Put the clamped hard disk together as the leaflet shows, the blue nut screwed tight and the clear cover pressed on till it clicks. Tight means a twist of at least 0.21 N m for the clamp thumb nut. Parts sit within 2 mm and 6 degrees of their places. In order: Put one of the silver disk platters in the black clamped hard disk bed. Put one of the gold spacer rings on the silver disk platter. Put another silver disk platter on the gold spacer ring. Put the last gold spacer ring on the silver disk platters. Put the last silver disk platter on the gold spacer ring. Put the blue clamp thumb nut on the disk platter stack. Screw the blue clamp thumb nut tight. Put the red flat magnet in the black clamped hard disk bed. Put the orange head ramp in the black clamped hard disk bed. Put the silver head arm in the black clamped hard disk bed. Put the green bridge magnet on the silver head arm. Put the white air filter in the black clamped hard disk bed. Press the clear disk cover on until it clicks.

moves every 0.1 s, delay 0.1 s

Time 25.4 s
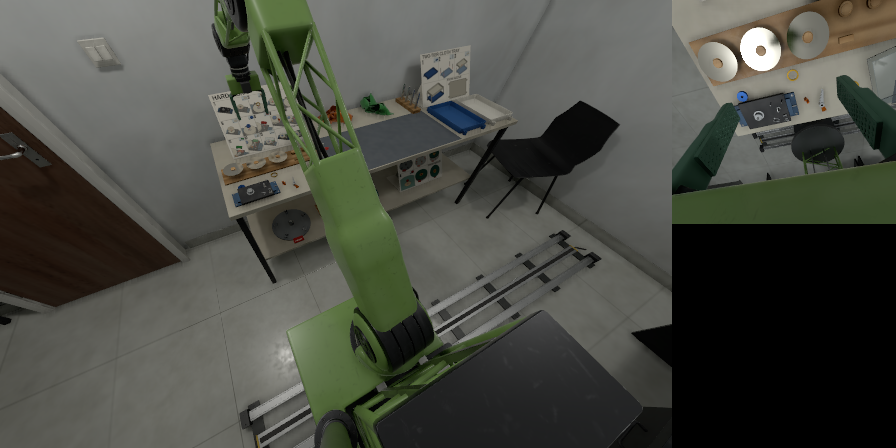C553 R411618485499600498590502544104e467513390

hold
R500501500500499500500
R501502501500497500500
R502505501500494500500
R502507502500490500500
R503509502500486500500
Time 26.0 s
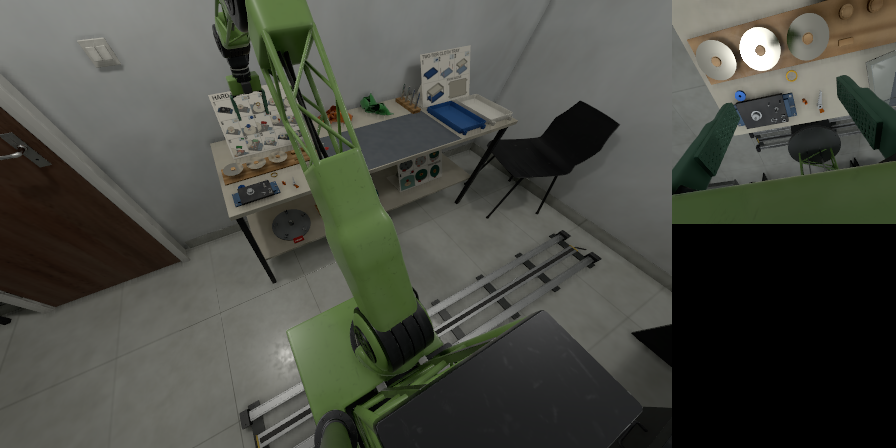C553 R411619485500600498588502548104e467513390

R504510503500484500500
R504511503500483500500
R504511503500483500500
R504511502500483500500
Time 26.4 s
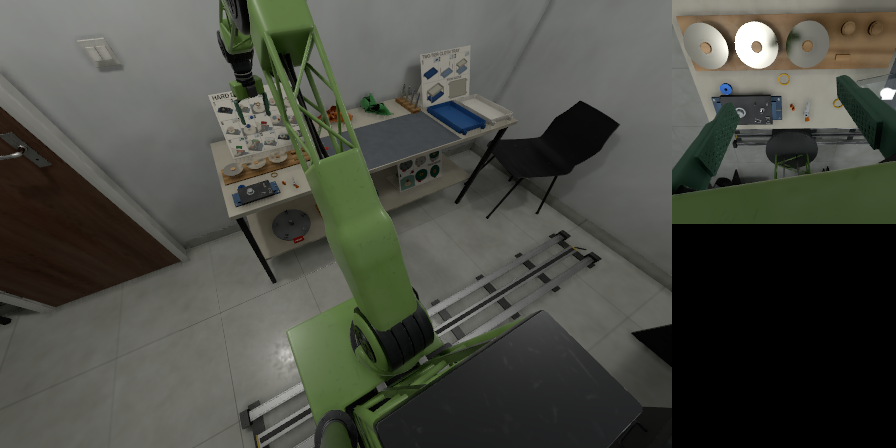C553 R412624486500600498572502569104e468515393

R504511502500482500500
R503511503500482500500
R504511504500483500500
R505511503500483500500
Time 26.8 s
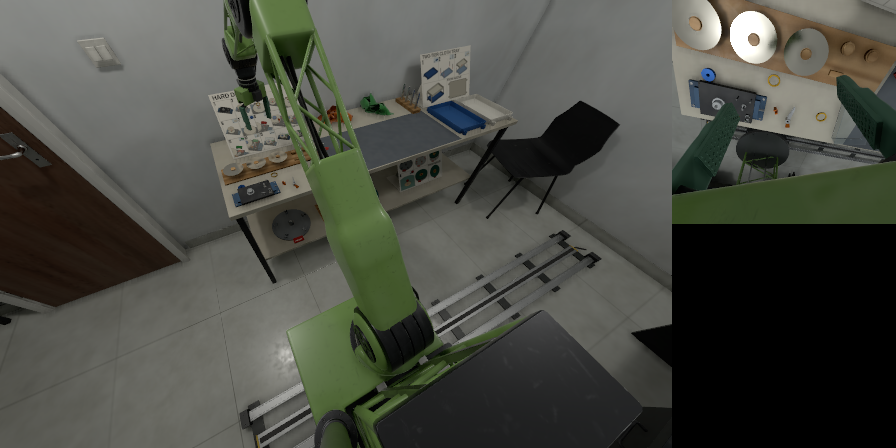C553 R414629486501600498552502586104e468517394

R504512503500483500500
R504512503500483500500
R504512503500482500500
R504511503500482500500
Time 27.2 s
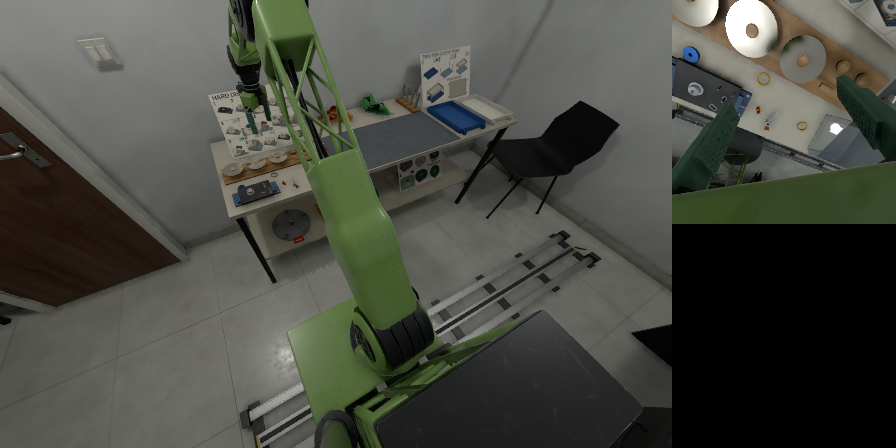C553 R416634487501600498528502596104e468519397

R504511503500483500500
R504511503500483500500
R504511503500483500500
R504511503500483500500
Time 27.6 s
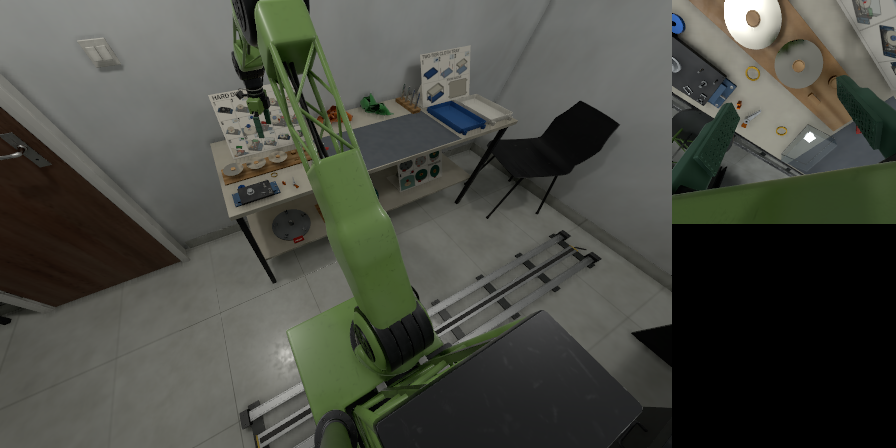C553 R418639487502600498502502600104e468521399

R504512503500483500500
R504512503500482500500
R504511503500482500500
R504510503501484500500
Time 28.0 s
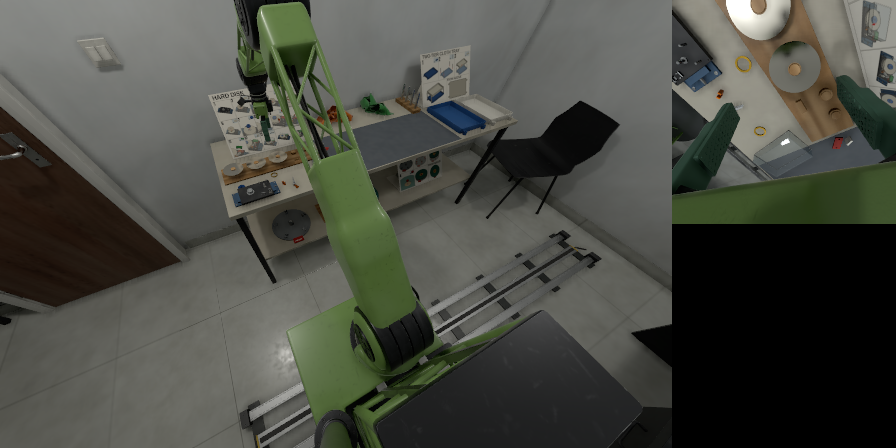C553 R420644488502600498476502597104e468524401

R503509502501486500500
R502507501500489500500
R502505501500493500500
R502502501500496500500
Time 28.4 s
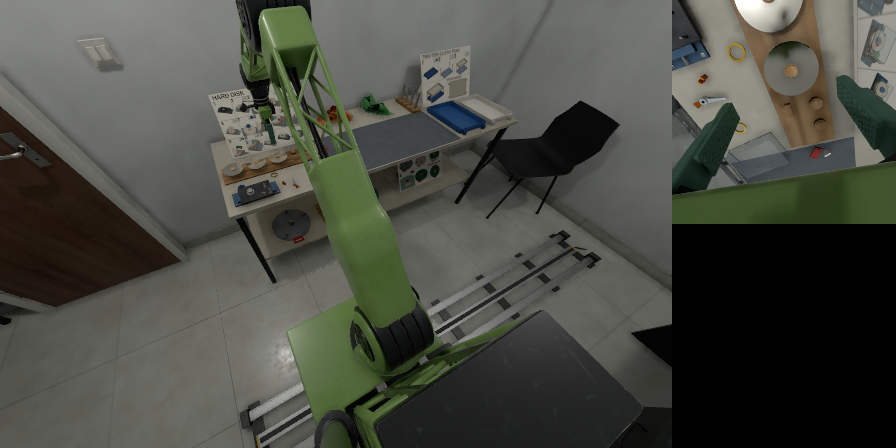C553 R422647488502600499458502591104e469525402

hold
hold
R500501500
R500505501
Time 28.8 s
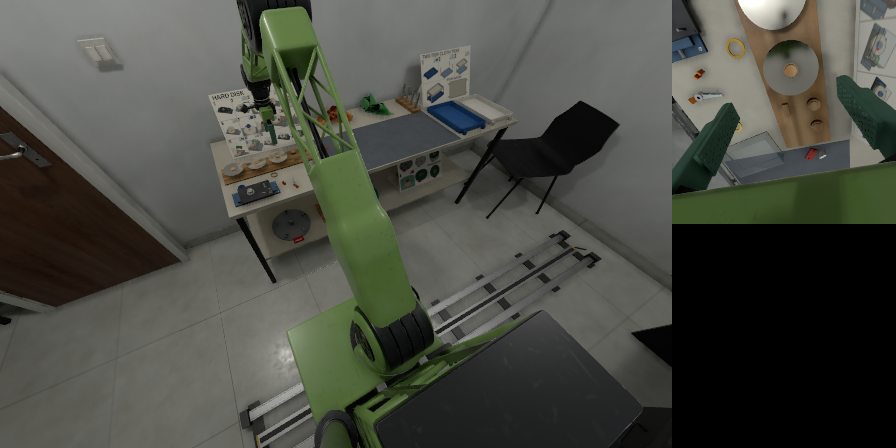C553 R422647488502600500456501590104e469525402

R500510501
R501518502
R501525503500500500497
R502533504
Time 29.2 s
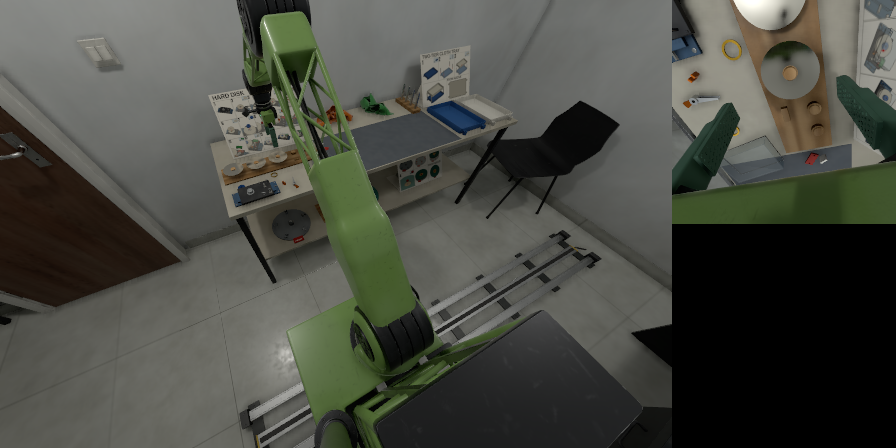C553 R422655489503600499456502590104e468529405

R502536504500500500496
R501535504
R500530504
R501521503
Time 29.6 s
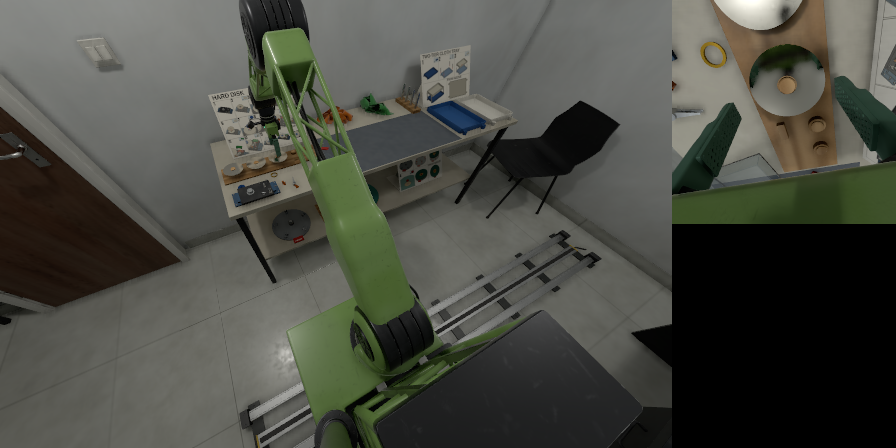C553 R423669491503600499456502590100e466537411

R501513502
hold
R500502500
hold
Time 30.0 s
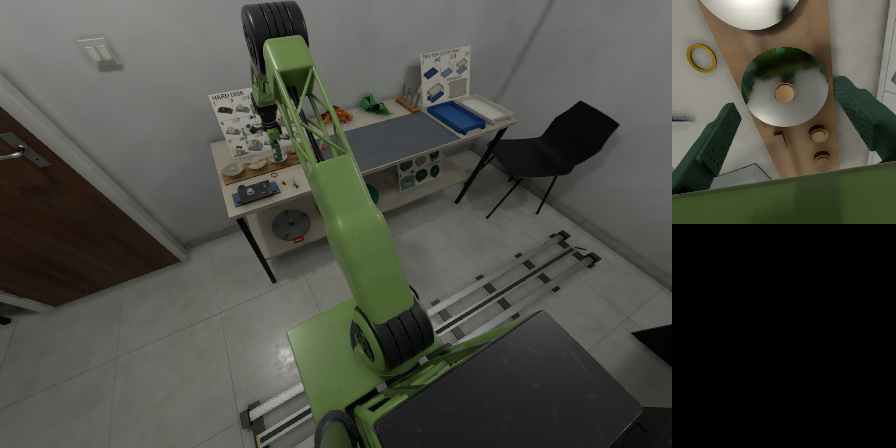C553 R423673491503600499456502590100e465539412

hold
R500502500
R500504500
R500508500
R500511500
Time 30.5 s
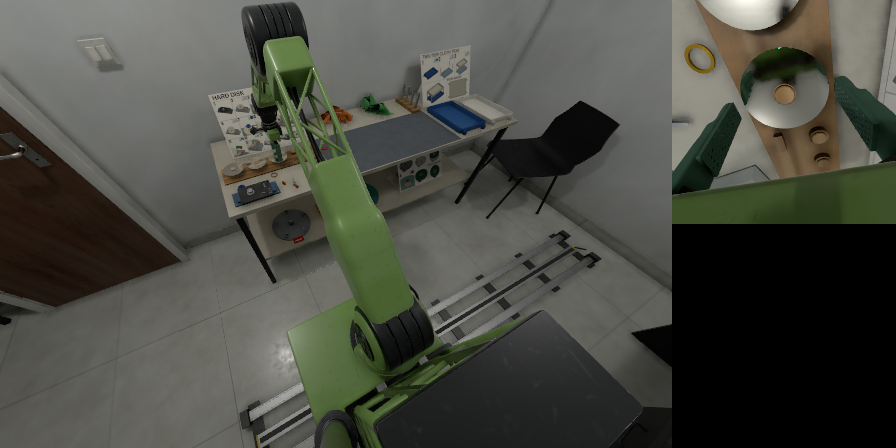C553 R423674491503600499456502590100e465540413

R500510501
R500506501
R500502500
hold
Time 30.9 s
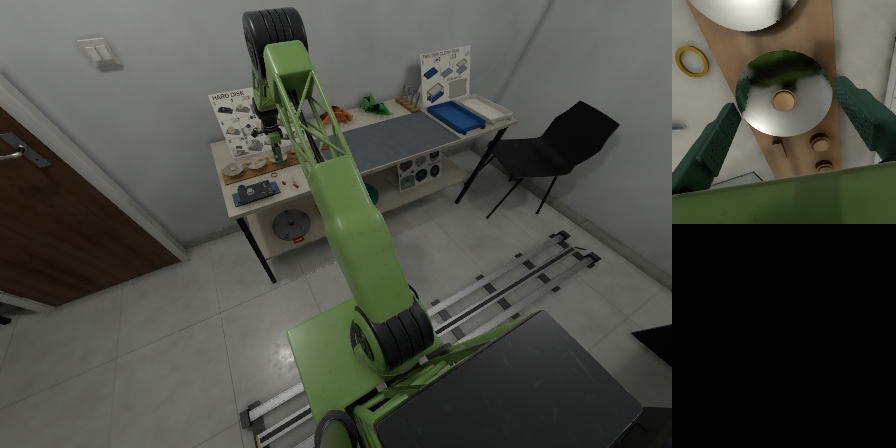C553 R423677491503600499456502590100e465541414

hold
R500500500500500500489
hold
hold
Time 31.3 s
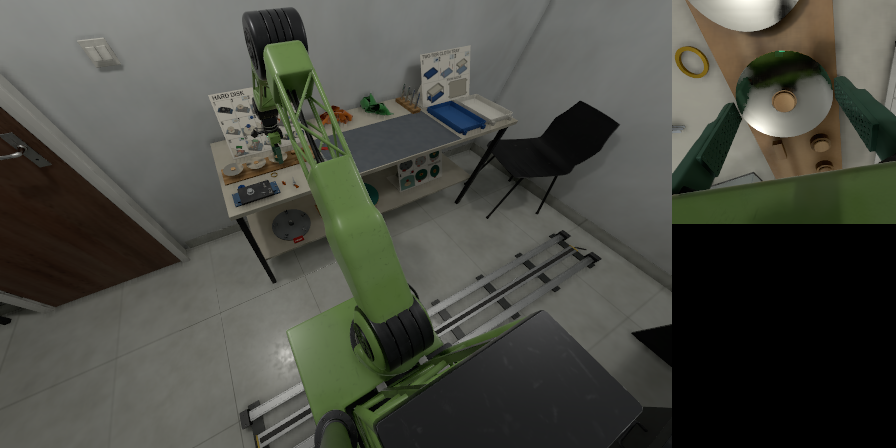C553 R423678491503600499456502590095e465541414

hold
hold
R500499500500500500493
R500499500500500500504
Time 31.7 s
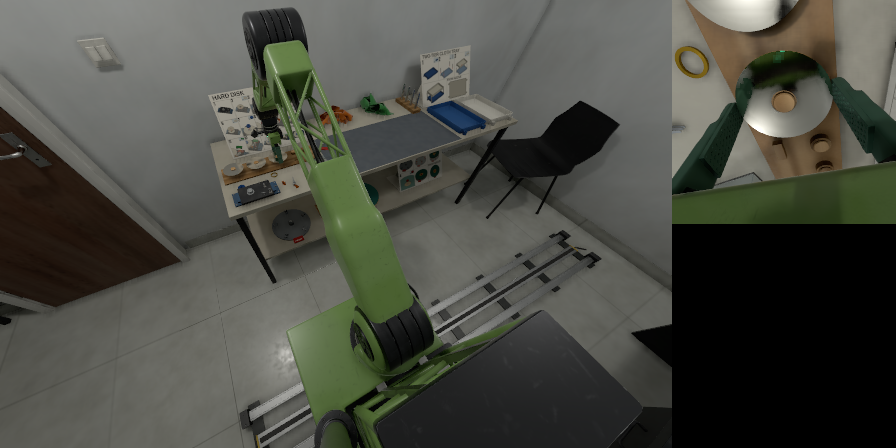C553 R423678491503600499456502590094e465541414

hold
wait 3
R500497500
R500492500
R500484500
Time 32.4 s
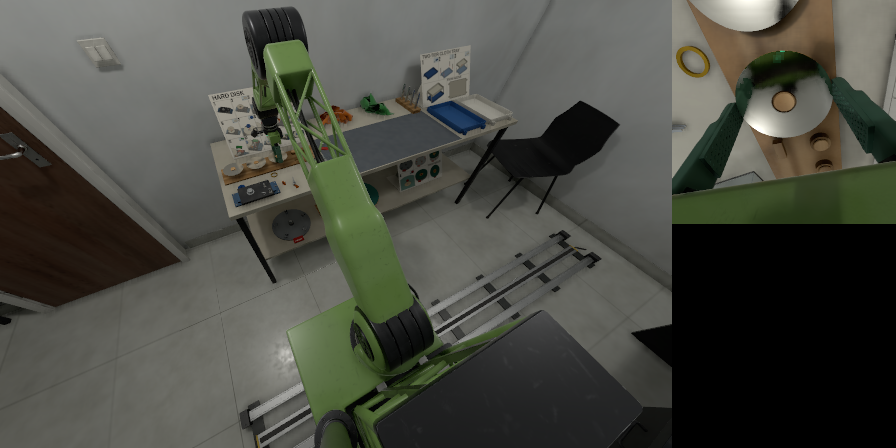C553 R423676491503600499456502590094e465541413

R499479499
R497480491
R494486483
R491492475
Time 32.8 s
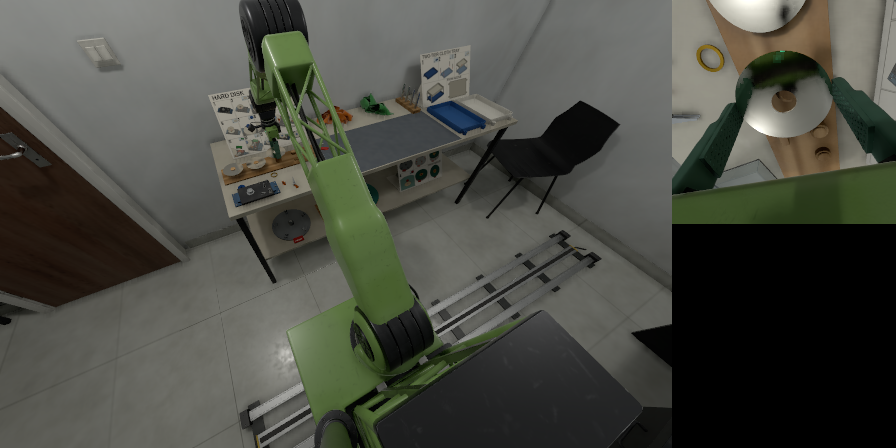C553 R422668488502600500456501590094e465534409

R489497470
R488500467
R488500467
R488500467
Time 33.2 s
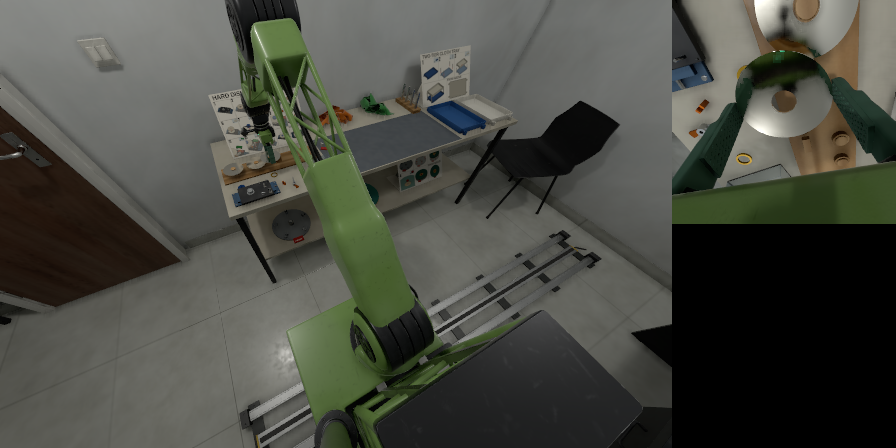C553 R417668475502600500456501590094e462528402

R488499467
R489498468
R489500468
R489501468
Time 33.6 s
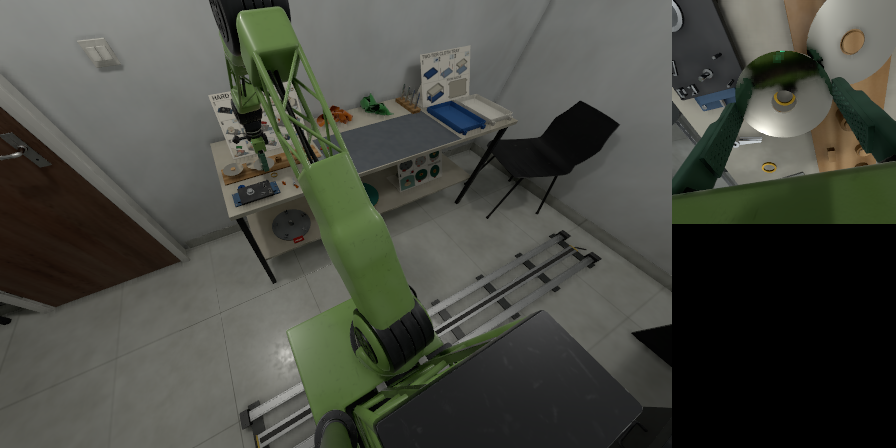C553 R412668461503600500456501590094e458523394

R489500467
R488500467
R488500468
R488499469
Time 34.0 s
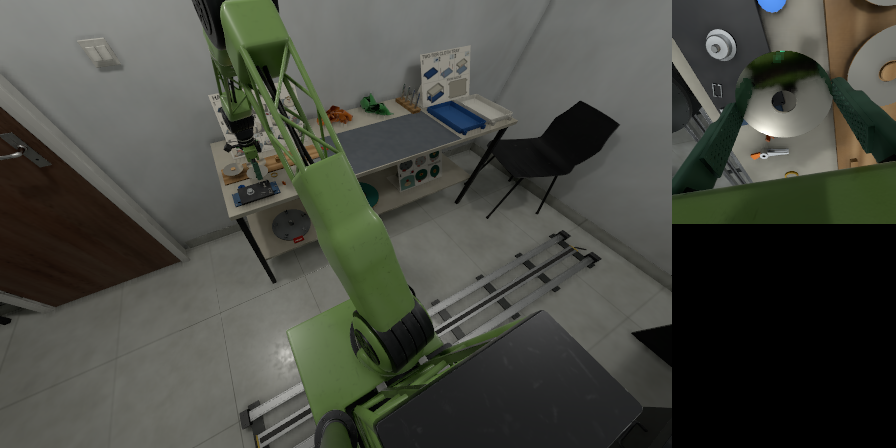C553 R408668448503600500456501590094e455519389

R489500468
R489502469
R490504472
R493509480
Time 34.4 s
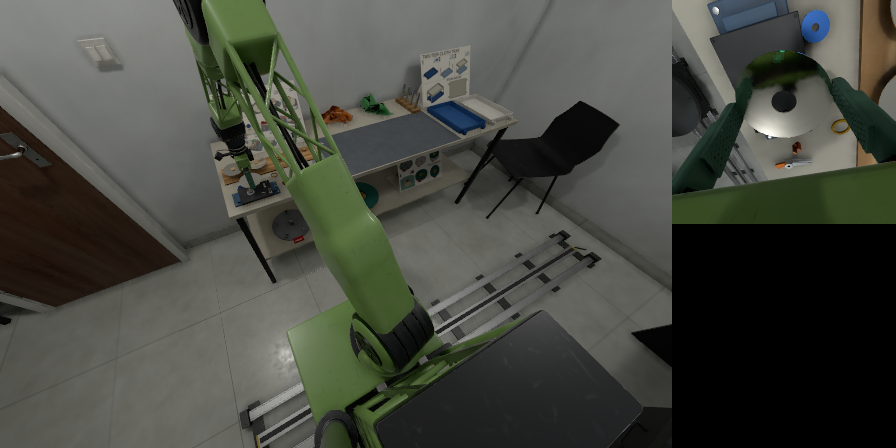C553 R402668434503600500456501590094e450515380

R496514489
R499514496
R500510499
R500505500
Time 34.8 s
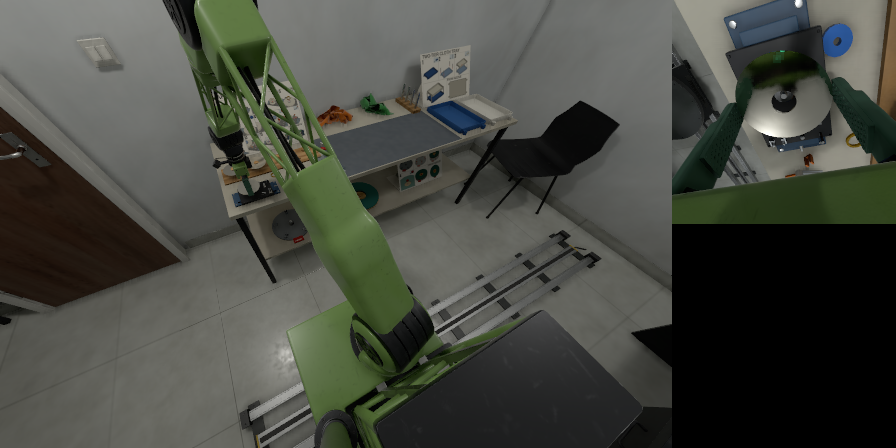C553 R401673431503600499456502590094e447517381

hold
R500500500
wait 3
R500501500
R500503500
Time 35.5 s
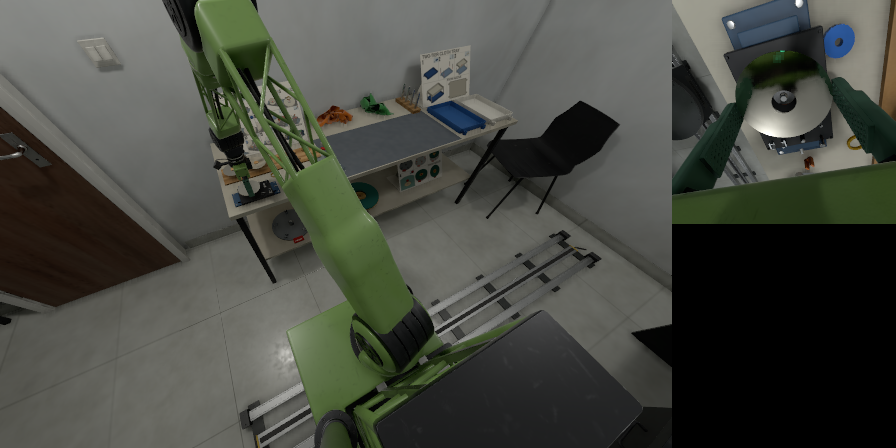C553 R401674431503600499456502590094e447518381

R499504500
R499505500
R500505500
R500505500
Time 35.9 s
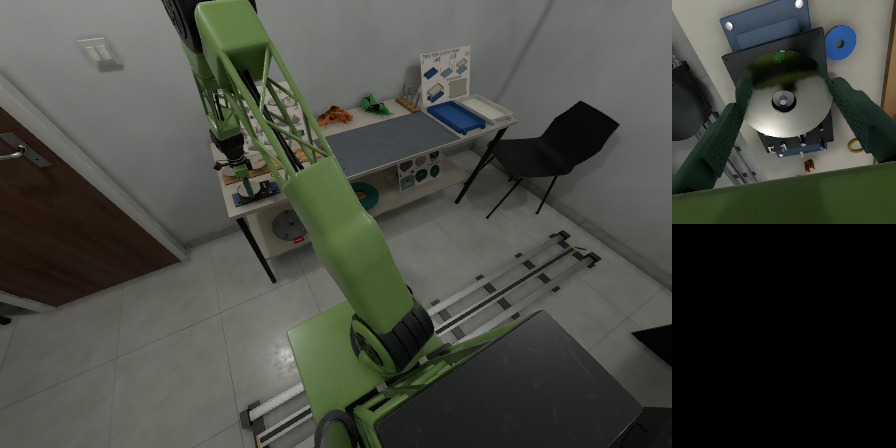C553 R401676431503600499456502590094e446519382

R500505500
R500506500
R500506500
R500505500
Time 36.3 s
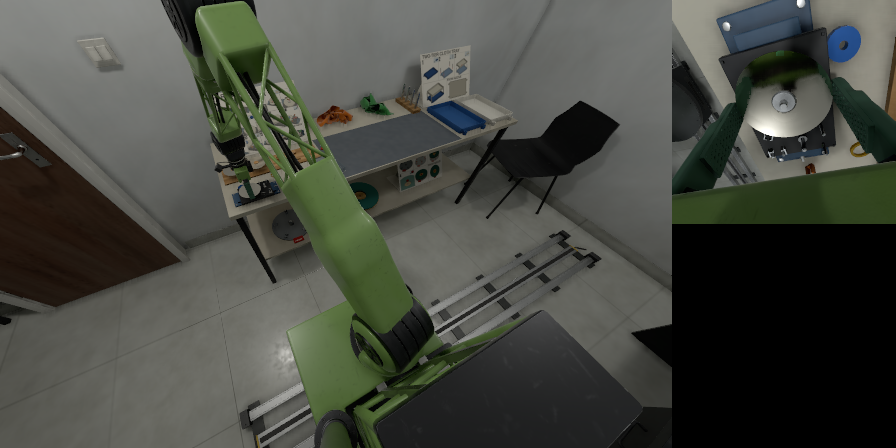C553 R401678431503600499456502590094e446520383

R500504500
R500503500
R500502500
R500501500
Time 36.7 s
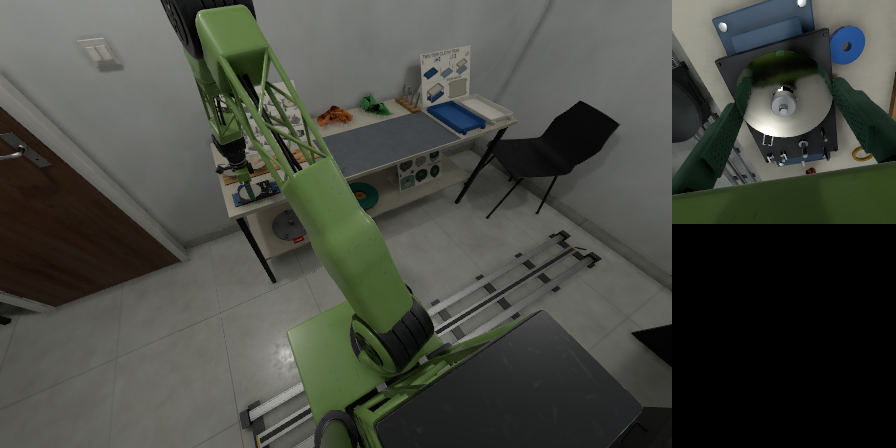C553 R401680431503600499456502590094e445521383

hold
hold
R500500500500500500514
R500500500500500500508
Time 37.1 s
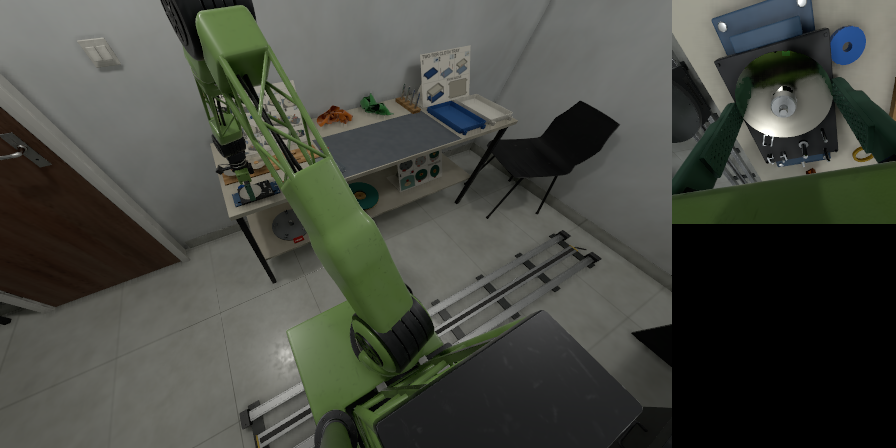C553 R401680431503600499456502590094e445522383

hold
hold
hold
hold
R500496500
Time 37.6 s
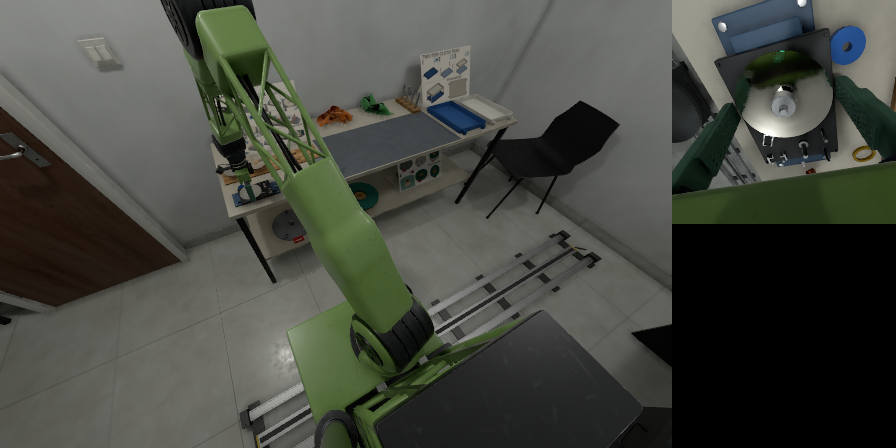C553 R401680431503600499456502590102e445522383

R500491500
R500482500
R500476501500501500495
R503477505500505500500
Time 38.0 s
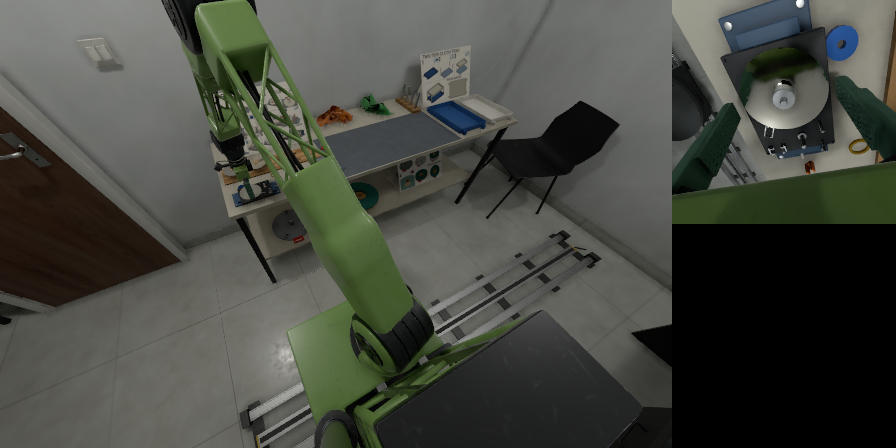C553 R401673431503600499456502590102e447517381

R506485511500510500488
R508494516500514500500
R510498518500517500493
R511501519500518500500
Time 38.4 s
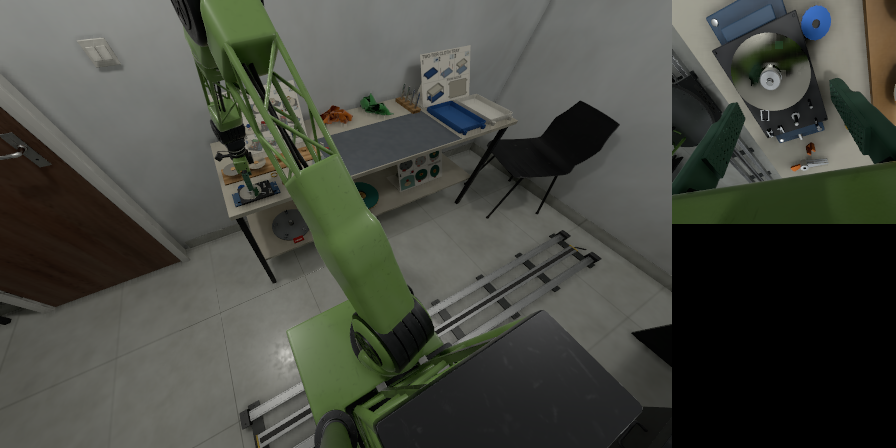C553 R404669437502600499474502597083e451516382

R511502520500518500493
R511502519500518500500
R512502520500518500492
R511501520500518500500
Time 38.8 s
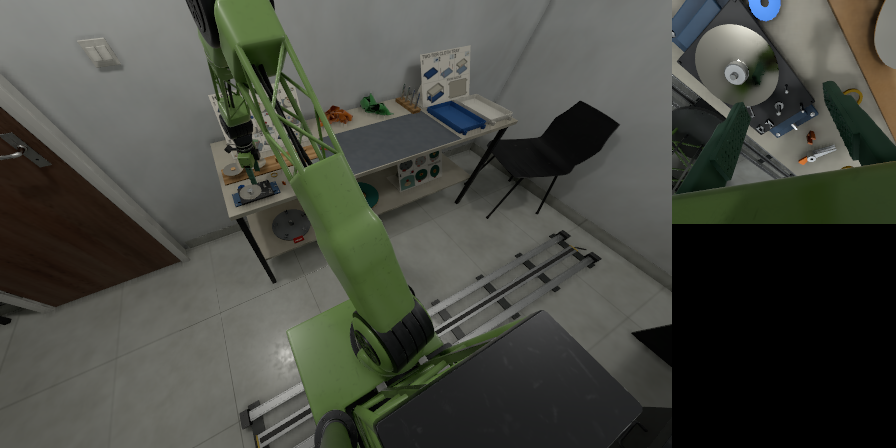C553 R408670446502600498501502600069e454518387

R511501520500518500492
R511501519500518500500
R511502519501518500493
R511502520501518500500
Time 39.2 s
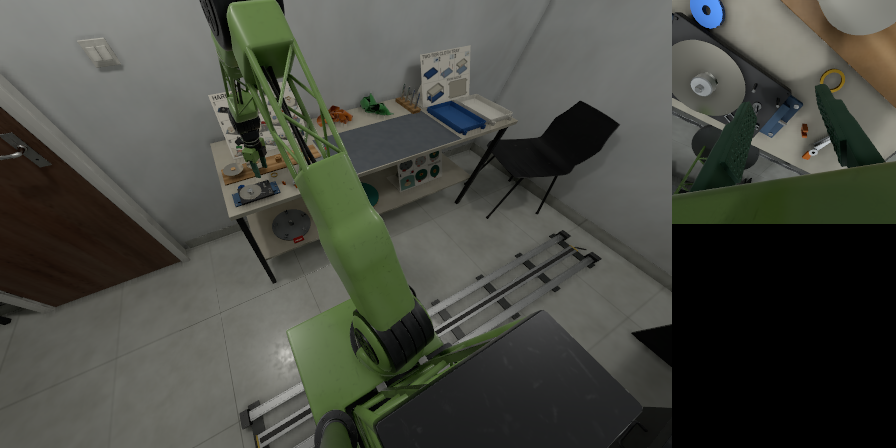C553 R412670454501600498525502597059e457520391

R511502520500518500493
R511502520500518500500
R511502519500517500494
R509505517500516500500
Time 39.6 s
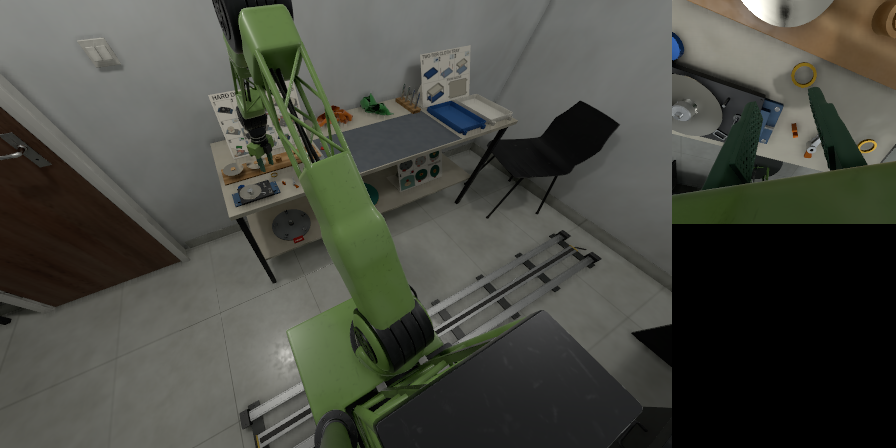C553 R417671465501600498552502585042e461524397

R507511514500514500500
R505519508500508500500
R502524503
R500520501
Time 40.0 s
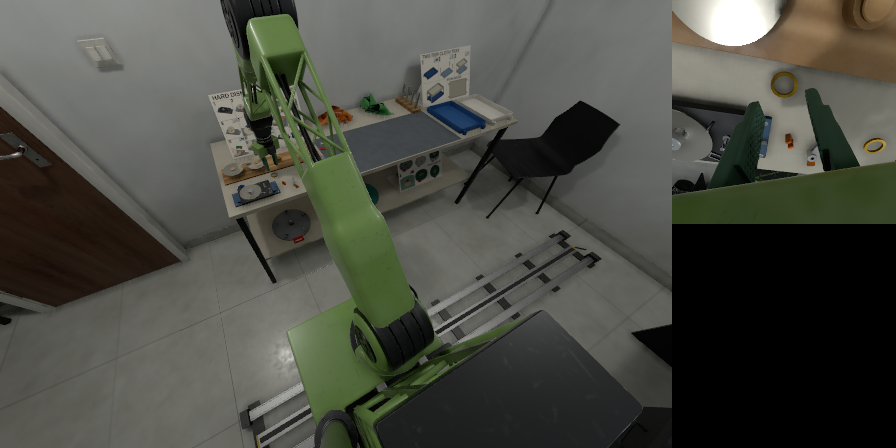C553 R420678469500600497563502578042e461529402

R500512500
R500505500
R500502500
hold
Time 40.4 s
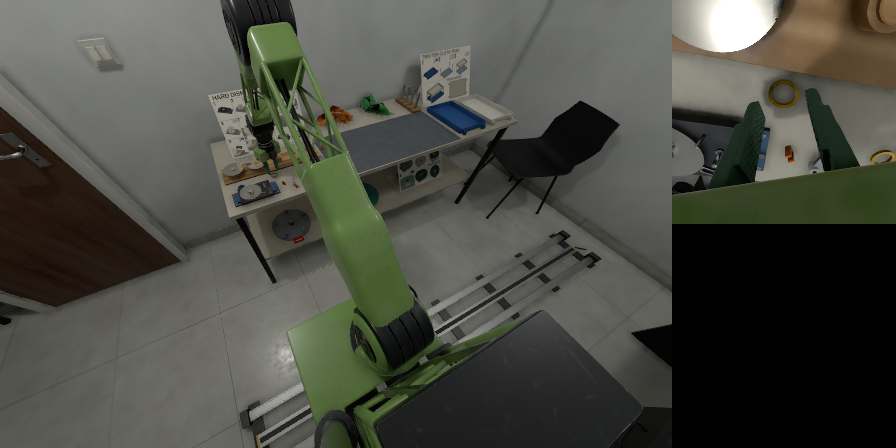C553 R420682469500600497563502578042e460531403

hold
R500501500
R500502500500500500503
R500505500500500500503
R500507500500500500494
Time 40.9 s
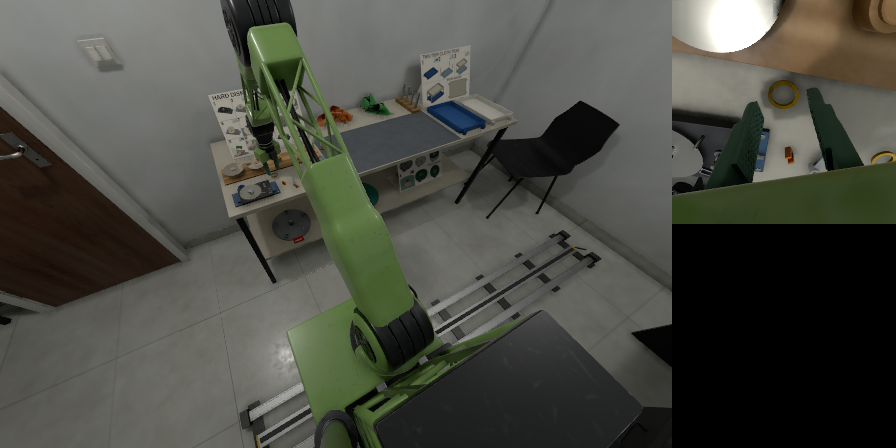C553 R420683469500600497563502578045e460532404

R500508500
R500509500
R500509500
R500508500
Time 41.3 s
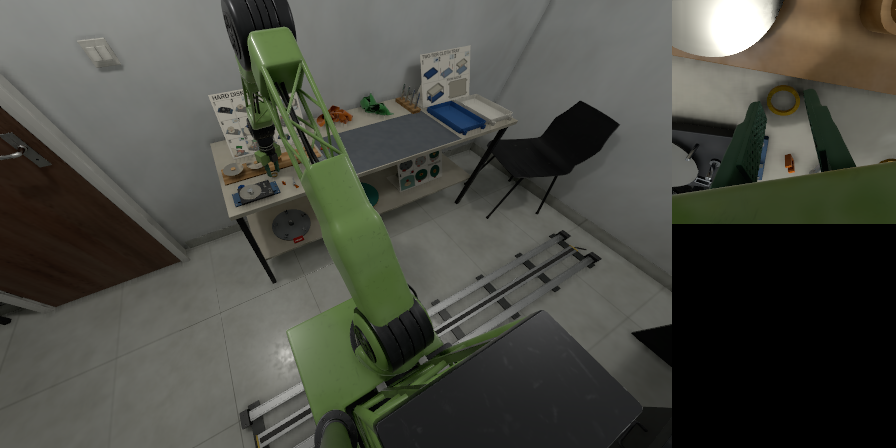C553 R420687469500600497563502578039e459534405

R500505499
R500503499500500500503
hold
R500501500500500500484
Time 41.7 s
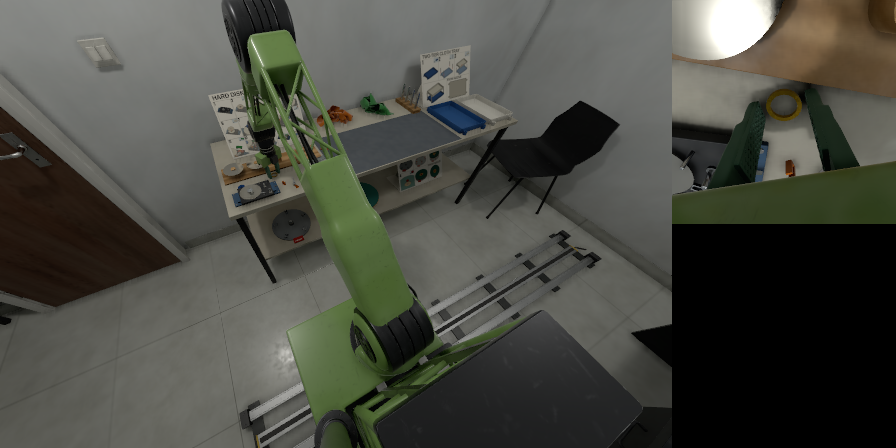C553 R420688469500600497563502578042e459535406

hold
hold
hold
hold
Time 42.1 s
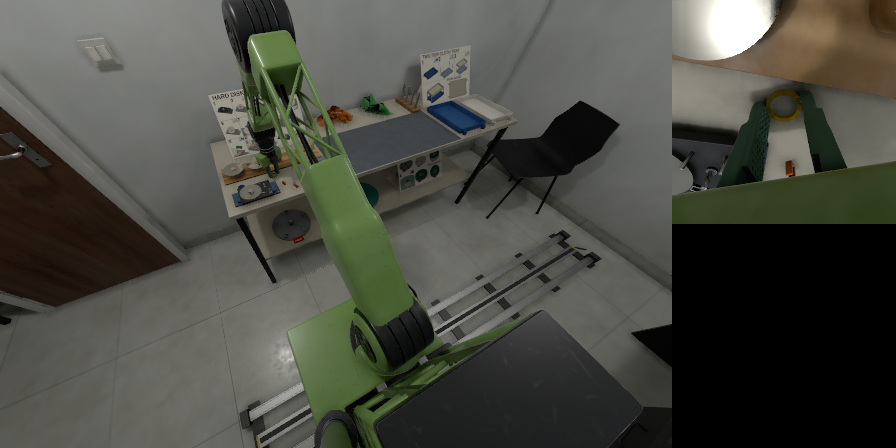C553 R420688469501600497563502578032e459535406

R500500500500500500493
R500500500500500500504
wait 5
R500497500
R500492500
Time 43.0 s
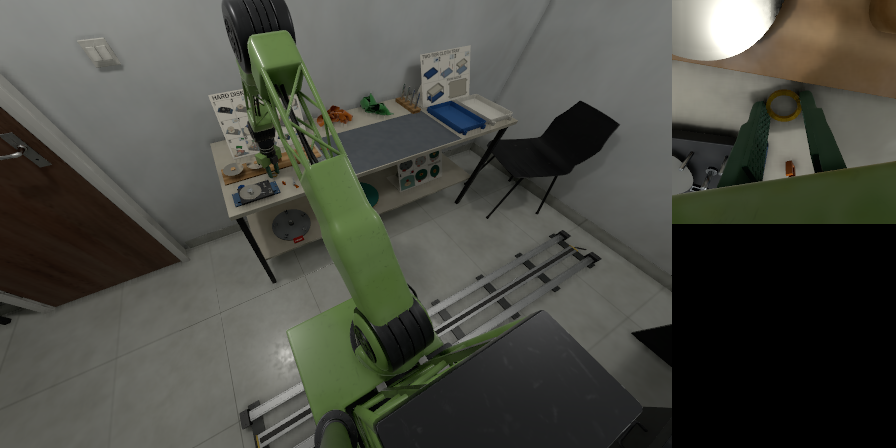C553 R420688469501600497563502578031e459535406

R500483500
R500477500
R499472499
R498470496
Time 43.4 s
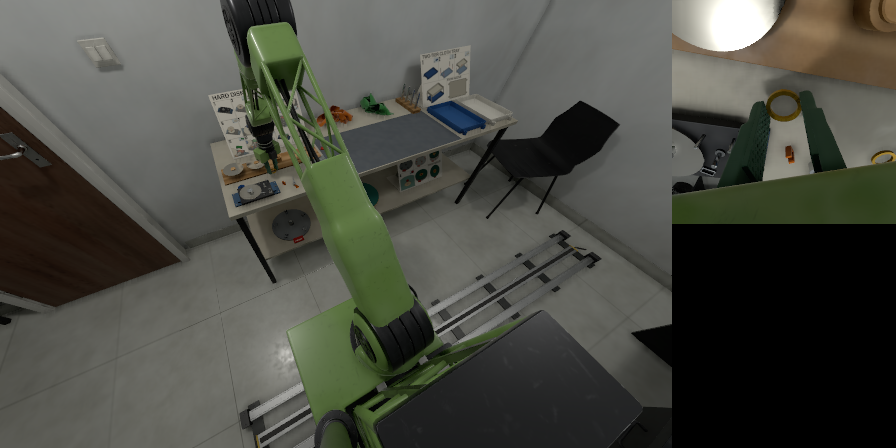C553 R419679469500600497563502578031e461529402

R494478487
R489488480
R484497474
R483499471
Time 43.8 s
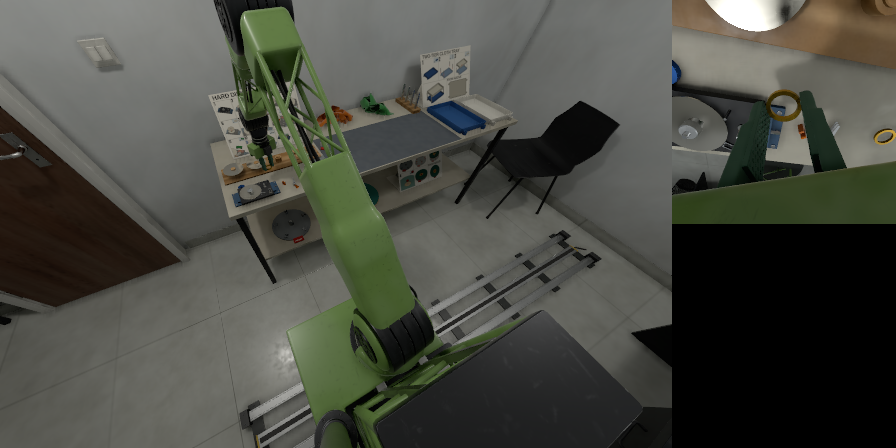C553 R416673463501600497563502578031e460524397

R483499469
R482499469
R482500469
R482500469
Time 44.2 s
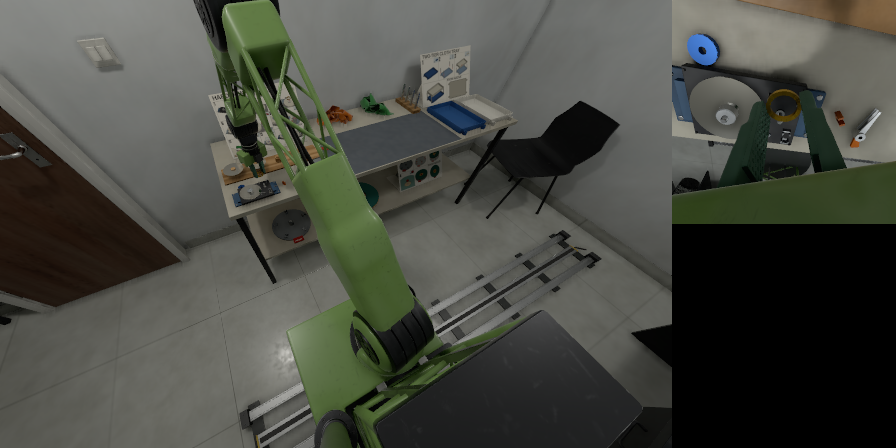C553 R408672448501600498563502578031e453520388

R483500470
R483500471
R487505477
R491508483
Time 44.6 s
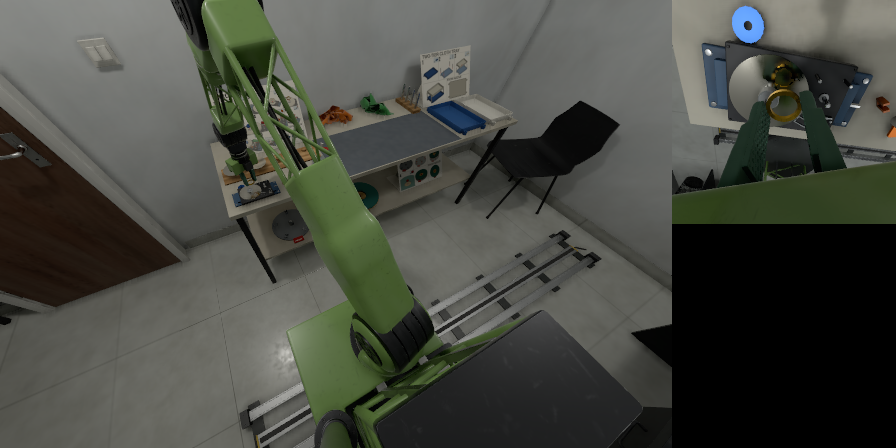C553 R401673437501600498563502578031e449518383

R496510492
R499508497
R500506500
hold
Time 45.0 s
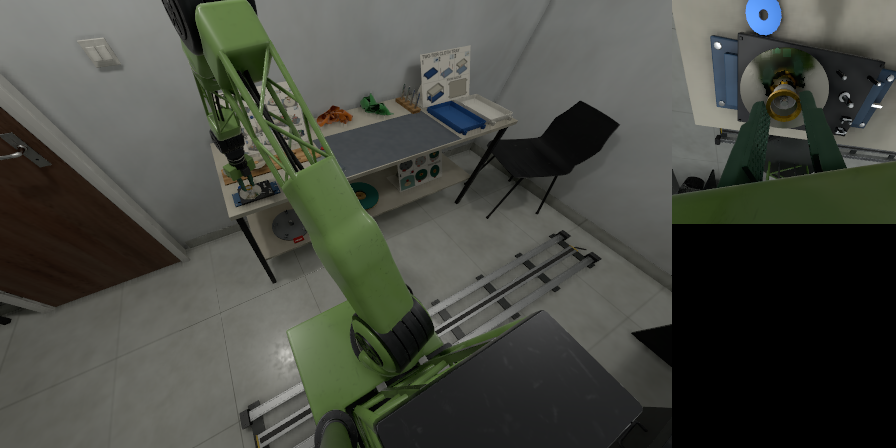C553 R400676434501600497563502578031e446519382

hold
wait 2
R500501500
R501503500
R501504500
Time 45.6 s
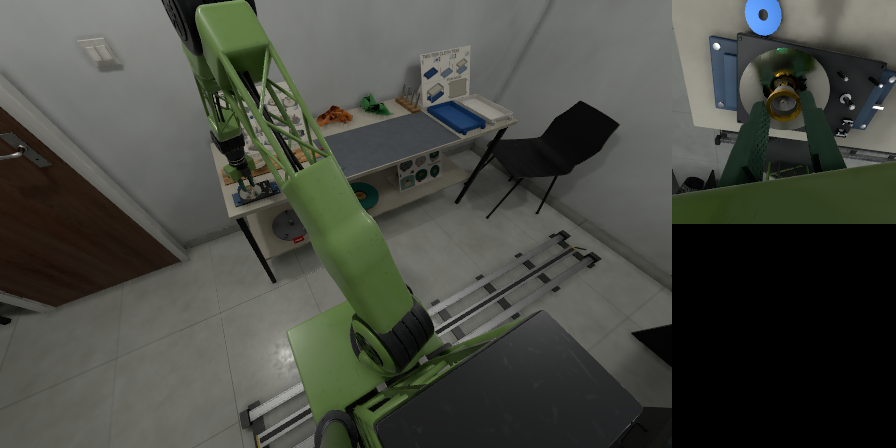C553 R400677434501600497563502578031e446520382

R500505500
R500506500
R500507500
R500506500
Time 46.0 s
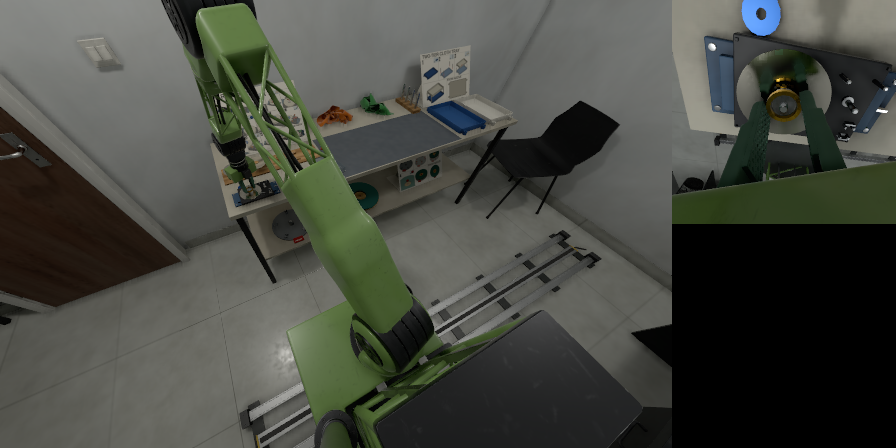C553 R400679434501600497563502578031e445521383

R500506500
R500505500
R500503500
R500502500
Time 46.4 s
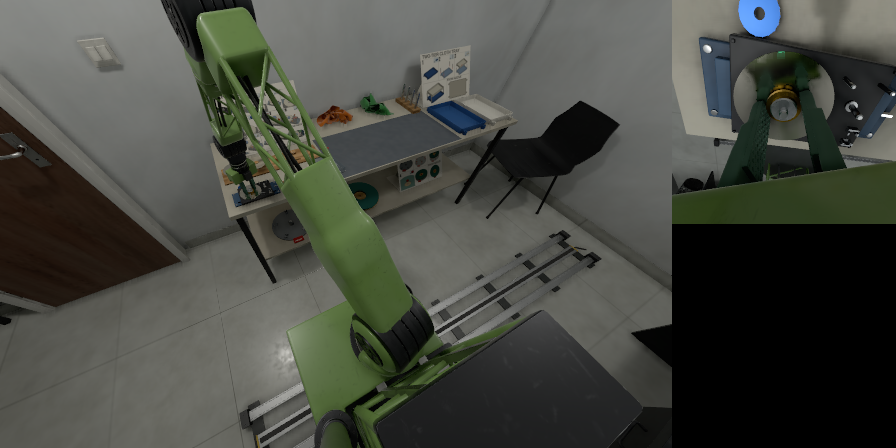C553 R400682434501600497563502578031e444522384

hold
hold
hold
R500500500500500500514
R500499500500500500506
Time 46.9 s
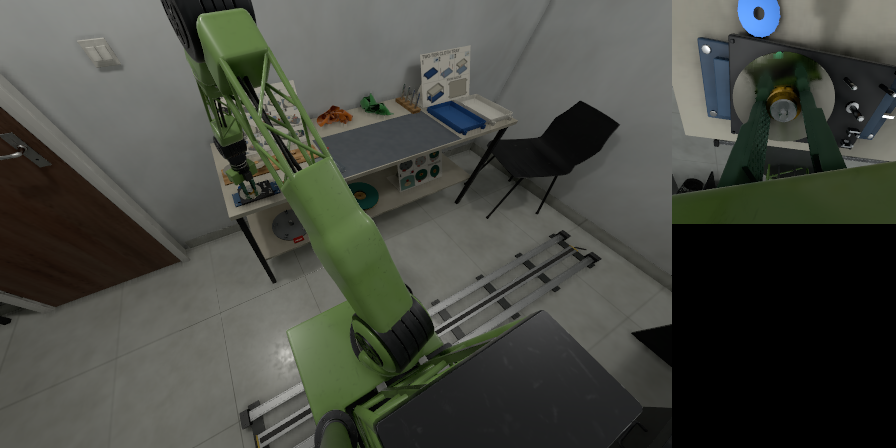C553 R400682434501600497563502578032e444523384

hold
hold
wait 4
R500496500500500500504
R501491500
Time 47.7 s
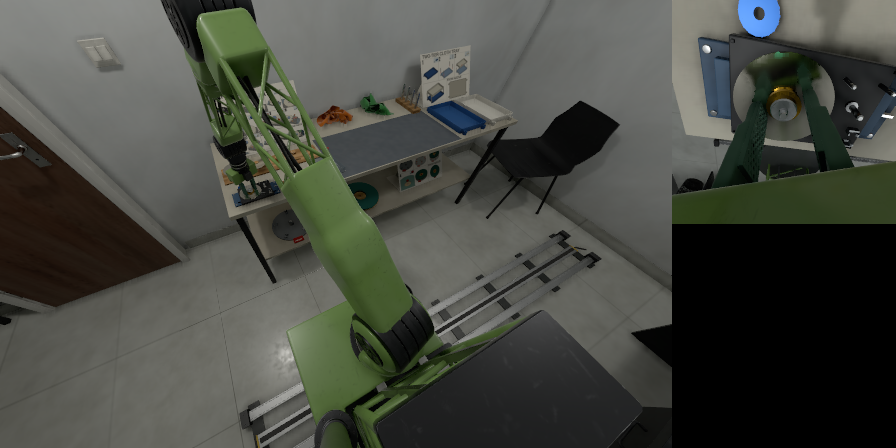C553 R400682434501600497563502578038e445522384

R501482500
R500476500500500500505
R499474505500497500500
R499478510500493500507
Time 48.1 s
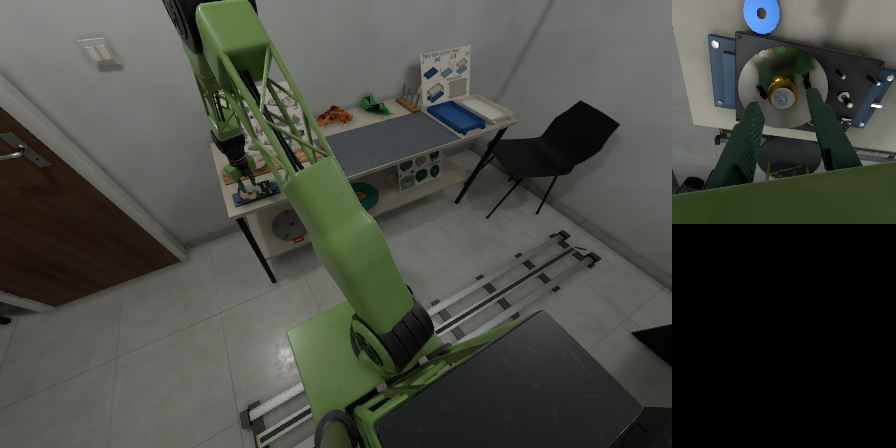C553 R400673434500600497562502578047e448517381

R499488518500488500500
R498494524500484500507
R498498527500483500500
R498499527500483500506
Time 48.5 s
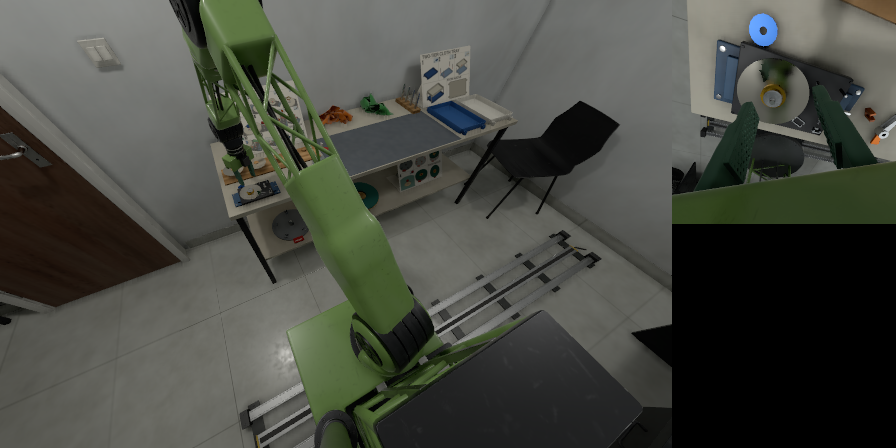C553 R399668442501600497546502589060e450518383

R498499526500482500500
R498499526501482500507
R499499526501482500500
R498499527500483500507
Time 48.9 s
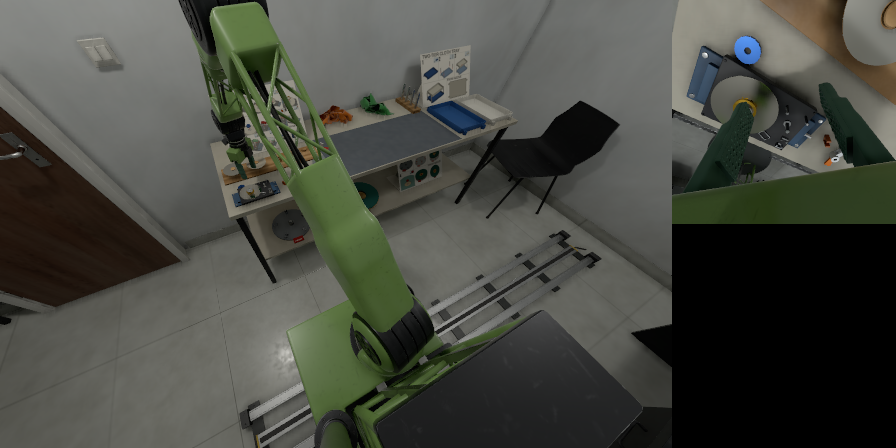C553 R399668451502600498525502597073e450521388

R498499527500483500500
R498498526500482500506
R498499526500482500500
R498500527500483500507
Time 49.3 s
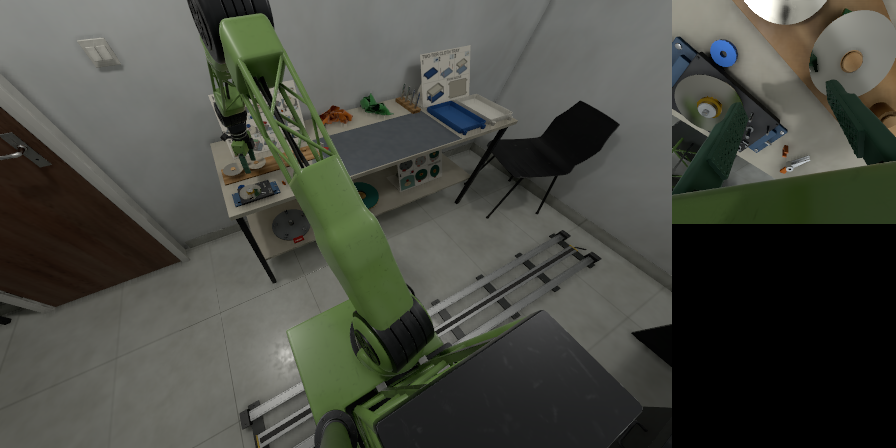C553 R398667463502600498495502600086e451528395

R498498527501483501500
R498498526501482501507
R498501525500482500500
R498503523500484500500
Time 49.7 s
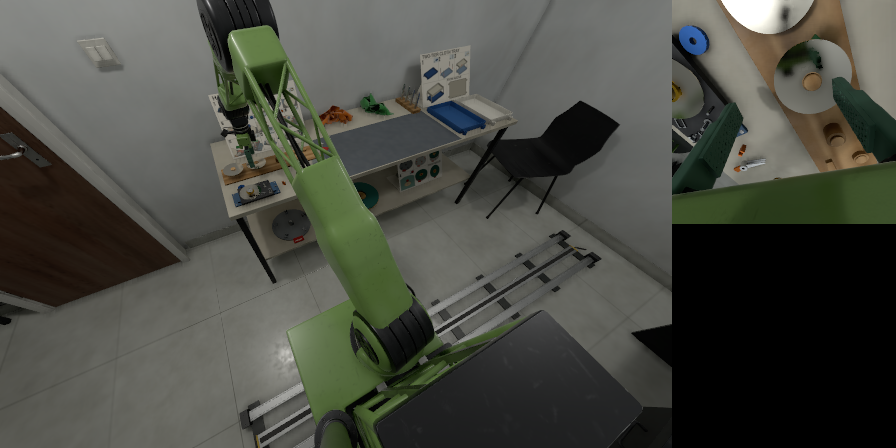C553 R398666473502600499469502595100e451534400

R499510517501489500500
R500516509501495500500
R500516503
R500512500500500500500
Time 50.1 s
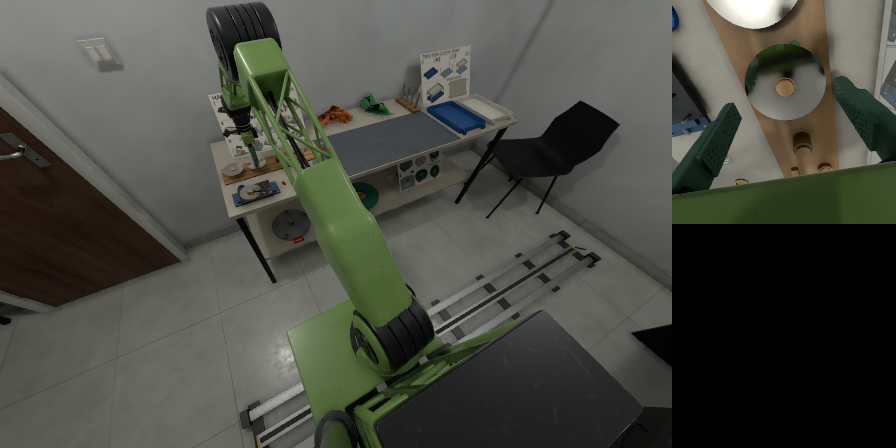C553 R398671479502600499456502590100e450540404

hold
R500502500
hold
R500500500
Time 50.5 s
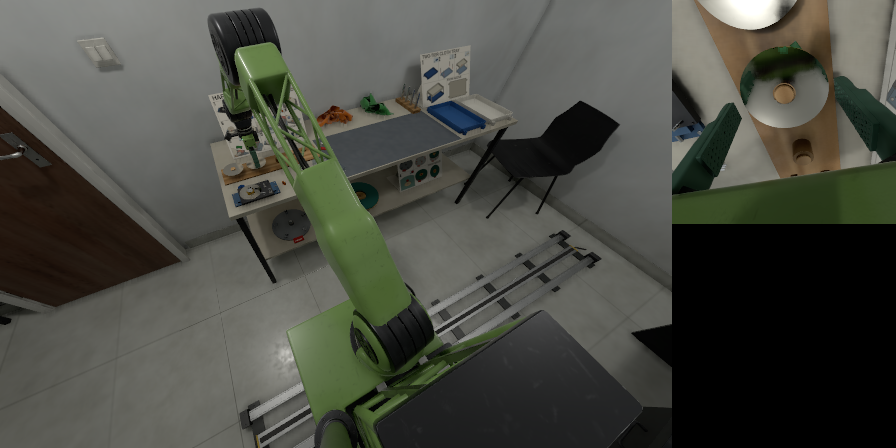C553 R398674479502600499456502590100e450540404

hold
R500501500
R500504500
R499507500
R499509500
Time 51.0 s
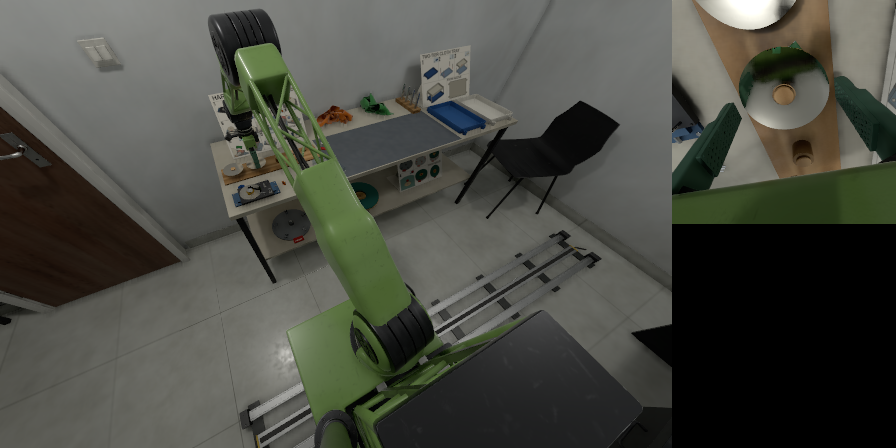C553 R398675479502600499456502590100e450541405

R500508500
R500505500
R500502500
R500501500500500500489
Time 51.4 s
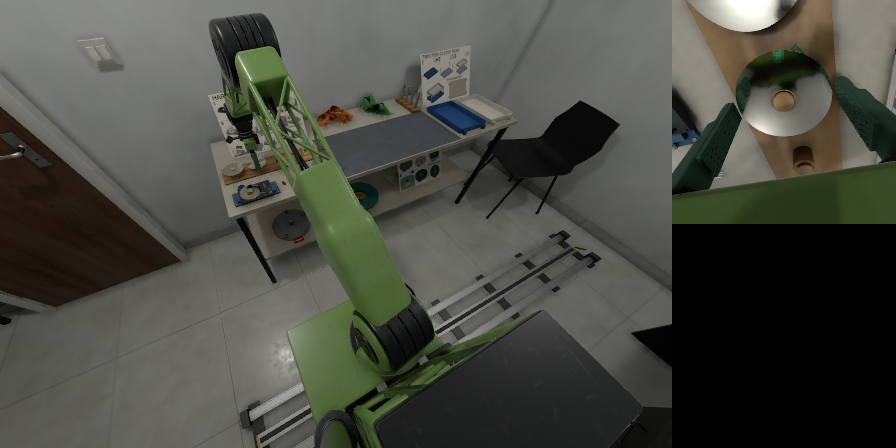C553 R398677479502600499456502590100e449543406

R500501500
hold
hold
hold
hold
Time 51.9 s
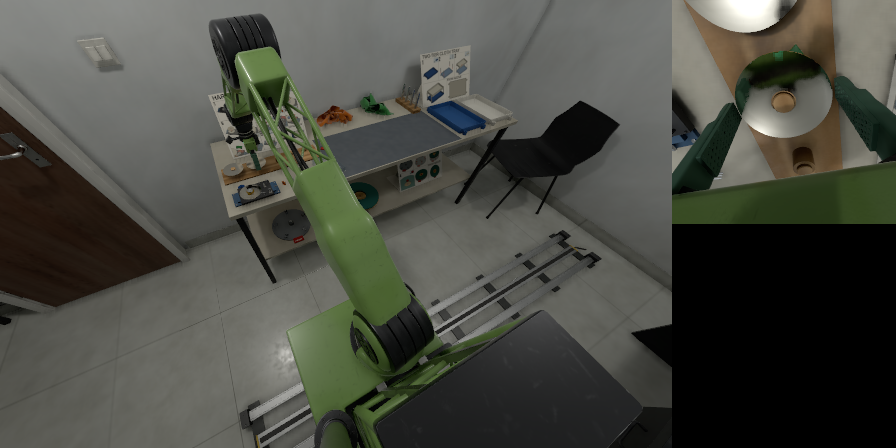C553 R398678479502600499456502590099e449543406

hold
hold
R500500500500500500493
R500500500500500500504
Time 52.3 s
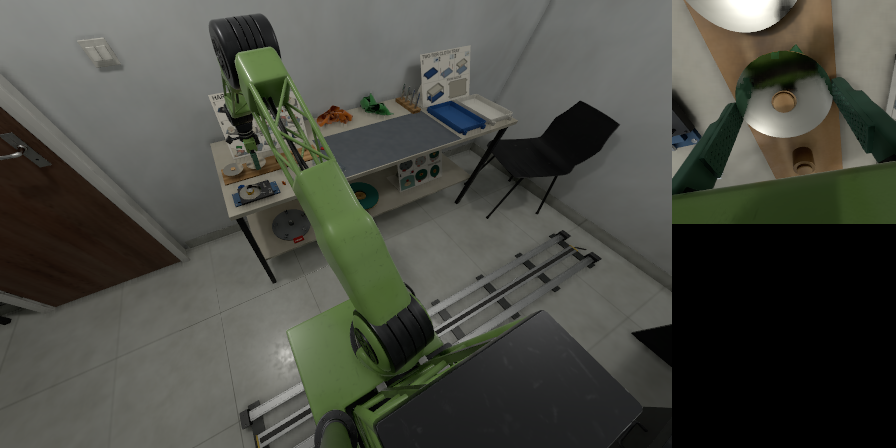C553 R398678479502600499456502590094e449543406

hold
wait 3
R500496500
R500492501
R500485500
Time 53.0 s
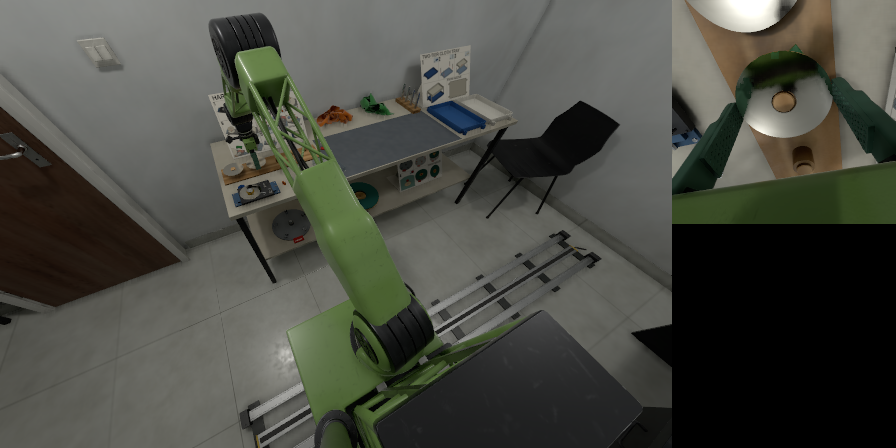C553 R398677479502600499456502590094e449543405

R500482497
R500483489
R501488481
R502494474
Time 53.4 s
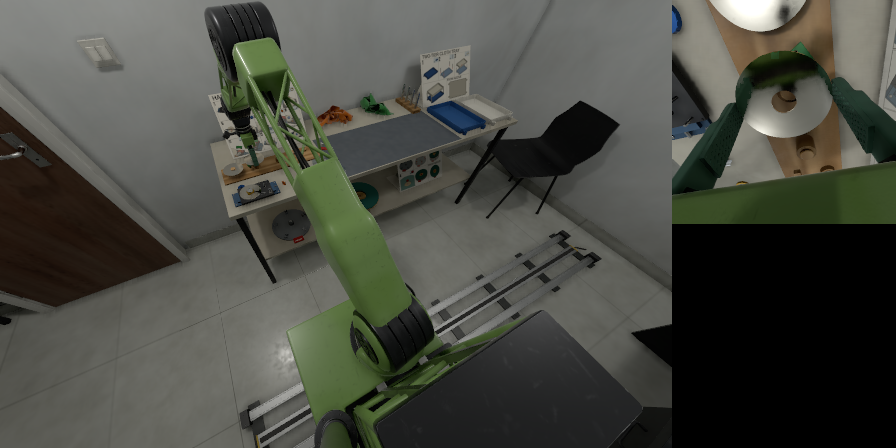C553 R398670476502600500456501590094e450538403

R503497470
R502500468
R502500467
R503499466
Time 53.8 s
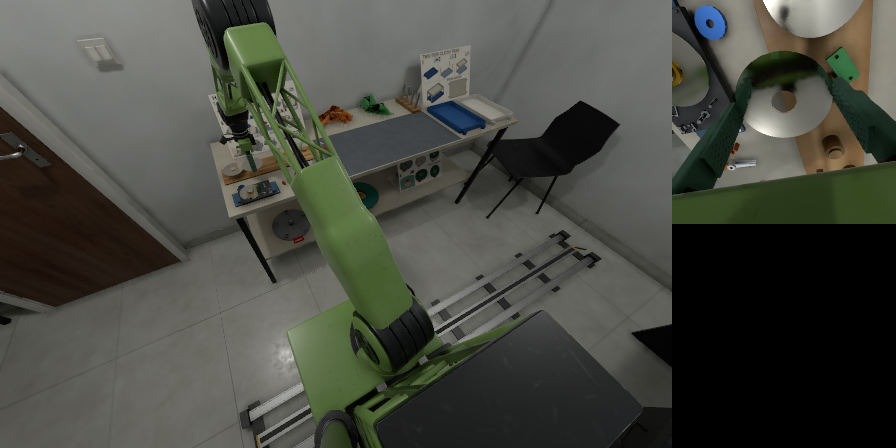C553 R399669462502600500456501590094e450528394

R503499468
R503499468
R502500468
R502500468
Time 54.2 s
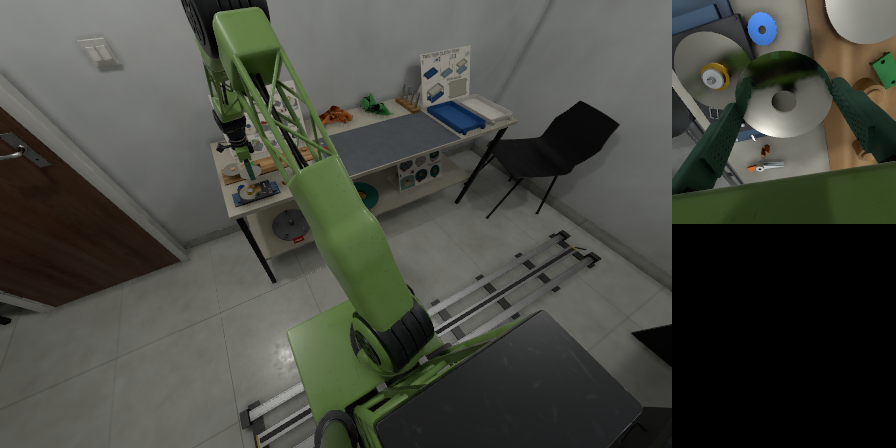C553 R400669448502600500456501590094e450521387

R502500468
R502500469
R502501470
R502507478
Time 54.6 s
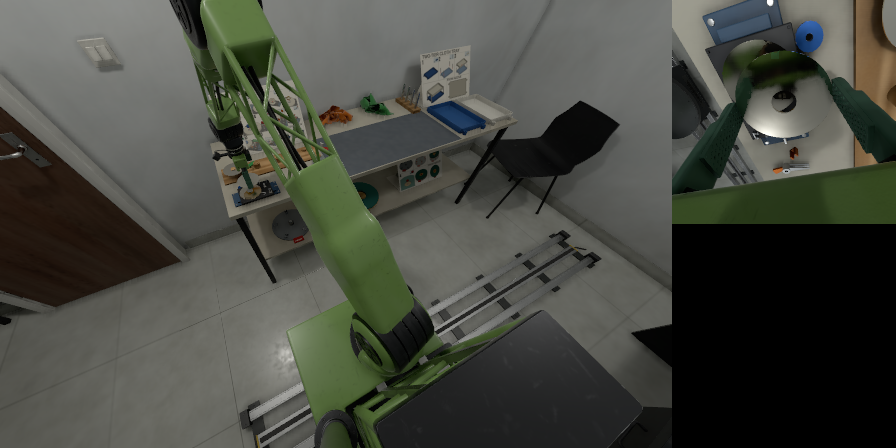C553 R401669434502600500456501590094e449516381

R501512487
R500512494
R500509498
R500505500
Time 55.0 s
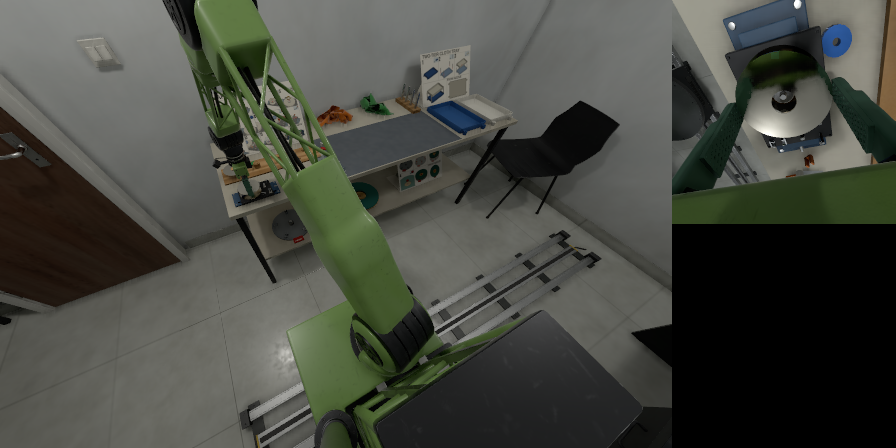C553 R401673431502600499456502590094e447517380

hold
hold
hold
hold
R500501500
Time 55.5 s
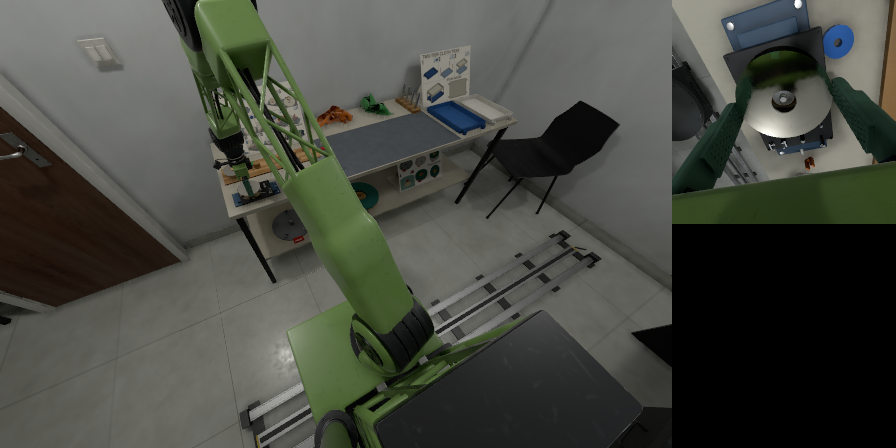C553 R401674431502600499456502590094e447518381

R500503500
R500504499
R500504499
R500504500
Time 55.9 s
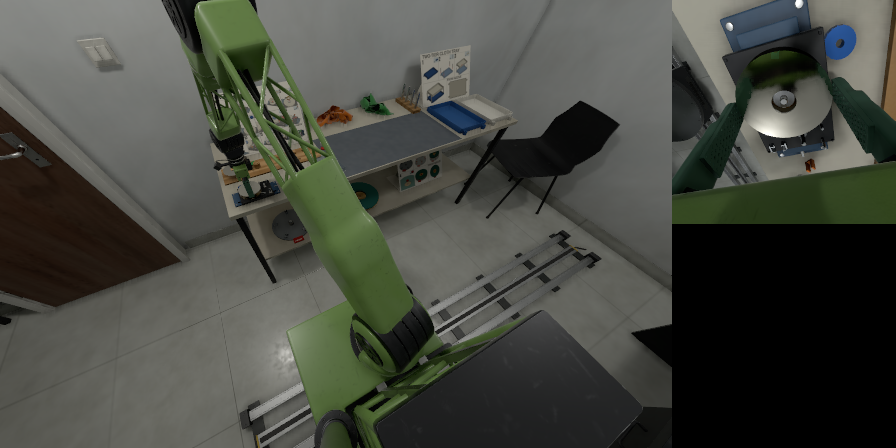C553 R401676431502600499456502590094e446519381

R500505500
R500505500
R500505500
R500504500
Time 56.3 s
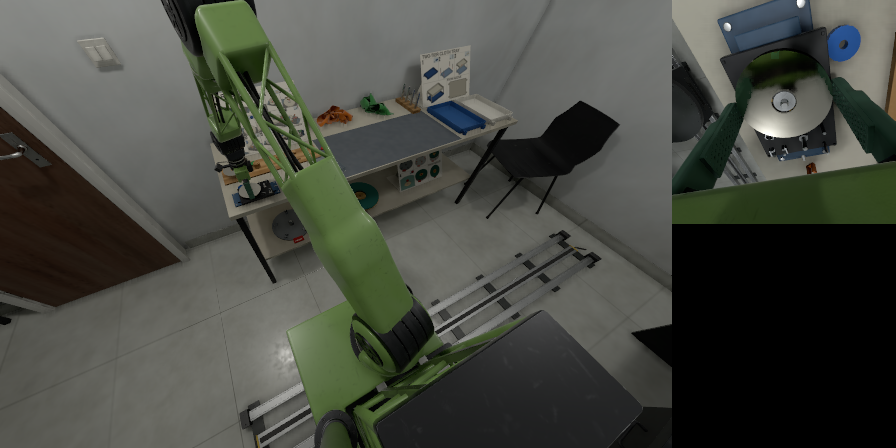C553 R401678431502600499456502590094e446520382

R500503500
R500502500
hold
hold
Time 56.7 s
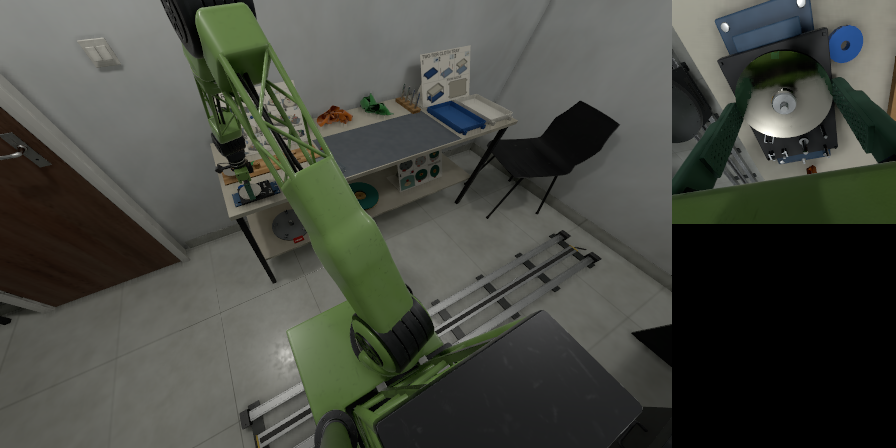C553 R401679431502600499456502590094e445521383

R500500500500500500514
R500500500500500500507
hold
hold
hold
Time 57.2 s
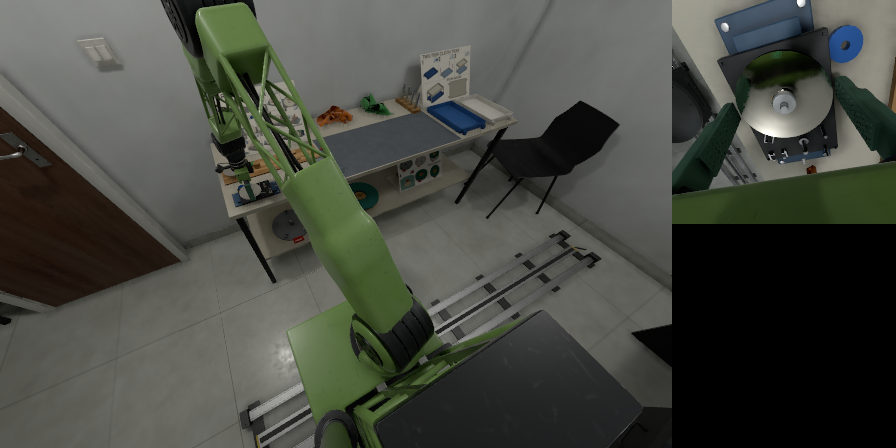C553 R401679431502600499456502590101e445521383

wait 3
R500495500
R500489500
R502481501
R506477503500500500493
R518482509
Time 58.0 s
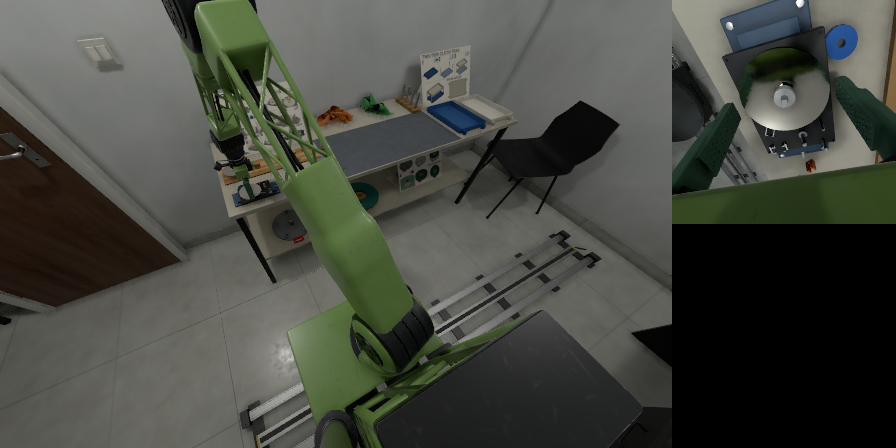C553 R401674431502600500456501590101e447518381

R529490515500500500485
R535497520
R537499521500500500492
R539501522
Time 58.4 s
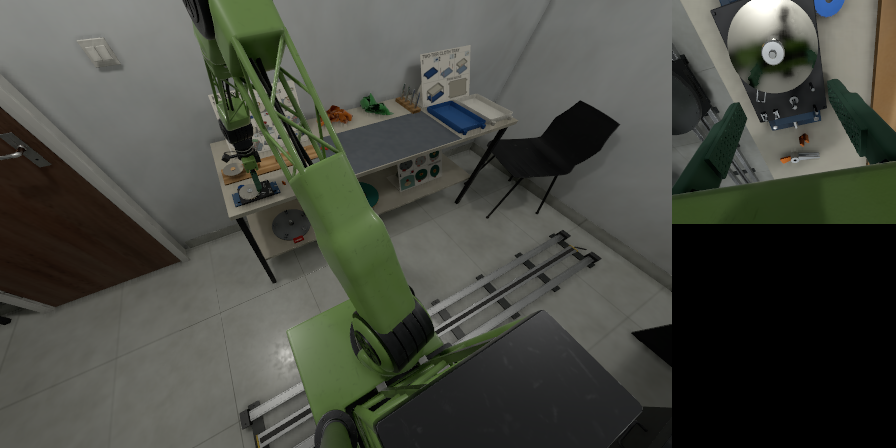C553 R414669438502600500456501590083e458514384

R540501522500500500492
R540500522
R540501522500500500492
R540501522
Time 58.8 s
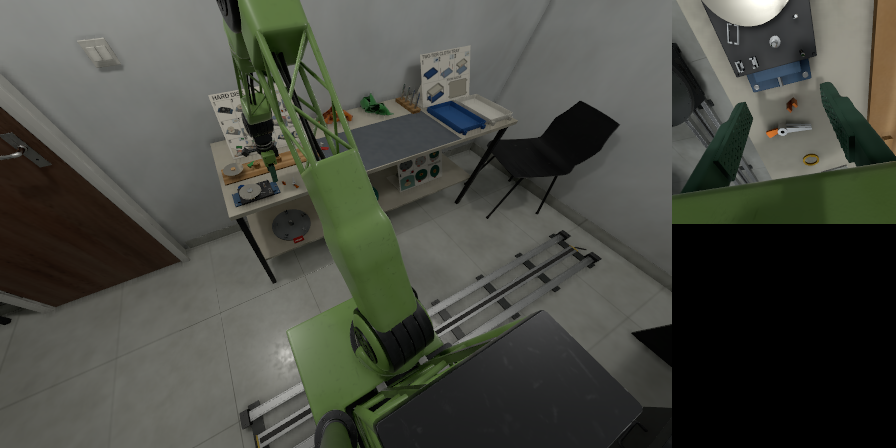C553 R431669447502600499456501590069e469513391

R540501522500500499492
R540501522
R539501522500500500492
R539501522
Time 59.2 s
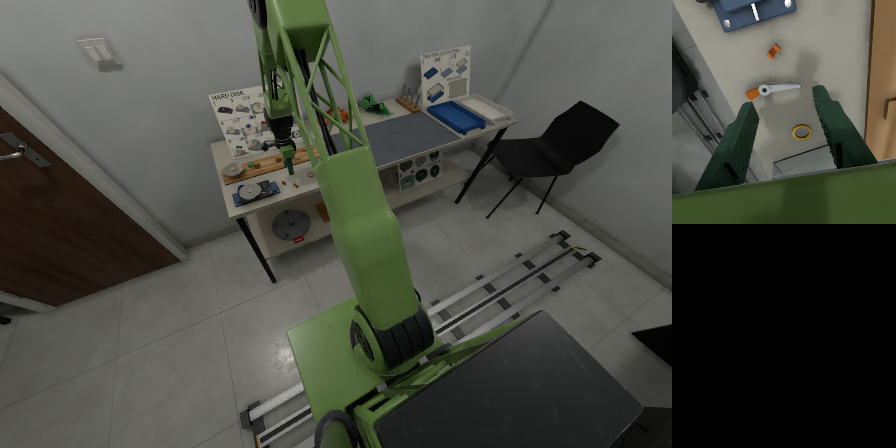C553 R448670456502600499456502590054e480514397

R538502521500500500494
R534507519
R528513516
R516522510
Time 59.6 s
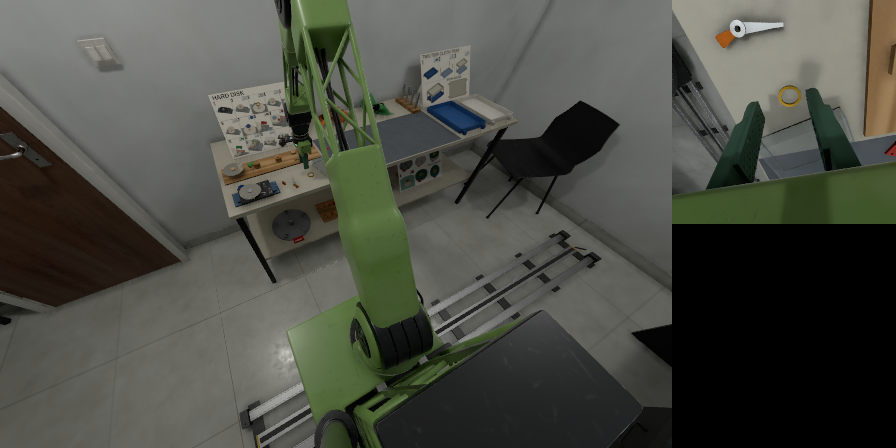C553 R463672465502600499456502590043e489517403

R507527503
R501524500
R500515500
R500507499
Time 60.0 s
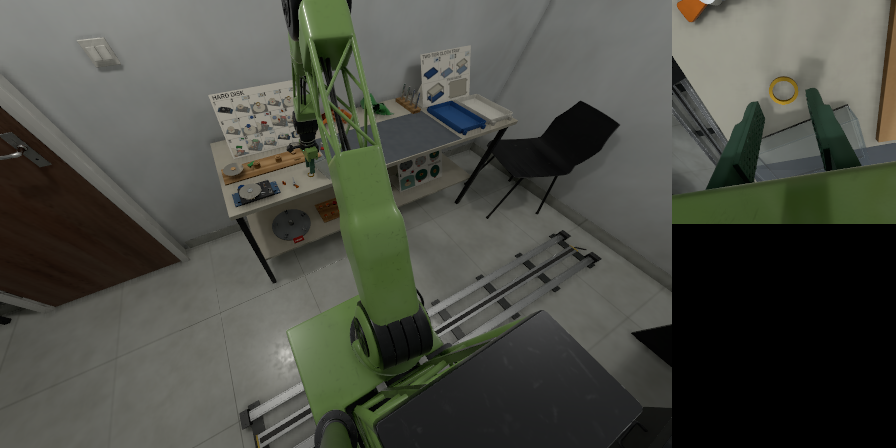C553 R466682467502600499456502590043e488523409

hold
hold
hold
R500501501
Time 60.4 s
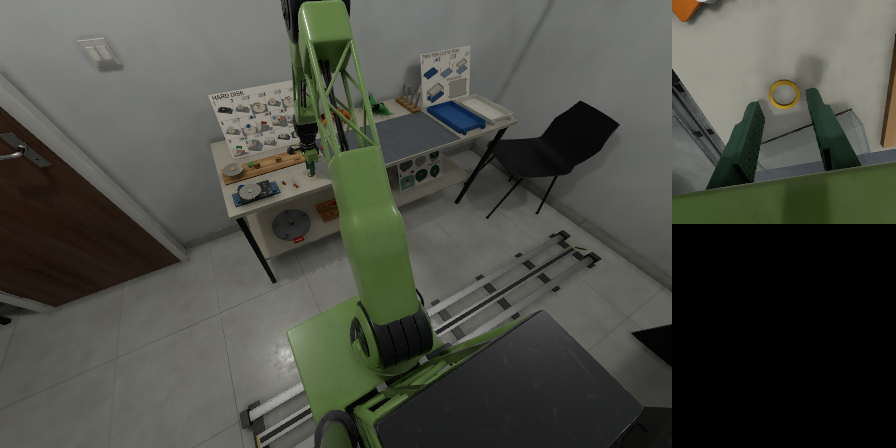C553 R466683466502600499456502590043e488523409

R499503500500500500497
R499506500
R499508500500500500495
R500509500
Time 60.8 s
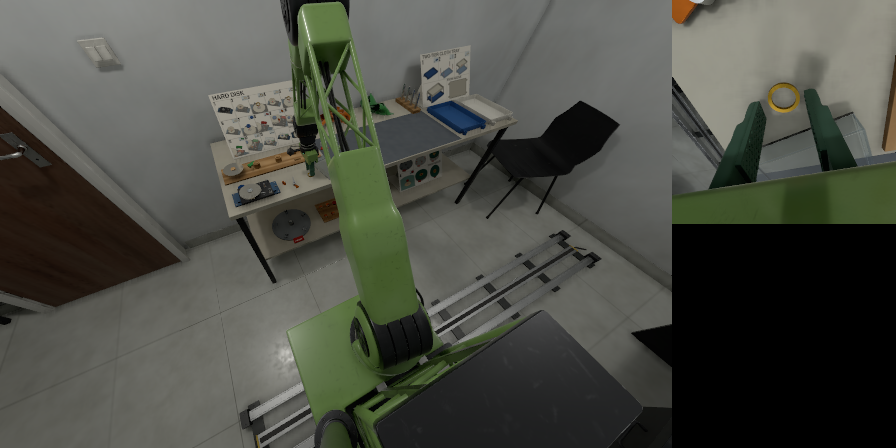C553 R466684466502600499456502590038e488524410

R500509500
R500507500
R499505500
hold
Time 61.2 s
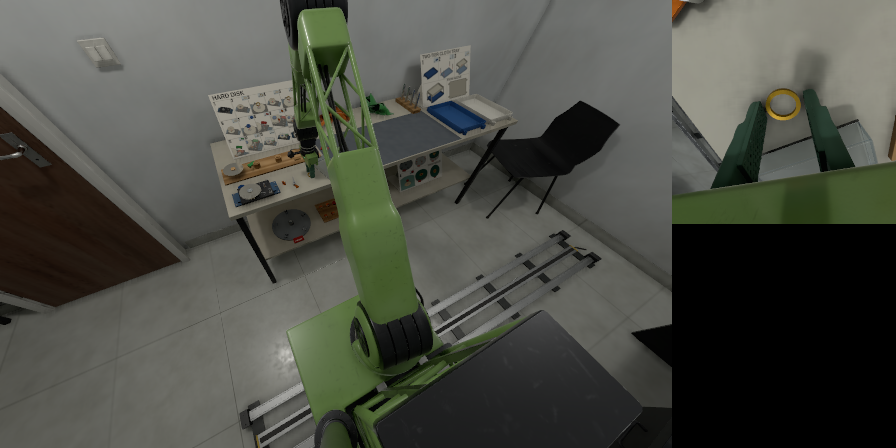C553 R466688466502600499456502590038e487526411

hold
R500500501500500500488
hold
R500501500
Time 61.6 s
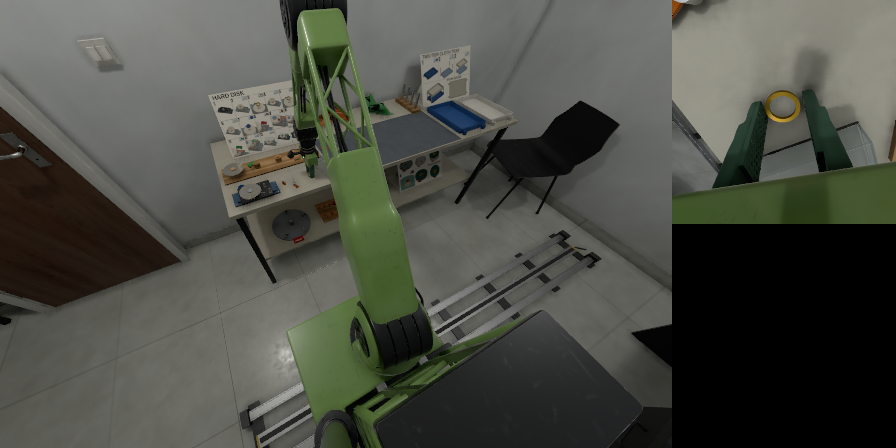C553 R466688467502600499456502590032e487527412

hold
hold
R500500500500500500493
hold
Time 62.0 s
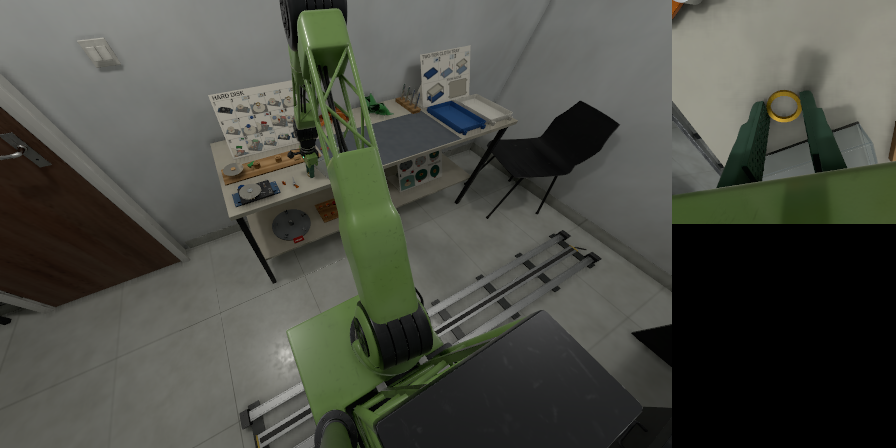C553 R466688467502600499456502590032e487527412

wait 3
R500496500
R500490500
R500481499
R499474499
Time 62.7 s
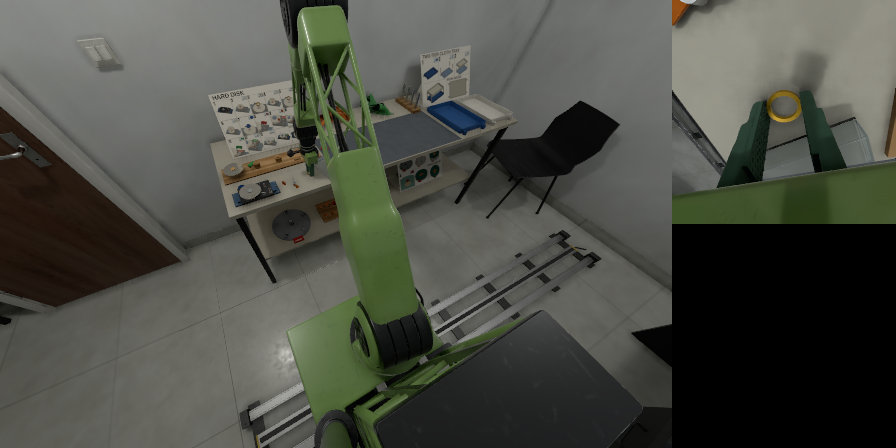C553 R466684466502600499456502590032e488524409

R497468498
R493468497
R484479491
R474491485
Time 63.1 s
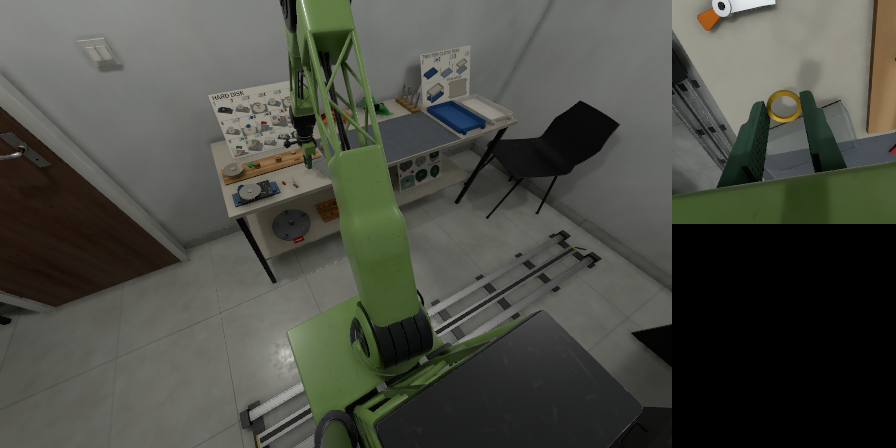C553 R462672465502600499456502590032e487516402

R467498482
R464499481
R464499480
R464500480
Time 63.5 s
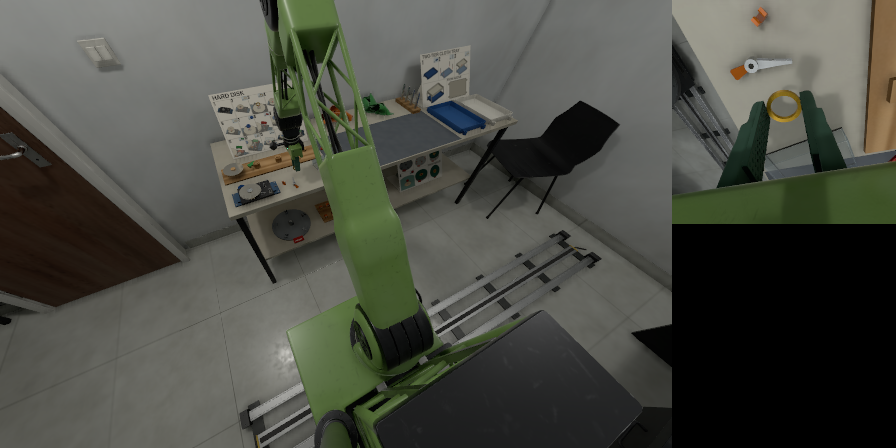C553 R449671458502600499456502590032e480515398

R465500480
R465500480
R465500481
R465500481
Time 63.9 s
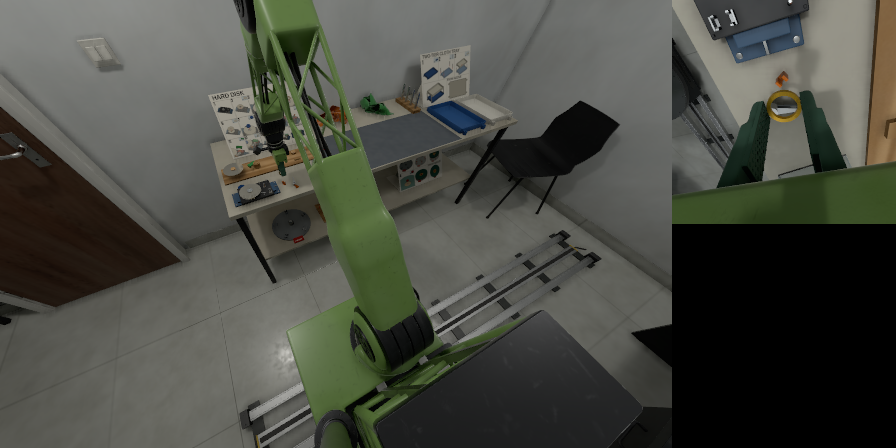C553 R433671448502600499456502590032e468514392

R465500480
R464500480
R464500480
R464501481
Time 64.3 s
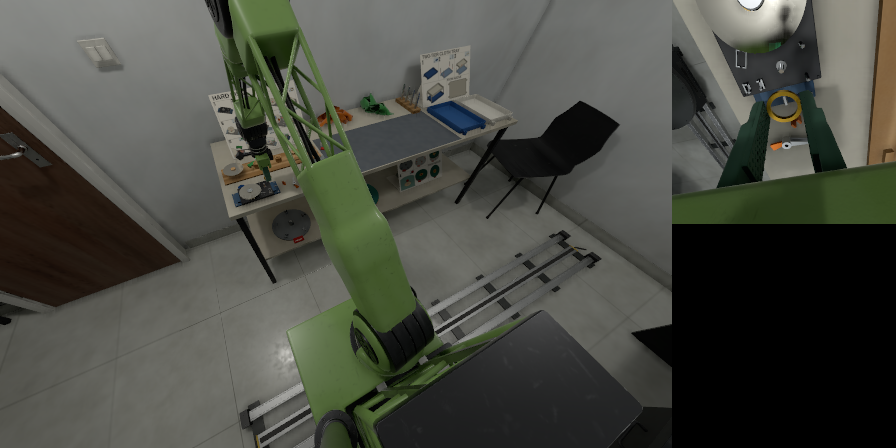C553 R417671440502600499456502590032e458515386

R464500480
R466501481
R473506484
R482511490
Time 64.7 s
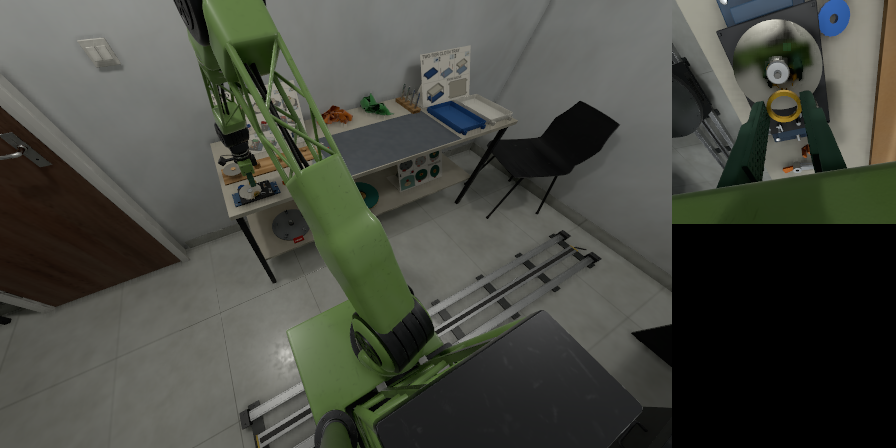C553 R403672432502600499456502590032e449516381

R491513496
R497510499
R500505500
R500502500
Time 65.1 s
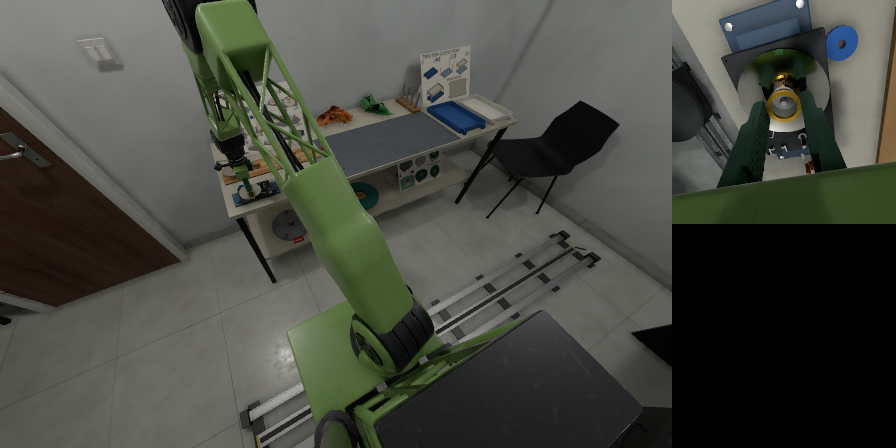C553 R401677431502600499456502590032e446519382

hold
R500500500
hold
R500500500
R500501500
R500503500
R500504500
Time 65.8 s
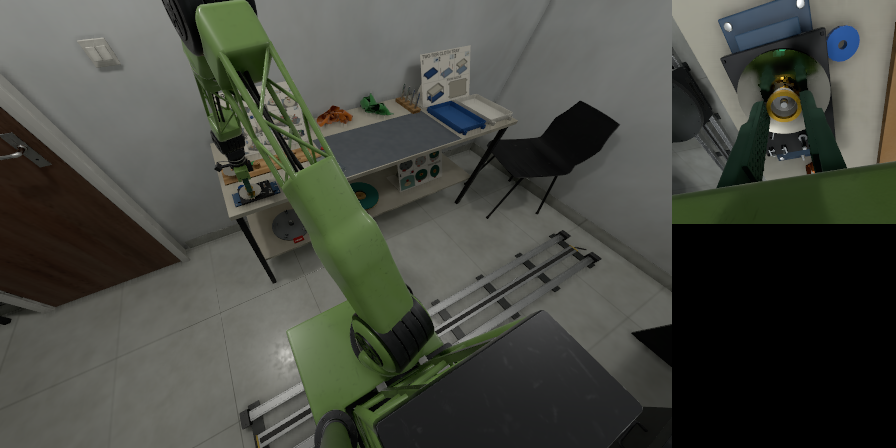C553 R401677431502600499456502590032e446520382

R500505500
R500505500
R500505500
R500505500
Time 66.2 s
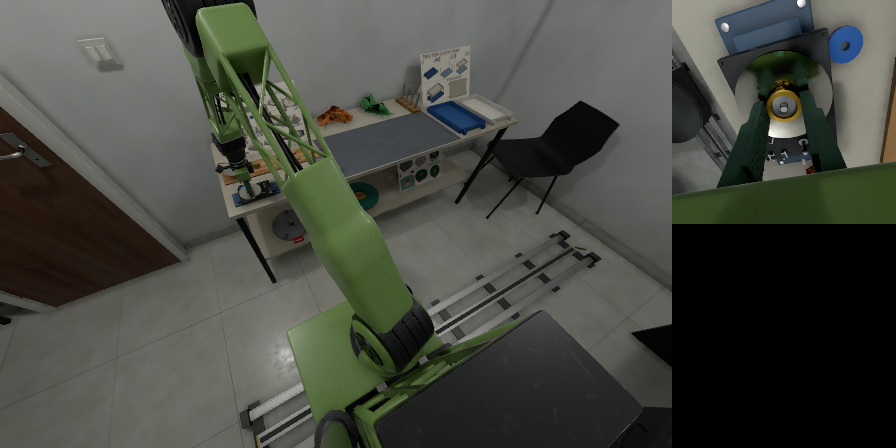C553 R401679431502600499456502590032e445521383

hold
R500502500
hold
R500501500
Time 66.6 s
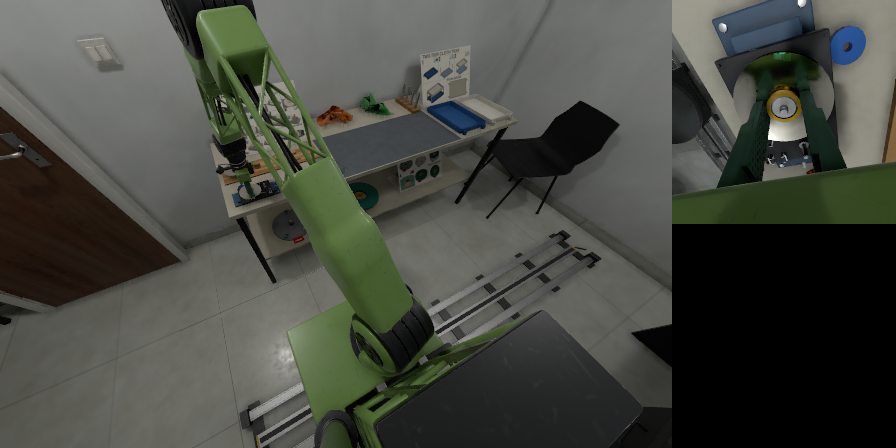C553 R401680431502600499456502590032e445522383

hold
hold
R500500500500500500515
R500500500500500500506
hold
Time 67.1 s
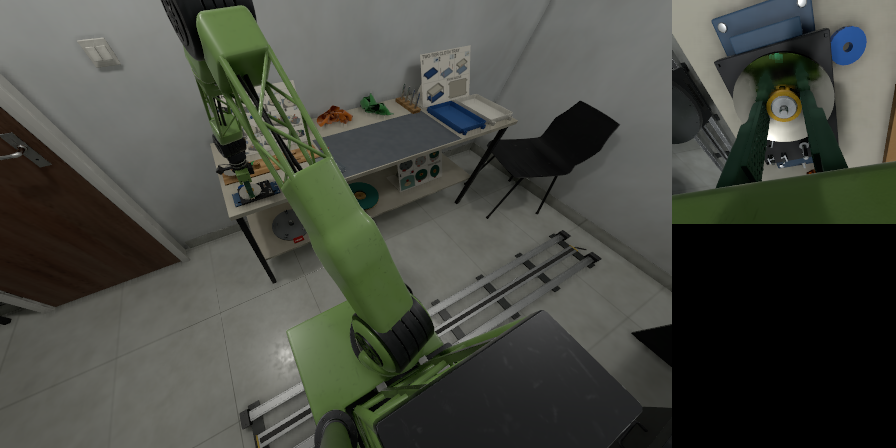C553 R401680431502600499456502590038e445522384

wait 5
R500496499500500500504
R500491499
R501484500
R500480502500500500506
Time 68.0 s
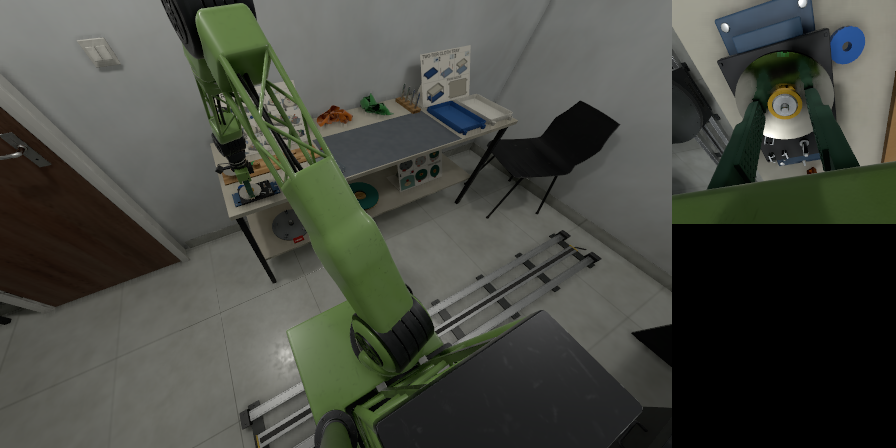C553 R401679430502600499456502590042e445520383

R496478506
R492481510500500500509
R487490517
R482495523500500500510
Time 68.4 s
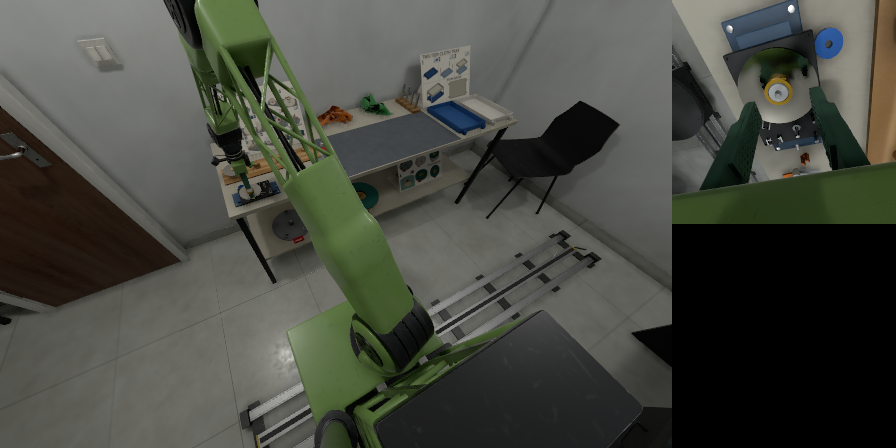C553 R399669434502600499456502590057e448517381

R480499526
R479499526500500500510
R479498526
R479499527501500500510
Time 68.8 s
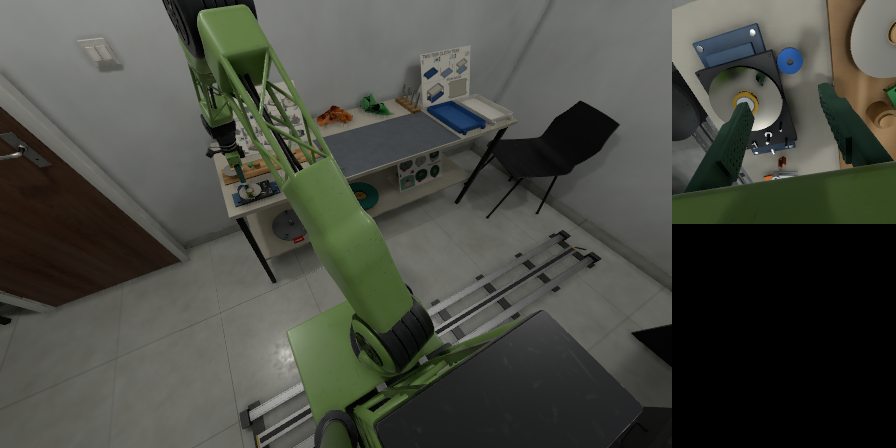C553 R390668444502600499456502590074e444524386

R480499526
R480499525500500500510
R479499526
R480499526500500500510
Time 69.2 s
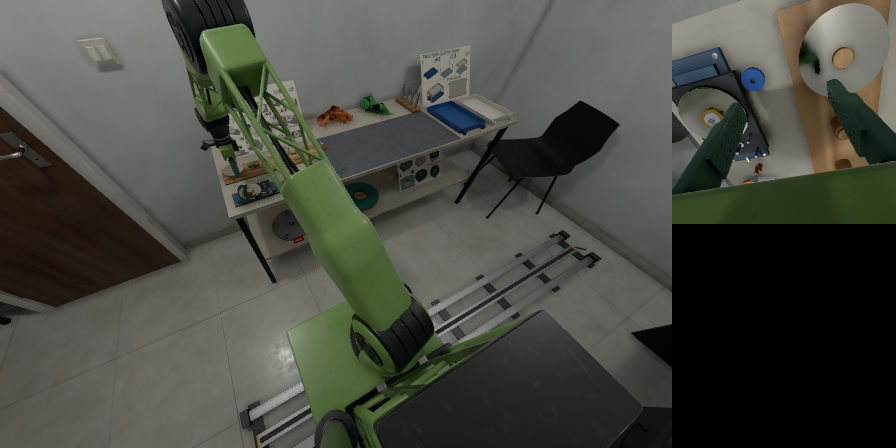C553 R382668456503600499456502590091e440533390

R481500525
R483503523
R488509516501500501500
R493515508
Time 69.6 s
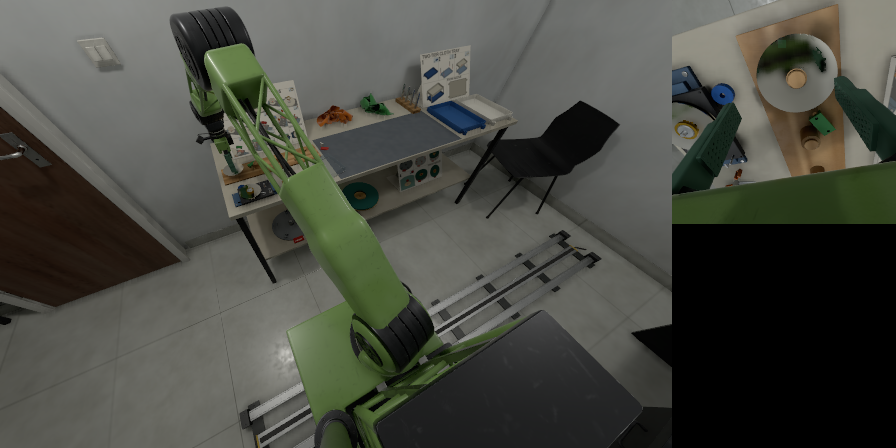C553 R375668465503600499456502590099e437540394

R497513503
R499510501
R500505500
hold
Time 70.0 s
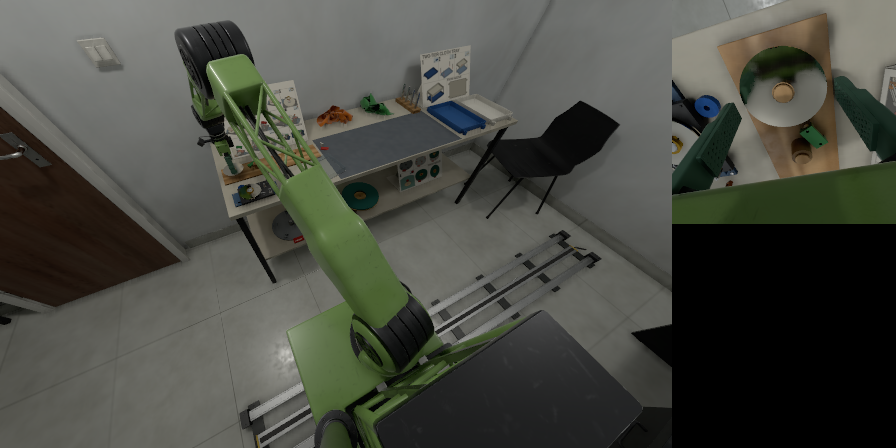C553 R373674467502600499456502590099e435544397

hold
R500501500
R500504500
R500507500
R500509499
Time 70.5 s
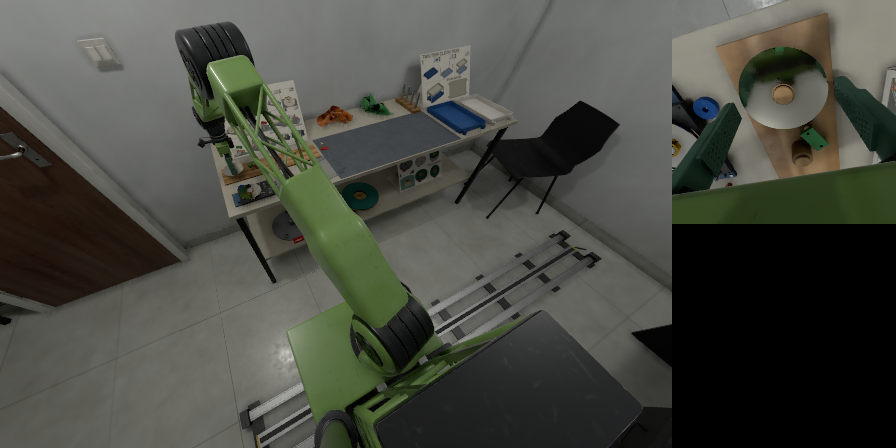C553 R373674467502600499456501590099e435545397

R500507499
R500504500
R500502500
R500501500500500500489
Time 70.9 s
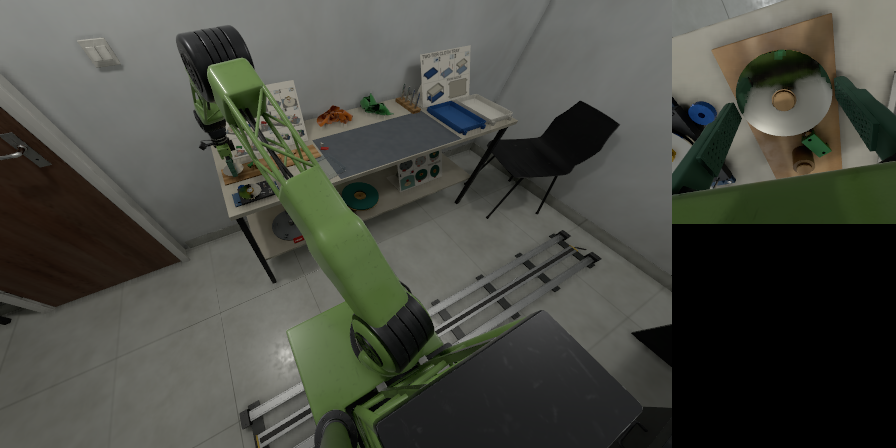C553 R373677467502600499456501590099e434546397

hold
hold
hold
hold
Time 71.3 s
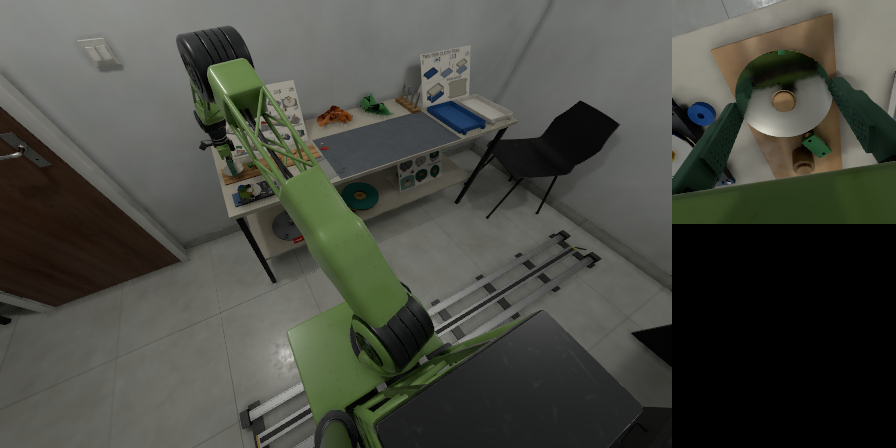C553 R373677467502600499456501590094e434546397

R500500500500500500493
R500500500500500500504
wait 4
R500496500
R500491500
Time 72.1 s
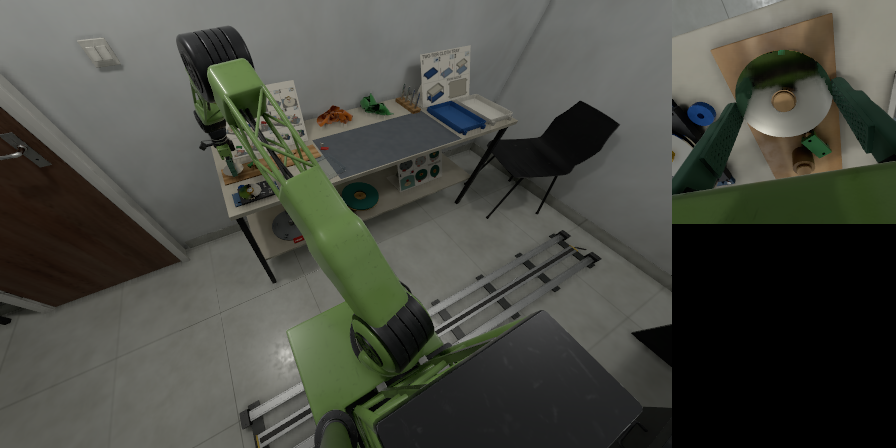C553 R373677467502600499456501590094e434546397

R501484499
R502480497
R508483490
R514490482
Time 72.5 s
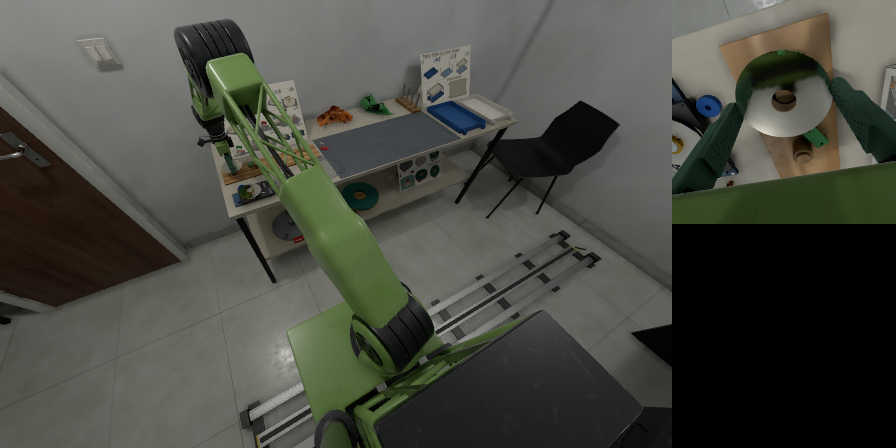C553 R373670466502600500456501590094e437540395

R518495476
R520498473
R521500473
R522500473
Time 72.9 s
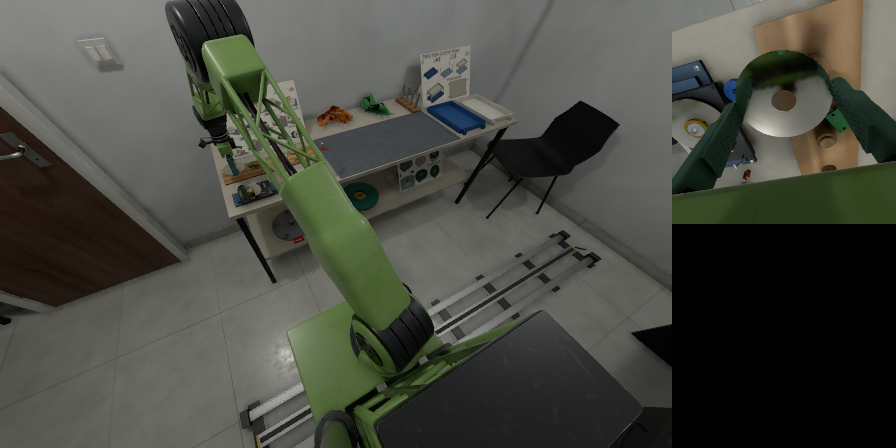C553 R380669457502600500456501590094e440533390

R522500473
R522500472
R522499473
R522499473
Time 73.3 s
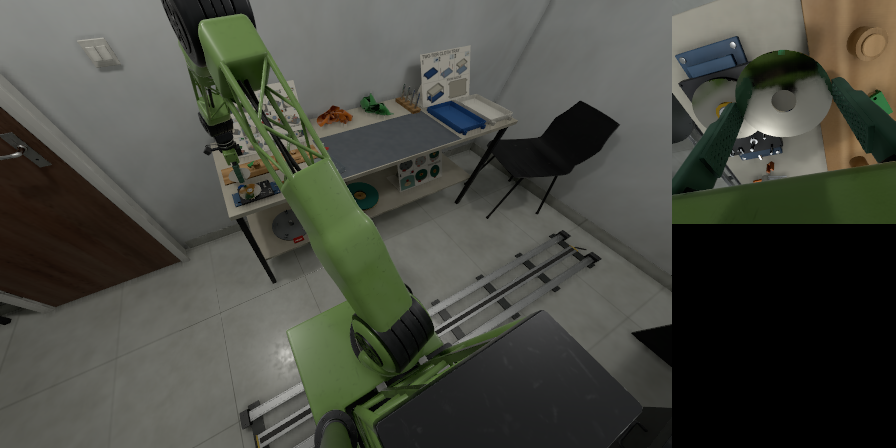C553 R390669445502600500456501590094e444524385

R522500473
R520501474
R515505480
R509511488
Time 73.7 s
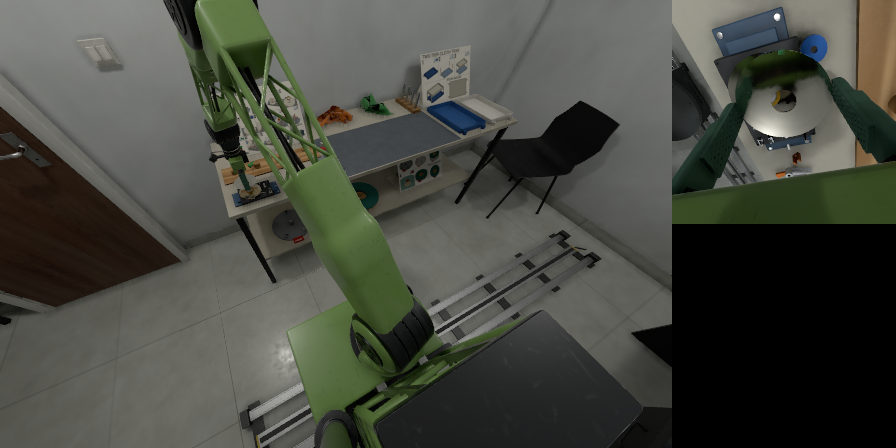C553 R399669434502600500456501590094e448516380

R504513495
R501510498
hold
R500502500
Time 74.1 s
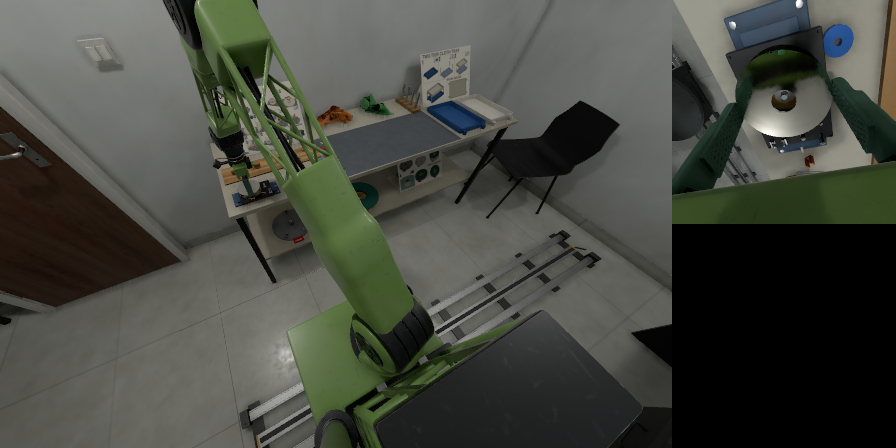C553 R401673431502600500456501590094e447517381

R500500500
hold
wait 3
R500501500
R500503500
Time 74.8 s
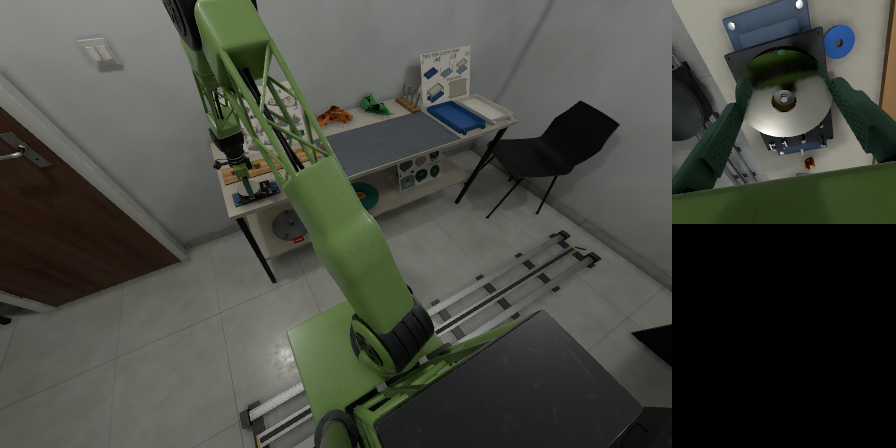C553 R401674431502600499456501590094e447518381

R500504500
R500504500
R500504500
R500504500
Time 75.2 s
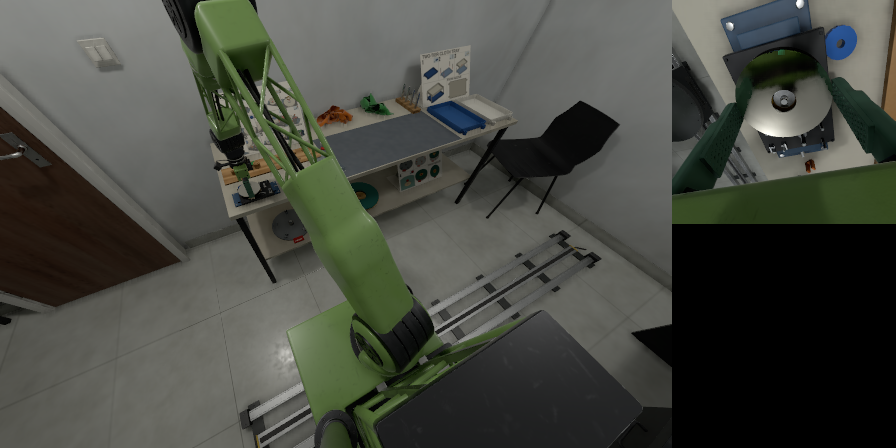C553 R401676431502600499456501590094e446519382

R501503500
R501502500
R500502501
hold
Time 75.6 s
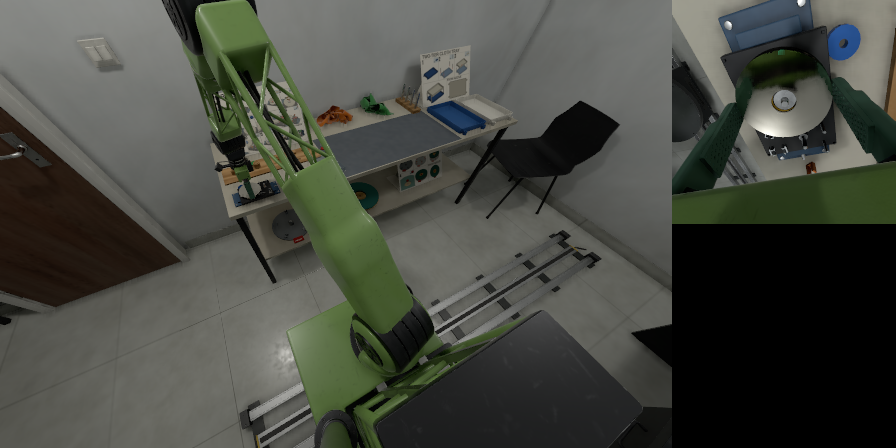C553 R401677431502600499456501590094e446519382

hold
hold
R500500500500500500514
R500500500500500500507
hold
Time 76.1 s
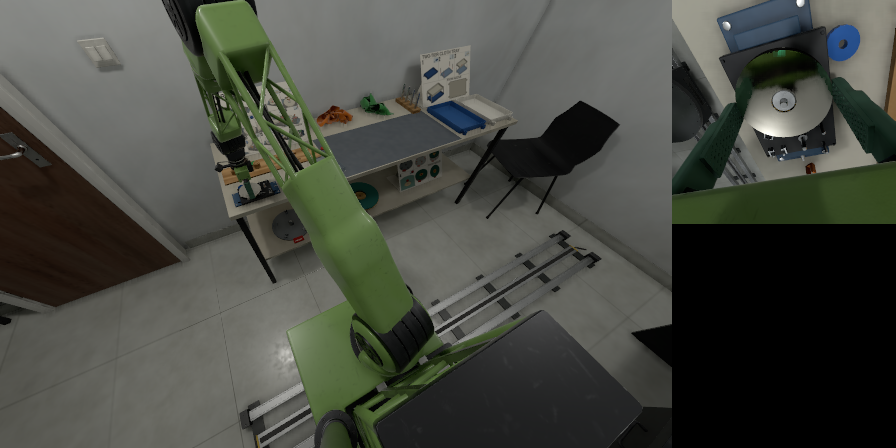C553 R401677431502600499456501590098e446520382

hold
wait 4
R500496500
R500492500
R500486500
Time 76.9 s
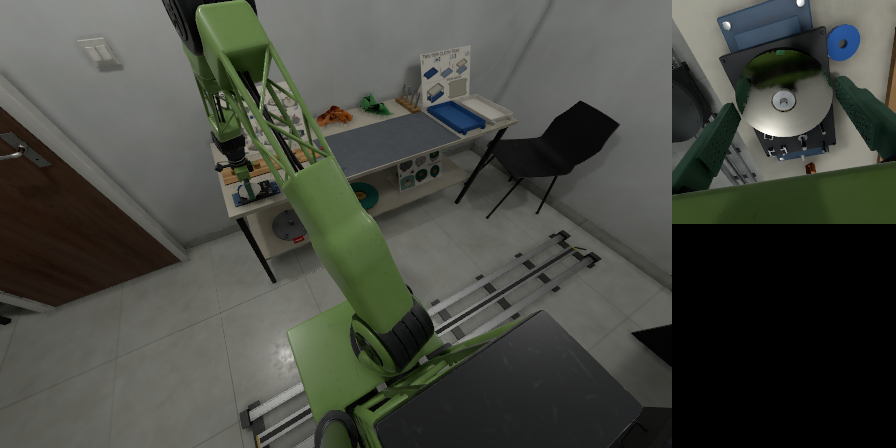C553 R401677431502600499456501590101e446519382

R499483500500499500495
R497487502500493500500
R495494504500486500490
R494499505500482500500
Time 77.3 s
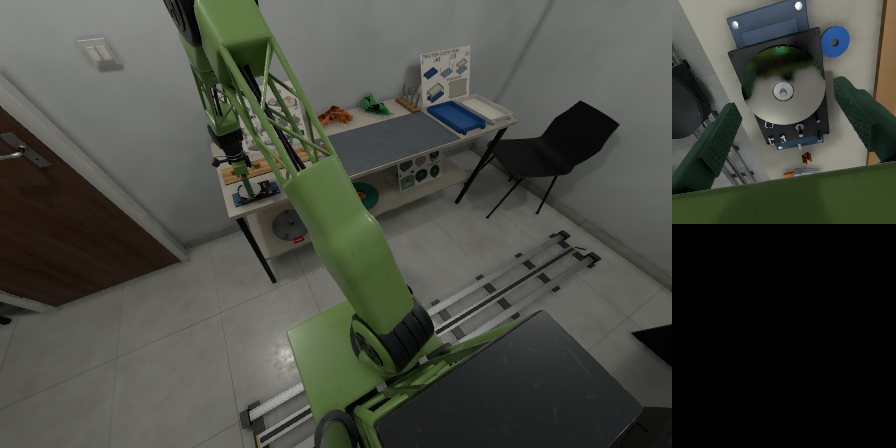C553 R401670431502600500450501586094e448516380

R494499504500482500495
R494500505500482500500
R494502505500482500495
R494501504500482500500
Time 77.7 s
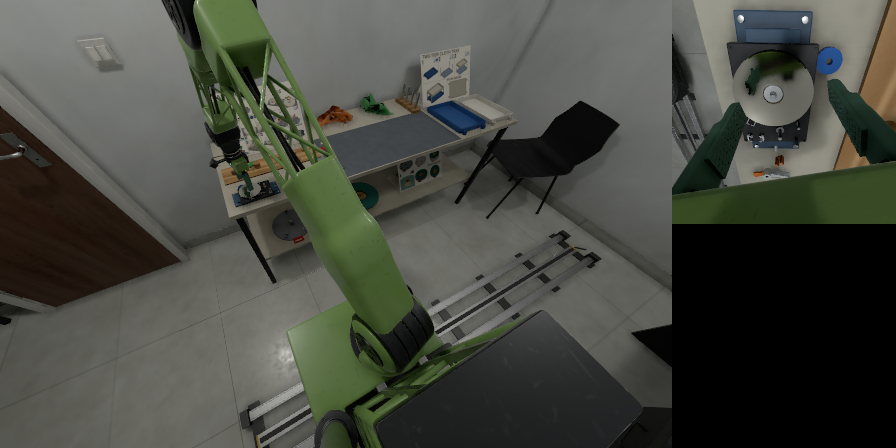C553 R399670433502600500431501572086e447517380

R494501505500482500495
R494500505500482500500
R494500505500482500495
R494500504500481500500
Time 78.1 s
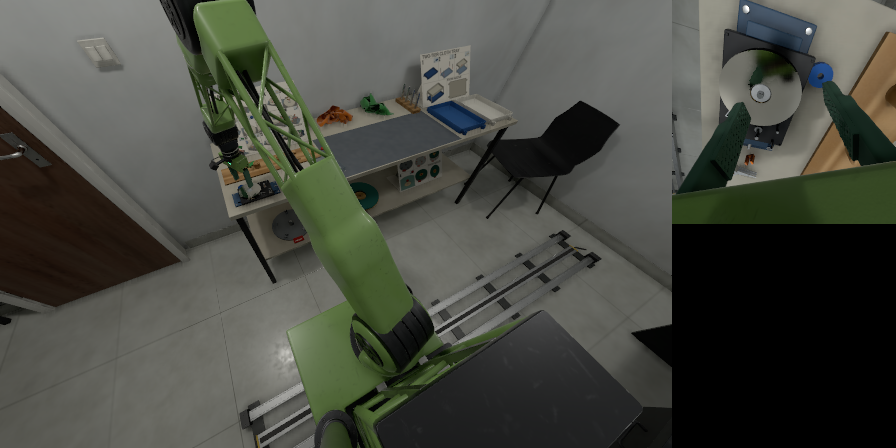C553 R397671435502600501412502548073e445519381

R494501505500481500495
R494501505500482500500
R494500505500482500495
R494500504500482500500
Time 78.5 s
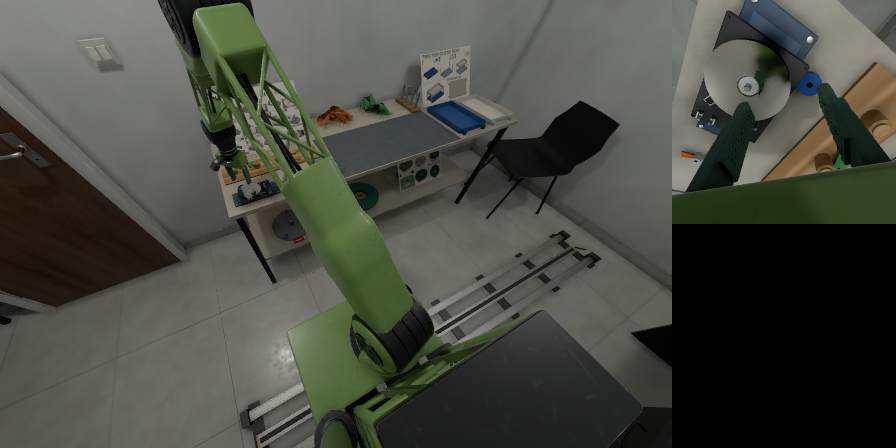C553 R396671437502600501403502525066e444521382

R494501505500482500495
R495501505500482500500
R495501505500482500495
R494500505501482500500
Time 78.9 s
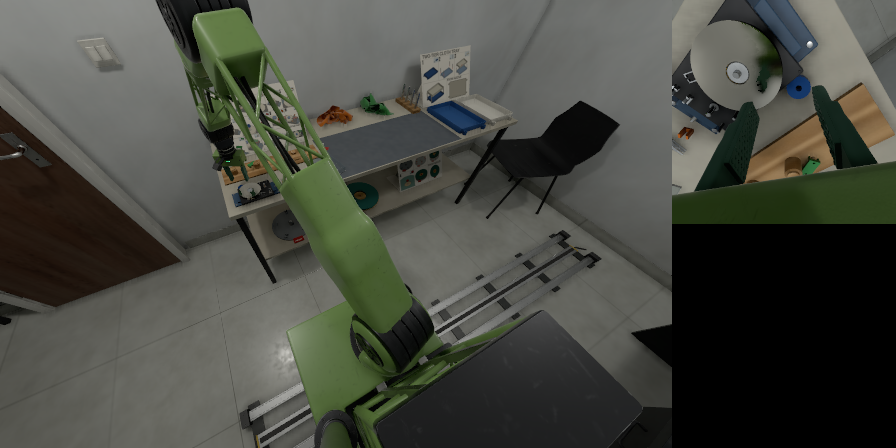C553 R394671439502600501400502498055e443522383

R494501505501482500495
R494501505500482500500
R494502505500483500500
R495508504500486501500
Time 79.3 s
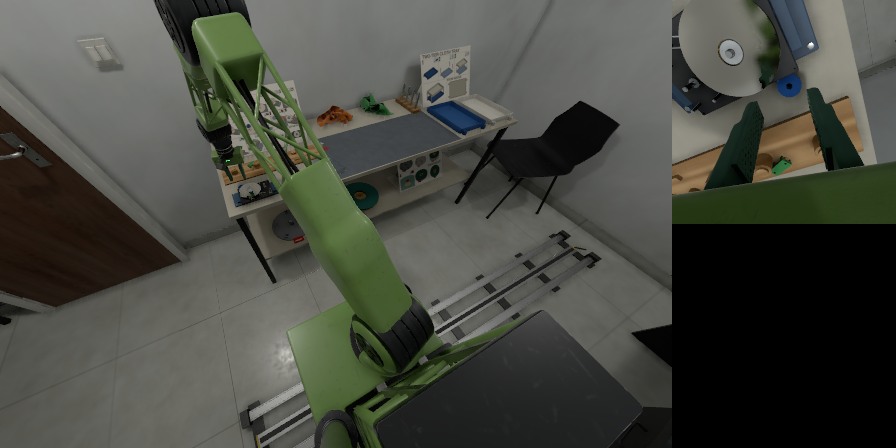C553 R392671442501600502405502468045e441525384

R497516503500491501500
R499522502500496500500
R499523500500499500503
R500517499500500500503
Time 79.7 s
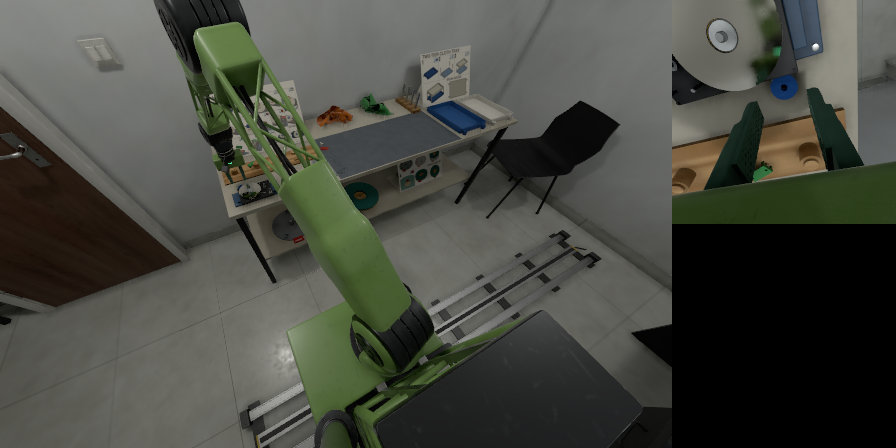C553 R391678443501600502409502458045e439530387

R501511500500500500495
R500505500
hold
hold
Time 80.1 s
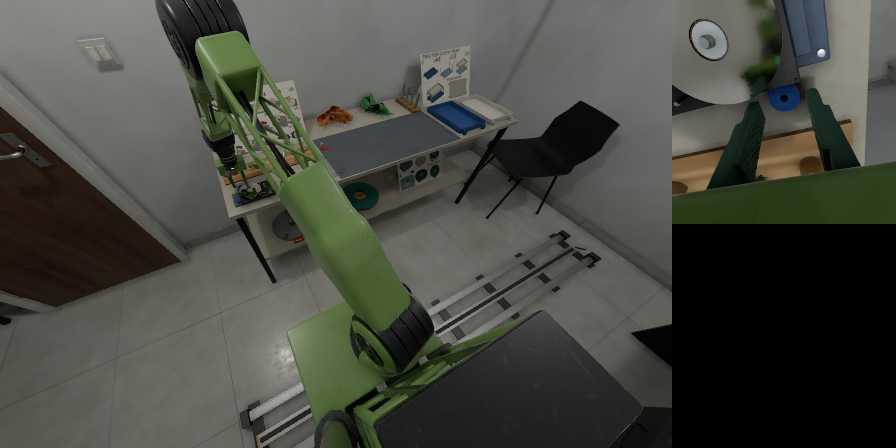C553 R391683443501600502409502458042e438532388

R500499500
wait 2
R500501500
R500503500500500500503
R500506500500500500503
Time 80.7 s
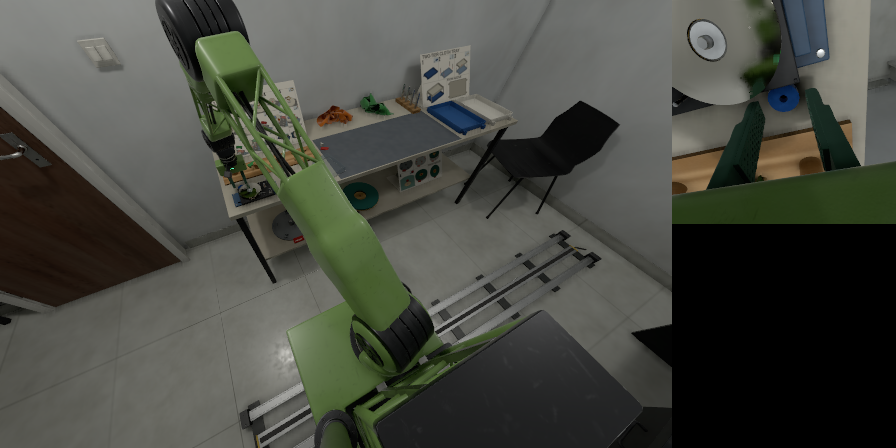C553 R391683443501600502409501458042e438532388

R500508500500500500495
R501509500
R501509500
R500507500
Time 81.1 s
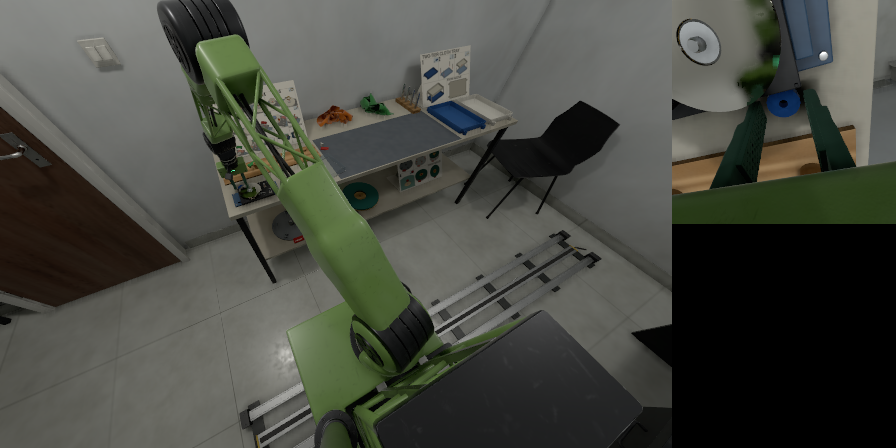C553 R391686443501600502409501458039e437534389

R500505500
hold
hold
R500500500500500500485
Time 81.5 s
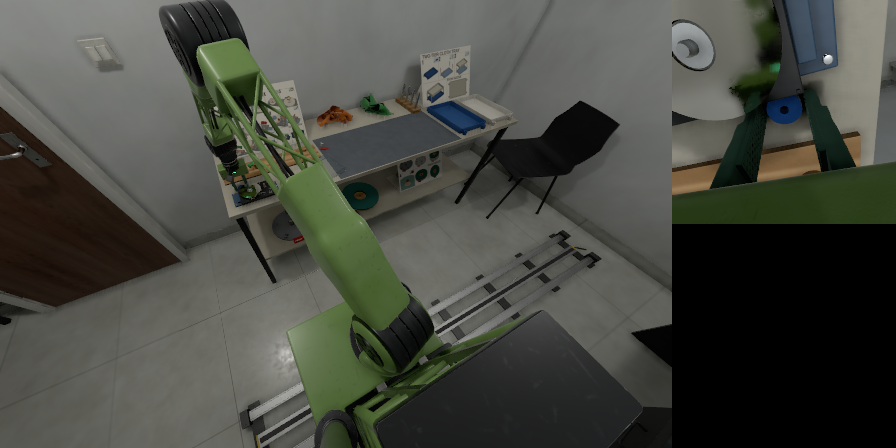C553 R391688443501600502409502458039e436535390

hold
hold
hold
hold
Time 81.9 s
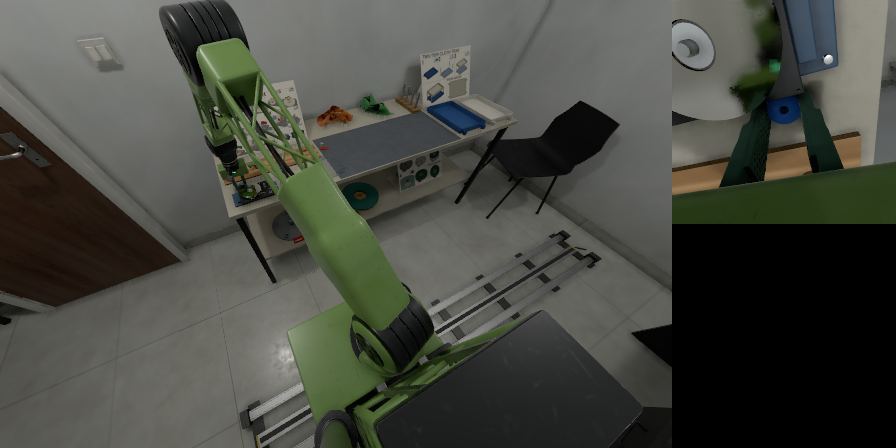C553 R391688443501600502409502458029e436535390

hold
R500500500500500500494
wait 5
R500497500
R499493500
R499486500
R500481501
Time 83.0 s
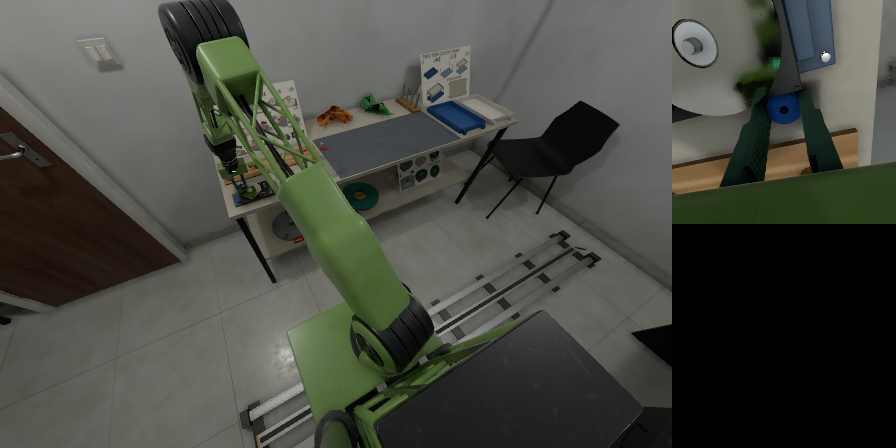C553 R391686443501600502409501458029e437534389

R500475500
R501473499
R506478495
R511485491
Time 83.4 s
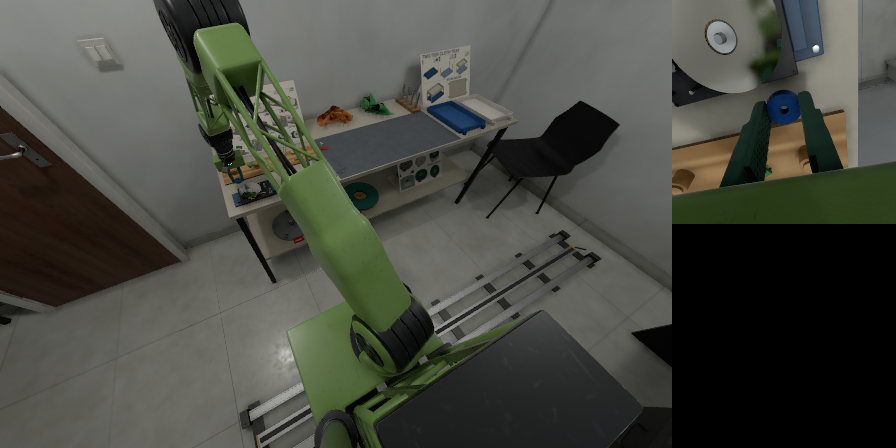C553 R392675442501600502409502458029e441527385

R516492487
R520497483
R522500482
R522501483
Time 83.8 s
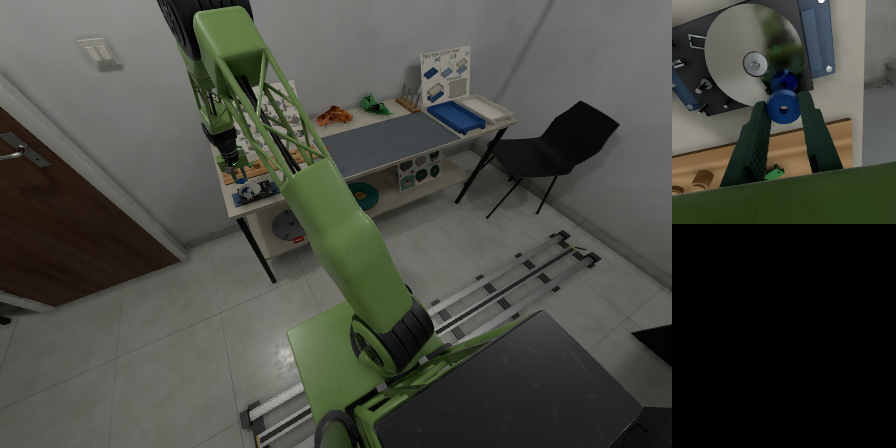C553 R399673437500600503409501458029e444522383

R518504486
R513506490
R506507495
R502507498
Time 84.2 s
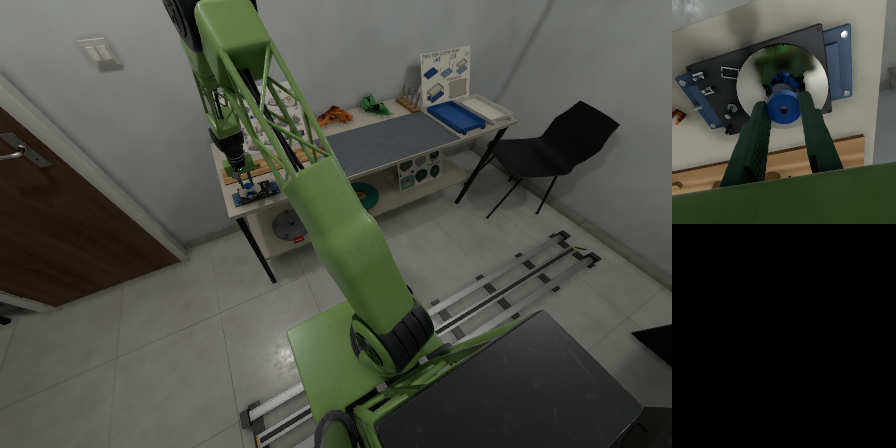C553 R405675431500600503409501458029e447518381

hold
hold
hold
hold
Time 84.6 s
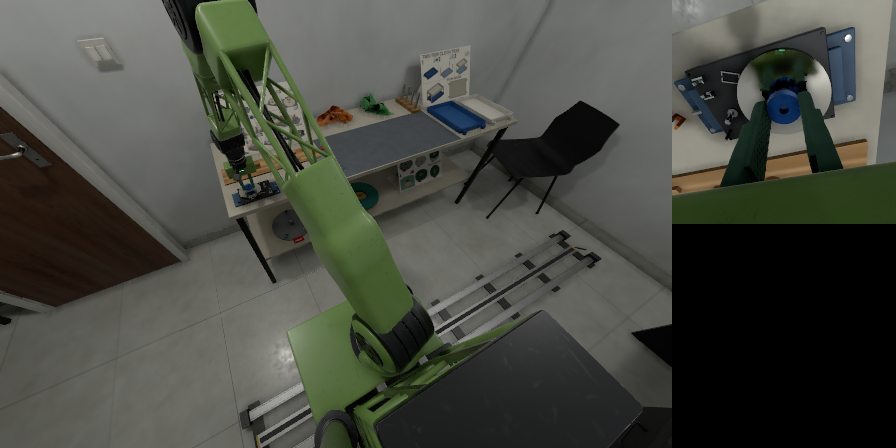C553 R406676431501600502409502458029e446519382

R500501500
hold
R500502500
R500502499
R499503500
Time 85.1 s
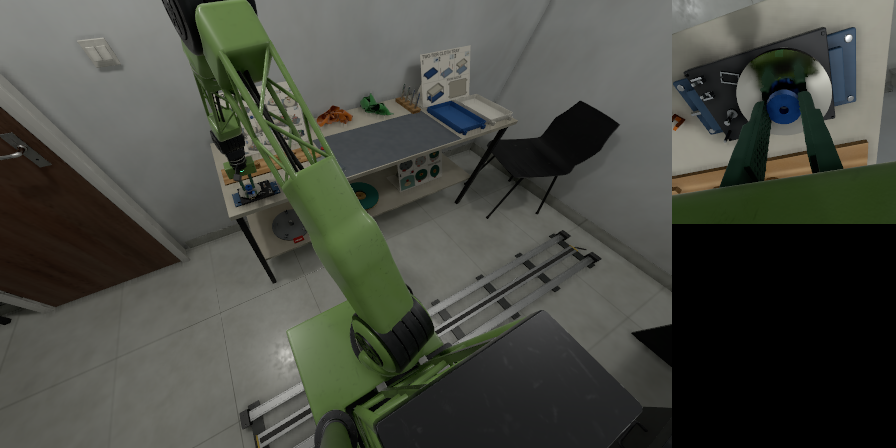C553 R406677431501600502409502458029e446519382

R499503500
R500503500
R500503500
hold
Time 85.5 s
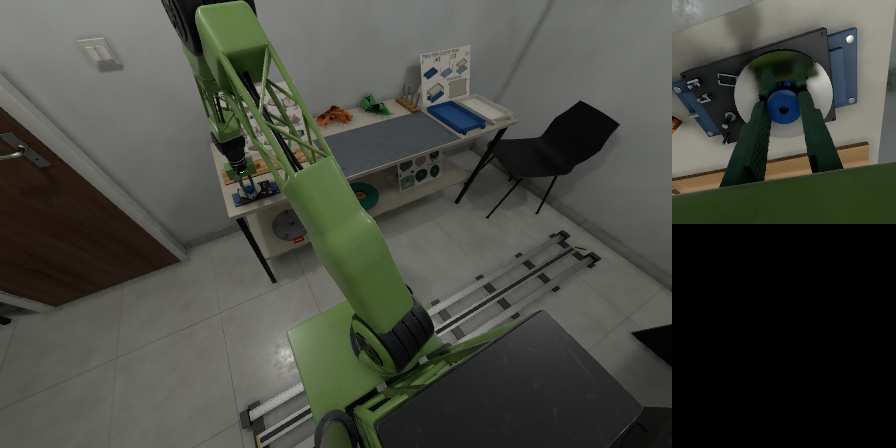C553 R405678431501600502409501458029e446520382

R500503500
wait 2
R500503500500509500500
R500503500500519500500
R500503500500529500500
R500503500500537500500
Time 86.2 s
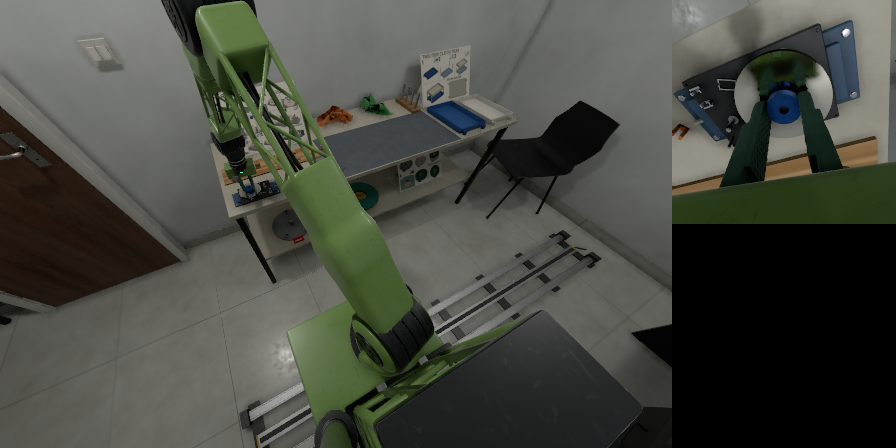C553 R405678431501600502403501475029e446520382

R500503500500542500500
R500503500500543500500
R500503500500543500500
R500503500500543500500
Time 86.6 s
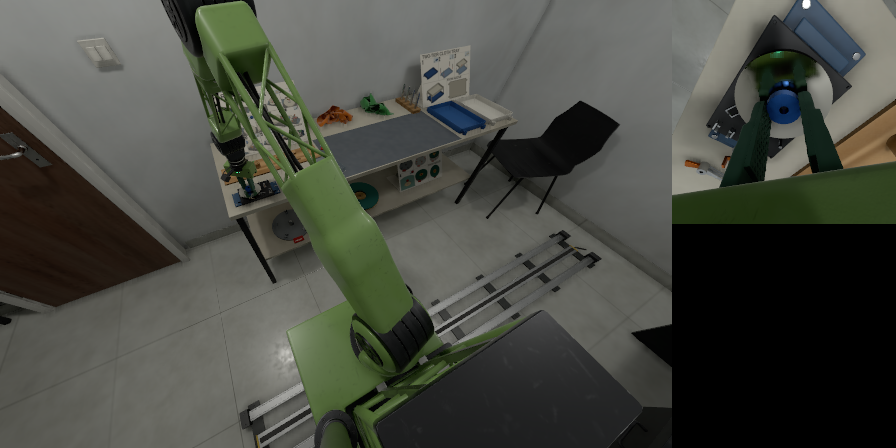C553 R404678430502600502404501527029e446520382

R500503500500543500500
R500503500500542500500
R500503500500542500500
R500503500500543500500
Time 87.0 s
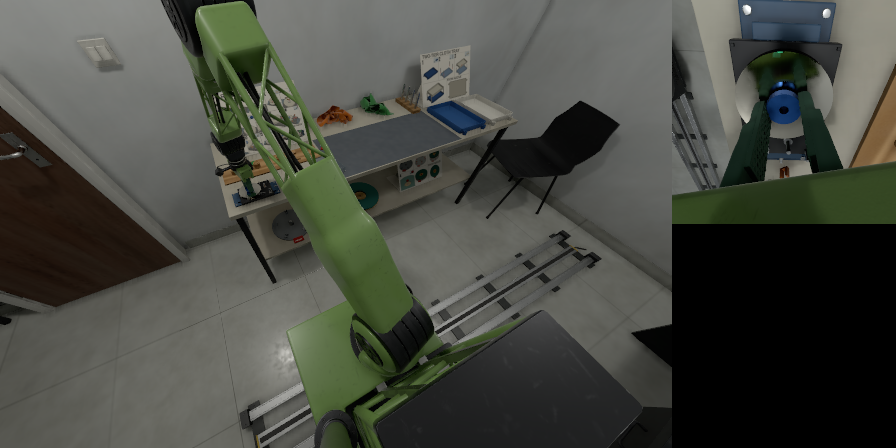C553 R401678430502600500444502583029e446520382

R500503500500543500500
R500503500500543500500
R500503500500543500500
R500503500500543500500
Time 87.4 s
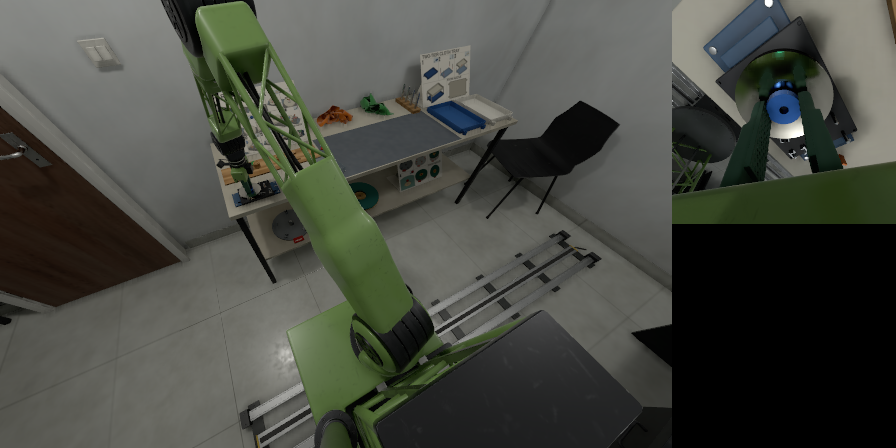C553 R400678432502600498503501600029e446520382

R500503500500542500500
R500503500500542500500
R500503500500543500500
R500503500500542500500
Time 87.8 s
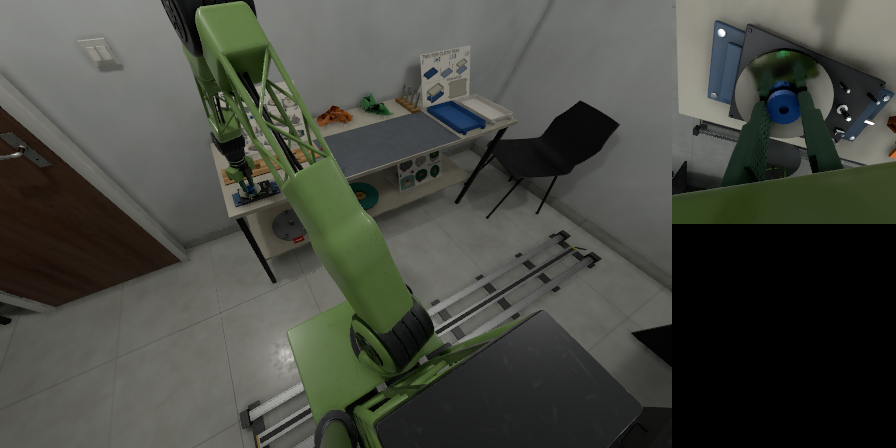C553 R400678434501600498561501580029e446520382

R500503500500534500500
R500503500500525500500
R500503500500514500500
hold
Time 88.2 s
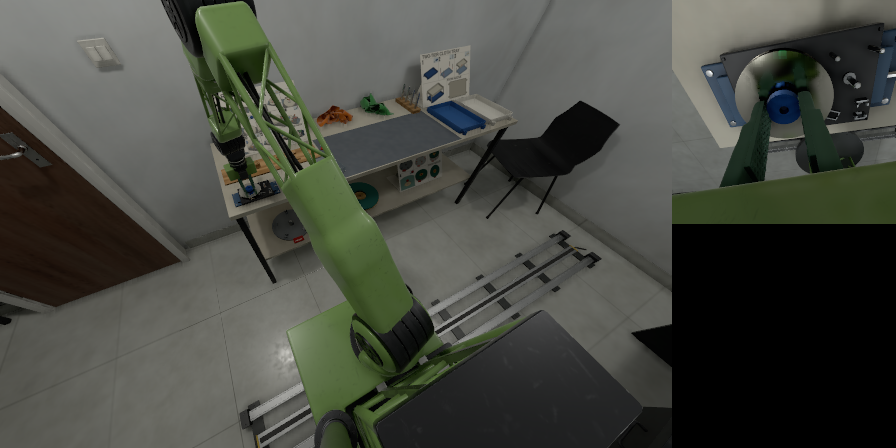C553 R400678435500600498588501548029e446520383

hold
R500503500500509500500
R500503500500520500500
R500503500500530500500
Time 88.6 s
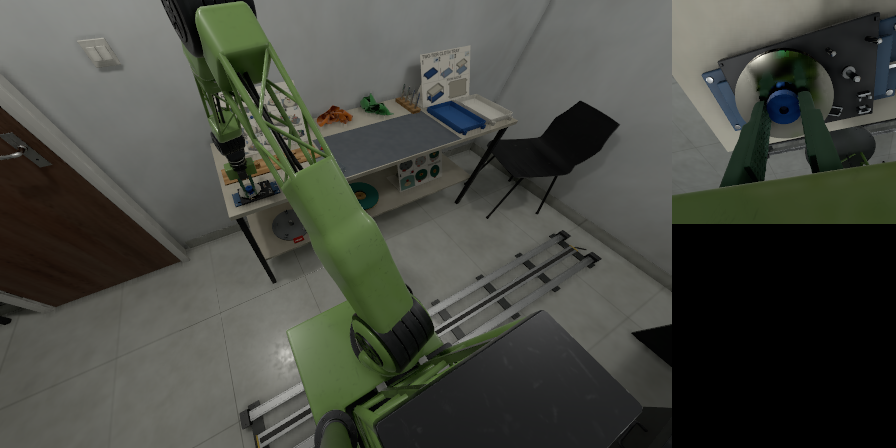C553 R401678435499600498592501540029e446520383

R500503500500537500500
R500503500500541500500
R500503500500542500500
R500503500500541500500
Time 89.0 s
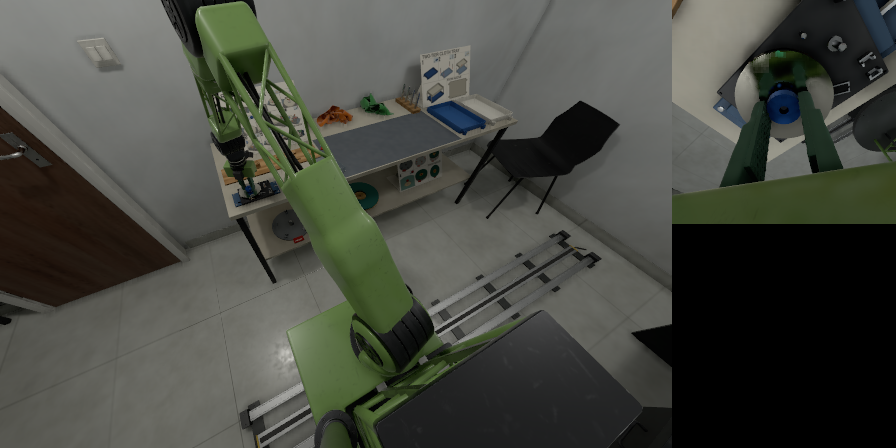C553 R402678436498600498598501483029e446520383

R500503500500541500500
R500503500500542500500
R500502500500542500500
R500502500500541500500
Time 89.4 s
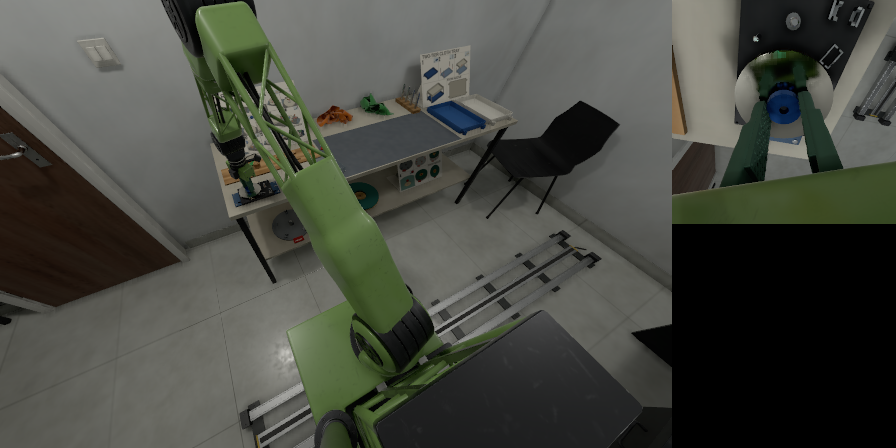C553 R404678436498600500576501435029e446520383

R500502500500541500500
R500502500500542500500
R500502500500542500500
R500502500500541500500
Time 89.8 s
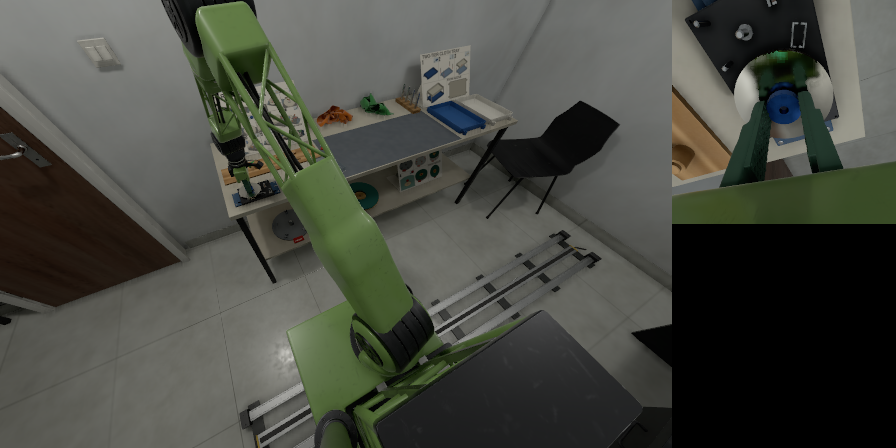C553 R405678435498600501526501403029e446520383

R500502500500541500500
R500502500500542500500
R500502500500537500500
R500502500500529500500
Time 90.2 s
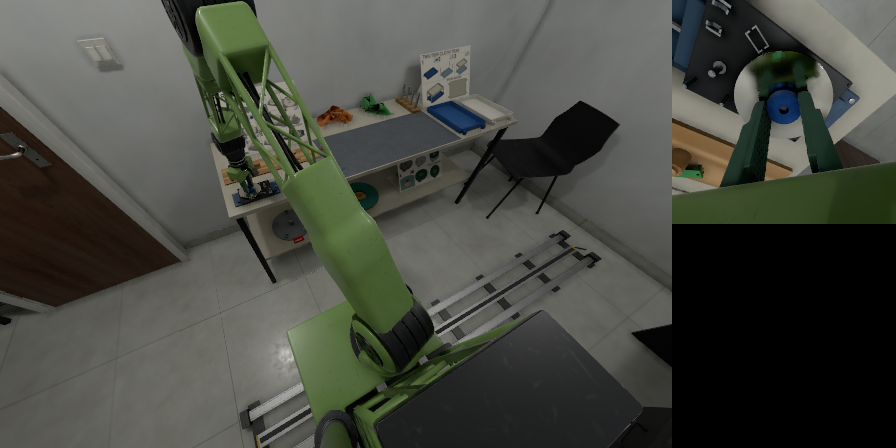C553 R406678433499600502460501409029e446520383

R500502500500519500500
hold
hold
R500502500500501500514
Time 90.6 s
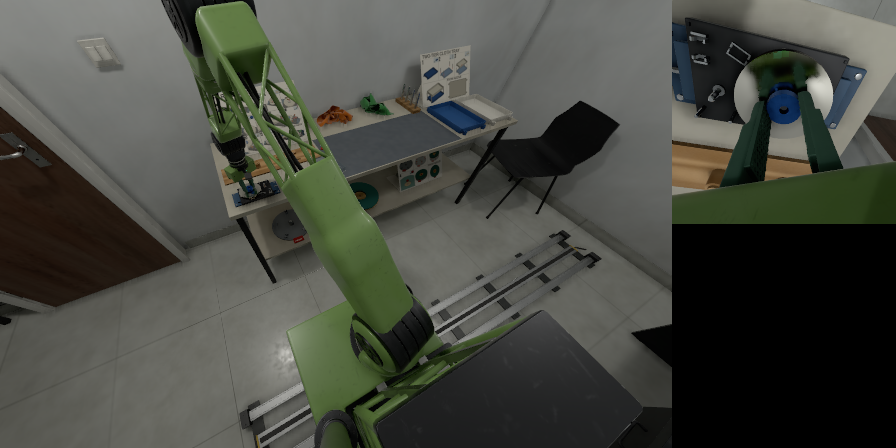C553 R406678433499600502441501420029e446520383

R500501500500501500511
hold
hold
hold
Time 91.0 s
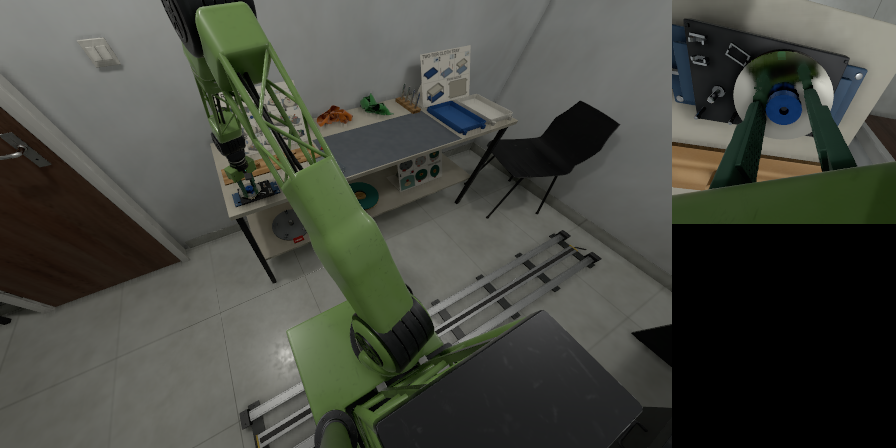C553 R406678433499600502440501420040e446520383

hold
R500500500500489500500
R500500500500477500500
R500500500500468500500
R500500500500462500500
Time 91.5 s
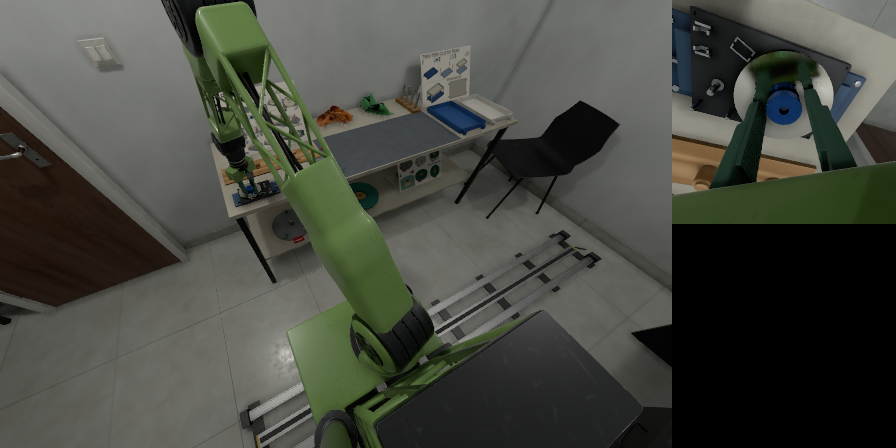C553 R406678433499600502454501411040e446520383

R500500500500459500500
R500500500500458500500
R500500500500458500500
R500500500500459500500
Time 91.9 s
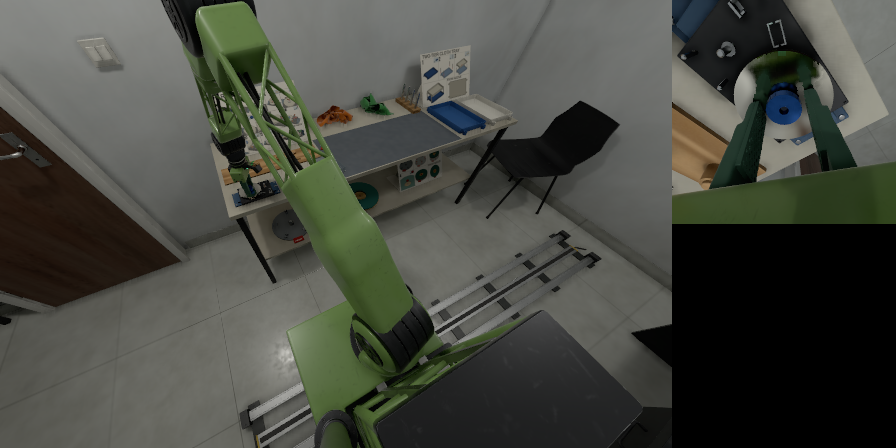C553 R406678435498600501518502402040e446520383

R500500500500459500500
R500500500500459500500
R500500500500458500500
R500500500500458500500
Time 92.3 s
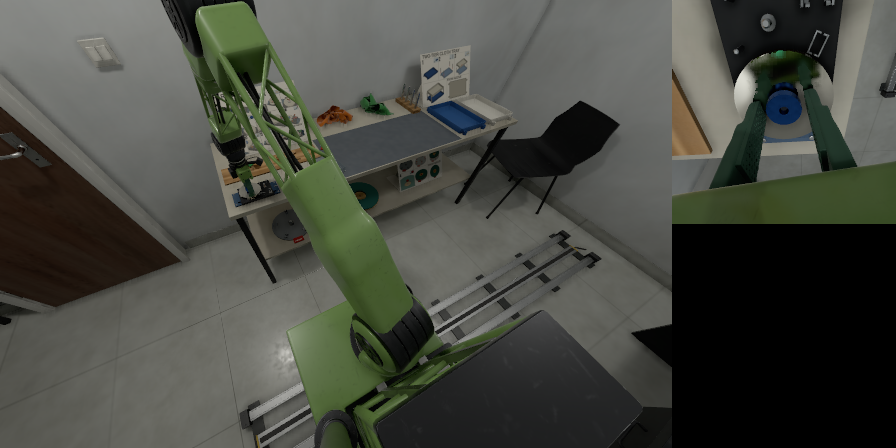C553 R404678436498600500566502425040e446520383

R500500500500459500500
R500500500500459500500
R500500500500458500500
R500500500500458500500
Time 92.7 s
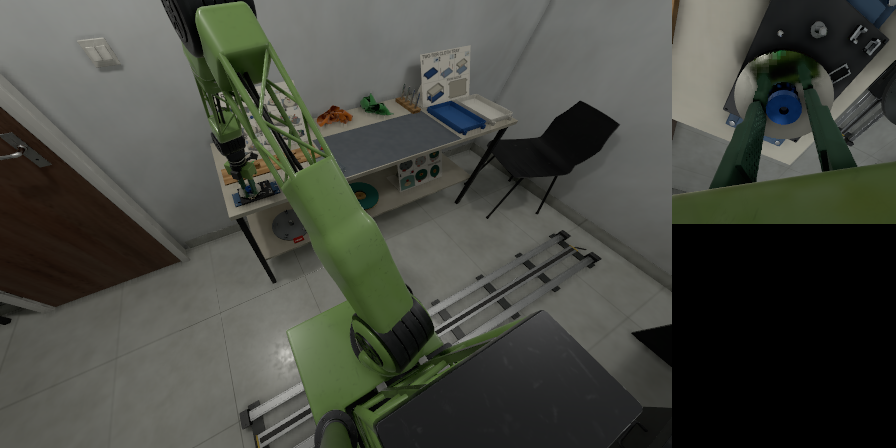C553 R402678436498600499599502485040e446520383

R500500500500459500500
R500500500500459500500
R500500500500459500500
R500500500500458500500
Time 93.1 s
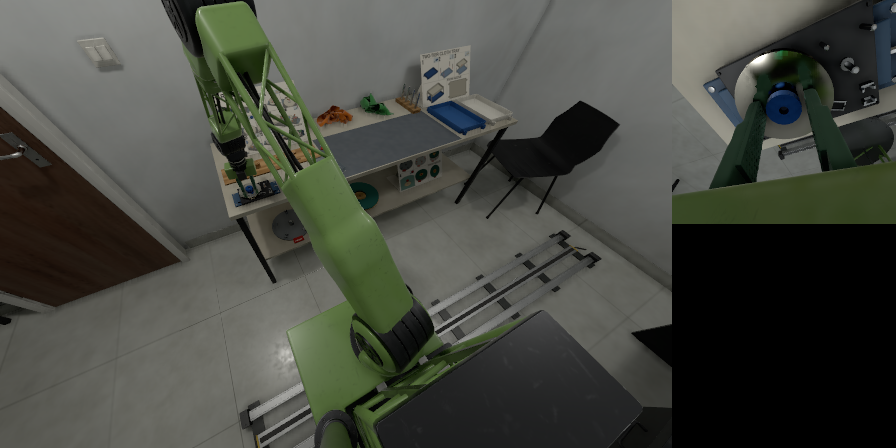C553 R401678435499600498589502545040e446520383

R500500501500458500500
R500500501500459500500
R500500500500459500500
R500500499500458500500
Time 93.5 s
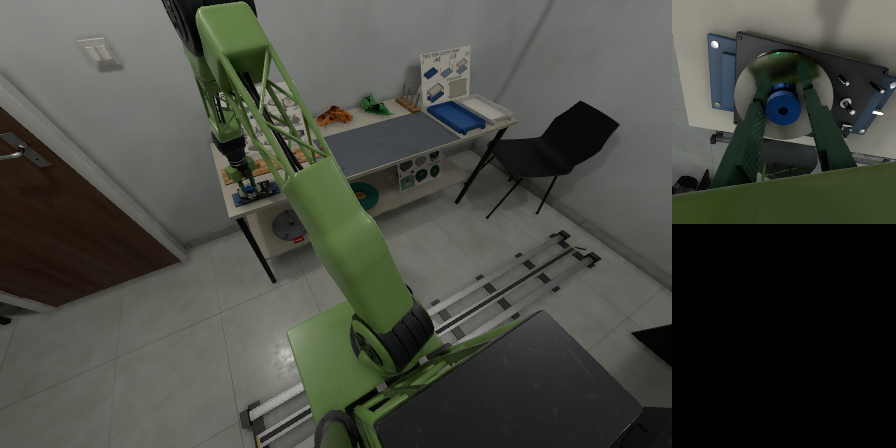C553 R400678433501600498547502588040e446520383

R500500500500458500500
R500500500500459500500
R500500500500459500500
R500500500500458500500
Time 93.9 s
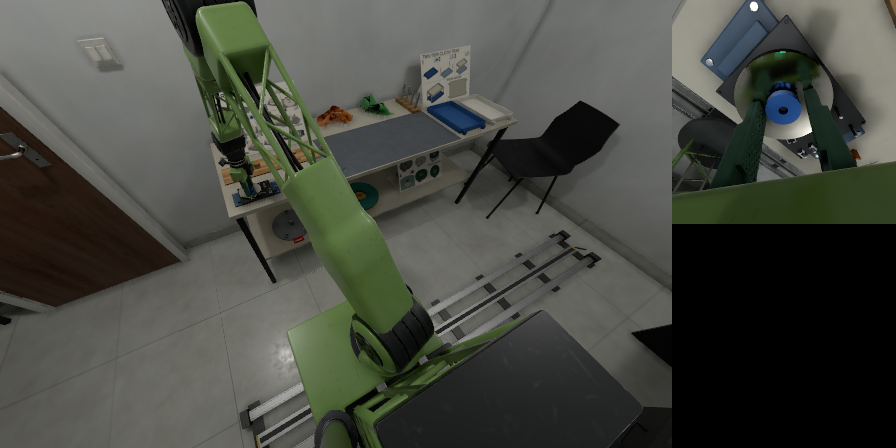C553 R400678431502600498487502599040e446520383

R500500500500458500500
R500500500500459500500
R500500500501459500500
R500500500501459500500
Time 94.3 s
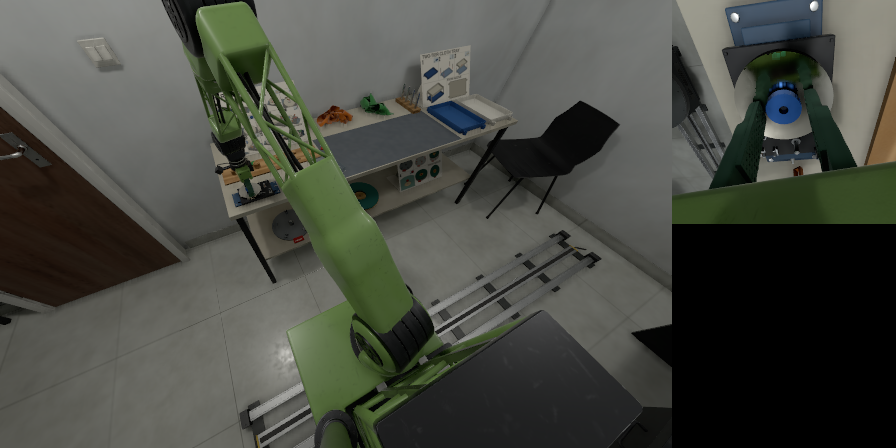C553 R402678430502600500432502573040e446520383

R500500500500458500500
R500500500500458500500
R500500500500459500500
R500500500500459500500
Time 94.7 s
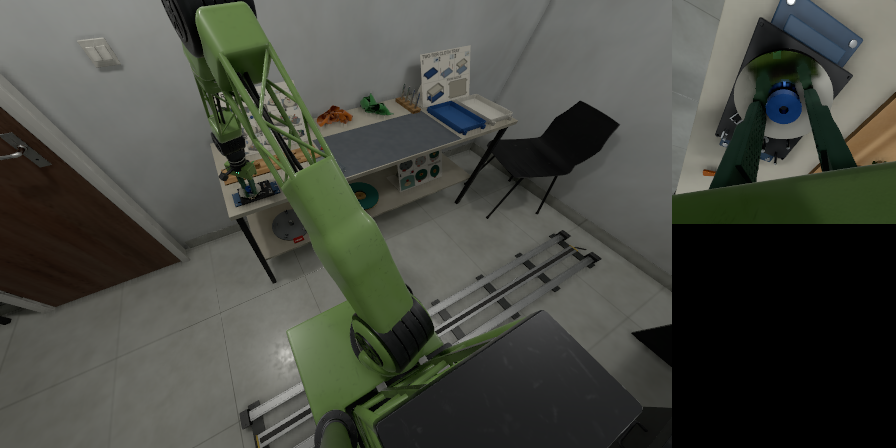C553 R404678430502600502402501520040e446520382

R500500500500460500500
R500500500500465500500
R499500500500472500500
R499501500500484500500
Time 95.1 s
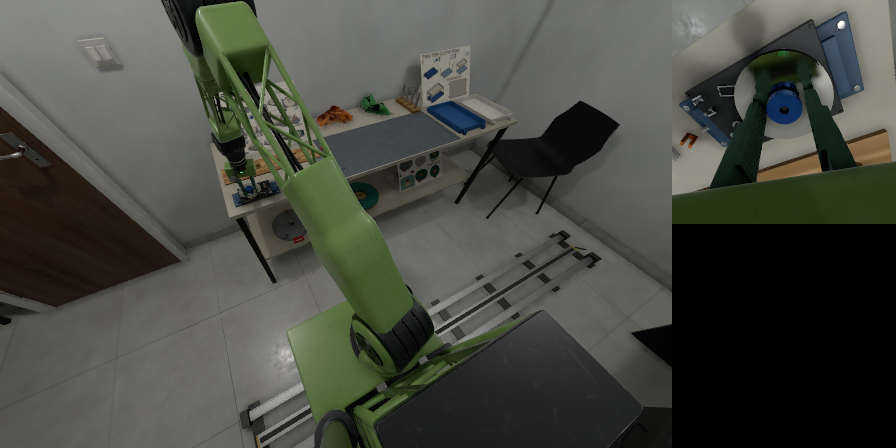C553 R405678431501600502404502471040e446520383

hold
hold
hold
R500500500500500500484
hold
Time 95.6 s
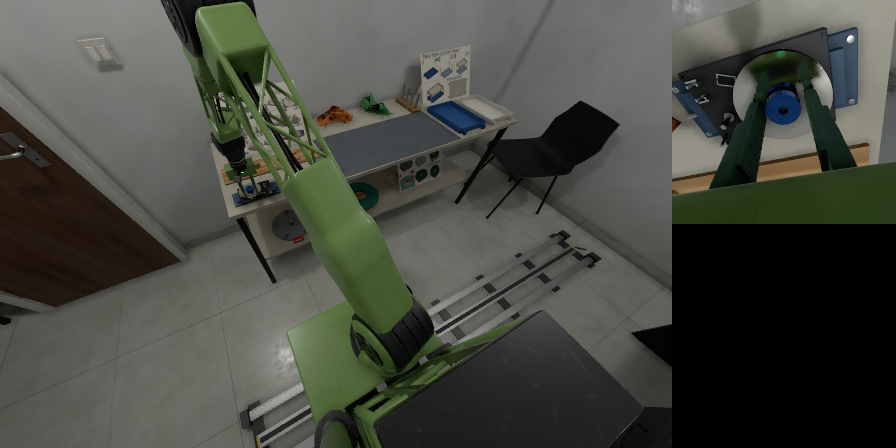C553 R405678431501600502409502458040e445520383

hold
hold
hold
R500499500500500500491
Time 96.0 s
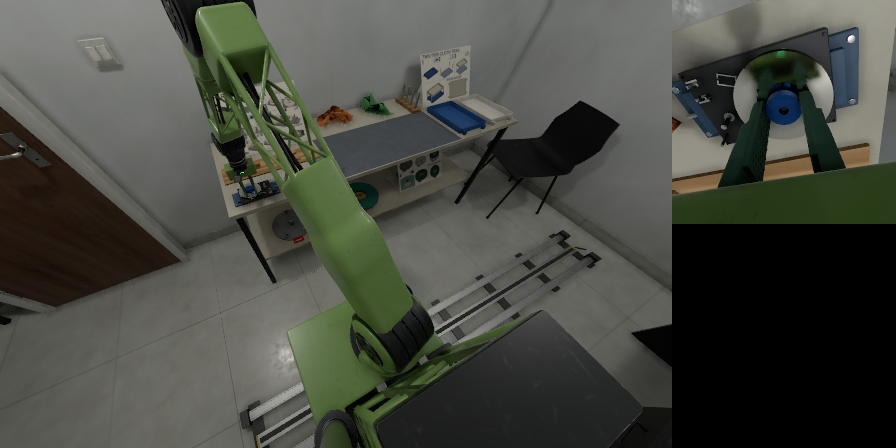C553 R405678431501600502410502457031e445520383

hold
hold
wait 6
R500498500500510500500
R500498500500521500500
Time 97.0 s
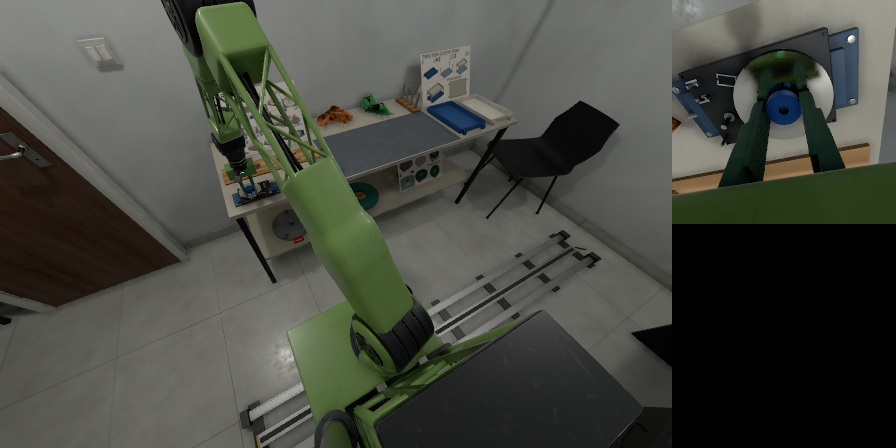C553 R405678431501600502410502457030e446520383

R500498500500531500500
R500499500500537500500
R500499500500540500500
R499499500500541500500
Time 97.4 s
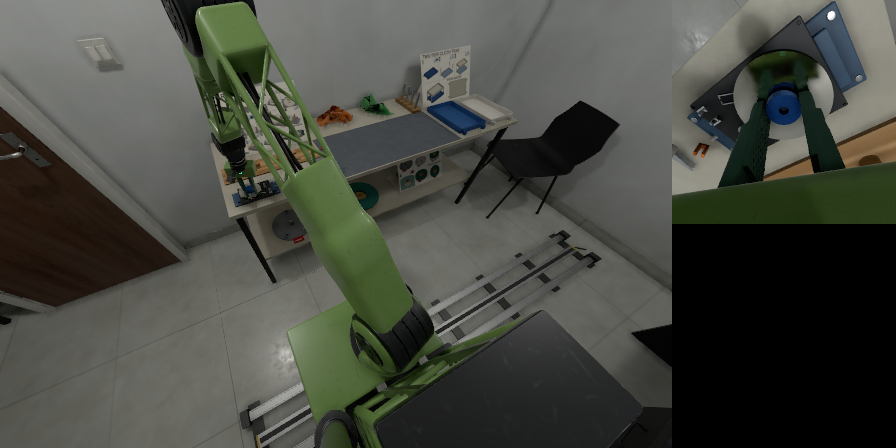C553 R404678430502600502400501505030e446520383

R499499500500541500500
R499499500500541500500
R499499500500540500500
R499499500500540500500
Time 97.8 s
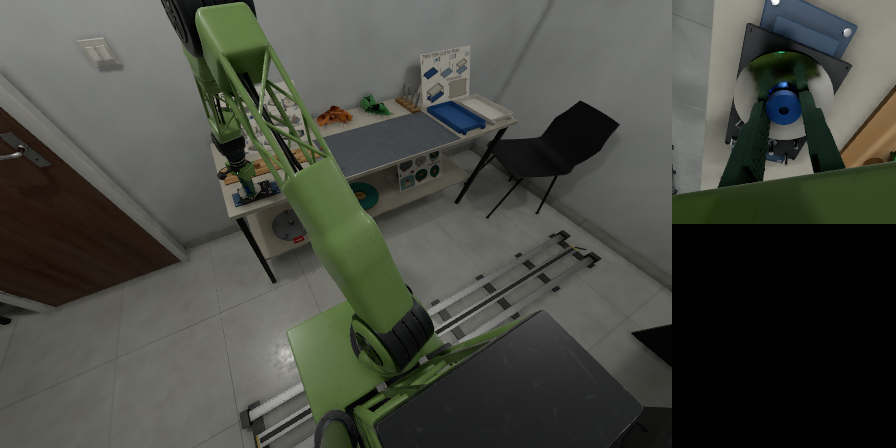C553 R402678430502600501421502562030e445520383

R499499500500541500500
R499499500500541500500
R499499500500540500500
R499499500500540500500
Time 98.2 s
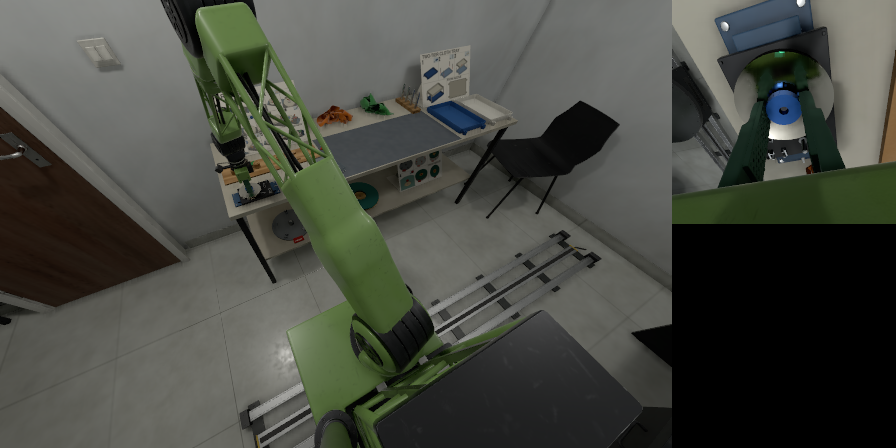C553 R401678431503600499470502595030e445520383

R499499500500541500500
R499499500500541501500
R499499500500540501500
R499499501500540500500
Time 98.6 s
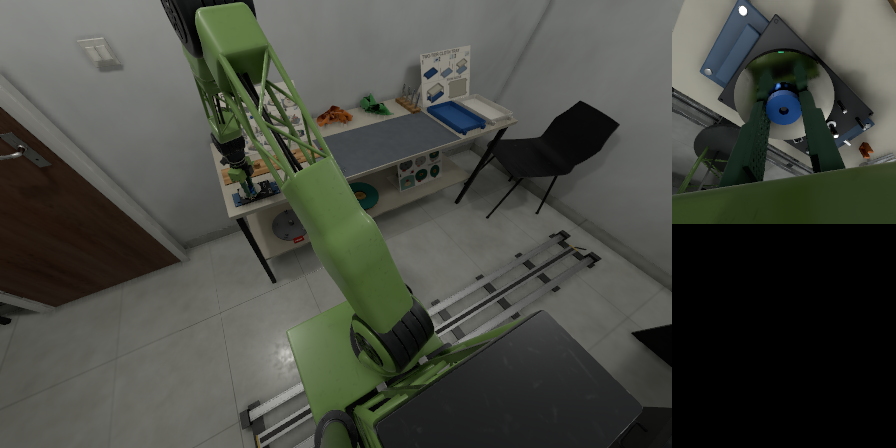C553 R400678432502600498522501598030e445520383

R499499501500541500500
R499499501500541500500
R499499501500541500500
R499499501501541501500
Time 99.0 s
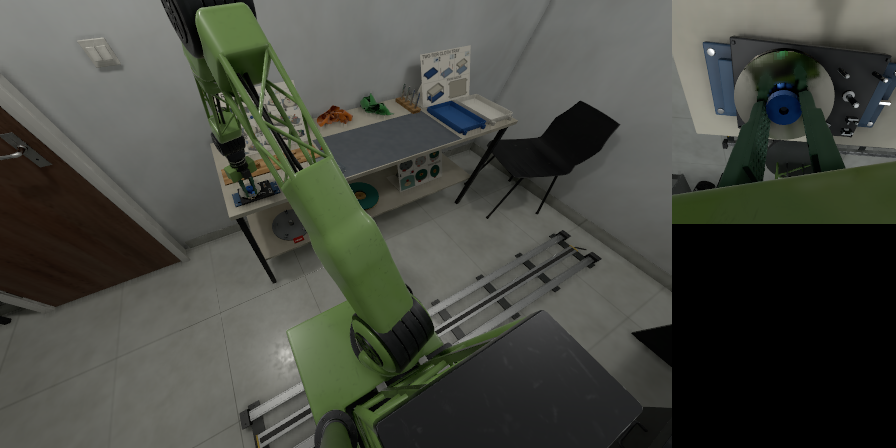C553 R400678434501600497578501562030e445521383

R499499501501540501500
R499499501500540500500
R499499501500541500500
R499499501501541500500
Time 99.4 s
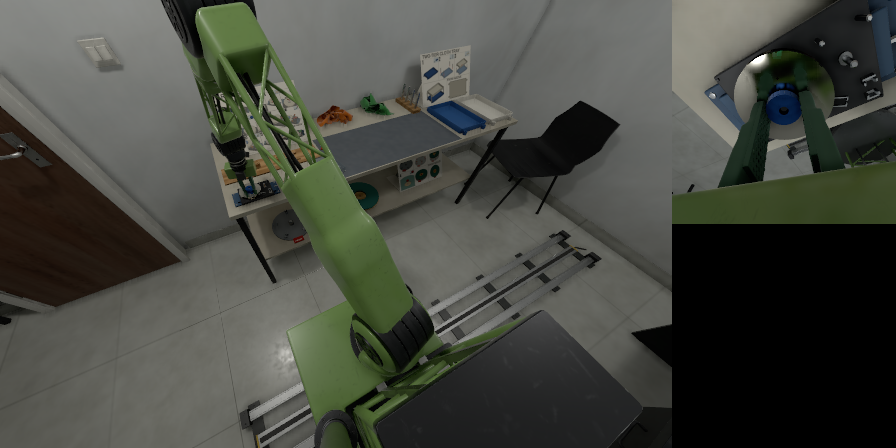C553 R401678436499600497600501507030e445521383

R500499501501540500500
R500499501500540500500
R500499501500541500500
R500499501500541500500
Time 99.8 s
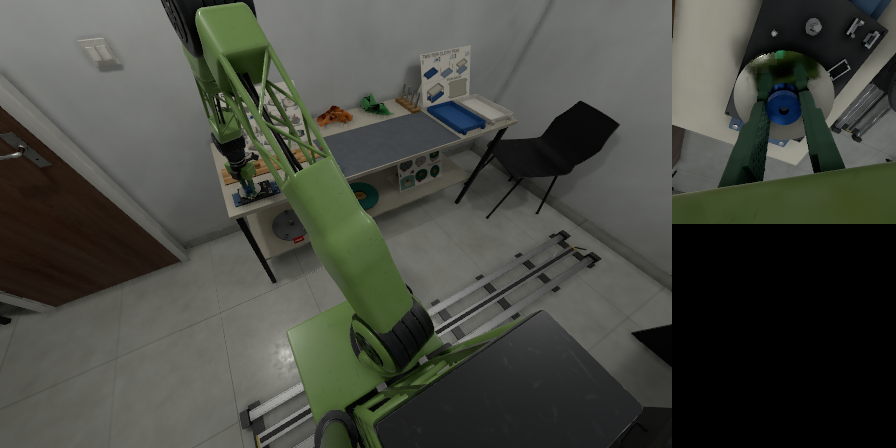C553 R403678436498600499590501456030e445521383

R500499500501541500500
R500499500501540500500
R500499500500540500500
R500499500500541500500
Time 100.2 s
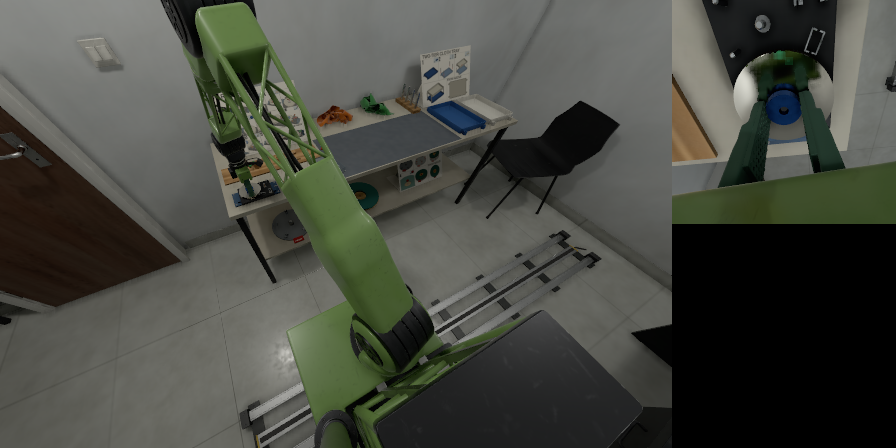C553 R405678436498600501549502413030e445520383

R500499500500541500500
R500499500500541500500
R500499500500540500500
R500499500500539500500
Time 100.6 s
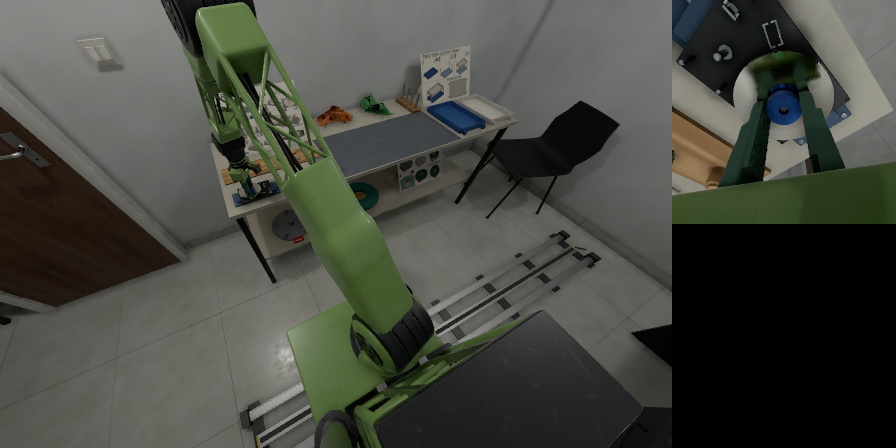C553 R406679434499600502483502402030e445520383

R500499500500534500500
R500499500500526500500
R500499500500515500500
hold
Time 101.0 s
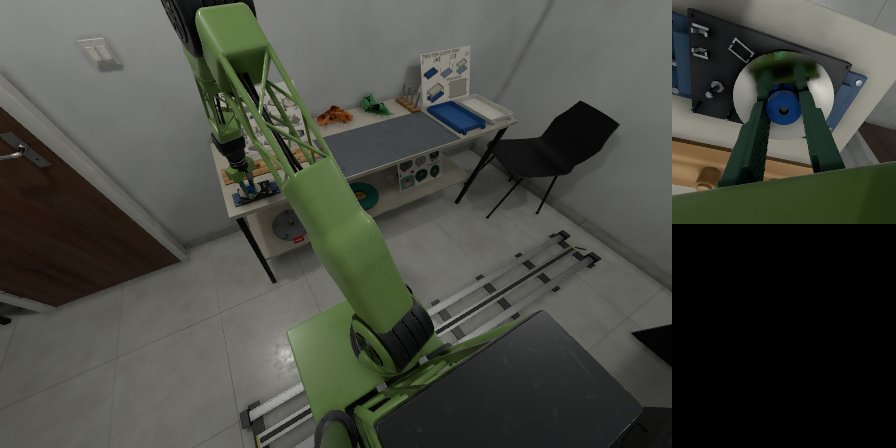C553 R406679433499600502442502419030e445521383

hold
hold
R500499500500500500515
R500498500500500500509
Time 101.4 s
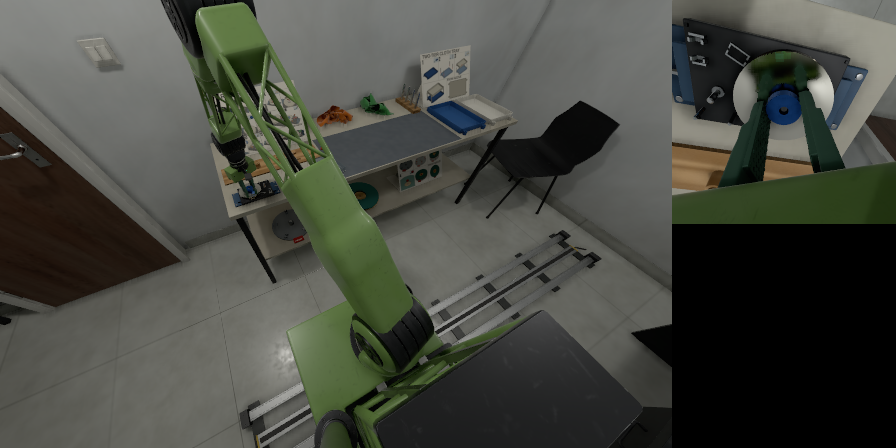C553 R406679433500600502440502420031e445520383

hold
hold
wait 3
R500501500
hold
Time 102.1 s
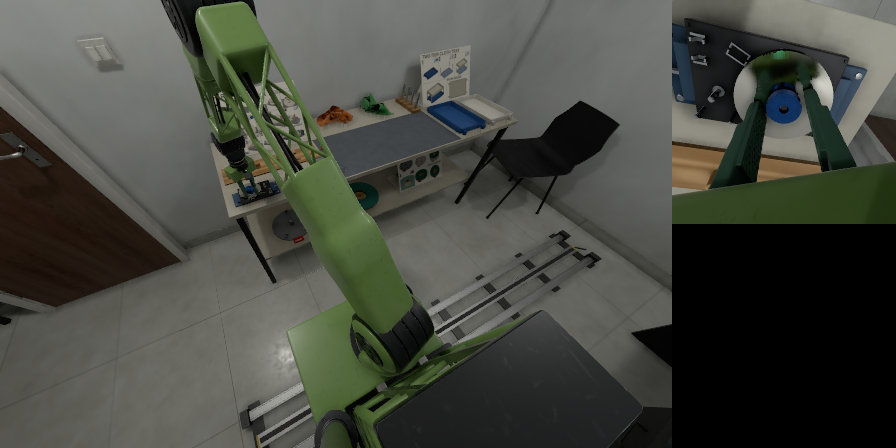C553 R406678433500600502440502420039e446520383

hold
hold
R500500500500489500500
R500500500500478500500
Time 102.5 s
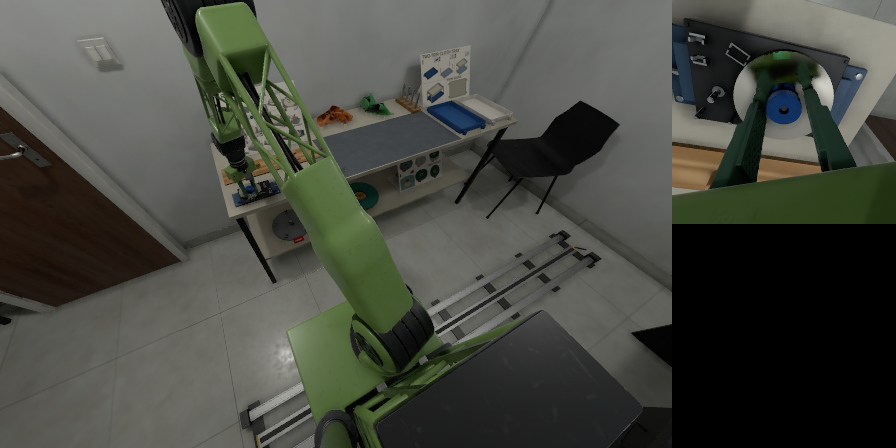C553 R406678433500600502441502419039e445520383

R500500500500468500500
R500500500500462500500
R500500500500459500500
R500500500500458500500
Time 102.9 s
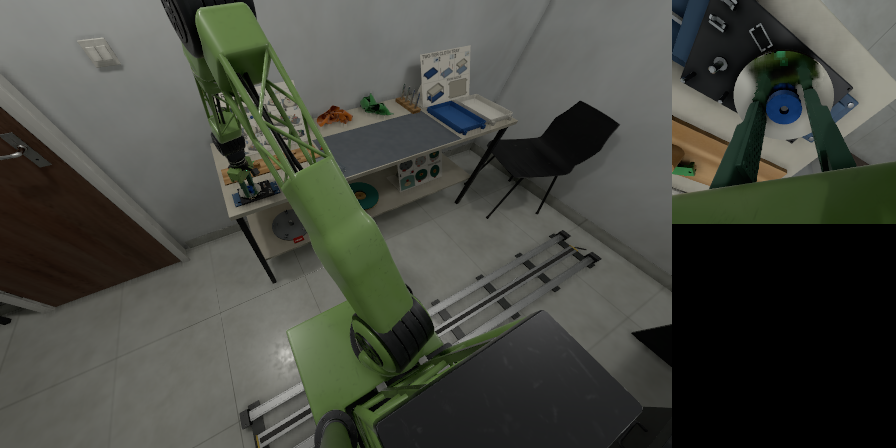C553 R406678434499600502487502401040e445520383

R500500500500458500500
R500500500500459500500
R500500500500459500500
R500500500500458500500
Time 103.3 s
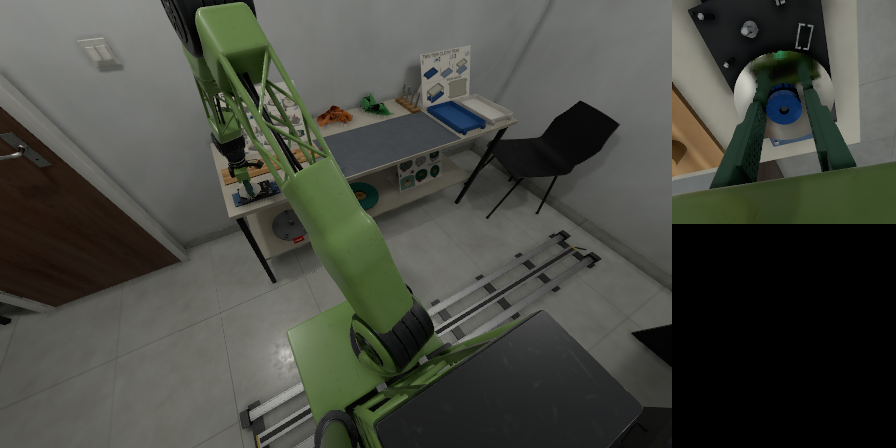C553 R405678436498600501547502412040e445520383

R500500500500458500500
R500500500500459500500
R500500500500459500500
R500500500500459500500
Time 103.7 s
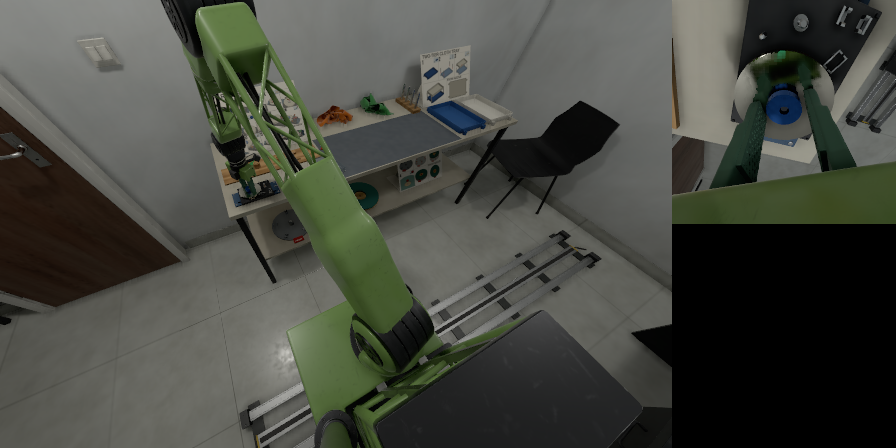C553 R403678436498600499589502455040e445520383

R500500500500458500500
R500500500500458500500
R500500500500459500500
R500500500500459500500
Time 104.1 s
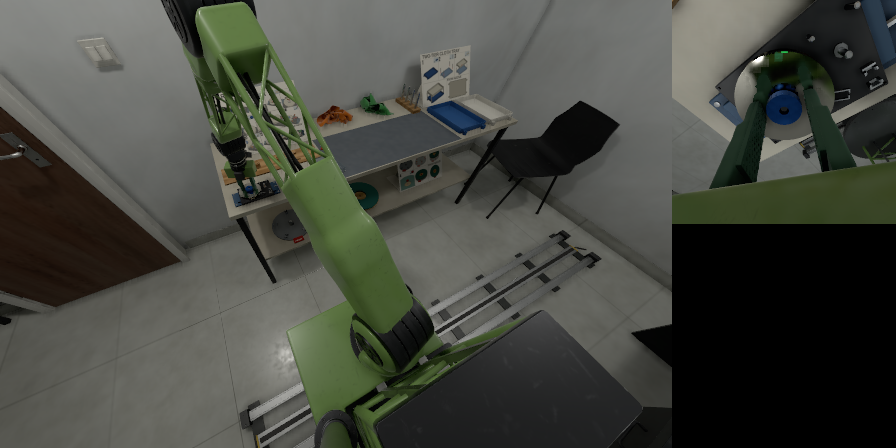C553 R401678436499600498597502523040e446520383

R500500500500458500500
R500500500500458500500
R500499500500459499500
R500500500500459499500
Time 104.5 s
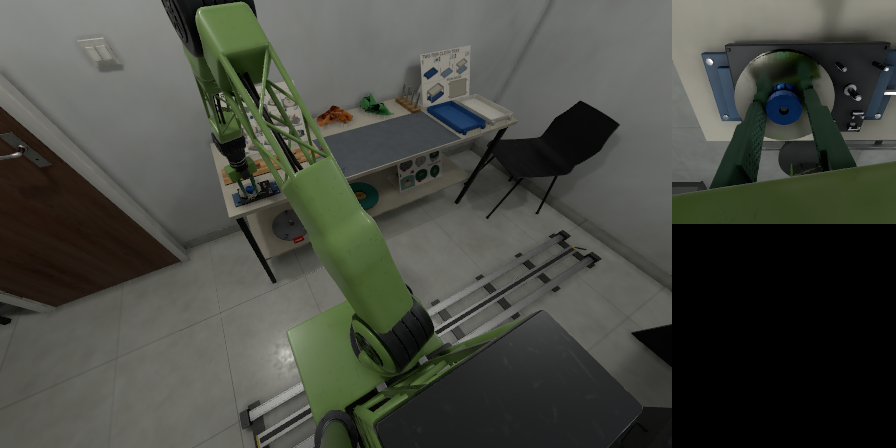C553 R400678434500600498566501575040e445520383

R500500500500459500500
R500500500500458500500
R500500500500458500500
R500500500500459500500
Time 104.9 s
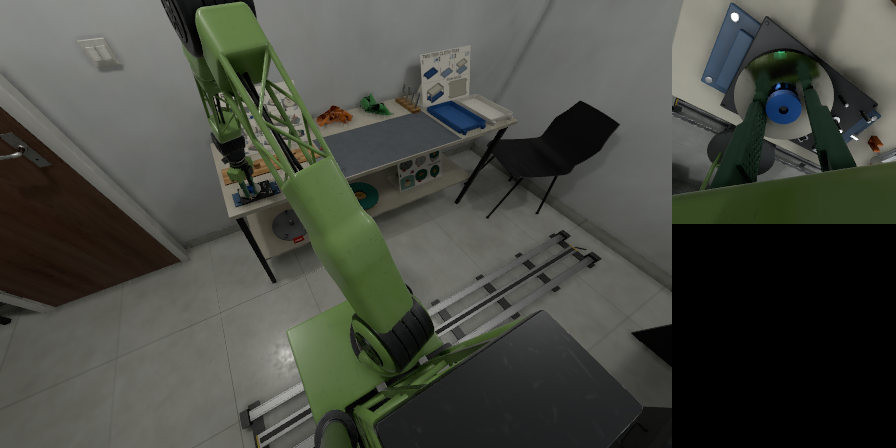C553 R400678432502600498517501598039e445520383

R500500500500459500500
R500500500500458500500
R500500500500458500500
R500500500500459500500
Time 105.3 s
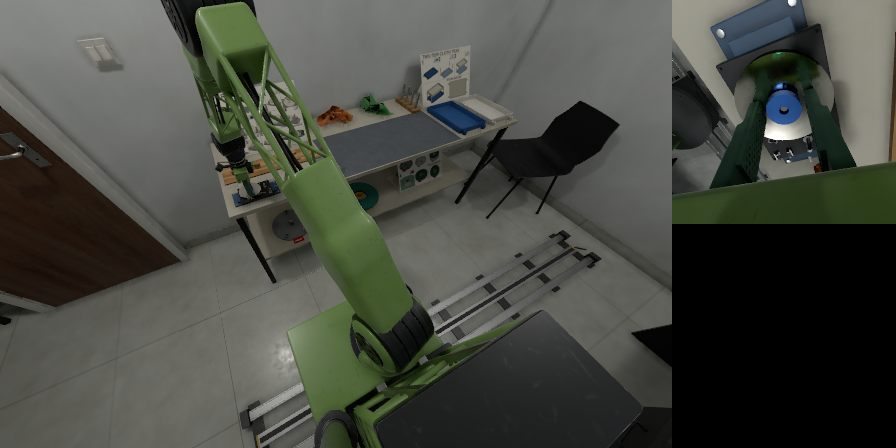C553 R401678431502600500450502587040e446520383

R500500500500459500500
R500500500500458500500
R500500500500458500500
R500500500500459500500
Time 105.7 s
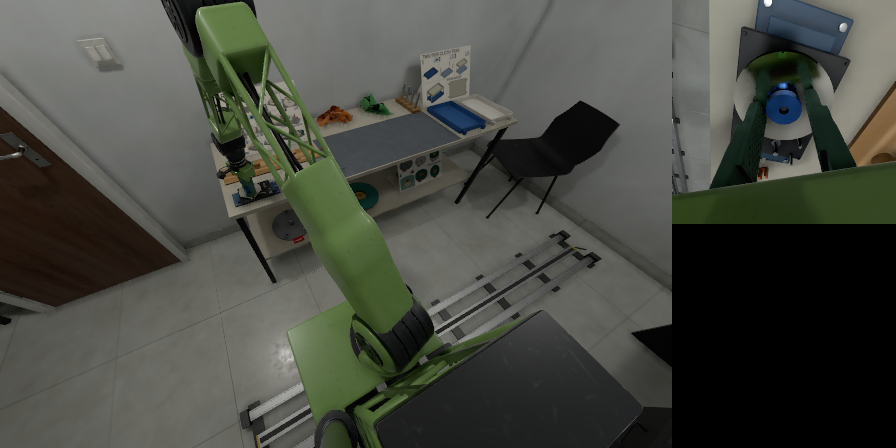C553 R403678430502600501409502542039e446520383

R500500500500459500500
R500500500500459500500
R500500500500460500500
R500500500500465500500
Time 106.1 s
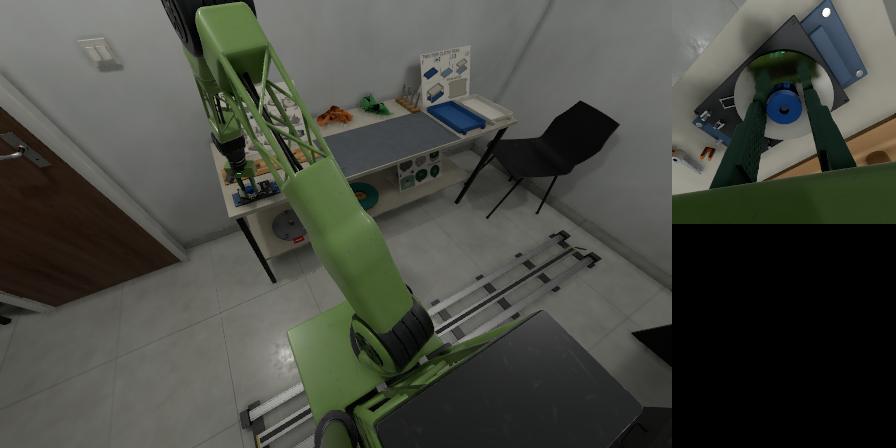C553 R405678431501600502402502483040e446520383

R500499500500472500500
R500499500500484500500
hold
hold
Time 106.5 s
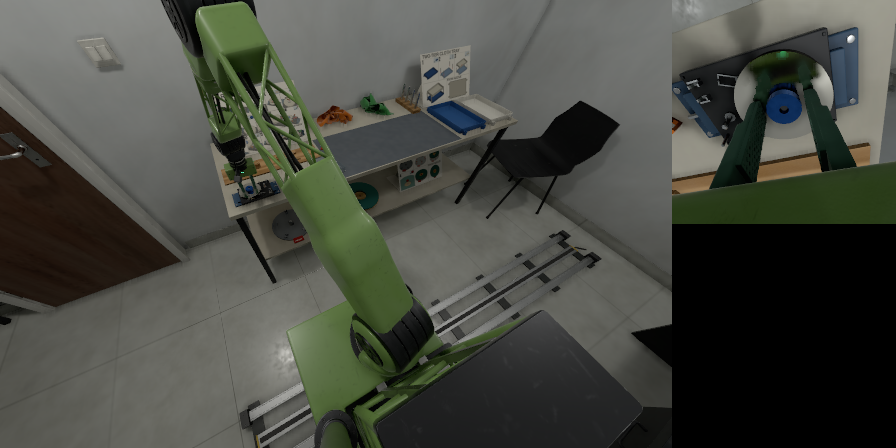C553 R406678431501600502410502457039e446520383

R500500500500500500484
hold
hold
hold
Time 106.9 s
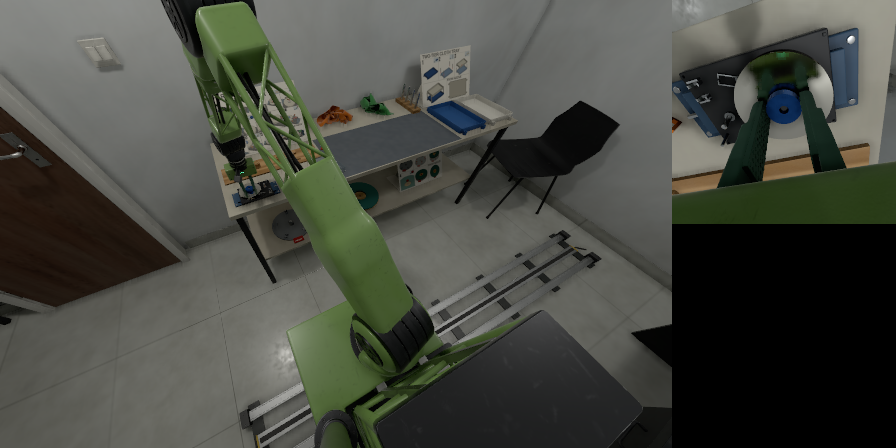C553 R406678431501600502410502457031e446520383

hold
R500500500500500500492
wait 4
R500500500500510500500
R500500500500522500500
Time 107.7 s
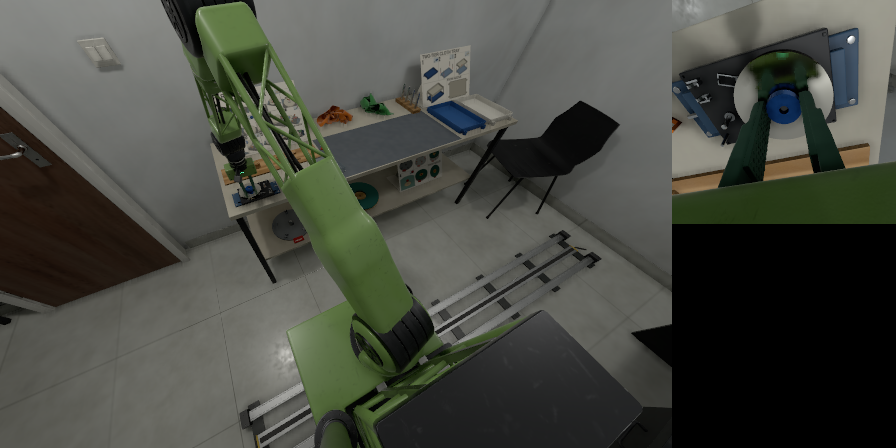C553 R405678431501600502409502459030e446520383

R500500500500531500500
R500500500500537500500
R500500500500540500500
R500500500500541500500
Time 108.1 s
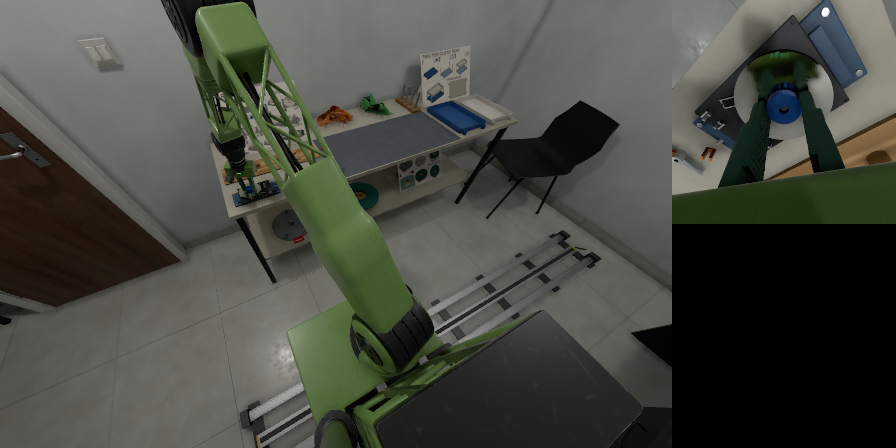C553 R404678430502600502400502506030e446520383

R500500500500541500500
R500500500500540500500
R500500500500540500500
R500500500500541500500
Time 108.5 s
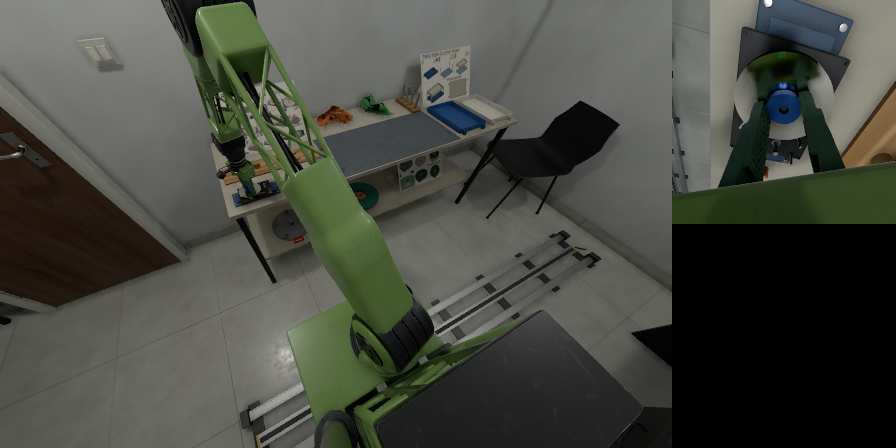C553 R402678430502600500426502567030e446520383

R500500500500541500500
R500501500500540500500
R500501500500540500500
R500501500500541500500
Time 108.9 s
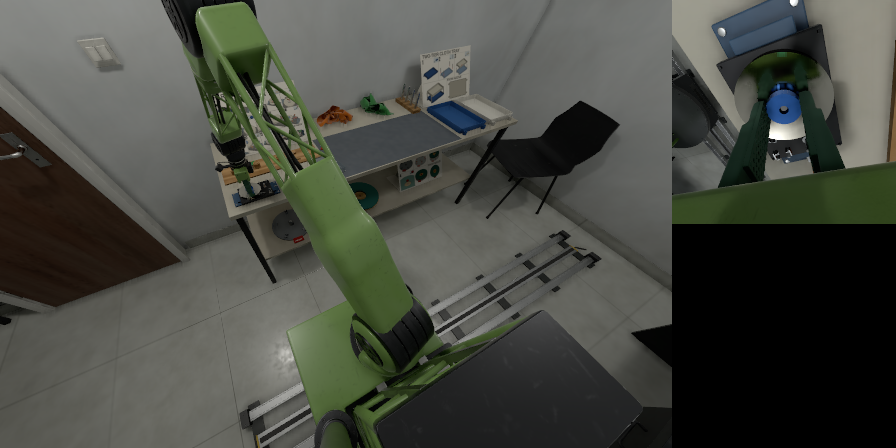C553 R401678431502600499477502597030e446520383

R500501500500541500500
R500501500500540500500
R500501500500540500500
R500501500500541500500
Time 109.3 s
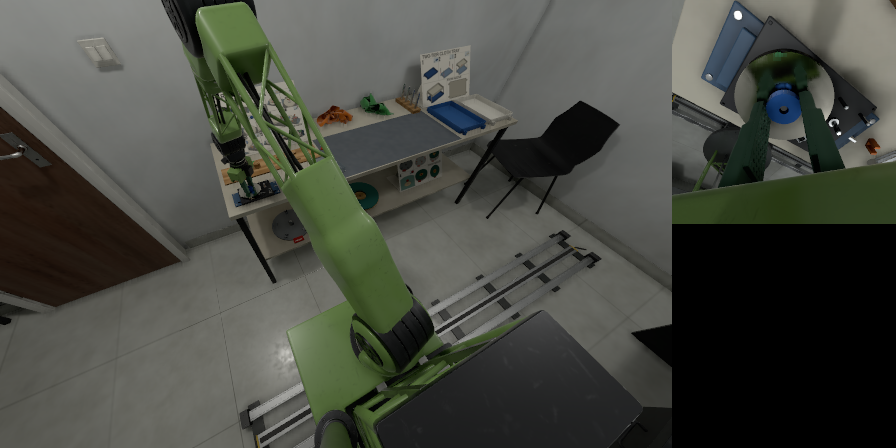C553 R400678433501600498536502593030e446520383

R500501500500541500500
R500501500500541500500
R500500500500540500500
R500500500500540500500
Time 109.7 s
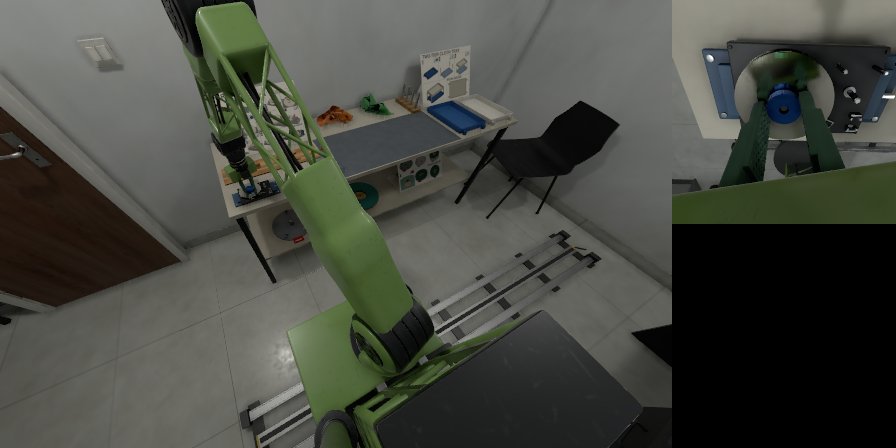C553 R400678435500600498583502556030e446520383

R500500500500541500500
R500501500500541500500
R500501500500541500500
R500501500500540500500
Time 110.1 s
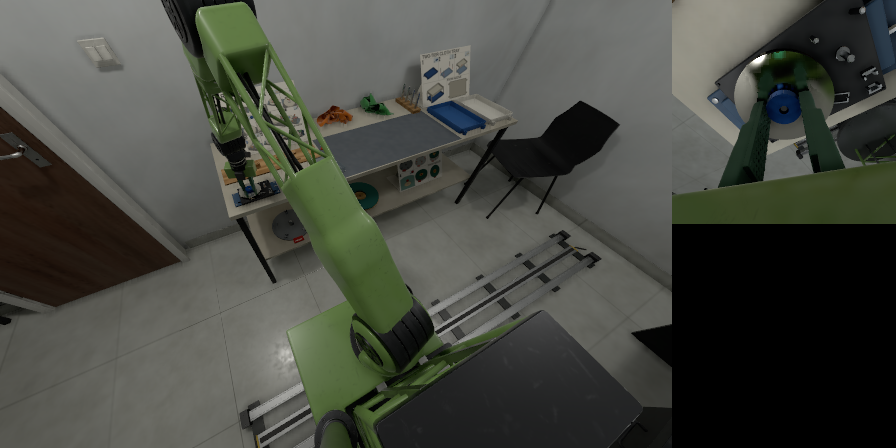C553 R402678436498600498600502499030e446520383

R500501500500540500500
R500501500500541500500
R500501500500541500500
R500501500500540500500
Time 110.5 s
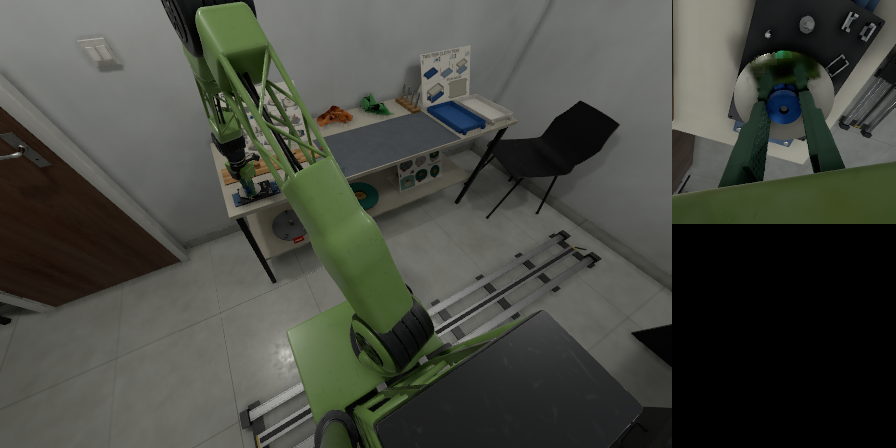C553 R403678436498600499586502449030e445520383

R500501500500540500500
R500501500500541500500
R500501500500541500500
R500501500500541500500
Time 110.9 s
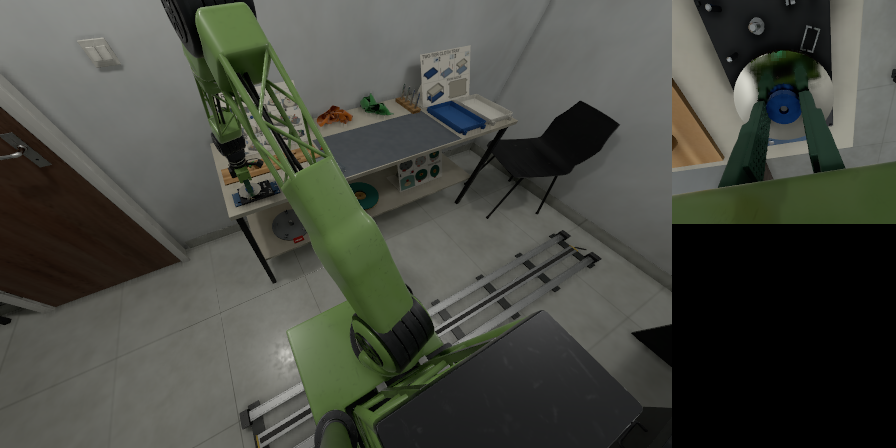C553 R405678436498600501542502409030e445520383

R500501500500541500500
R500501500500540500500
R500501500500540500500
R500501500500540500500
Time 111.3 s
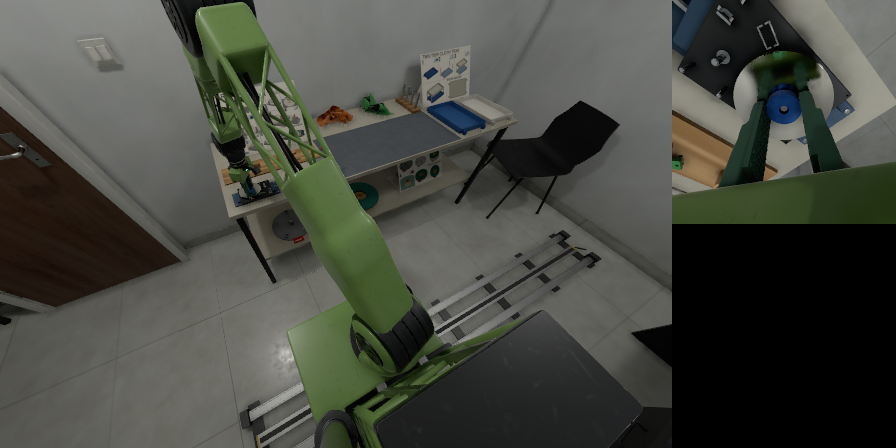C553 R406678434499600502476502403030e445520383

R500501500500534500500
R500501500500526500500
R500501500500515500500
hold
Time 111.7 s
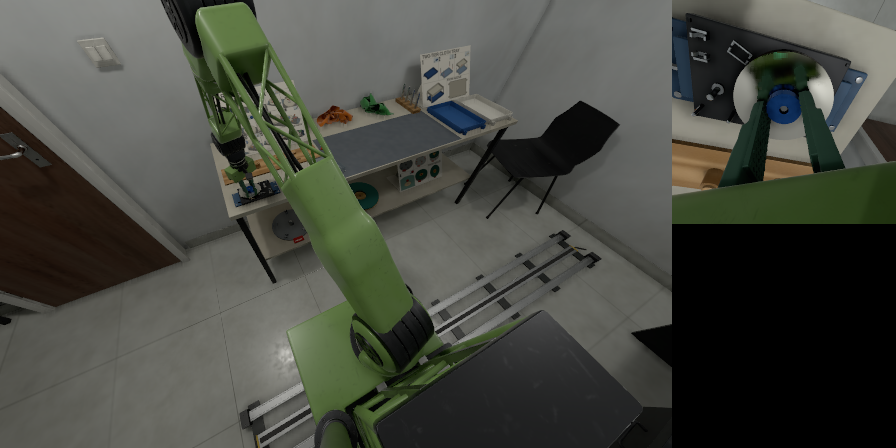C553 R406678433500600502440502420030e445520383

hold
R500500500500499500514
R500500500500499500509
hold
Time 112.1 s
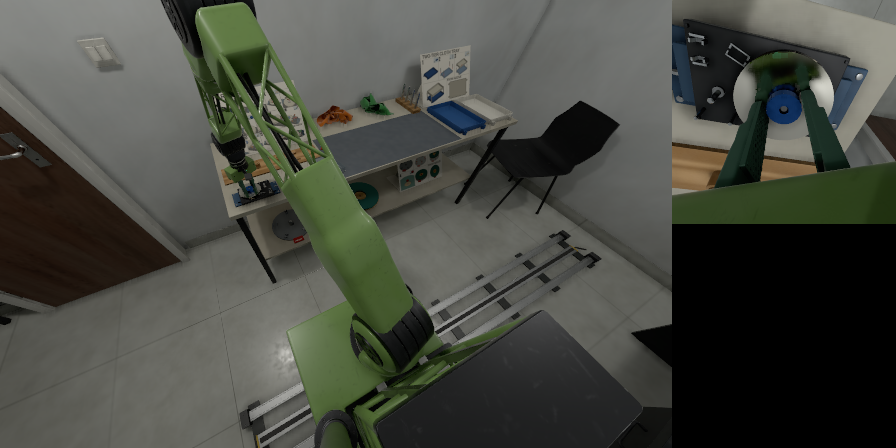C553 R406678433500600502440502420040e445520383

R500500500500500500500
hold
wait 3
R500500500500489500500
R500500500500478500500
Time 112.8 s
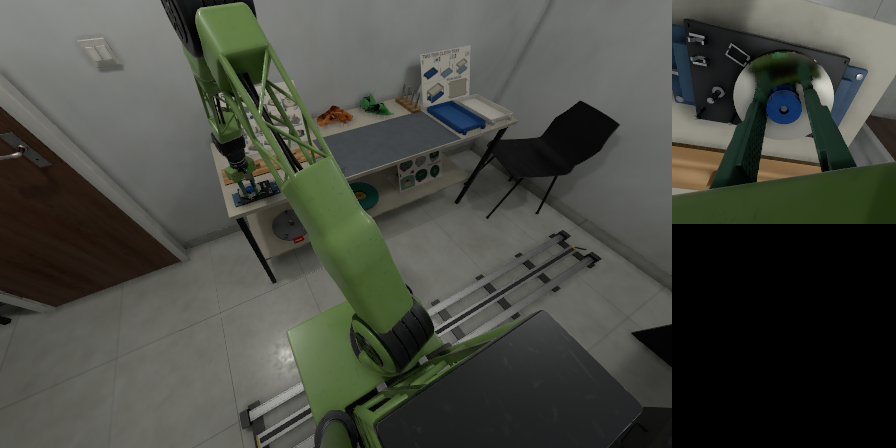C553 R406678433500600502441502419039e445520383

R500500500500468500500
R500500500500462500500
R500500500500459500500
R500500500500458500500
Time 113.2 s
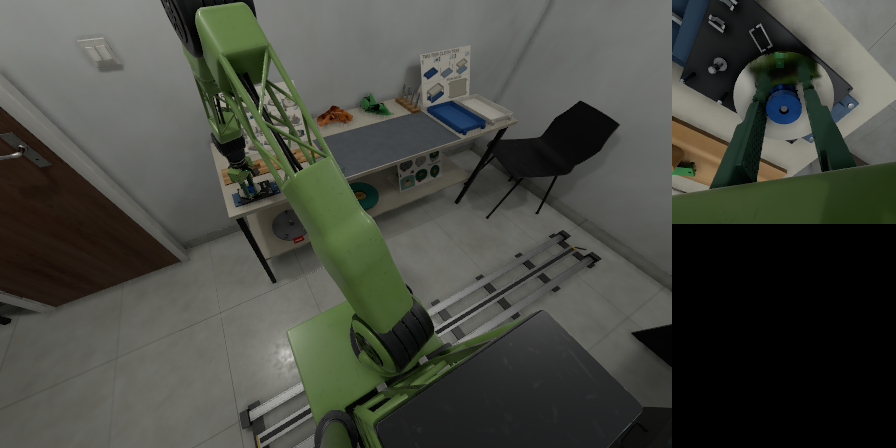C553 R406678434499600502487502401039e445520383

R500500500500458500500
R500500500500459500500
R500500500500459500500
R500500500500458500500
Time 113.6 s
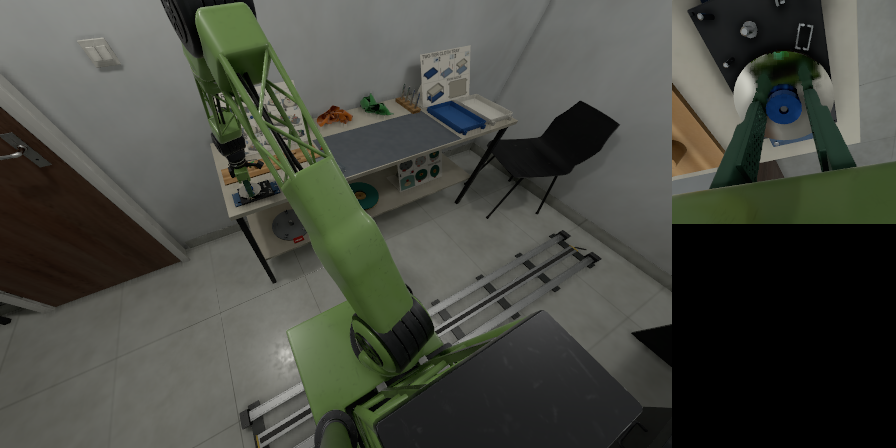C553 R405678436498600501554502416039e445520383

R500500500500458500500
R500500500500459500500
R500500500500459500500
R500500500500459500500
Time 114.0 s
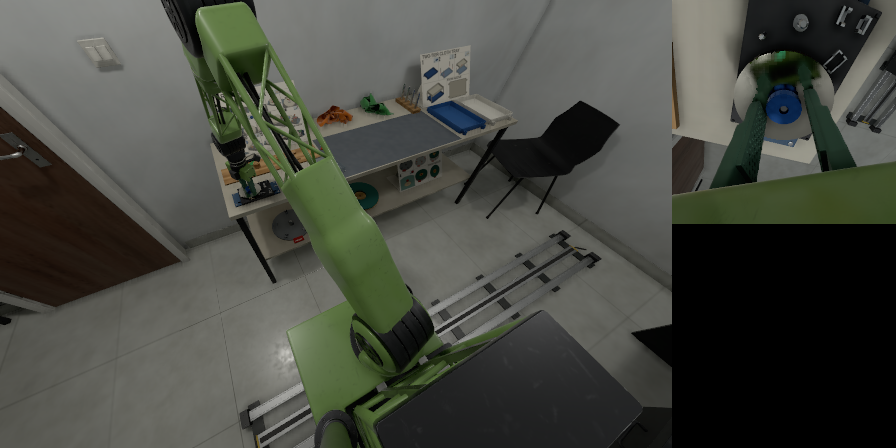C553 R403678436498600499589502455039e445520383

R500500500500458500500
R500500500500458500500
R500500500500459500500
R500500500500459499500
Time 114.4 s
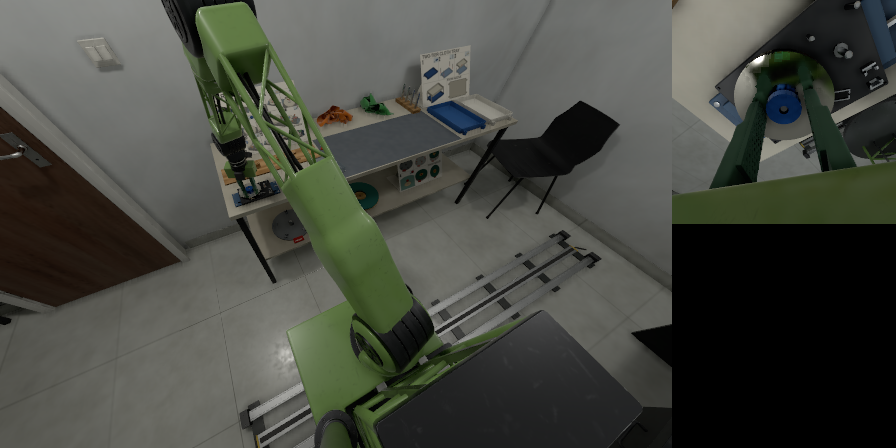C553 R401678436498600498599502516039e446520383

R500500500500458499500
R500500500500458500500
R500500500500459500500
R500500500500459500500
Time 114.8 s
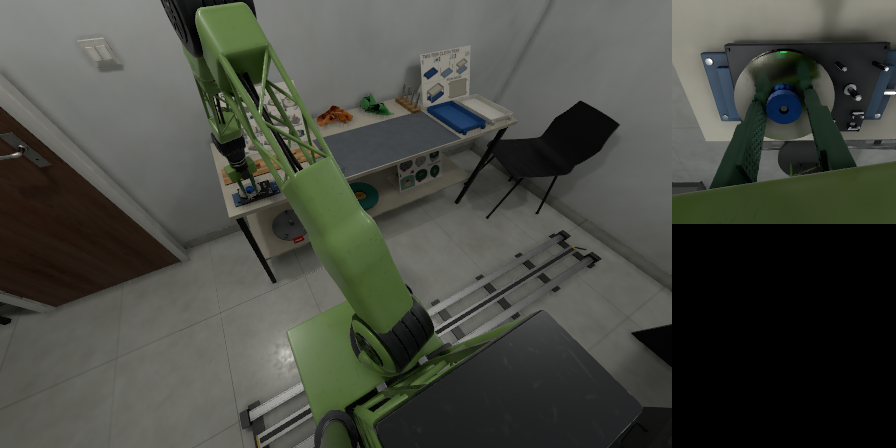C553 R400678434500600498566501575039e445520383

R499500500500458500500
R500500500500458500500
R500500500500459500500
R500500500500459500500
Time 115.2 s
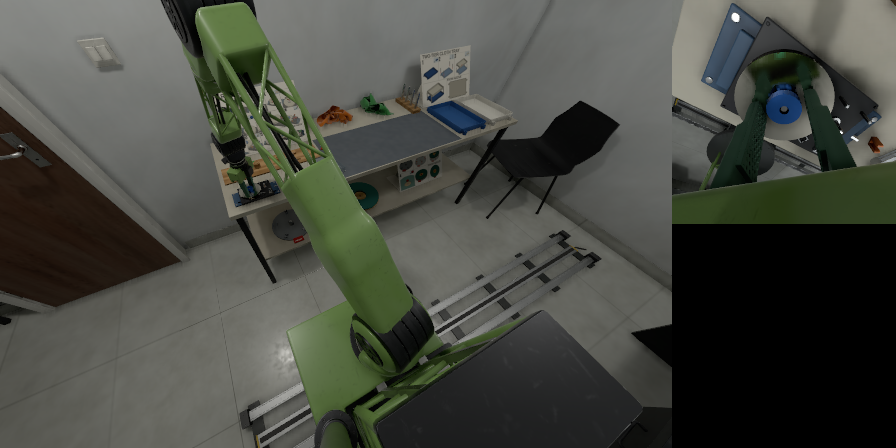C553 R400678432502600498510501599039e445520383

R500500500500459500500
R500500500500458500500
R500500500500458500500
R500499500500459500500
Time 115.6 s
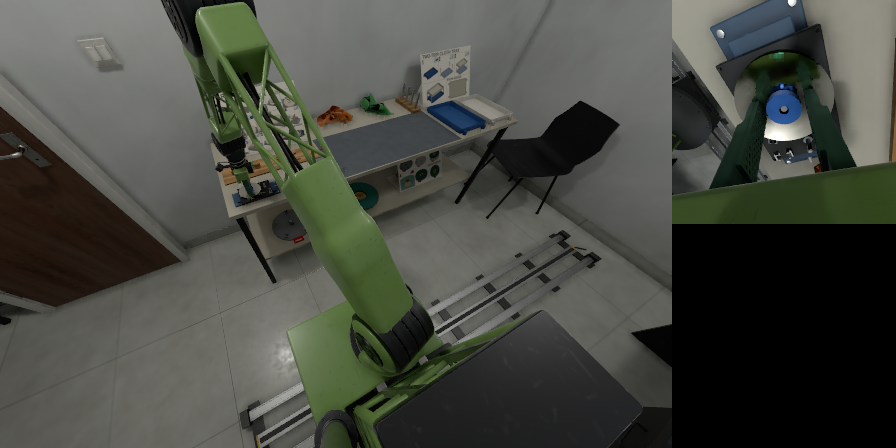C553 R401678431502600500450501587039e446520383

R500500500500459500500
R500500500500458500500
R500500500500458500500
R500500500500459500500
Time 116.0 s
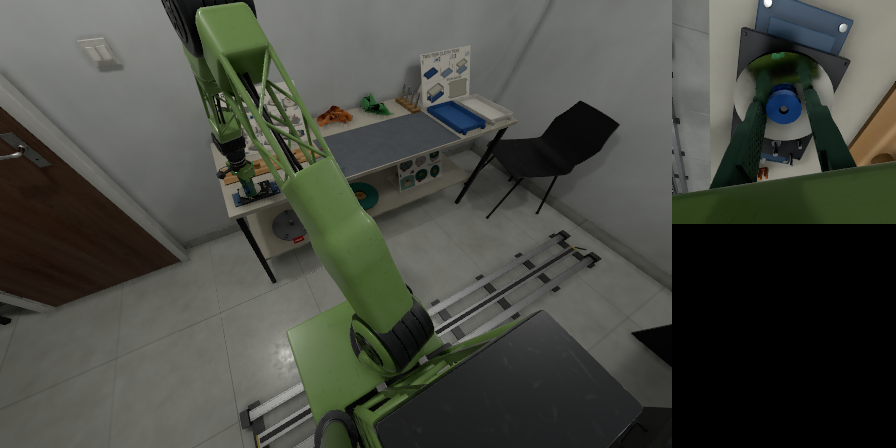C553 R403678430502600501409502542039e446520383

R500500500500459500500
R500501500500459500500
R500500500500459500500
R500500500500465500500
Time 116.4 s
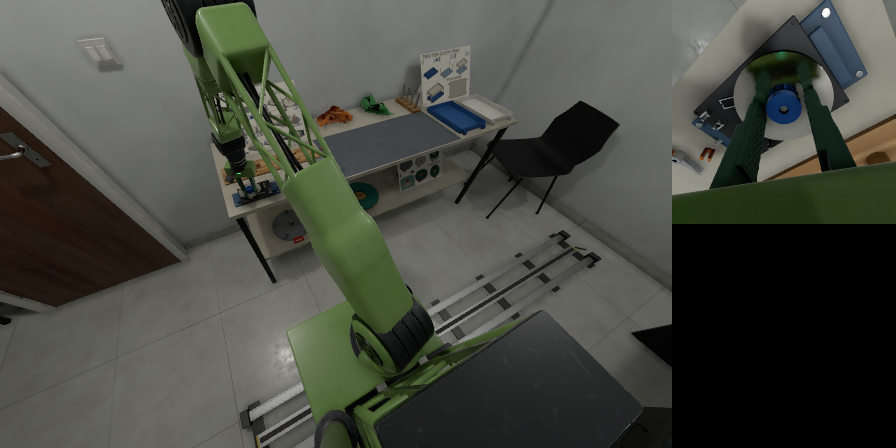C553 R405678431501600502402502482039e445521383

R500500500500473500500
R500500500500484500500
hold
hold
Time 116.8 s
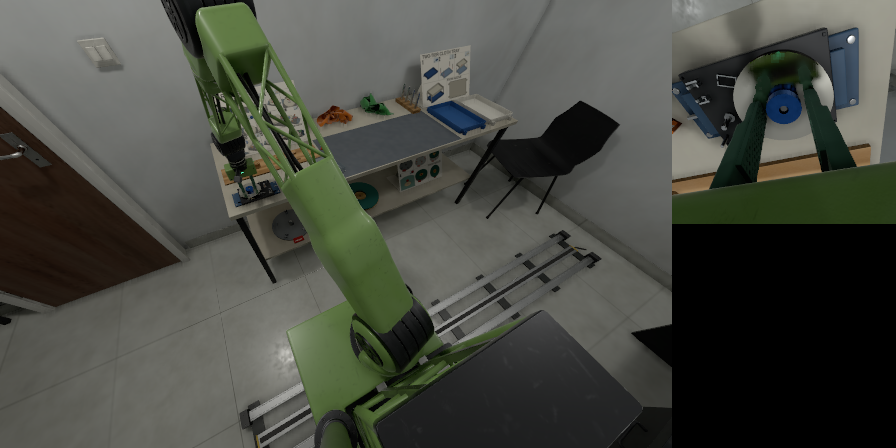C553 R405678431501600502410502457039e445521383

hold
R500500500500500500485
hold
hold
hold
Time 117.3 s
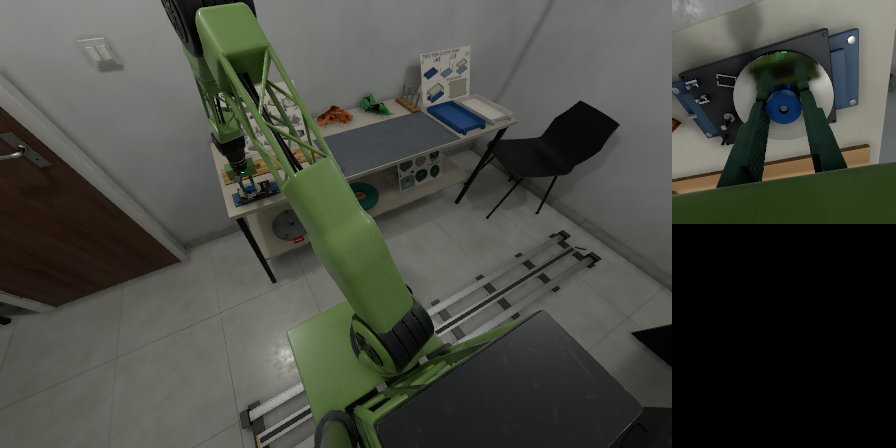C553 R406678431501600502410502457030e445521383

hold
R500500500500500500494
hold
hold
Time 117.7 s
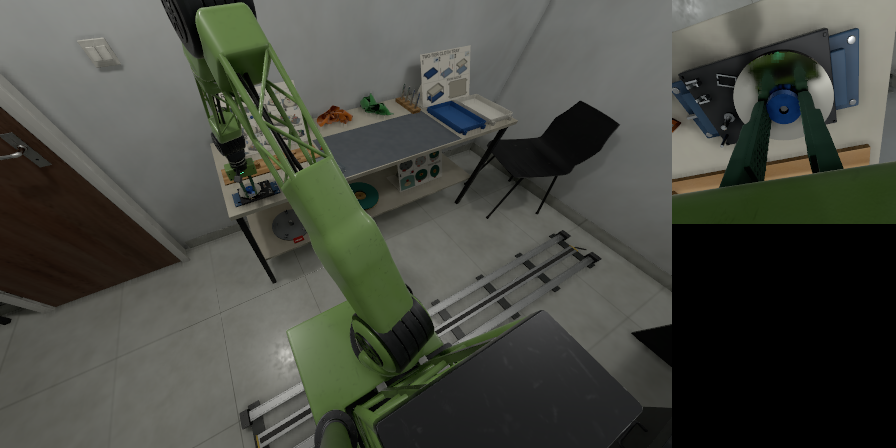C553 R406678431501600502410502457029e445521383

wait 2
R500500500500510500500
R500500500500522500500
R500500500500531500500
R500500500500537500500
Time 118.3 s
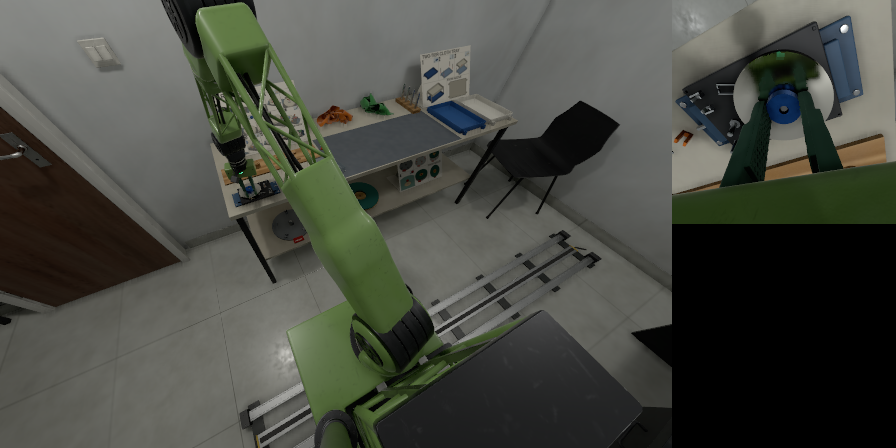C553 R405678431501600502401502484029e445521383

R500500500500540500500
R500500500500541500500
R500500500500541500500
R500500500500541500500
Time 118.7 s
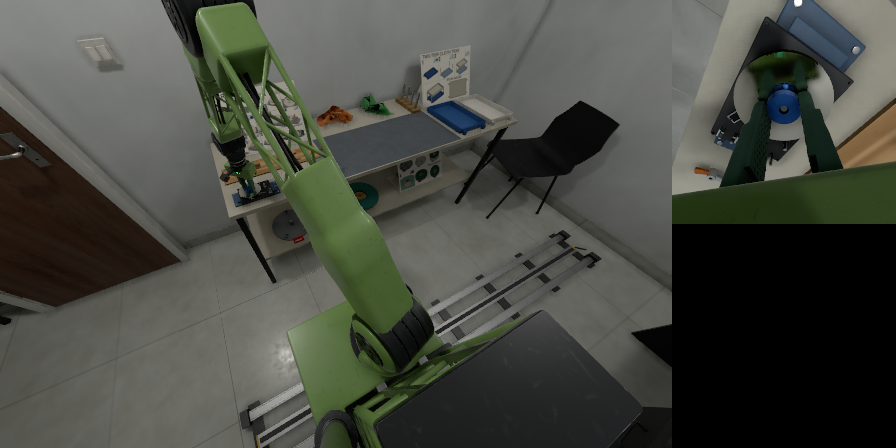C553 R403679430502600501409502542029e446521383

R500500500500541500500
R500500500500541500500
R500500500500541500500
R500500500500540500500
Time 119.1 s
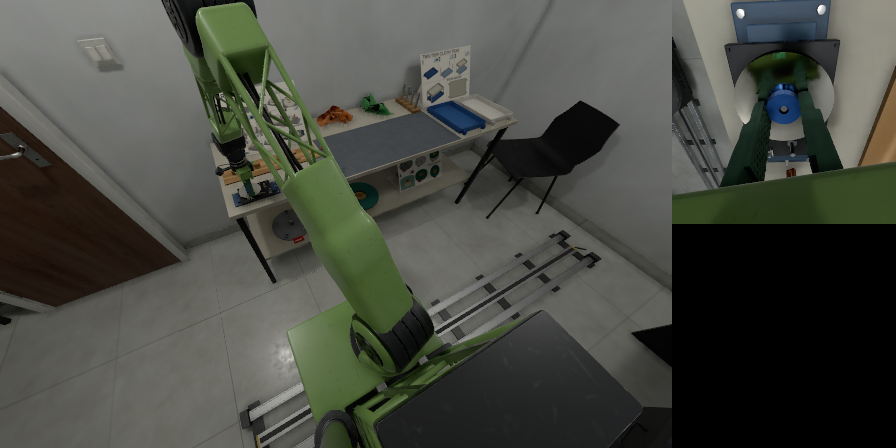C553 R401679431502600499450502587029e446520383

R500500500500540500500
R500500500500541500500
R500500500500541500500
R500500500500541500500
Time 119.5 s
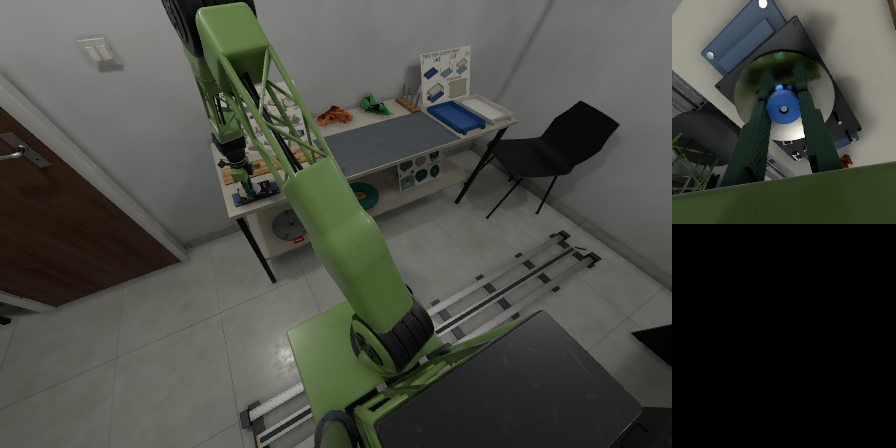C553 R400679432501600498508502600029e446520383

R500500500500541500500
R500500500500541500500
R500500500500540500500
R500500500500540500500
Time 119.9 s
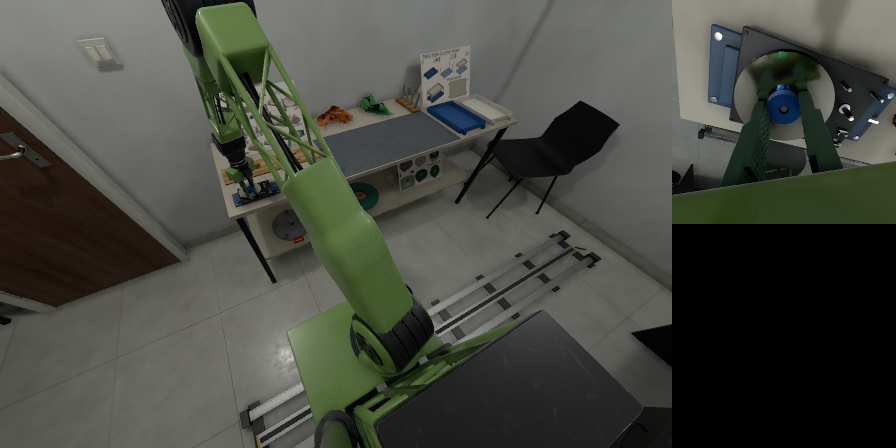C553 R400679434500600498563502577029e446520383

R500500500500541500500
R500500500500541500500
R500500500500541500500
R500500500500541500500
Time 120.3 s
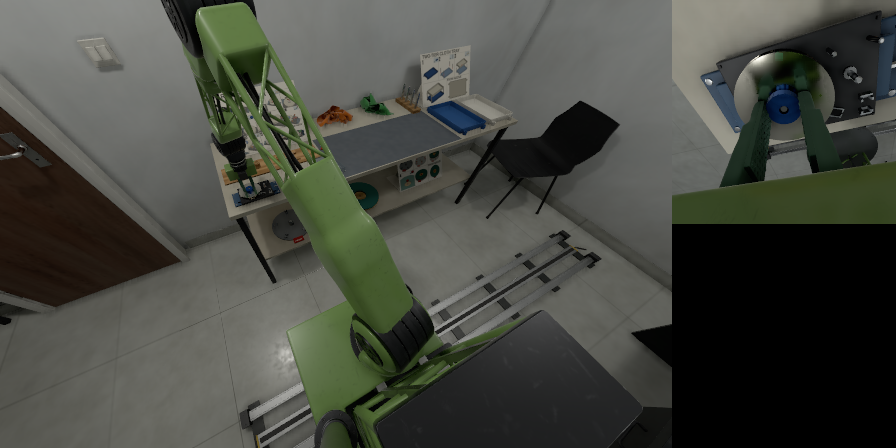C553 R401679435499600498596502528029e445520383

R500500500500541500500
R500500500500541500500
R500500500500540500500
R500500500500540500500
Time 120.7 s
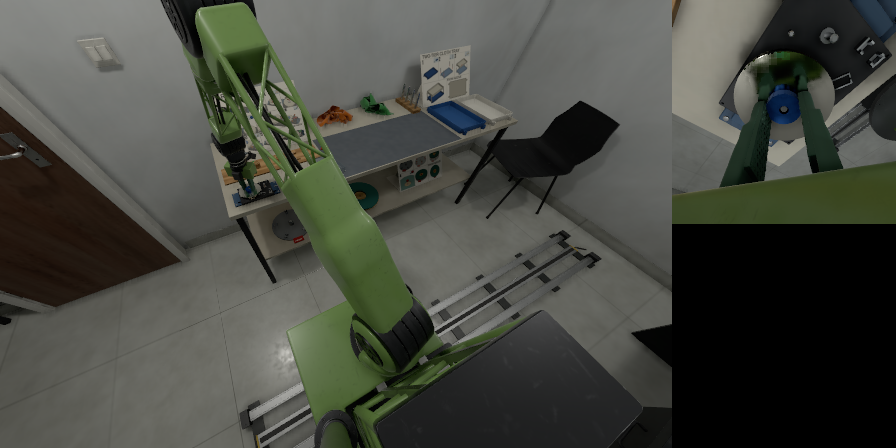C553 R402679436498600499597502475029e445520383

R500500500500537500500
R500500500500530500500
R500500500500519500500
R500500500500509500500
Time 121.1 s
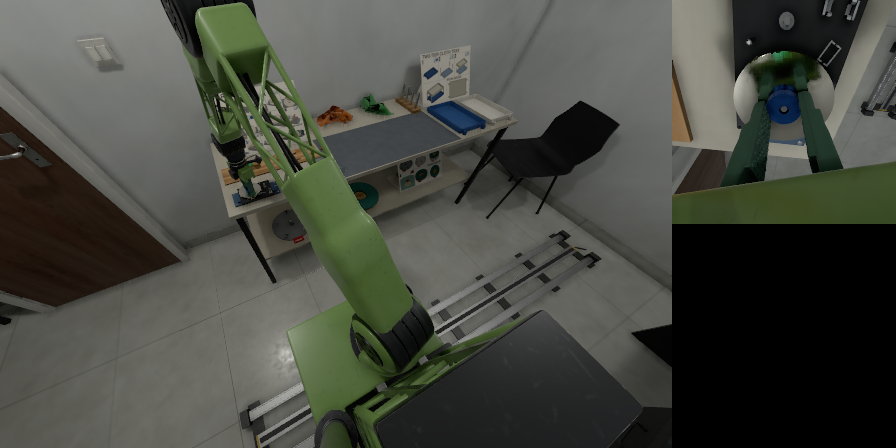C553 R404679436498600500574502432029e445521383

hold
hold
R500500500500499500515
R500499500500499500511
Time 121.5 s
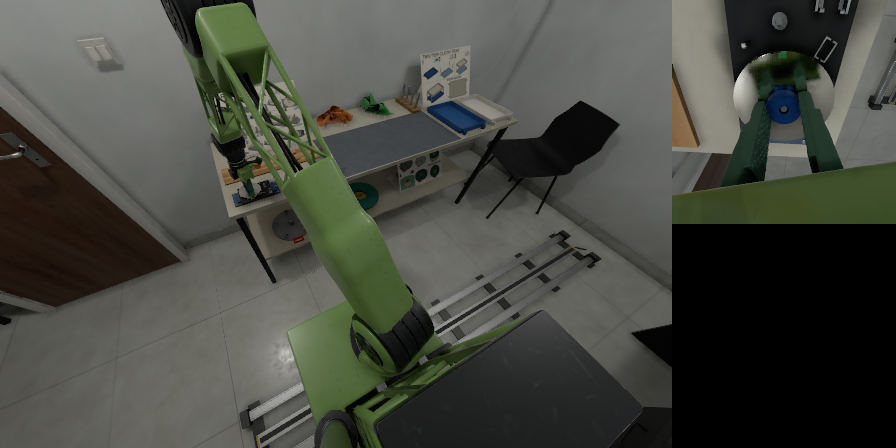C553 R404679436498600500571502429029e445521383

hold
hold
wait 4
R500500500500489500500
R500500500500477500500
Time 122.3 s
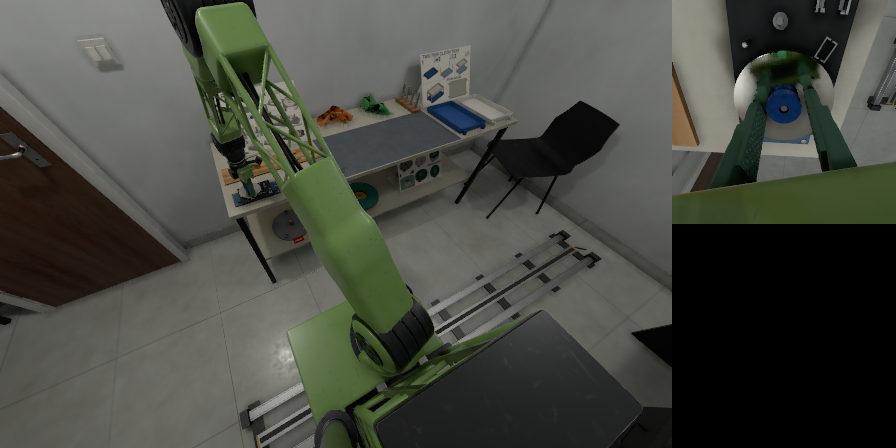C553 R404678436498600500572502431040e445520383

R500500500500468500500
R500500500500463500500
R500500500500460500500
R500500500500459500500
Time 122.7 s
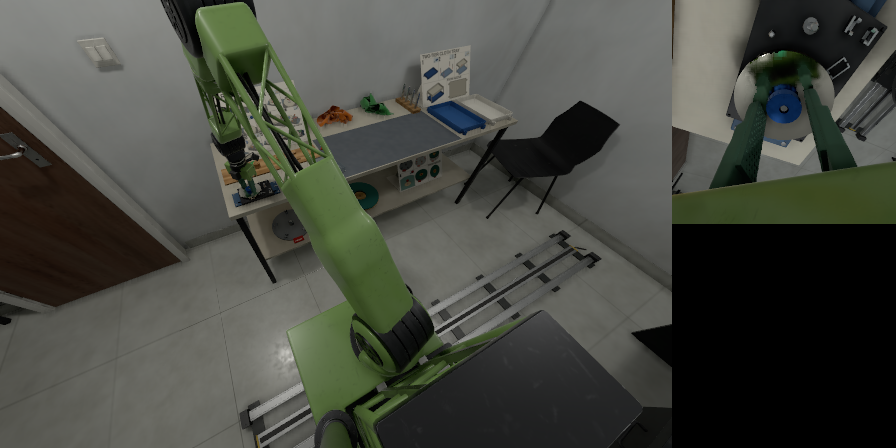C553 R402678436498600499596502473040e445520383

R500500500500459500500
R500500500500459500500
R500500500500459500500
R500500500500459500500
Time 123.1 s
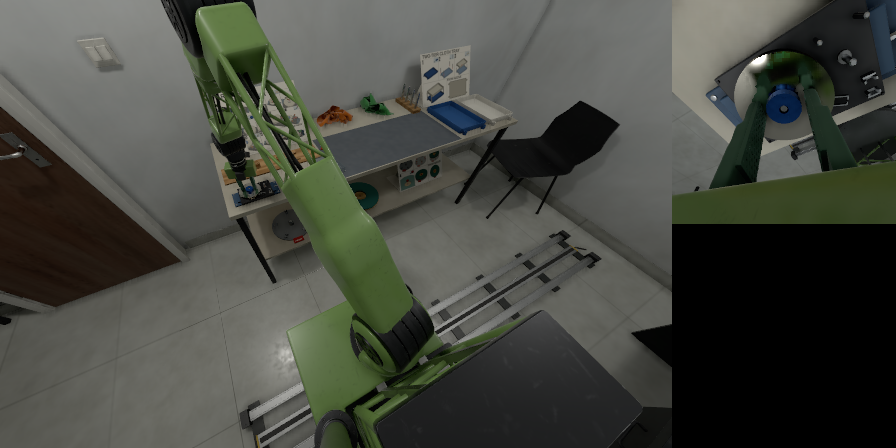C553 R401678435499600498594502534040e446520383

R500500500500459500500
R500500500500459499500
R500500500500459499500
R500500500500459500500
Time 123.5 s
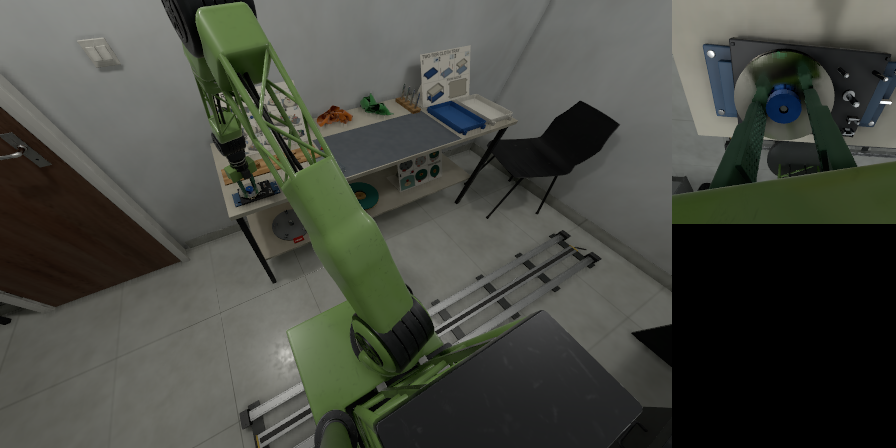C553 R400678434500600498564501577040e445520383

R500500500500459500500
R500500500500459500500
R500500500500459500500
R500500500500459500500
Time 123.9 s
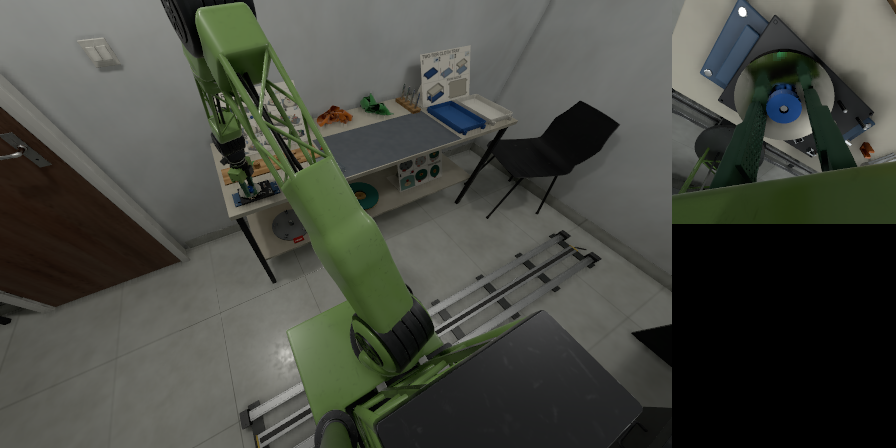C553 R400678432502600499508501600040e445520383

R500500500500459500500
R500500500500459500500
R500500500500459500500
R500500500500459500500
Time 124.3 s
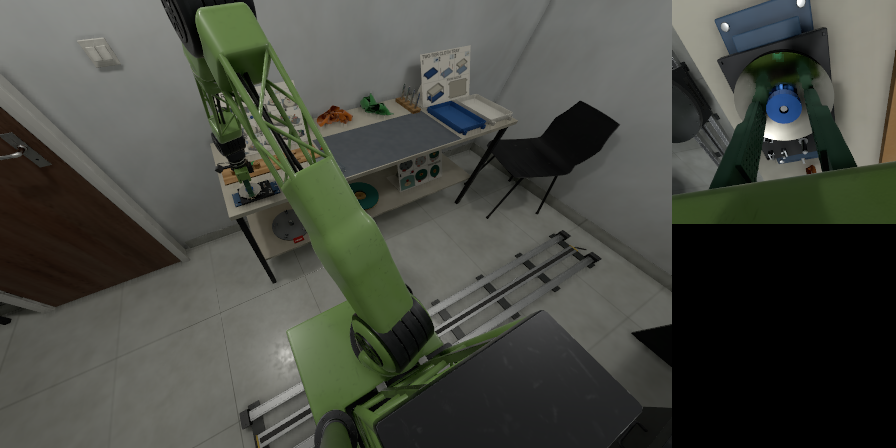C553 R402678430502600500443501582040e446520383

R500500500500459500500
R500500500500459500500
R500500500500459500500
R500500500500459500500
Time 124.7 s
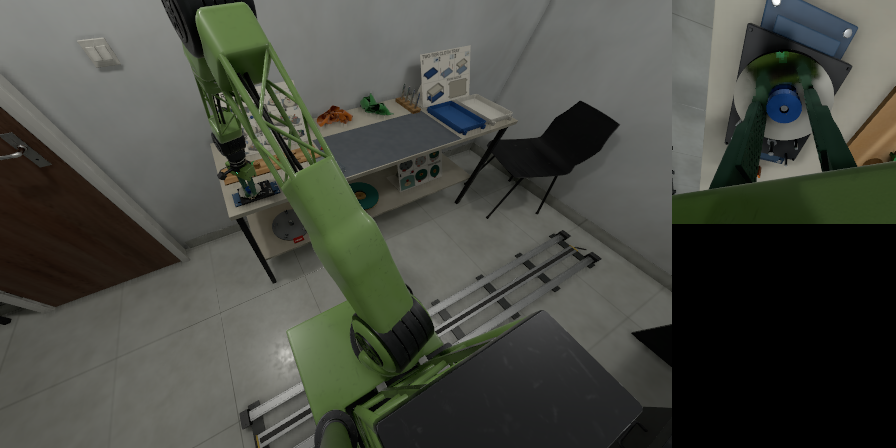C553 R403678430502600501406501534040e446520383

R500500500500460500500
R500500500500461500500
R500500500500465500500
R500500500500472500500
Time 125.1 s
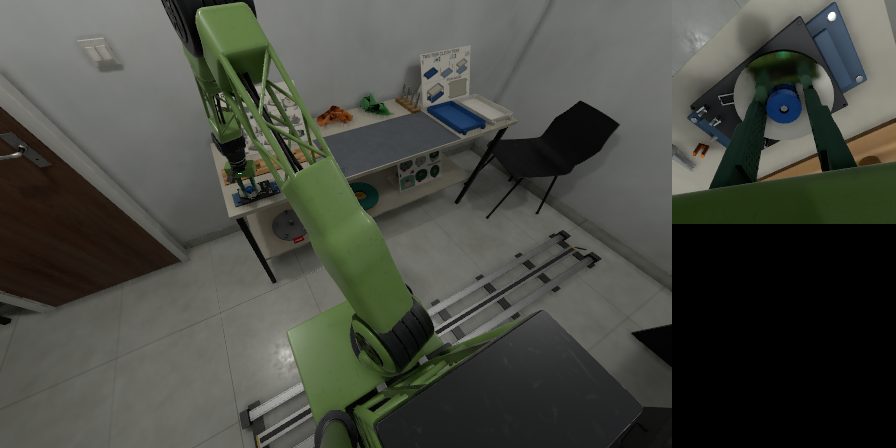C553 R405678431501600502401502483040e446520383

R500500500500484500500
R500500500500494500500
hold
hold
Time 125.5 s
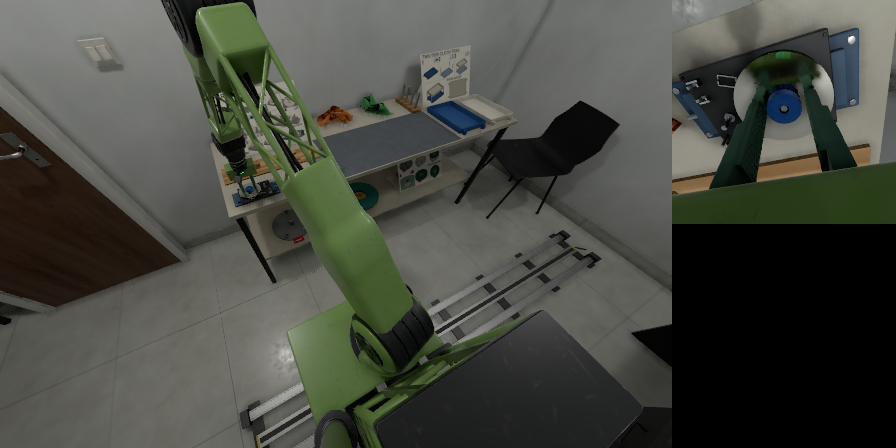C553 R406678431501600502410502457040e446520383

R500500500500501500484
hold
R500500500500500500500
hold
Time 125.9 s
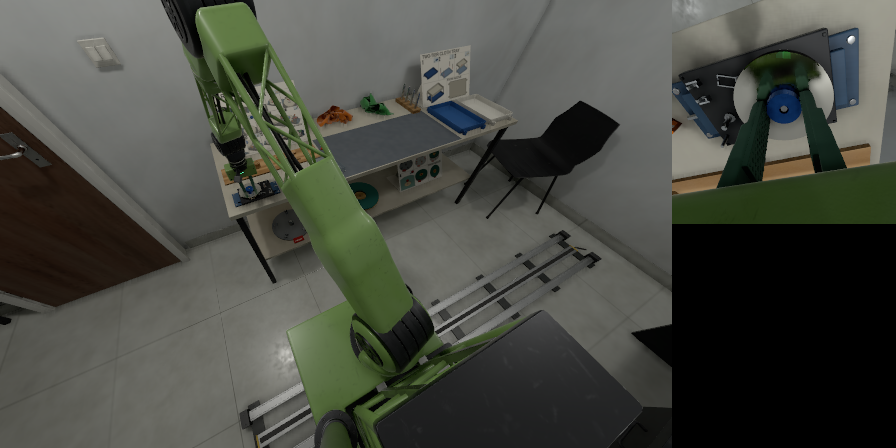C553 R406678431501600502409502458031e446520383

hold
hold
R500500500500500500490
hold
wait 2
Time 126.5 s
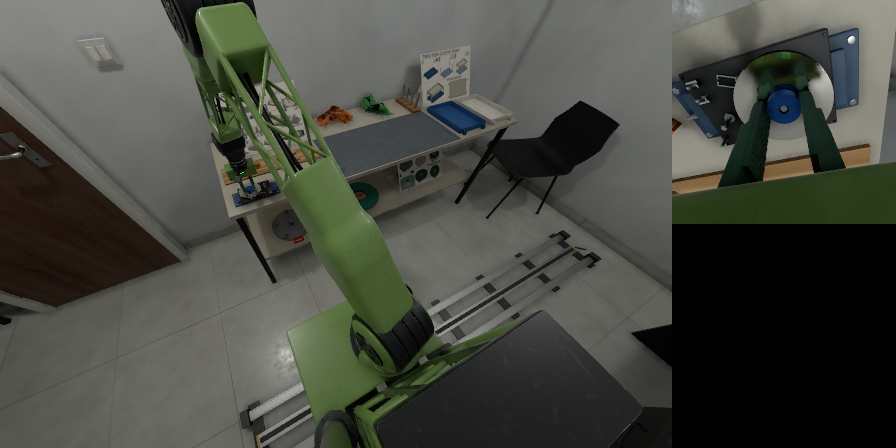C553 R406678431501600502409502458031e445520383

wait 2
R500500500500510500500
R500500500500521500500
R500500500500530500500
R500500500500537500500
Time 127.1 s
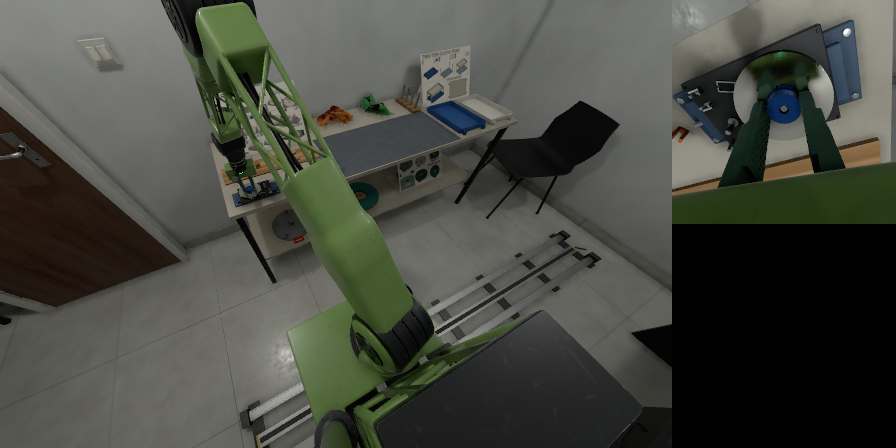C553 R405678431501600502403502477031e445520383

R500500500500540500500
R500500500500541500500
R500500500500541500500
R500500500500541500500
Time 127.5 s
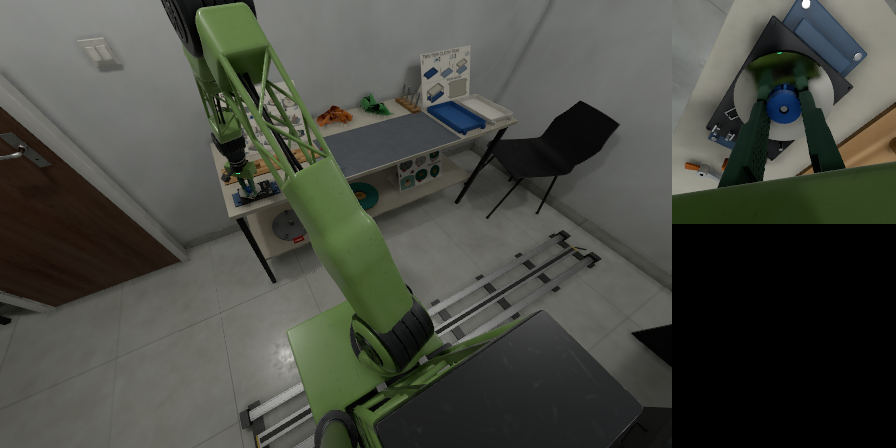C553 R403679430502600501406502535031e445520383

R500500500500539500500
R500500500500533500500
R500500500500524500500
R500500500500513500500
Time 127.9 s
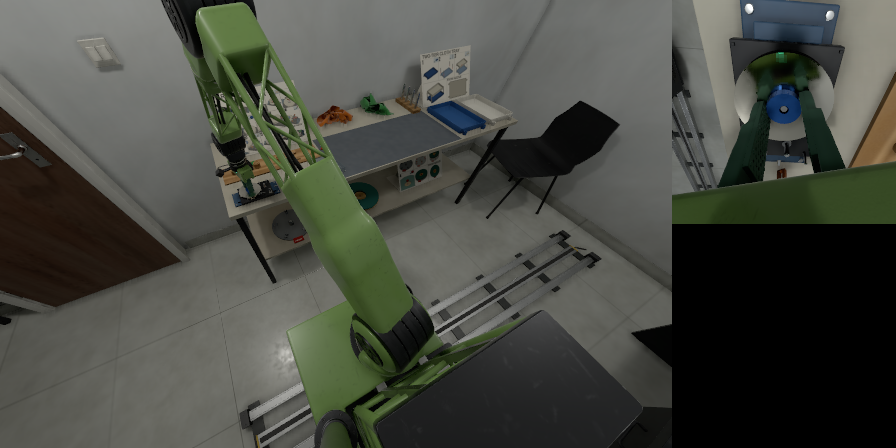C553 R402679430502600500437502577031e445520383

hold
hold
R500500500500502500500
R500500500500510500500
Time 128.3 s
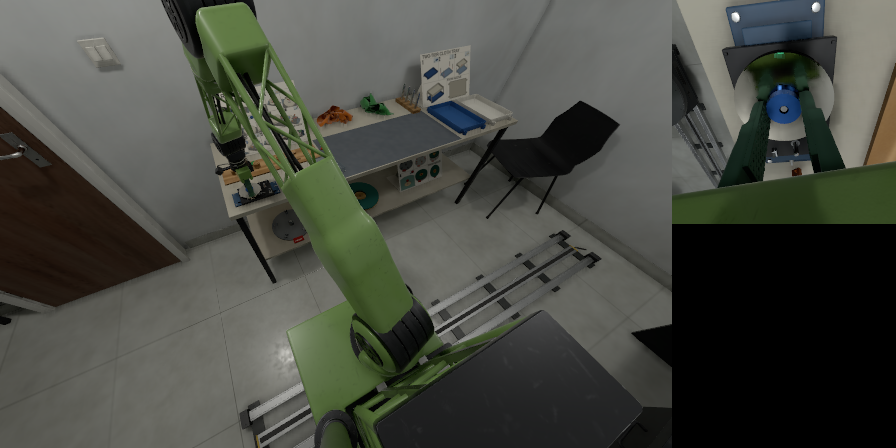C553 R401679430502600500443502582031e445520383

R500500500500516500500
R500500500500513500500
hold
hold
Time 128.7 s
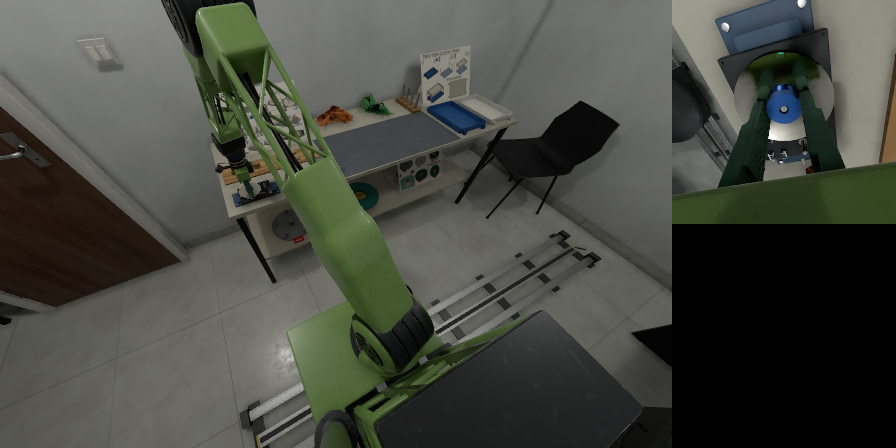C553 R401679431502600499458502591031e445520383

hold
R500500500500509500500
R500500500500518500500
R500500500500514500500
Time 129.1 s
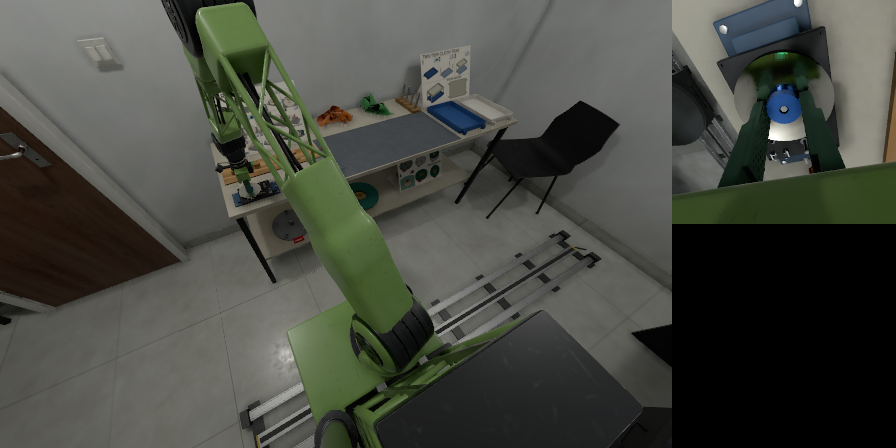C553 R401679431502600499466502594031e445520383

hold
hold
R500500500500510500500
R500500500500518500500
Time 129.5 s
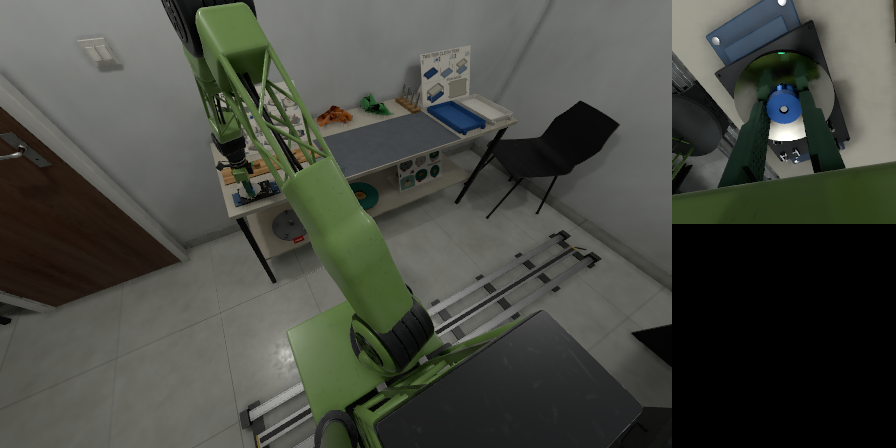C553 R401679431502600499475502597031e445520383

R500500500500513500500
hold
R500499500500501500500
hold
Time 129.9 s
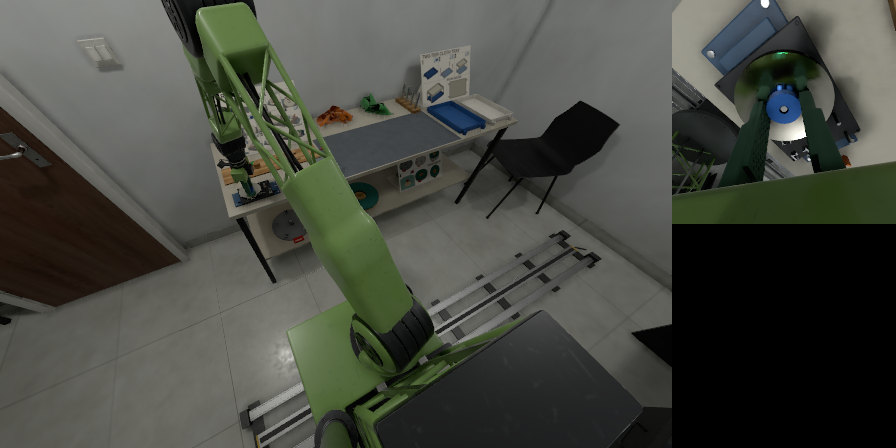C553 R400679431502600499491502600031e446520383

hold
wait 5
R500499500500510500500
R500499500500518500500
R500499500500513500500
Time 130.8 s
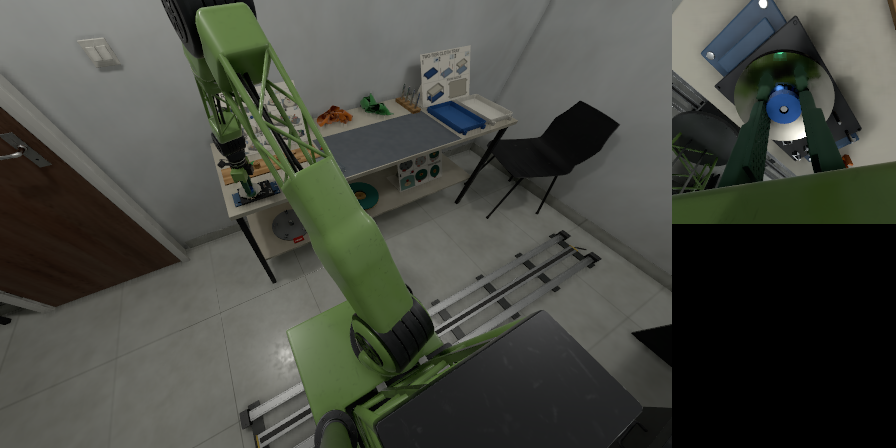C553 R400679432502600498501502600031e446520383

hold
R500498500500501500500
hold
hold
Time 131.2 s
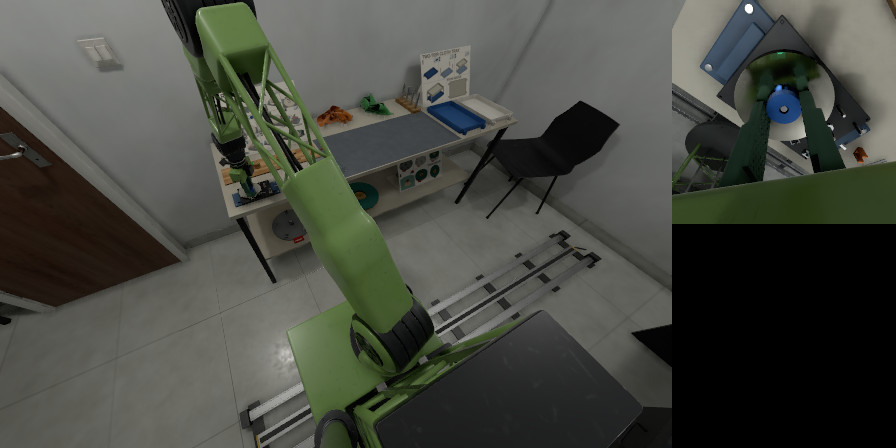C553 R400679432502600498508502600031e446520383

hold
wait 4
R500498500500510500500
R500498500500518500500
R500498500500513500500
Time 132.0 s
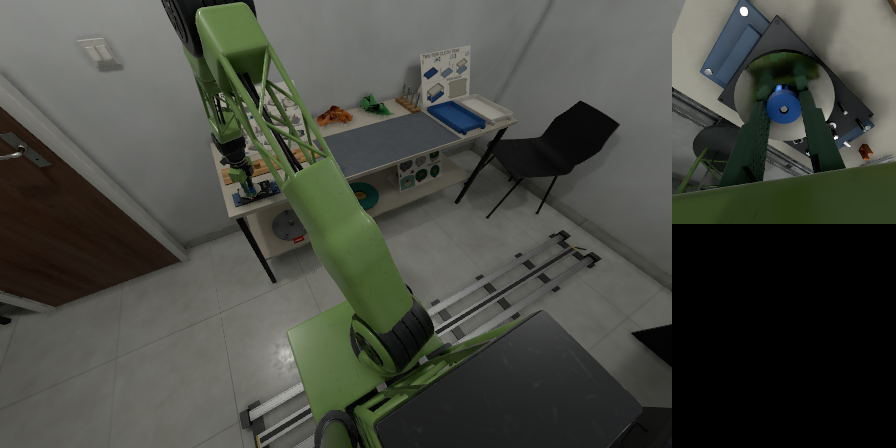C553 R400679432501600498521502598031e446520383

R500498500500505500500
hold
hold
R500498500500510500500
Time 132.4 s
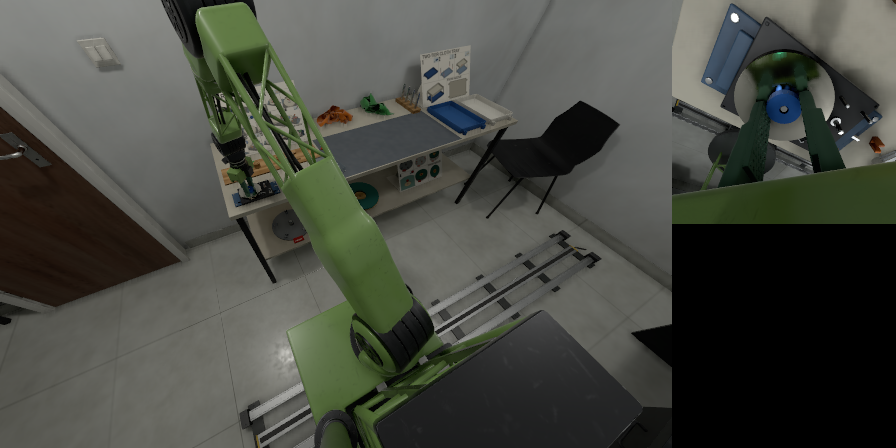C553 R400679432501600498526502597031e446520383

R500498500500518500500
R500498500500513500500
R500498500500505500500
hold
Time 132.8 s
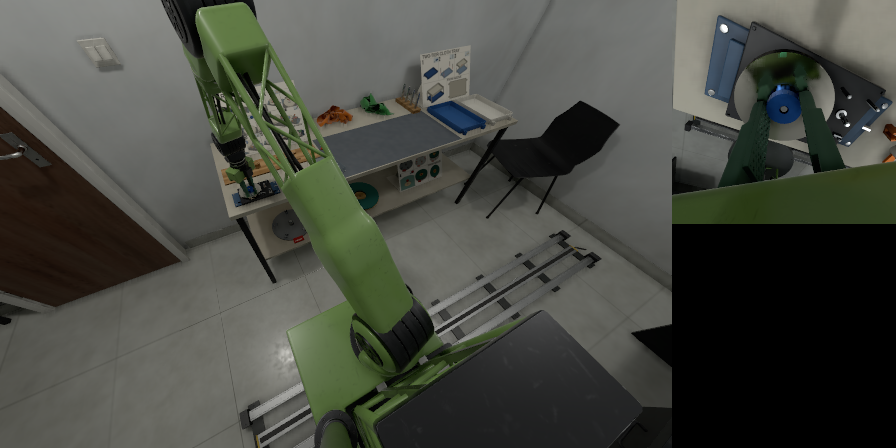C553 R400679433501600498542502591031e446520383

hold
R500498500500509500500
R500498500500517500500
R500498500500514500500
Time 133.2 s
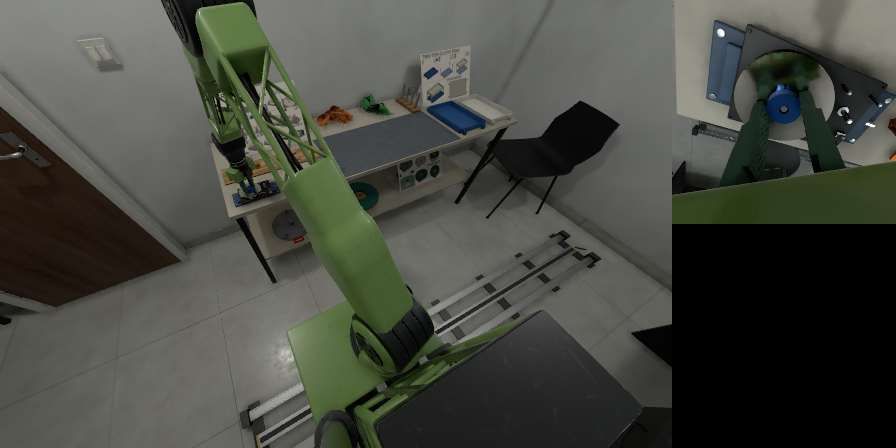C553 R400679433501600498553502585031e446520383

hold
hold
hold
R500498500500510500500
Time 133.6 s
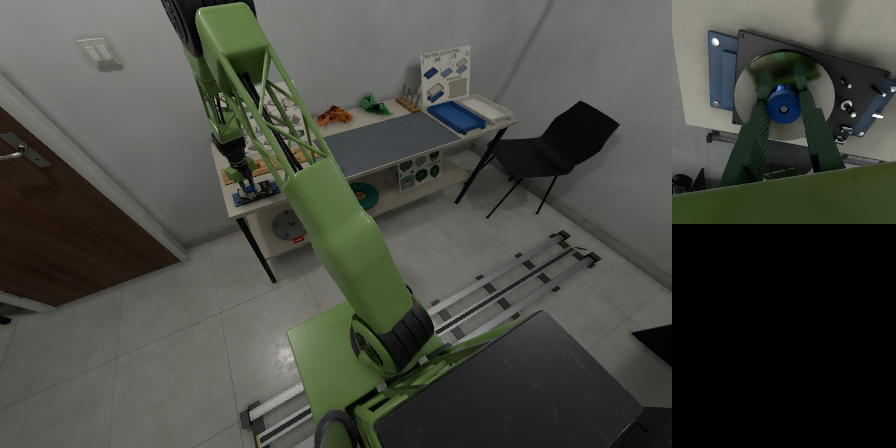C553 R400679434500600498557502582031e445520383

R500498500500518500500
R500498500500513500500
R500498500500505500500
hold
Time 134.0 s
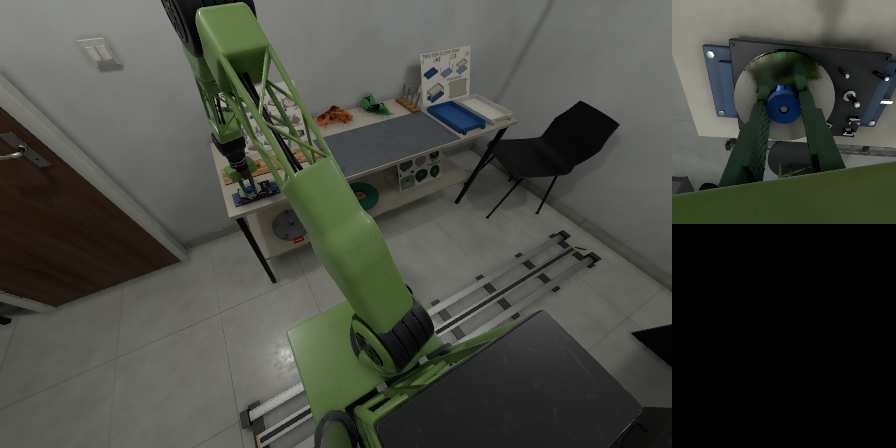C553 R400679434500600498570502571031e446520383

hold
R500498500500514500500
R500498500500526500500
R500498500500520500500
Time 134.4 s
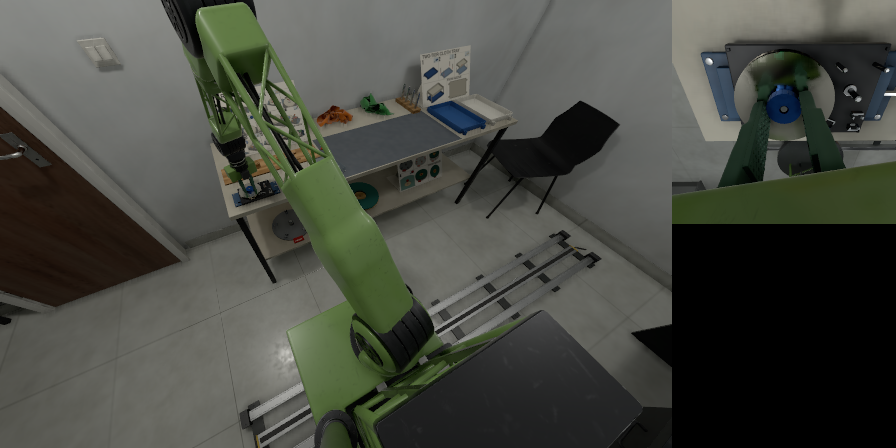C553 R400679435500600498583502556031e446520383

R500498500500508500500
hold
hold
R500498500500514500500
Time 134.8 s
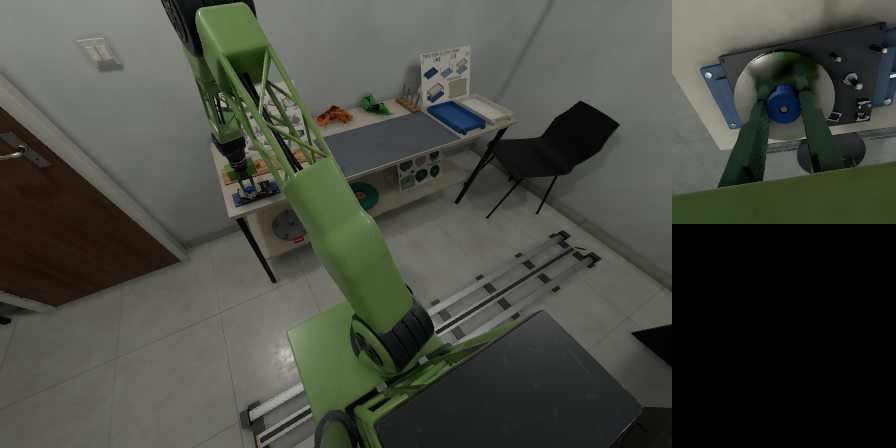C553 R400679435499600498587502550031e445520383

R500498500500527500500
R500498500500521500500
hold
hold
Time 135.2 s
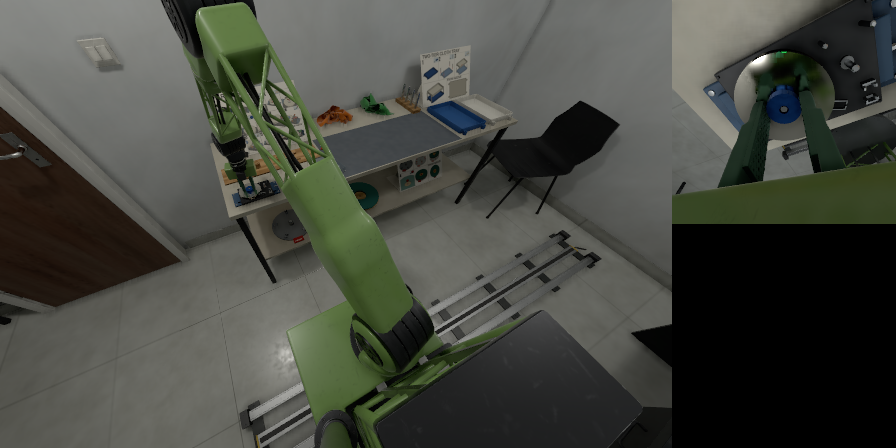C553 R401679435499600498597502526031e445520383

hold
R500498500500514500500
R500498500500526500500
R500498500500520500500
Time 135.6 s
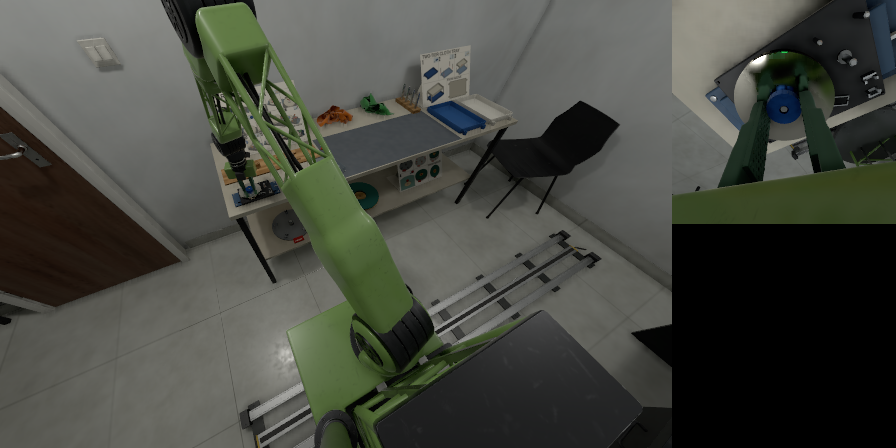C553 R402679436499600498600502507031e445520383

R500498500500508500500
hold
hold
R500498500500514500500
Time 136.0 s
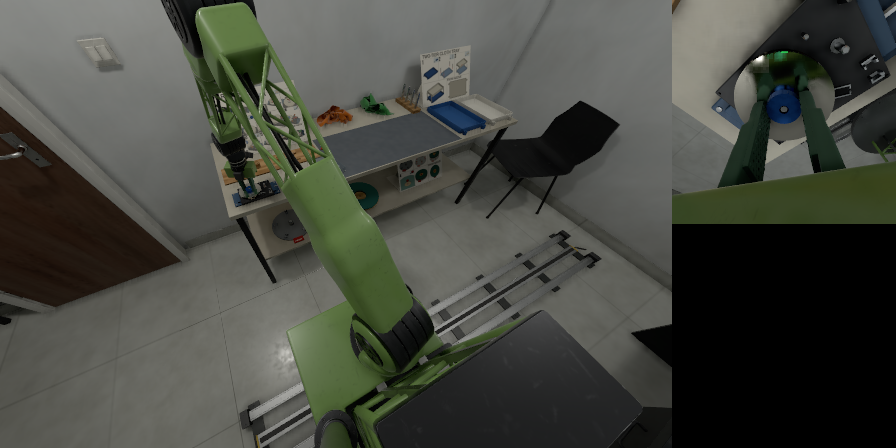C553 R402679436498600498600502500031e445520383

R500498500500527500500
R500498500500521500500
hold
hold
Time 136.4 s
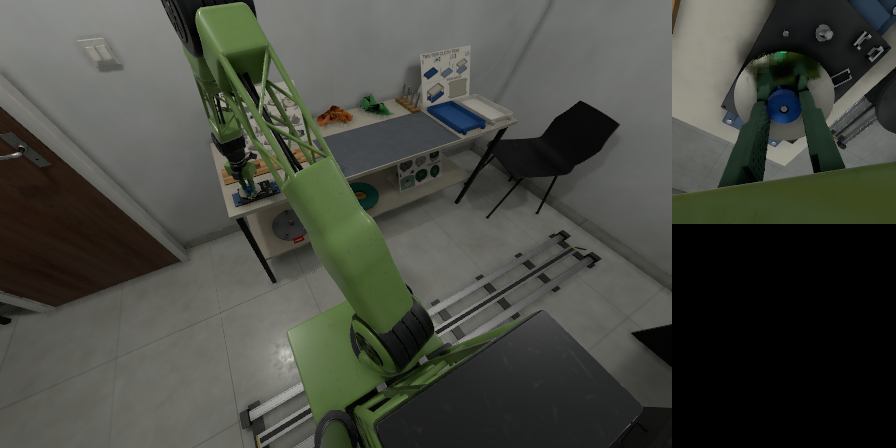C553 R402679436498600499597502475030e445520383

hold
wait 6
R500499500500506500500
R500499500500511500500
R500499500500509500500
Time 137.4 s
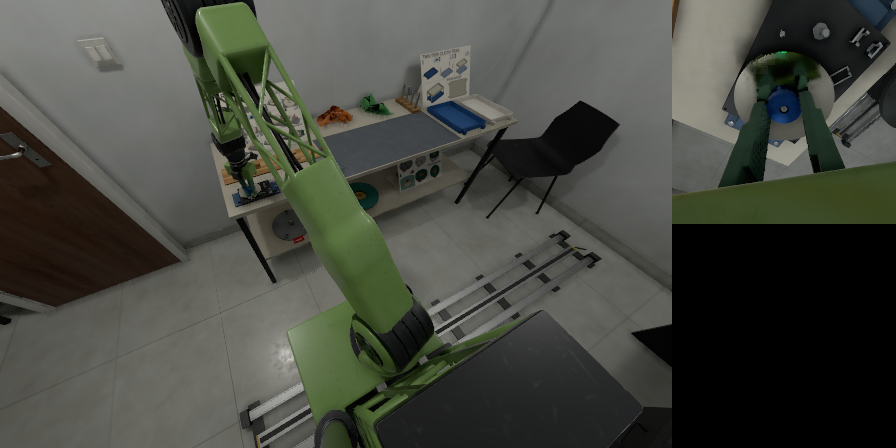C553 R403678436498600499595502469030e446520383

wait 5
R500500500
hold
hold
R500500500500504500500
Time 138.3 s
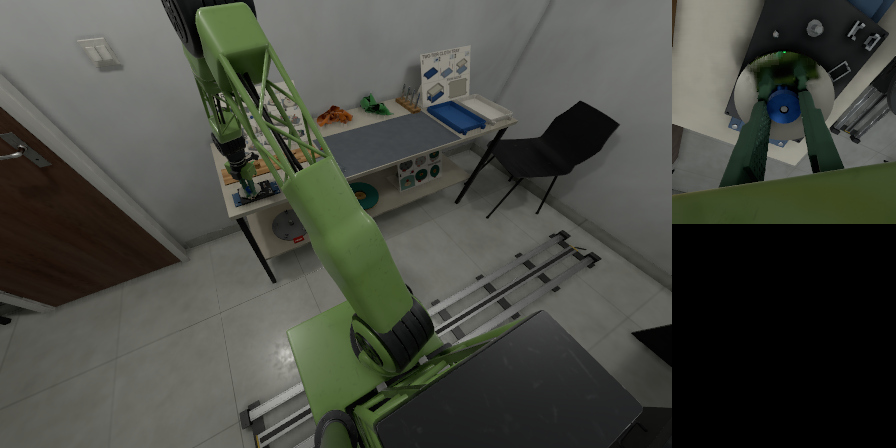C553 R403678436498600499593502464029e445520383

R500500500500508500500
R500500500500510500500
R500499500500510500500
R500499500500507500500
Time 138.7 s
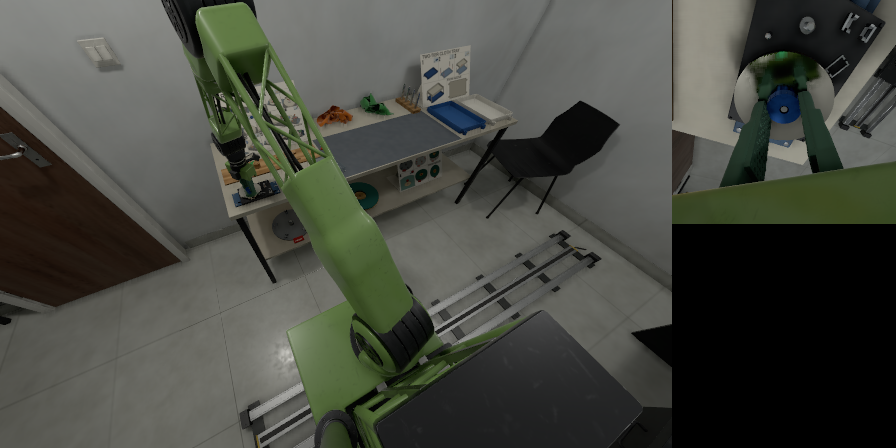C553 R403678436498600499588501453029e446520383

hold
R500499500500501500490
hold
hold
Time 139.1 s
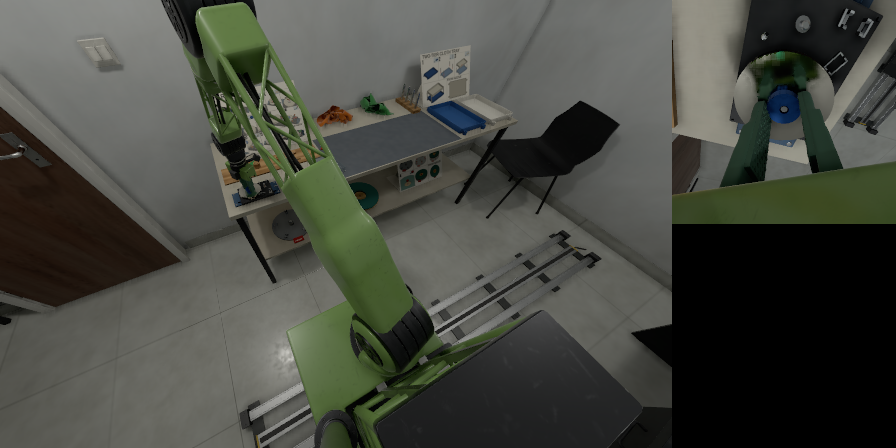C553 R403678436498600499587501451029e446520383

hold
hold
R500500500500505500500
R500500500500508500500
R500500500500506500500
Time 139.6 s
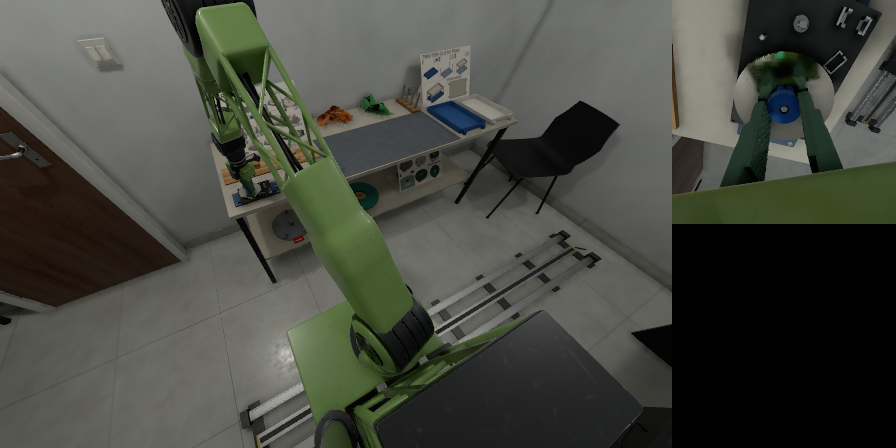C553 R403679436498600499584501446028e445520383

hold
hold
hold
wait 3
R500501500500504500500
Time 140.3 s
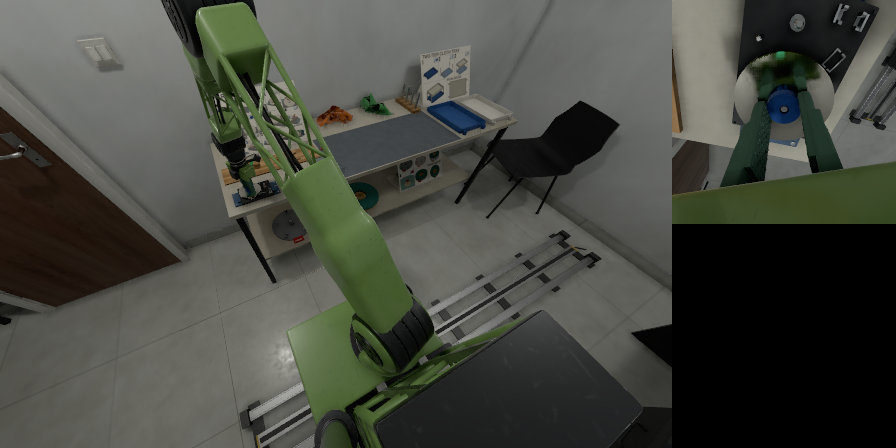C553 R404679436498600499584501445028e445520383

R500500500500506500500
R500500500500505500500
hold
R500500500500502500500
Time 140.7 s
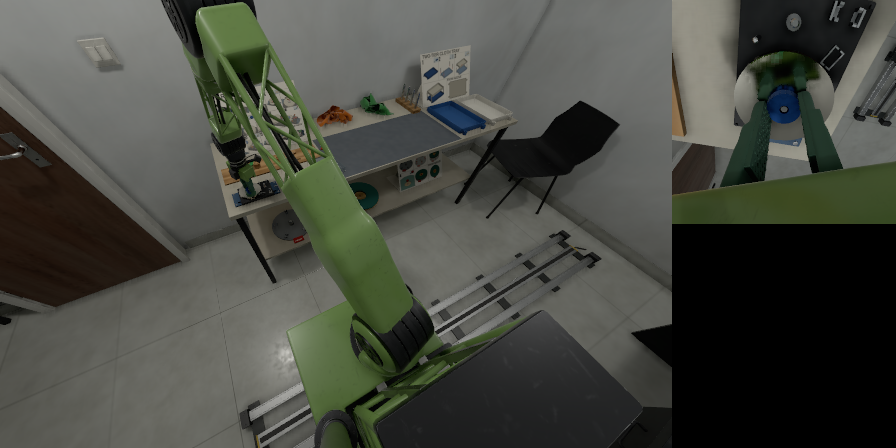C553 R404678436498600500581502441029e445520383

hold
R500500500500502500514
R500500500500501500511
R500499500
hold
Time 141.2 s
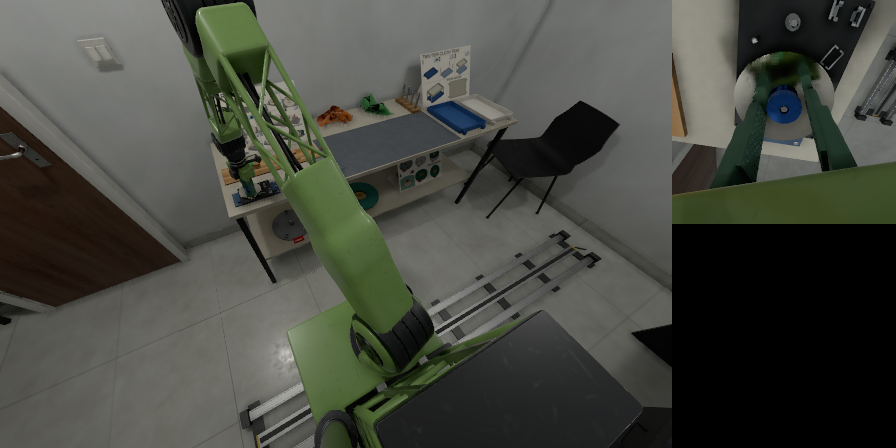C553 R404678436498600500580501441040e445520383

hold
hold
R500495500
R500489500
R502481502
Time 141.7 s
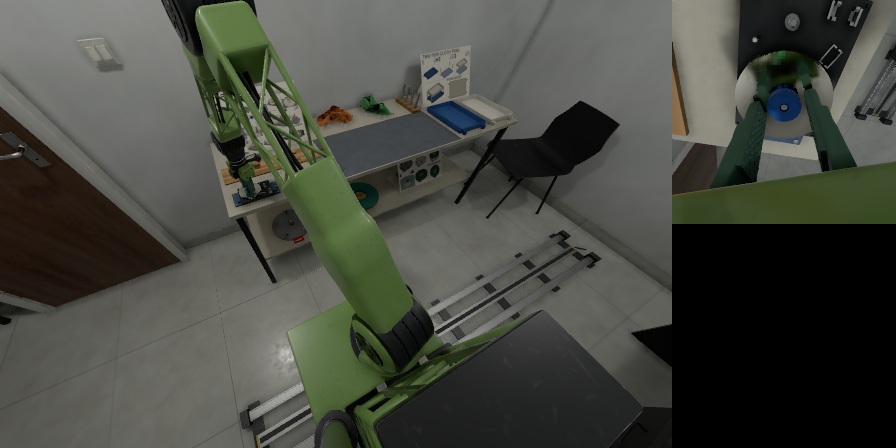C553 R404676436498600500580502440040e446519382

R505477505500498500500
R513482513500492500500
R519491521500485500503
R525498526500482500503
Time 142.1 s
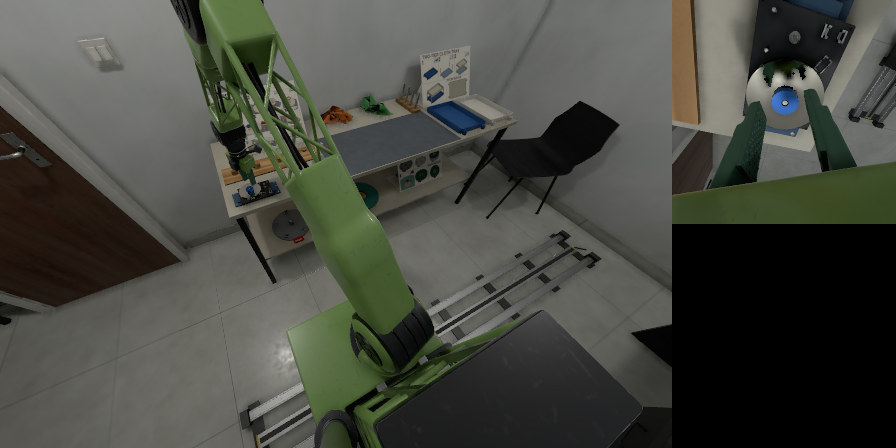C553 R407669440498600500585502447040e450515381

R526500526500481500497
R526501528500481500500
R526501529500481500500
R527501528500481500500
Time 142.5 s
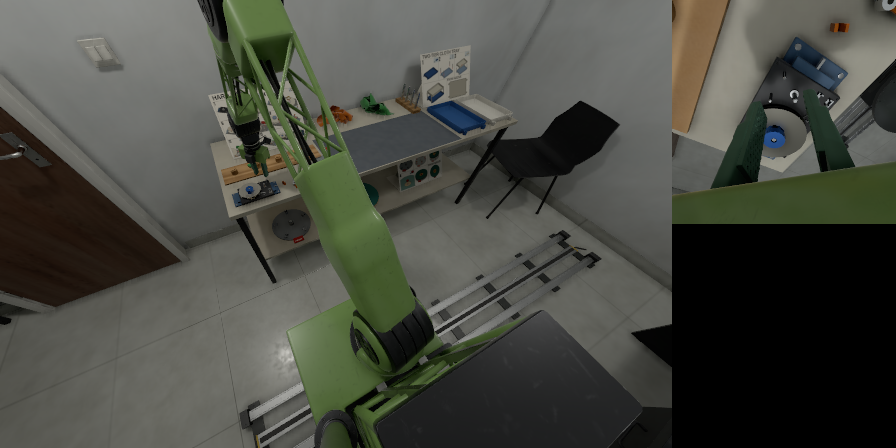C553 R417669452498600499596502473038e458516387

R527502528500481500500
R526502528500481499500
R526501528500481499503
R526500528500481500500
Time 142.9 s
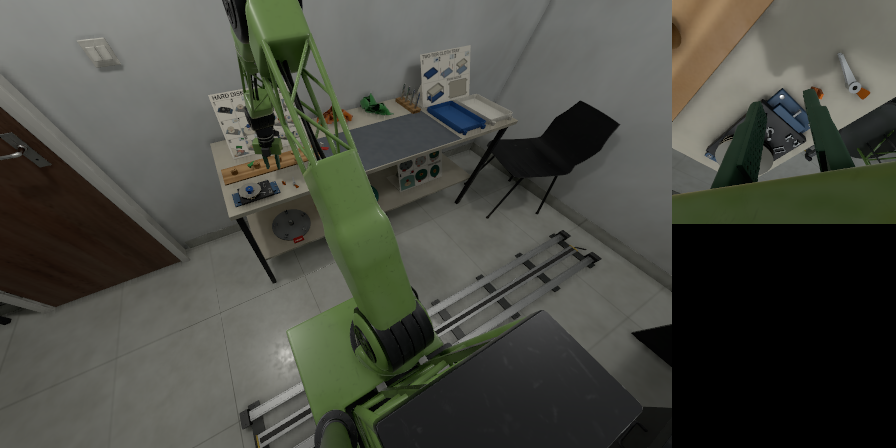C553 R428670463499600498600501501038e465519394

R526500528500482500495
R527501528501482500500
R526501529501481500494
R527501529500481500500
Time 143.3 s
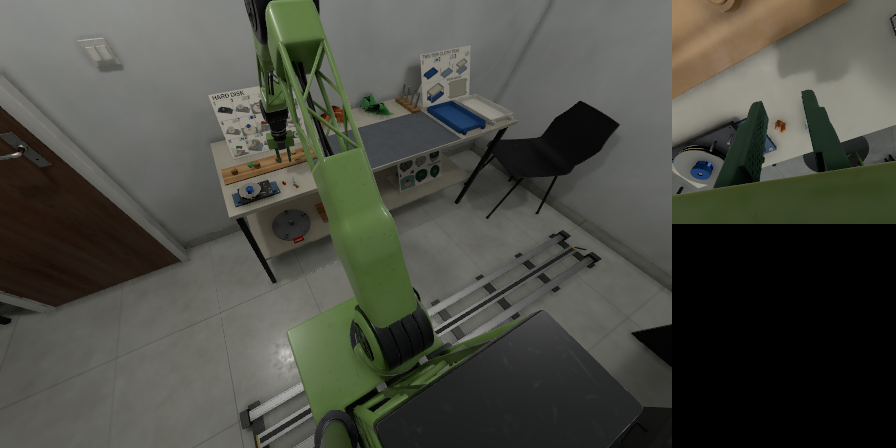C553 R438670475499600498596502529035e473521401

R526501528500481500500
R526501528500481500500
R526501528501482500500
R527502528500482500503
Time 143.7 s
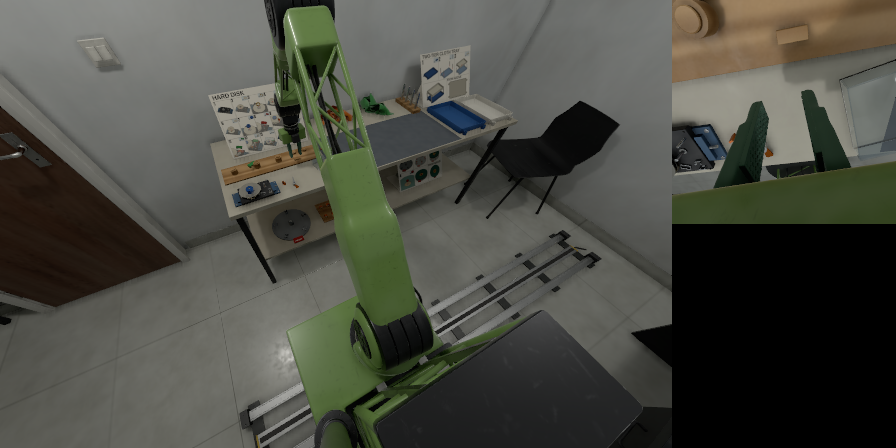C553 R449670487500600497584502554035e480525408

R527501528500481500503
R527501528501481500495
R527501527501481500500
R526501528500481500500
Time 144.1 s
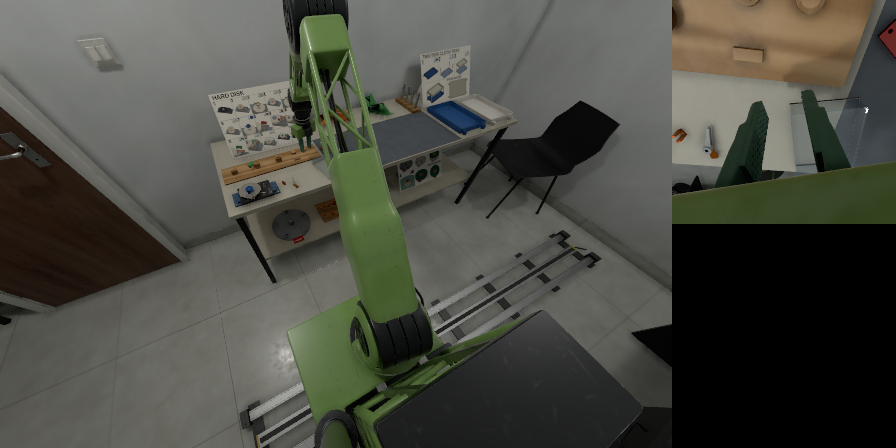C553 R462670499500600498563502578032e490531416

R525502528500482500500
R526501527500482500500
R526500527501481499500
R526501528501481499500
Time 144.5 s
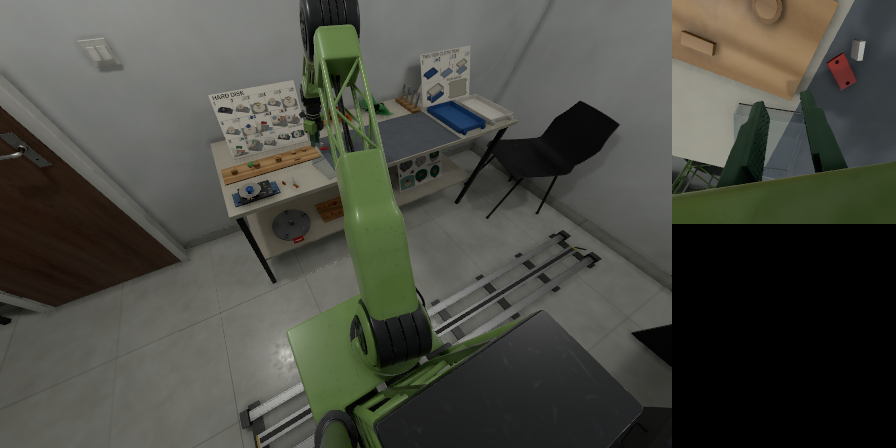C553 R471671509501600497542502591032e495535421

R525501528500482500503
R525505526500482500500
R522510522500484500497
R513518514501490500500
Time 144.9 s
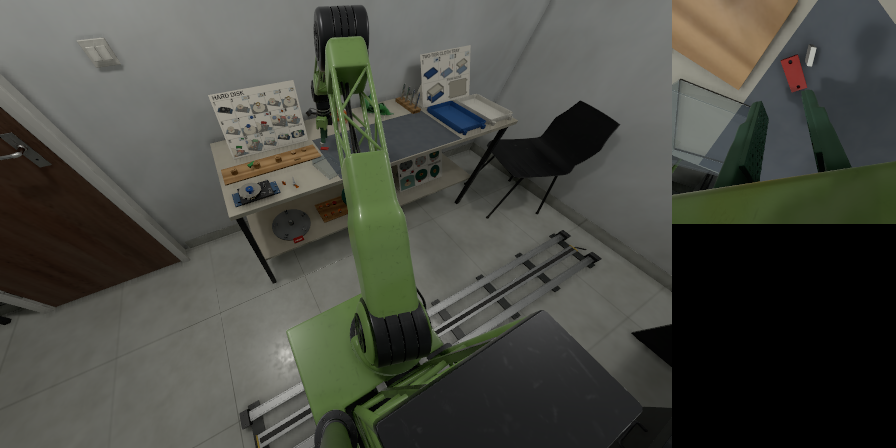C553 R483673520502600498513502599035e503544428

R506527507
R501524502
R500514500
R500506500
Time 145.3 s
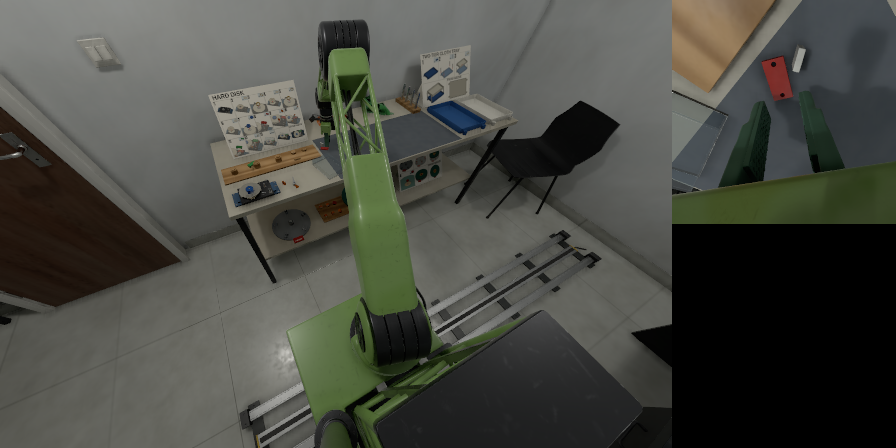C553 R485682522502600498510502599030e504550432

R500502500
hold
hold
R500502500
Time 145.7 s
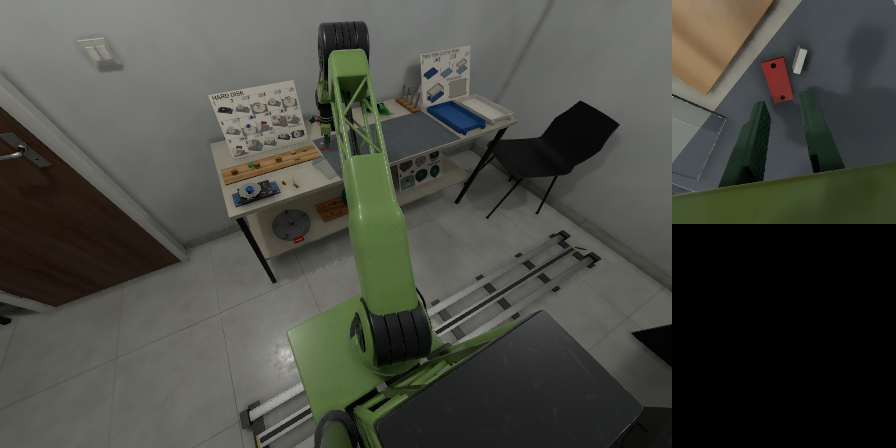C553 R485683522502600499510501599030e504550432

R500503500500500500503
R500506500500500500503
R500508499500500500497
R500510499
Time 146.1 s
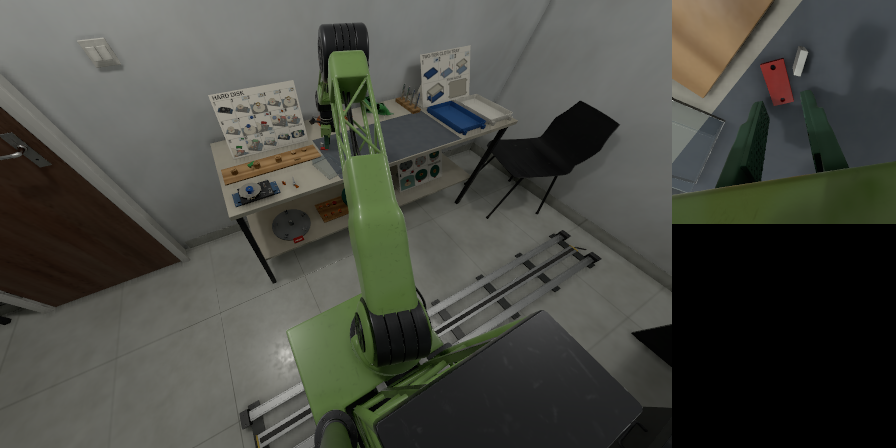C553 R485685522502600499510501599027e503551432

R500510499
R500508499
R500505499
R500502500
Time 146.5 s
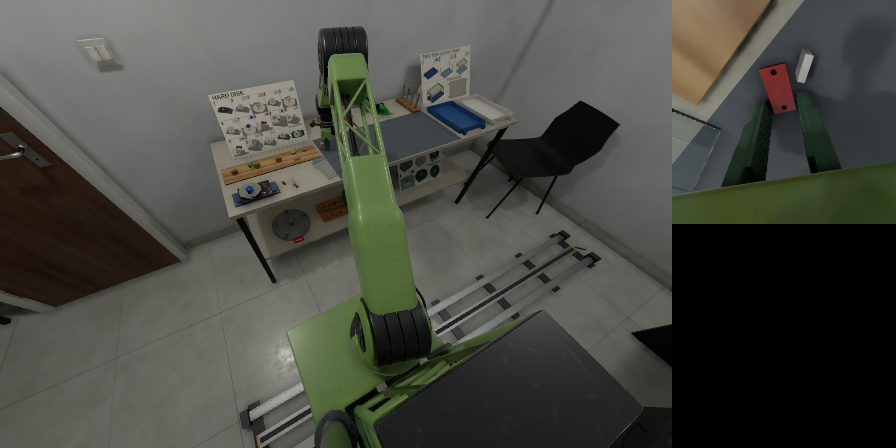C553 R485688521502600498510501599027e503553433

hold
R500501500500500500488
hold
hold
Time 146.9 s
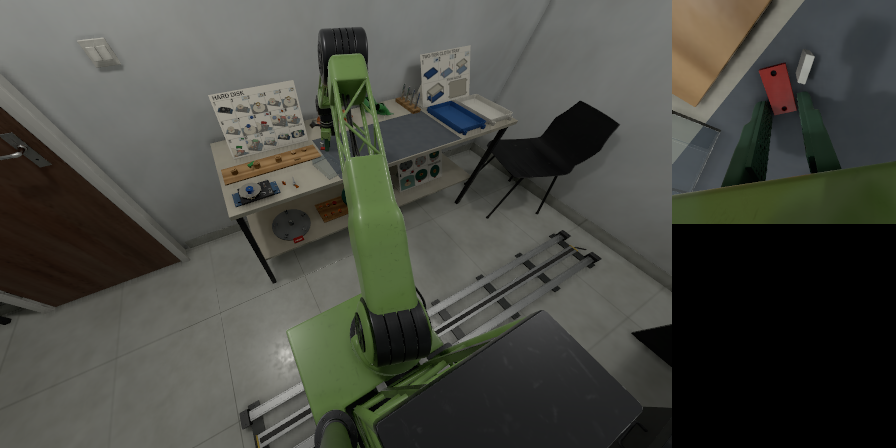C553 R485688521502600499510501599022e503553433

hold
hold
R500500500500500500492
hold
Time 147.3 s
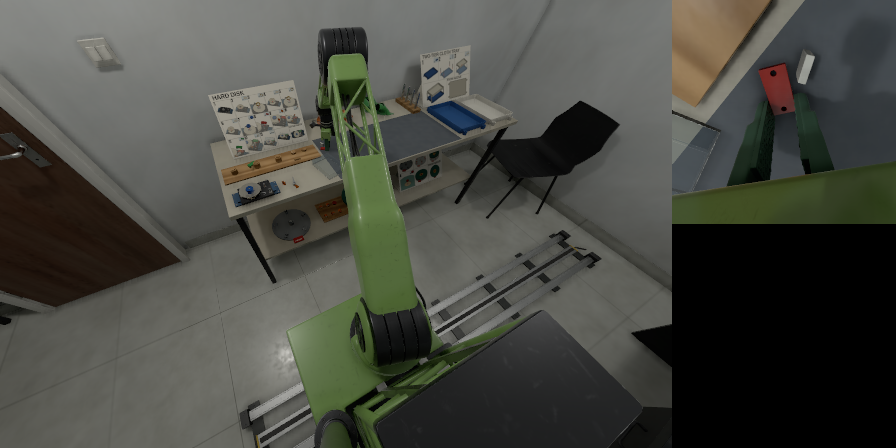C553 R485688521502600499510501599021e503553433

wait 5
R500495500
R500489500
R500479500
R500471500
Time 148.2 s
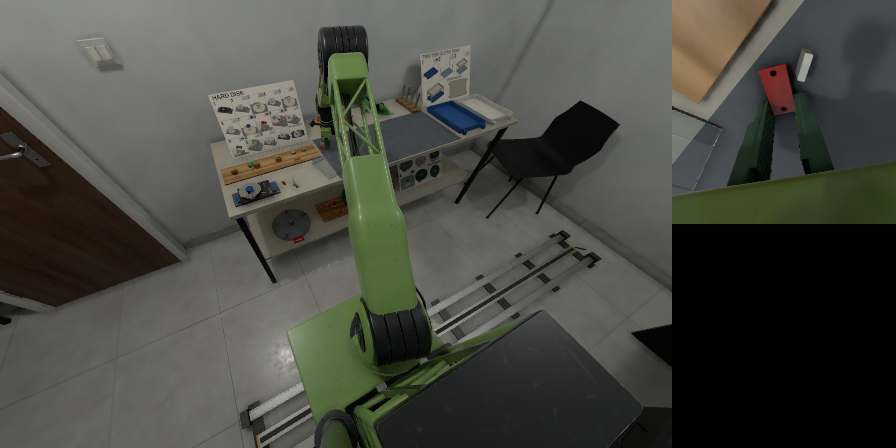C553 R485685521502600499510501599021e503550432

R497466496
R492468491500499500500
R483480482499496500500
R476491474499494500500
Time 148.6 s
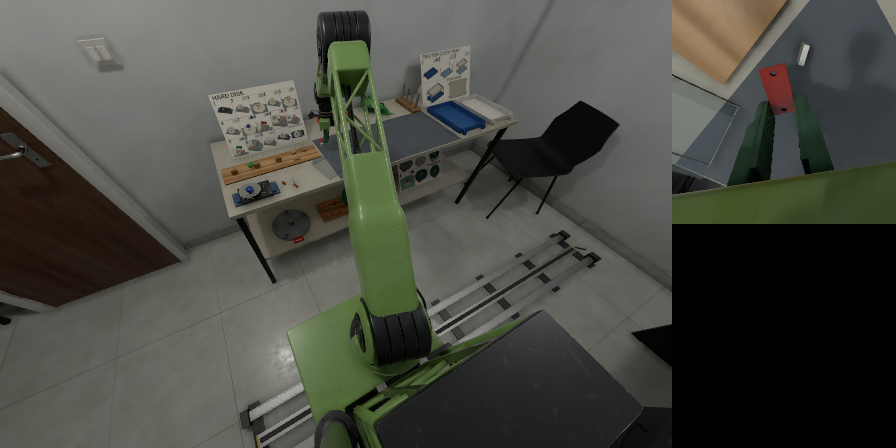C553 R482672519502600499509501600021e502541426

R471498470500493500500
R469499468500493500500
R469500468500493500500
R468500468499493500500
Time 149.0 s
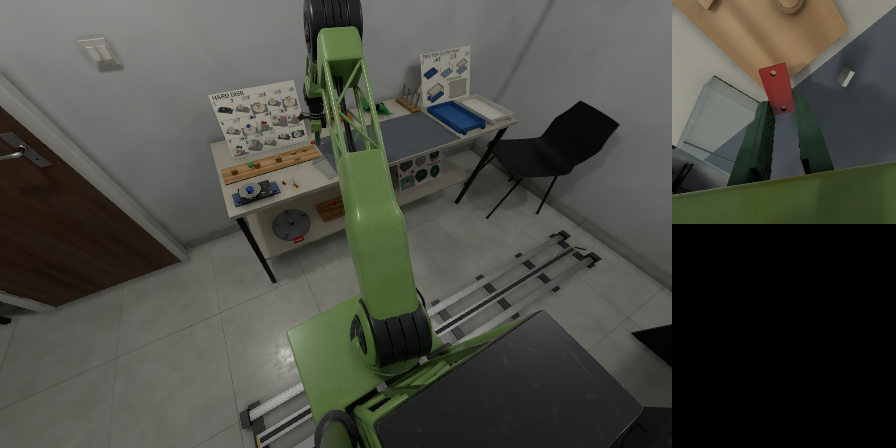C553 R470671505502600499499501600021e494534419

R469499467499493500500
R469499468500493500500
R469499468500492500500
R469501468500492500500
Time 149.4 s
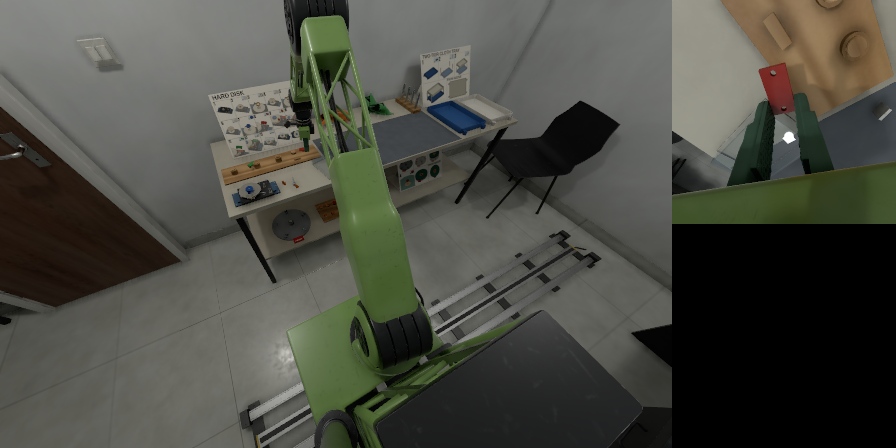C553 R457671491502600499488501599021e485528412

R469501468499493500500
R469500467499493500500
R469500468500493501500
R469500467500493501500
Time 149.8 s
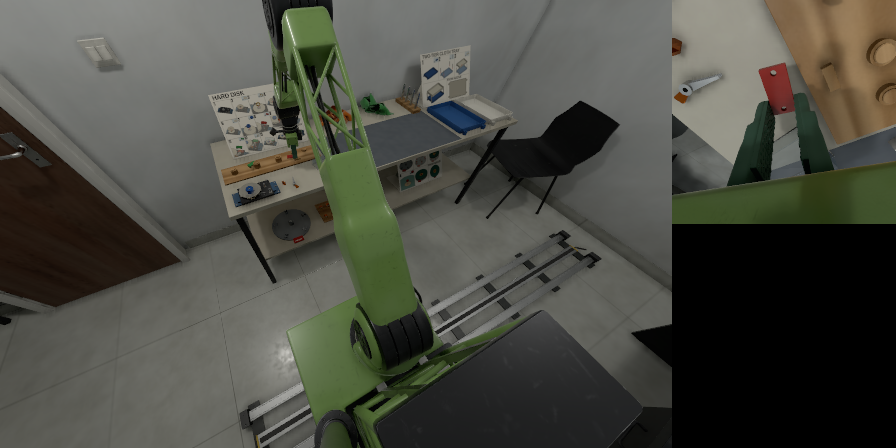C553 R444672477503600499477502597021e476524405

R469499467500493500500
R469500468500493500500
R469500468499493500500
R470500469499493500500
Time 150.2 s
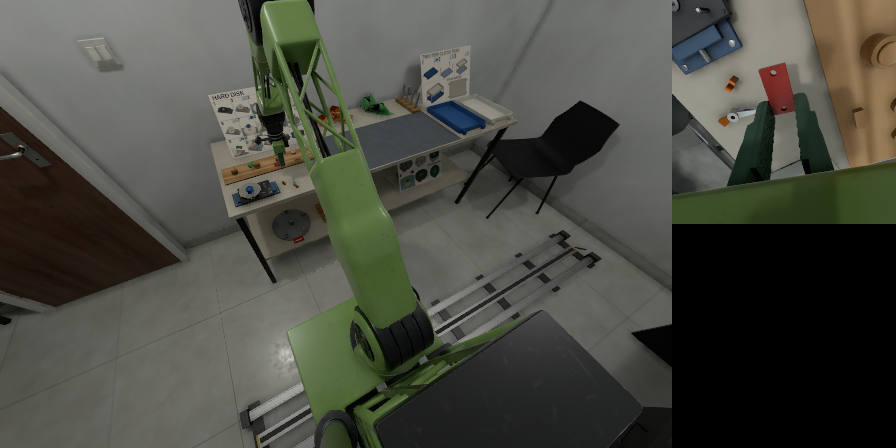C553 R431671463502600500467501594021e467520397

R469500469500493500500
R471502471500493500500
R479508477500495500500
R487514486499497500500
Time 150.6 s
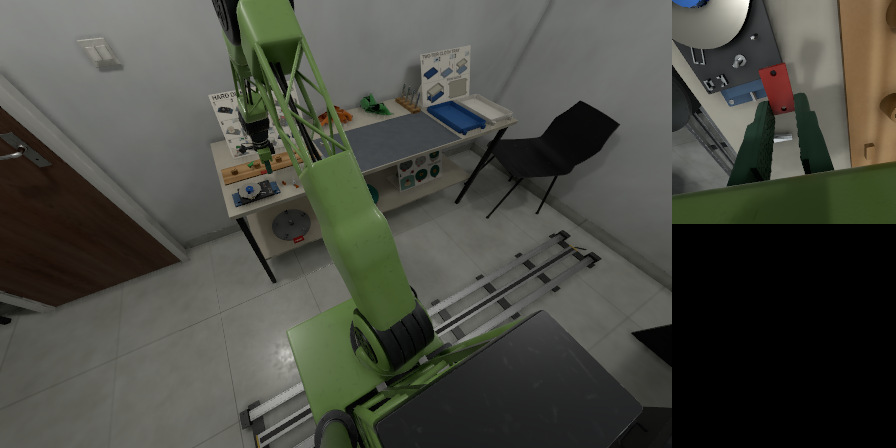C553 R419672450503600500458501591021e459519391

R494515494
R498512498
R500507500500500501500
hold
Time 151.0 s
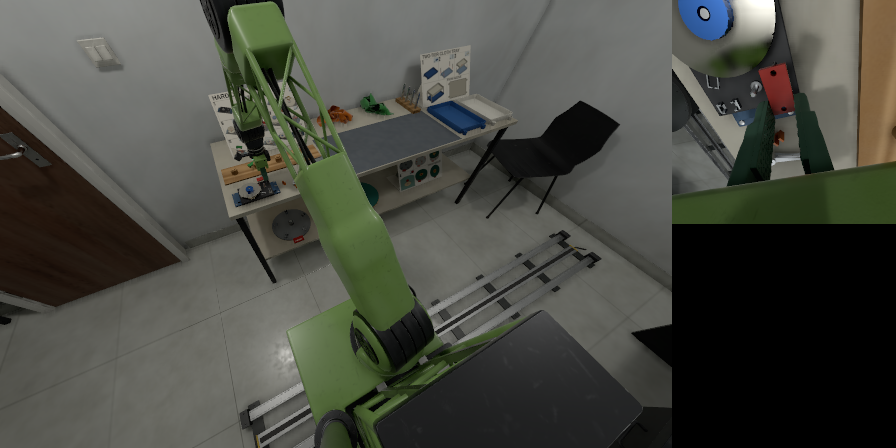C553 R416678447503600499456502590021e456522393

hold
hold
hold
R501500500
R501501500500499500500
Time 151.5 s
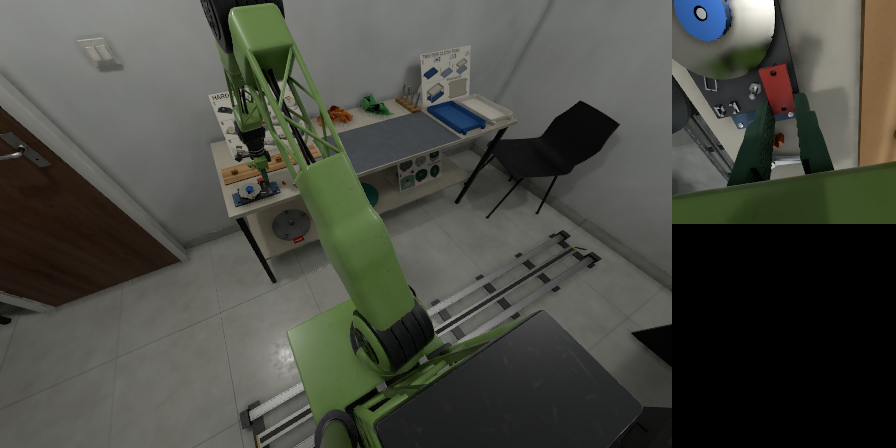C553 R416678447502600499456502590021e456522393

R501502500
R500503500
R500503500
R500503500
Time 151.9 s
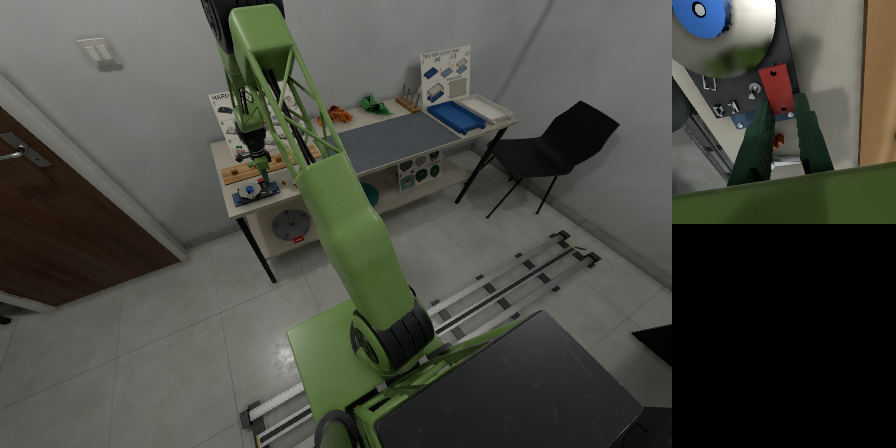C553 R416679447502600499455502589021e456523393

R500502500
R500501500
R500501500
hold
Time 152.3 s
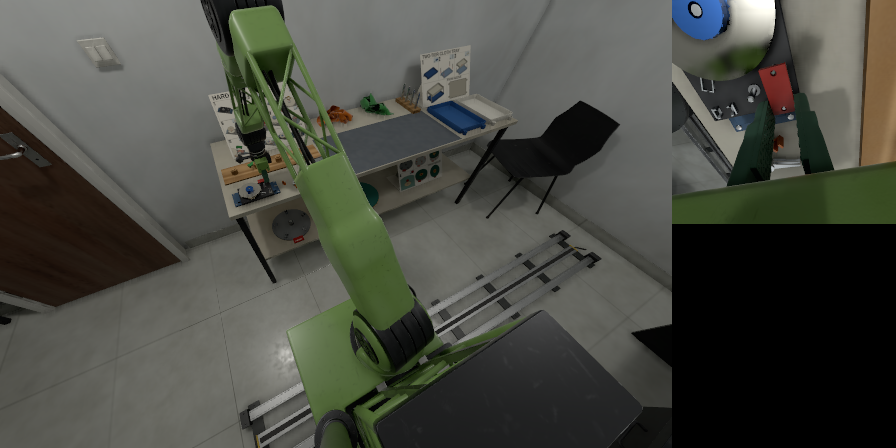C553 R416680447502600499455502589021e456523394

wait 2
R500500500
R500501500
R500503500
R501504500
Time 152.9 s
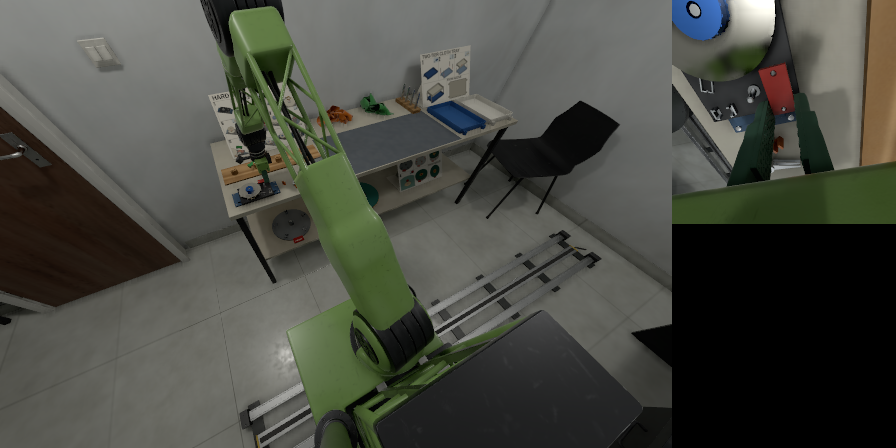C553 R416681447502600499455502589021e456524394

R501504500
R501505500
R500505500
R500505500
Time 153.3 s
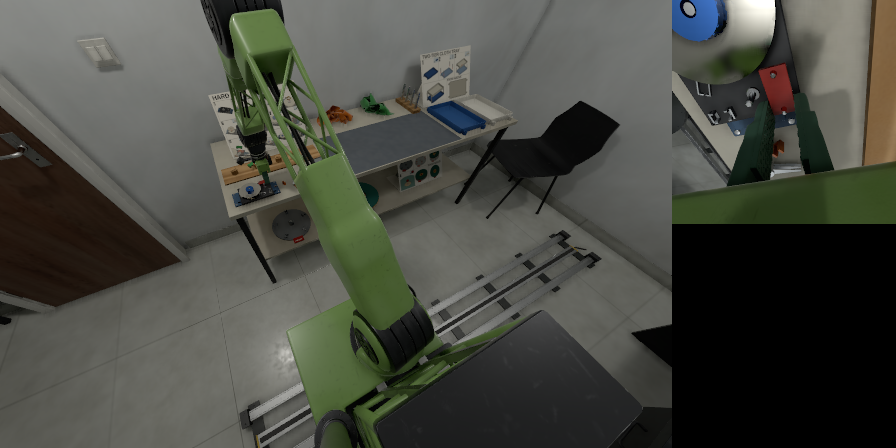C553 R417682447502600499455502589021e456524394

hold
R501502500
hold
hold
R500501500500500499514
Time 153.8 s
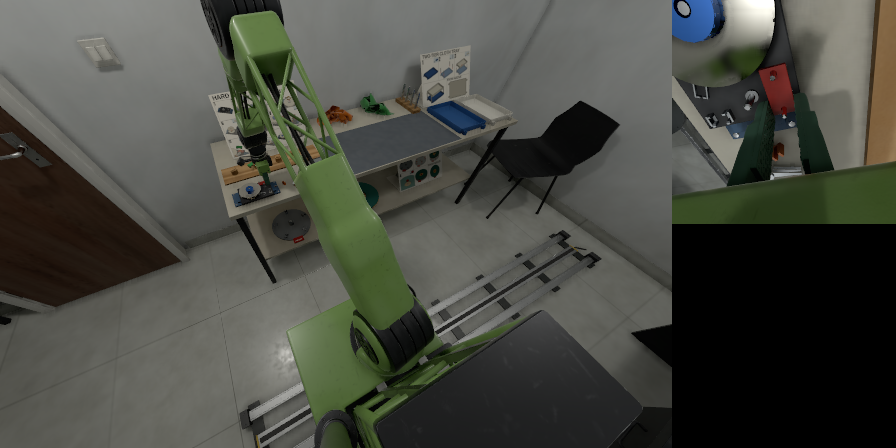C553 R416683447502600499455502589021e455525395

R500500500500500499505
hold
hold
R500501501
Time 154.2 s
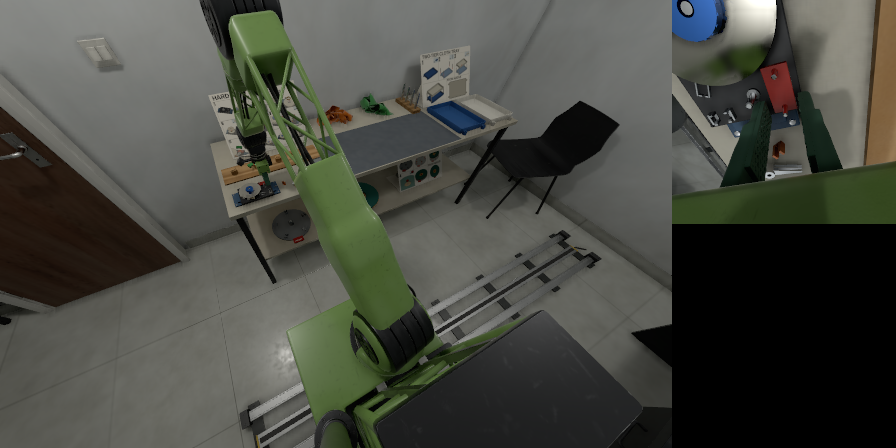C553 R416683447503600499455502589026e455525395

hold
hold
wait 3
R500498500
R500494500
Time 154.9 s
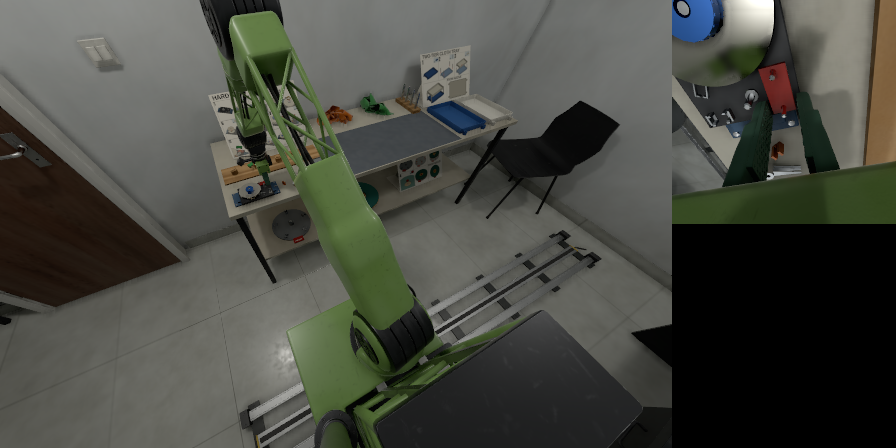C553 R417683447503600499455502589026e455525395

R500487500
R501482500
R503483500500504500500
R506487500500509500503
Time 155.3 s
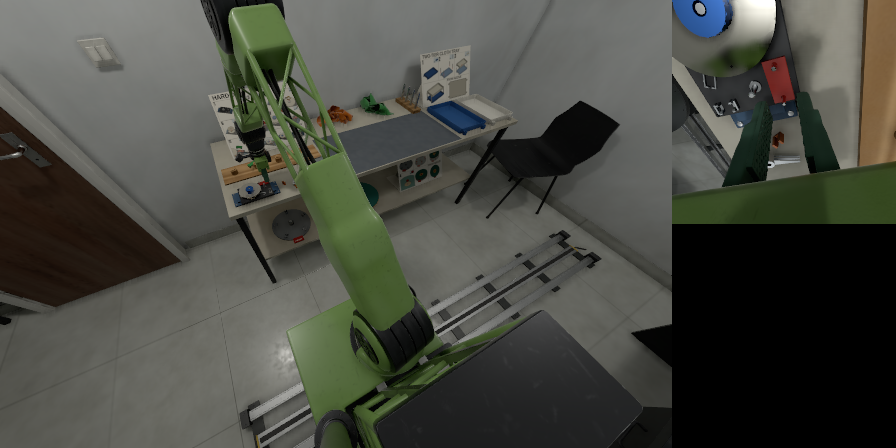C553 R417676448502600499457502590026e457521392

R509494500500514500500
R511498501500517500497
R511500502500518500500
R511500501500519500493
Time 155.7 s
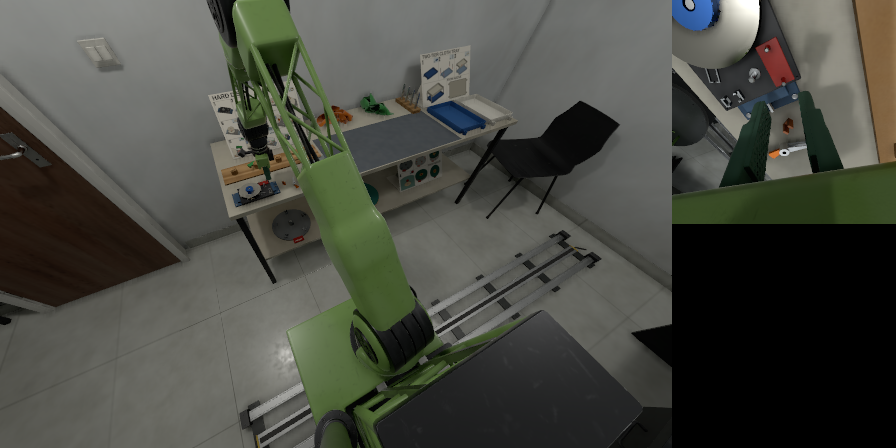C553 R420675448502600499476502597026e460519392

R512500501500519500500
R513501501500518500500
R513501501500518500500
R512500500500519500500
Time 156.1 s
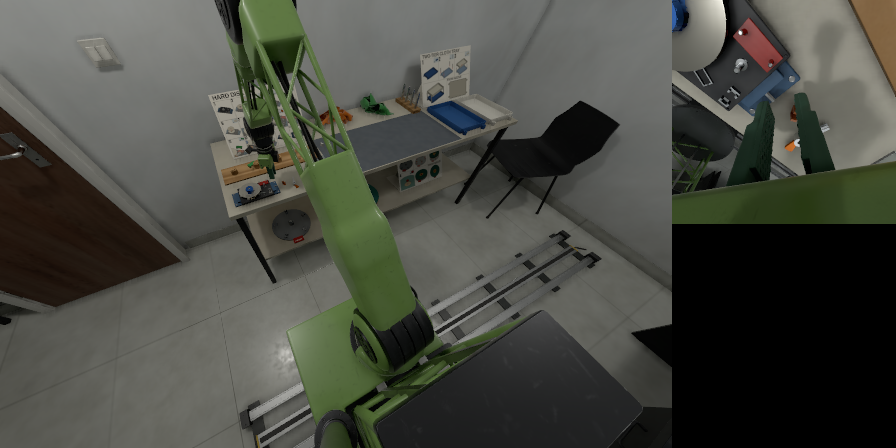C553 R425675449502600498504502600022e463518393

R512500501500519500500
R512501501500518500497
R513501501500518500500
R512501500500518500496
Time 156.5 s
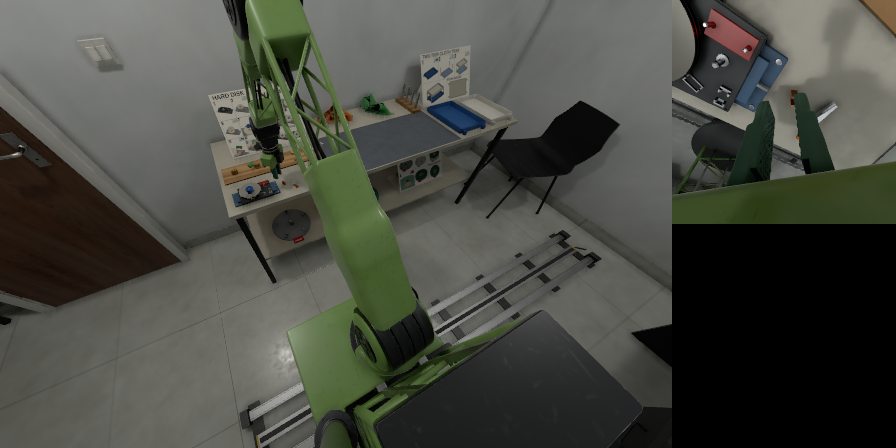C553 R430675451501600498531502595019e466517394

R511503500500517500500
R509506501500515500500
R506512501500509500500
R503517500
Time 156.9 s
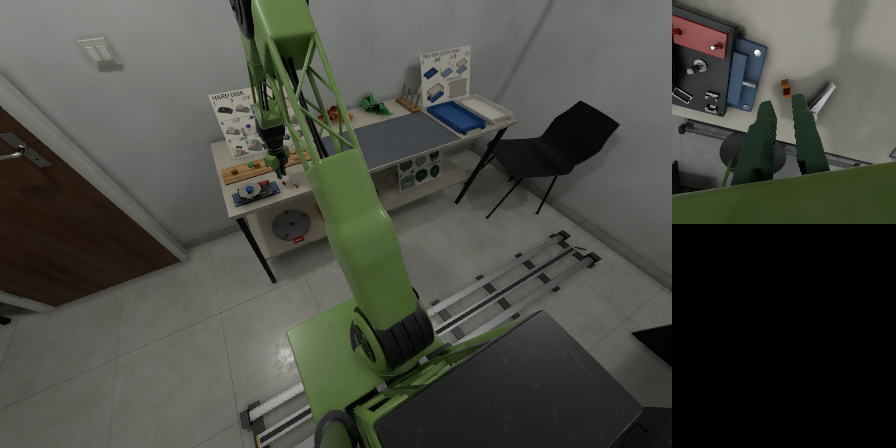C553 R434678452500600498553502585018e468518396

R501515500500501499500
R500509500
R500504500500500500500
hold
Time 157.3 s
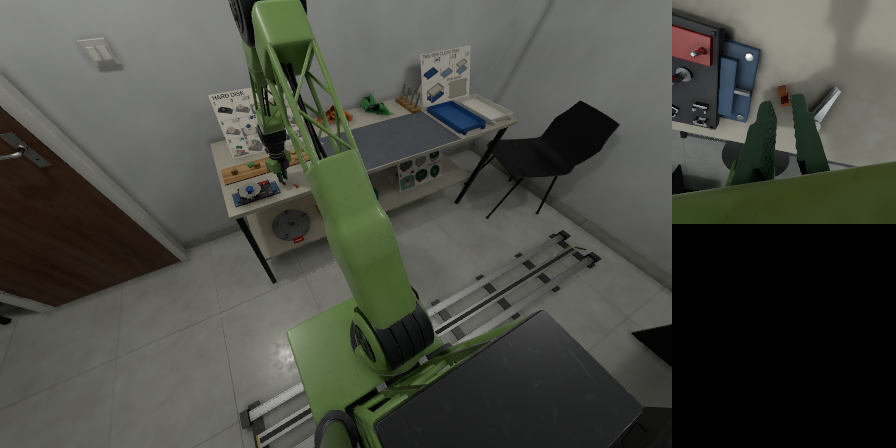C553 R435682452501600498554501584018e467521398

hold
hold
hold
R500502500500500500503
R500505500500500500503
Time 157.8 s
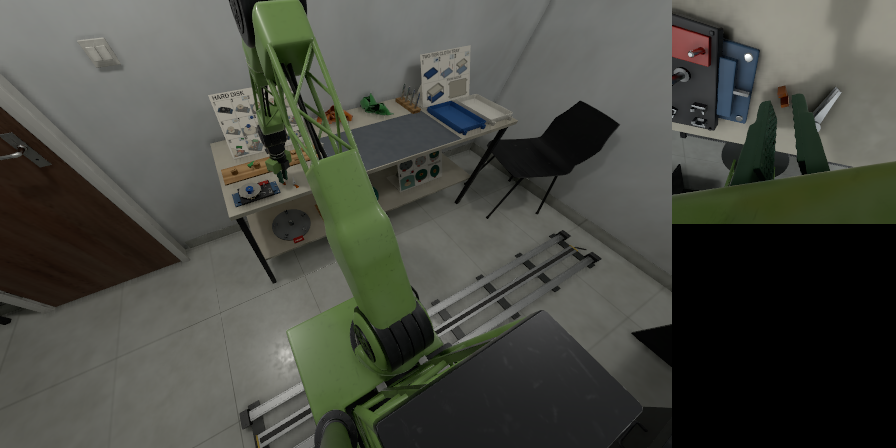C553 R435683452501600498554501584018e467521398

R500508500500500500495
R500508500
R500508500
R500506499
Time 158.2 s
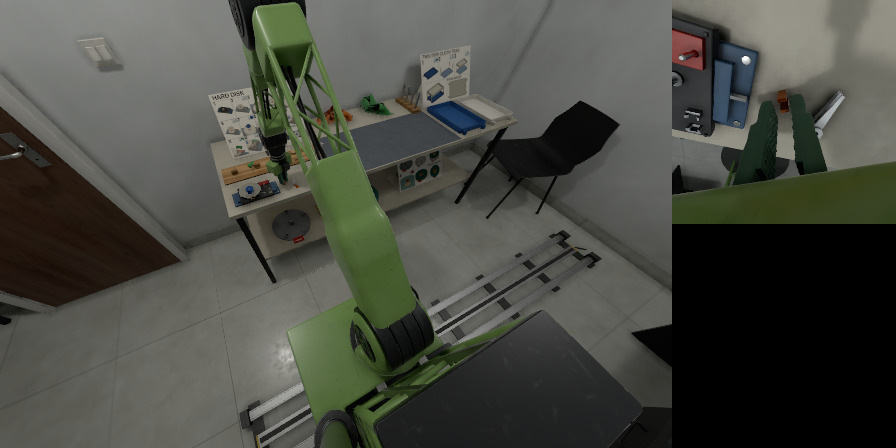C553 R435686452501600498554501584014e466524400

R500504499
hold
hold
R500500501500500500486
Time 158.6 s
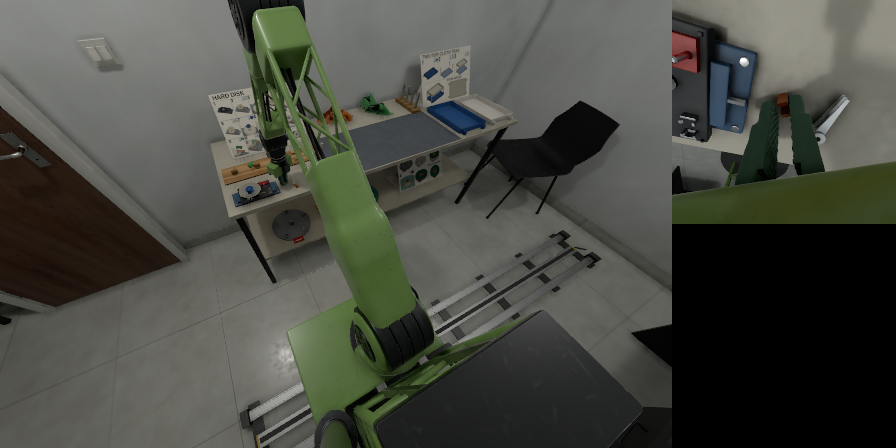C553 R435687451501600498554501584014e466524400

hold
hold
hold
hold
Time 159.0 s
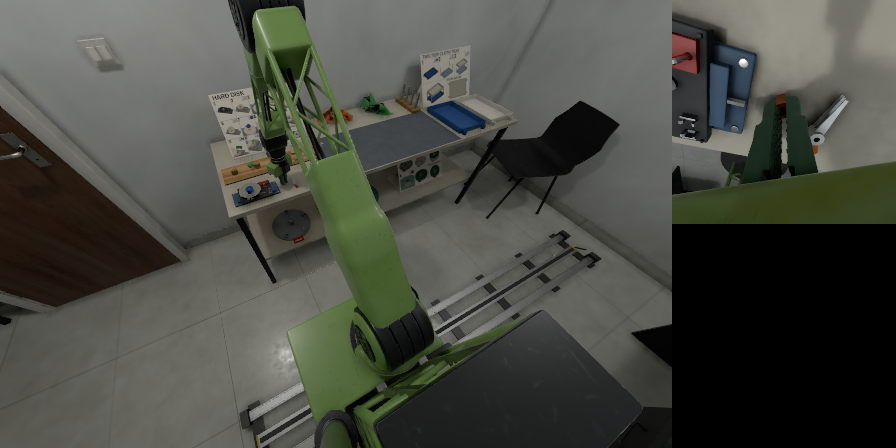C553 R435687452501600498554501584007e466524400

hold
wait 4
R500498500
R500494500
R500487500
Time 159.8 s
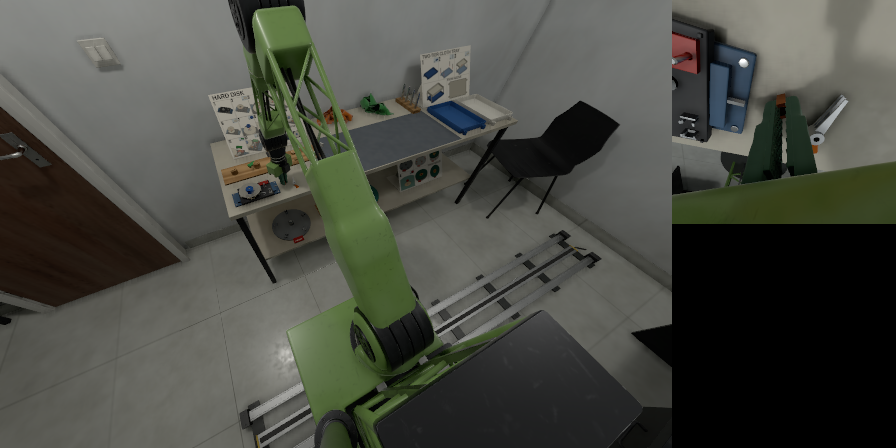C553 R435687452501600498554501584007e466524400

R500481500
R500477499
R499476498500499500500
R493482493500494500500
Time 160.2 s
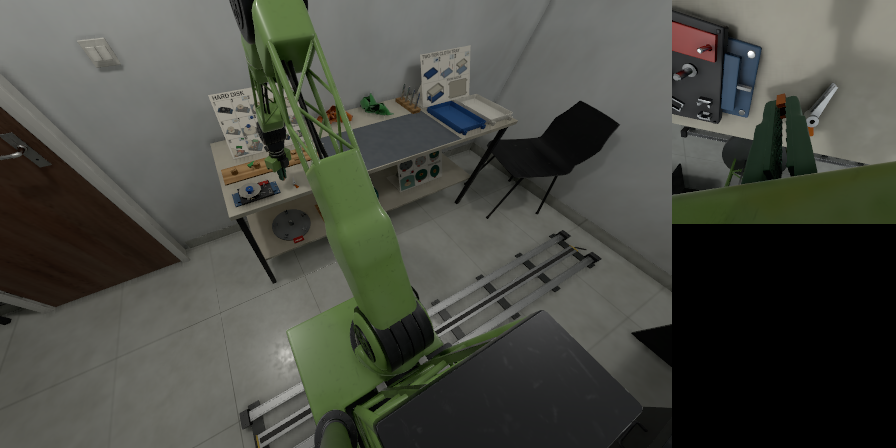C553 R435677451501600498553501585007e468517395

R487490488500489500500
R483497483500485500500
R482499481500484500500
R482499481500484500500
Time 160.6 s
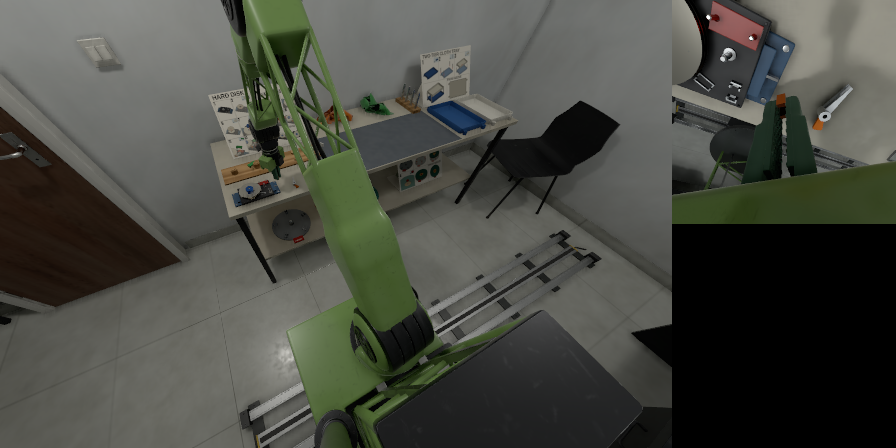C553 R428674444501600498535501593007e464515390

R481500481499483500500
R481500480499483500500
R481501480500483500500
R482502481500484500500
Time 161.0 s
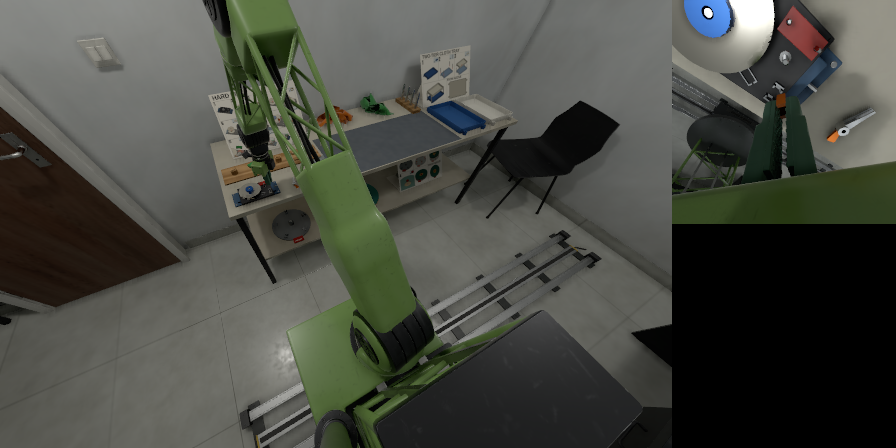C553 R420675435502600498511502599007e459514385

R484504484500485500500
R489510490500490500500
R495515496
R498513499
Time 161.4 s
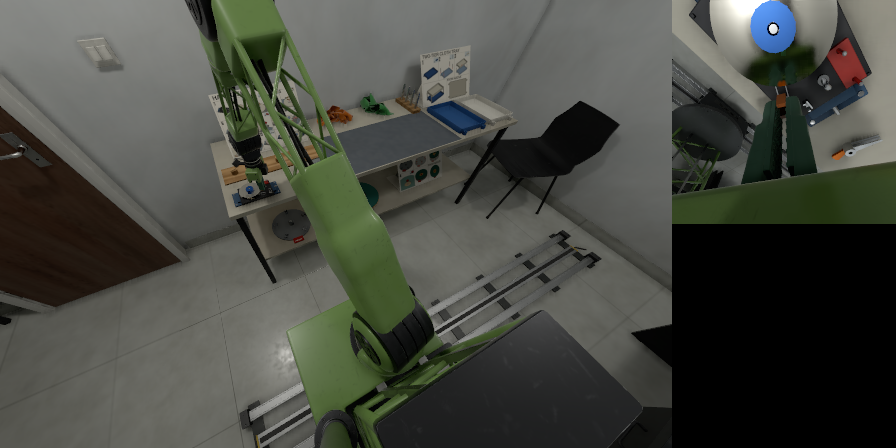C553 R416678430502600499496501600007e454516384

R499509500
hold
hold
hold
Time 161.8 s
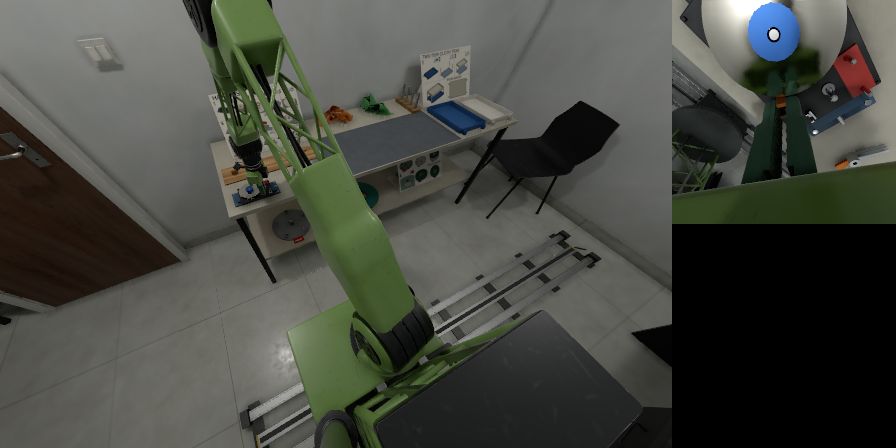C553 R415681430502600499496501600007e453517385

hold
R500501500
R500502500
R500502500
R500502500
R501503500
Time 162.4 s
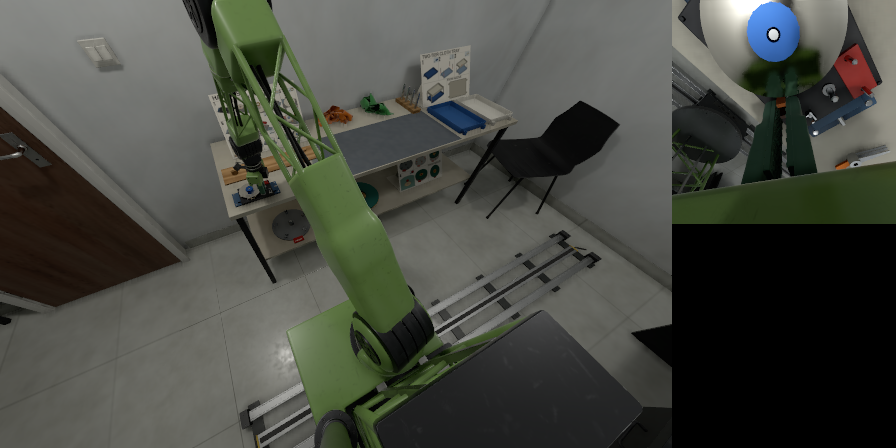C553 R416681430502600499496501600007e452518385

R500503500
R500502500
R500501499
hold
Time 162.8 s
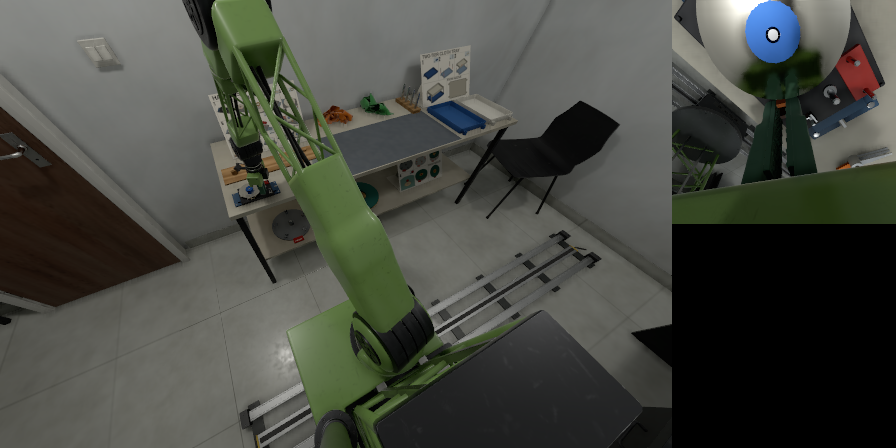C553 R416682430502600499496501600007e452518386

R500501500
hold
hold
R500501500500500500514
R500500500500500500506
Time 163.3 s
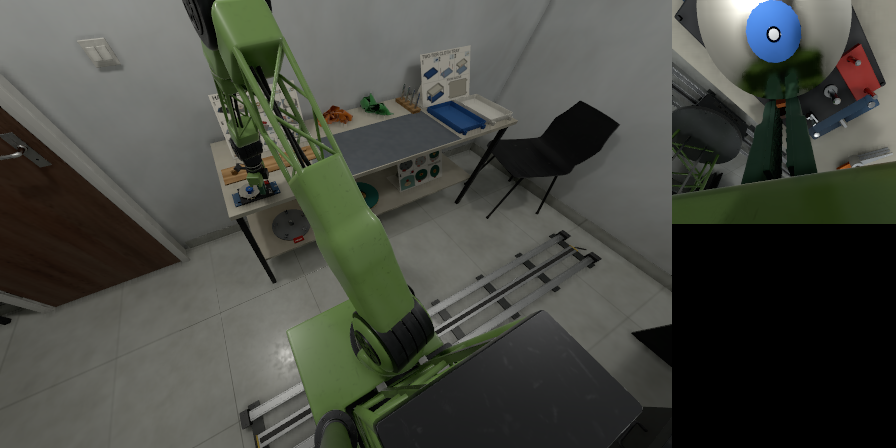C553 R416682430502600499496501600010e452519386

hold
hold
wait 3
R500497500
R500493500
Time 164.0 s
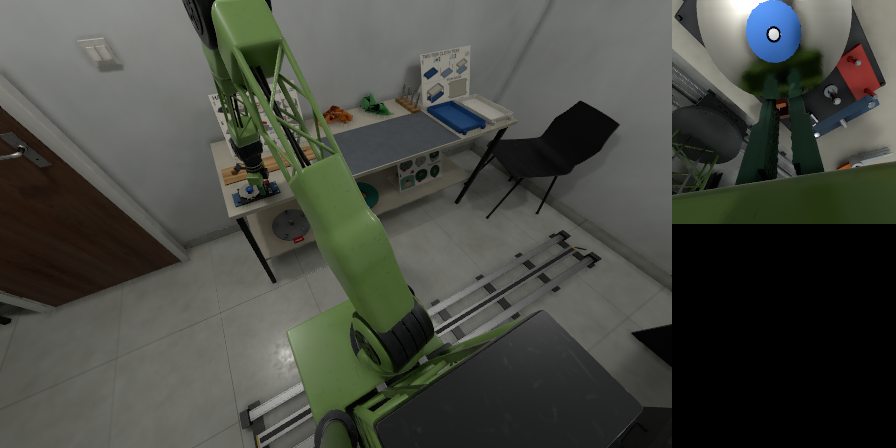C553 R416682430502600499496502600013e452518386

R500487500
R501483500500501500500
R505484502500506500500
R509489505500511500505
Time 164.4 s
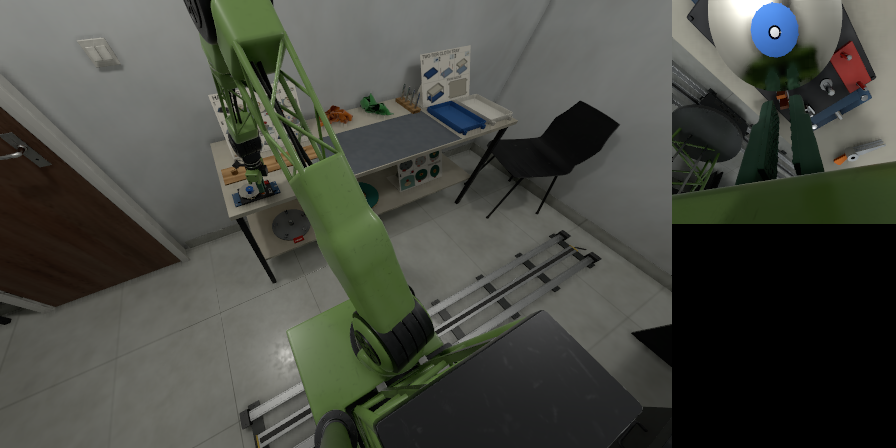C553 R416676430502600499498501600013e455514383

R512495508500515500500
R514499508500517500500
R516501509500518500500
R516501509500519500500
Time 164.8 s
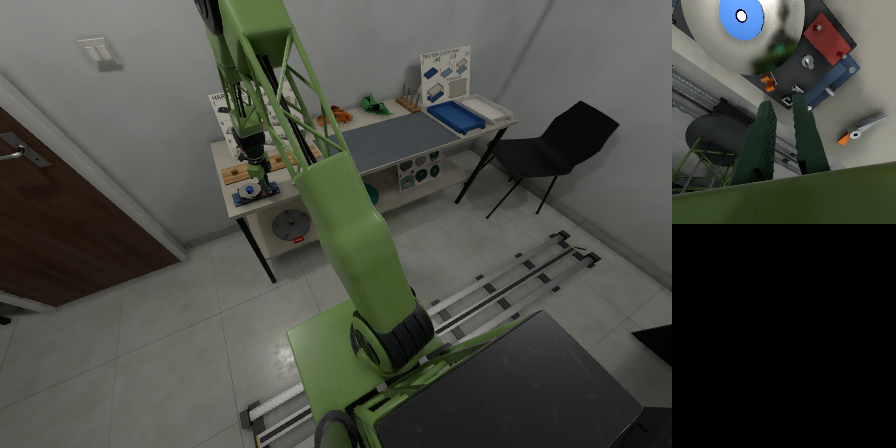C553 R421674434502600498520501598018e459513385

R516501508500519500500
R516501508500519500500
R516501509500518500500
R516500509500518500505
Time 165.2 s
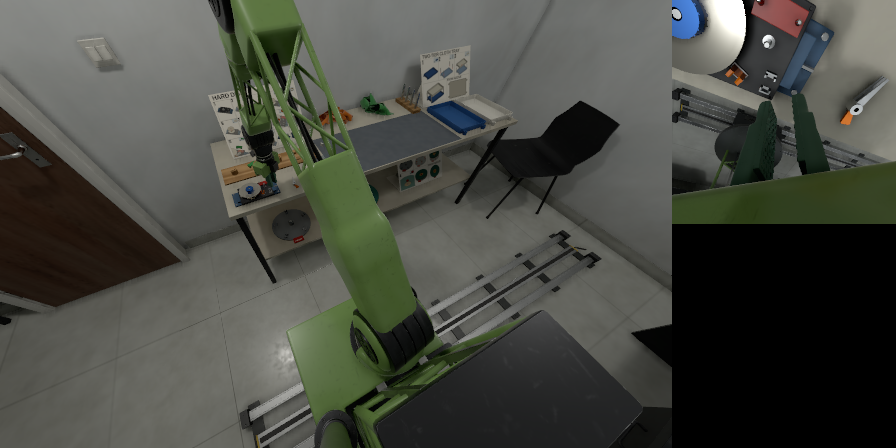C553 R428675438501600498547501588018e464513388

R516500509500519500500
R516500509500519500503
R515501508500518500500
R516501508500518500500
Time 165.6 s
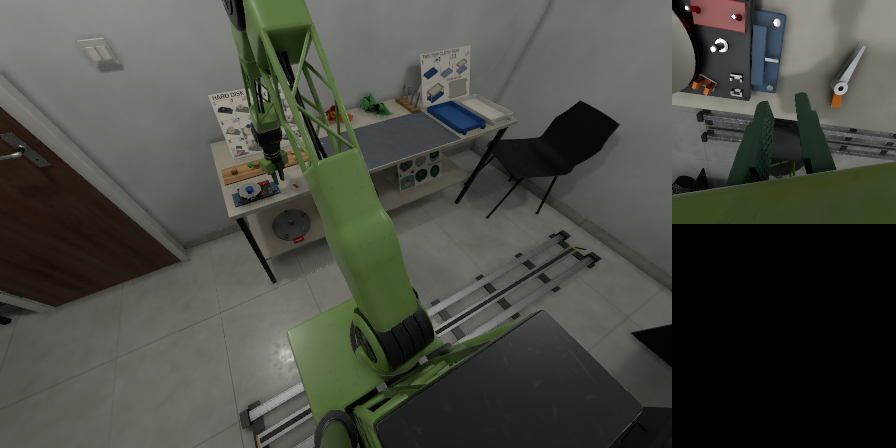C553 R435675443500600498569502572021e468513390

R516501509500518500500
R515501509500518500503
R515500509500519500500
R515501509500519500503
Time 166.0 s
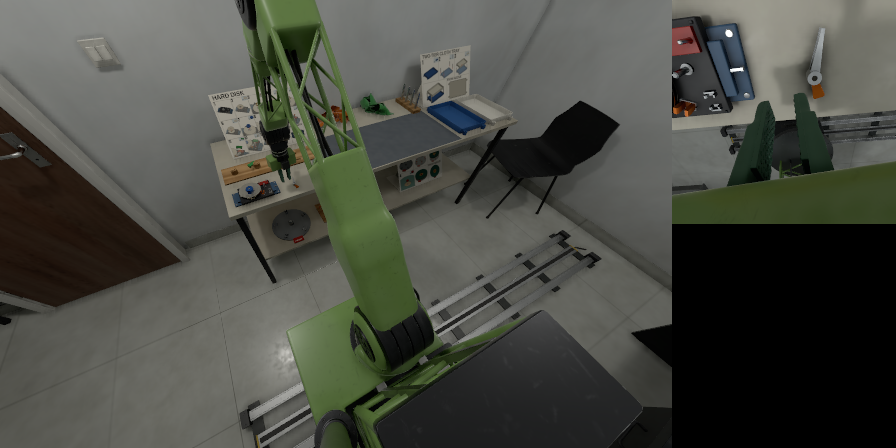C553 R441675447499600498584502554022e472513392

R514503508500517500500
R512507506500514500500
R508513504500508500500
R503517502
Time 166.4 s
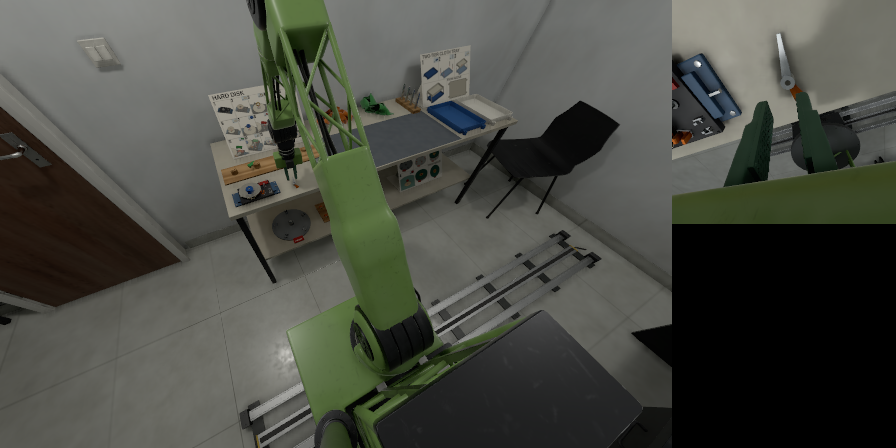C553 R448677451499600498596502529025e475515397

R500515501
R500509499
R500505499
hold
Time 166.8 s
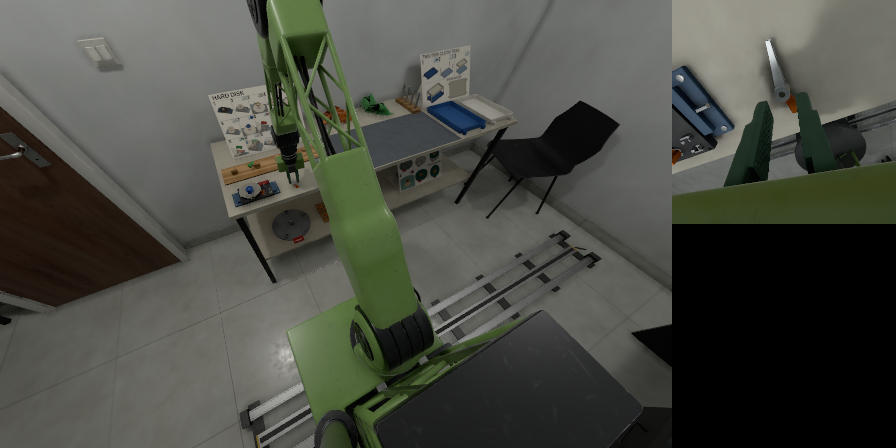C553 R448683451499600498596502529025e474518399

hold
hold
R500501500
R500503500500501500497
R500506500
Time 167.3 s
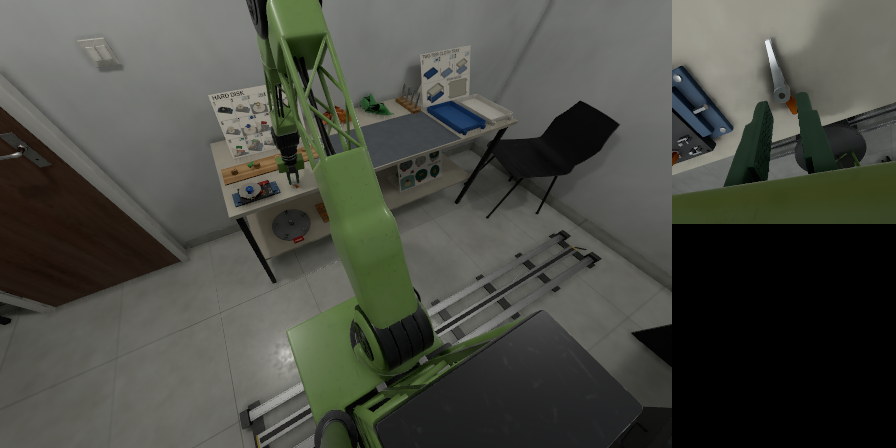C553 R448683451499600498596502529025e474519399

R500508500
R500507500
R500505500
hold
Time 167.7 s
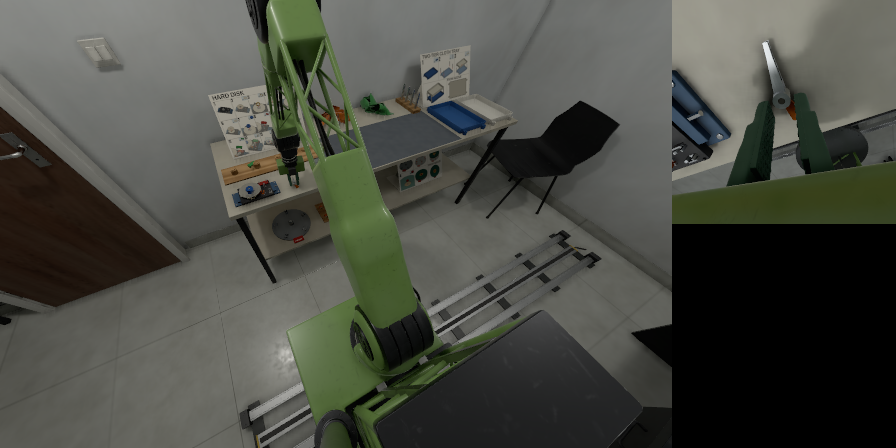C553 R448686451499600498596502528022e473521401

hold
R500500500500500500488
hold
hold
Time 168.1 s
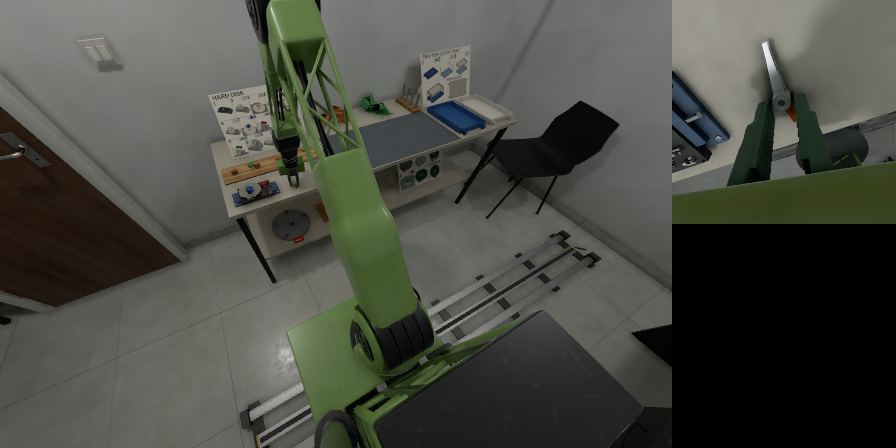C553 R448687451499600498596502528018e473521401

hold
hold
R500501500500500500494
hold
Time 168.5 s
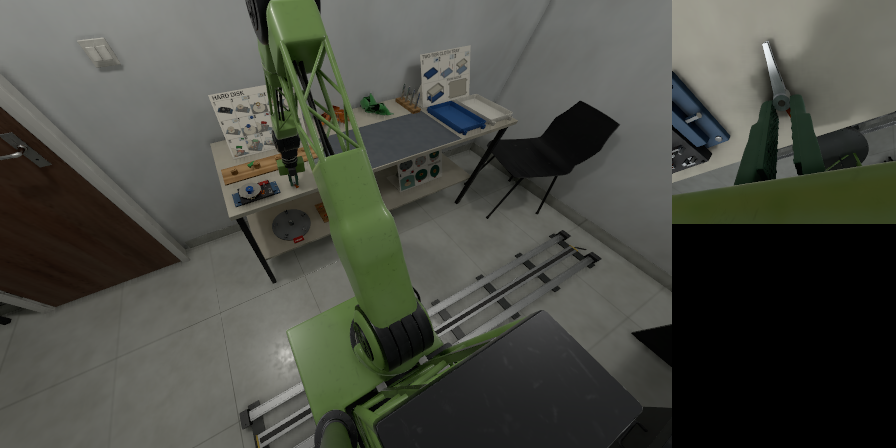C553 R448687451499600498596502528014e473521401

R500500500500500499504
hold
hold
hold
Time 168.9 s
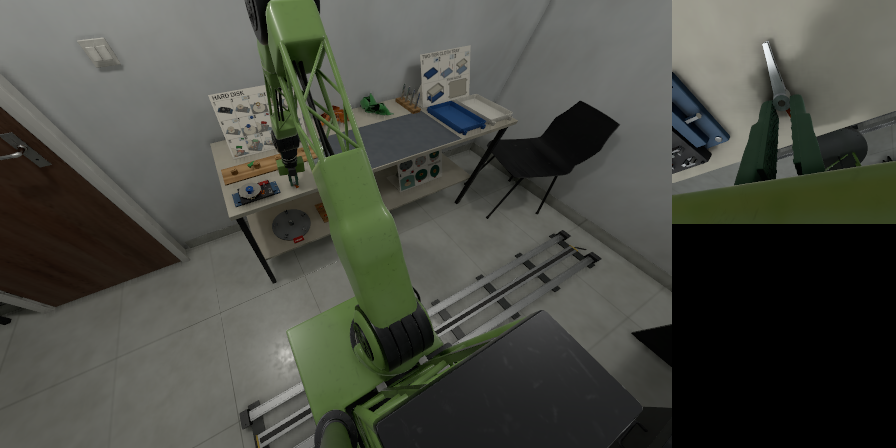C553 R448687451499600498596501528014e473521401

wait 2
R500497500
R500493500
R500487500
R499482500
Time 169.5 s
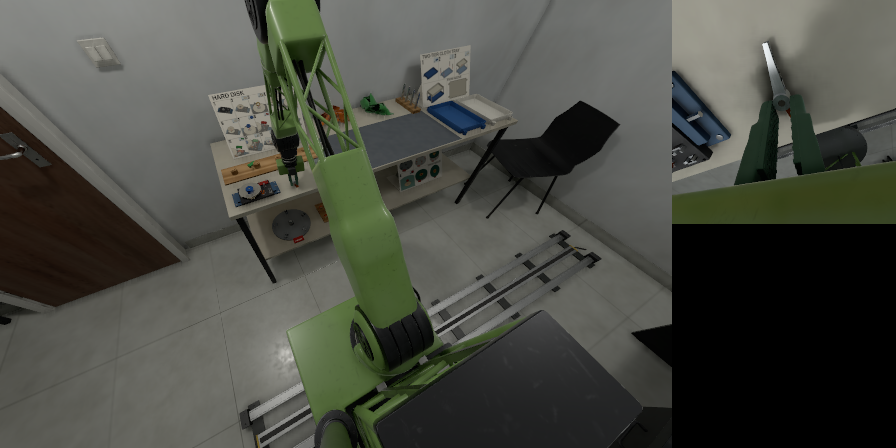C553 R448685451499600498596501528014e473520400

R497480499500495500500
R494482499500489500500
R491486500500484500500
R490488500500482500500
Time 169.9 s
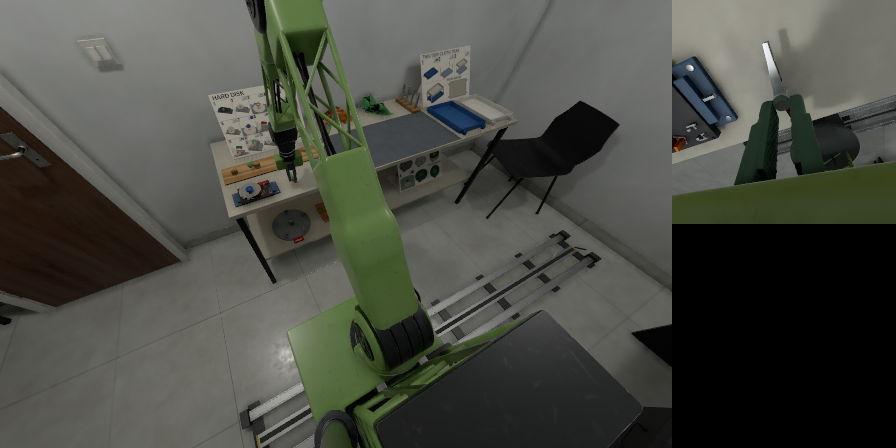C553 R446677451500600498593501538014e474514395

R491490500500481500500
R491491500500481500500
R491493499499481500500
R491495499499481500500
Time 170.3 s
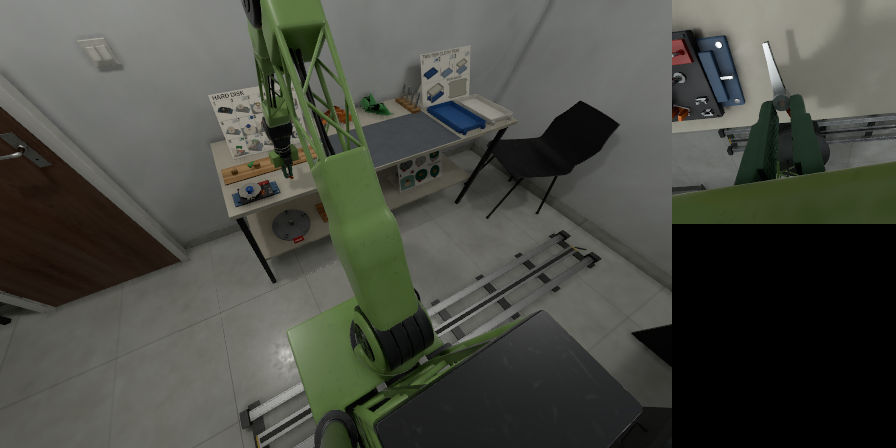C553 R442673450500600498578501562014e473513392

R492498499500481500500
R492499498500480500500
R493500498500480501500
R493500499500481501500
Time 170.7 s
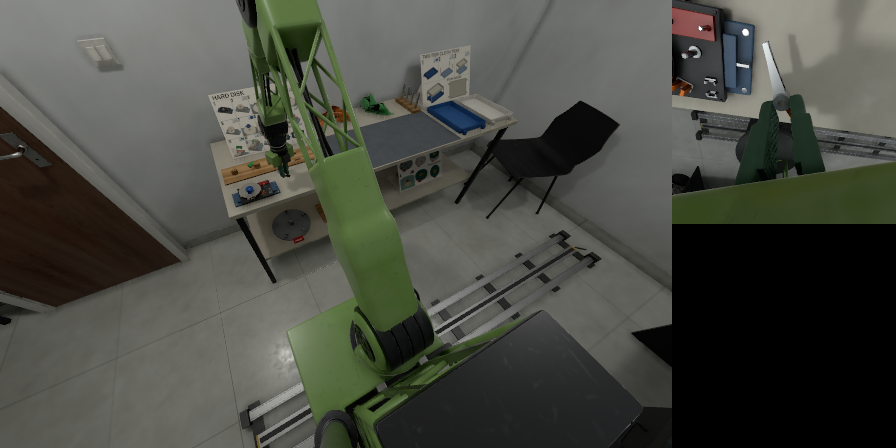C553 R438672448501600498557502582014e471513391

R493500499500481500500
R493500499500481500500
R493500499500481500500
R493499499500481500500
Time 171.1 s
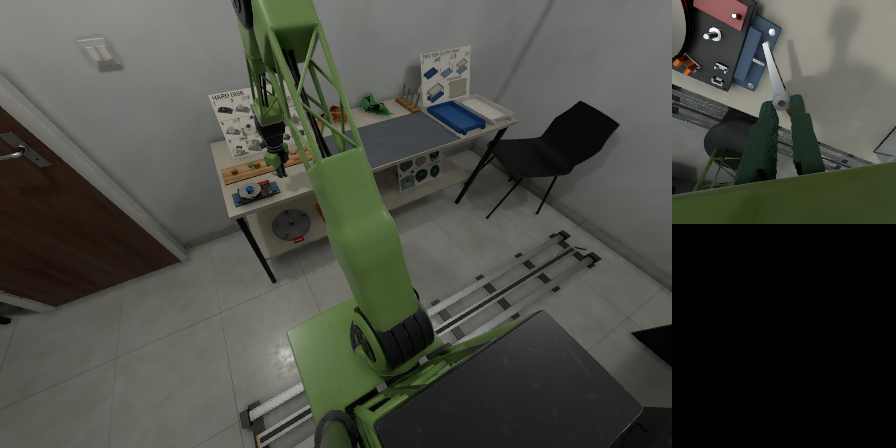C553 R435672447501600498535502594014e470513391

R492500499500481500500
R492500499500481500500
R493500499500481500500
R493500499500481500500
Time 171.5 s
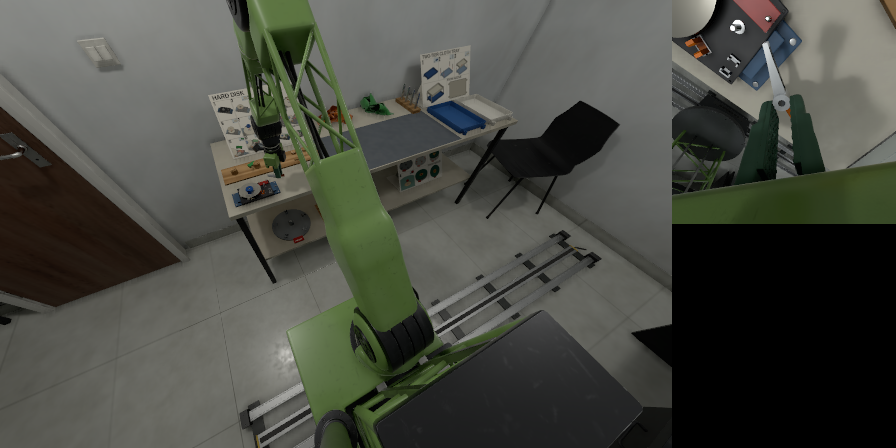C553 R432672446502600498503502600014e467513390

R493500499500481500500
R492500499500481500500
R492500499500481500500
R493501499500481500500
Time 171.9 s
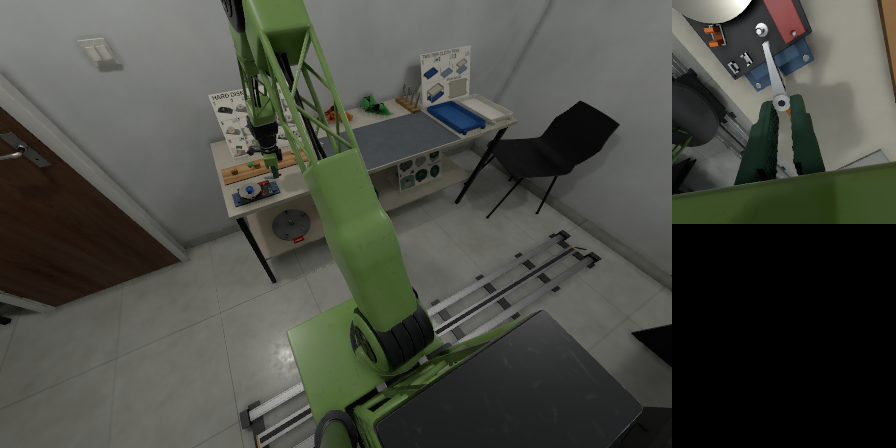C553 R429672444502600499475502597014e465514390

R493501498500481500500
R492500499500480501500
R492499499500480501500
R493500499500481500500
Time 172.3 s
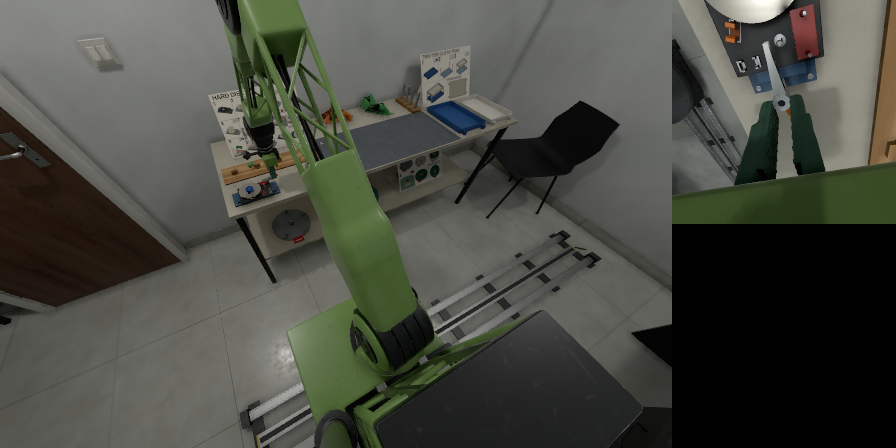C553 R427672443502600499448502585014e464514389

R493500499501481500500
R493500499500481500500
R494499499500481500500
R493500499500481500500
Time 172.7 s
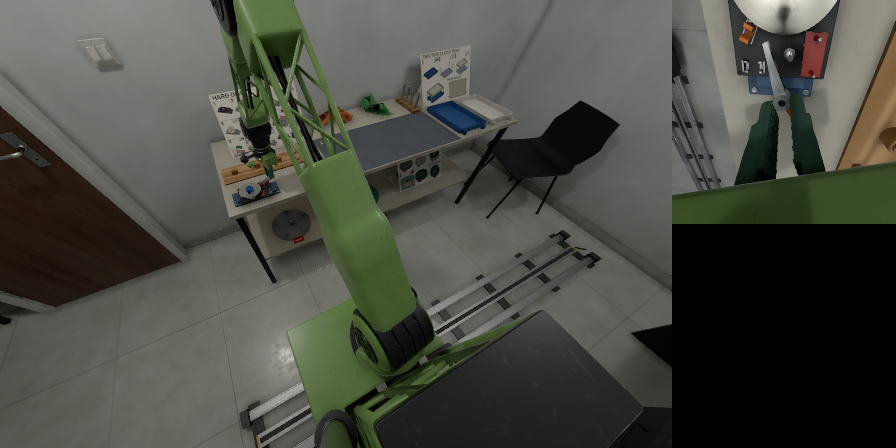C553 R425672443502600500426502567014e462515389

R493500498500481500500
R492500499500481500500
R492500499500481500500
R493500498500481500500
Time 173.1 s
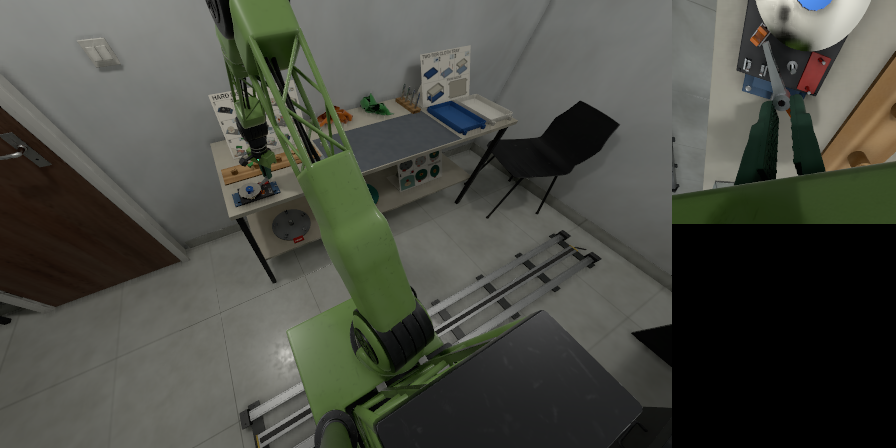C553 R423672442502600501411502546014e460515388

R493500498500481500500
R493500499500481500500
R493500500500481500500
R493500500500481500500
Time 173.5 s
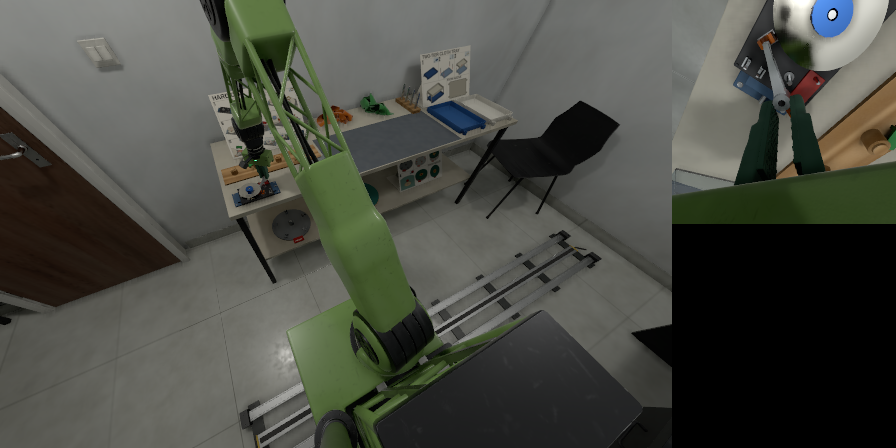C553 R420672441502600501401502516014e458516387

R494504499500486500500
R496510499500491500500
R499511499
R500508500
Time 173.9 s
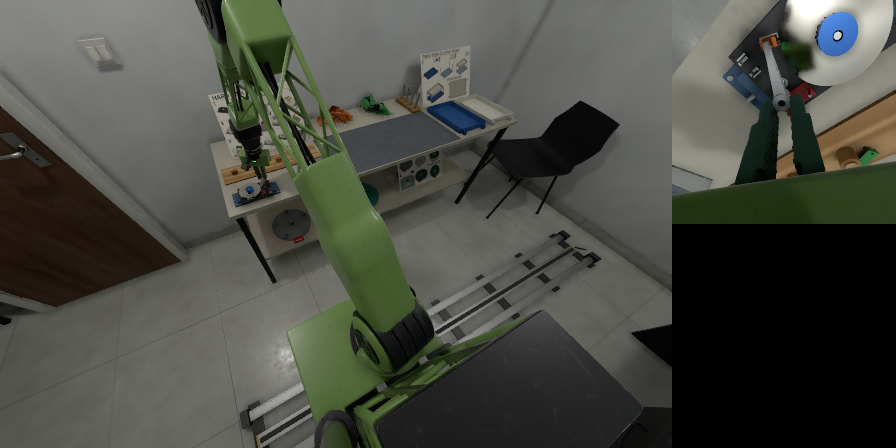C553 R419674441502600502400502497014e456518388

hold
R500501500
hold
hold
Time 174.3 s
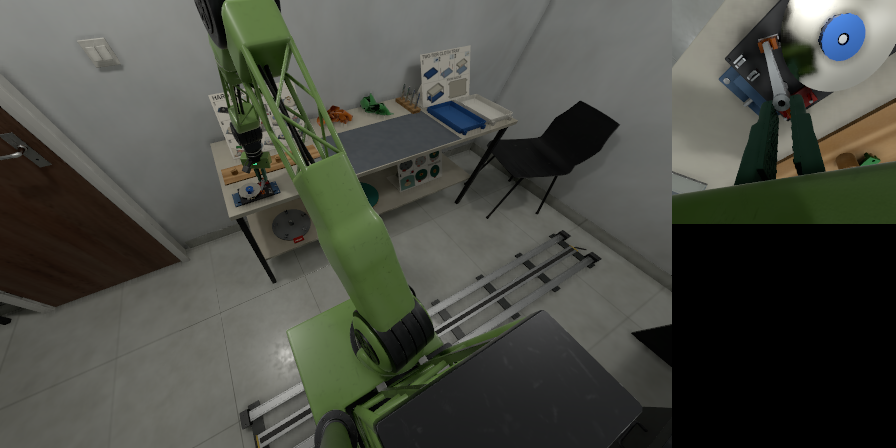C553 R419676441502600502400502497014e456519389

R499500500500499500500
hold
R500502501500499500500
R500503501
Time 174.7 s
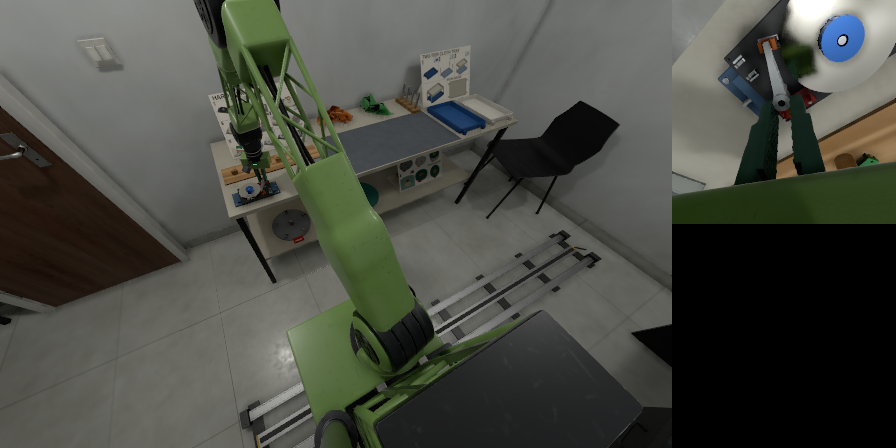C553 R419676441502600502400502496014e456519389

R500503500
R500503500
R500505500
R500504500
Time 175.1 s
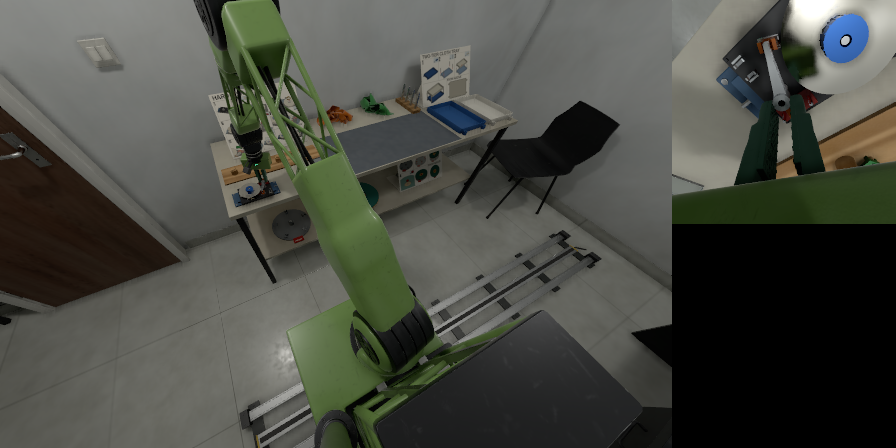C553 R419678441502600502400502496014e455520390

R500502500
hold
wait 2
R500501500
hold
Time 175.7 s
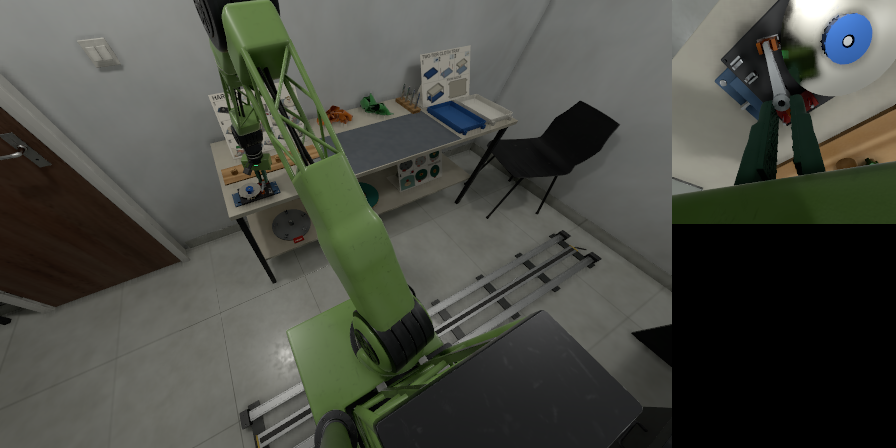C553 R419678442502600502400502496014e455520390

R500502500
R500503500
R499505500
R499505500
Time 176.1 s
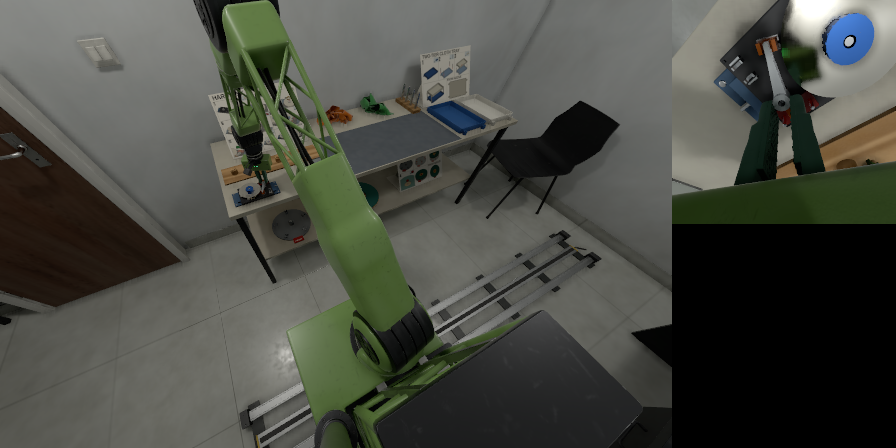C553 R419679442502600502400502496014e454521390

R500504500
R500504500
R500503500
hold
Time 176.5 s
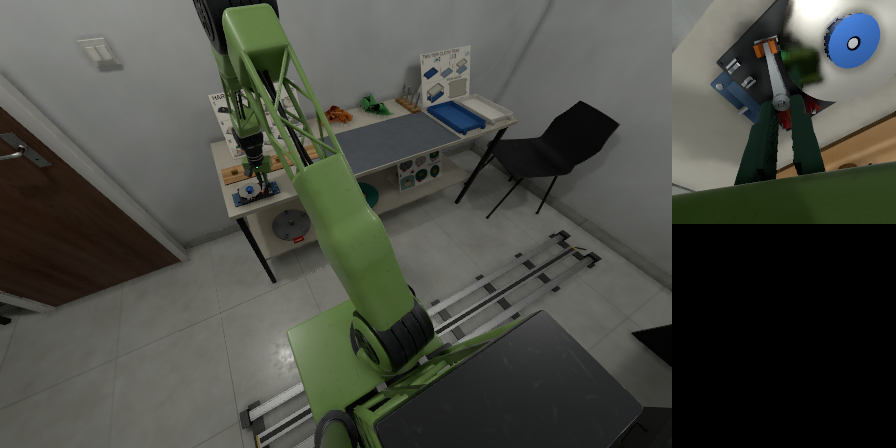C553 R419681442502600502400502496014e454522391

R500501500
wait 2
R500501500500499500515
R500500500500499500506
R500500500500500500500
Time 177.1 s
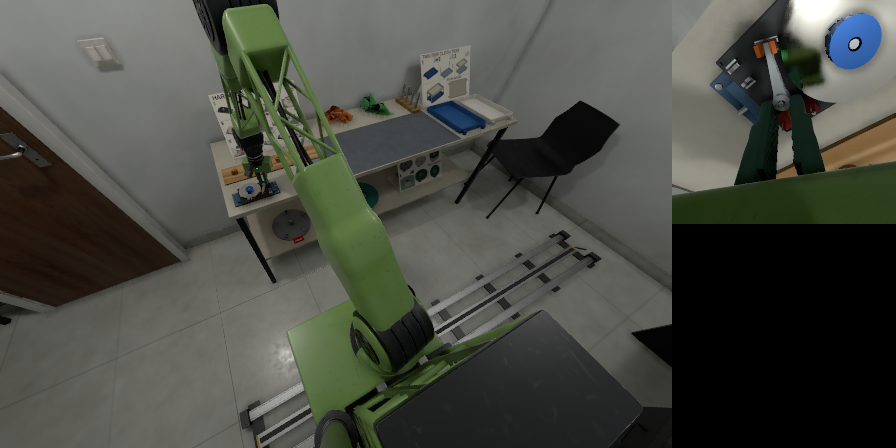C553 R419681442502600502400502495020e454522391

hold
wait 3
R500496500
R500491500
R500484500
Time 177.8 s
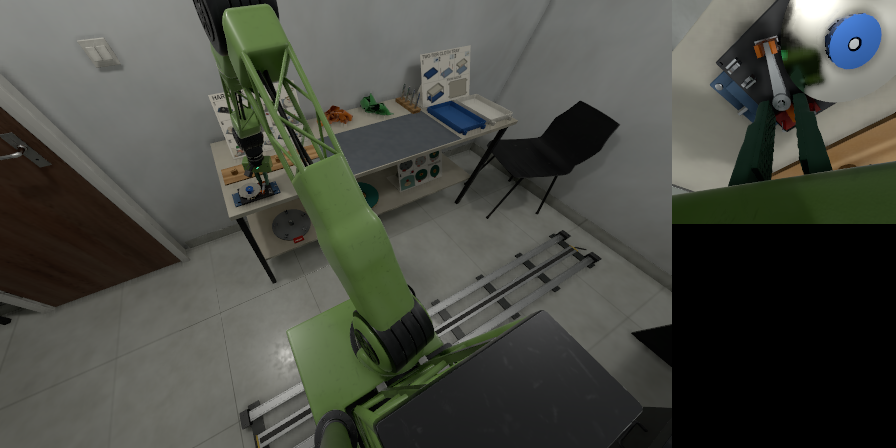C553 R419681441502600502400502495020e454522391

R499480501500501500504
R496483505500507500500
R494490509500513500500
R493497511500517500500
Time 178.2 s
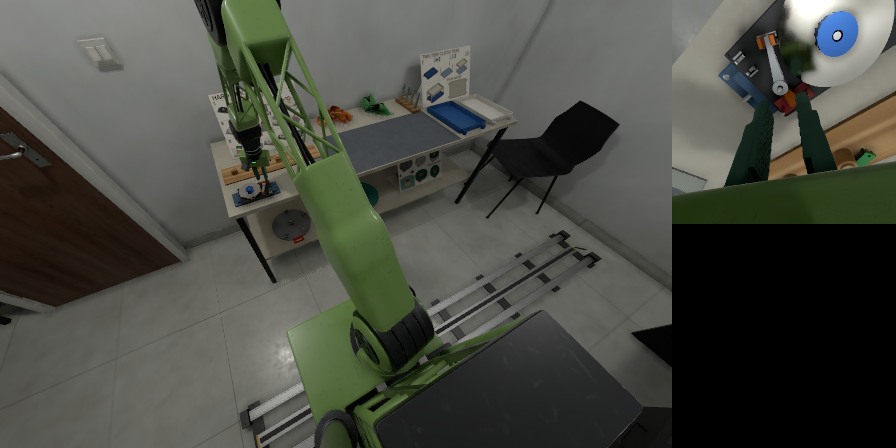C553 R417673443502600502400502502024e456518388

R492499512500519500500
R492500513500519500500
R492500513500519500503
R492500512500519500500
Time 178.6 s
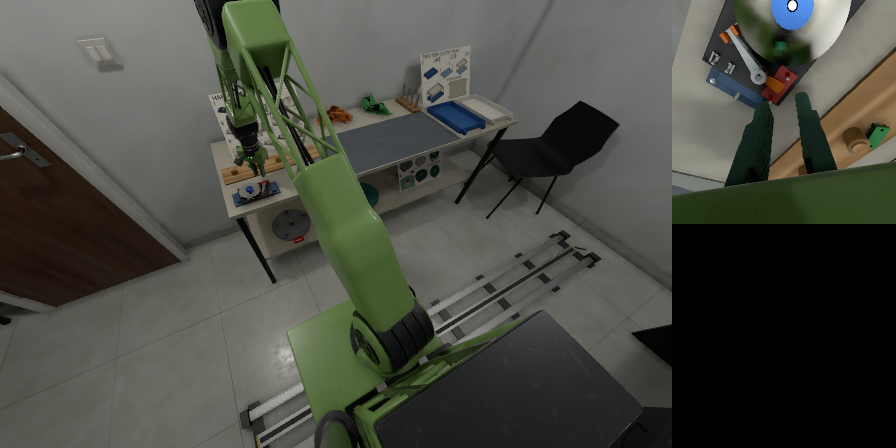C553 R414672447502600501403502526024e455520390

R492500513500519500503
R492501513500519500500
R492499512500519500500
R491499512501519500500
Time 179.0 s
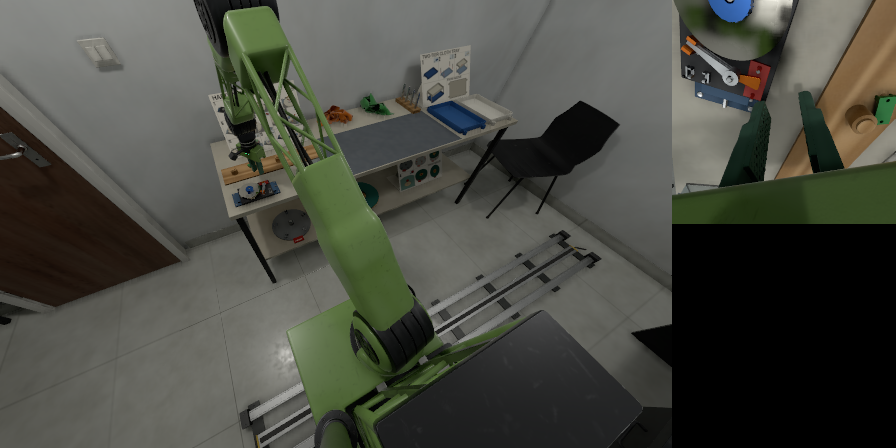C553 R409672453503600500417502555030e453524393

R492500513500519500504
R492500513500519500500
R492501513500519500500
R491500512501519500500
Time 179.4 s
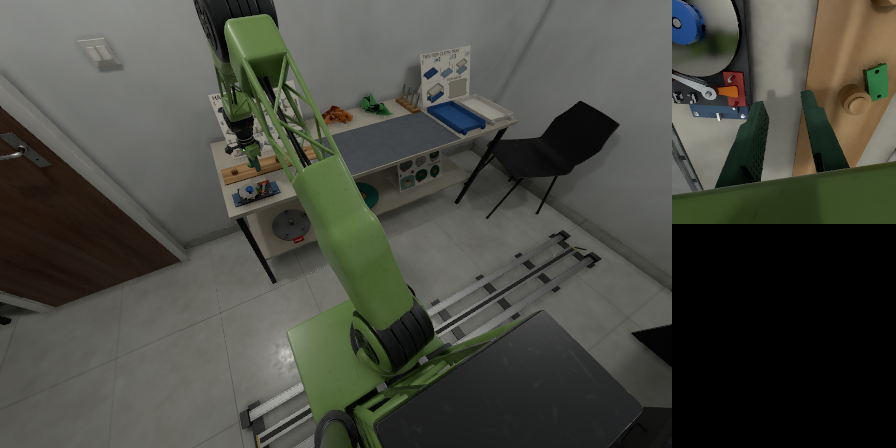C553 R405672458503600500433502574034e452527394

R492500512501519501504
R492500512500519501500
R492501513500519500500
R492500513500519500500
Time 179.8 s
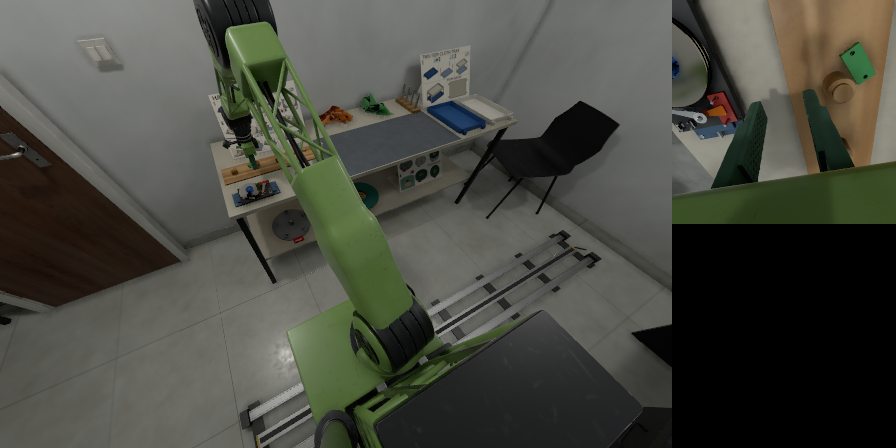C553 R400672465502600499460502592038e450531397

R492500512500519500504
R492499512500519500500
R491500513500519500500
R492500512500519500500
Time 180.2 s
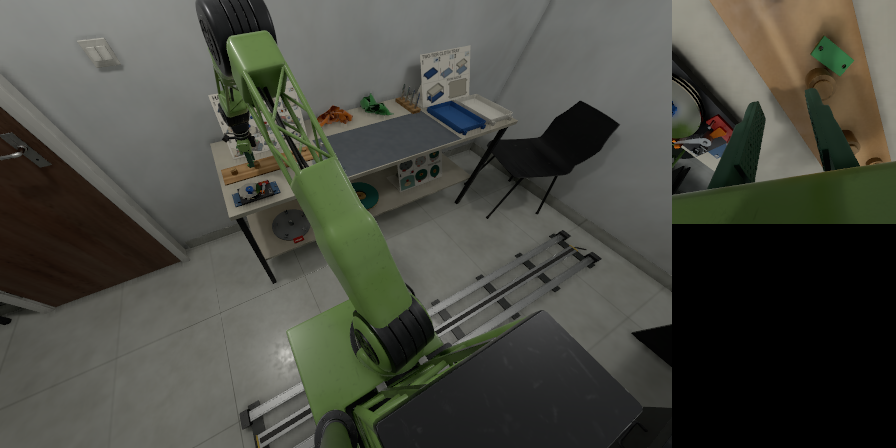C553 R396672471502600498487502599042e449535400

R492500512500519500504
R492500512500518500500
R492500513500518500500
R492500513501519500500
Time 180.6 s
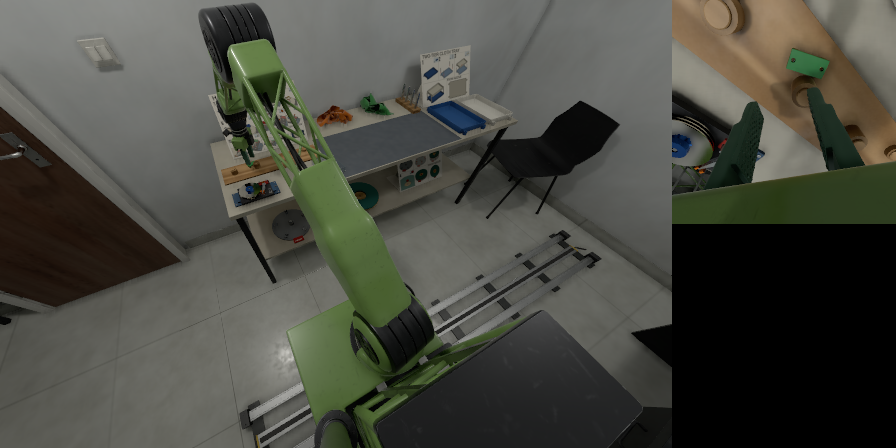C553 R392672477502600498515502599046e447540402

R492500513501519500504
R492499512500519500500
R492500513500519500500
R492503512500519500500
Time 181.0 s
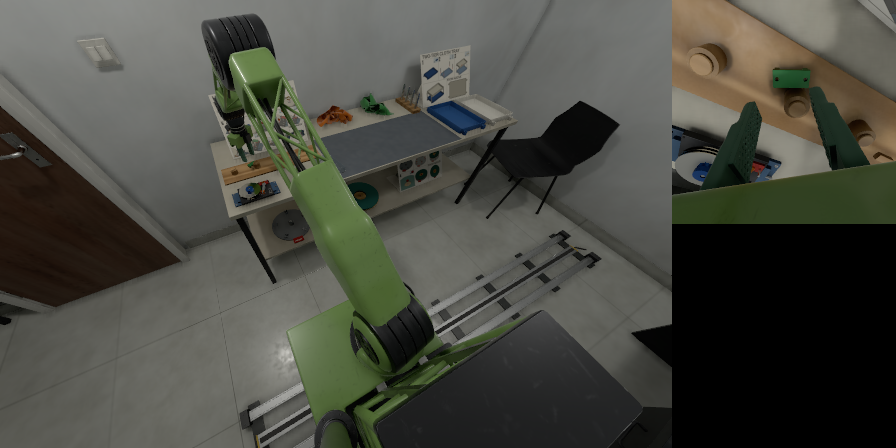C553 R389672482501600498539502592050e446543404

R493505511500517501500
R495512507500510501500
R498518503500504500505
R499517501
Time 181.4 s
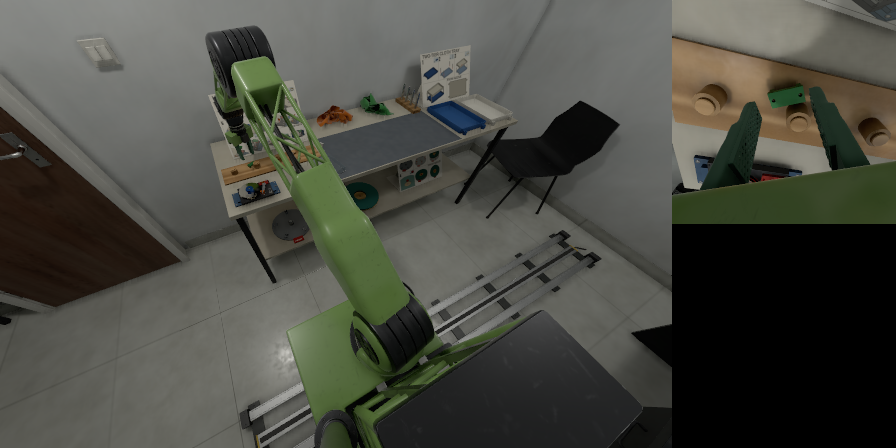C553 R386674487500600497559502580050e445549407

R500511500
R501504499501499500497
R500502500
R500500500500500500500
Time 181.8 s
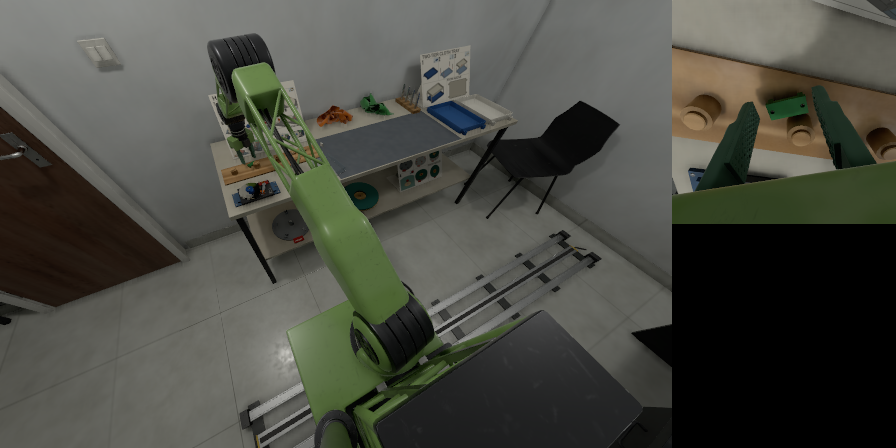C553 R386680487501600498560501580052e444552408

R500500500
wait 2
R500501500
R500503500500500500503
R499505500500500500503
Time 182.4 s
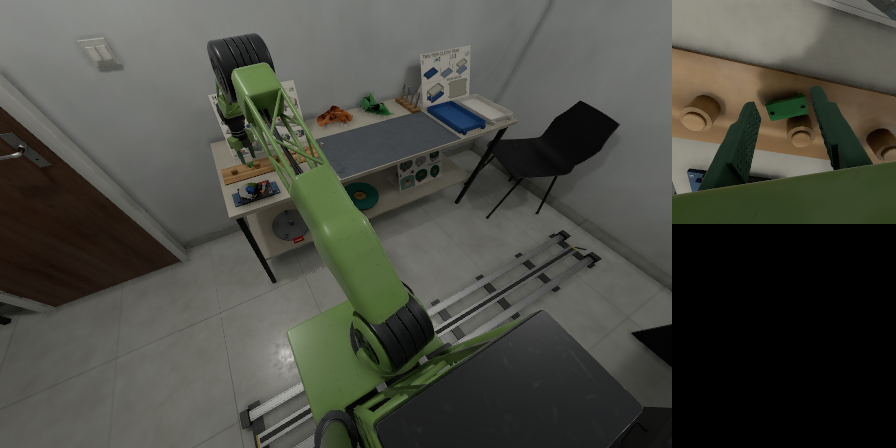C553 R386680487501600498560501580052e443552408

R499507500500500500494
R500508499
R500509499
R500506500
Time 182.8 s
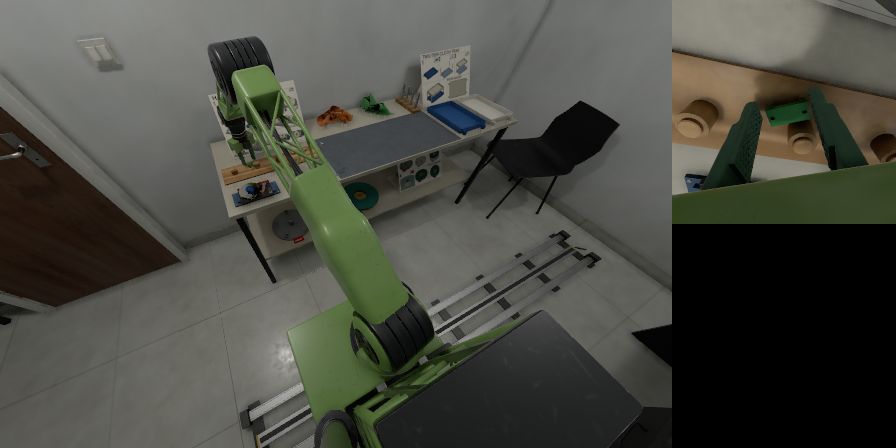C553 R386683487501600498560502580049e443554409

R500504500
hold
R500501500500500500488
hold
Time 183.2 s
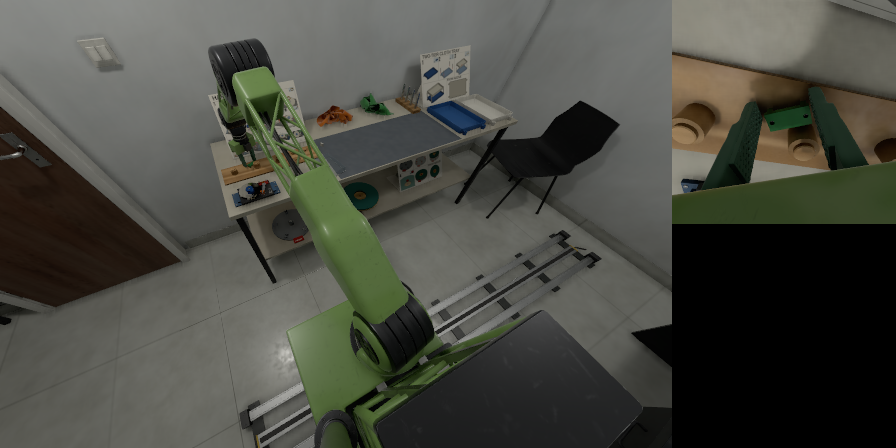C553 R386684487501600498560501580049e443554409

hold
hold
hold
R500500500500500500492
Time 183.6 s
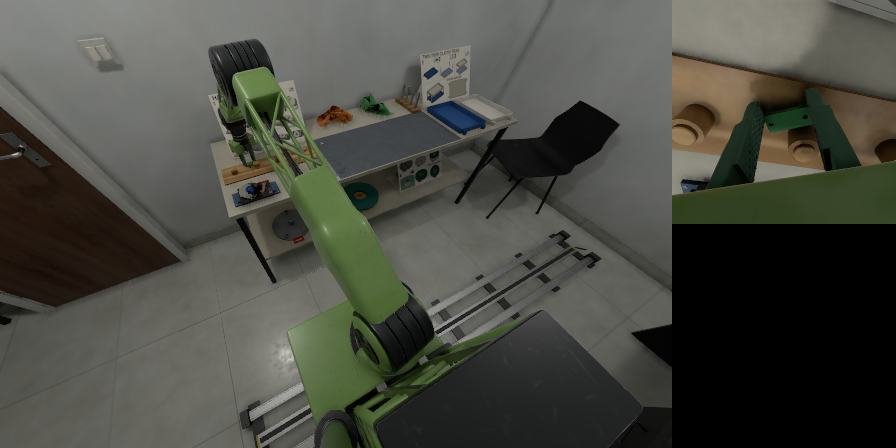C553 R386684487501600498560502580043e443554409

hold
hold
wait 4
R500496500
R500492500
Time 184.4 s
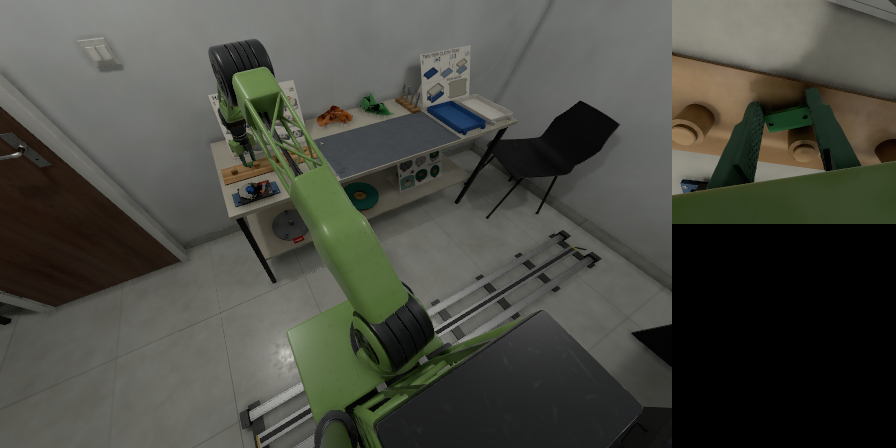C553 R386684487501600498560502580043e443554409

R500485500
R500481500
R501476499
R503475496500501500500
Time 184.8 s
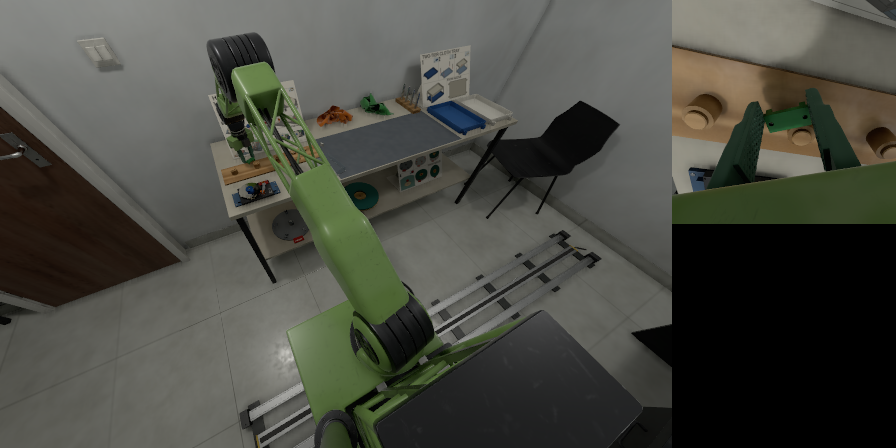C553 R386676487501600498560501580043e444550407

R508483488500505500500
R513493480500508500500
R515499476500509500500
R517499475499509500500
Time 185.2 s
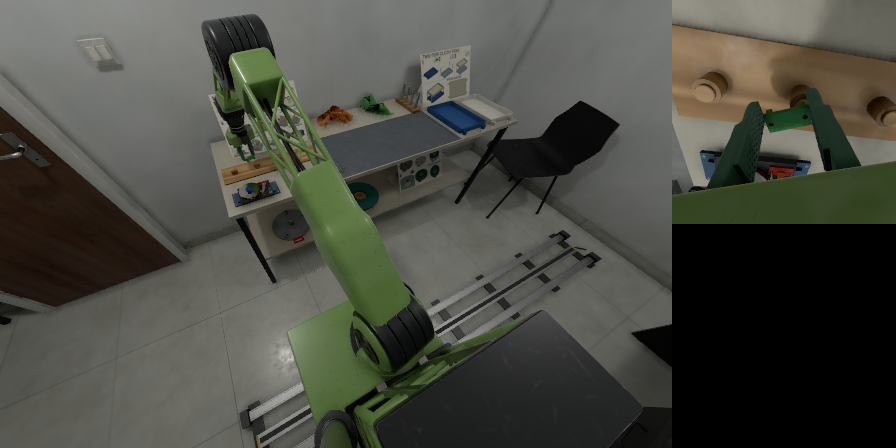C553 R391672480500600498567501574043e447540402

R517499475499510500500
R518499475500510500500
R517499475500510499500
R517500475499510499500
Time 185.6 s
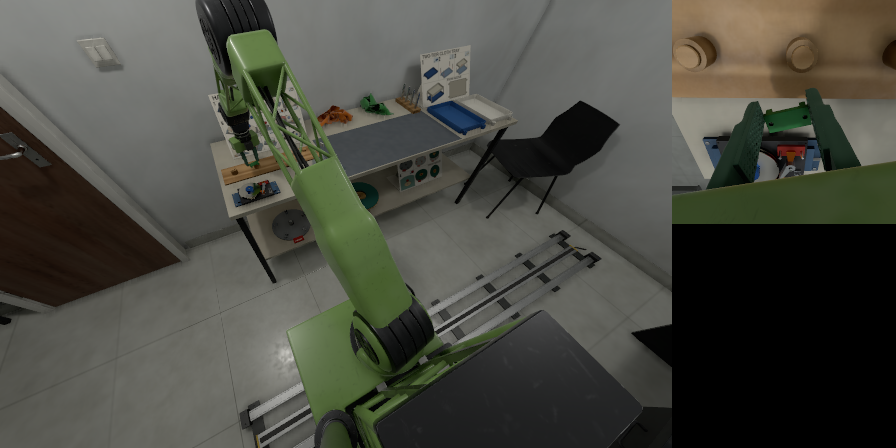C553 R398671471500600498576501565043e450533399

R516500475499509500500
R517499474500509500500
R516500474500510500500
R515501475500510500500
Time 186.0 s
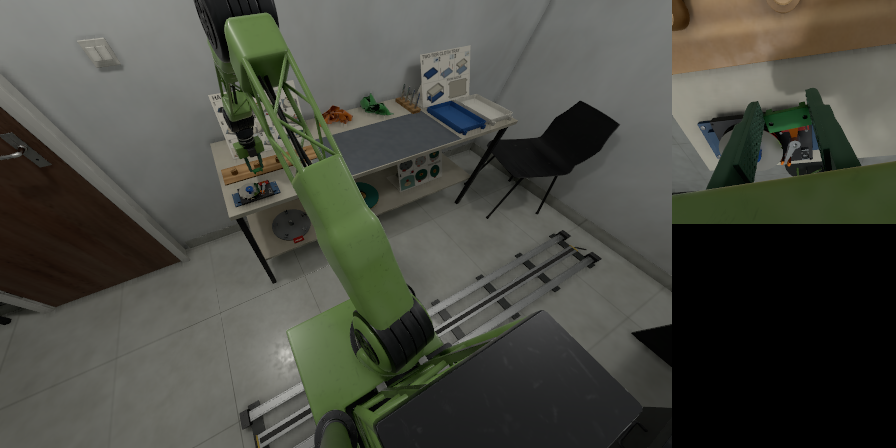C553 R406672459499600498586502551043e454524393

R513504480499507500500
R509507487499505500500
R505509494
R502507497
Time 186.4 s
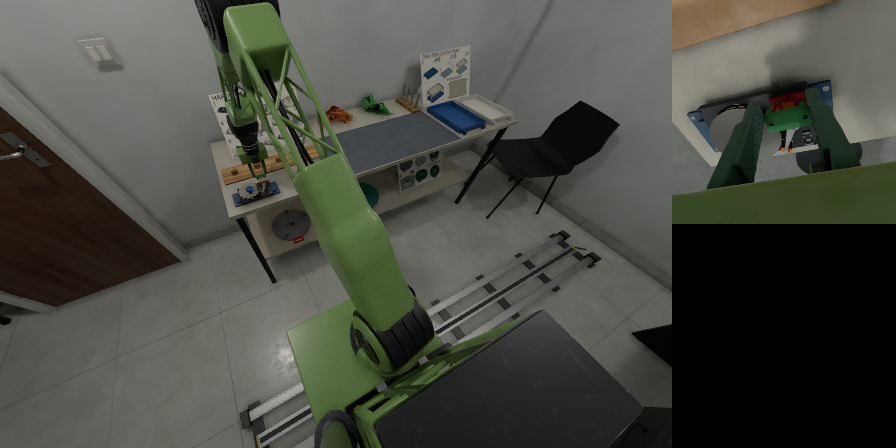C553 R410674453499600497590502544043e455522391

R500504500
hold
hold
hold
R500500500
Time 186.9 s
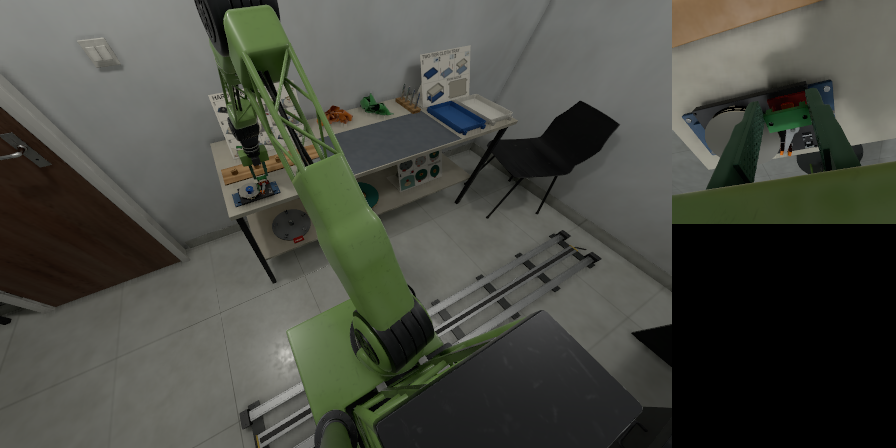C553 R410675453499600497590502544043e454523392

hold
R500501499500501500500
hold
R500502500
R500503500
R500503500
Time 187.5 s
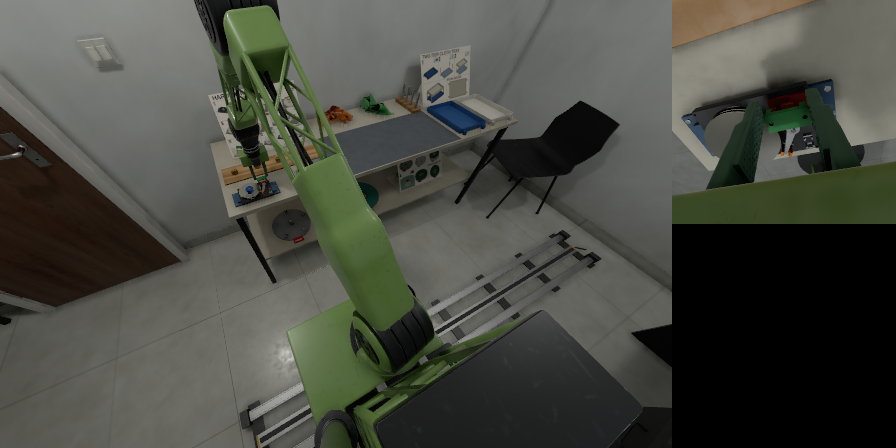C553 R410676453499600497590502544043e454523392

hold
R500501500
hold
hold
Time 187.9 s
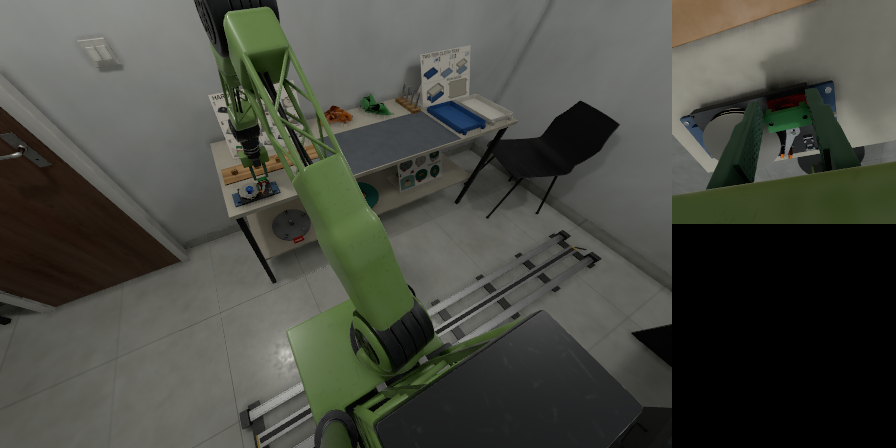C553 R410677453499600497590502544043e454523392

R500500500
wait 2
R500500500
R500501500
R500502500
R500503500
R500504500
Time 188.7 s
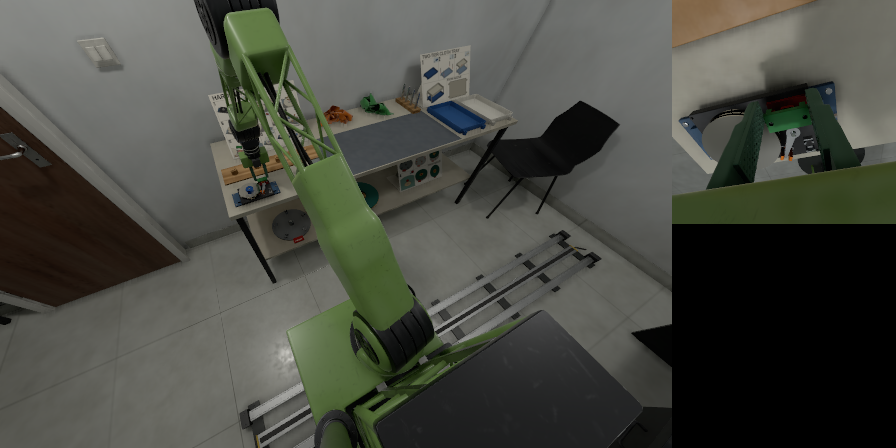C553 R410678453499600497590502544043e454524393

R500505500
R500504500
R500504500
hold
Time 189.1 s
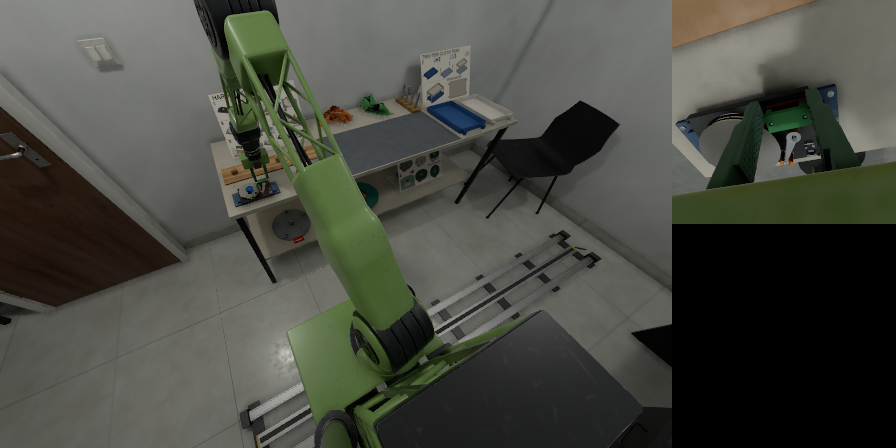C553 R410680453499600497590502544043e453525393

R500502500
hold
hold
R500500499500500500515
R500499500500500500506
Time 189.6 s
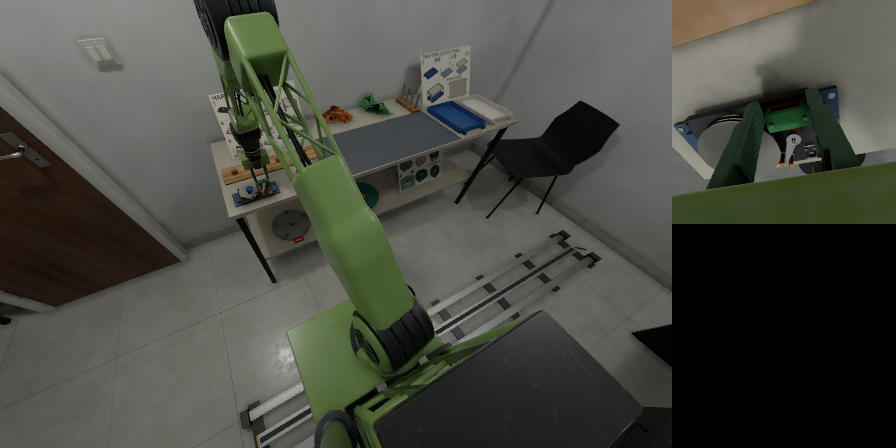C553 R410680453499600497590502544043e453525394

R500499500
hold
hold
hold
hold
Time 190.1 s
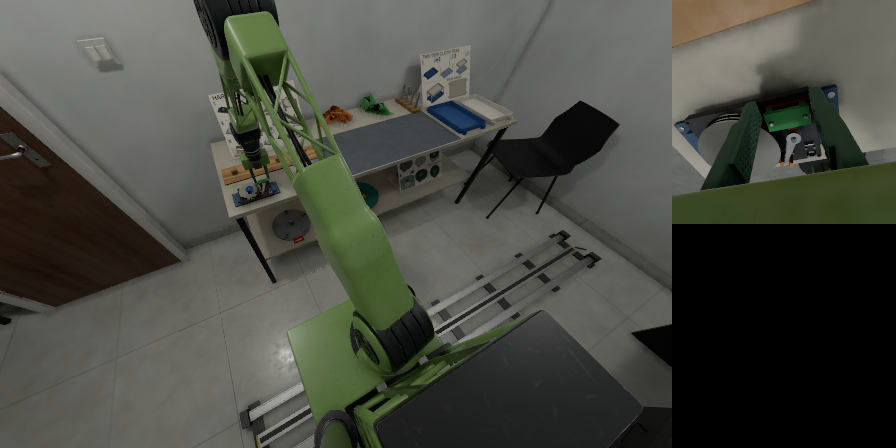C553 R410680453499600497590502544049e453525393

hold
R500495500
R501489500
R503481503
R506478508500499500496
R515484519500496500500
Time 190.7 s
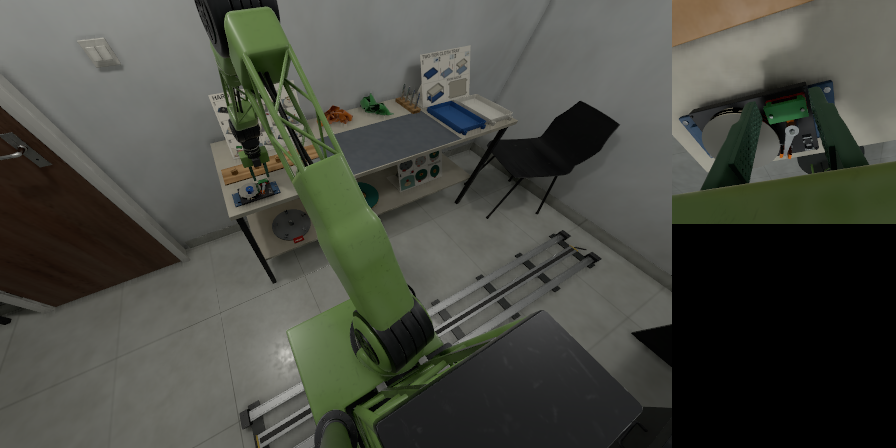C553 R411674454499600497590502544049e456521391

R524494528500494500496
R530501534500494500500
R531500535500493500497
R531500536500493500500
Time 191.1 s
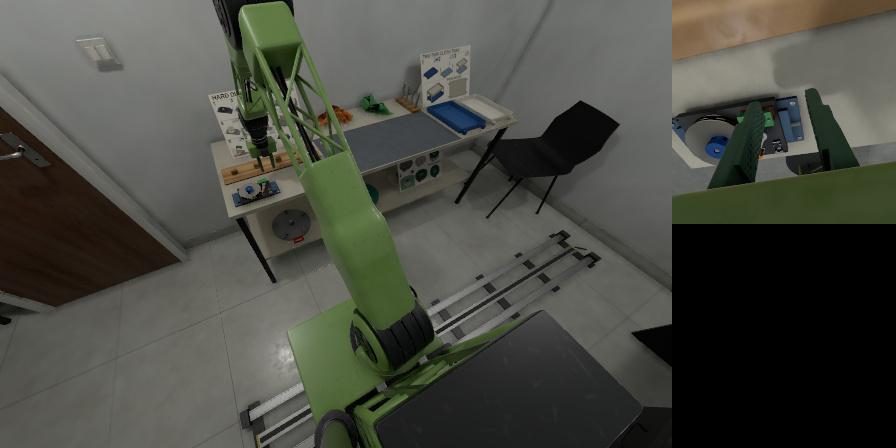C553 R421671466499600497586502551040e464523398

R530501537501493500497
R530500536501493499500
R530500536500493499497
R531501536500494500500
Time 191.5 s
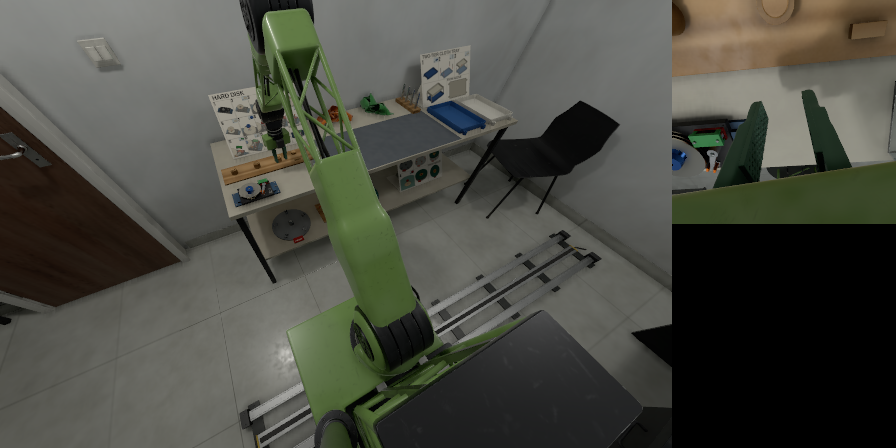C553 R432671479500600498581502559036e471526405

R531501536501494500497
R530501535501493500500
R530501535500493500497
R531500536500493500500
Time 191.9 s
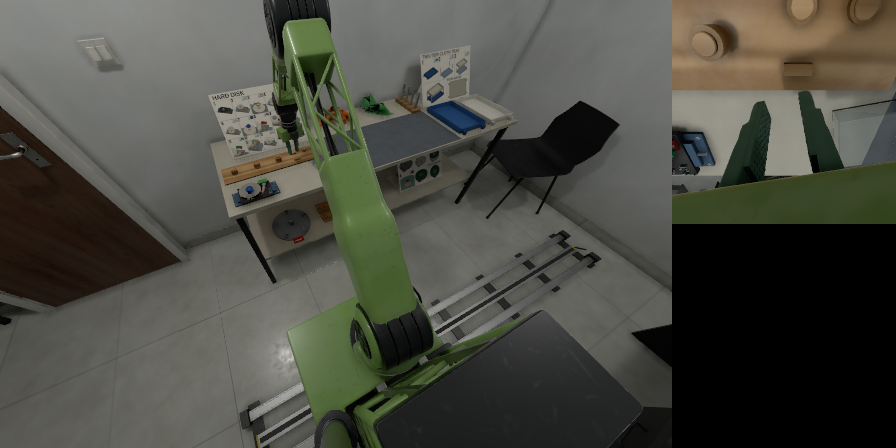C553 R447672496500600497574502568027e482533415

R531500536500493500497
R531502535500493500500
R531502535501493500497
R531500535501493500500
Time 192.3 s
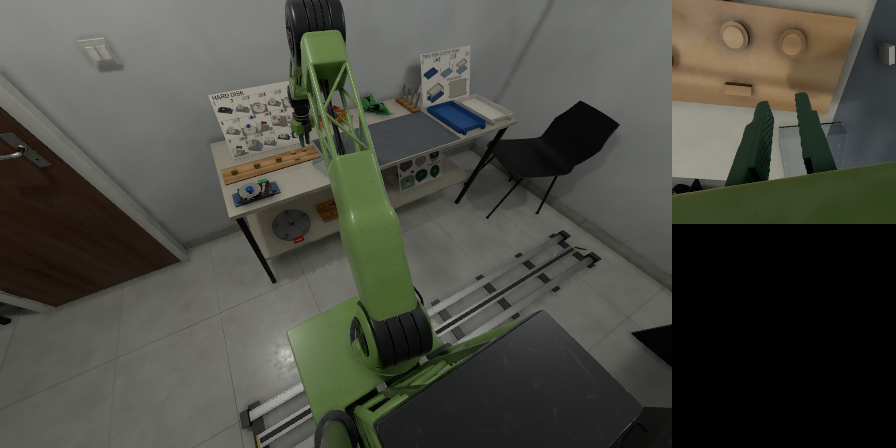C553 R459672509500600497567502574024e488539421

R531501536500494500496
R529502535500494500500
R527506531501494500500
R517515520501496500500
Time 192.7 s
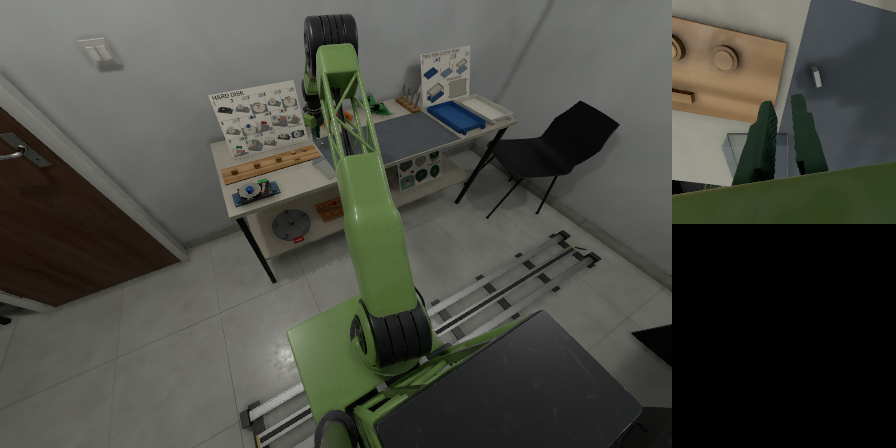C553 R473673525500600497559502581017e498550430

R508524510
R502522504
R501515501
R500506500
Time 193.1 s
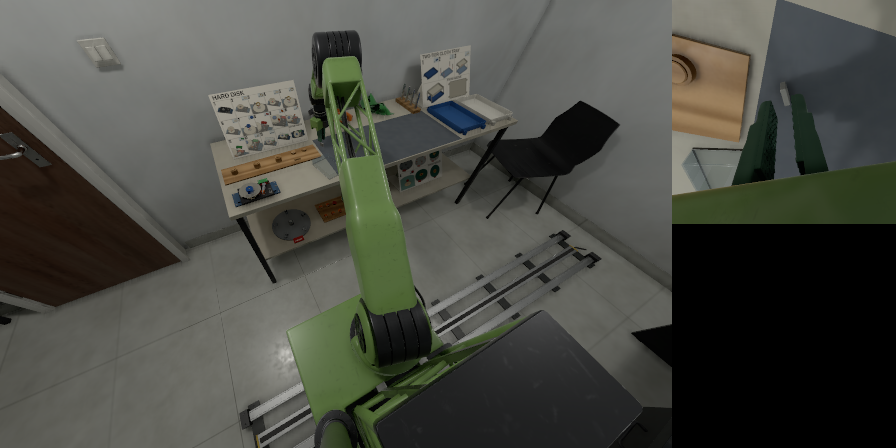C553 R477681530500600497557502582017e499556434

hold
hold
hold
R500502500500499500500
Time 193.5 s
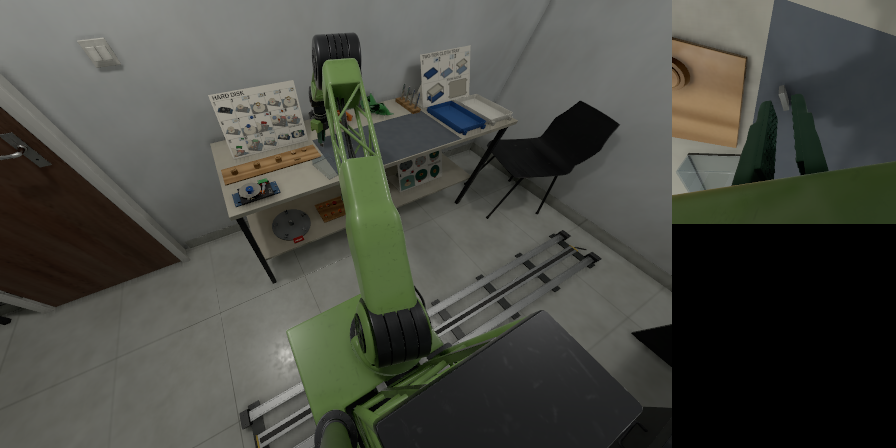C553 R476682530500600498557502582017e499556434

R500503500500499500503
R500506500500500500503
R499507500500500500496
R499509500
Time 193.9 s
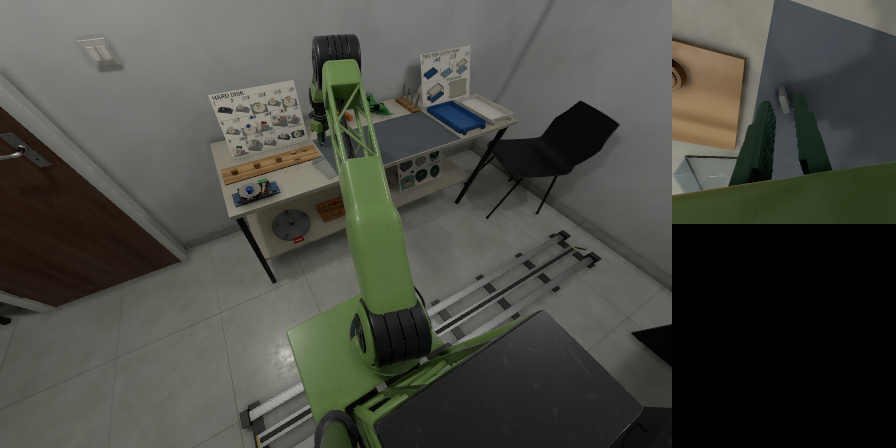C553 R476684530500600498556502583013e499557435

R500508500
R501506500
R500504500
hold
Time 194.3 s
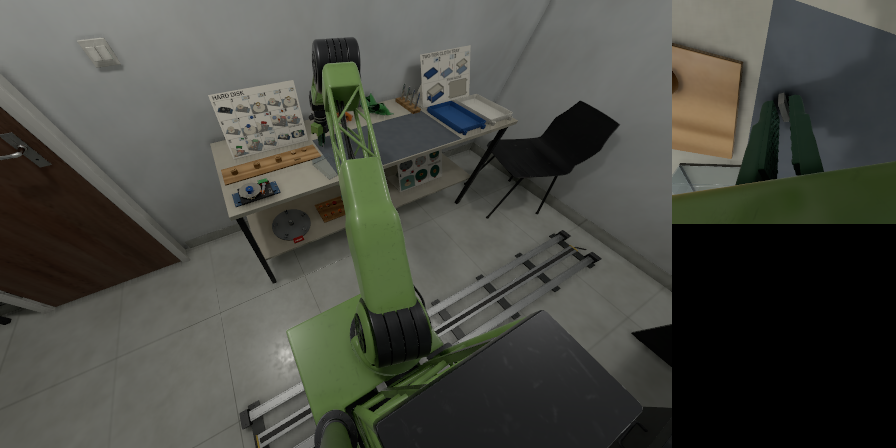C553 R476687530500600498556502583013e499559435

R500501500500500500503
R500499500500500500487
R500500500
hold
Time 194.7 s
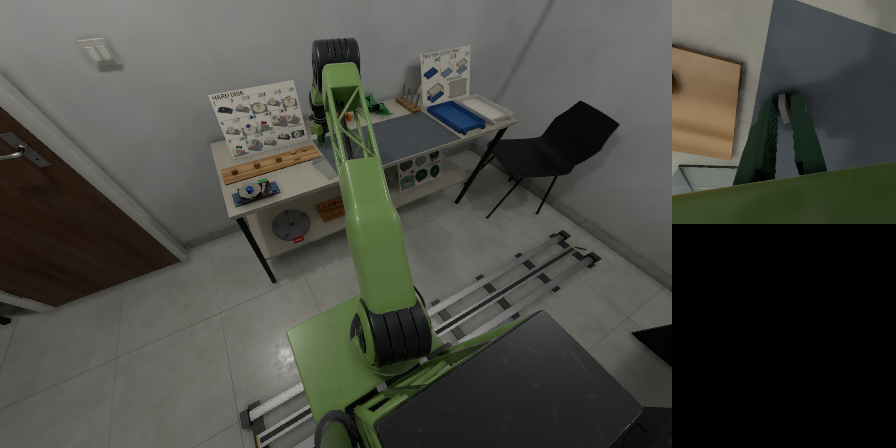C553 R476687530500600498556502583007e499559435

hold
hold
hold
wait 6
R500495500
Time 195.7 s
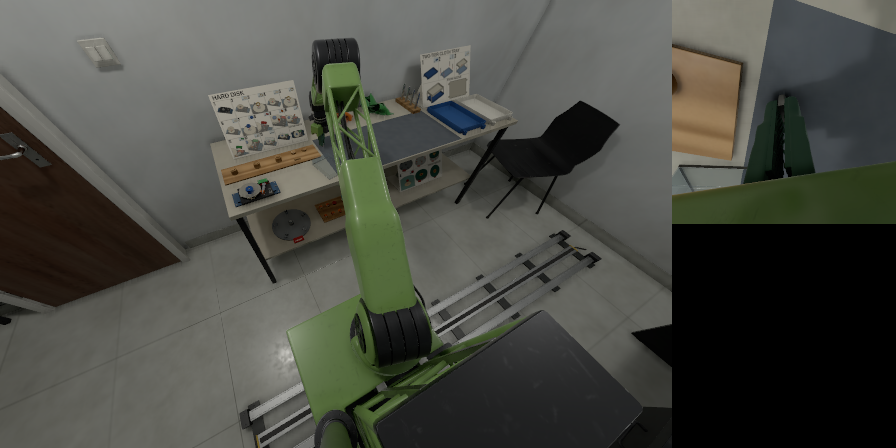C553 R476687530500600498556502583005e499559435

R500489500
R500478500
R499472498
R495472490500501500500
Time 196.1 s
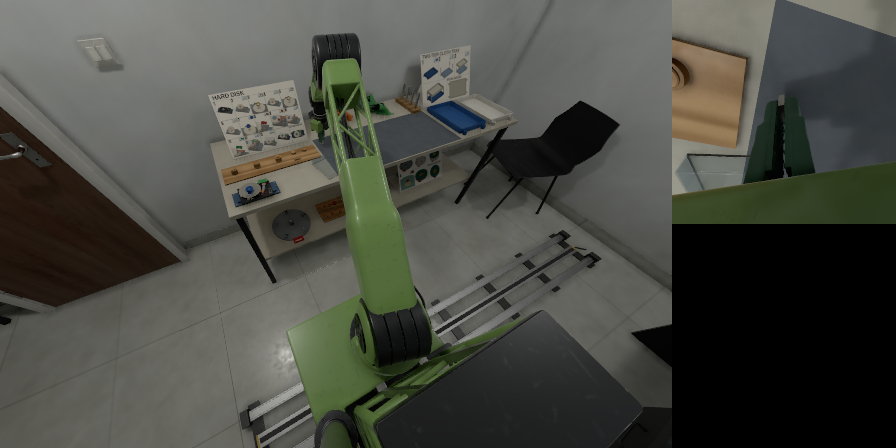C553 R476679529500600498556502583005e499554433

R489478480500503500500
R482488470500505499500
R478496463499506499500
R477500461499506500500
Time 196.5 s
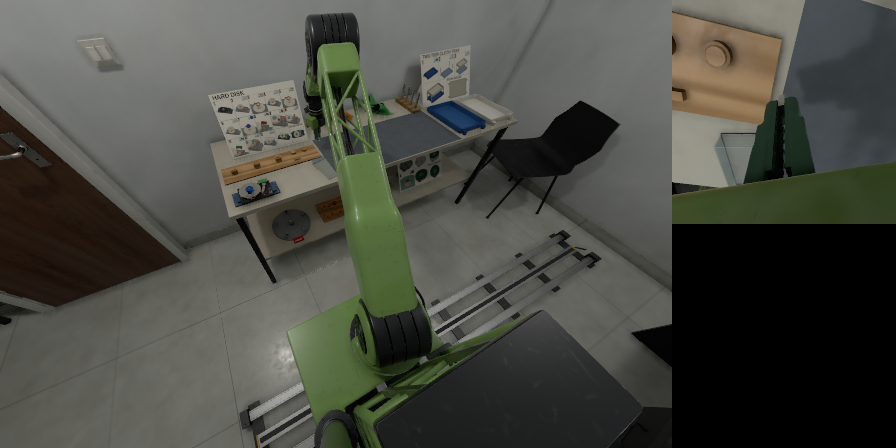C553 R469673518501600498561501579005e495543426

R477500461500506500500
R477499461500506500500
R476500460499506500500
R477500460499507500500
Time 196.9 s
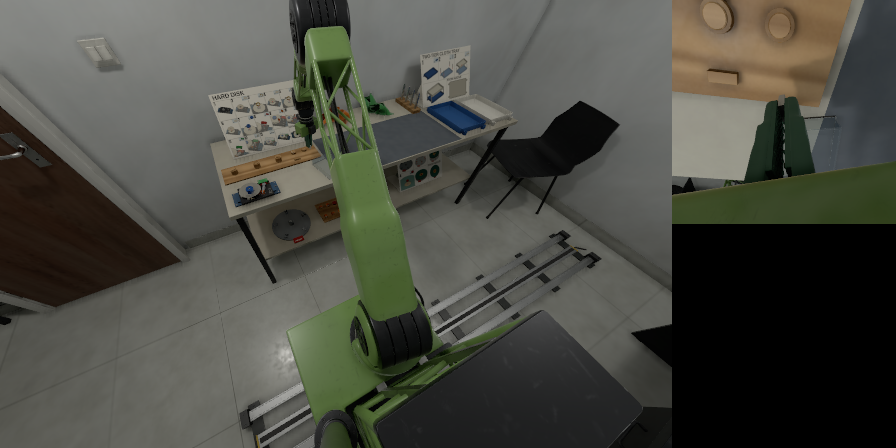C553 R460673501501600498568501573005e488534417

R477500460500507500500
R477500460500506500500
R477500460499506501500
R476500460499506501500
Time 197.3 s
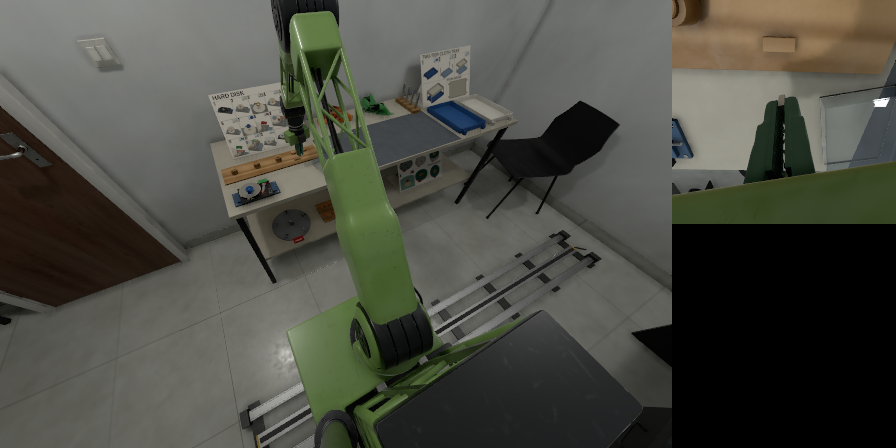C553 R451673486501600498574501567005e483528411

R476499460499506500500
R476500460500507500500
R477500460500507500500
R478500459499506500500
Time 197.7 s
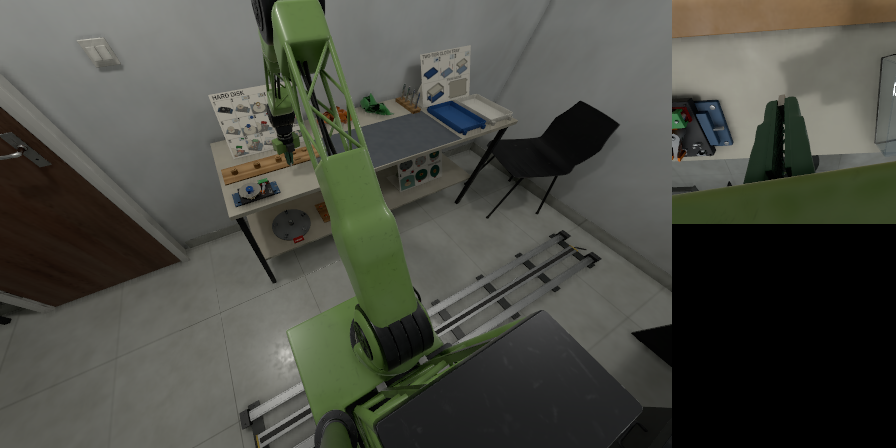C553 R440673468500600498581501558005e474520400

R477500460499506500500
R477499460500506500500
R476499459500506500500
R476500460499506500500
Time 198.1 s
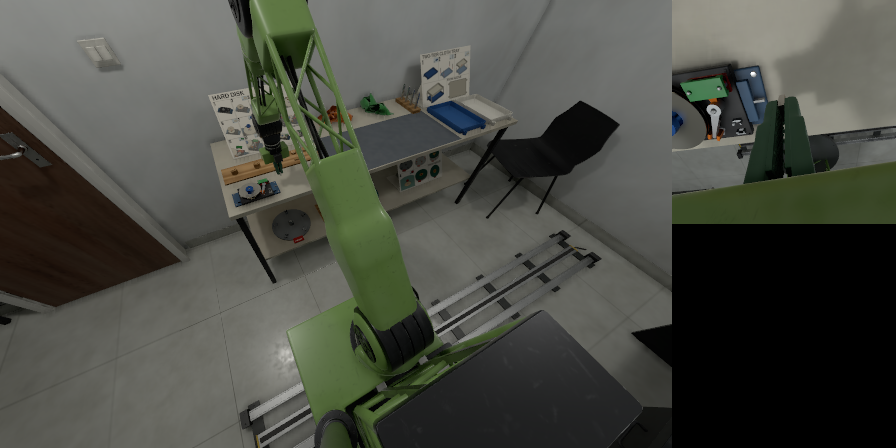C553 R430673450500600498586501551005e466515391

R478501462499506500500
R483507470500505500500
R489513480500503500500
R495515491
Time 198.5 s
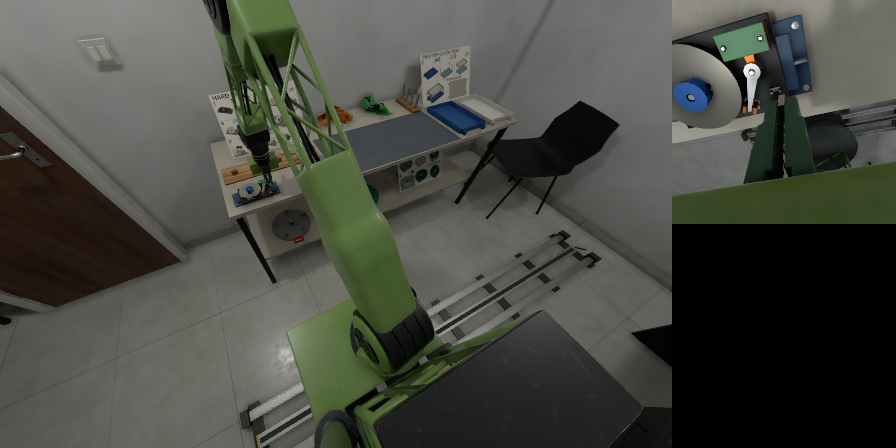C553 R423675438500600498589501545005e460513386

R498512497
R499507500
R500502500
R500500500500501500500
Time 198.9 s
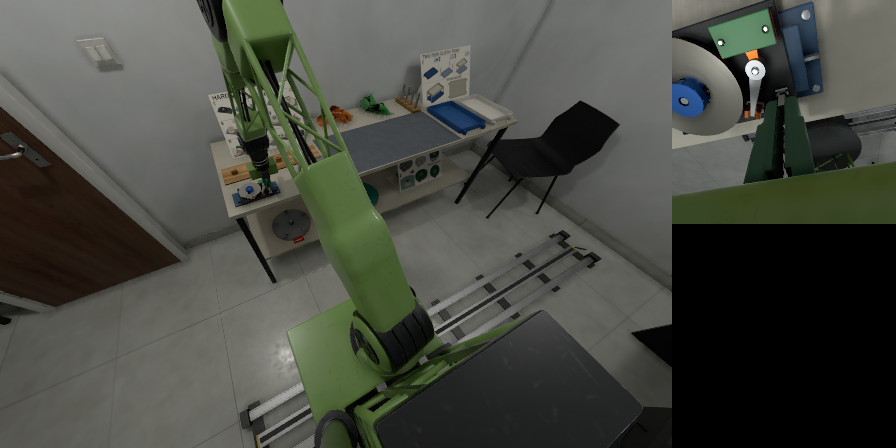C553 R422679437500600498590501545005e457516387

R500500500
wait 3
R500501501
R500502501
R500503501
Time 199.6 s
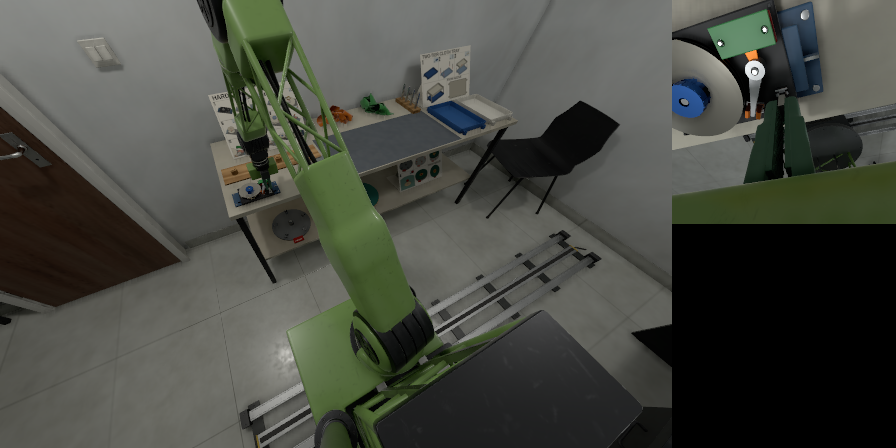C553 R422679437500600498590501544005e457517388

R500503500
R500503500
R500504500
R500504500
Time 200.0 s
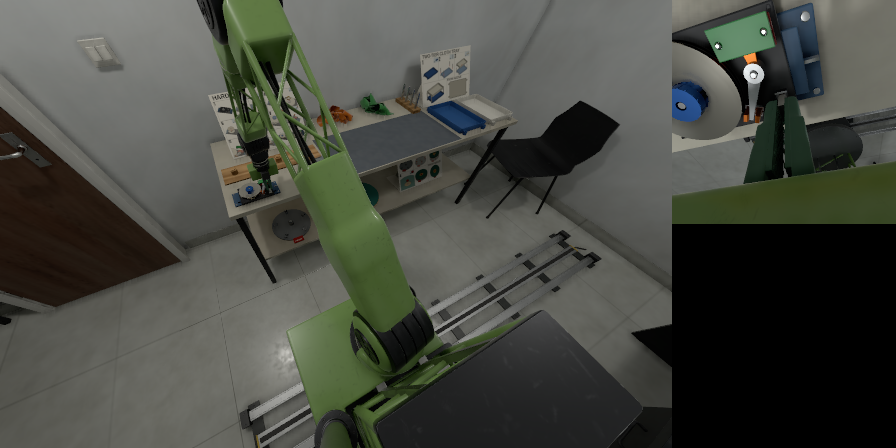C553 R422681437500600498590501544005e457518388

R500504500
R500503500
hold
R500502500
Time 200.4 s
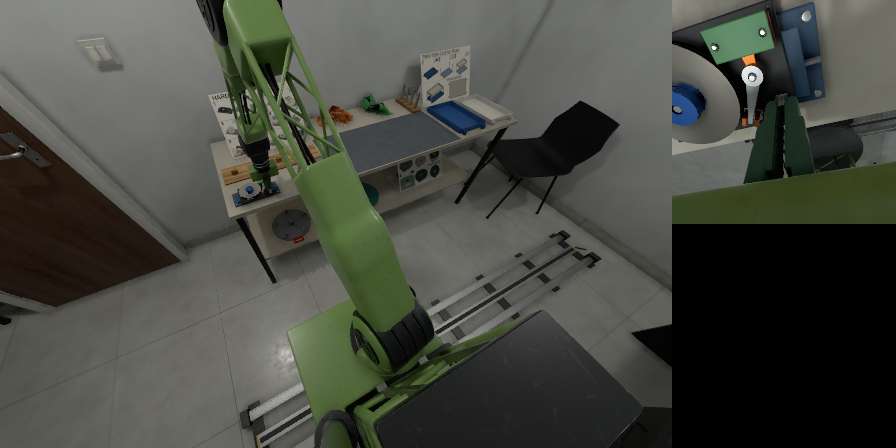C553 R422682437500600498590501544005e457518389

hold
hold
R499501500500500500514
R499500501500500500505
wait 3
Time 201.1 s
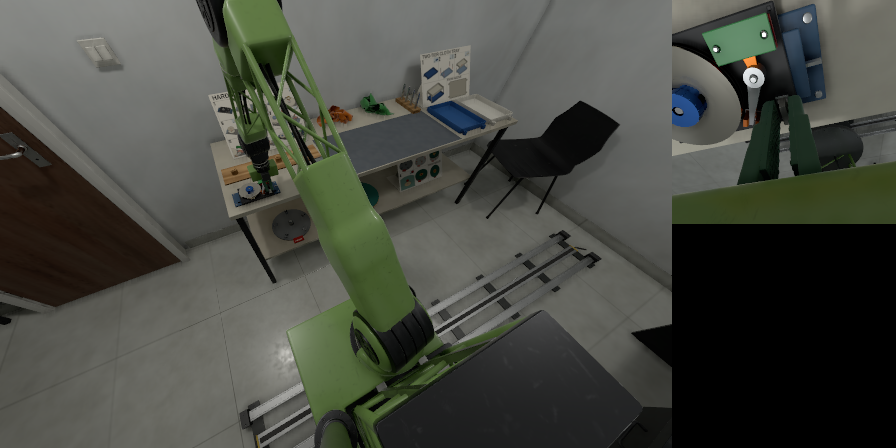C553 R422682438500600498590501544011e457518389

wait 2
R500495500
R500489500500500500505
R501481500
R503476501500500500514
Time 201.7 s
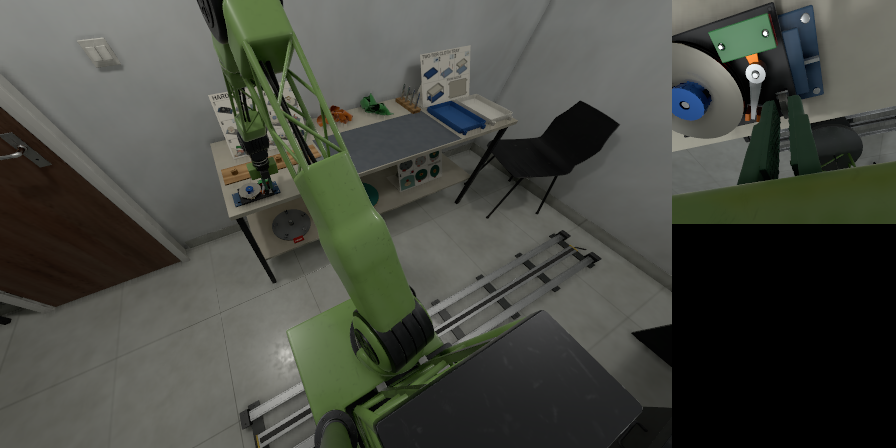C553 R422677438500600498590501544016e458515386

R511476507
R520482514500500500517
R529490521
R533493524500499500517
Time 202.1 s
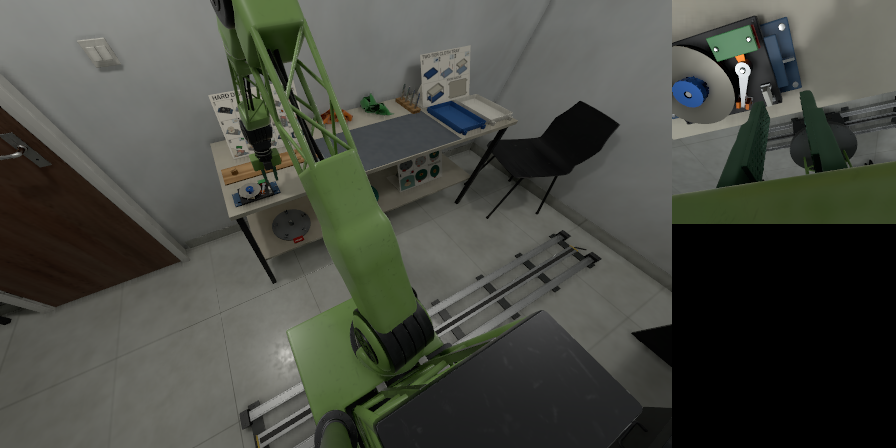C553 R428670442500600498590501544038e463511385

R534496525500498500500
R534499524500497500511
R534500524500496500500
R534500524500496500511
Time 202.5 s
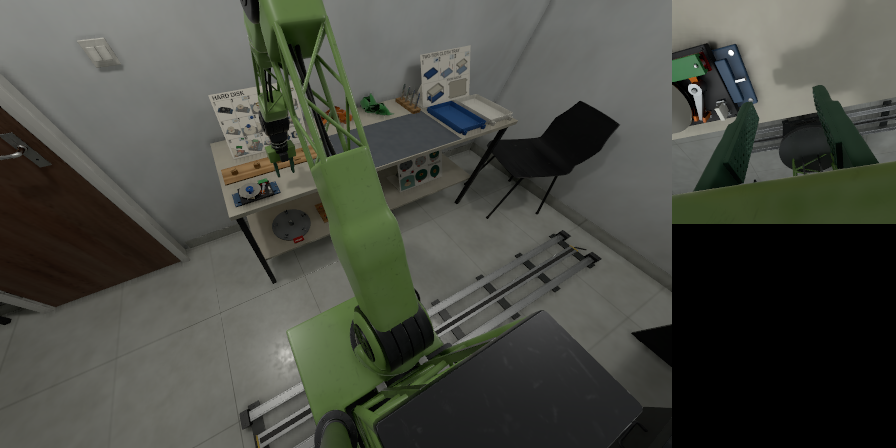C553 R444668453499600498588502548058e476511392

R534500525500496500500
R534500525500496500510
R534500524500496499500
R534500524500496499510
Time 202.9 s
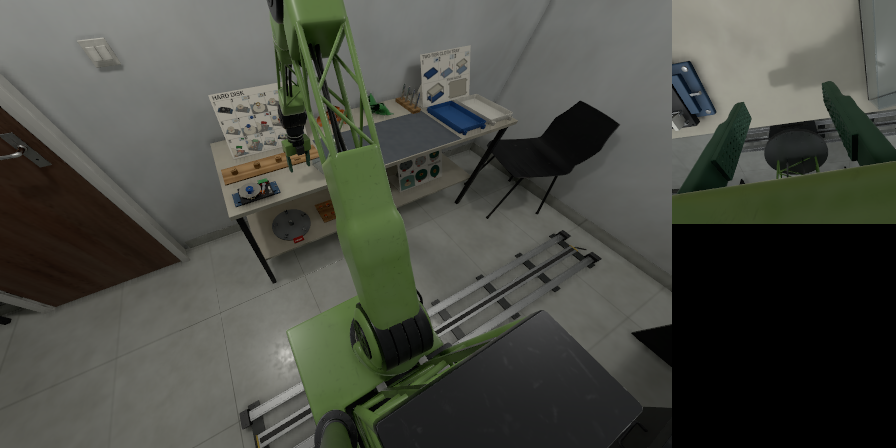C553 R459669463499600497585502553076e486512398

R534500525501496500500
R535501525501496500511
R534501524500496500500
R534501524500496500511
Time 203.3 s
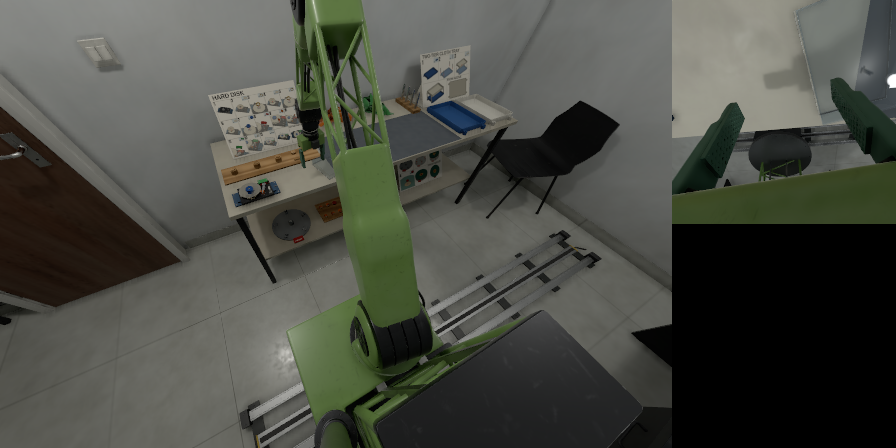C553 R472669473500600498582502557094e493514402

R534501524500496500500
R531502522500496500503
R522510515
R512517509501499499500
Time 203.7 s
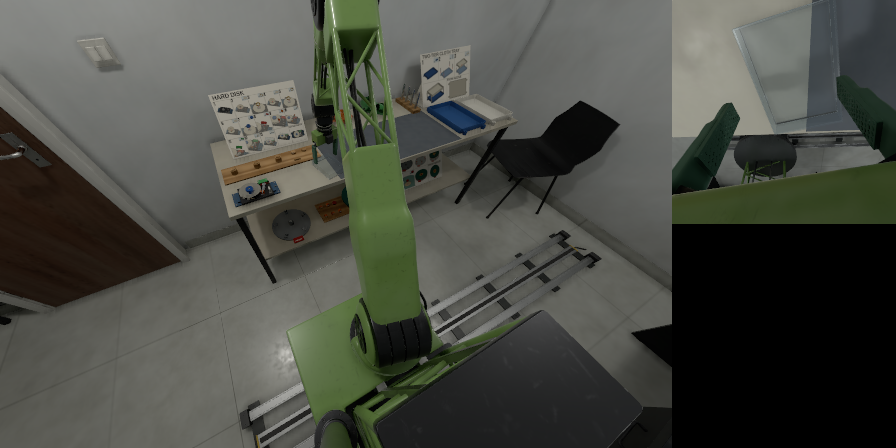C553 R485670482499600497578502562104e503517408

R504518504
R501512501
R500506499500500500500
hold
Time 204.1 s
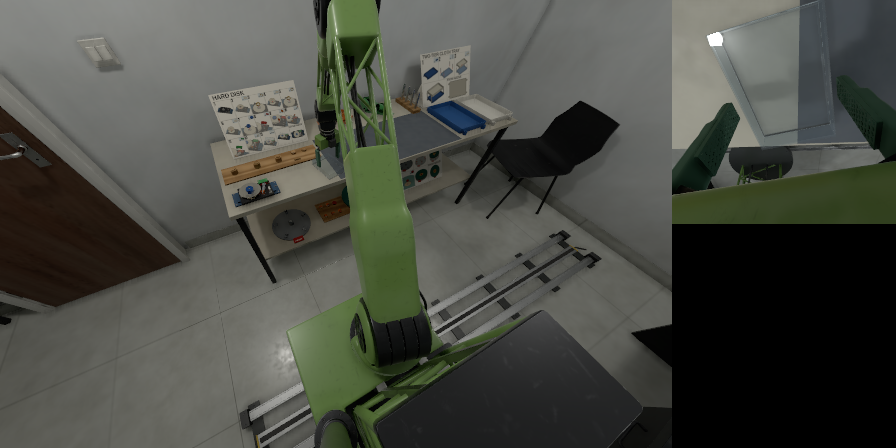C553 R487676483500600498578501562104e504522412

hold
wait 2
R500501500
R500502500
R500503500
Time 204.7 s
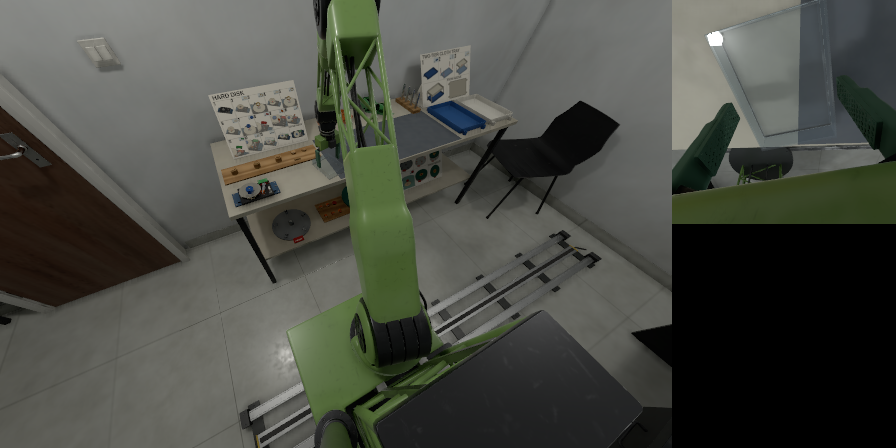C553 R487676483500600498578501562104e504522412

R500504500
R500504500
R500504500
R500503500
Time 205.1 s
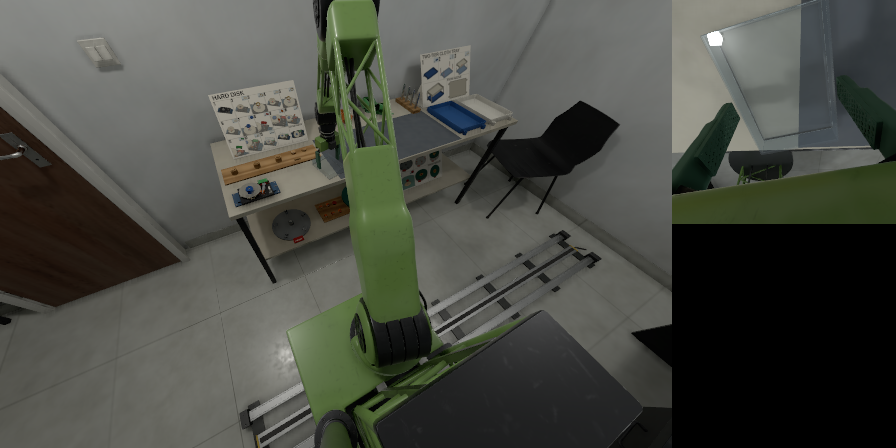C553 R487678483500600498578501562104e504523413

hold
R500501500
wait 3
R500501500
R500502500
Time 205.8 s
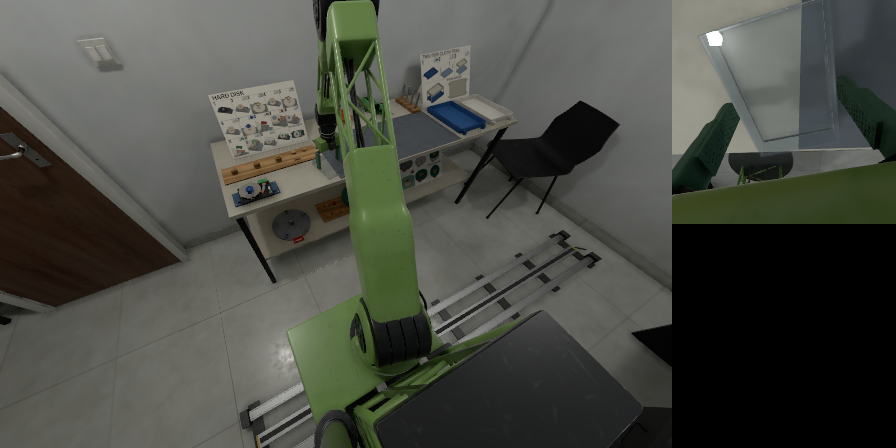C553 R487679483500600498578501562104e503524413

R500503500
R500505500
R500506500
R500505500
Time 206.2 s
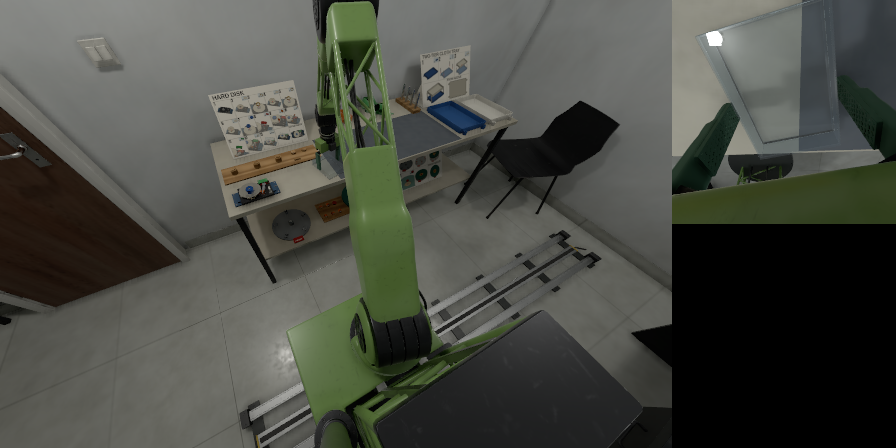C553 R487680483500600498578501562104e503524414

R500504500
hold
hold
R500500500500500500489
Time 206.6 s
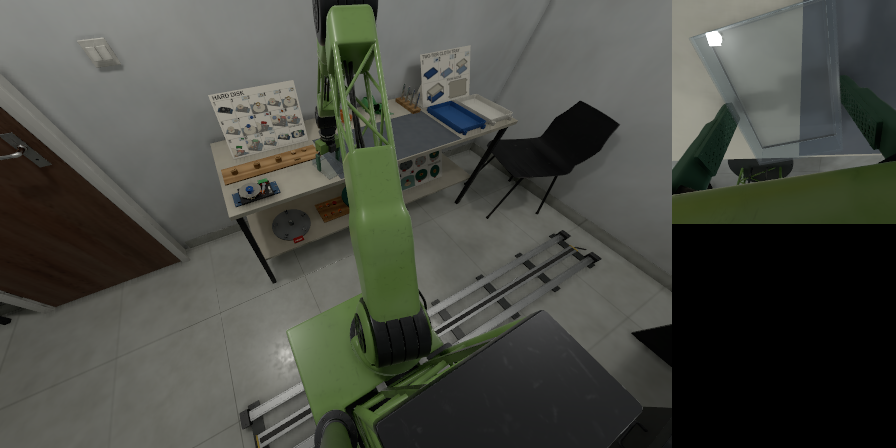C553 R487682483500600498578501562104e503526415

hold
hold
hold
hold
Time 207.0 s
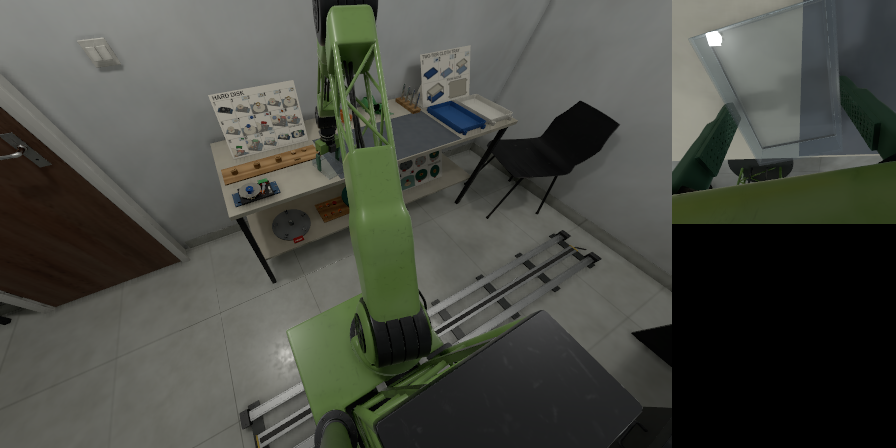C553 R487682483500600498578501562101e503526415

hold
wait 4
R500496500
R500491500
R500482500
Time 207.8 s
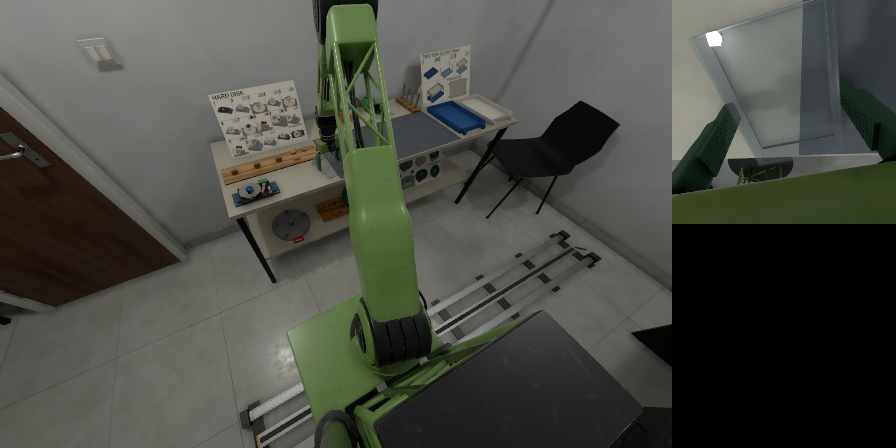C553 R487680483500600498578501562101e503524414

R500475500
R498469499
R495470497500498500500
R485480492500493500500
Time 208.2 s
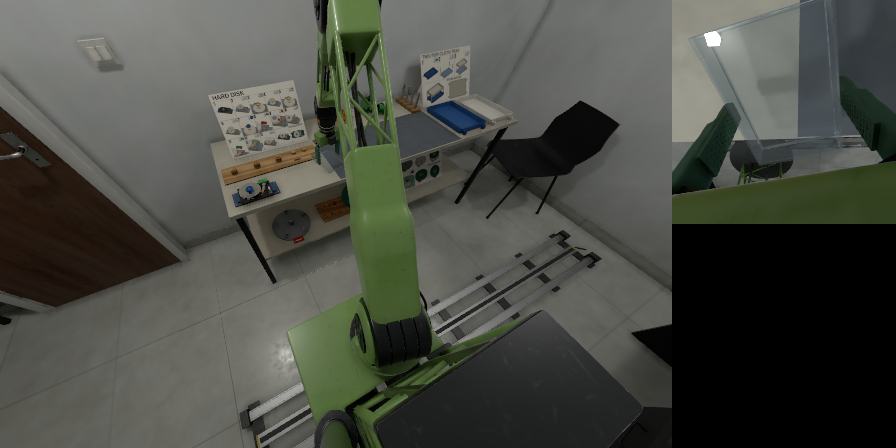C553 R486668483500600498577501563101e504517408

R475491486500488500500
R468498482500485500500
R467498481500484500500
R467499481499484500500
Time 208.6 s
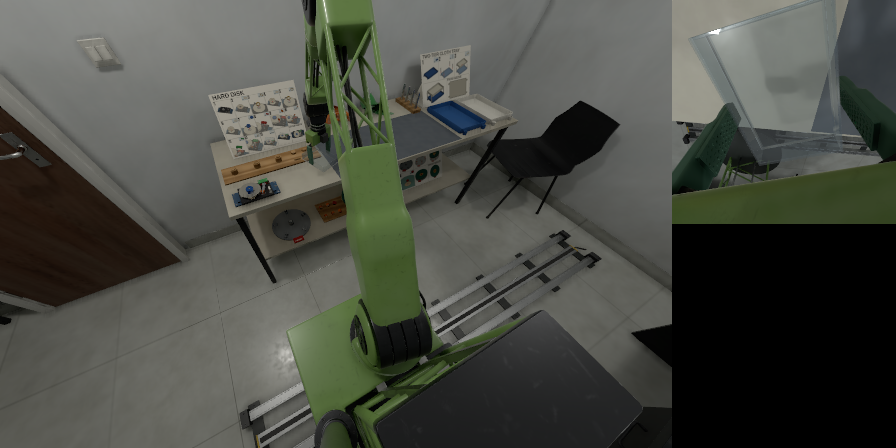C553 R474666475501600498563501578101e496514403

R467500481499484500500
R467500481500485500500
R467499481500485500500
R467500481500484501500
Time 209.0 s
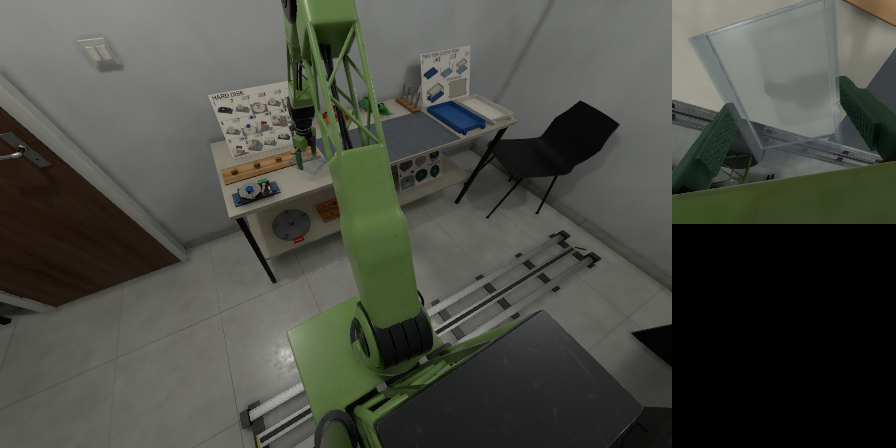C553 R461666468501600498546501589101e489513400

R467500481500484501500
R467499481500485500500
R466500482500485500500
R467501482500484500500
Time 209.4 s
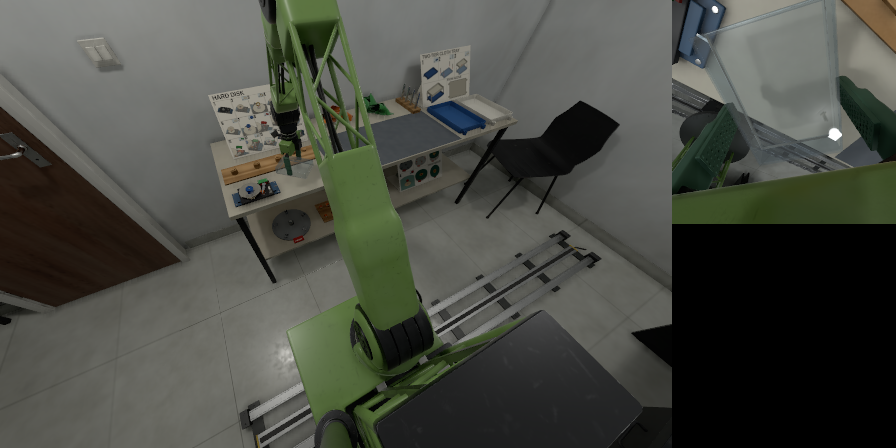C553 R445666458502600498521501598101e478512394

R467500481500484500500
R467500481499485500500
R468500481499485500500
R468500482500484501500
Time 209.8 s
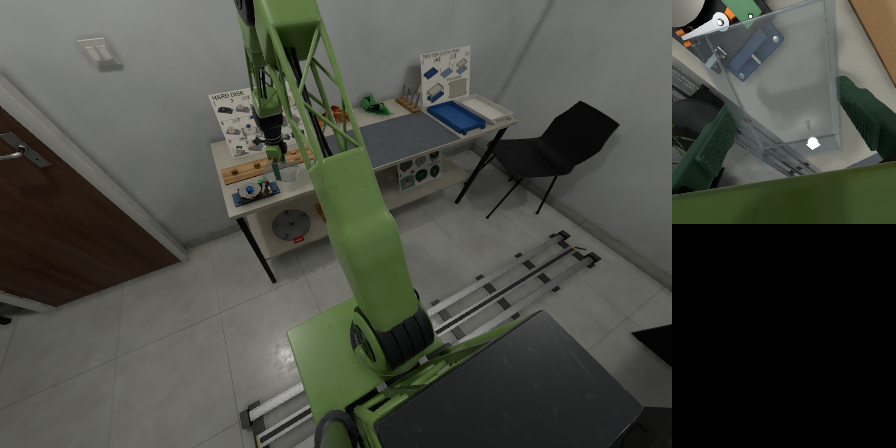C553 R431666449502600498498502600101e469512389

R467500481500484501500
R467499481500485500500
R467499481500485500500
R467499481500484500500
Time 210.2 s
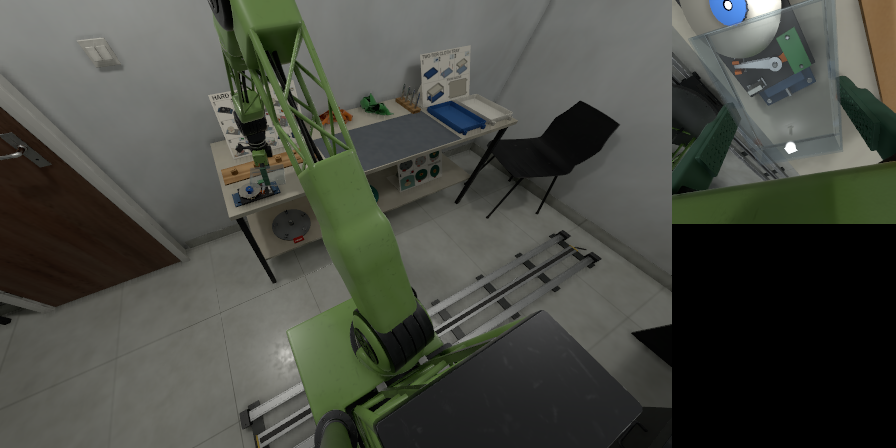C553 R418666440502600499475502597101e460512384

R468500482500485500500
R473504485500488500500
R481507489500491501500
R490509495500495501500
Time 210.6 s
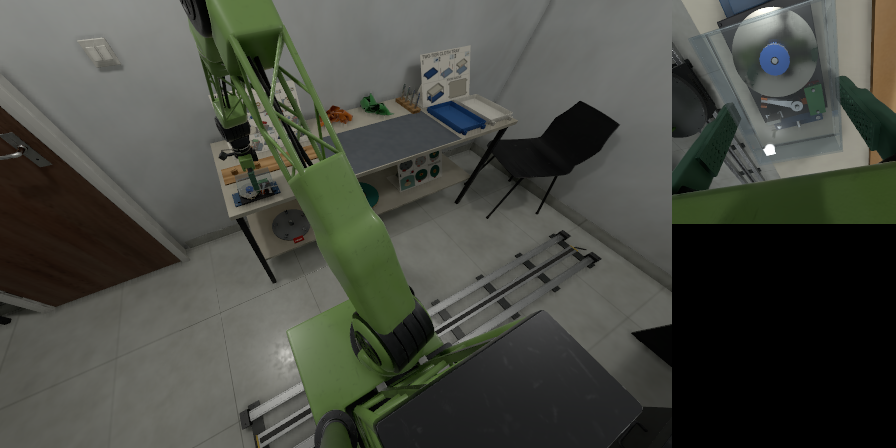C553 R408667434503600500459501591101e454513380

R496509498
R499506500
hold
hold
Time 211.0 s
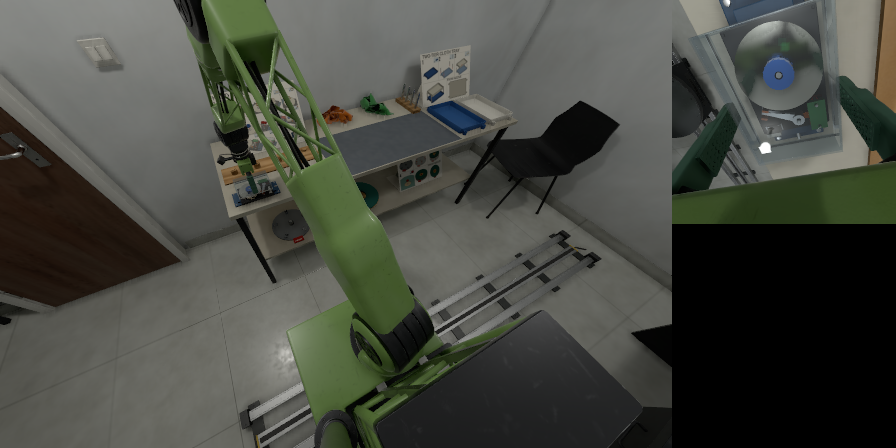C553 R406670433502600500456501590101e451515381

R500500500
R500501500
R500503500
R500504500501499499500
R500505500
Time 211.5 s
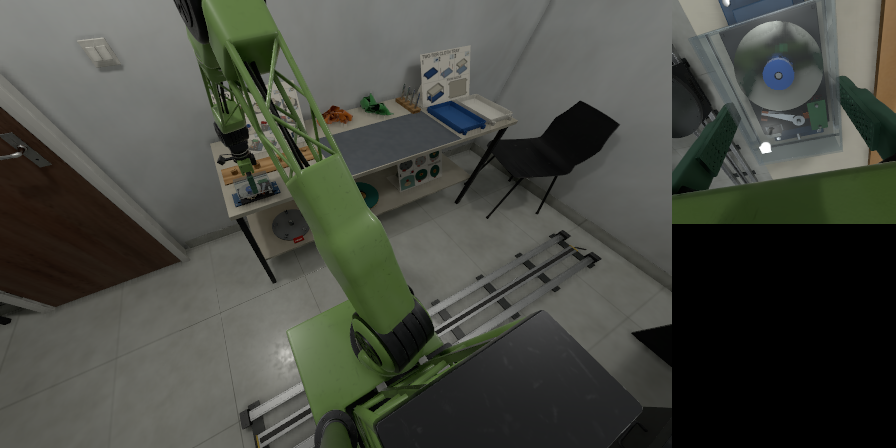C553 R406671433502600500456501590101e451515381

R500505500500500500500
R501506501
R501507500
R500506500
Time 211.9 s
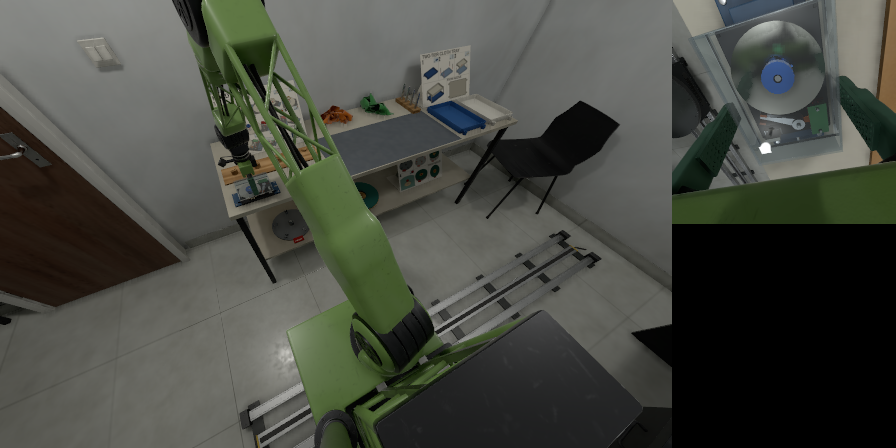C553 R406673433502600500456501590101e450517382

R500505500
R500504500
hold
hold
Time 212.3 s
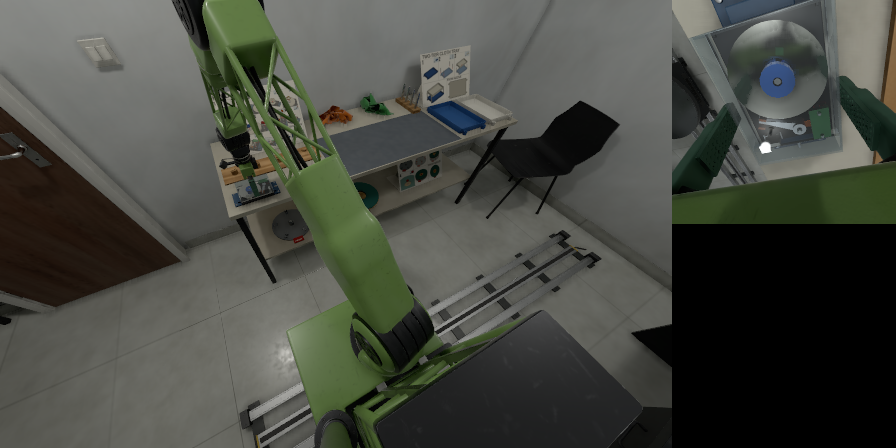C553 R406676433502600500456501590101e449518383

hold
R500500500
hold
R500501499
R500502499
R500503500
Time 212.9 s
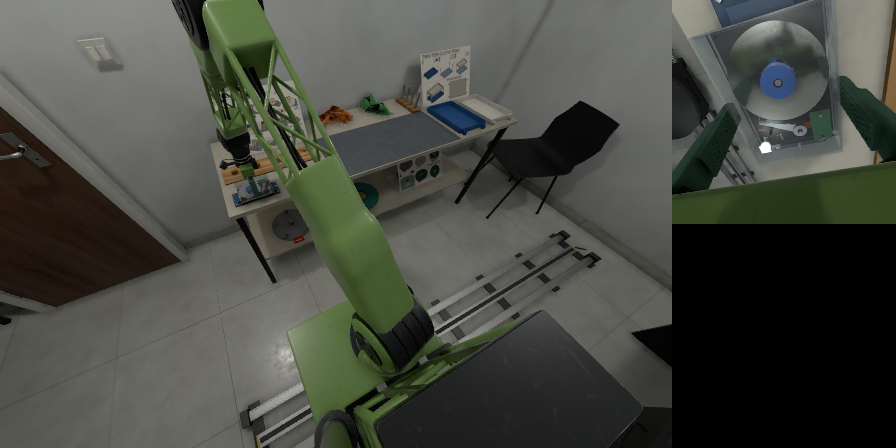C553 R406676433502600500456501590101e449518383

R500502500
R500502500
R500502500
R500502500
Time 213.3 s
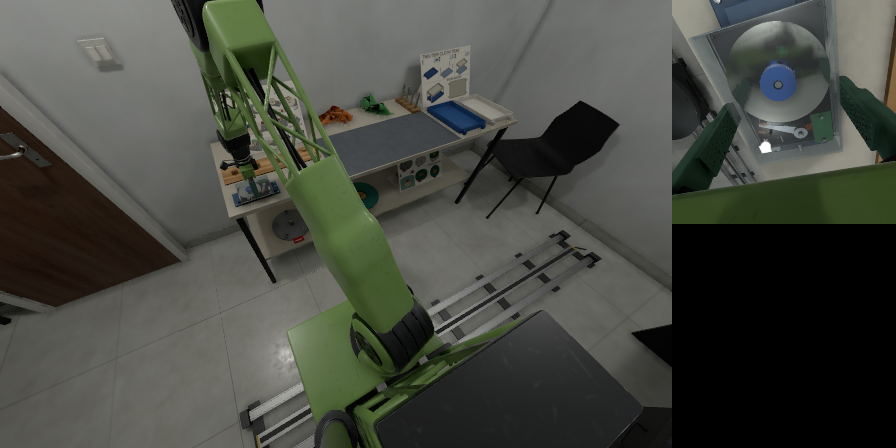C553 R406677433502600500456501590101e449519384

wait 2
R500502500
hold
R500503500
R500504500
R500505500
R500507500501500499490
hold
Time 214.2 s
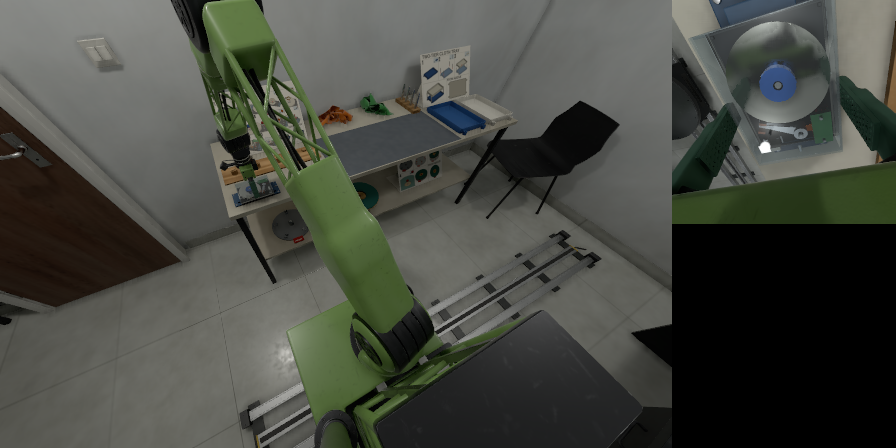C553 R406677433502600500456501590101e449519384

R500508500
hold
R500509500
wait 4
R500508500
R500507500
R500506500
R500504500
R500503500
R500501500
R500500500
R500499500
R500498500
hold
R500497500
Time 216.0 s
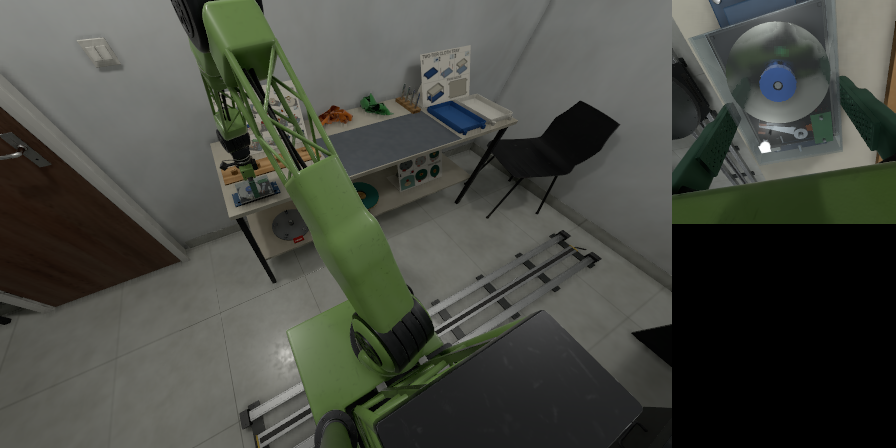C553 R406677433503600500456501590101e449519383

hold
hold
R500498500500500500500
R500500500500500500514
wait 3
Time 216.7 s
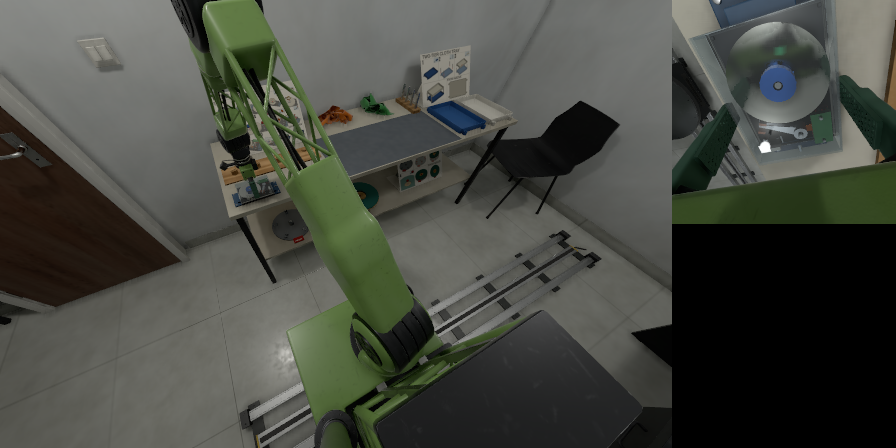C553 R406677433503600500456501590104e449519384

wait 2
R500497500
R500493500
R500486500
R500481500
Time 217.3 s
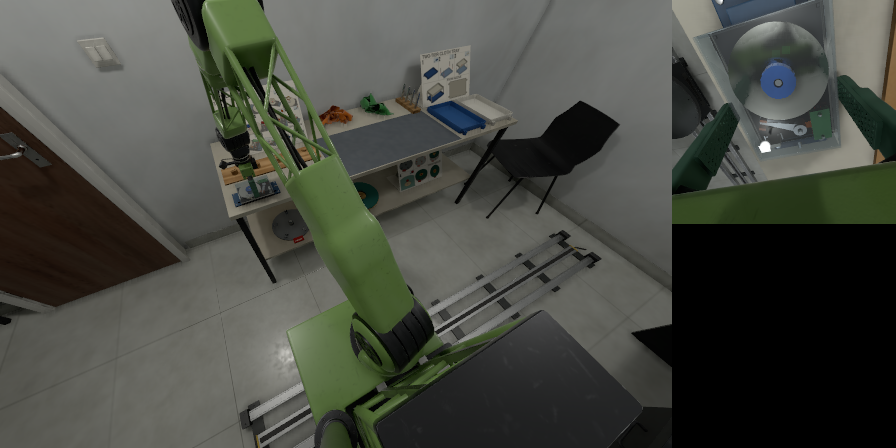C553 R406675433502600500456501590104e449518383

R501476500
R503473501
R507473504
R510474505
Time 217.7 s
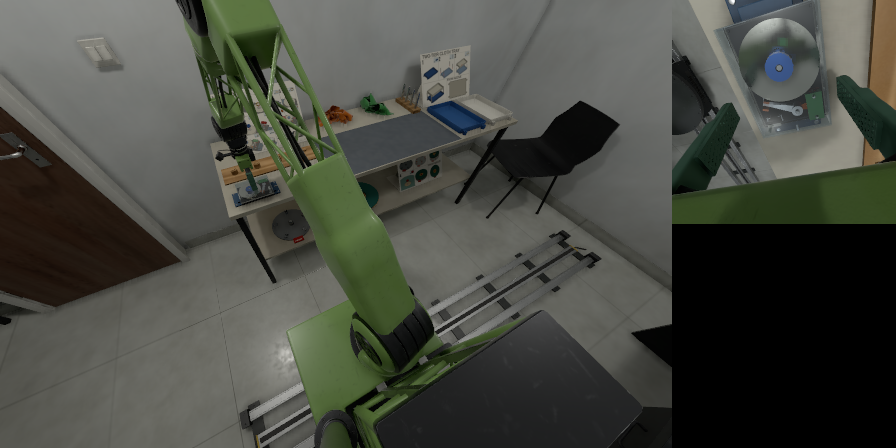C553 R407663434502600500456501590104e454510378

R512475506
R513475506
R513475507
R513475507
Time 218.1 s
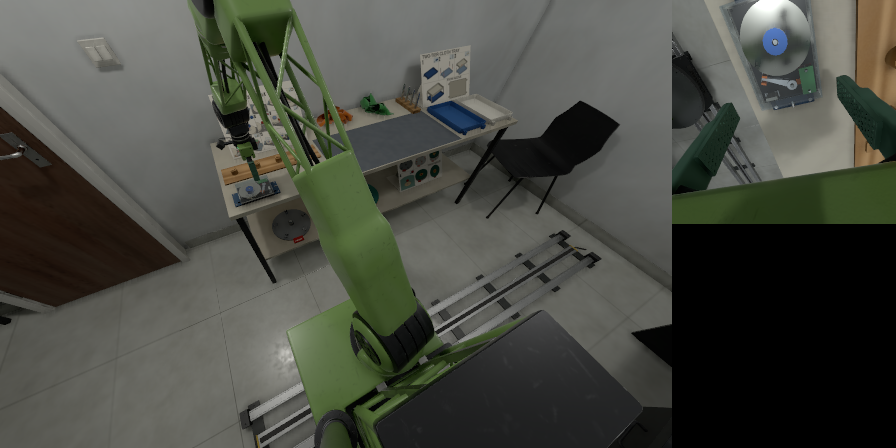C553 R412653436502600500456501590104e460506376

R512477506
R510480505
R507486503
R504492502
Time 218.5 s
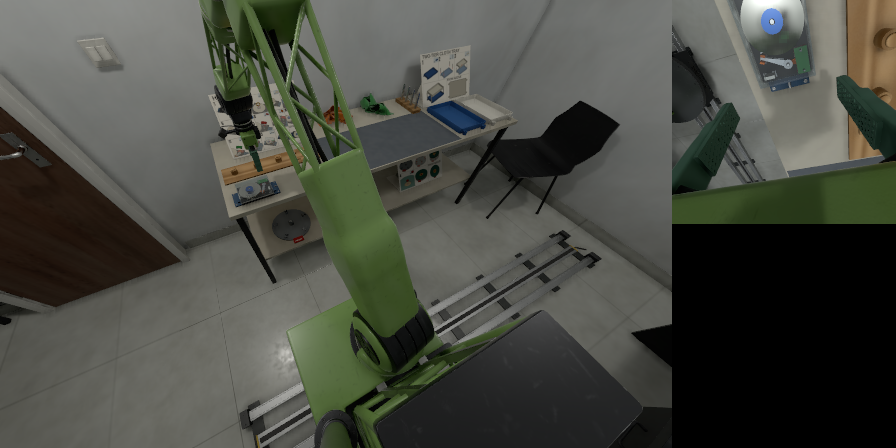C553 R417643438502600500456501590104e466500373

hold
hold
hold
R500500500
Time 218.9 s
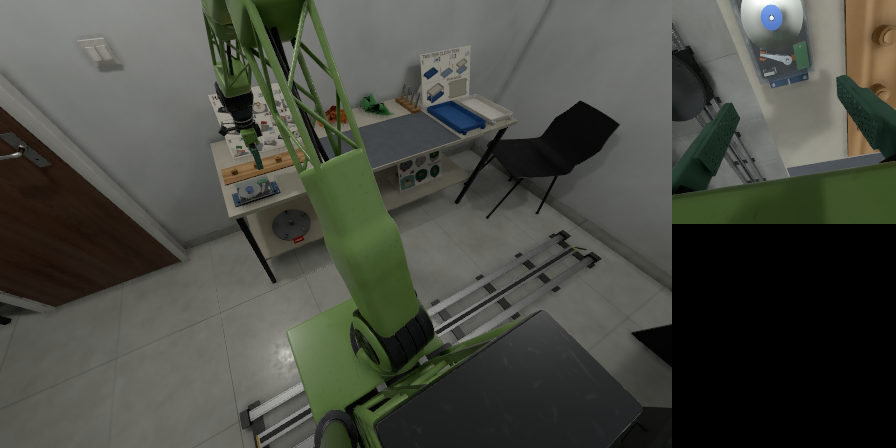C553 R417643439503600500456501590104e467500372

hold
hold
hold
hold
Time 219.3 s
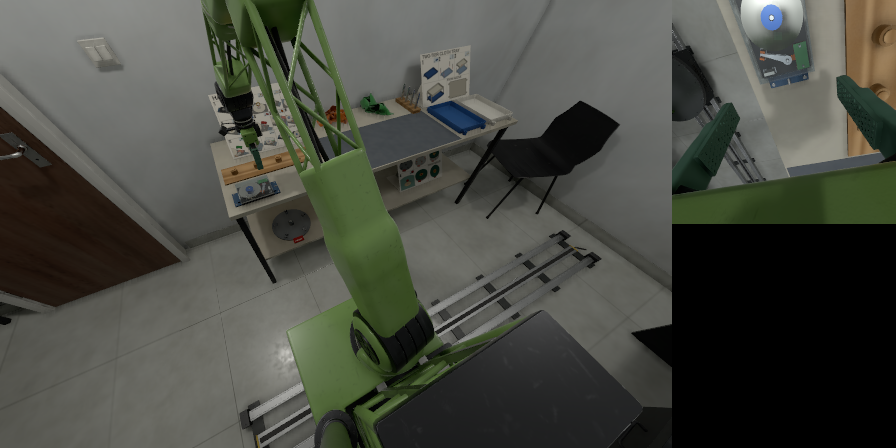C553 R417643439503600500456501590104e467500372

hold
hold
hold
hold
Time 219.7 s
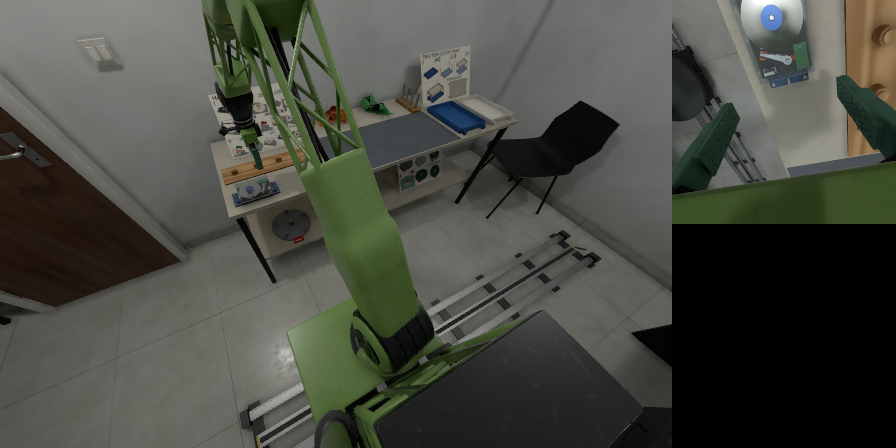C553 R417643439503600500456501590104e467500372

done
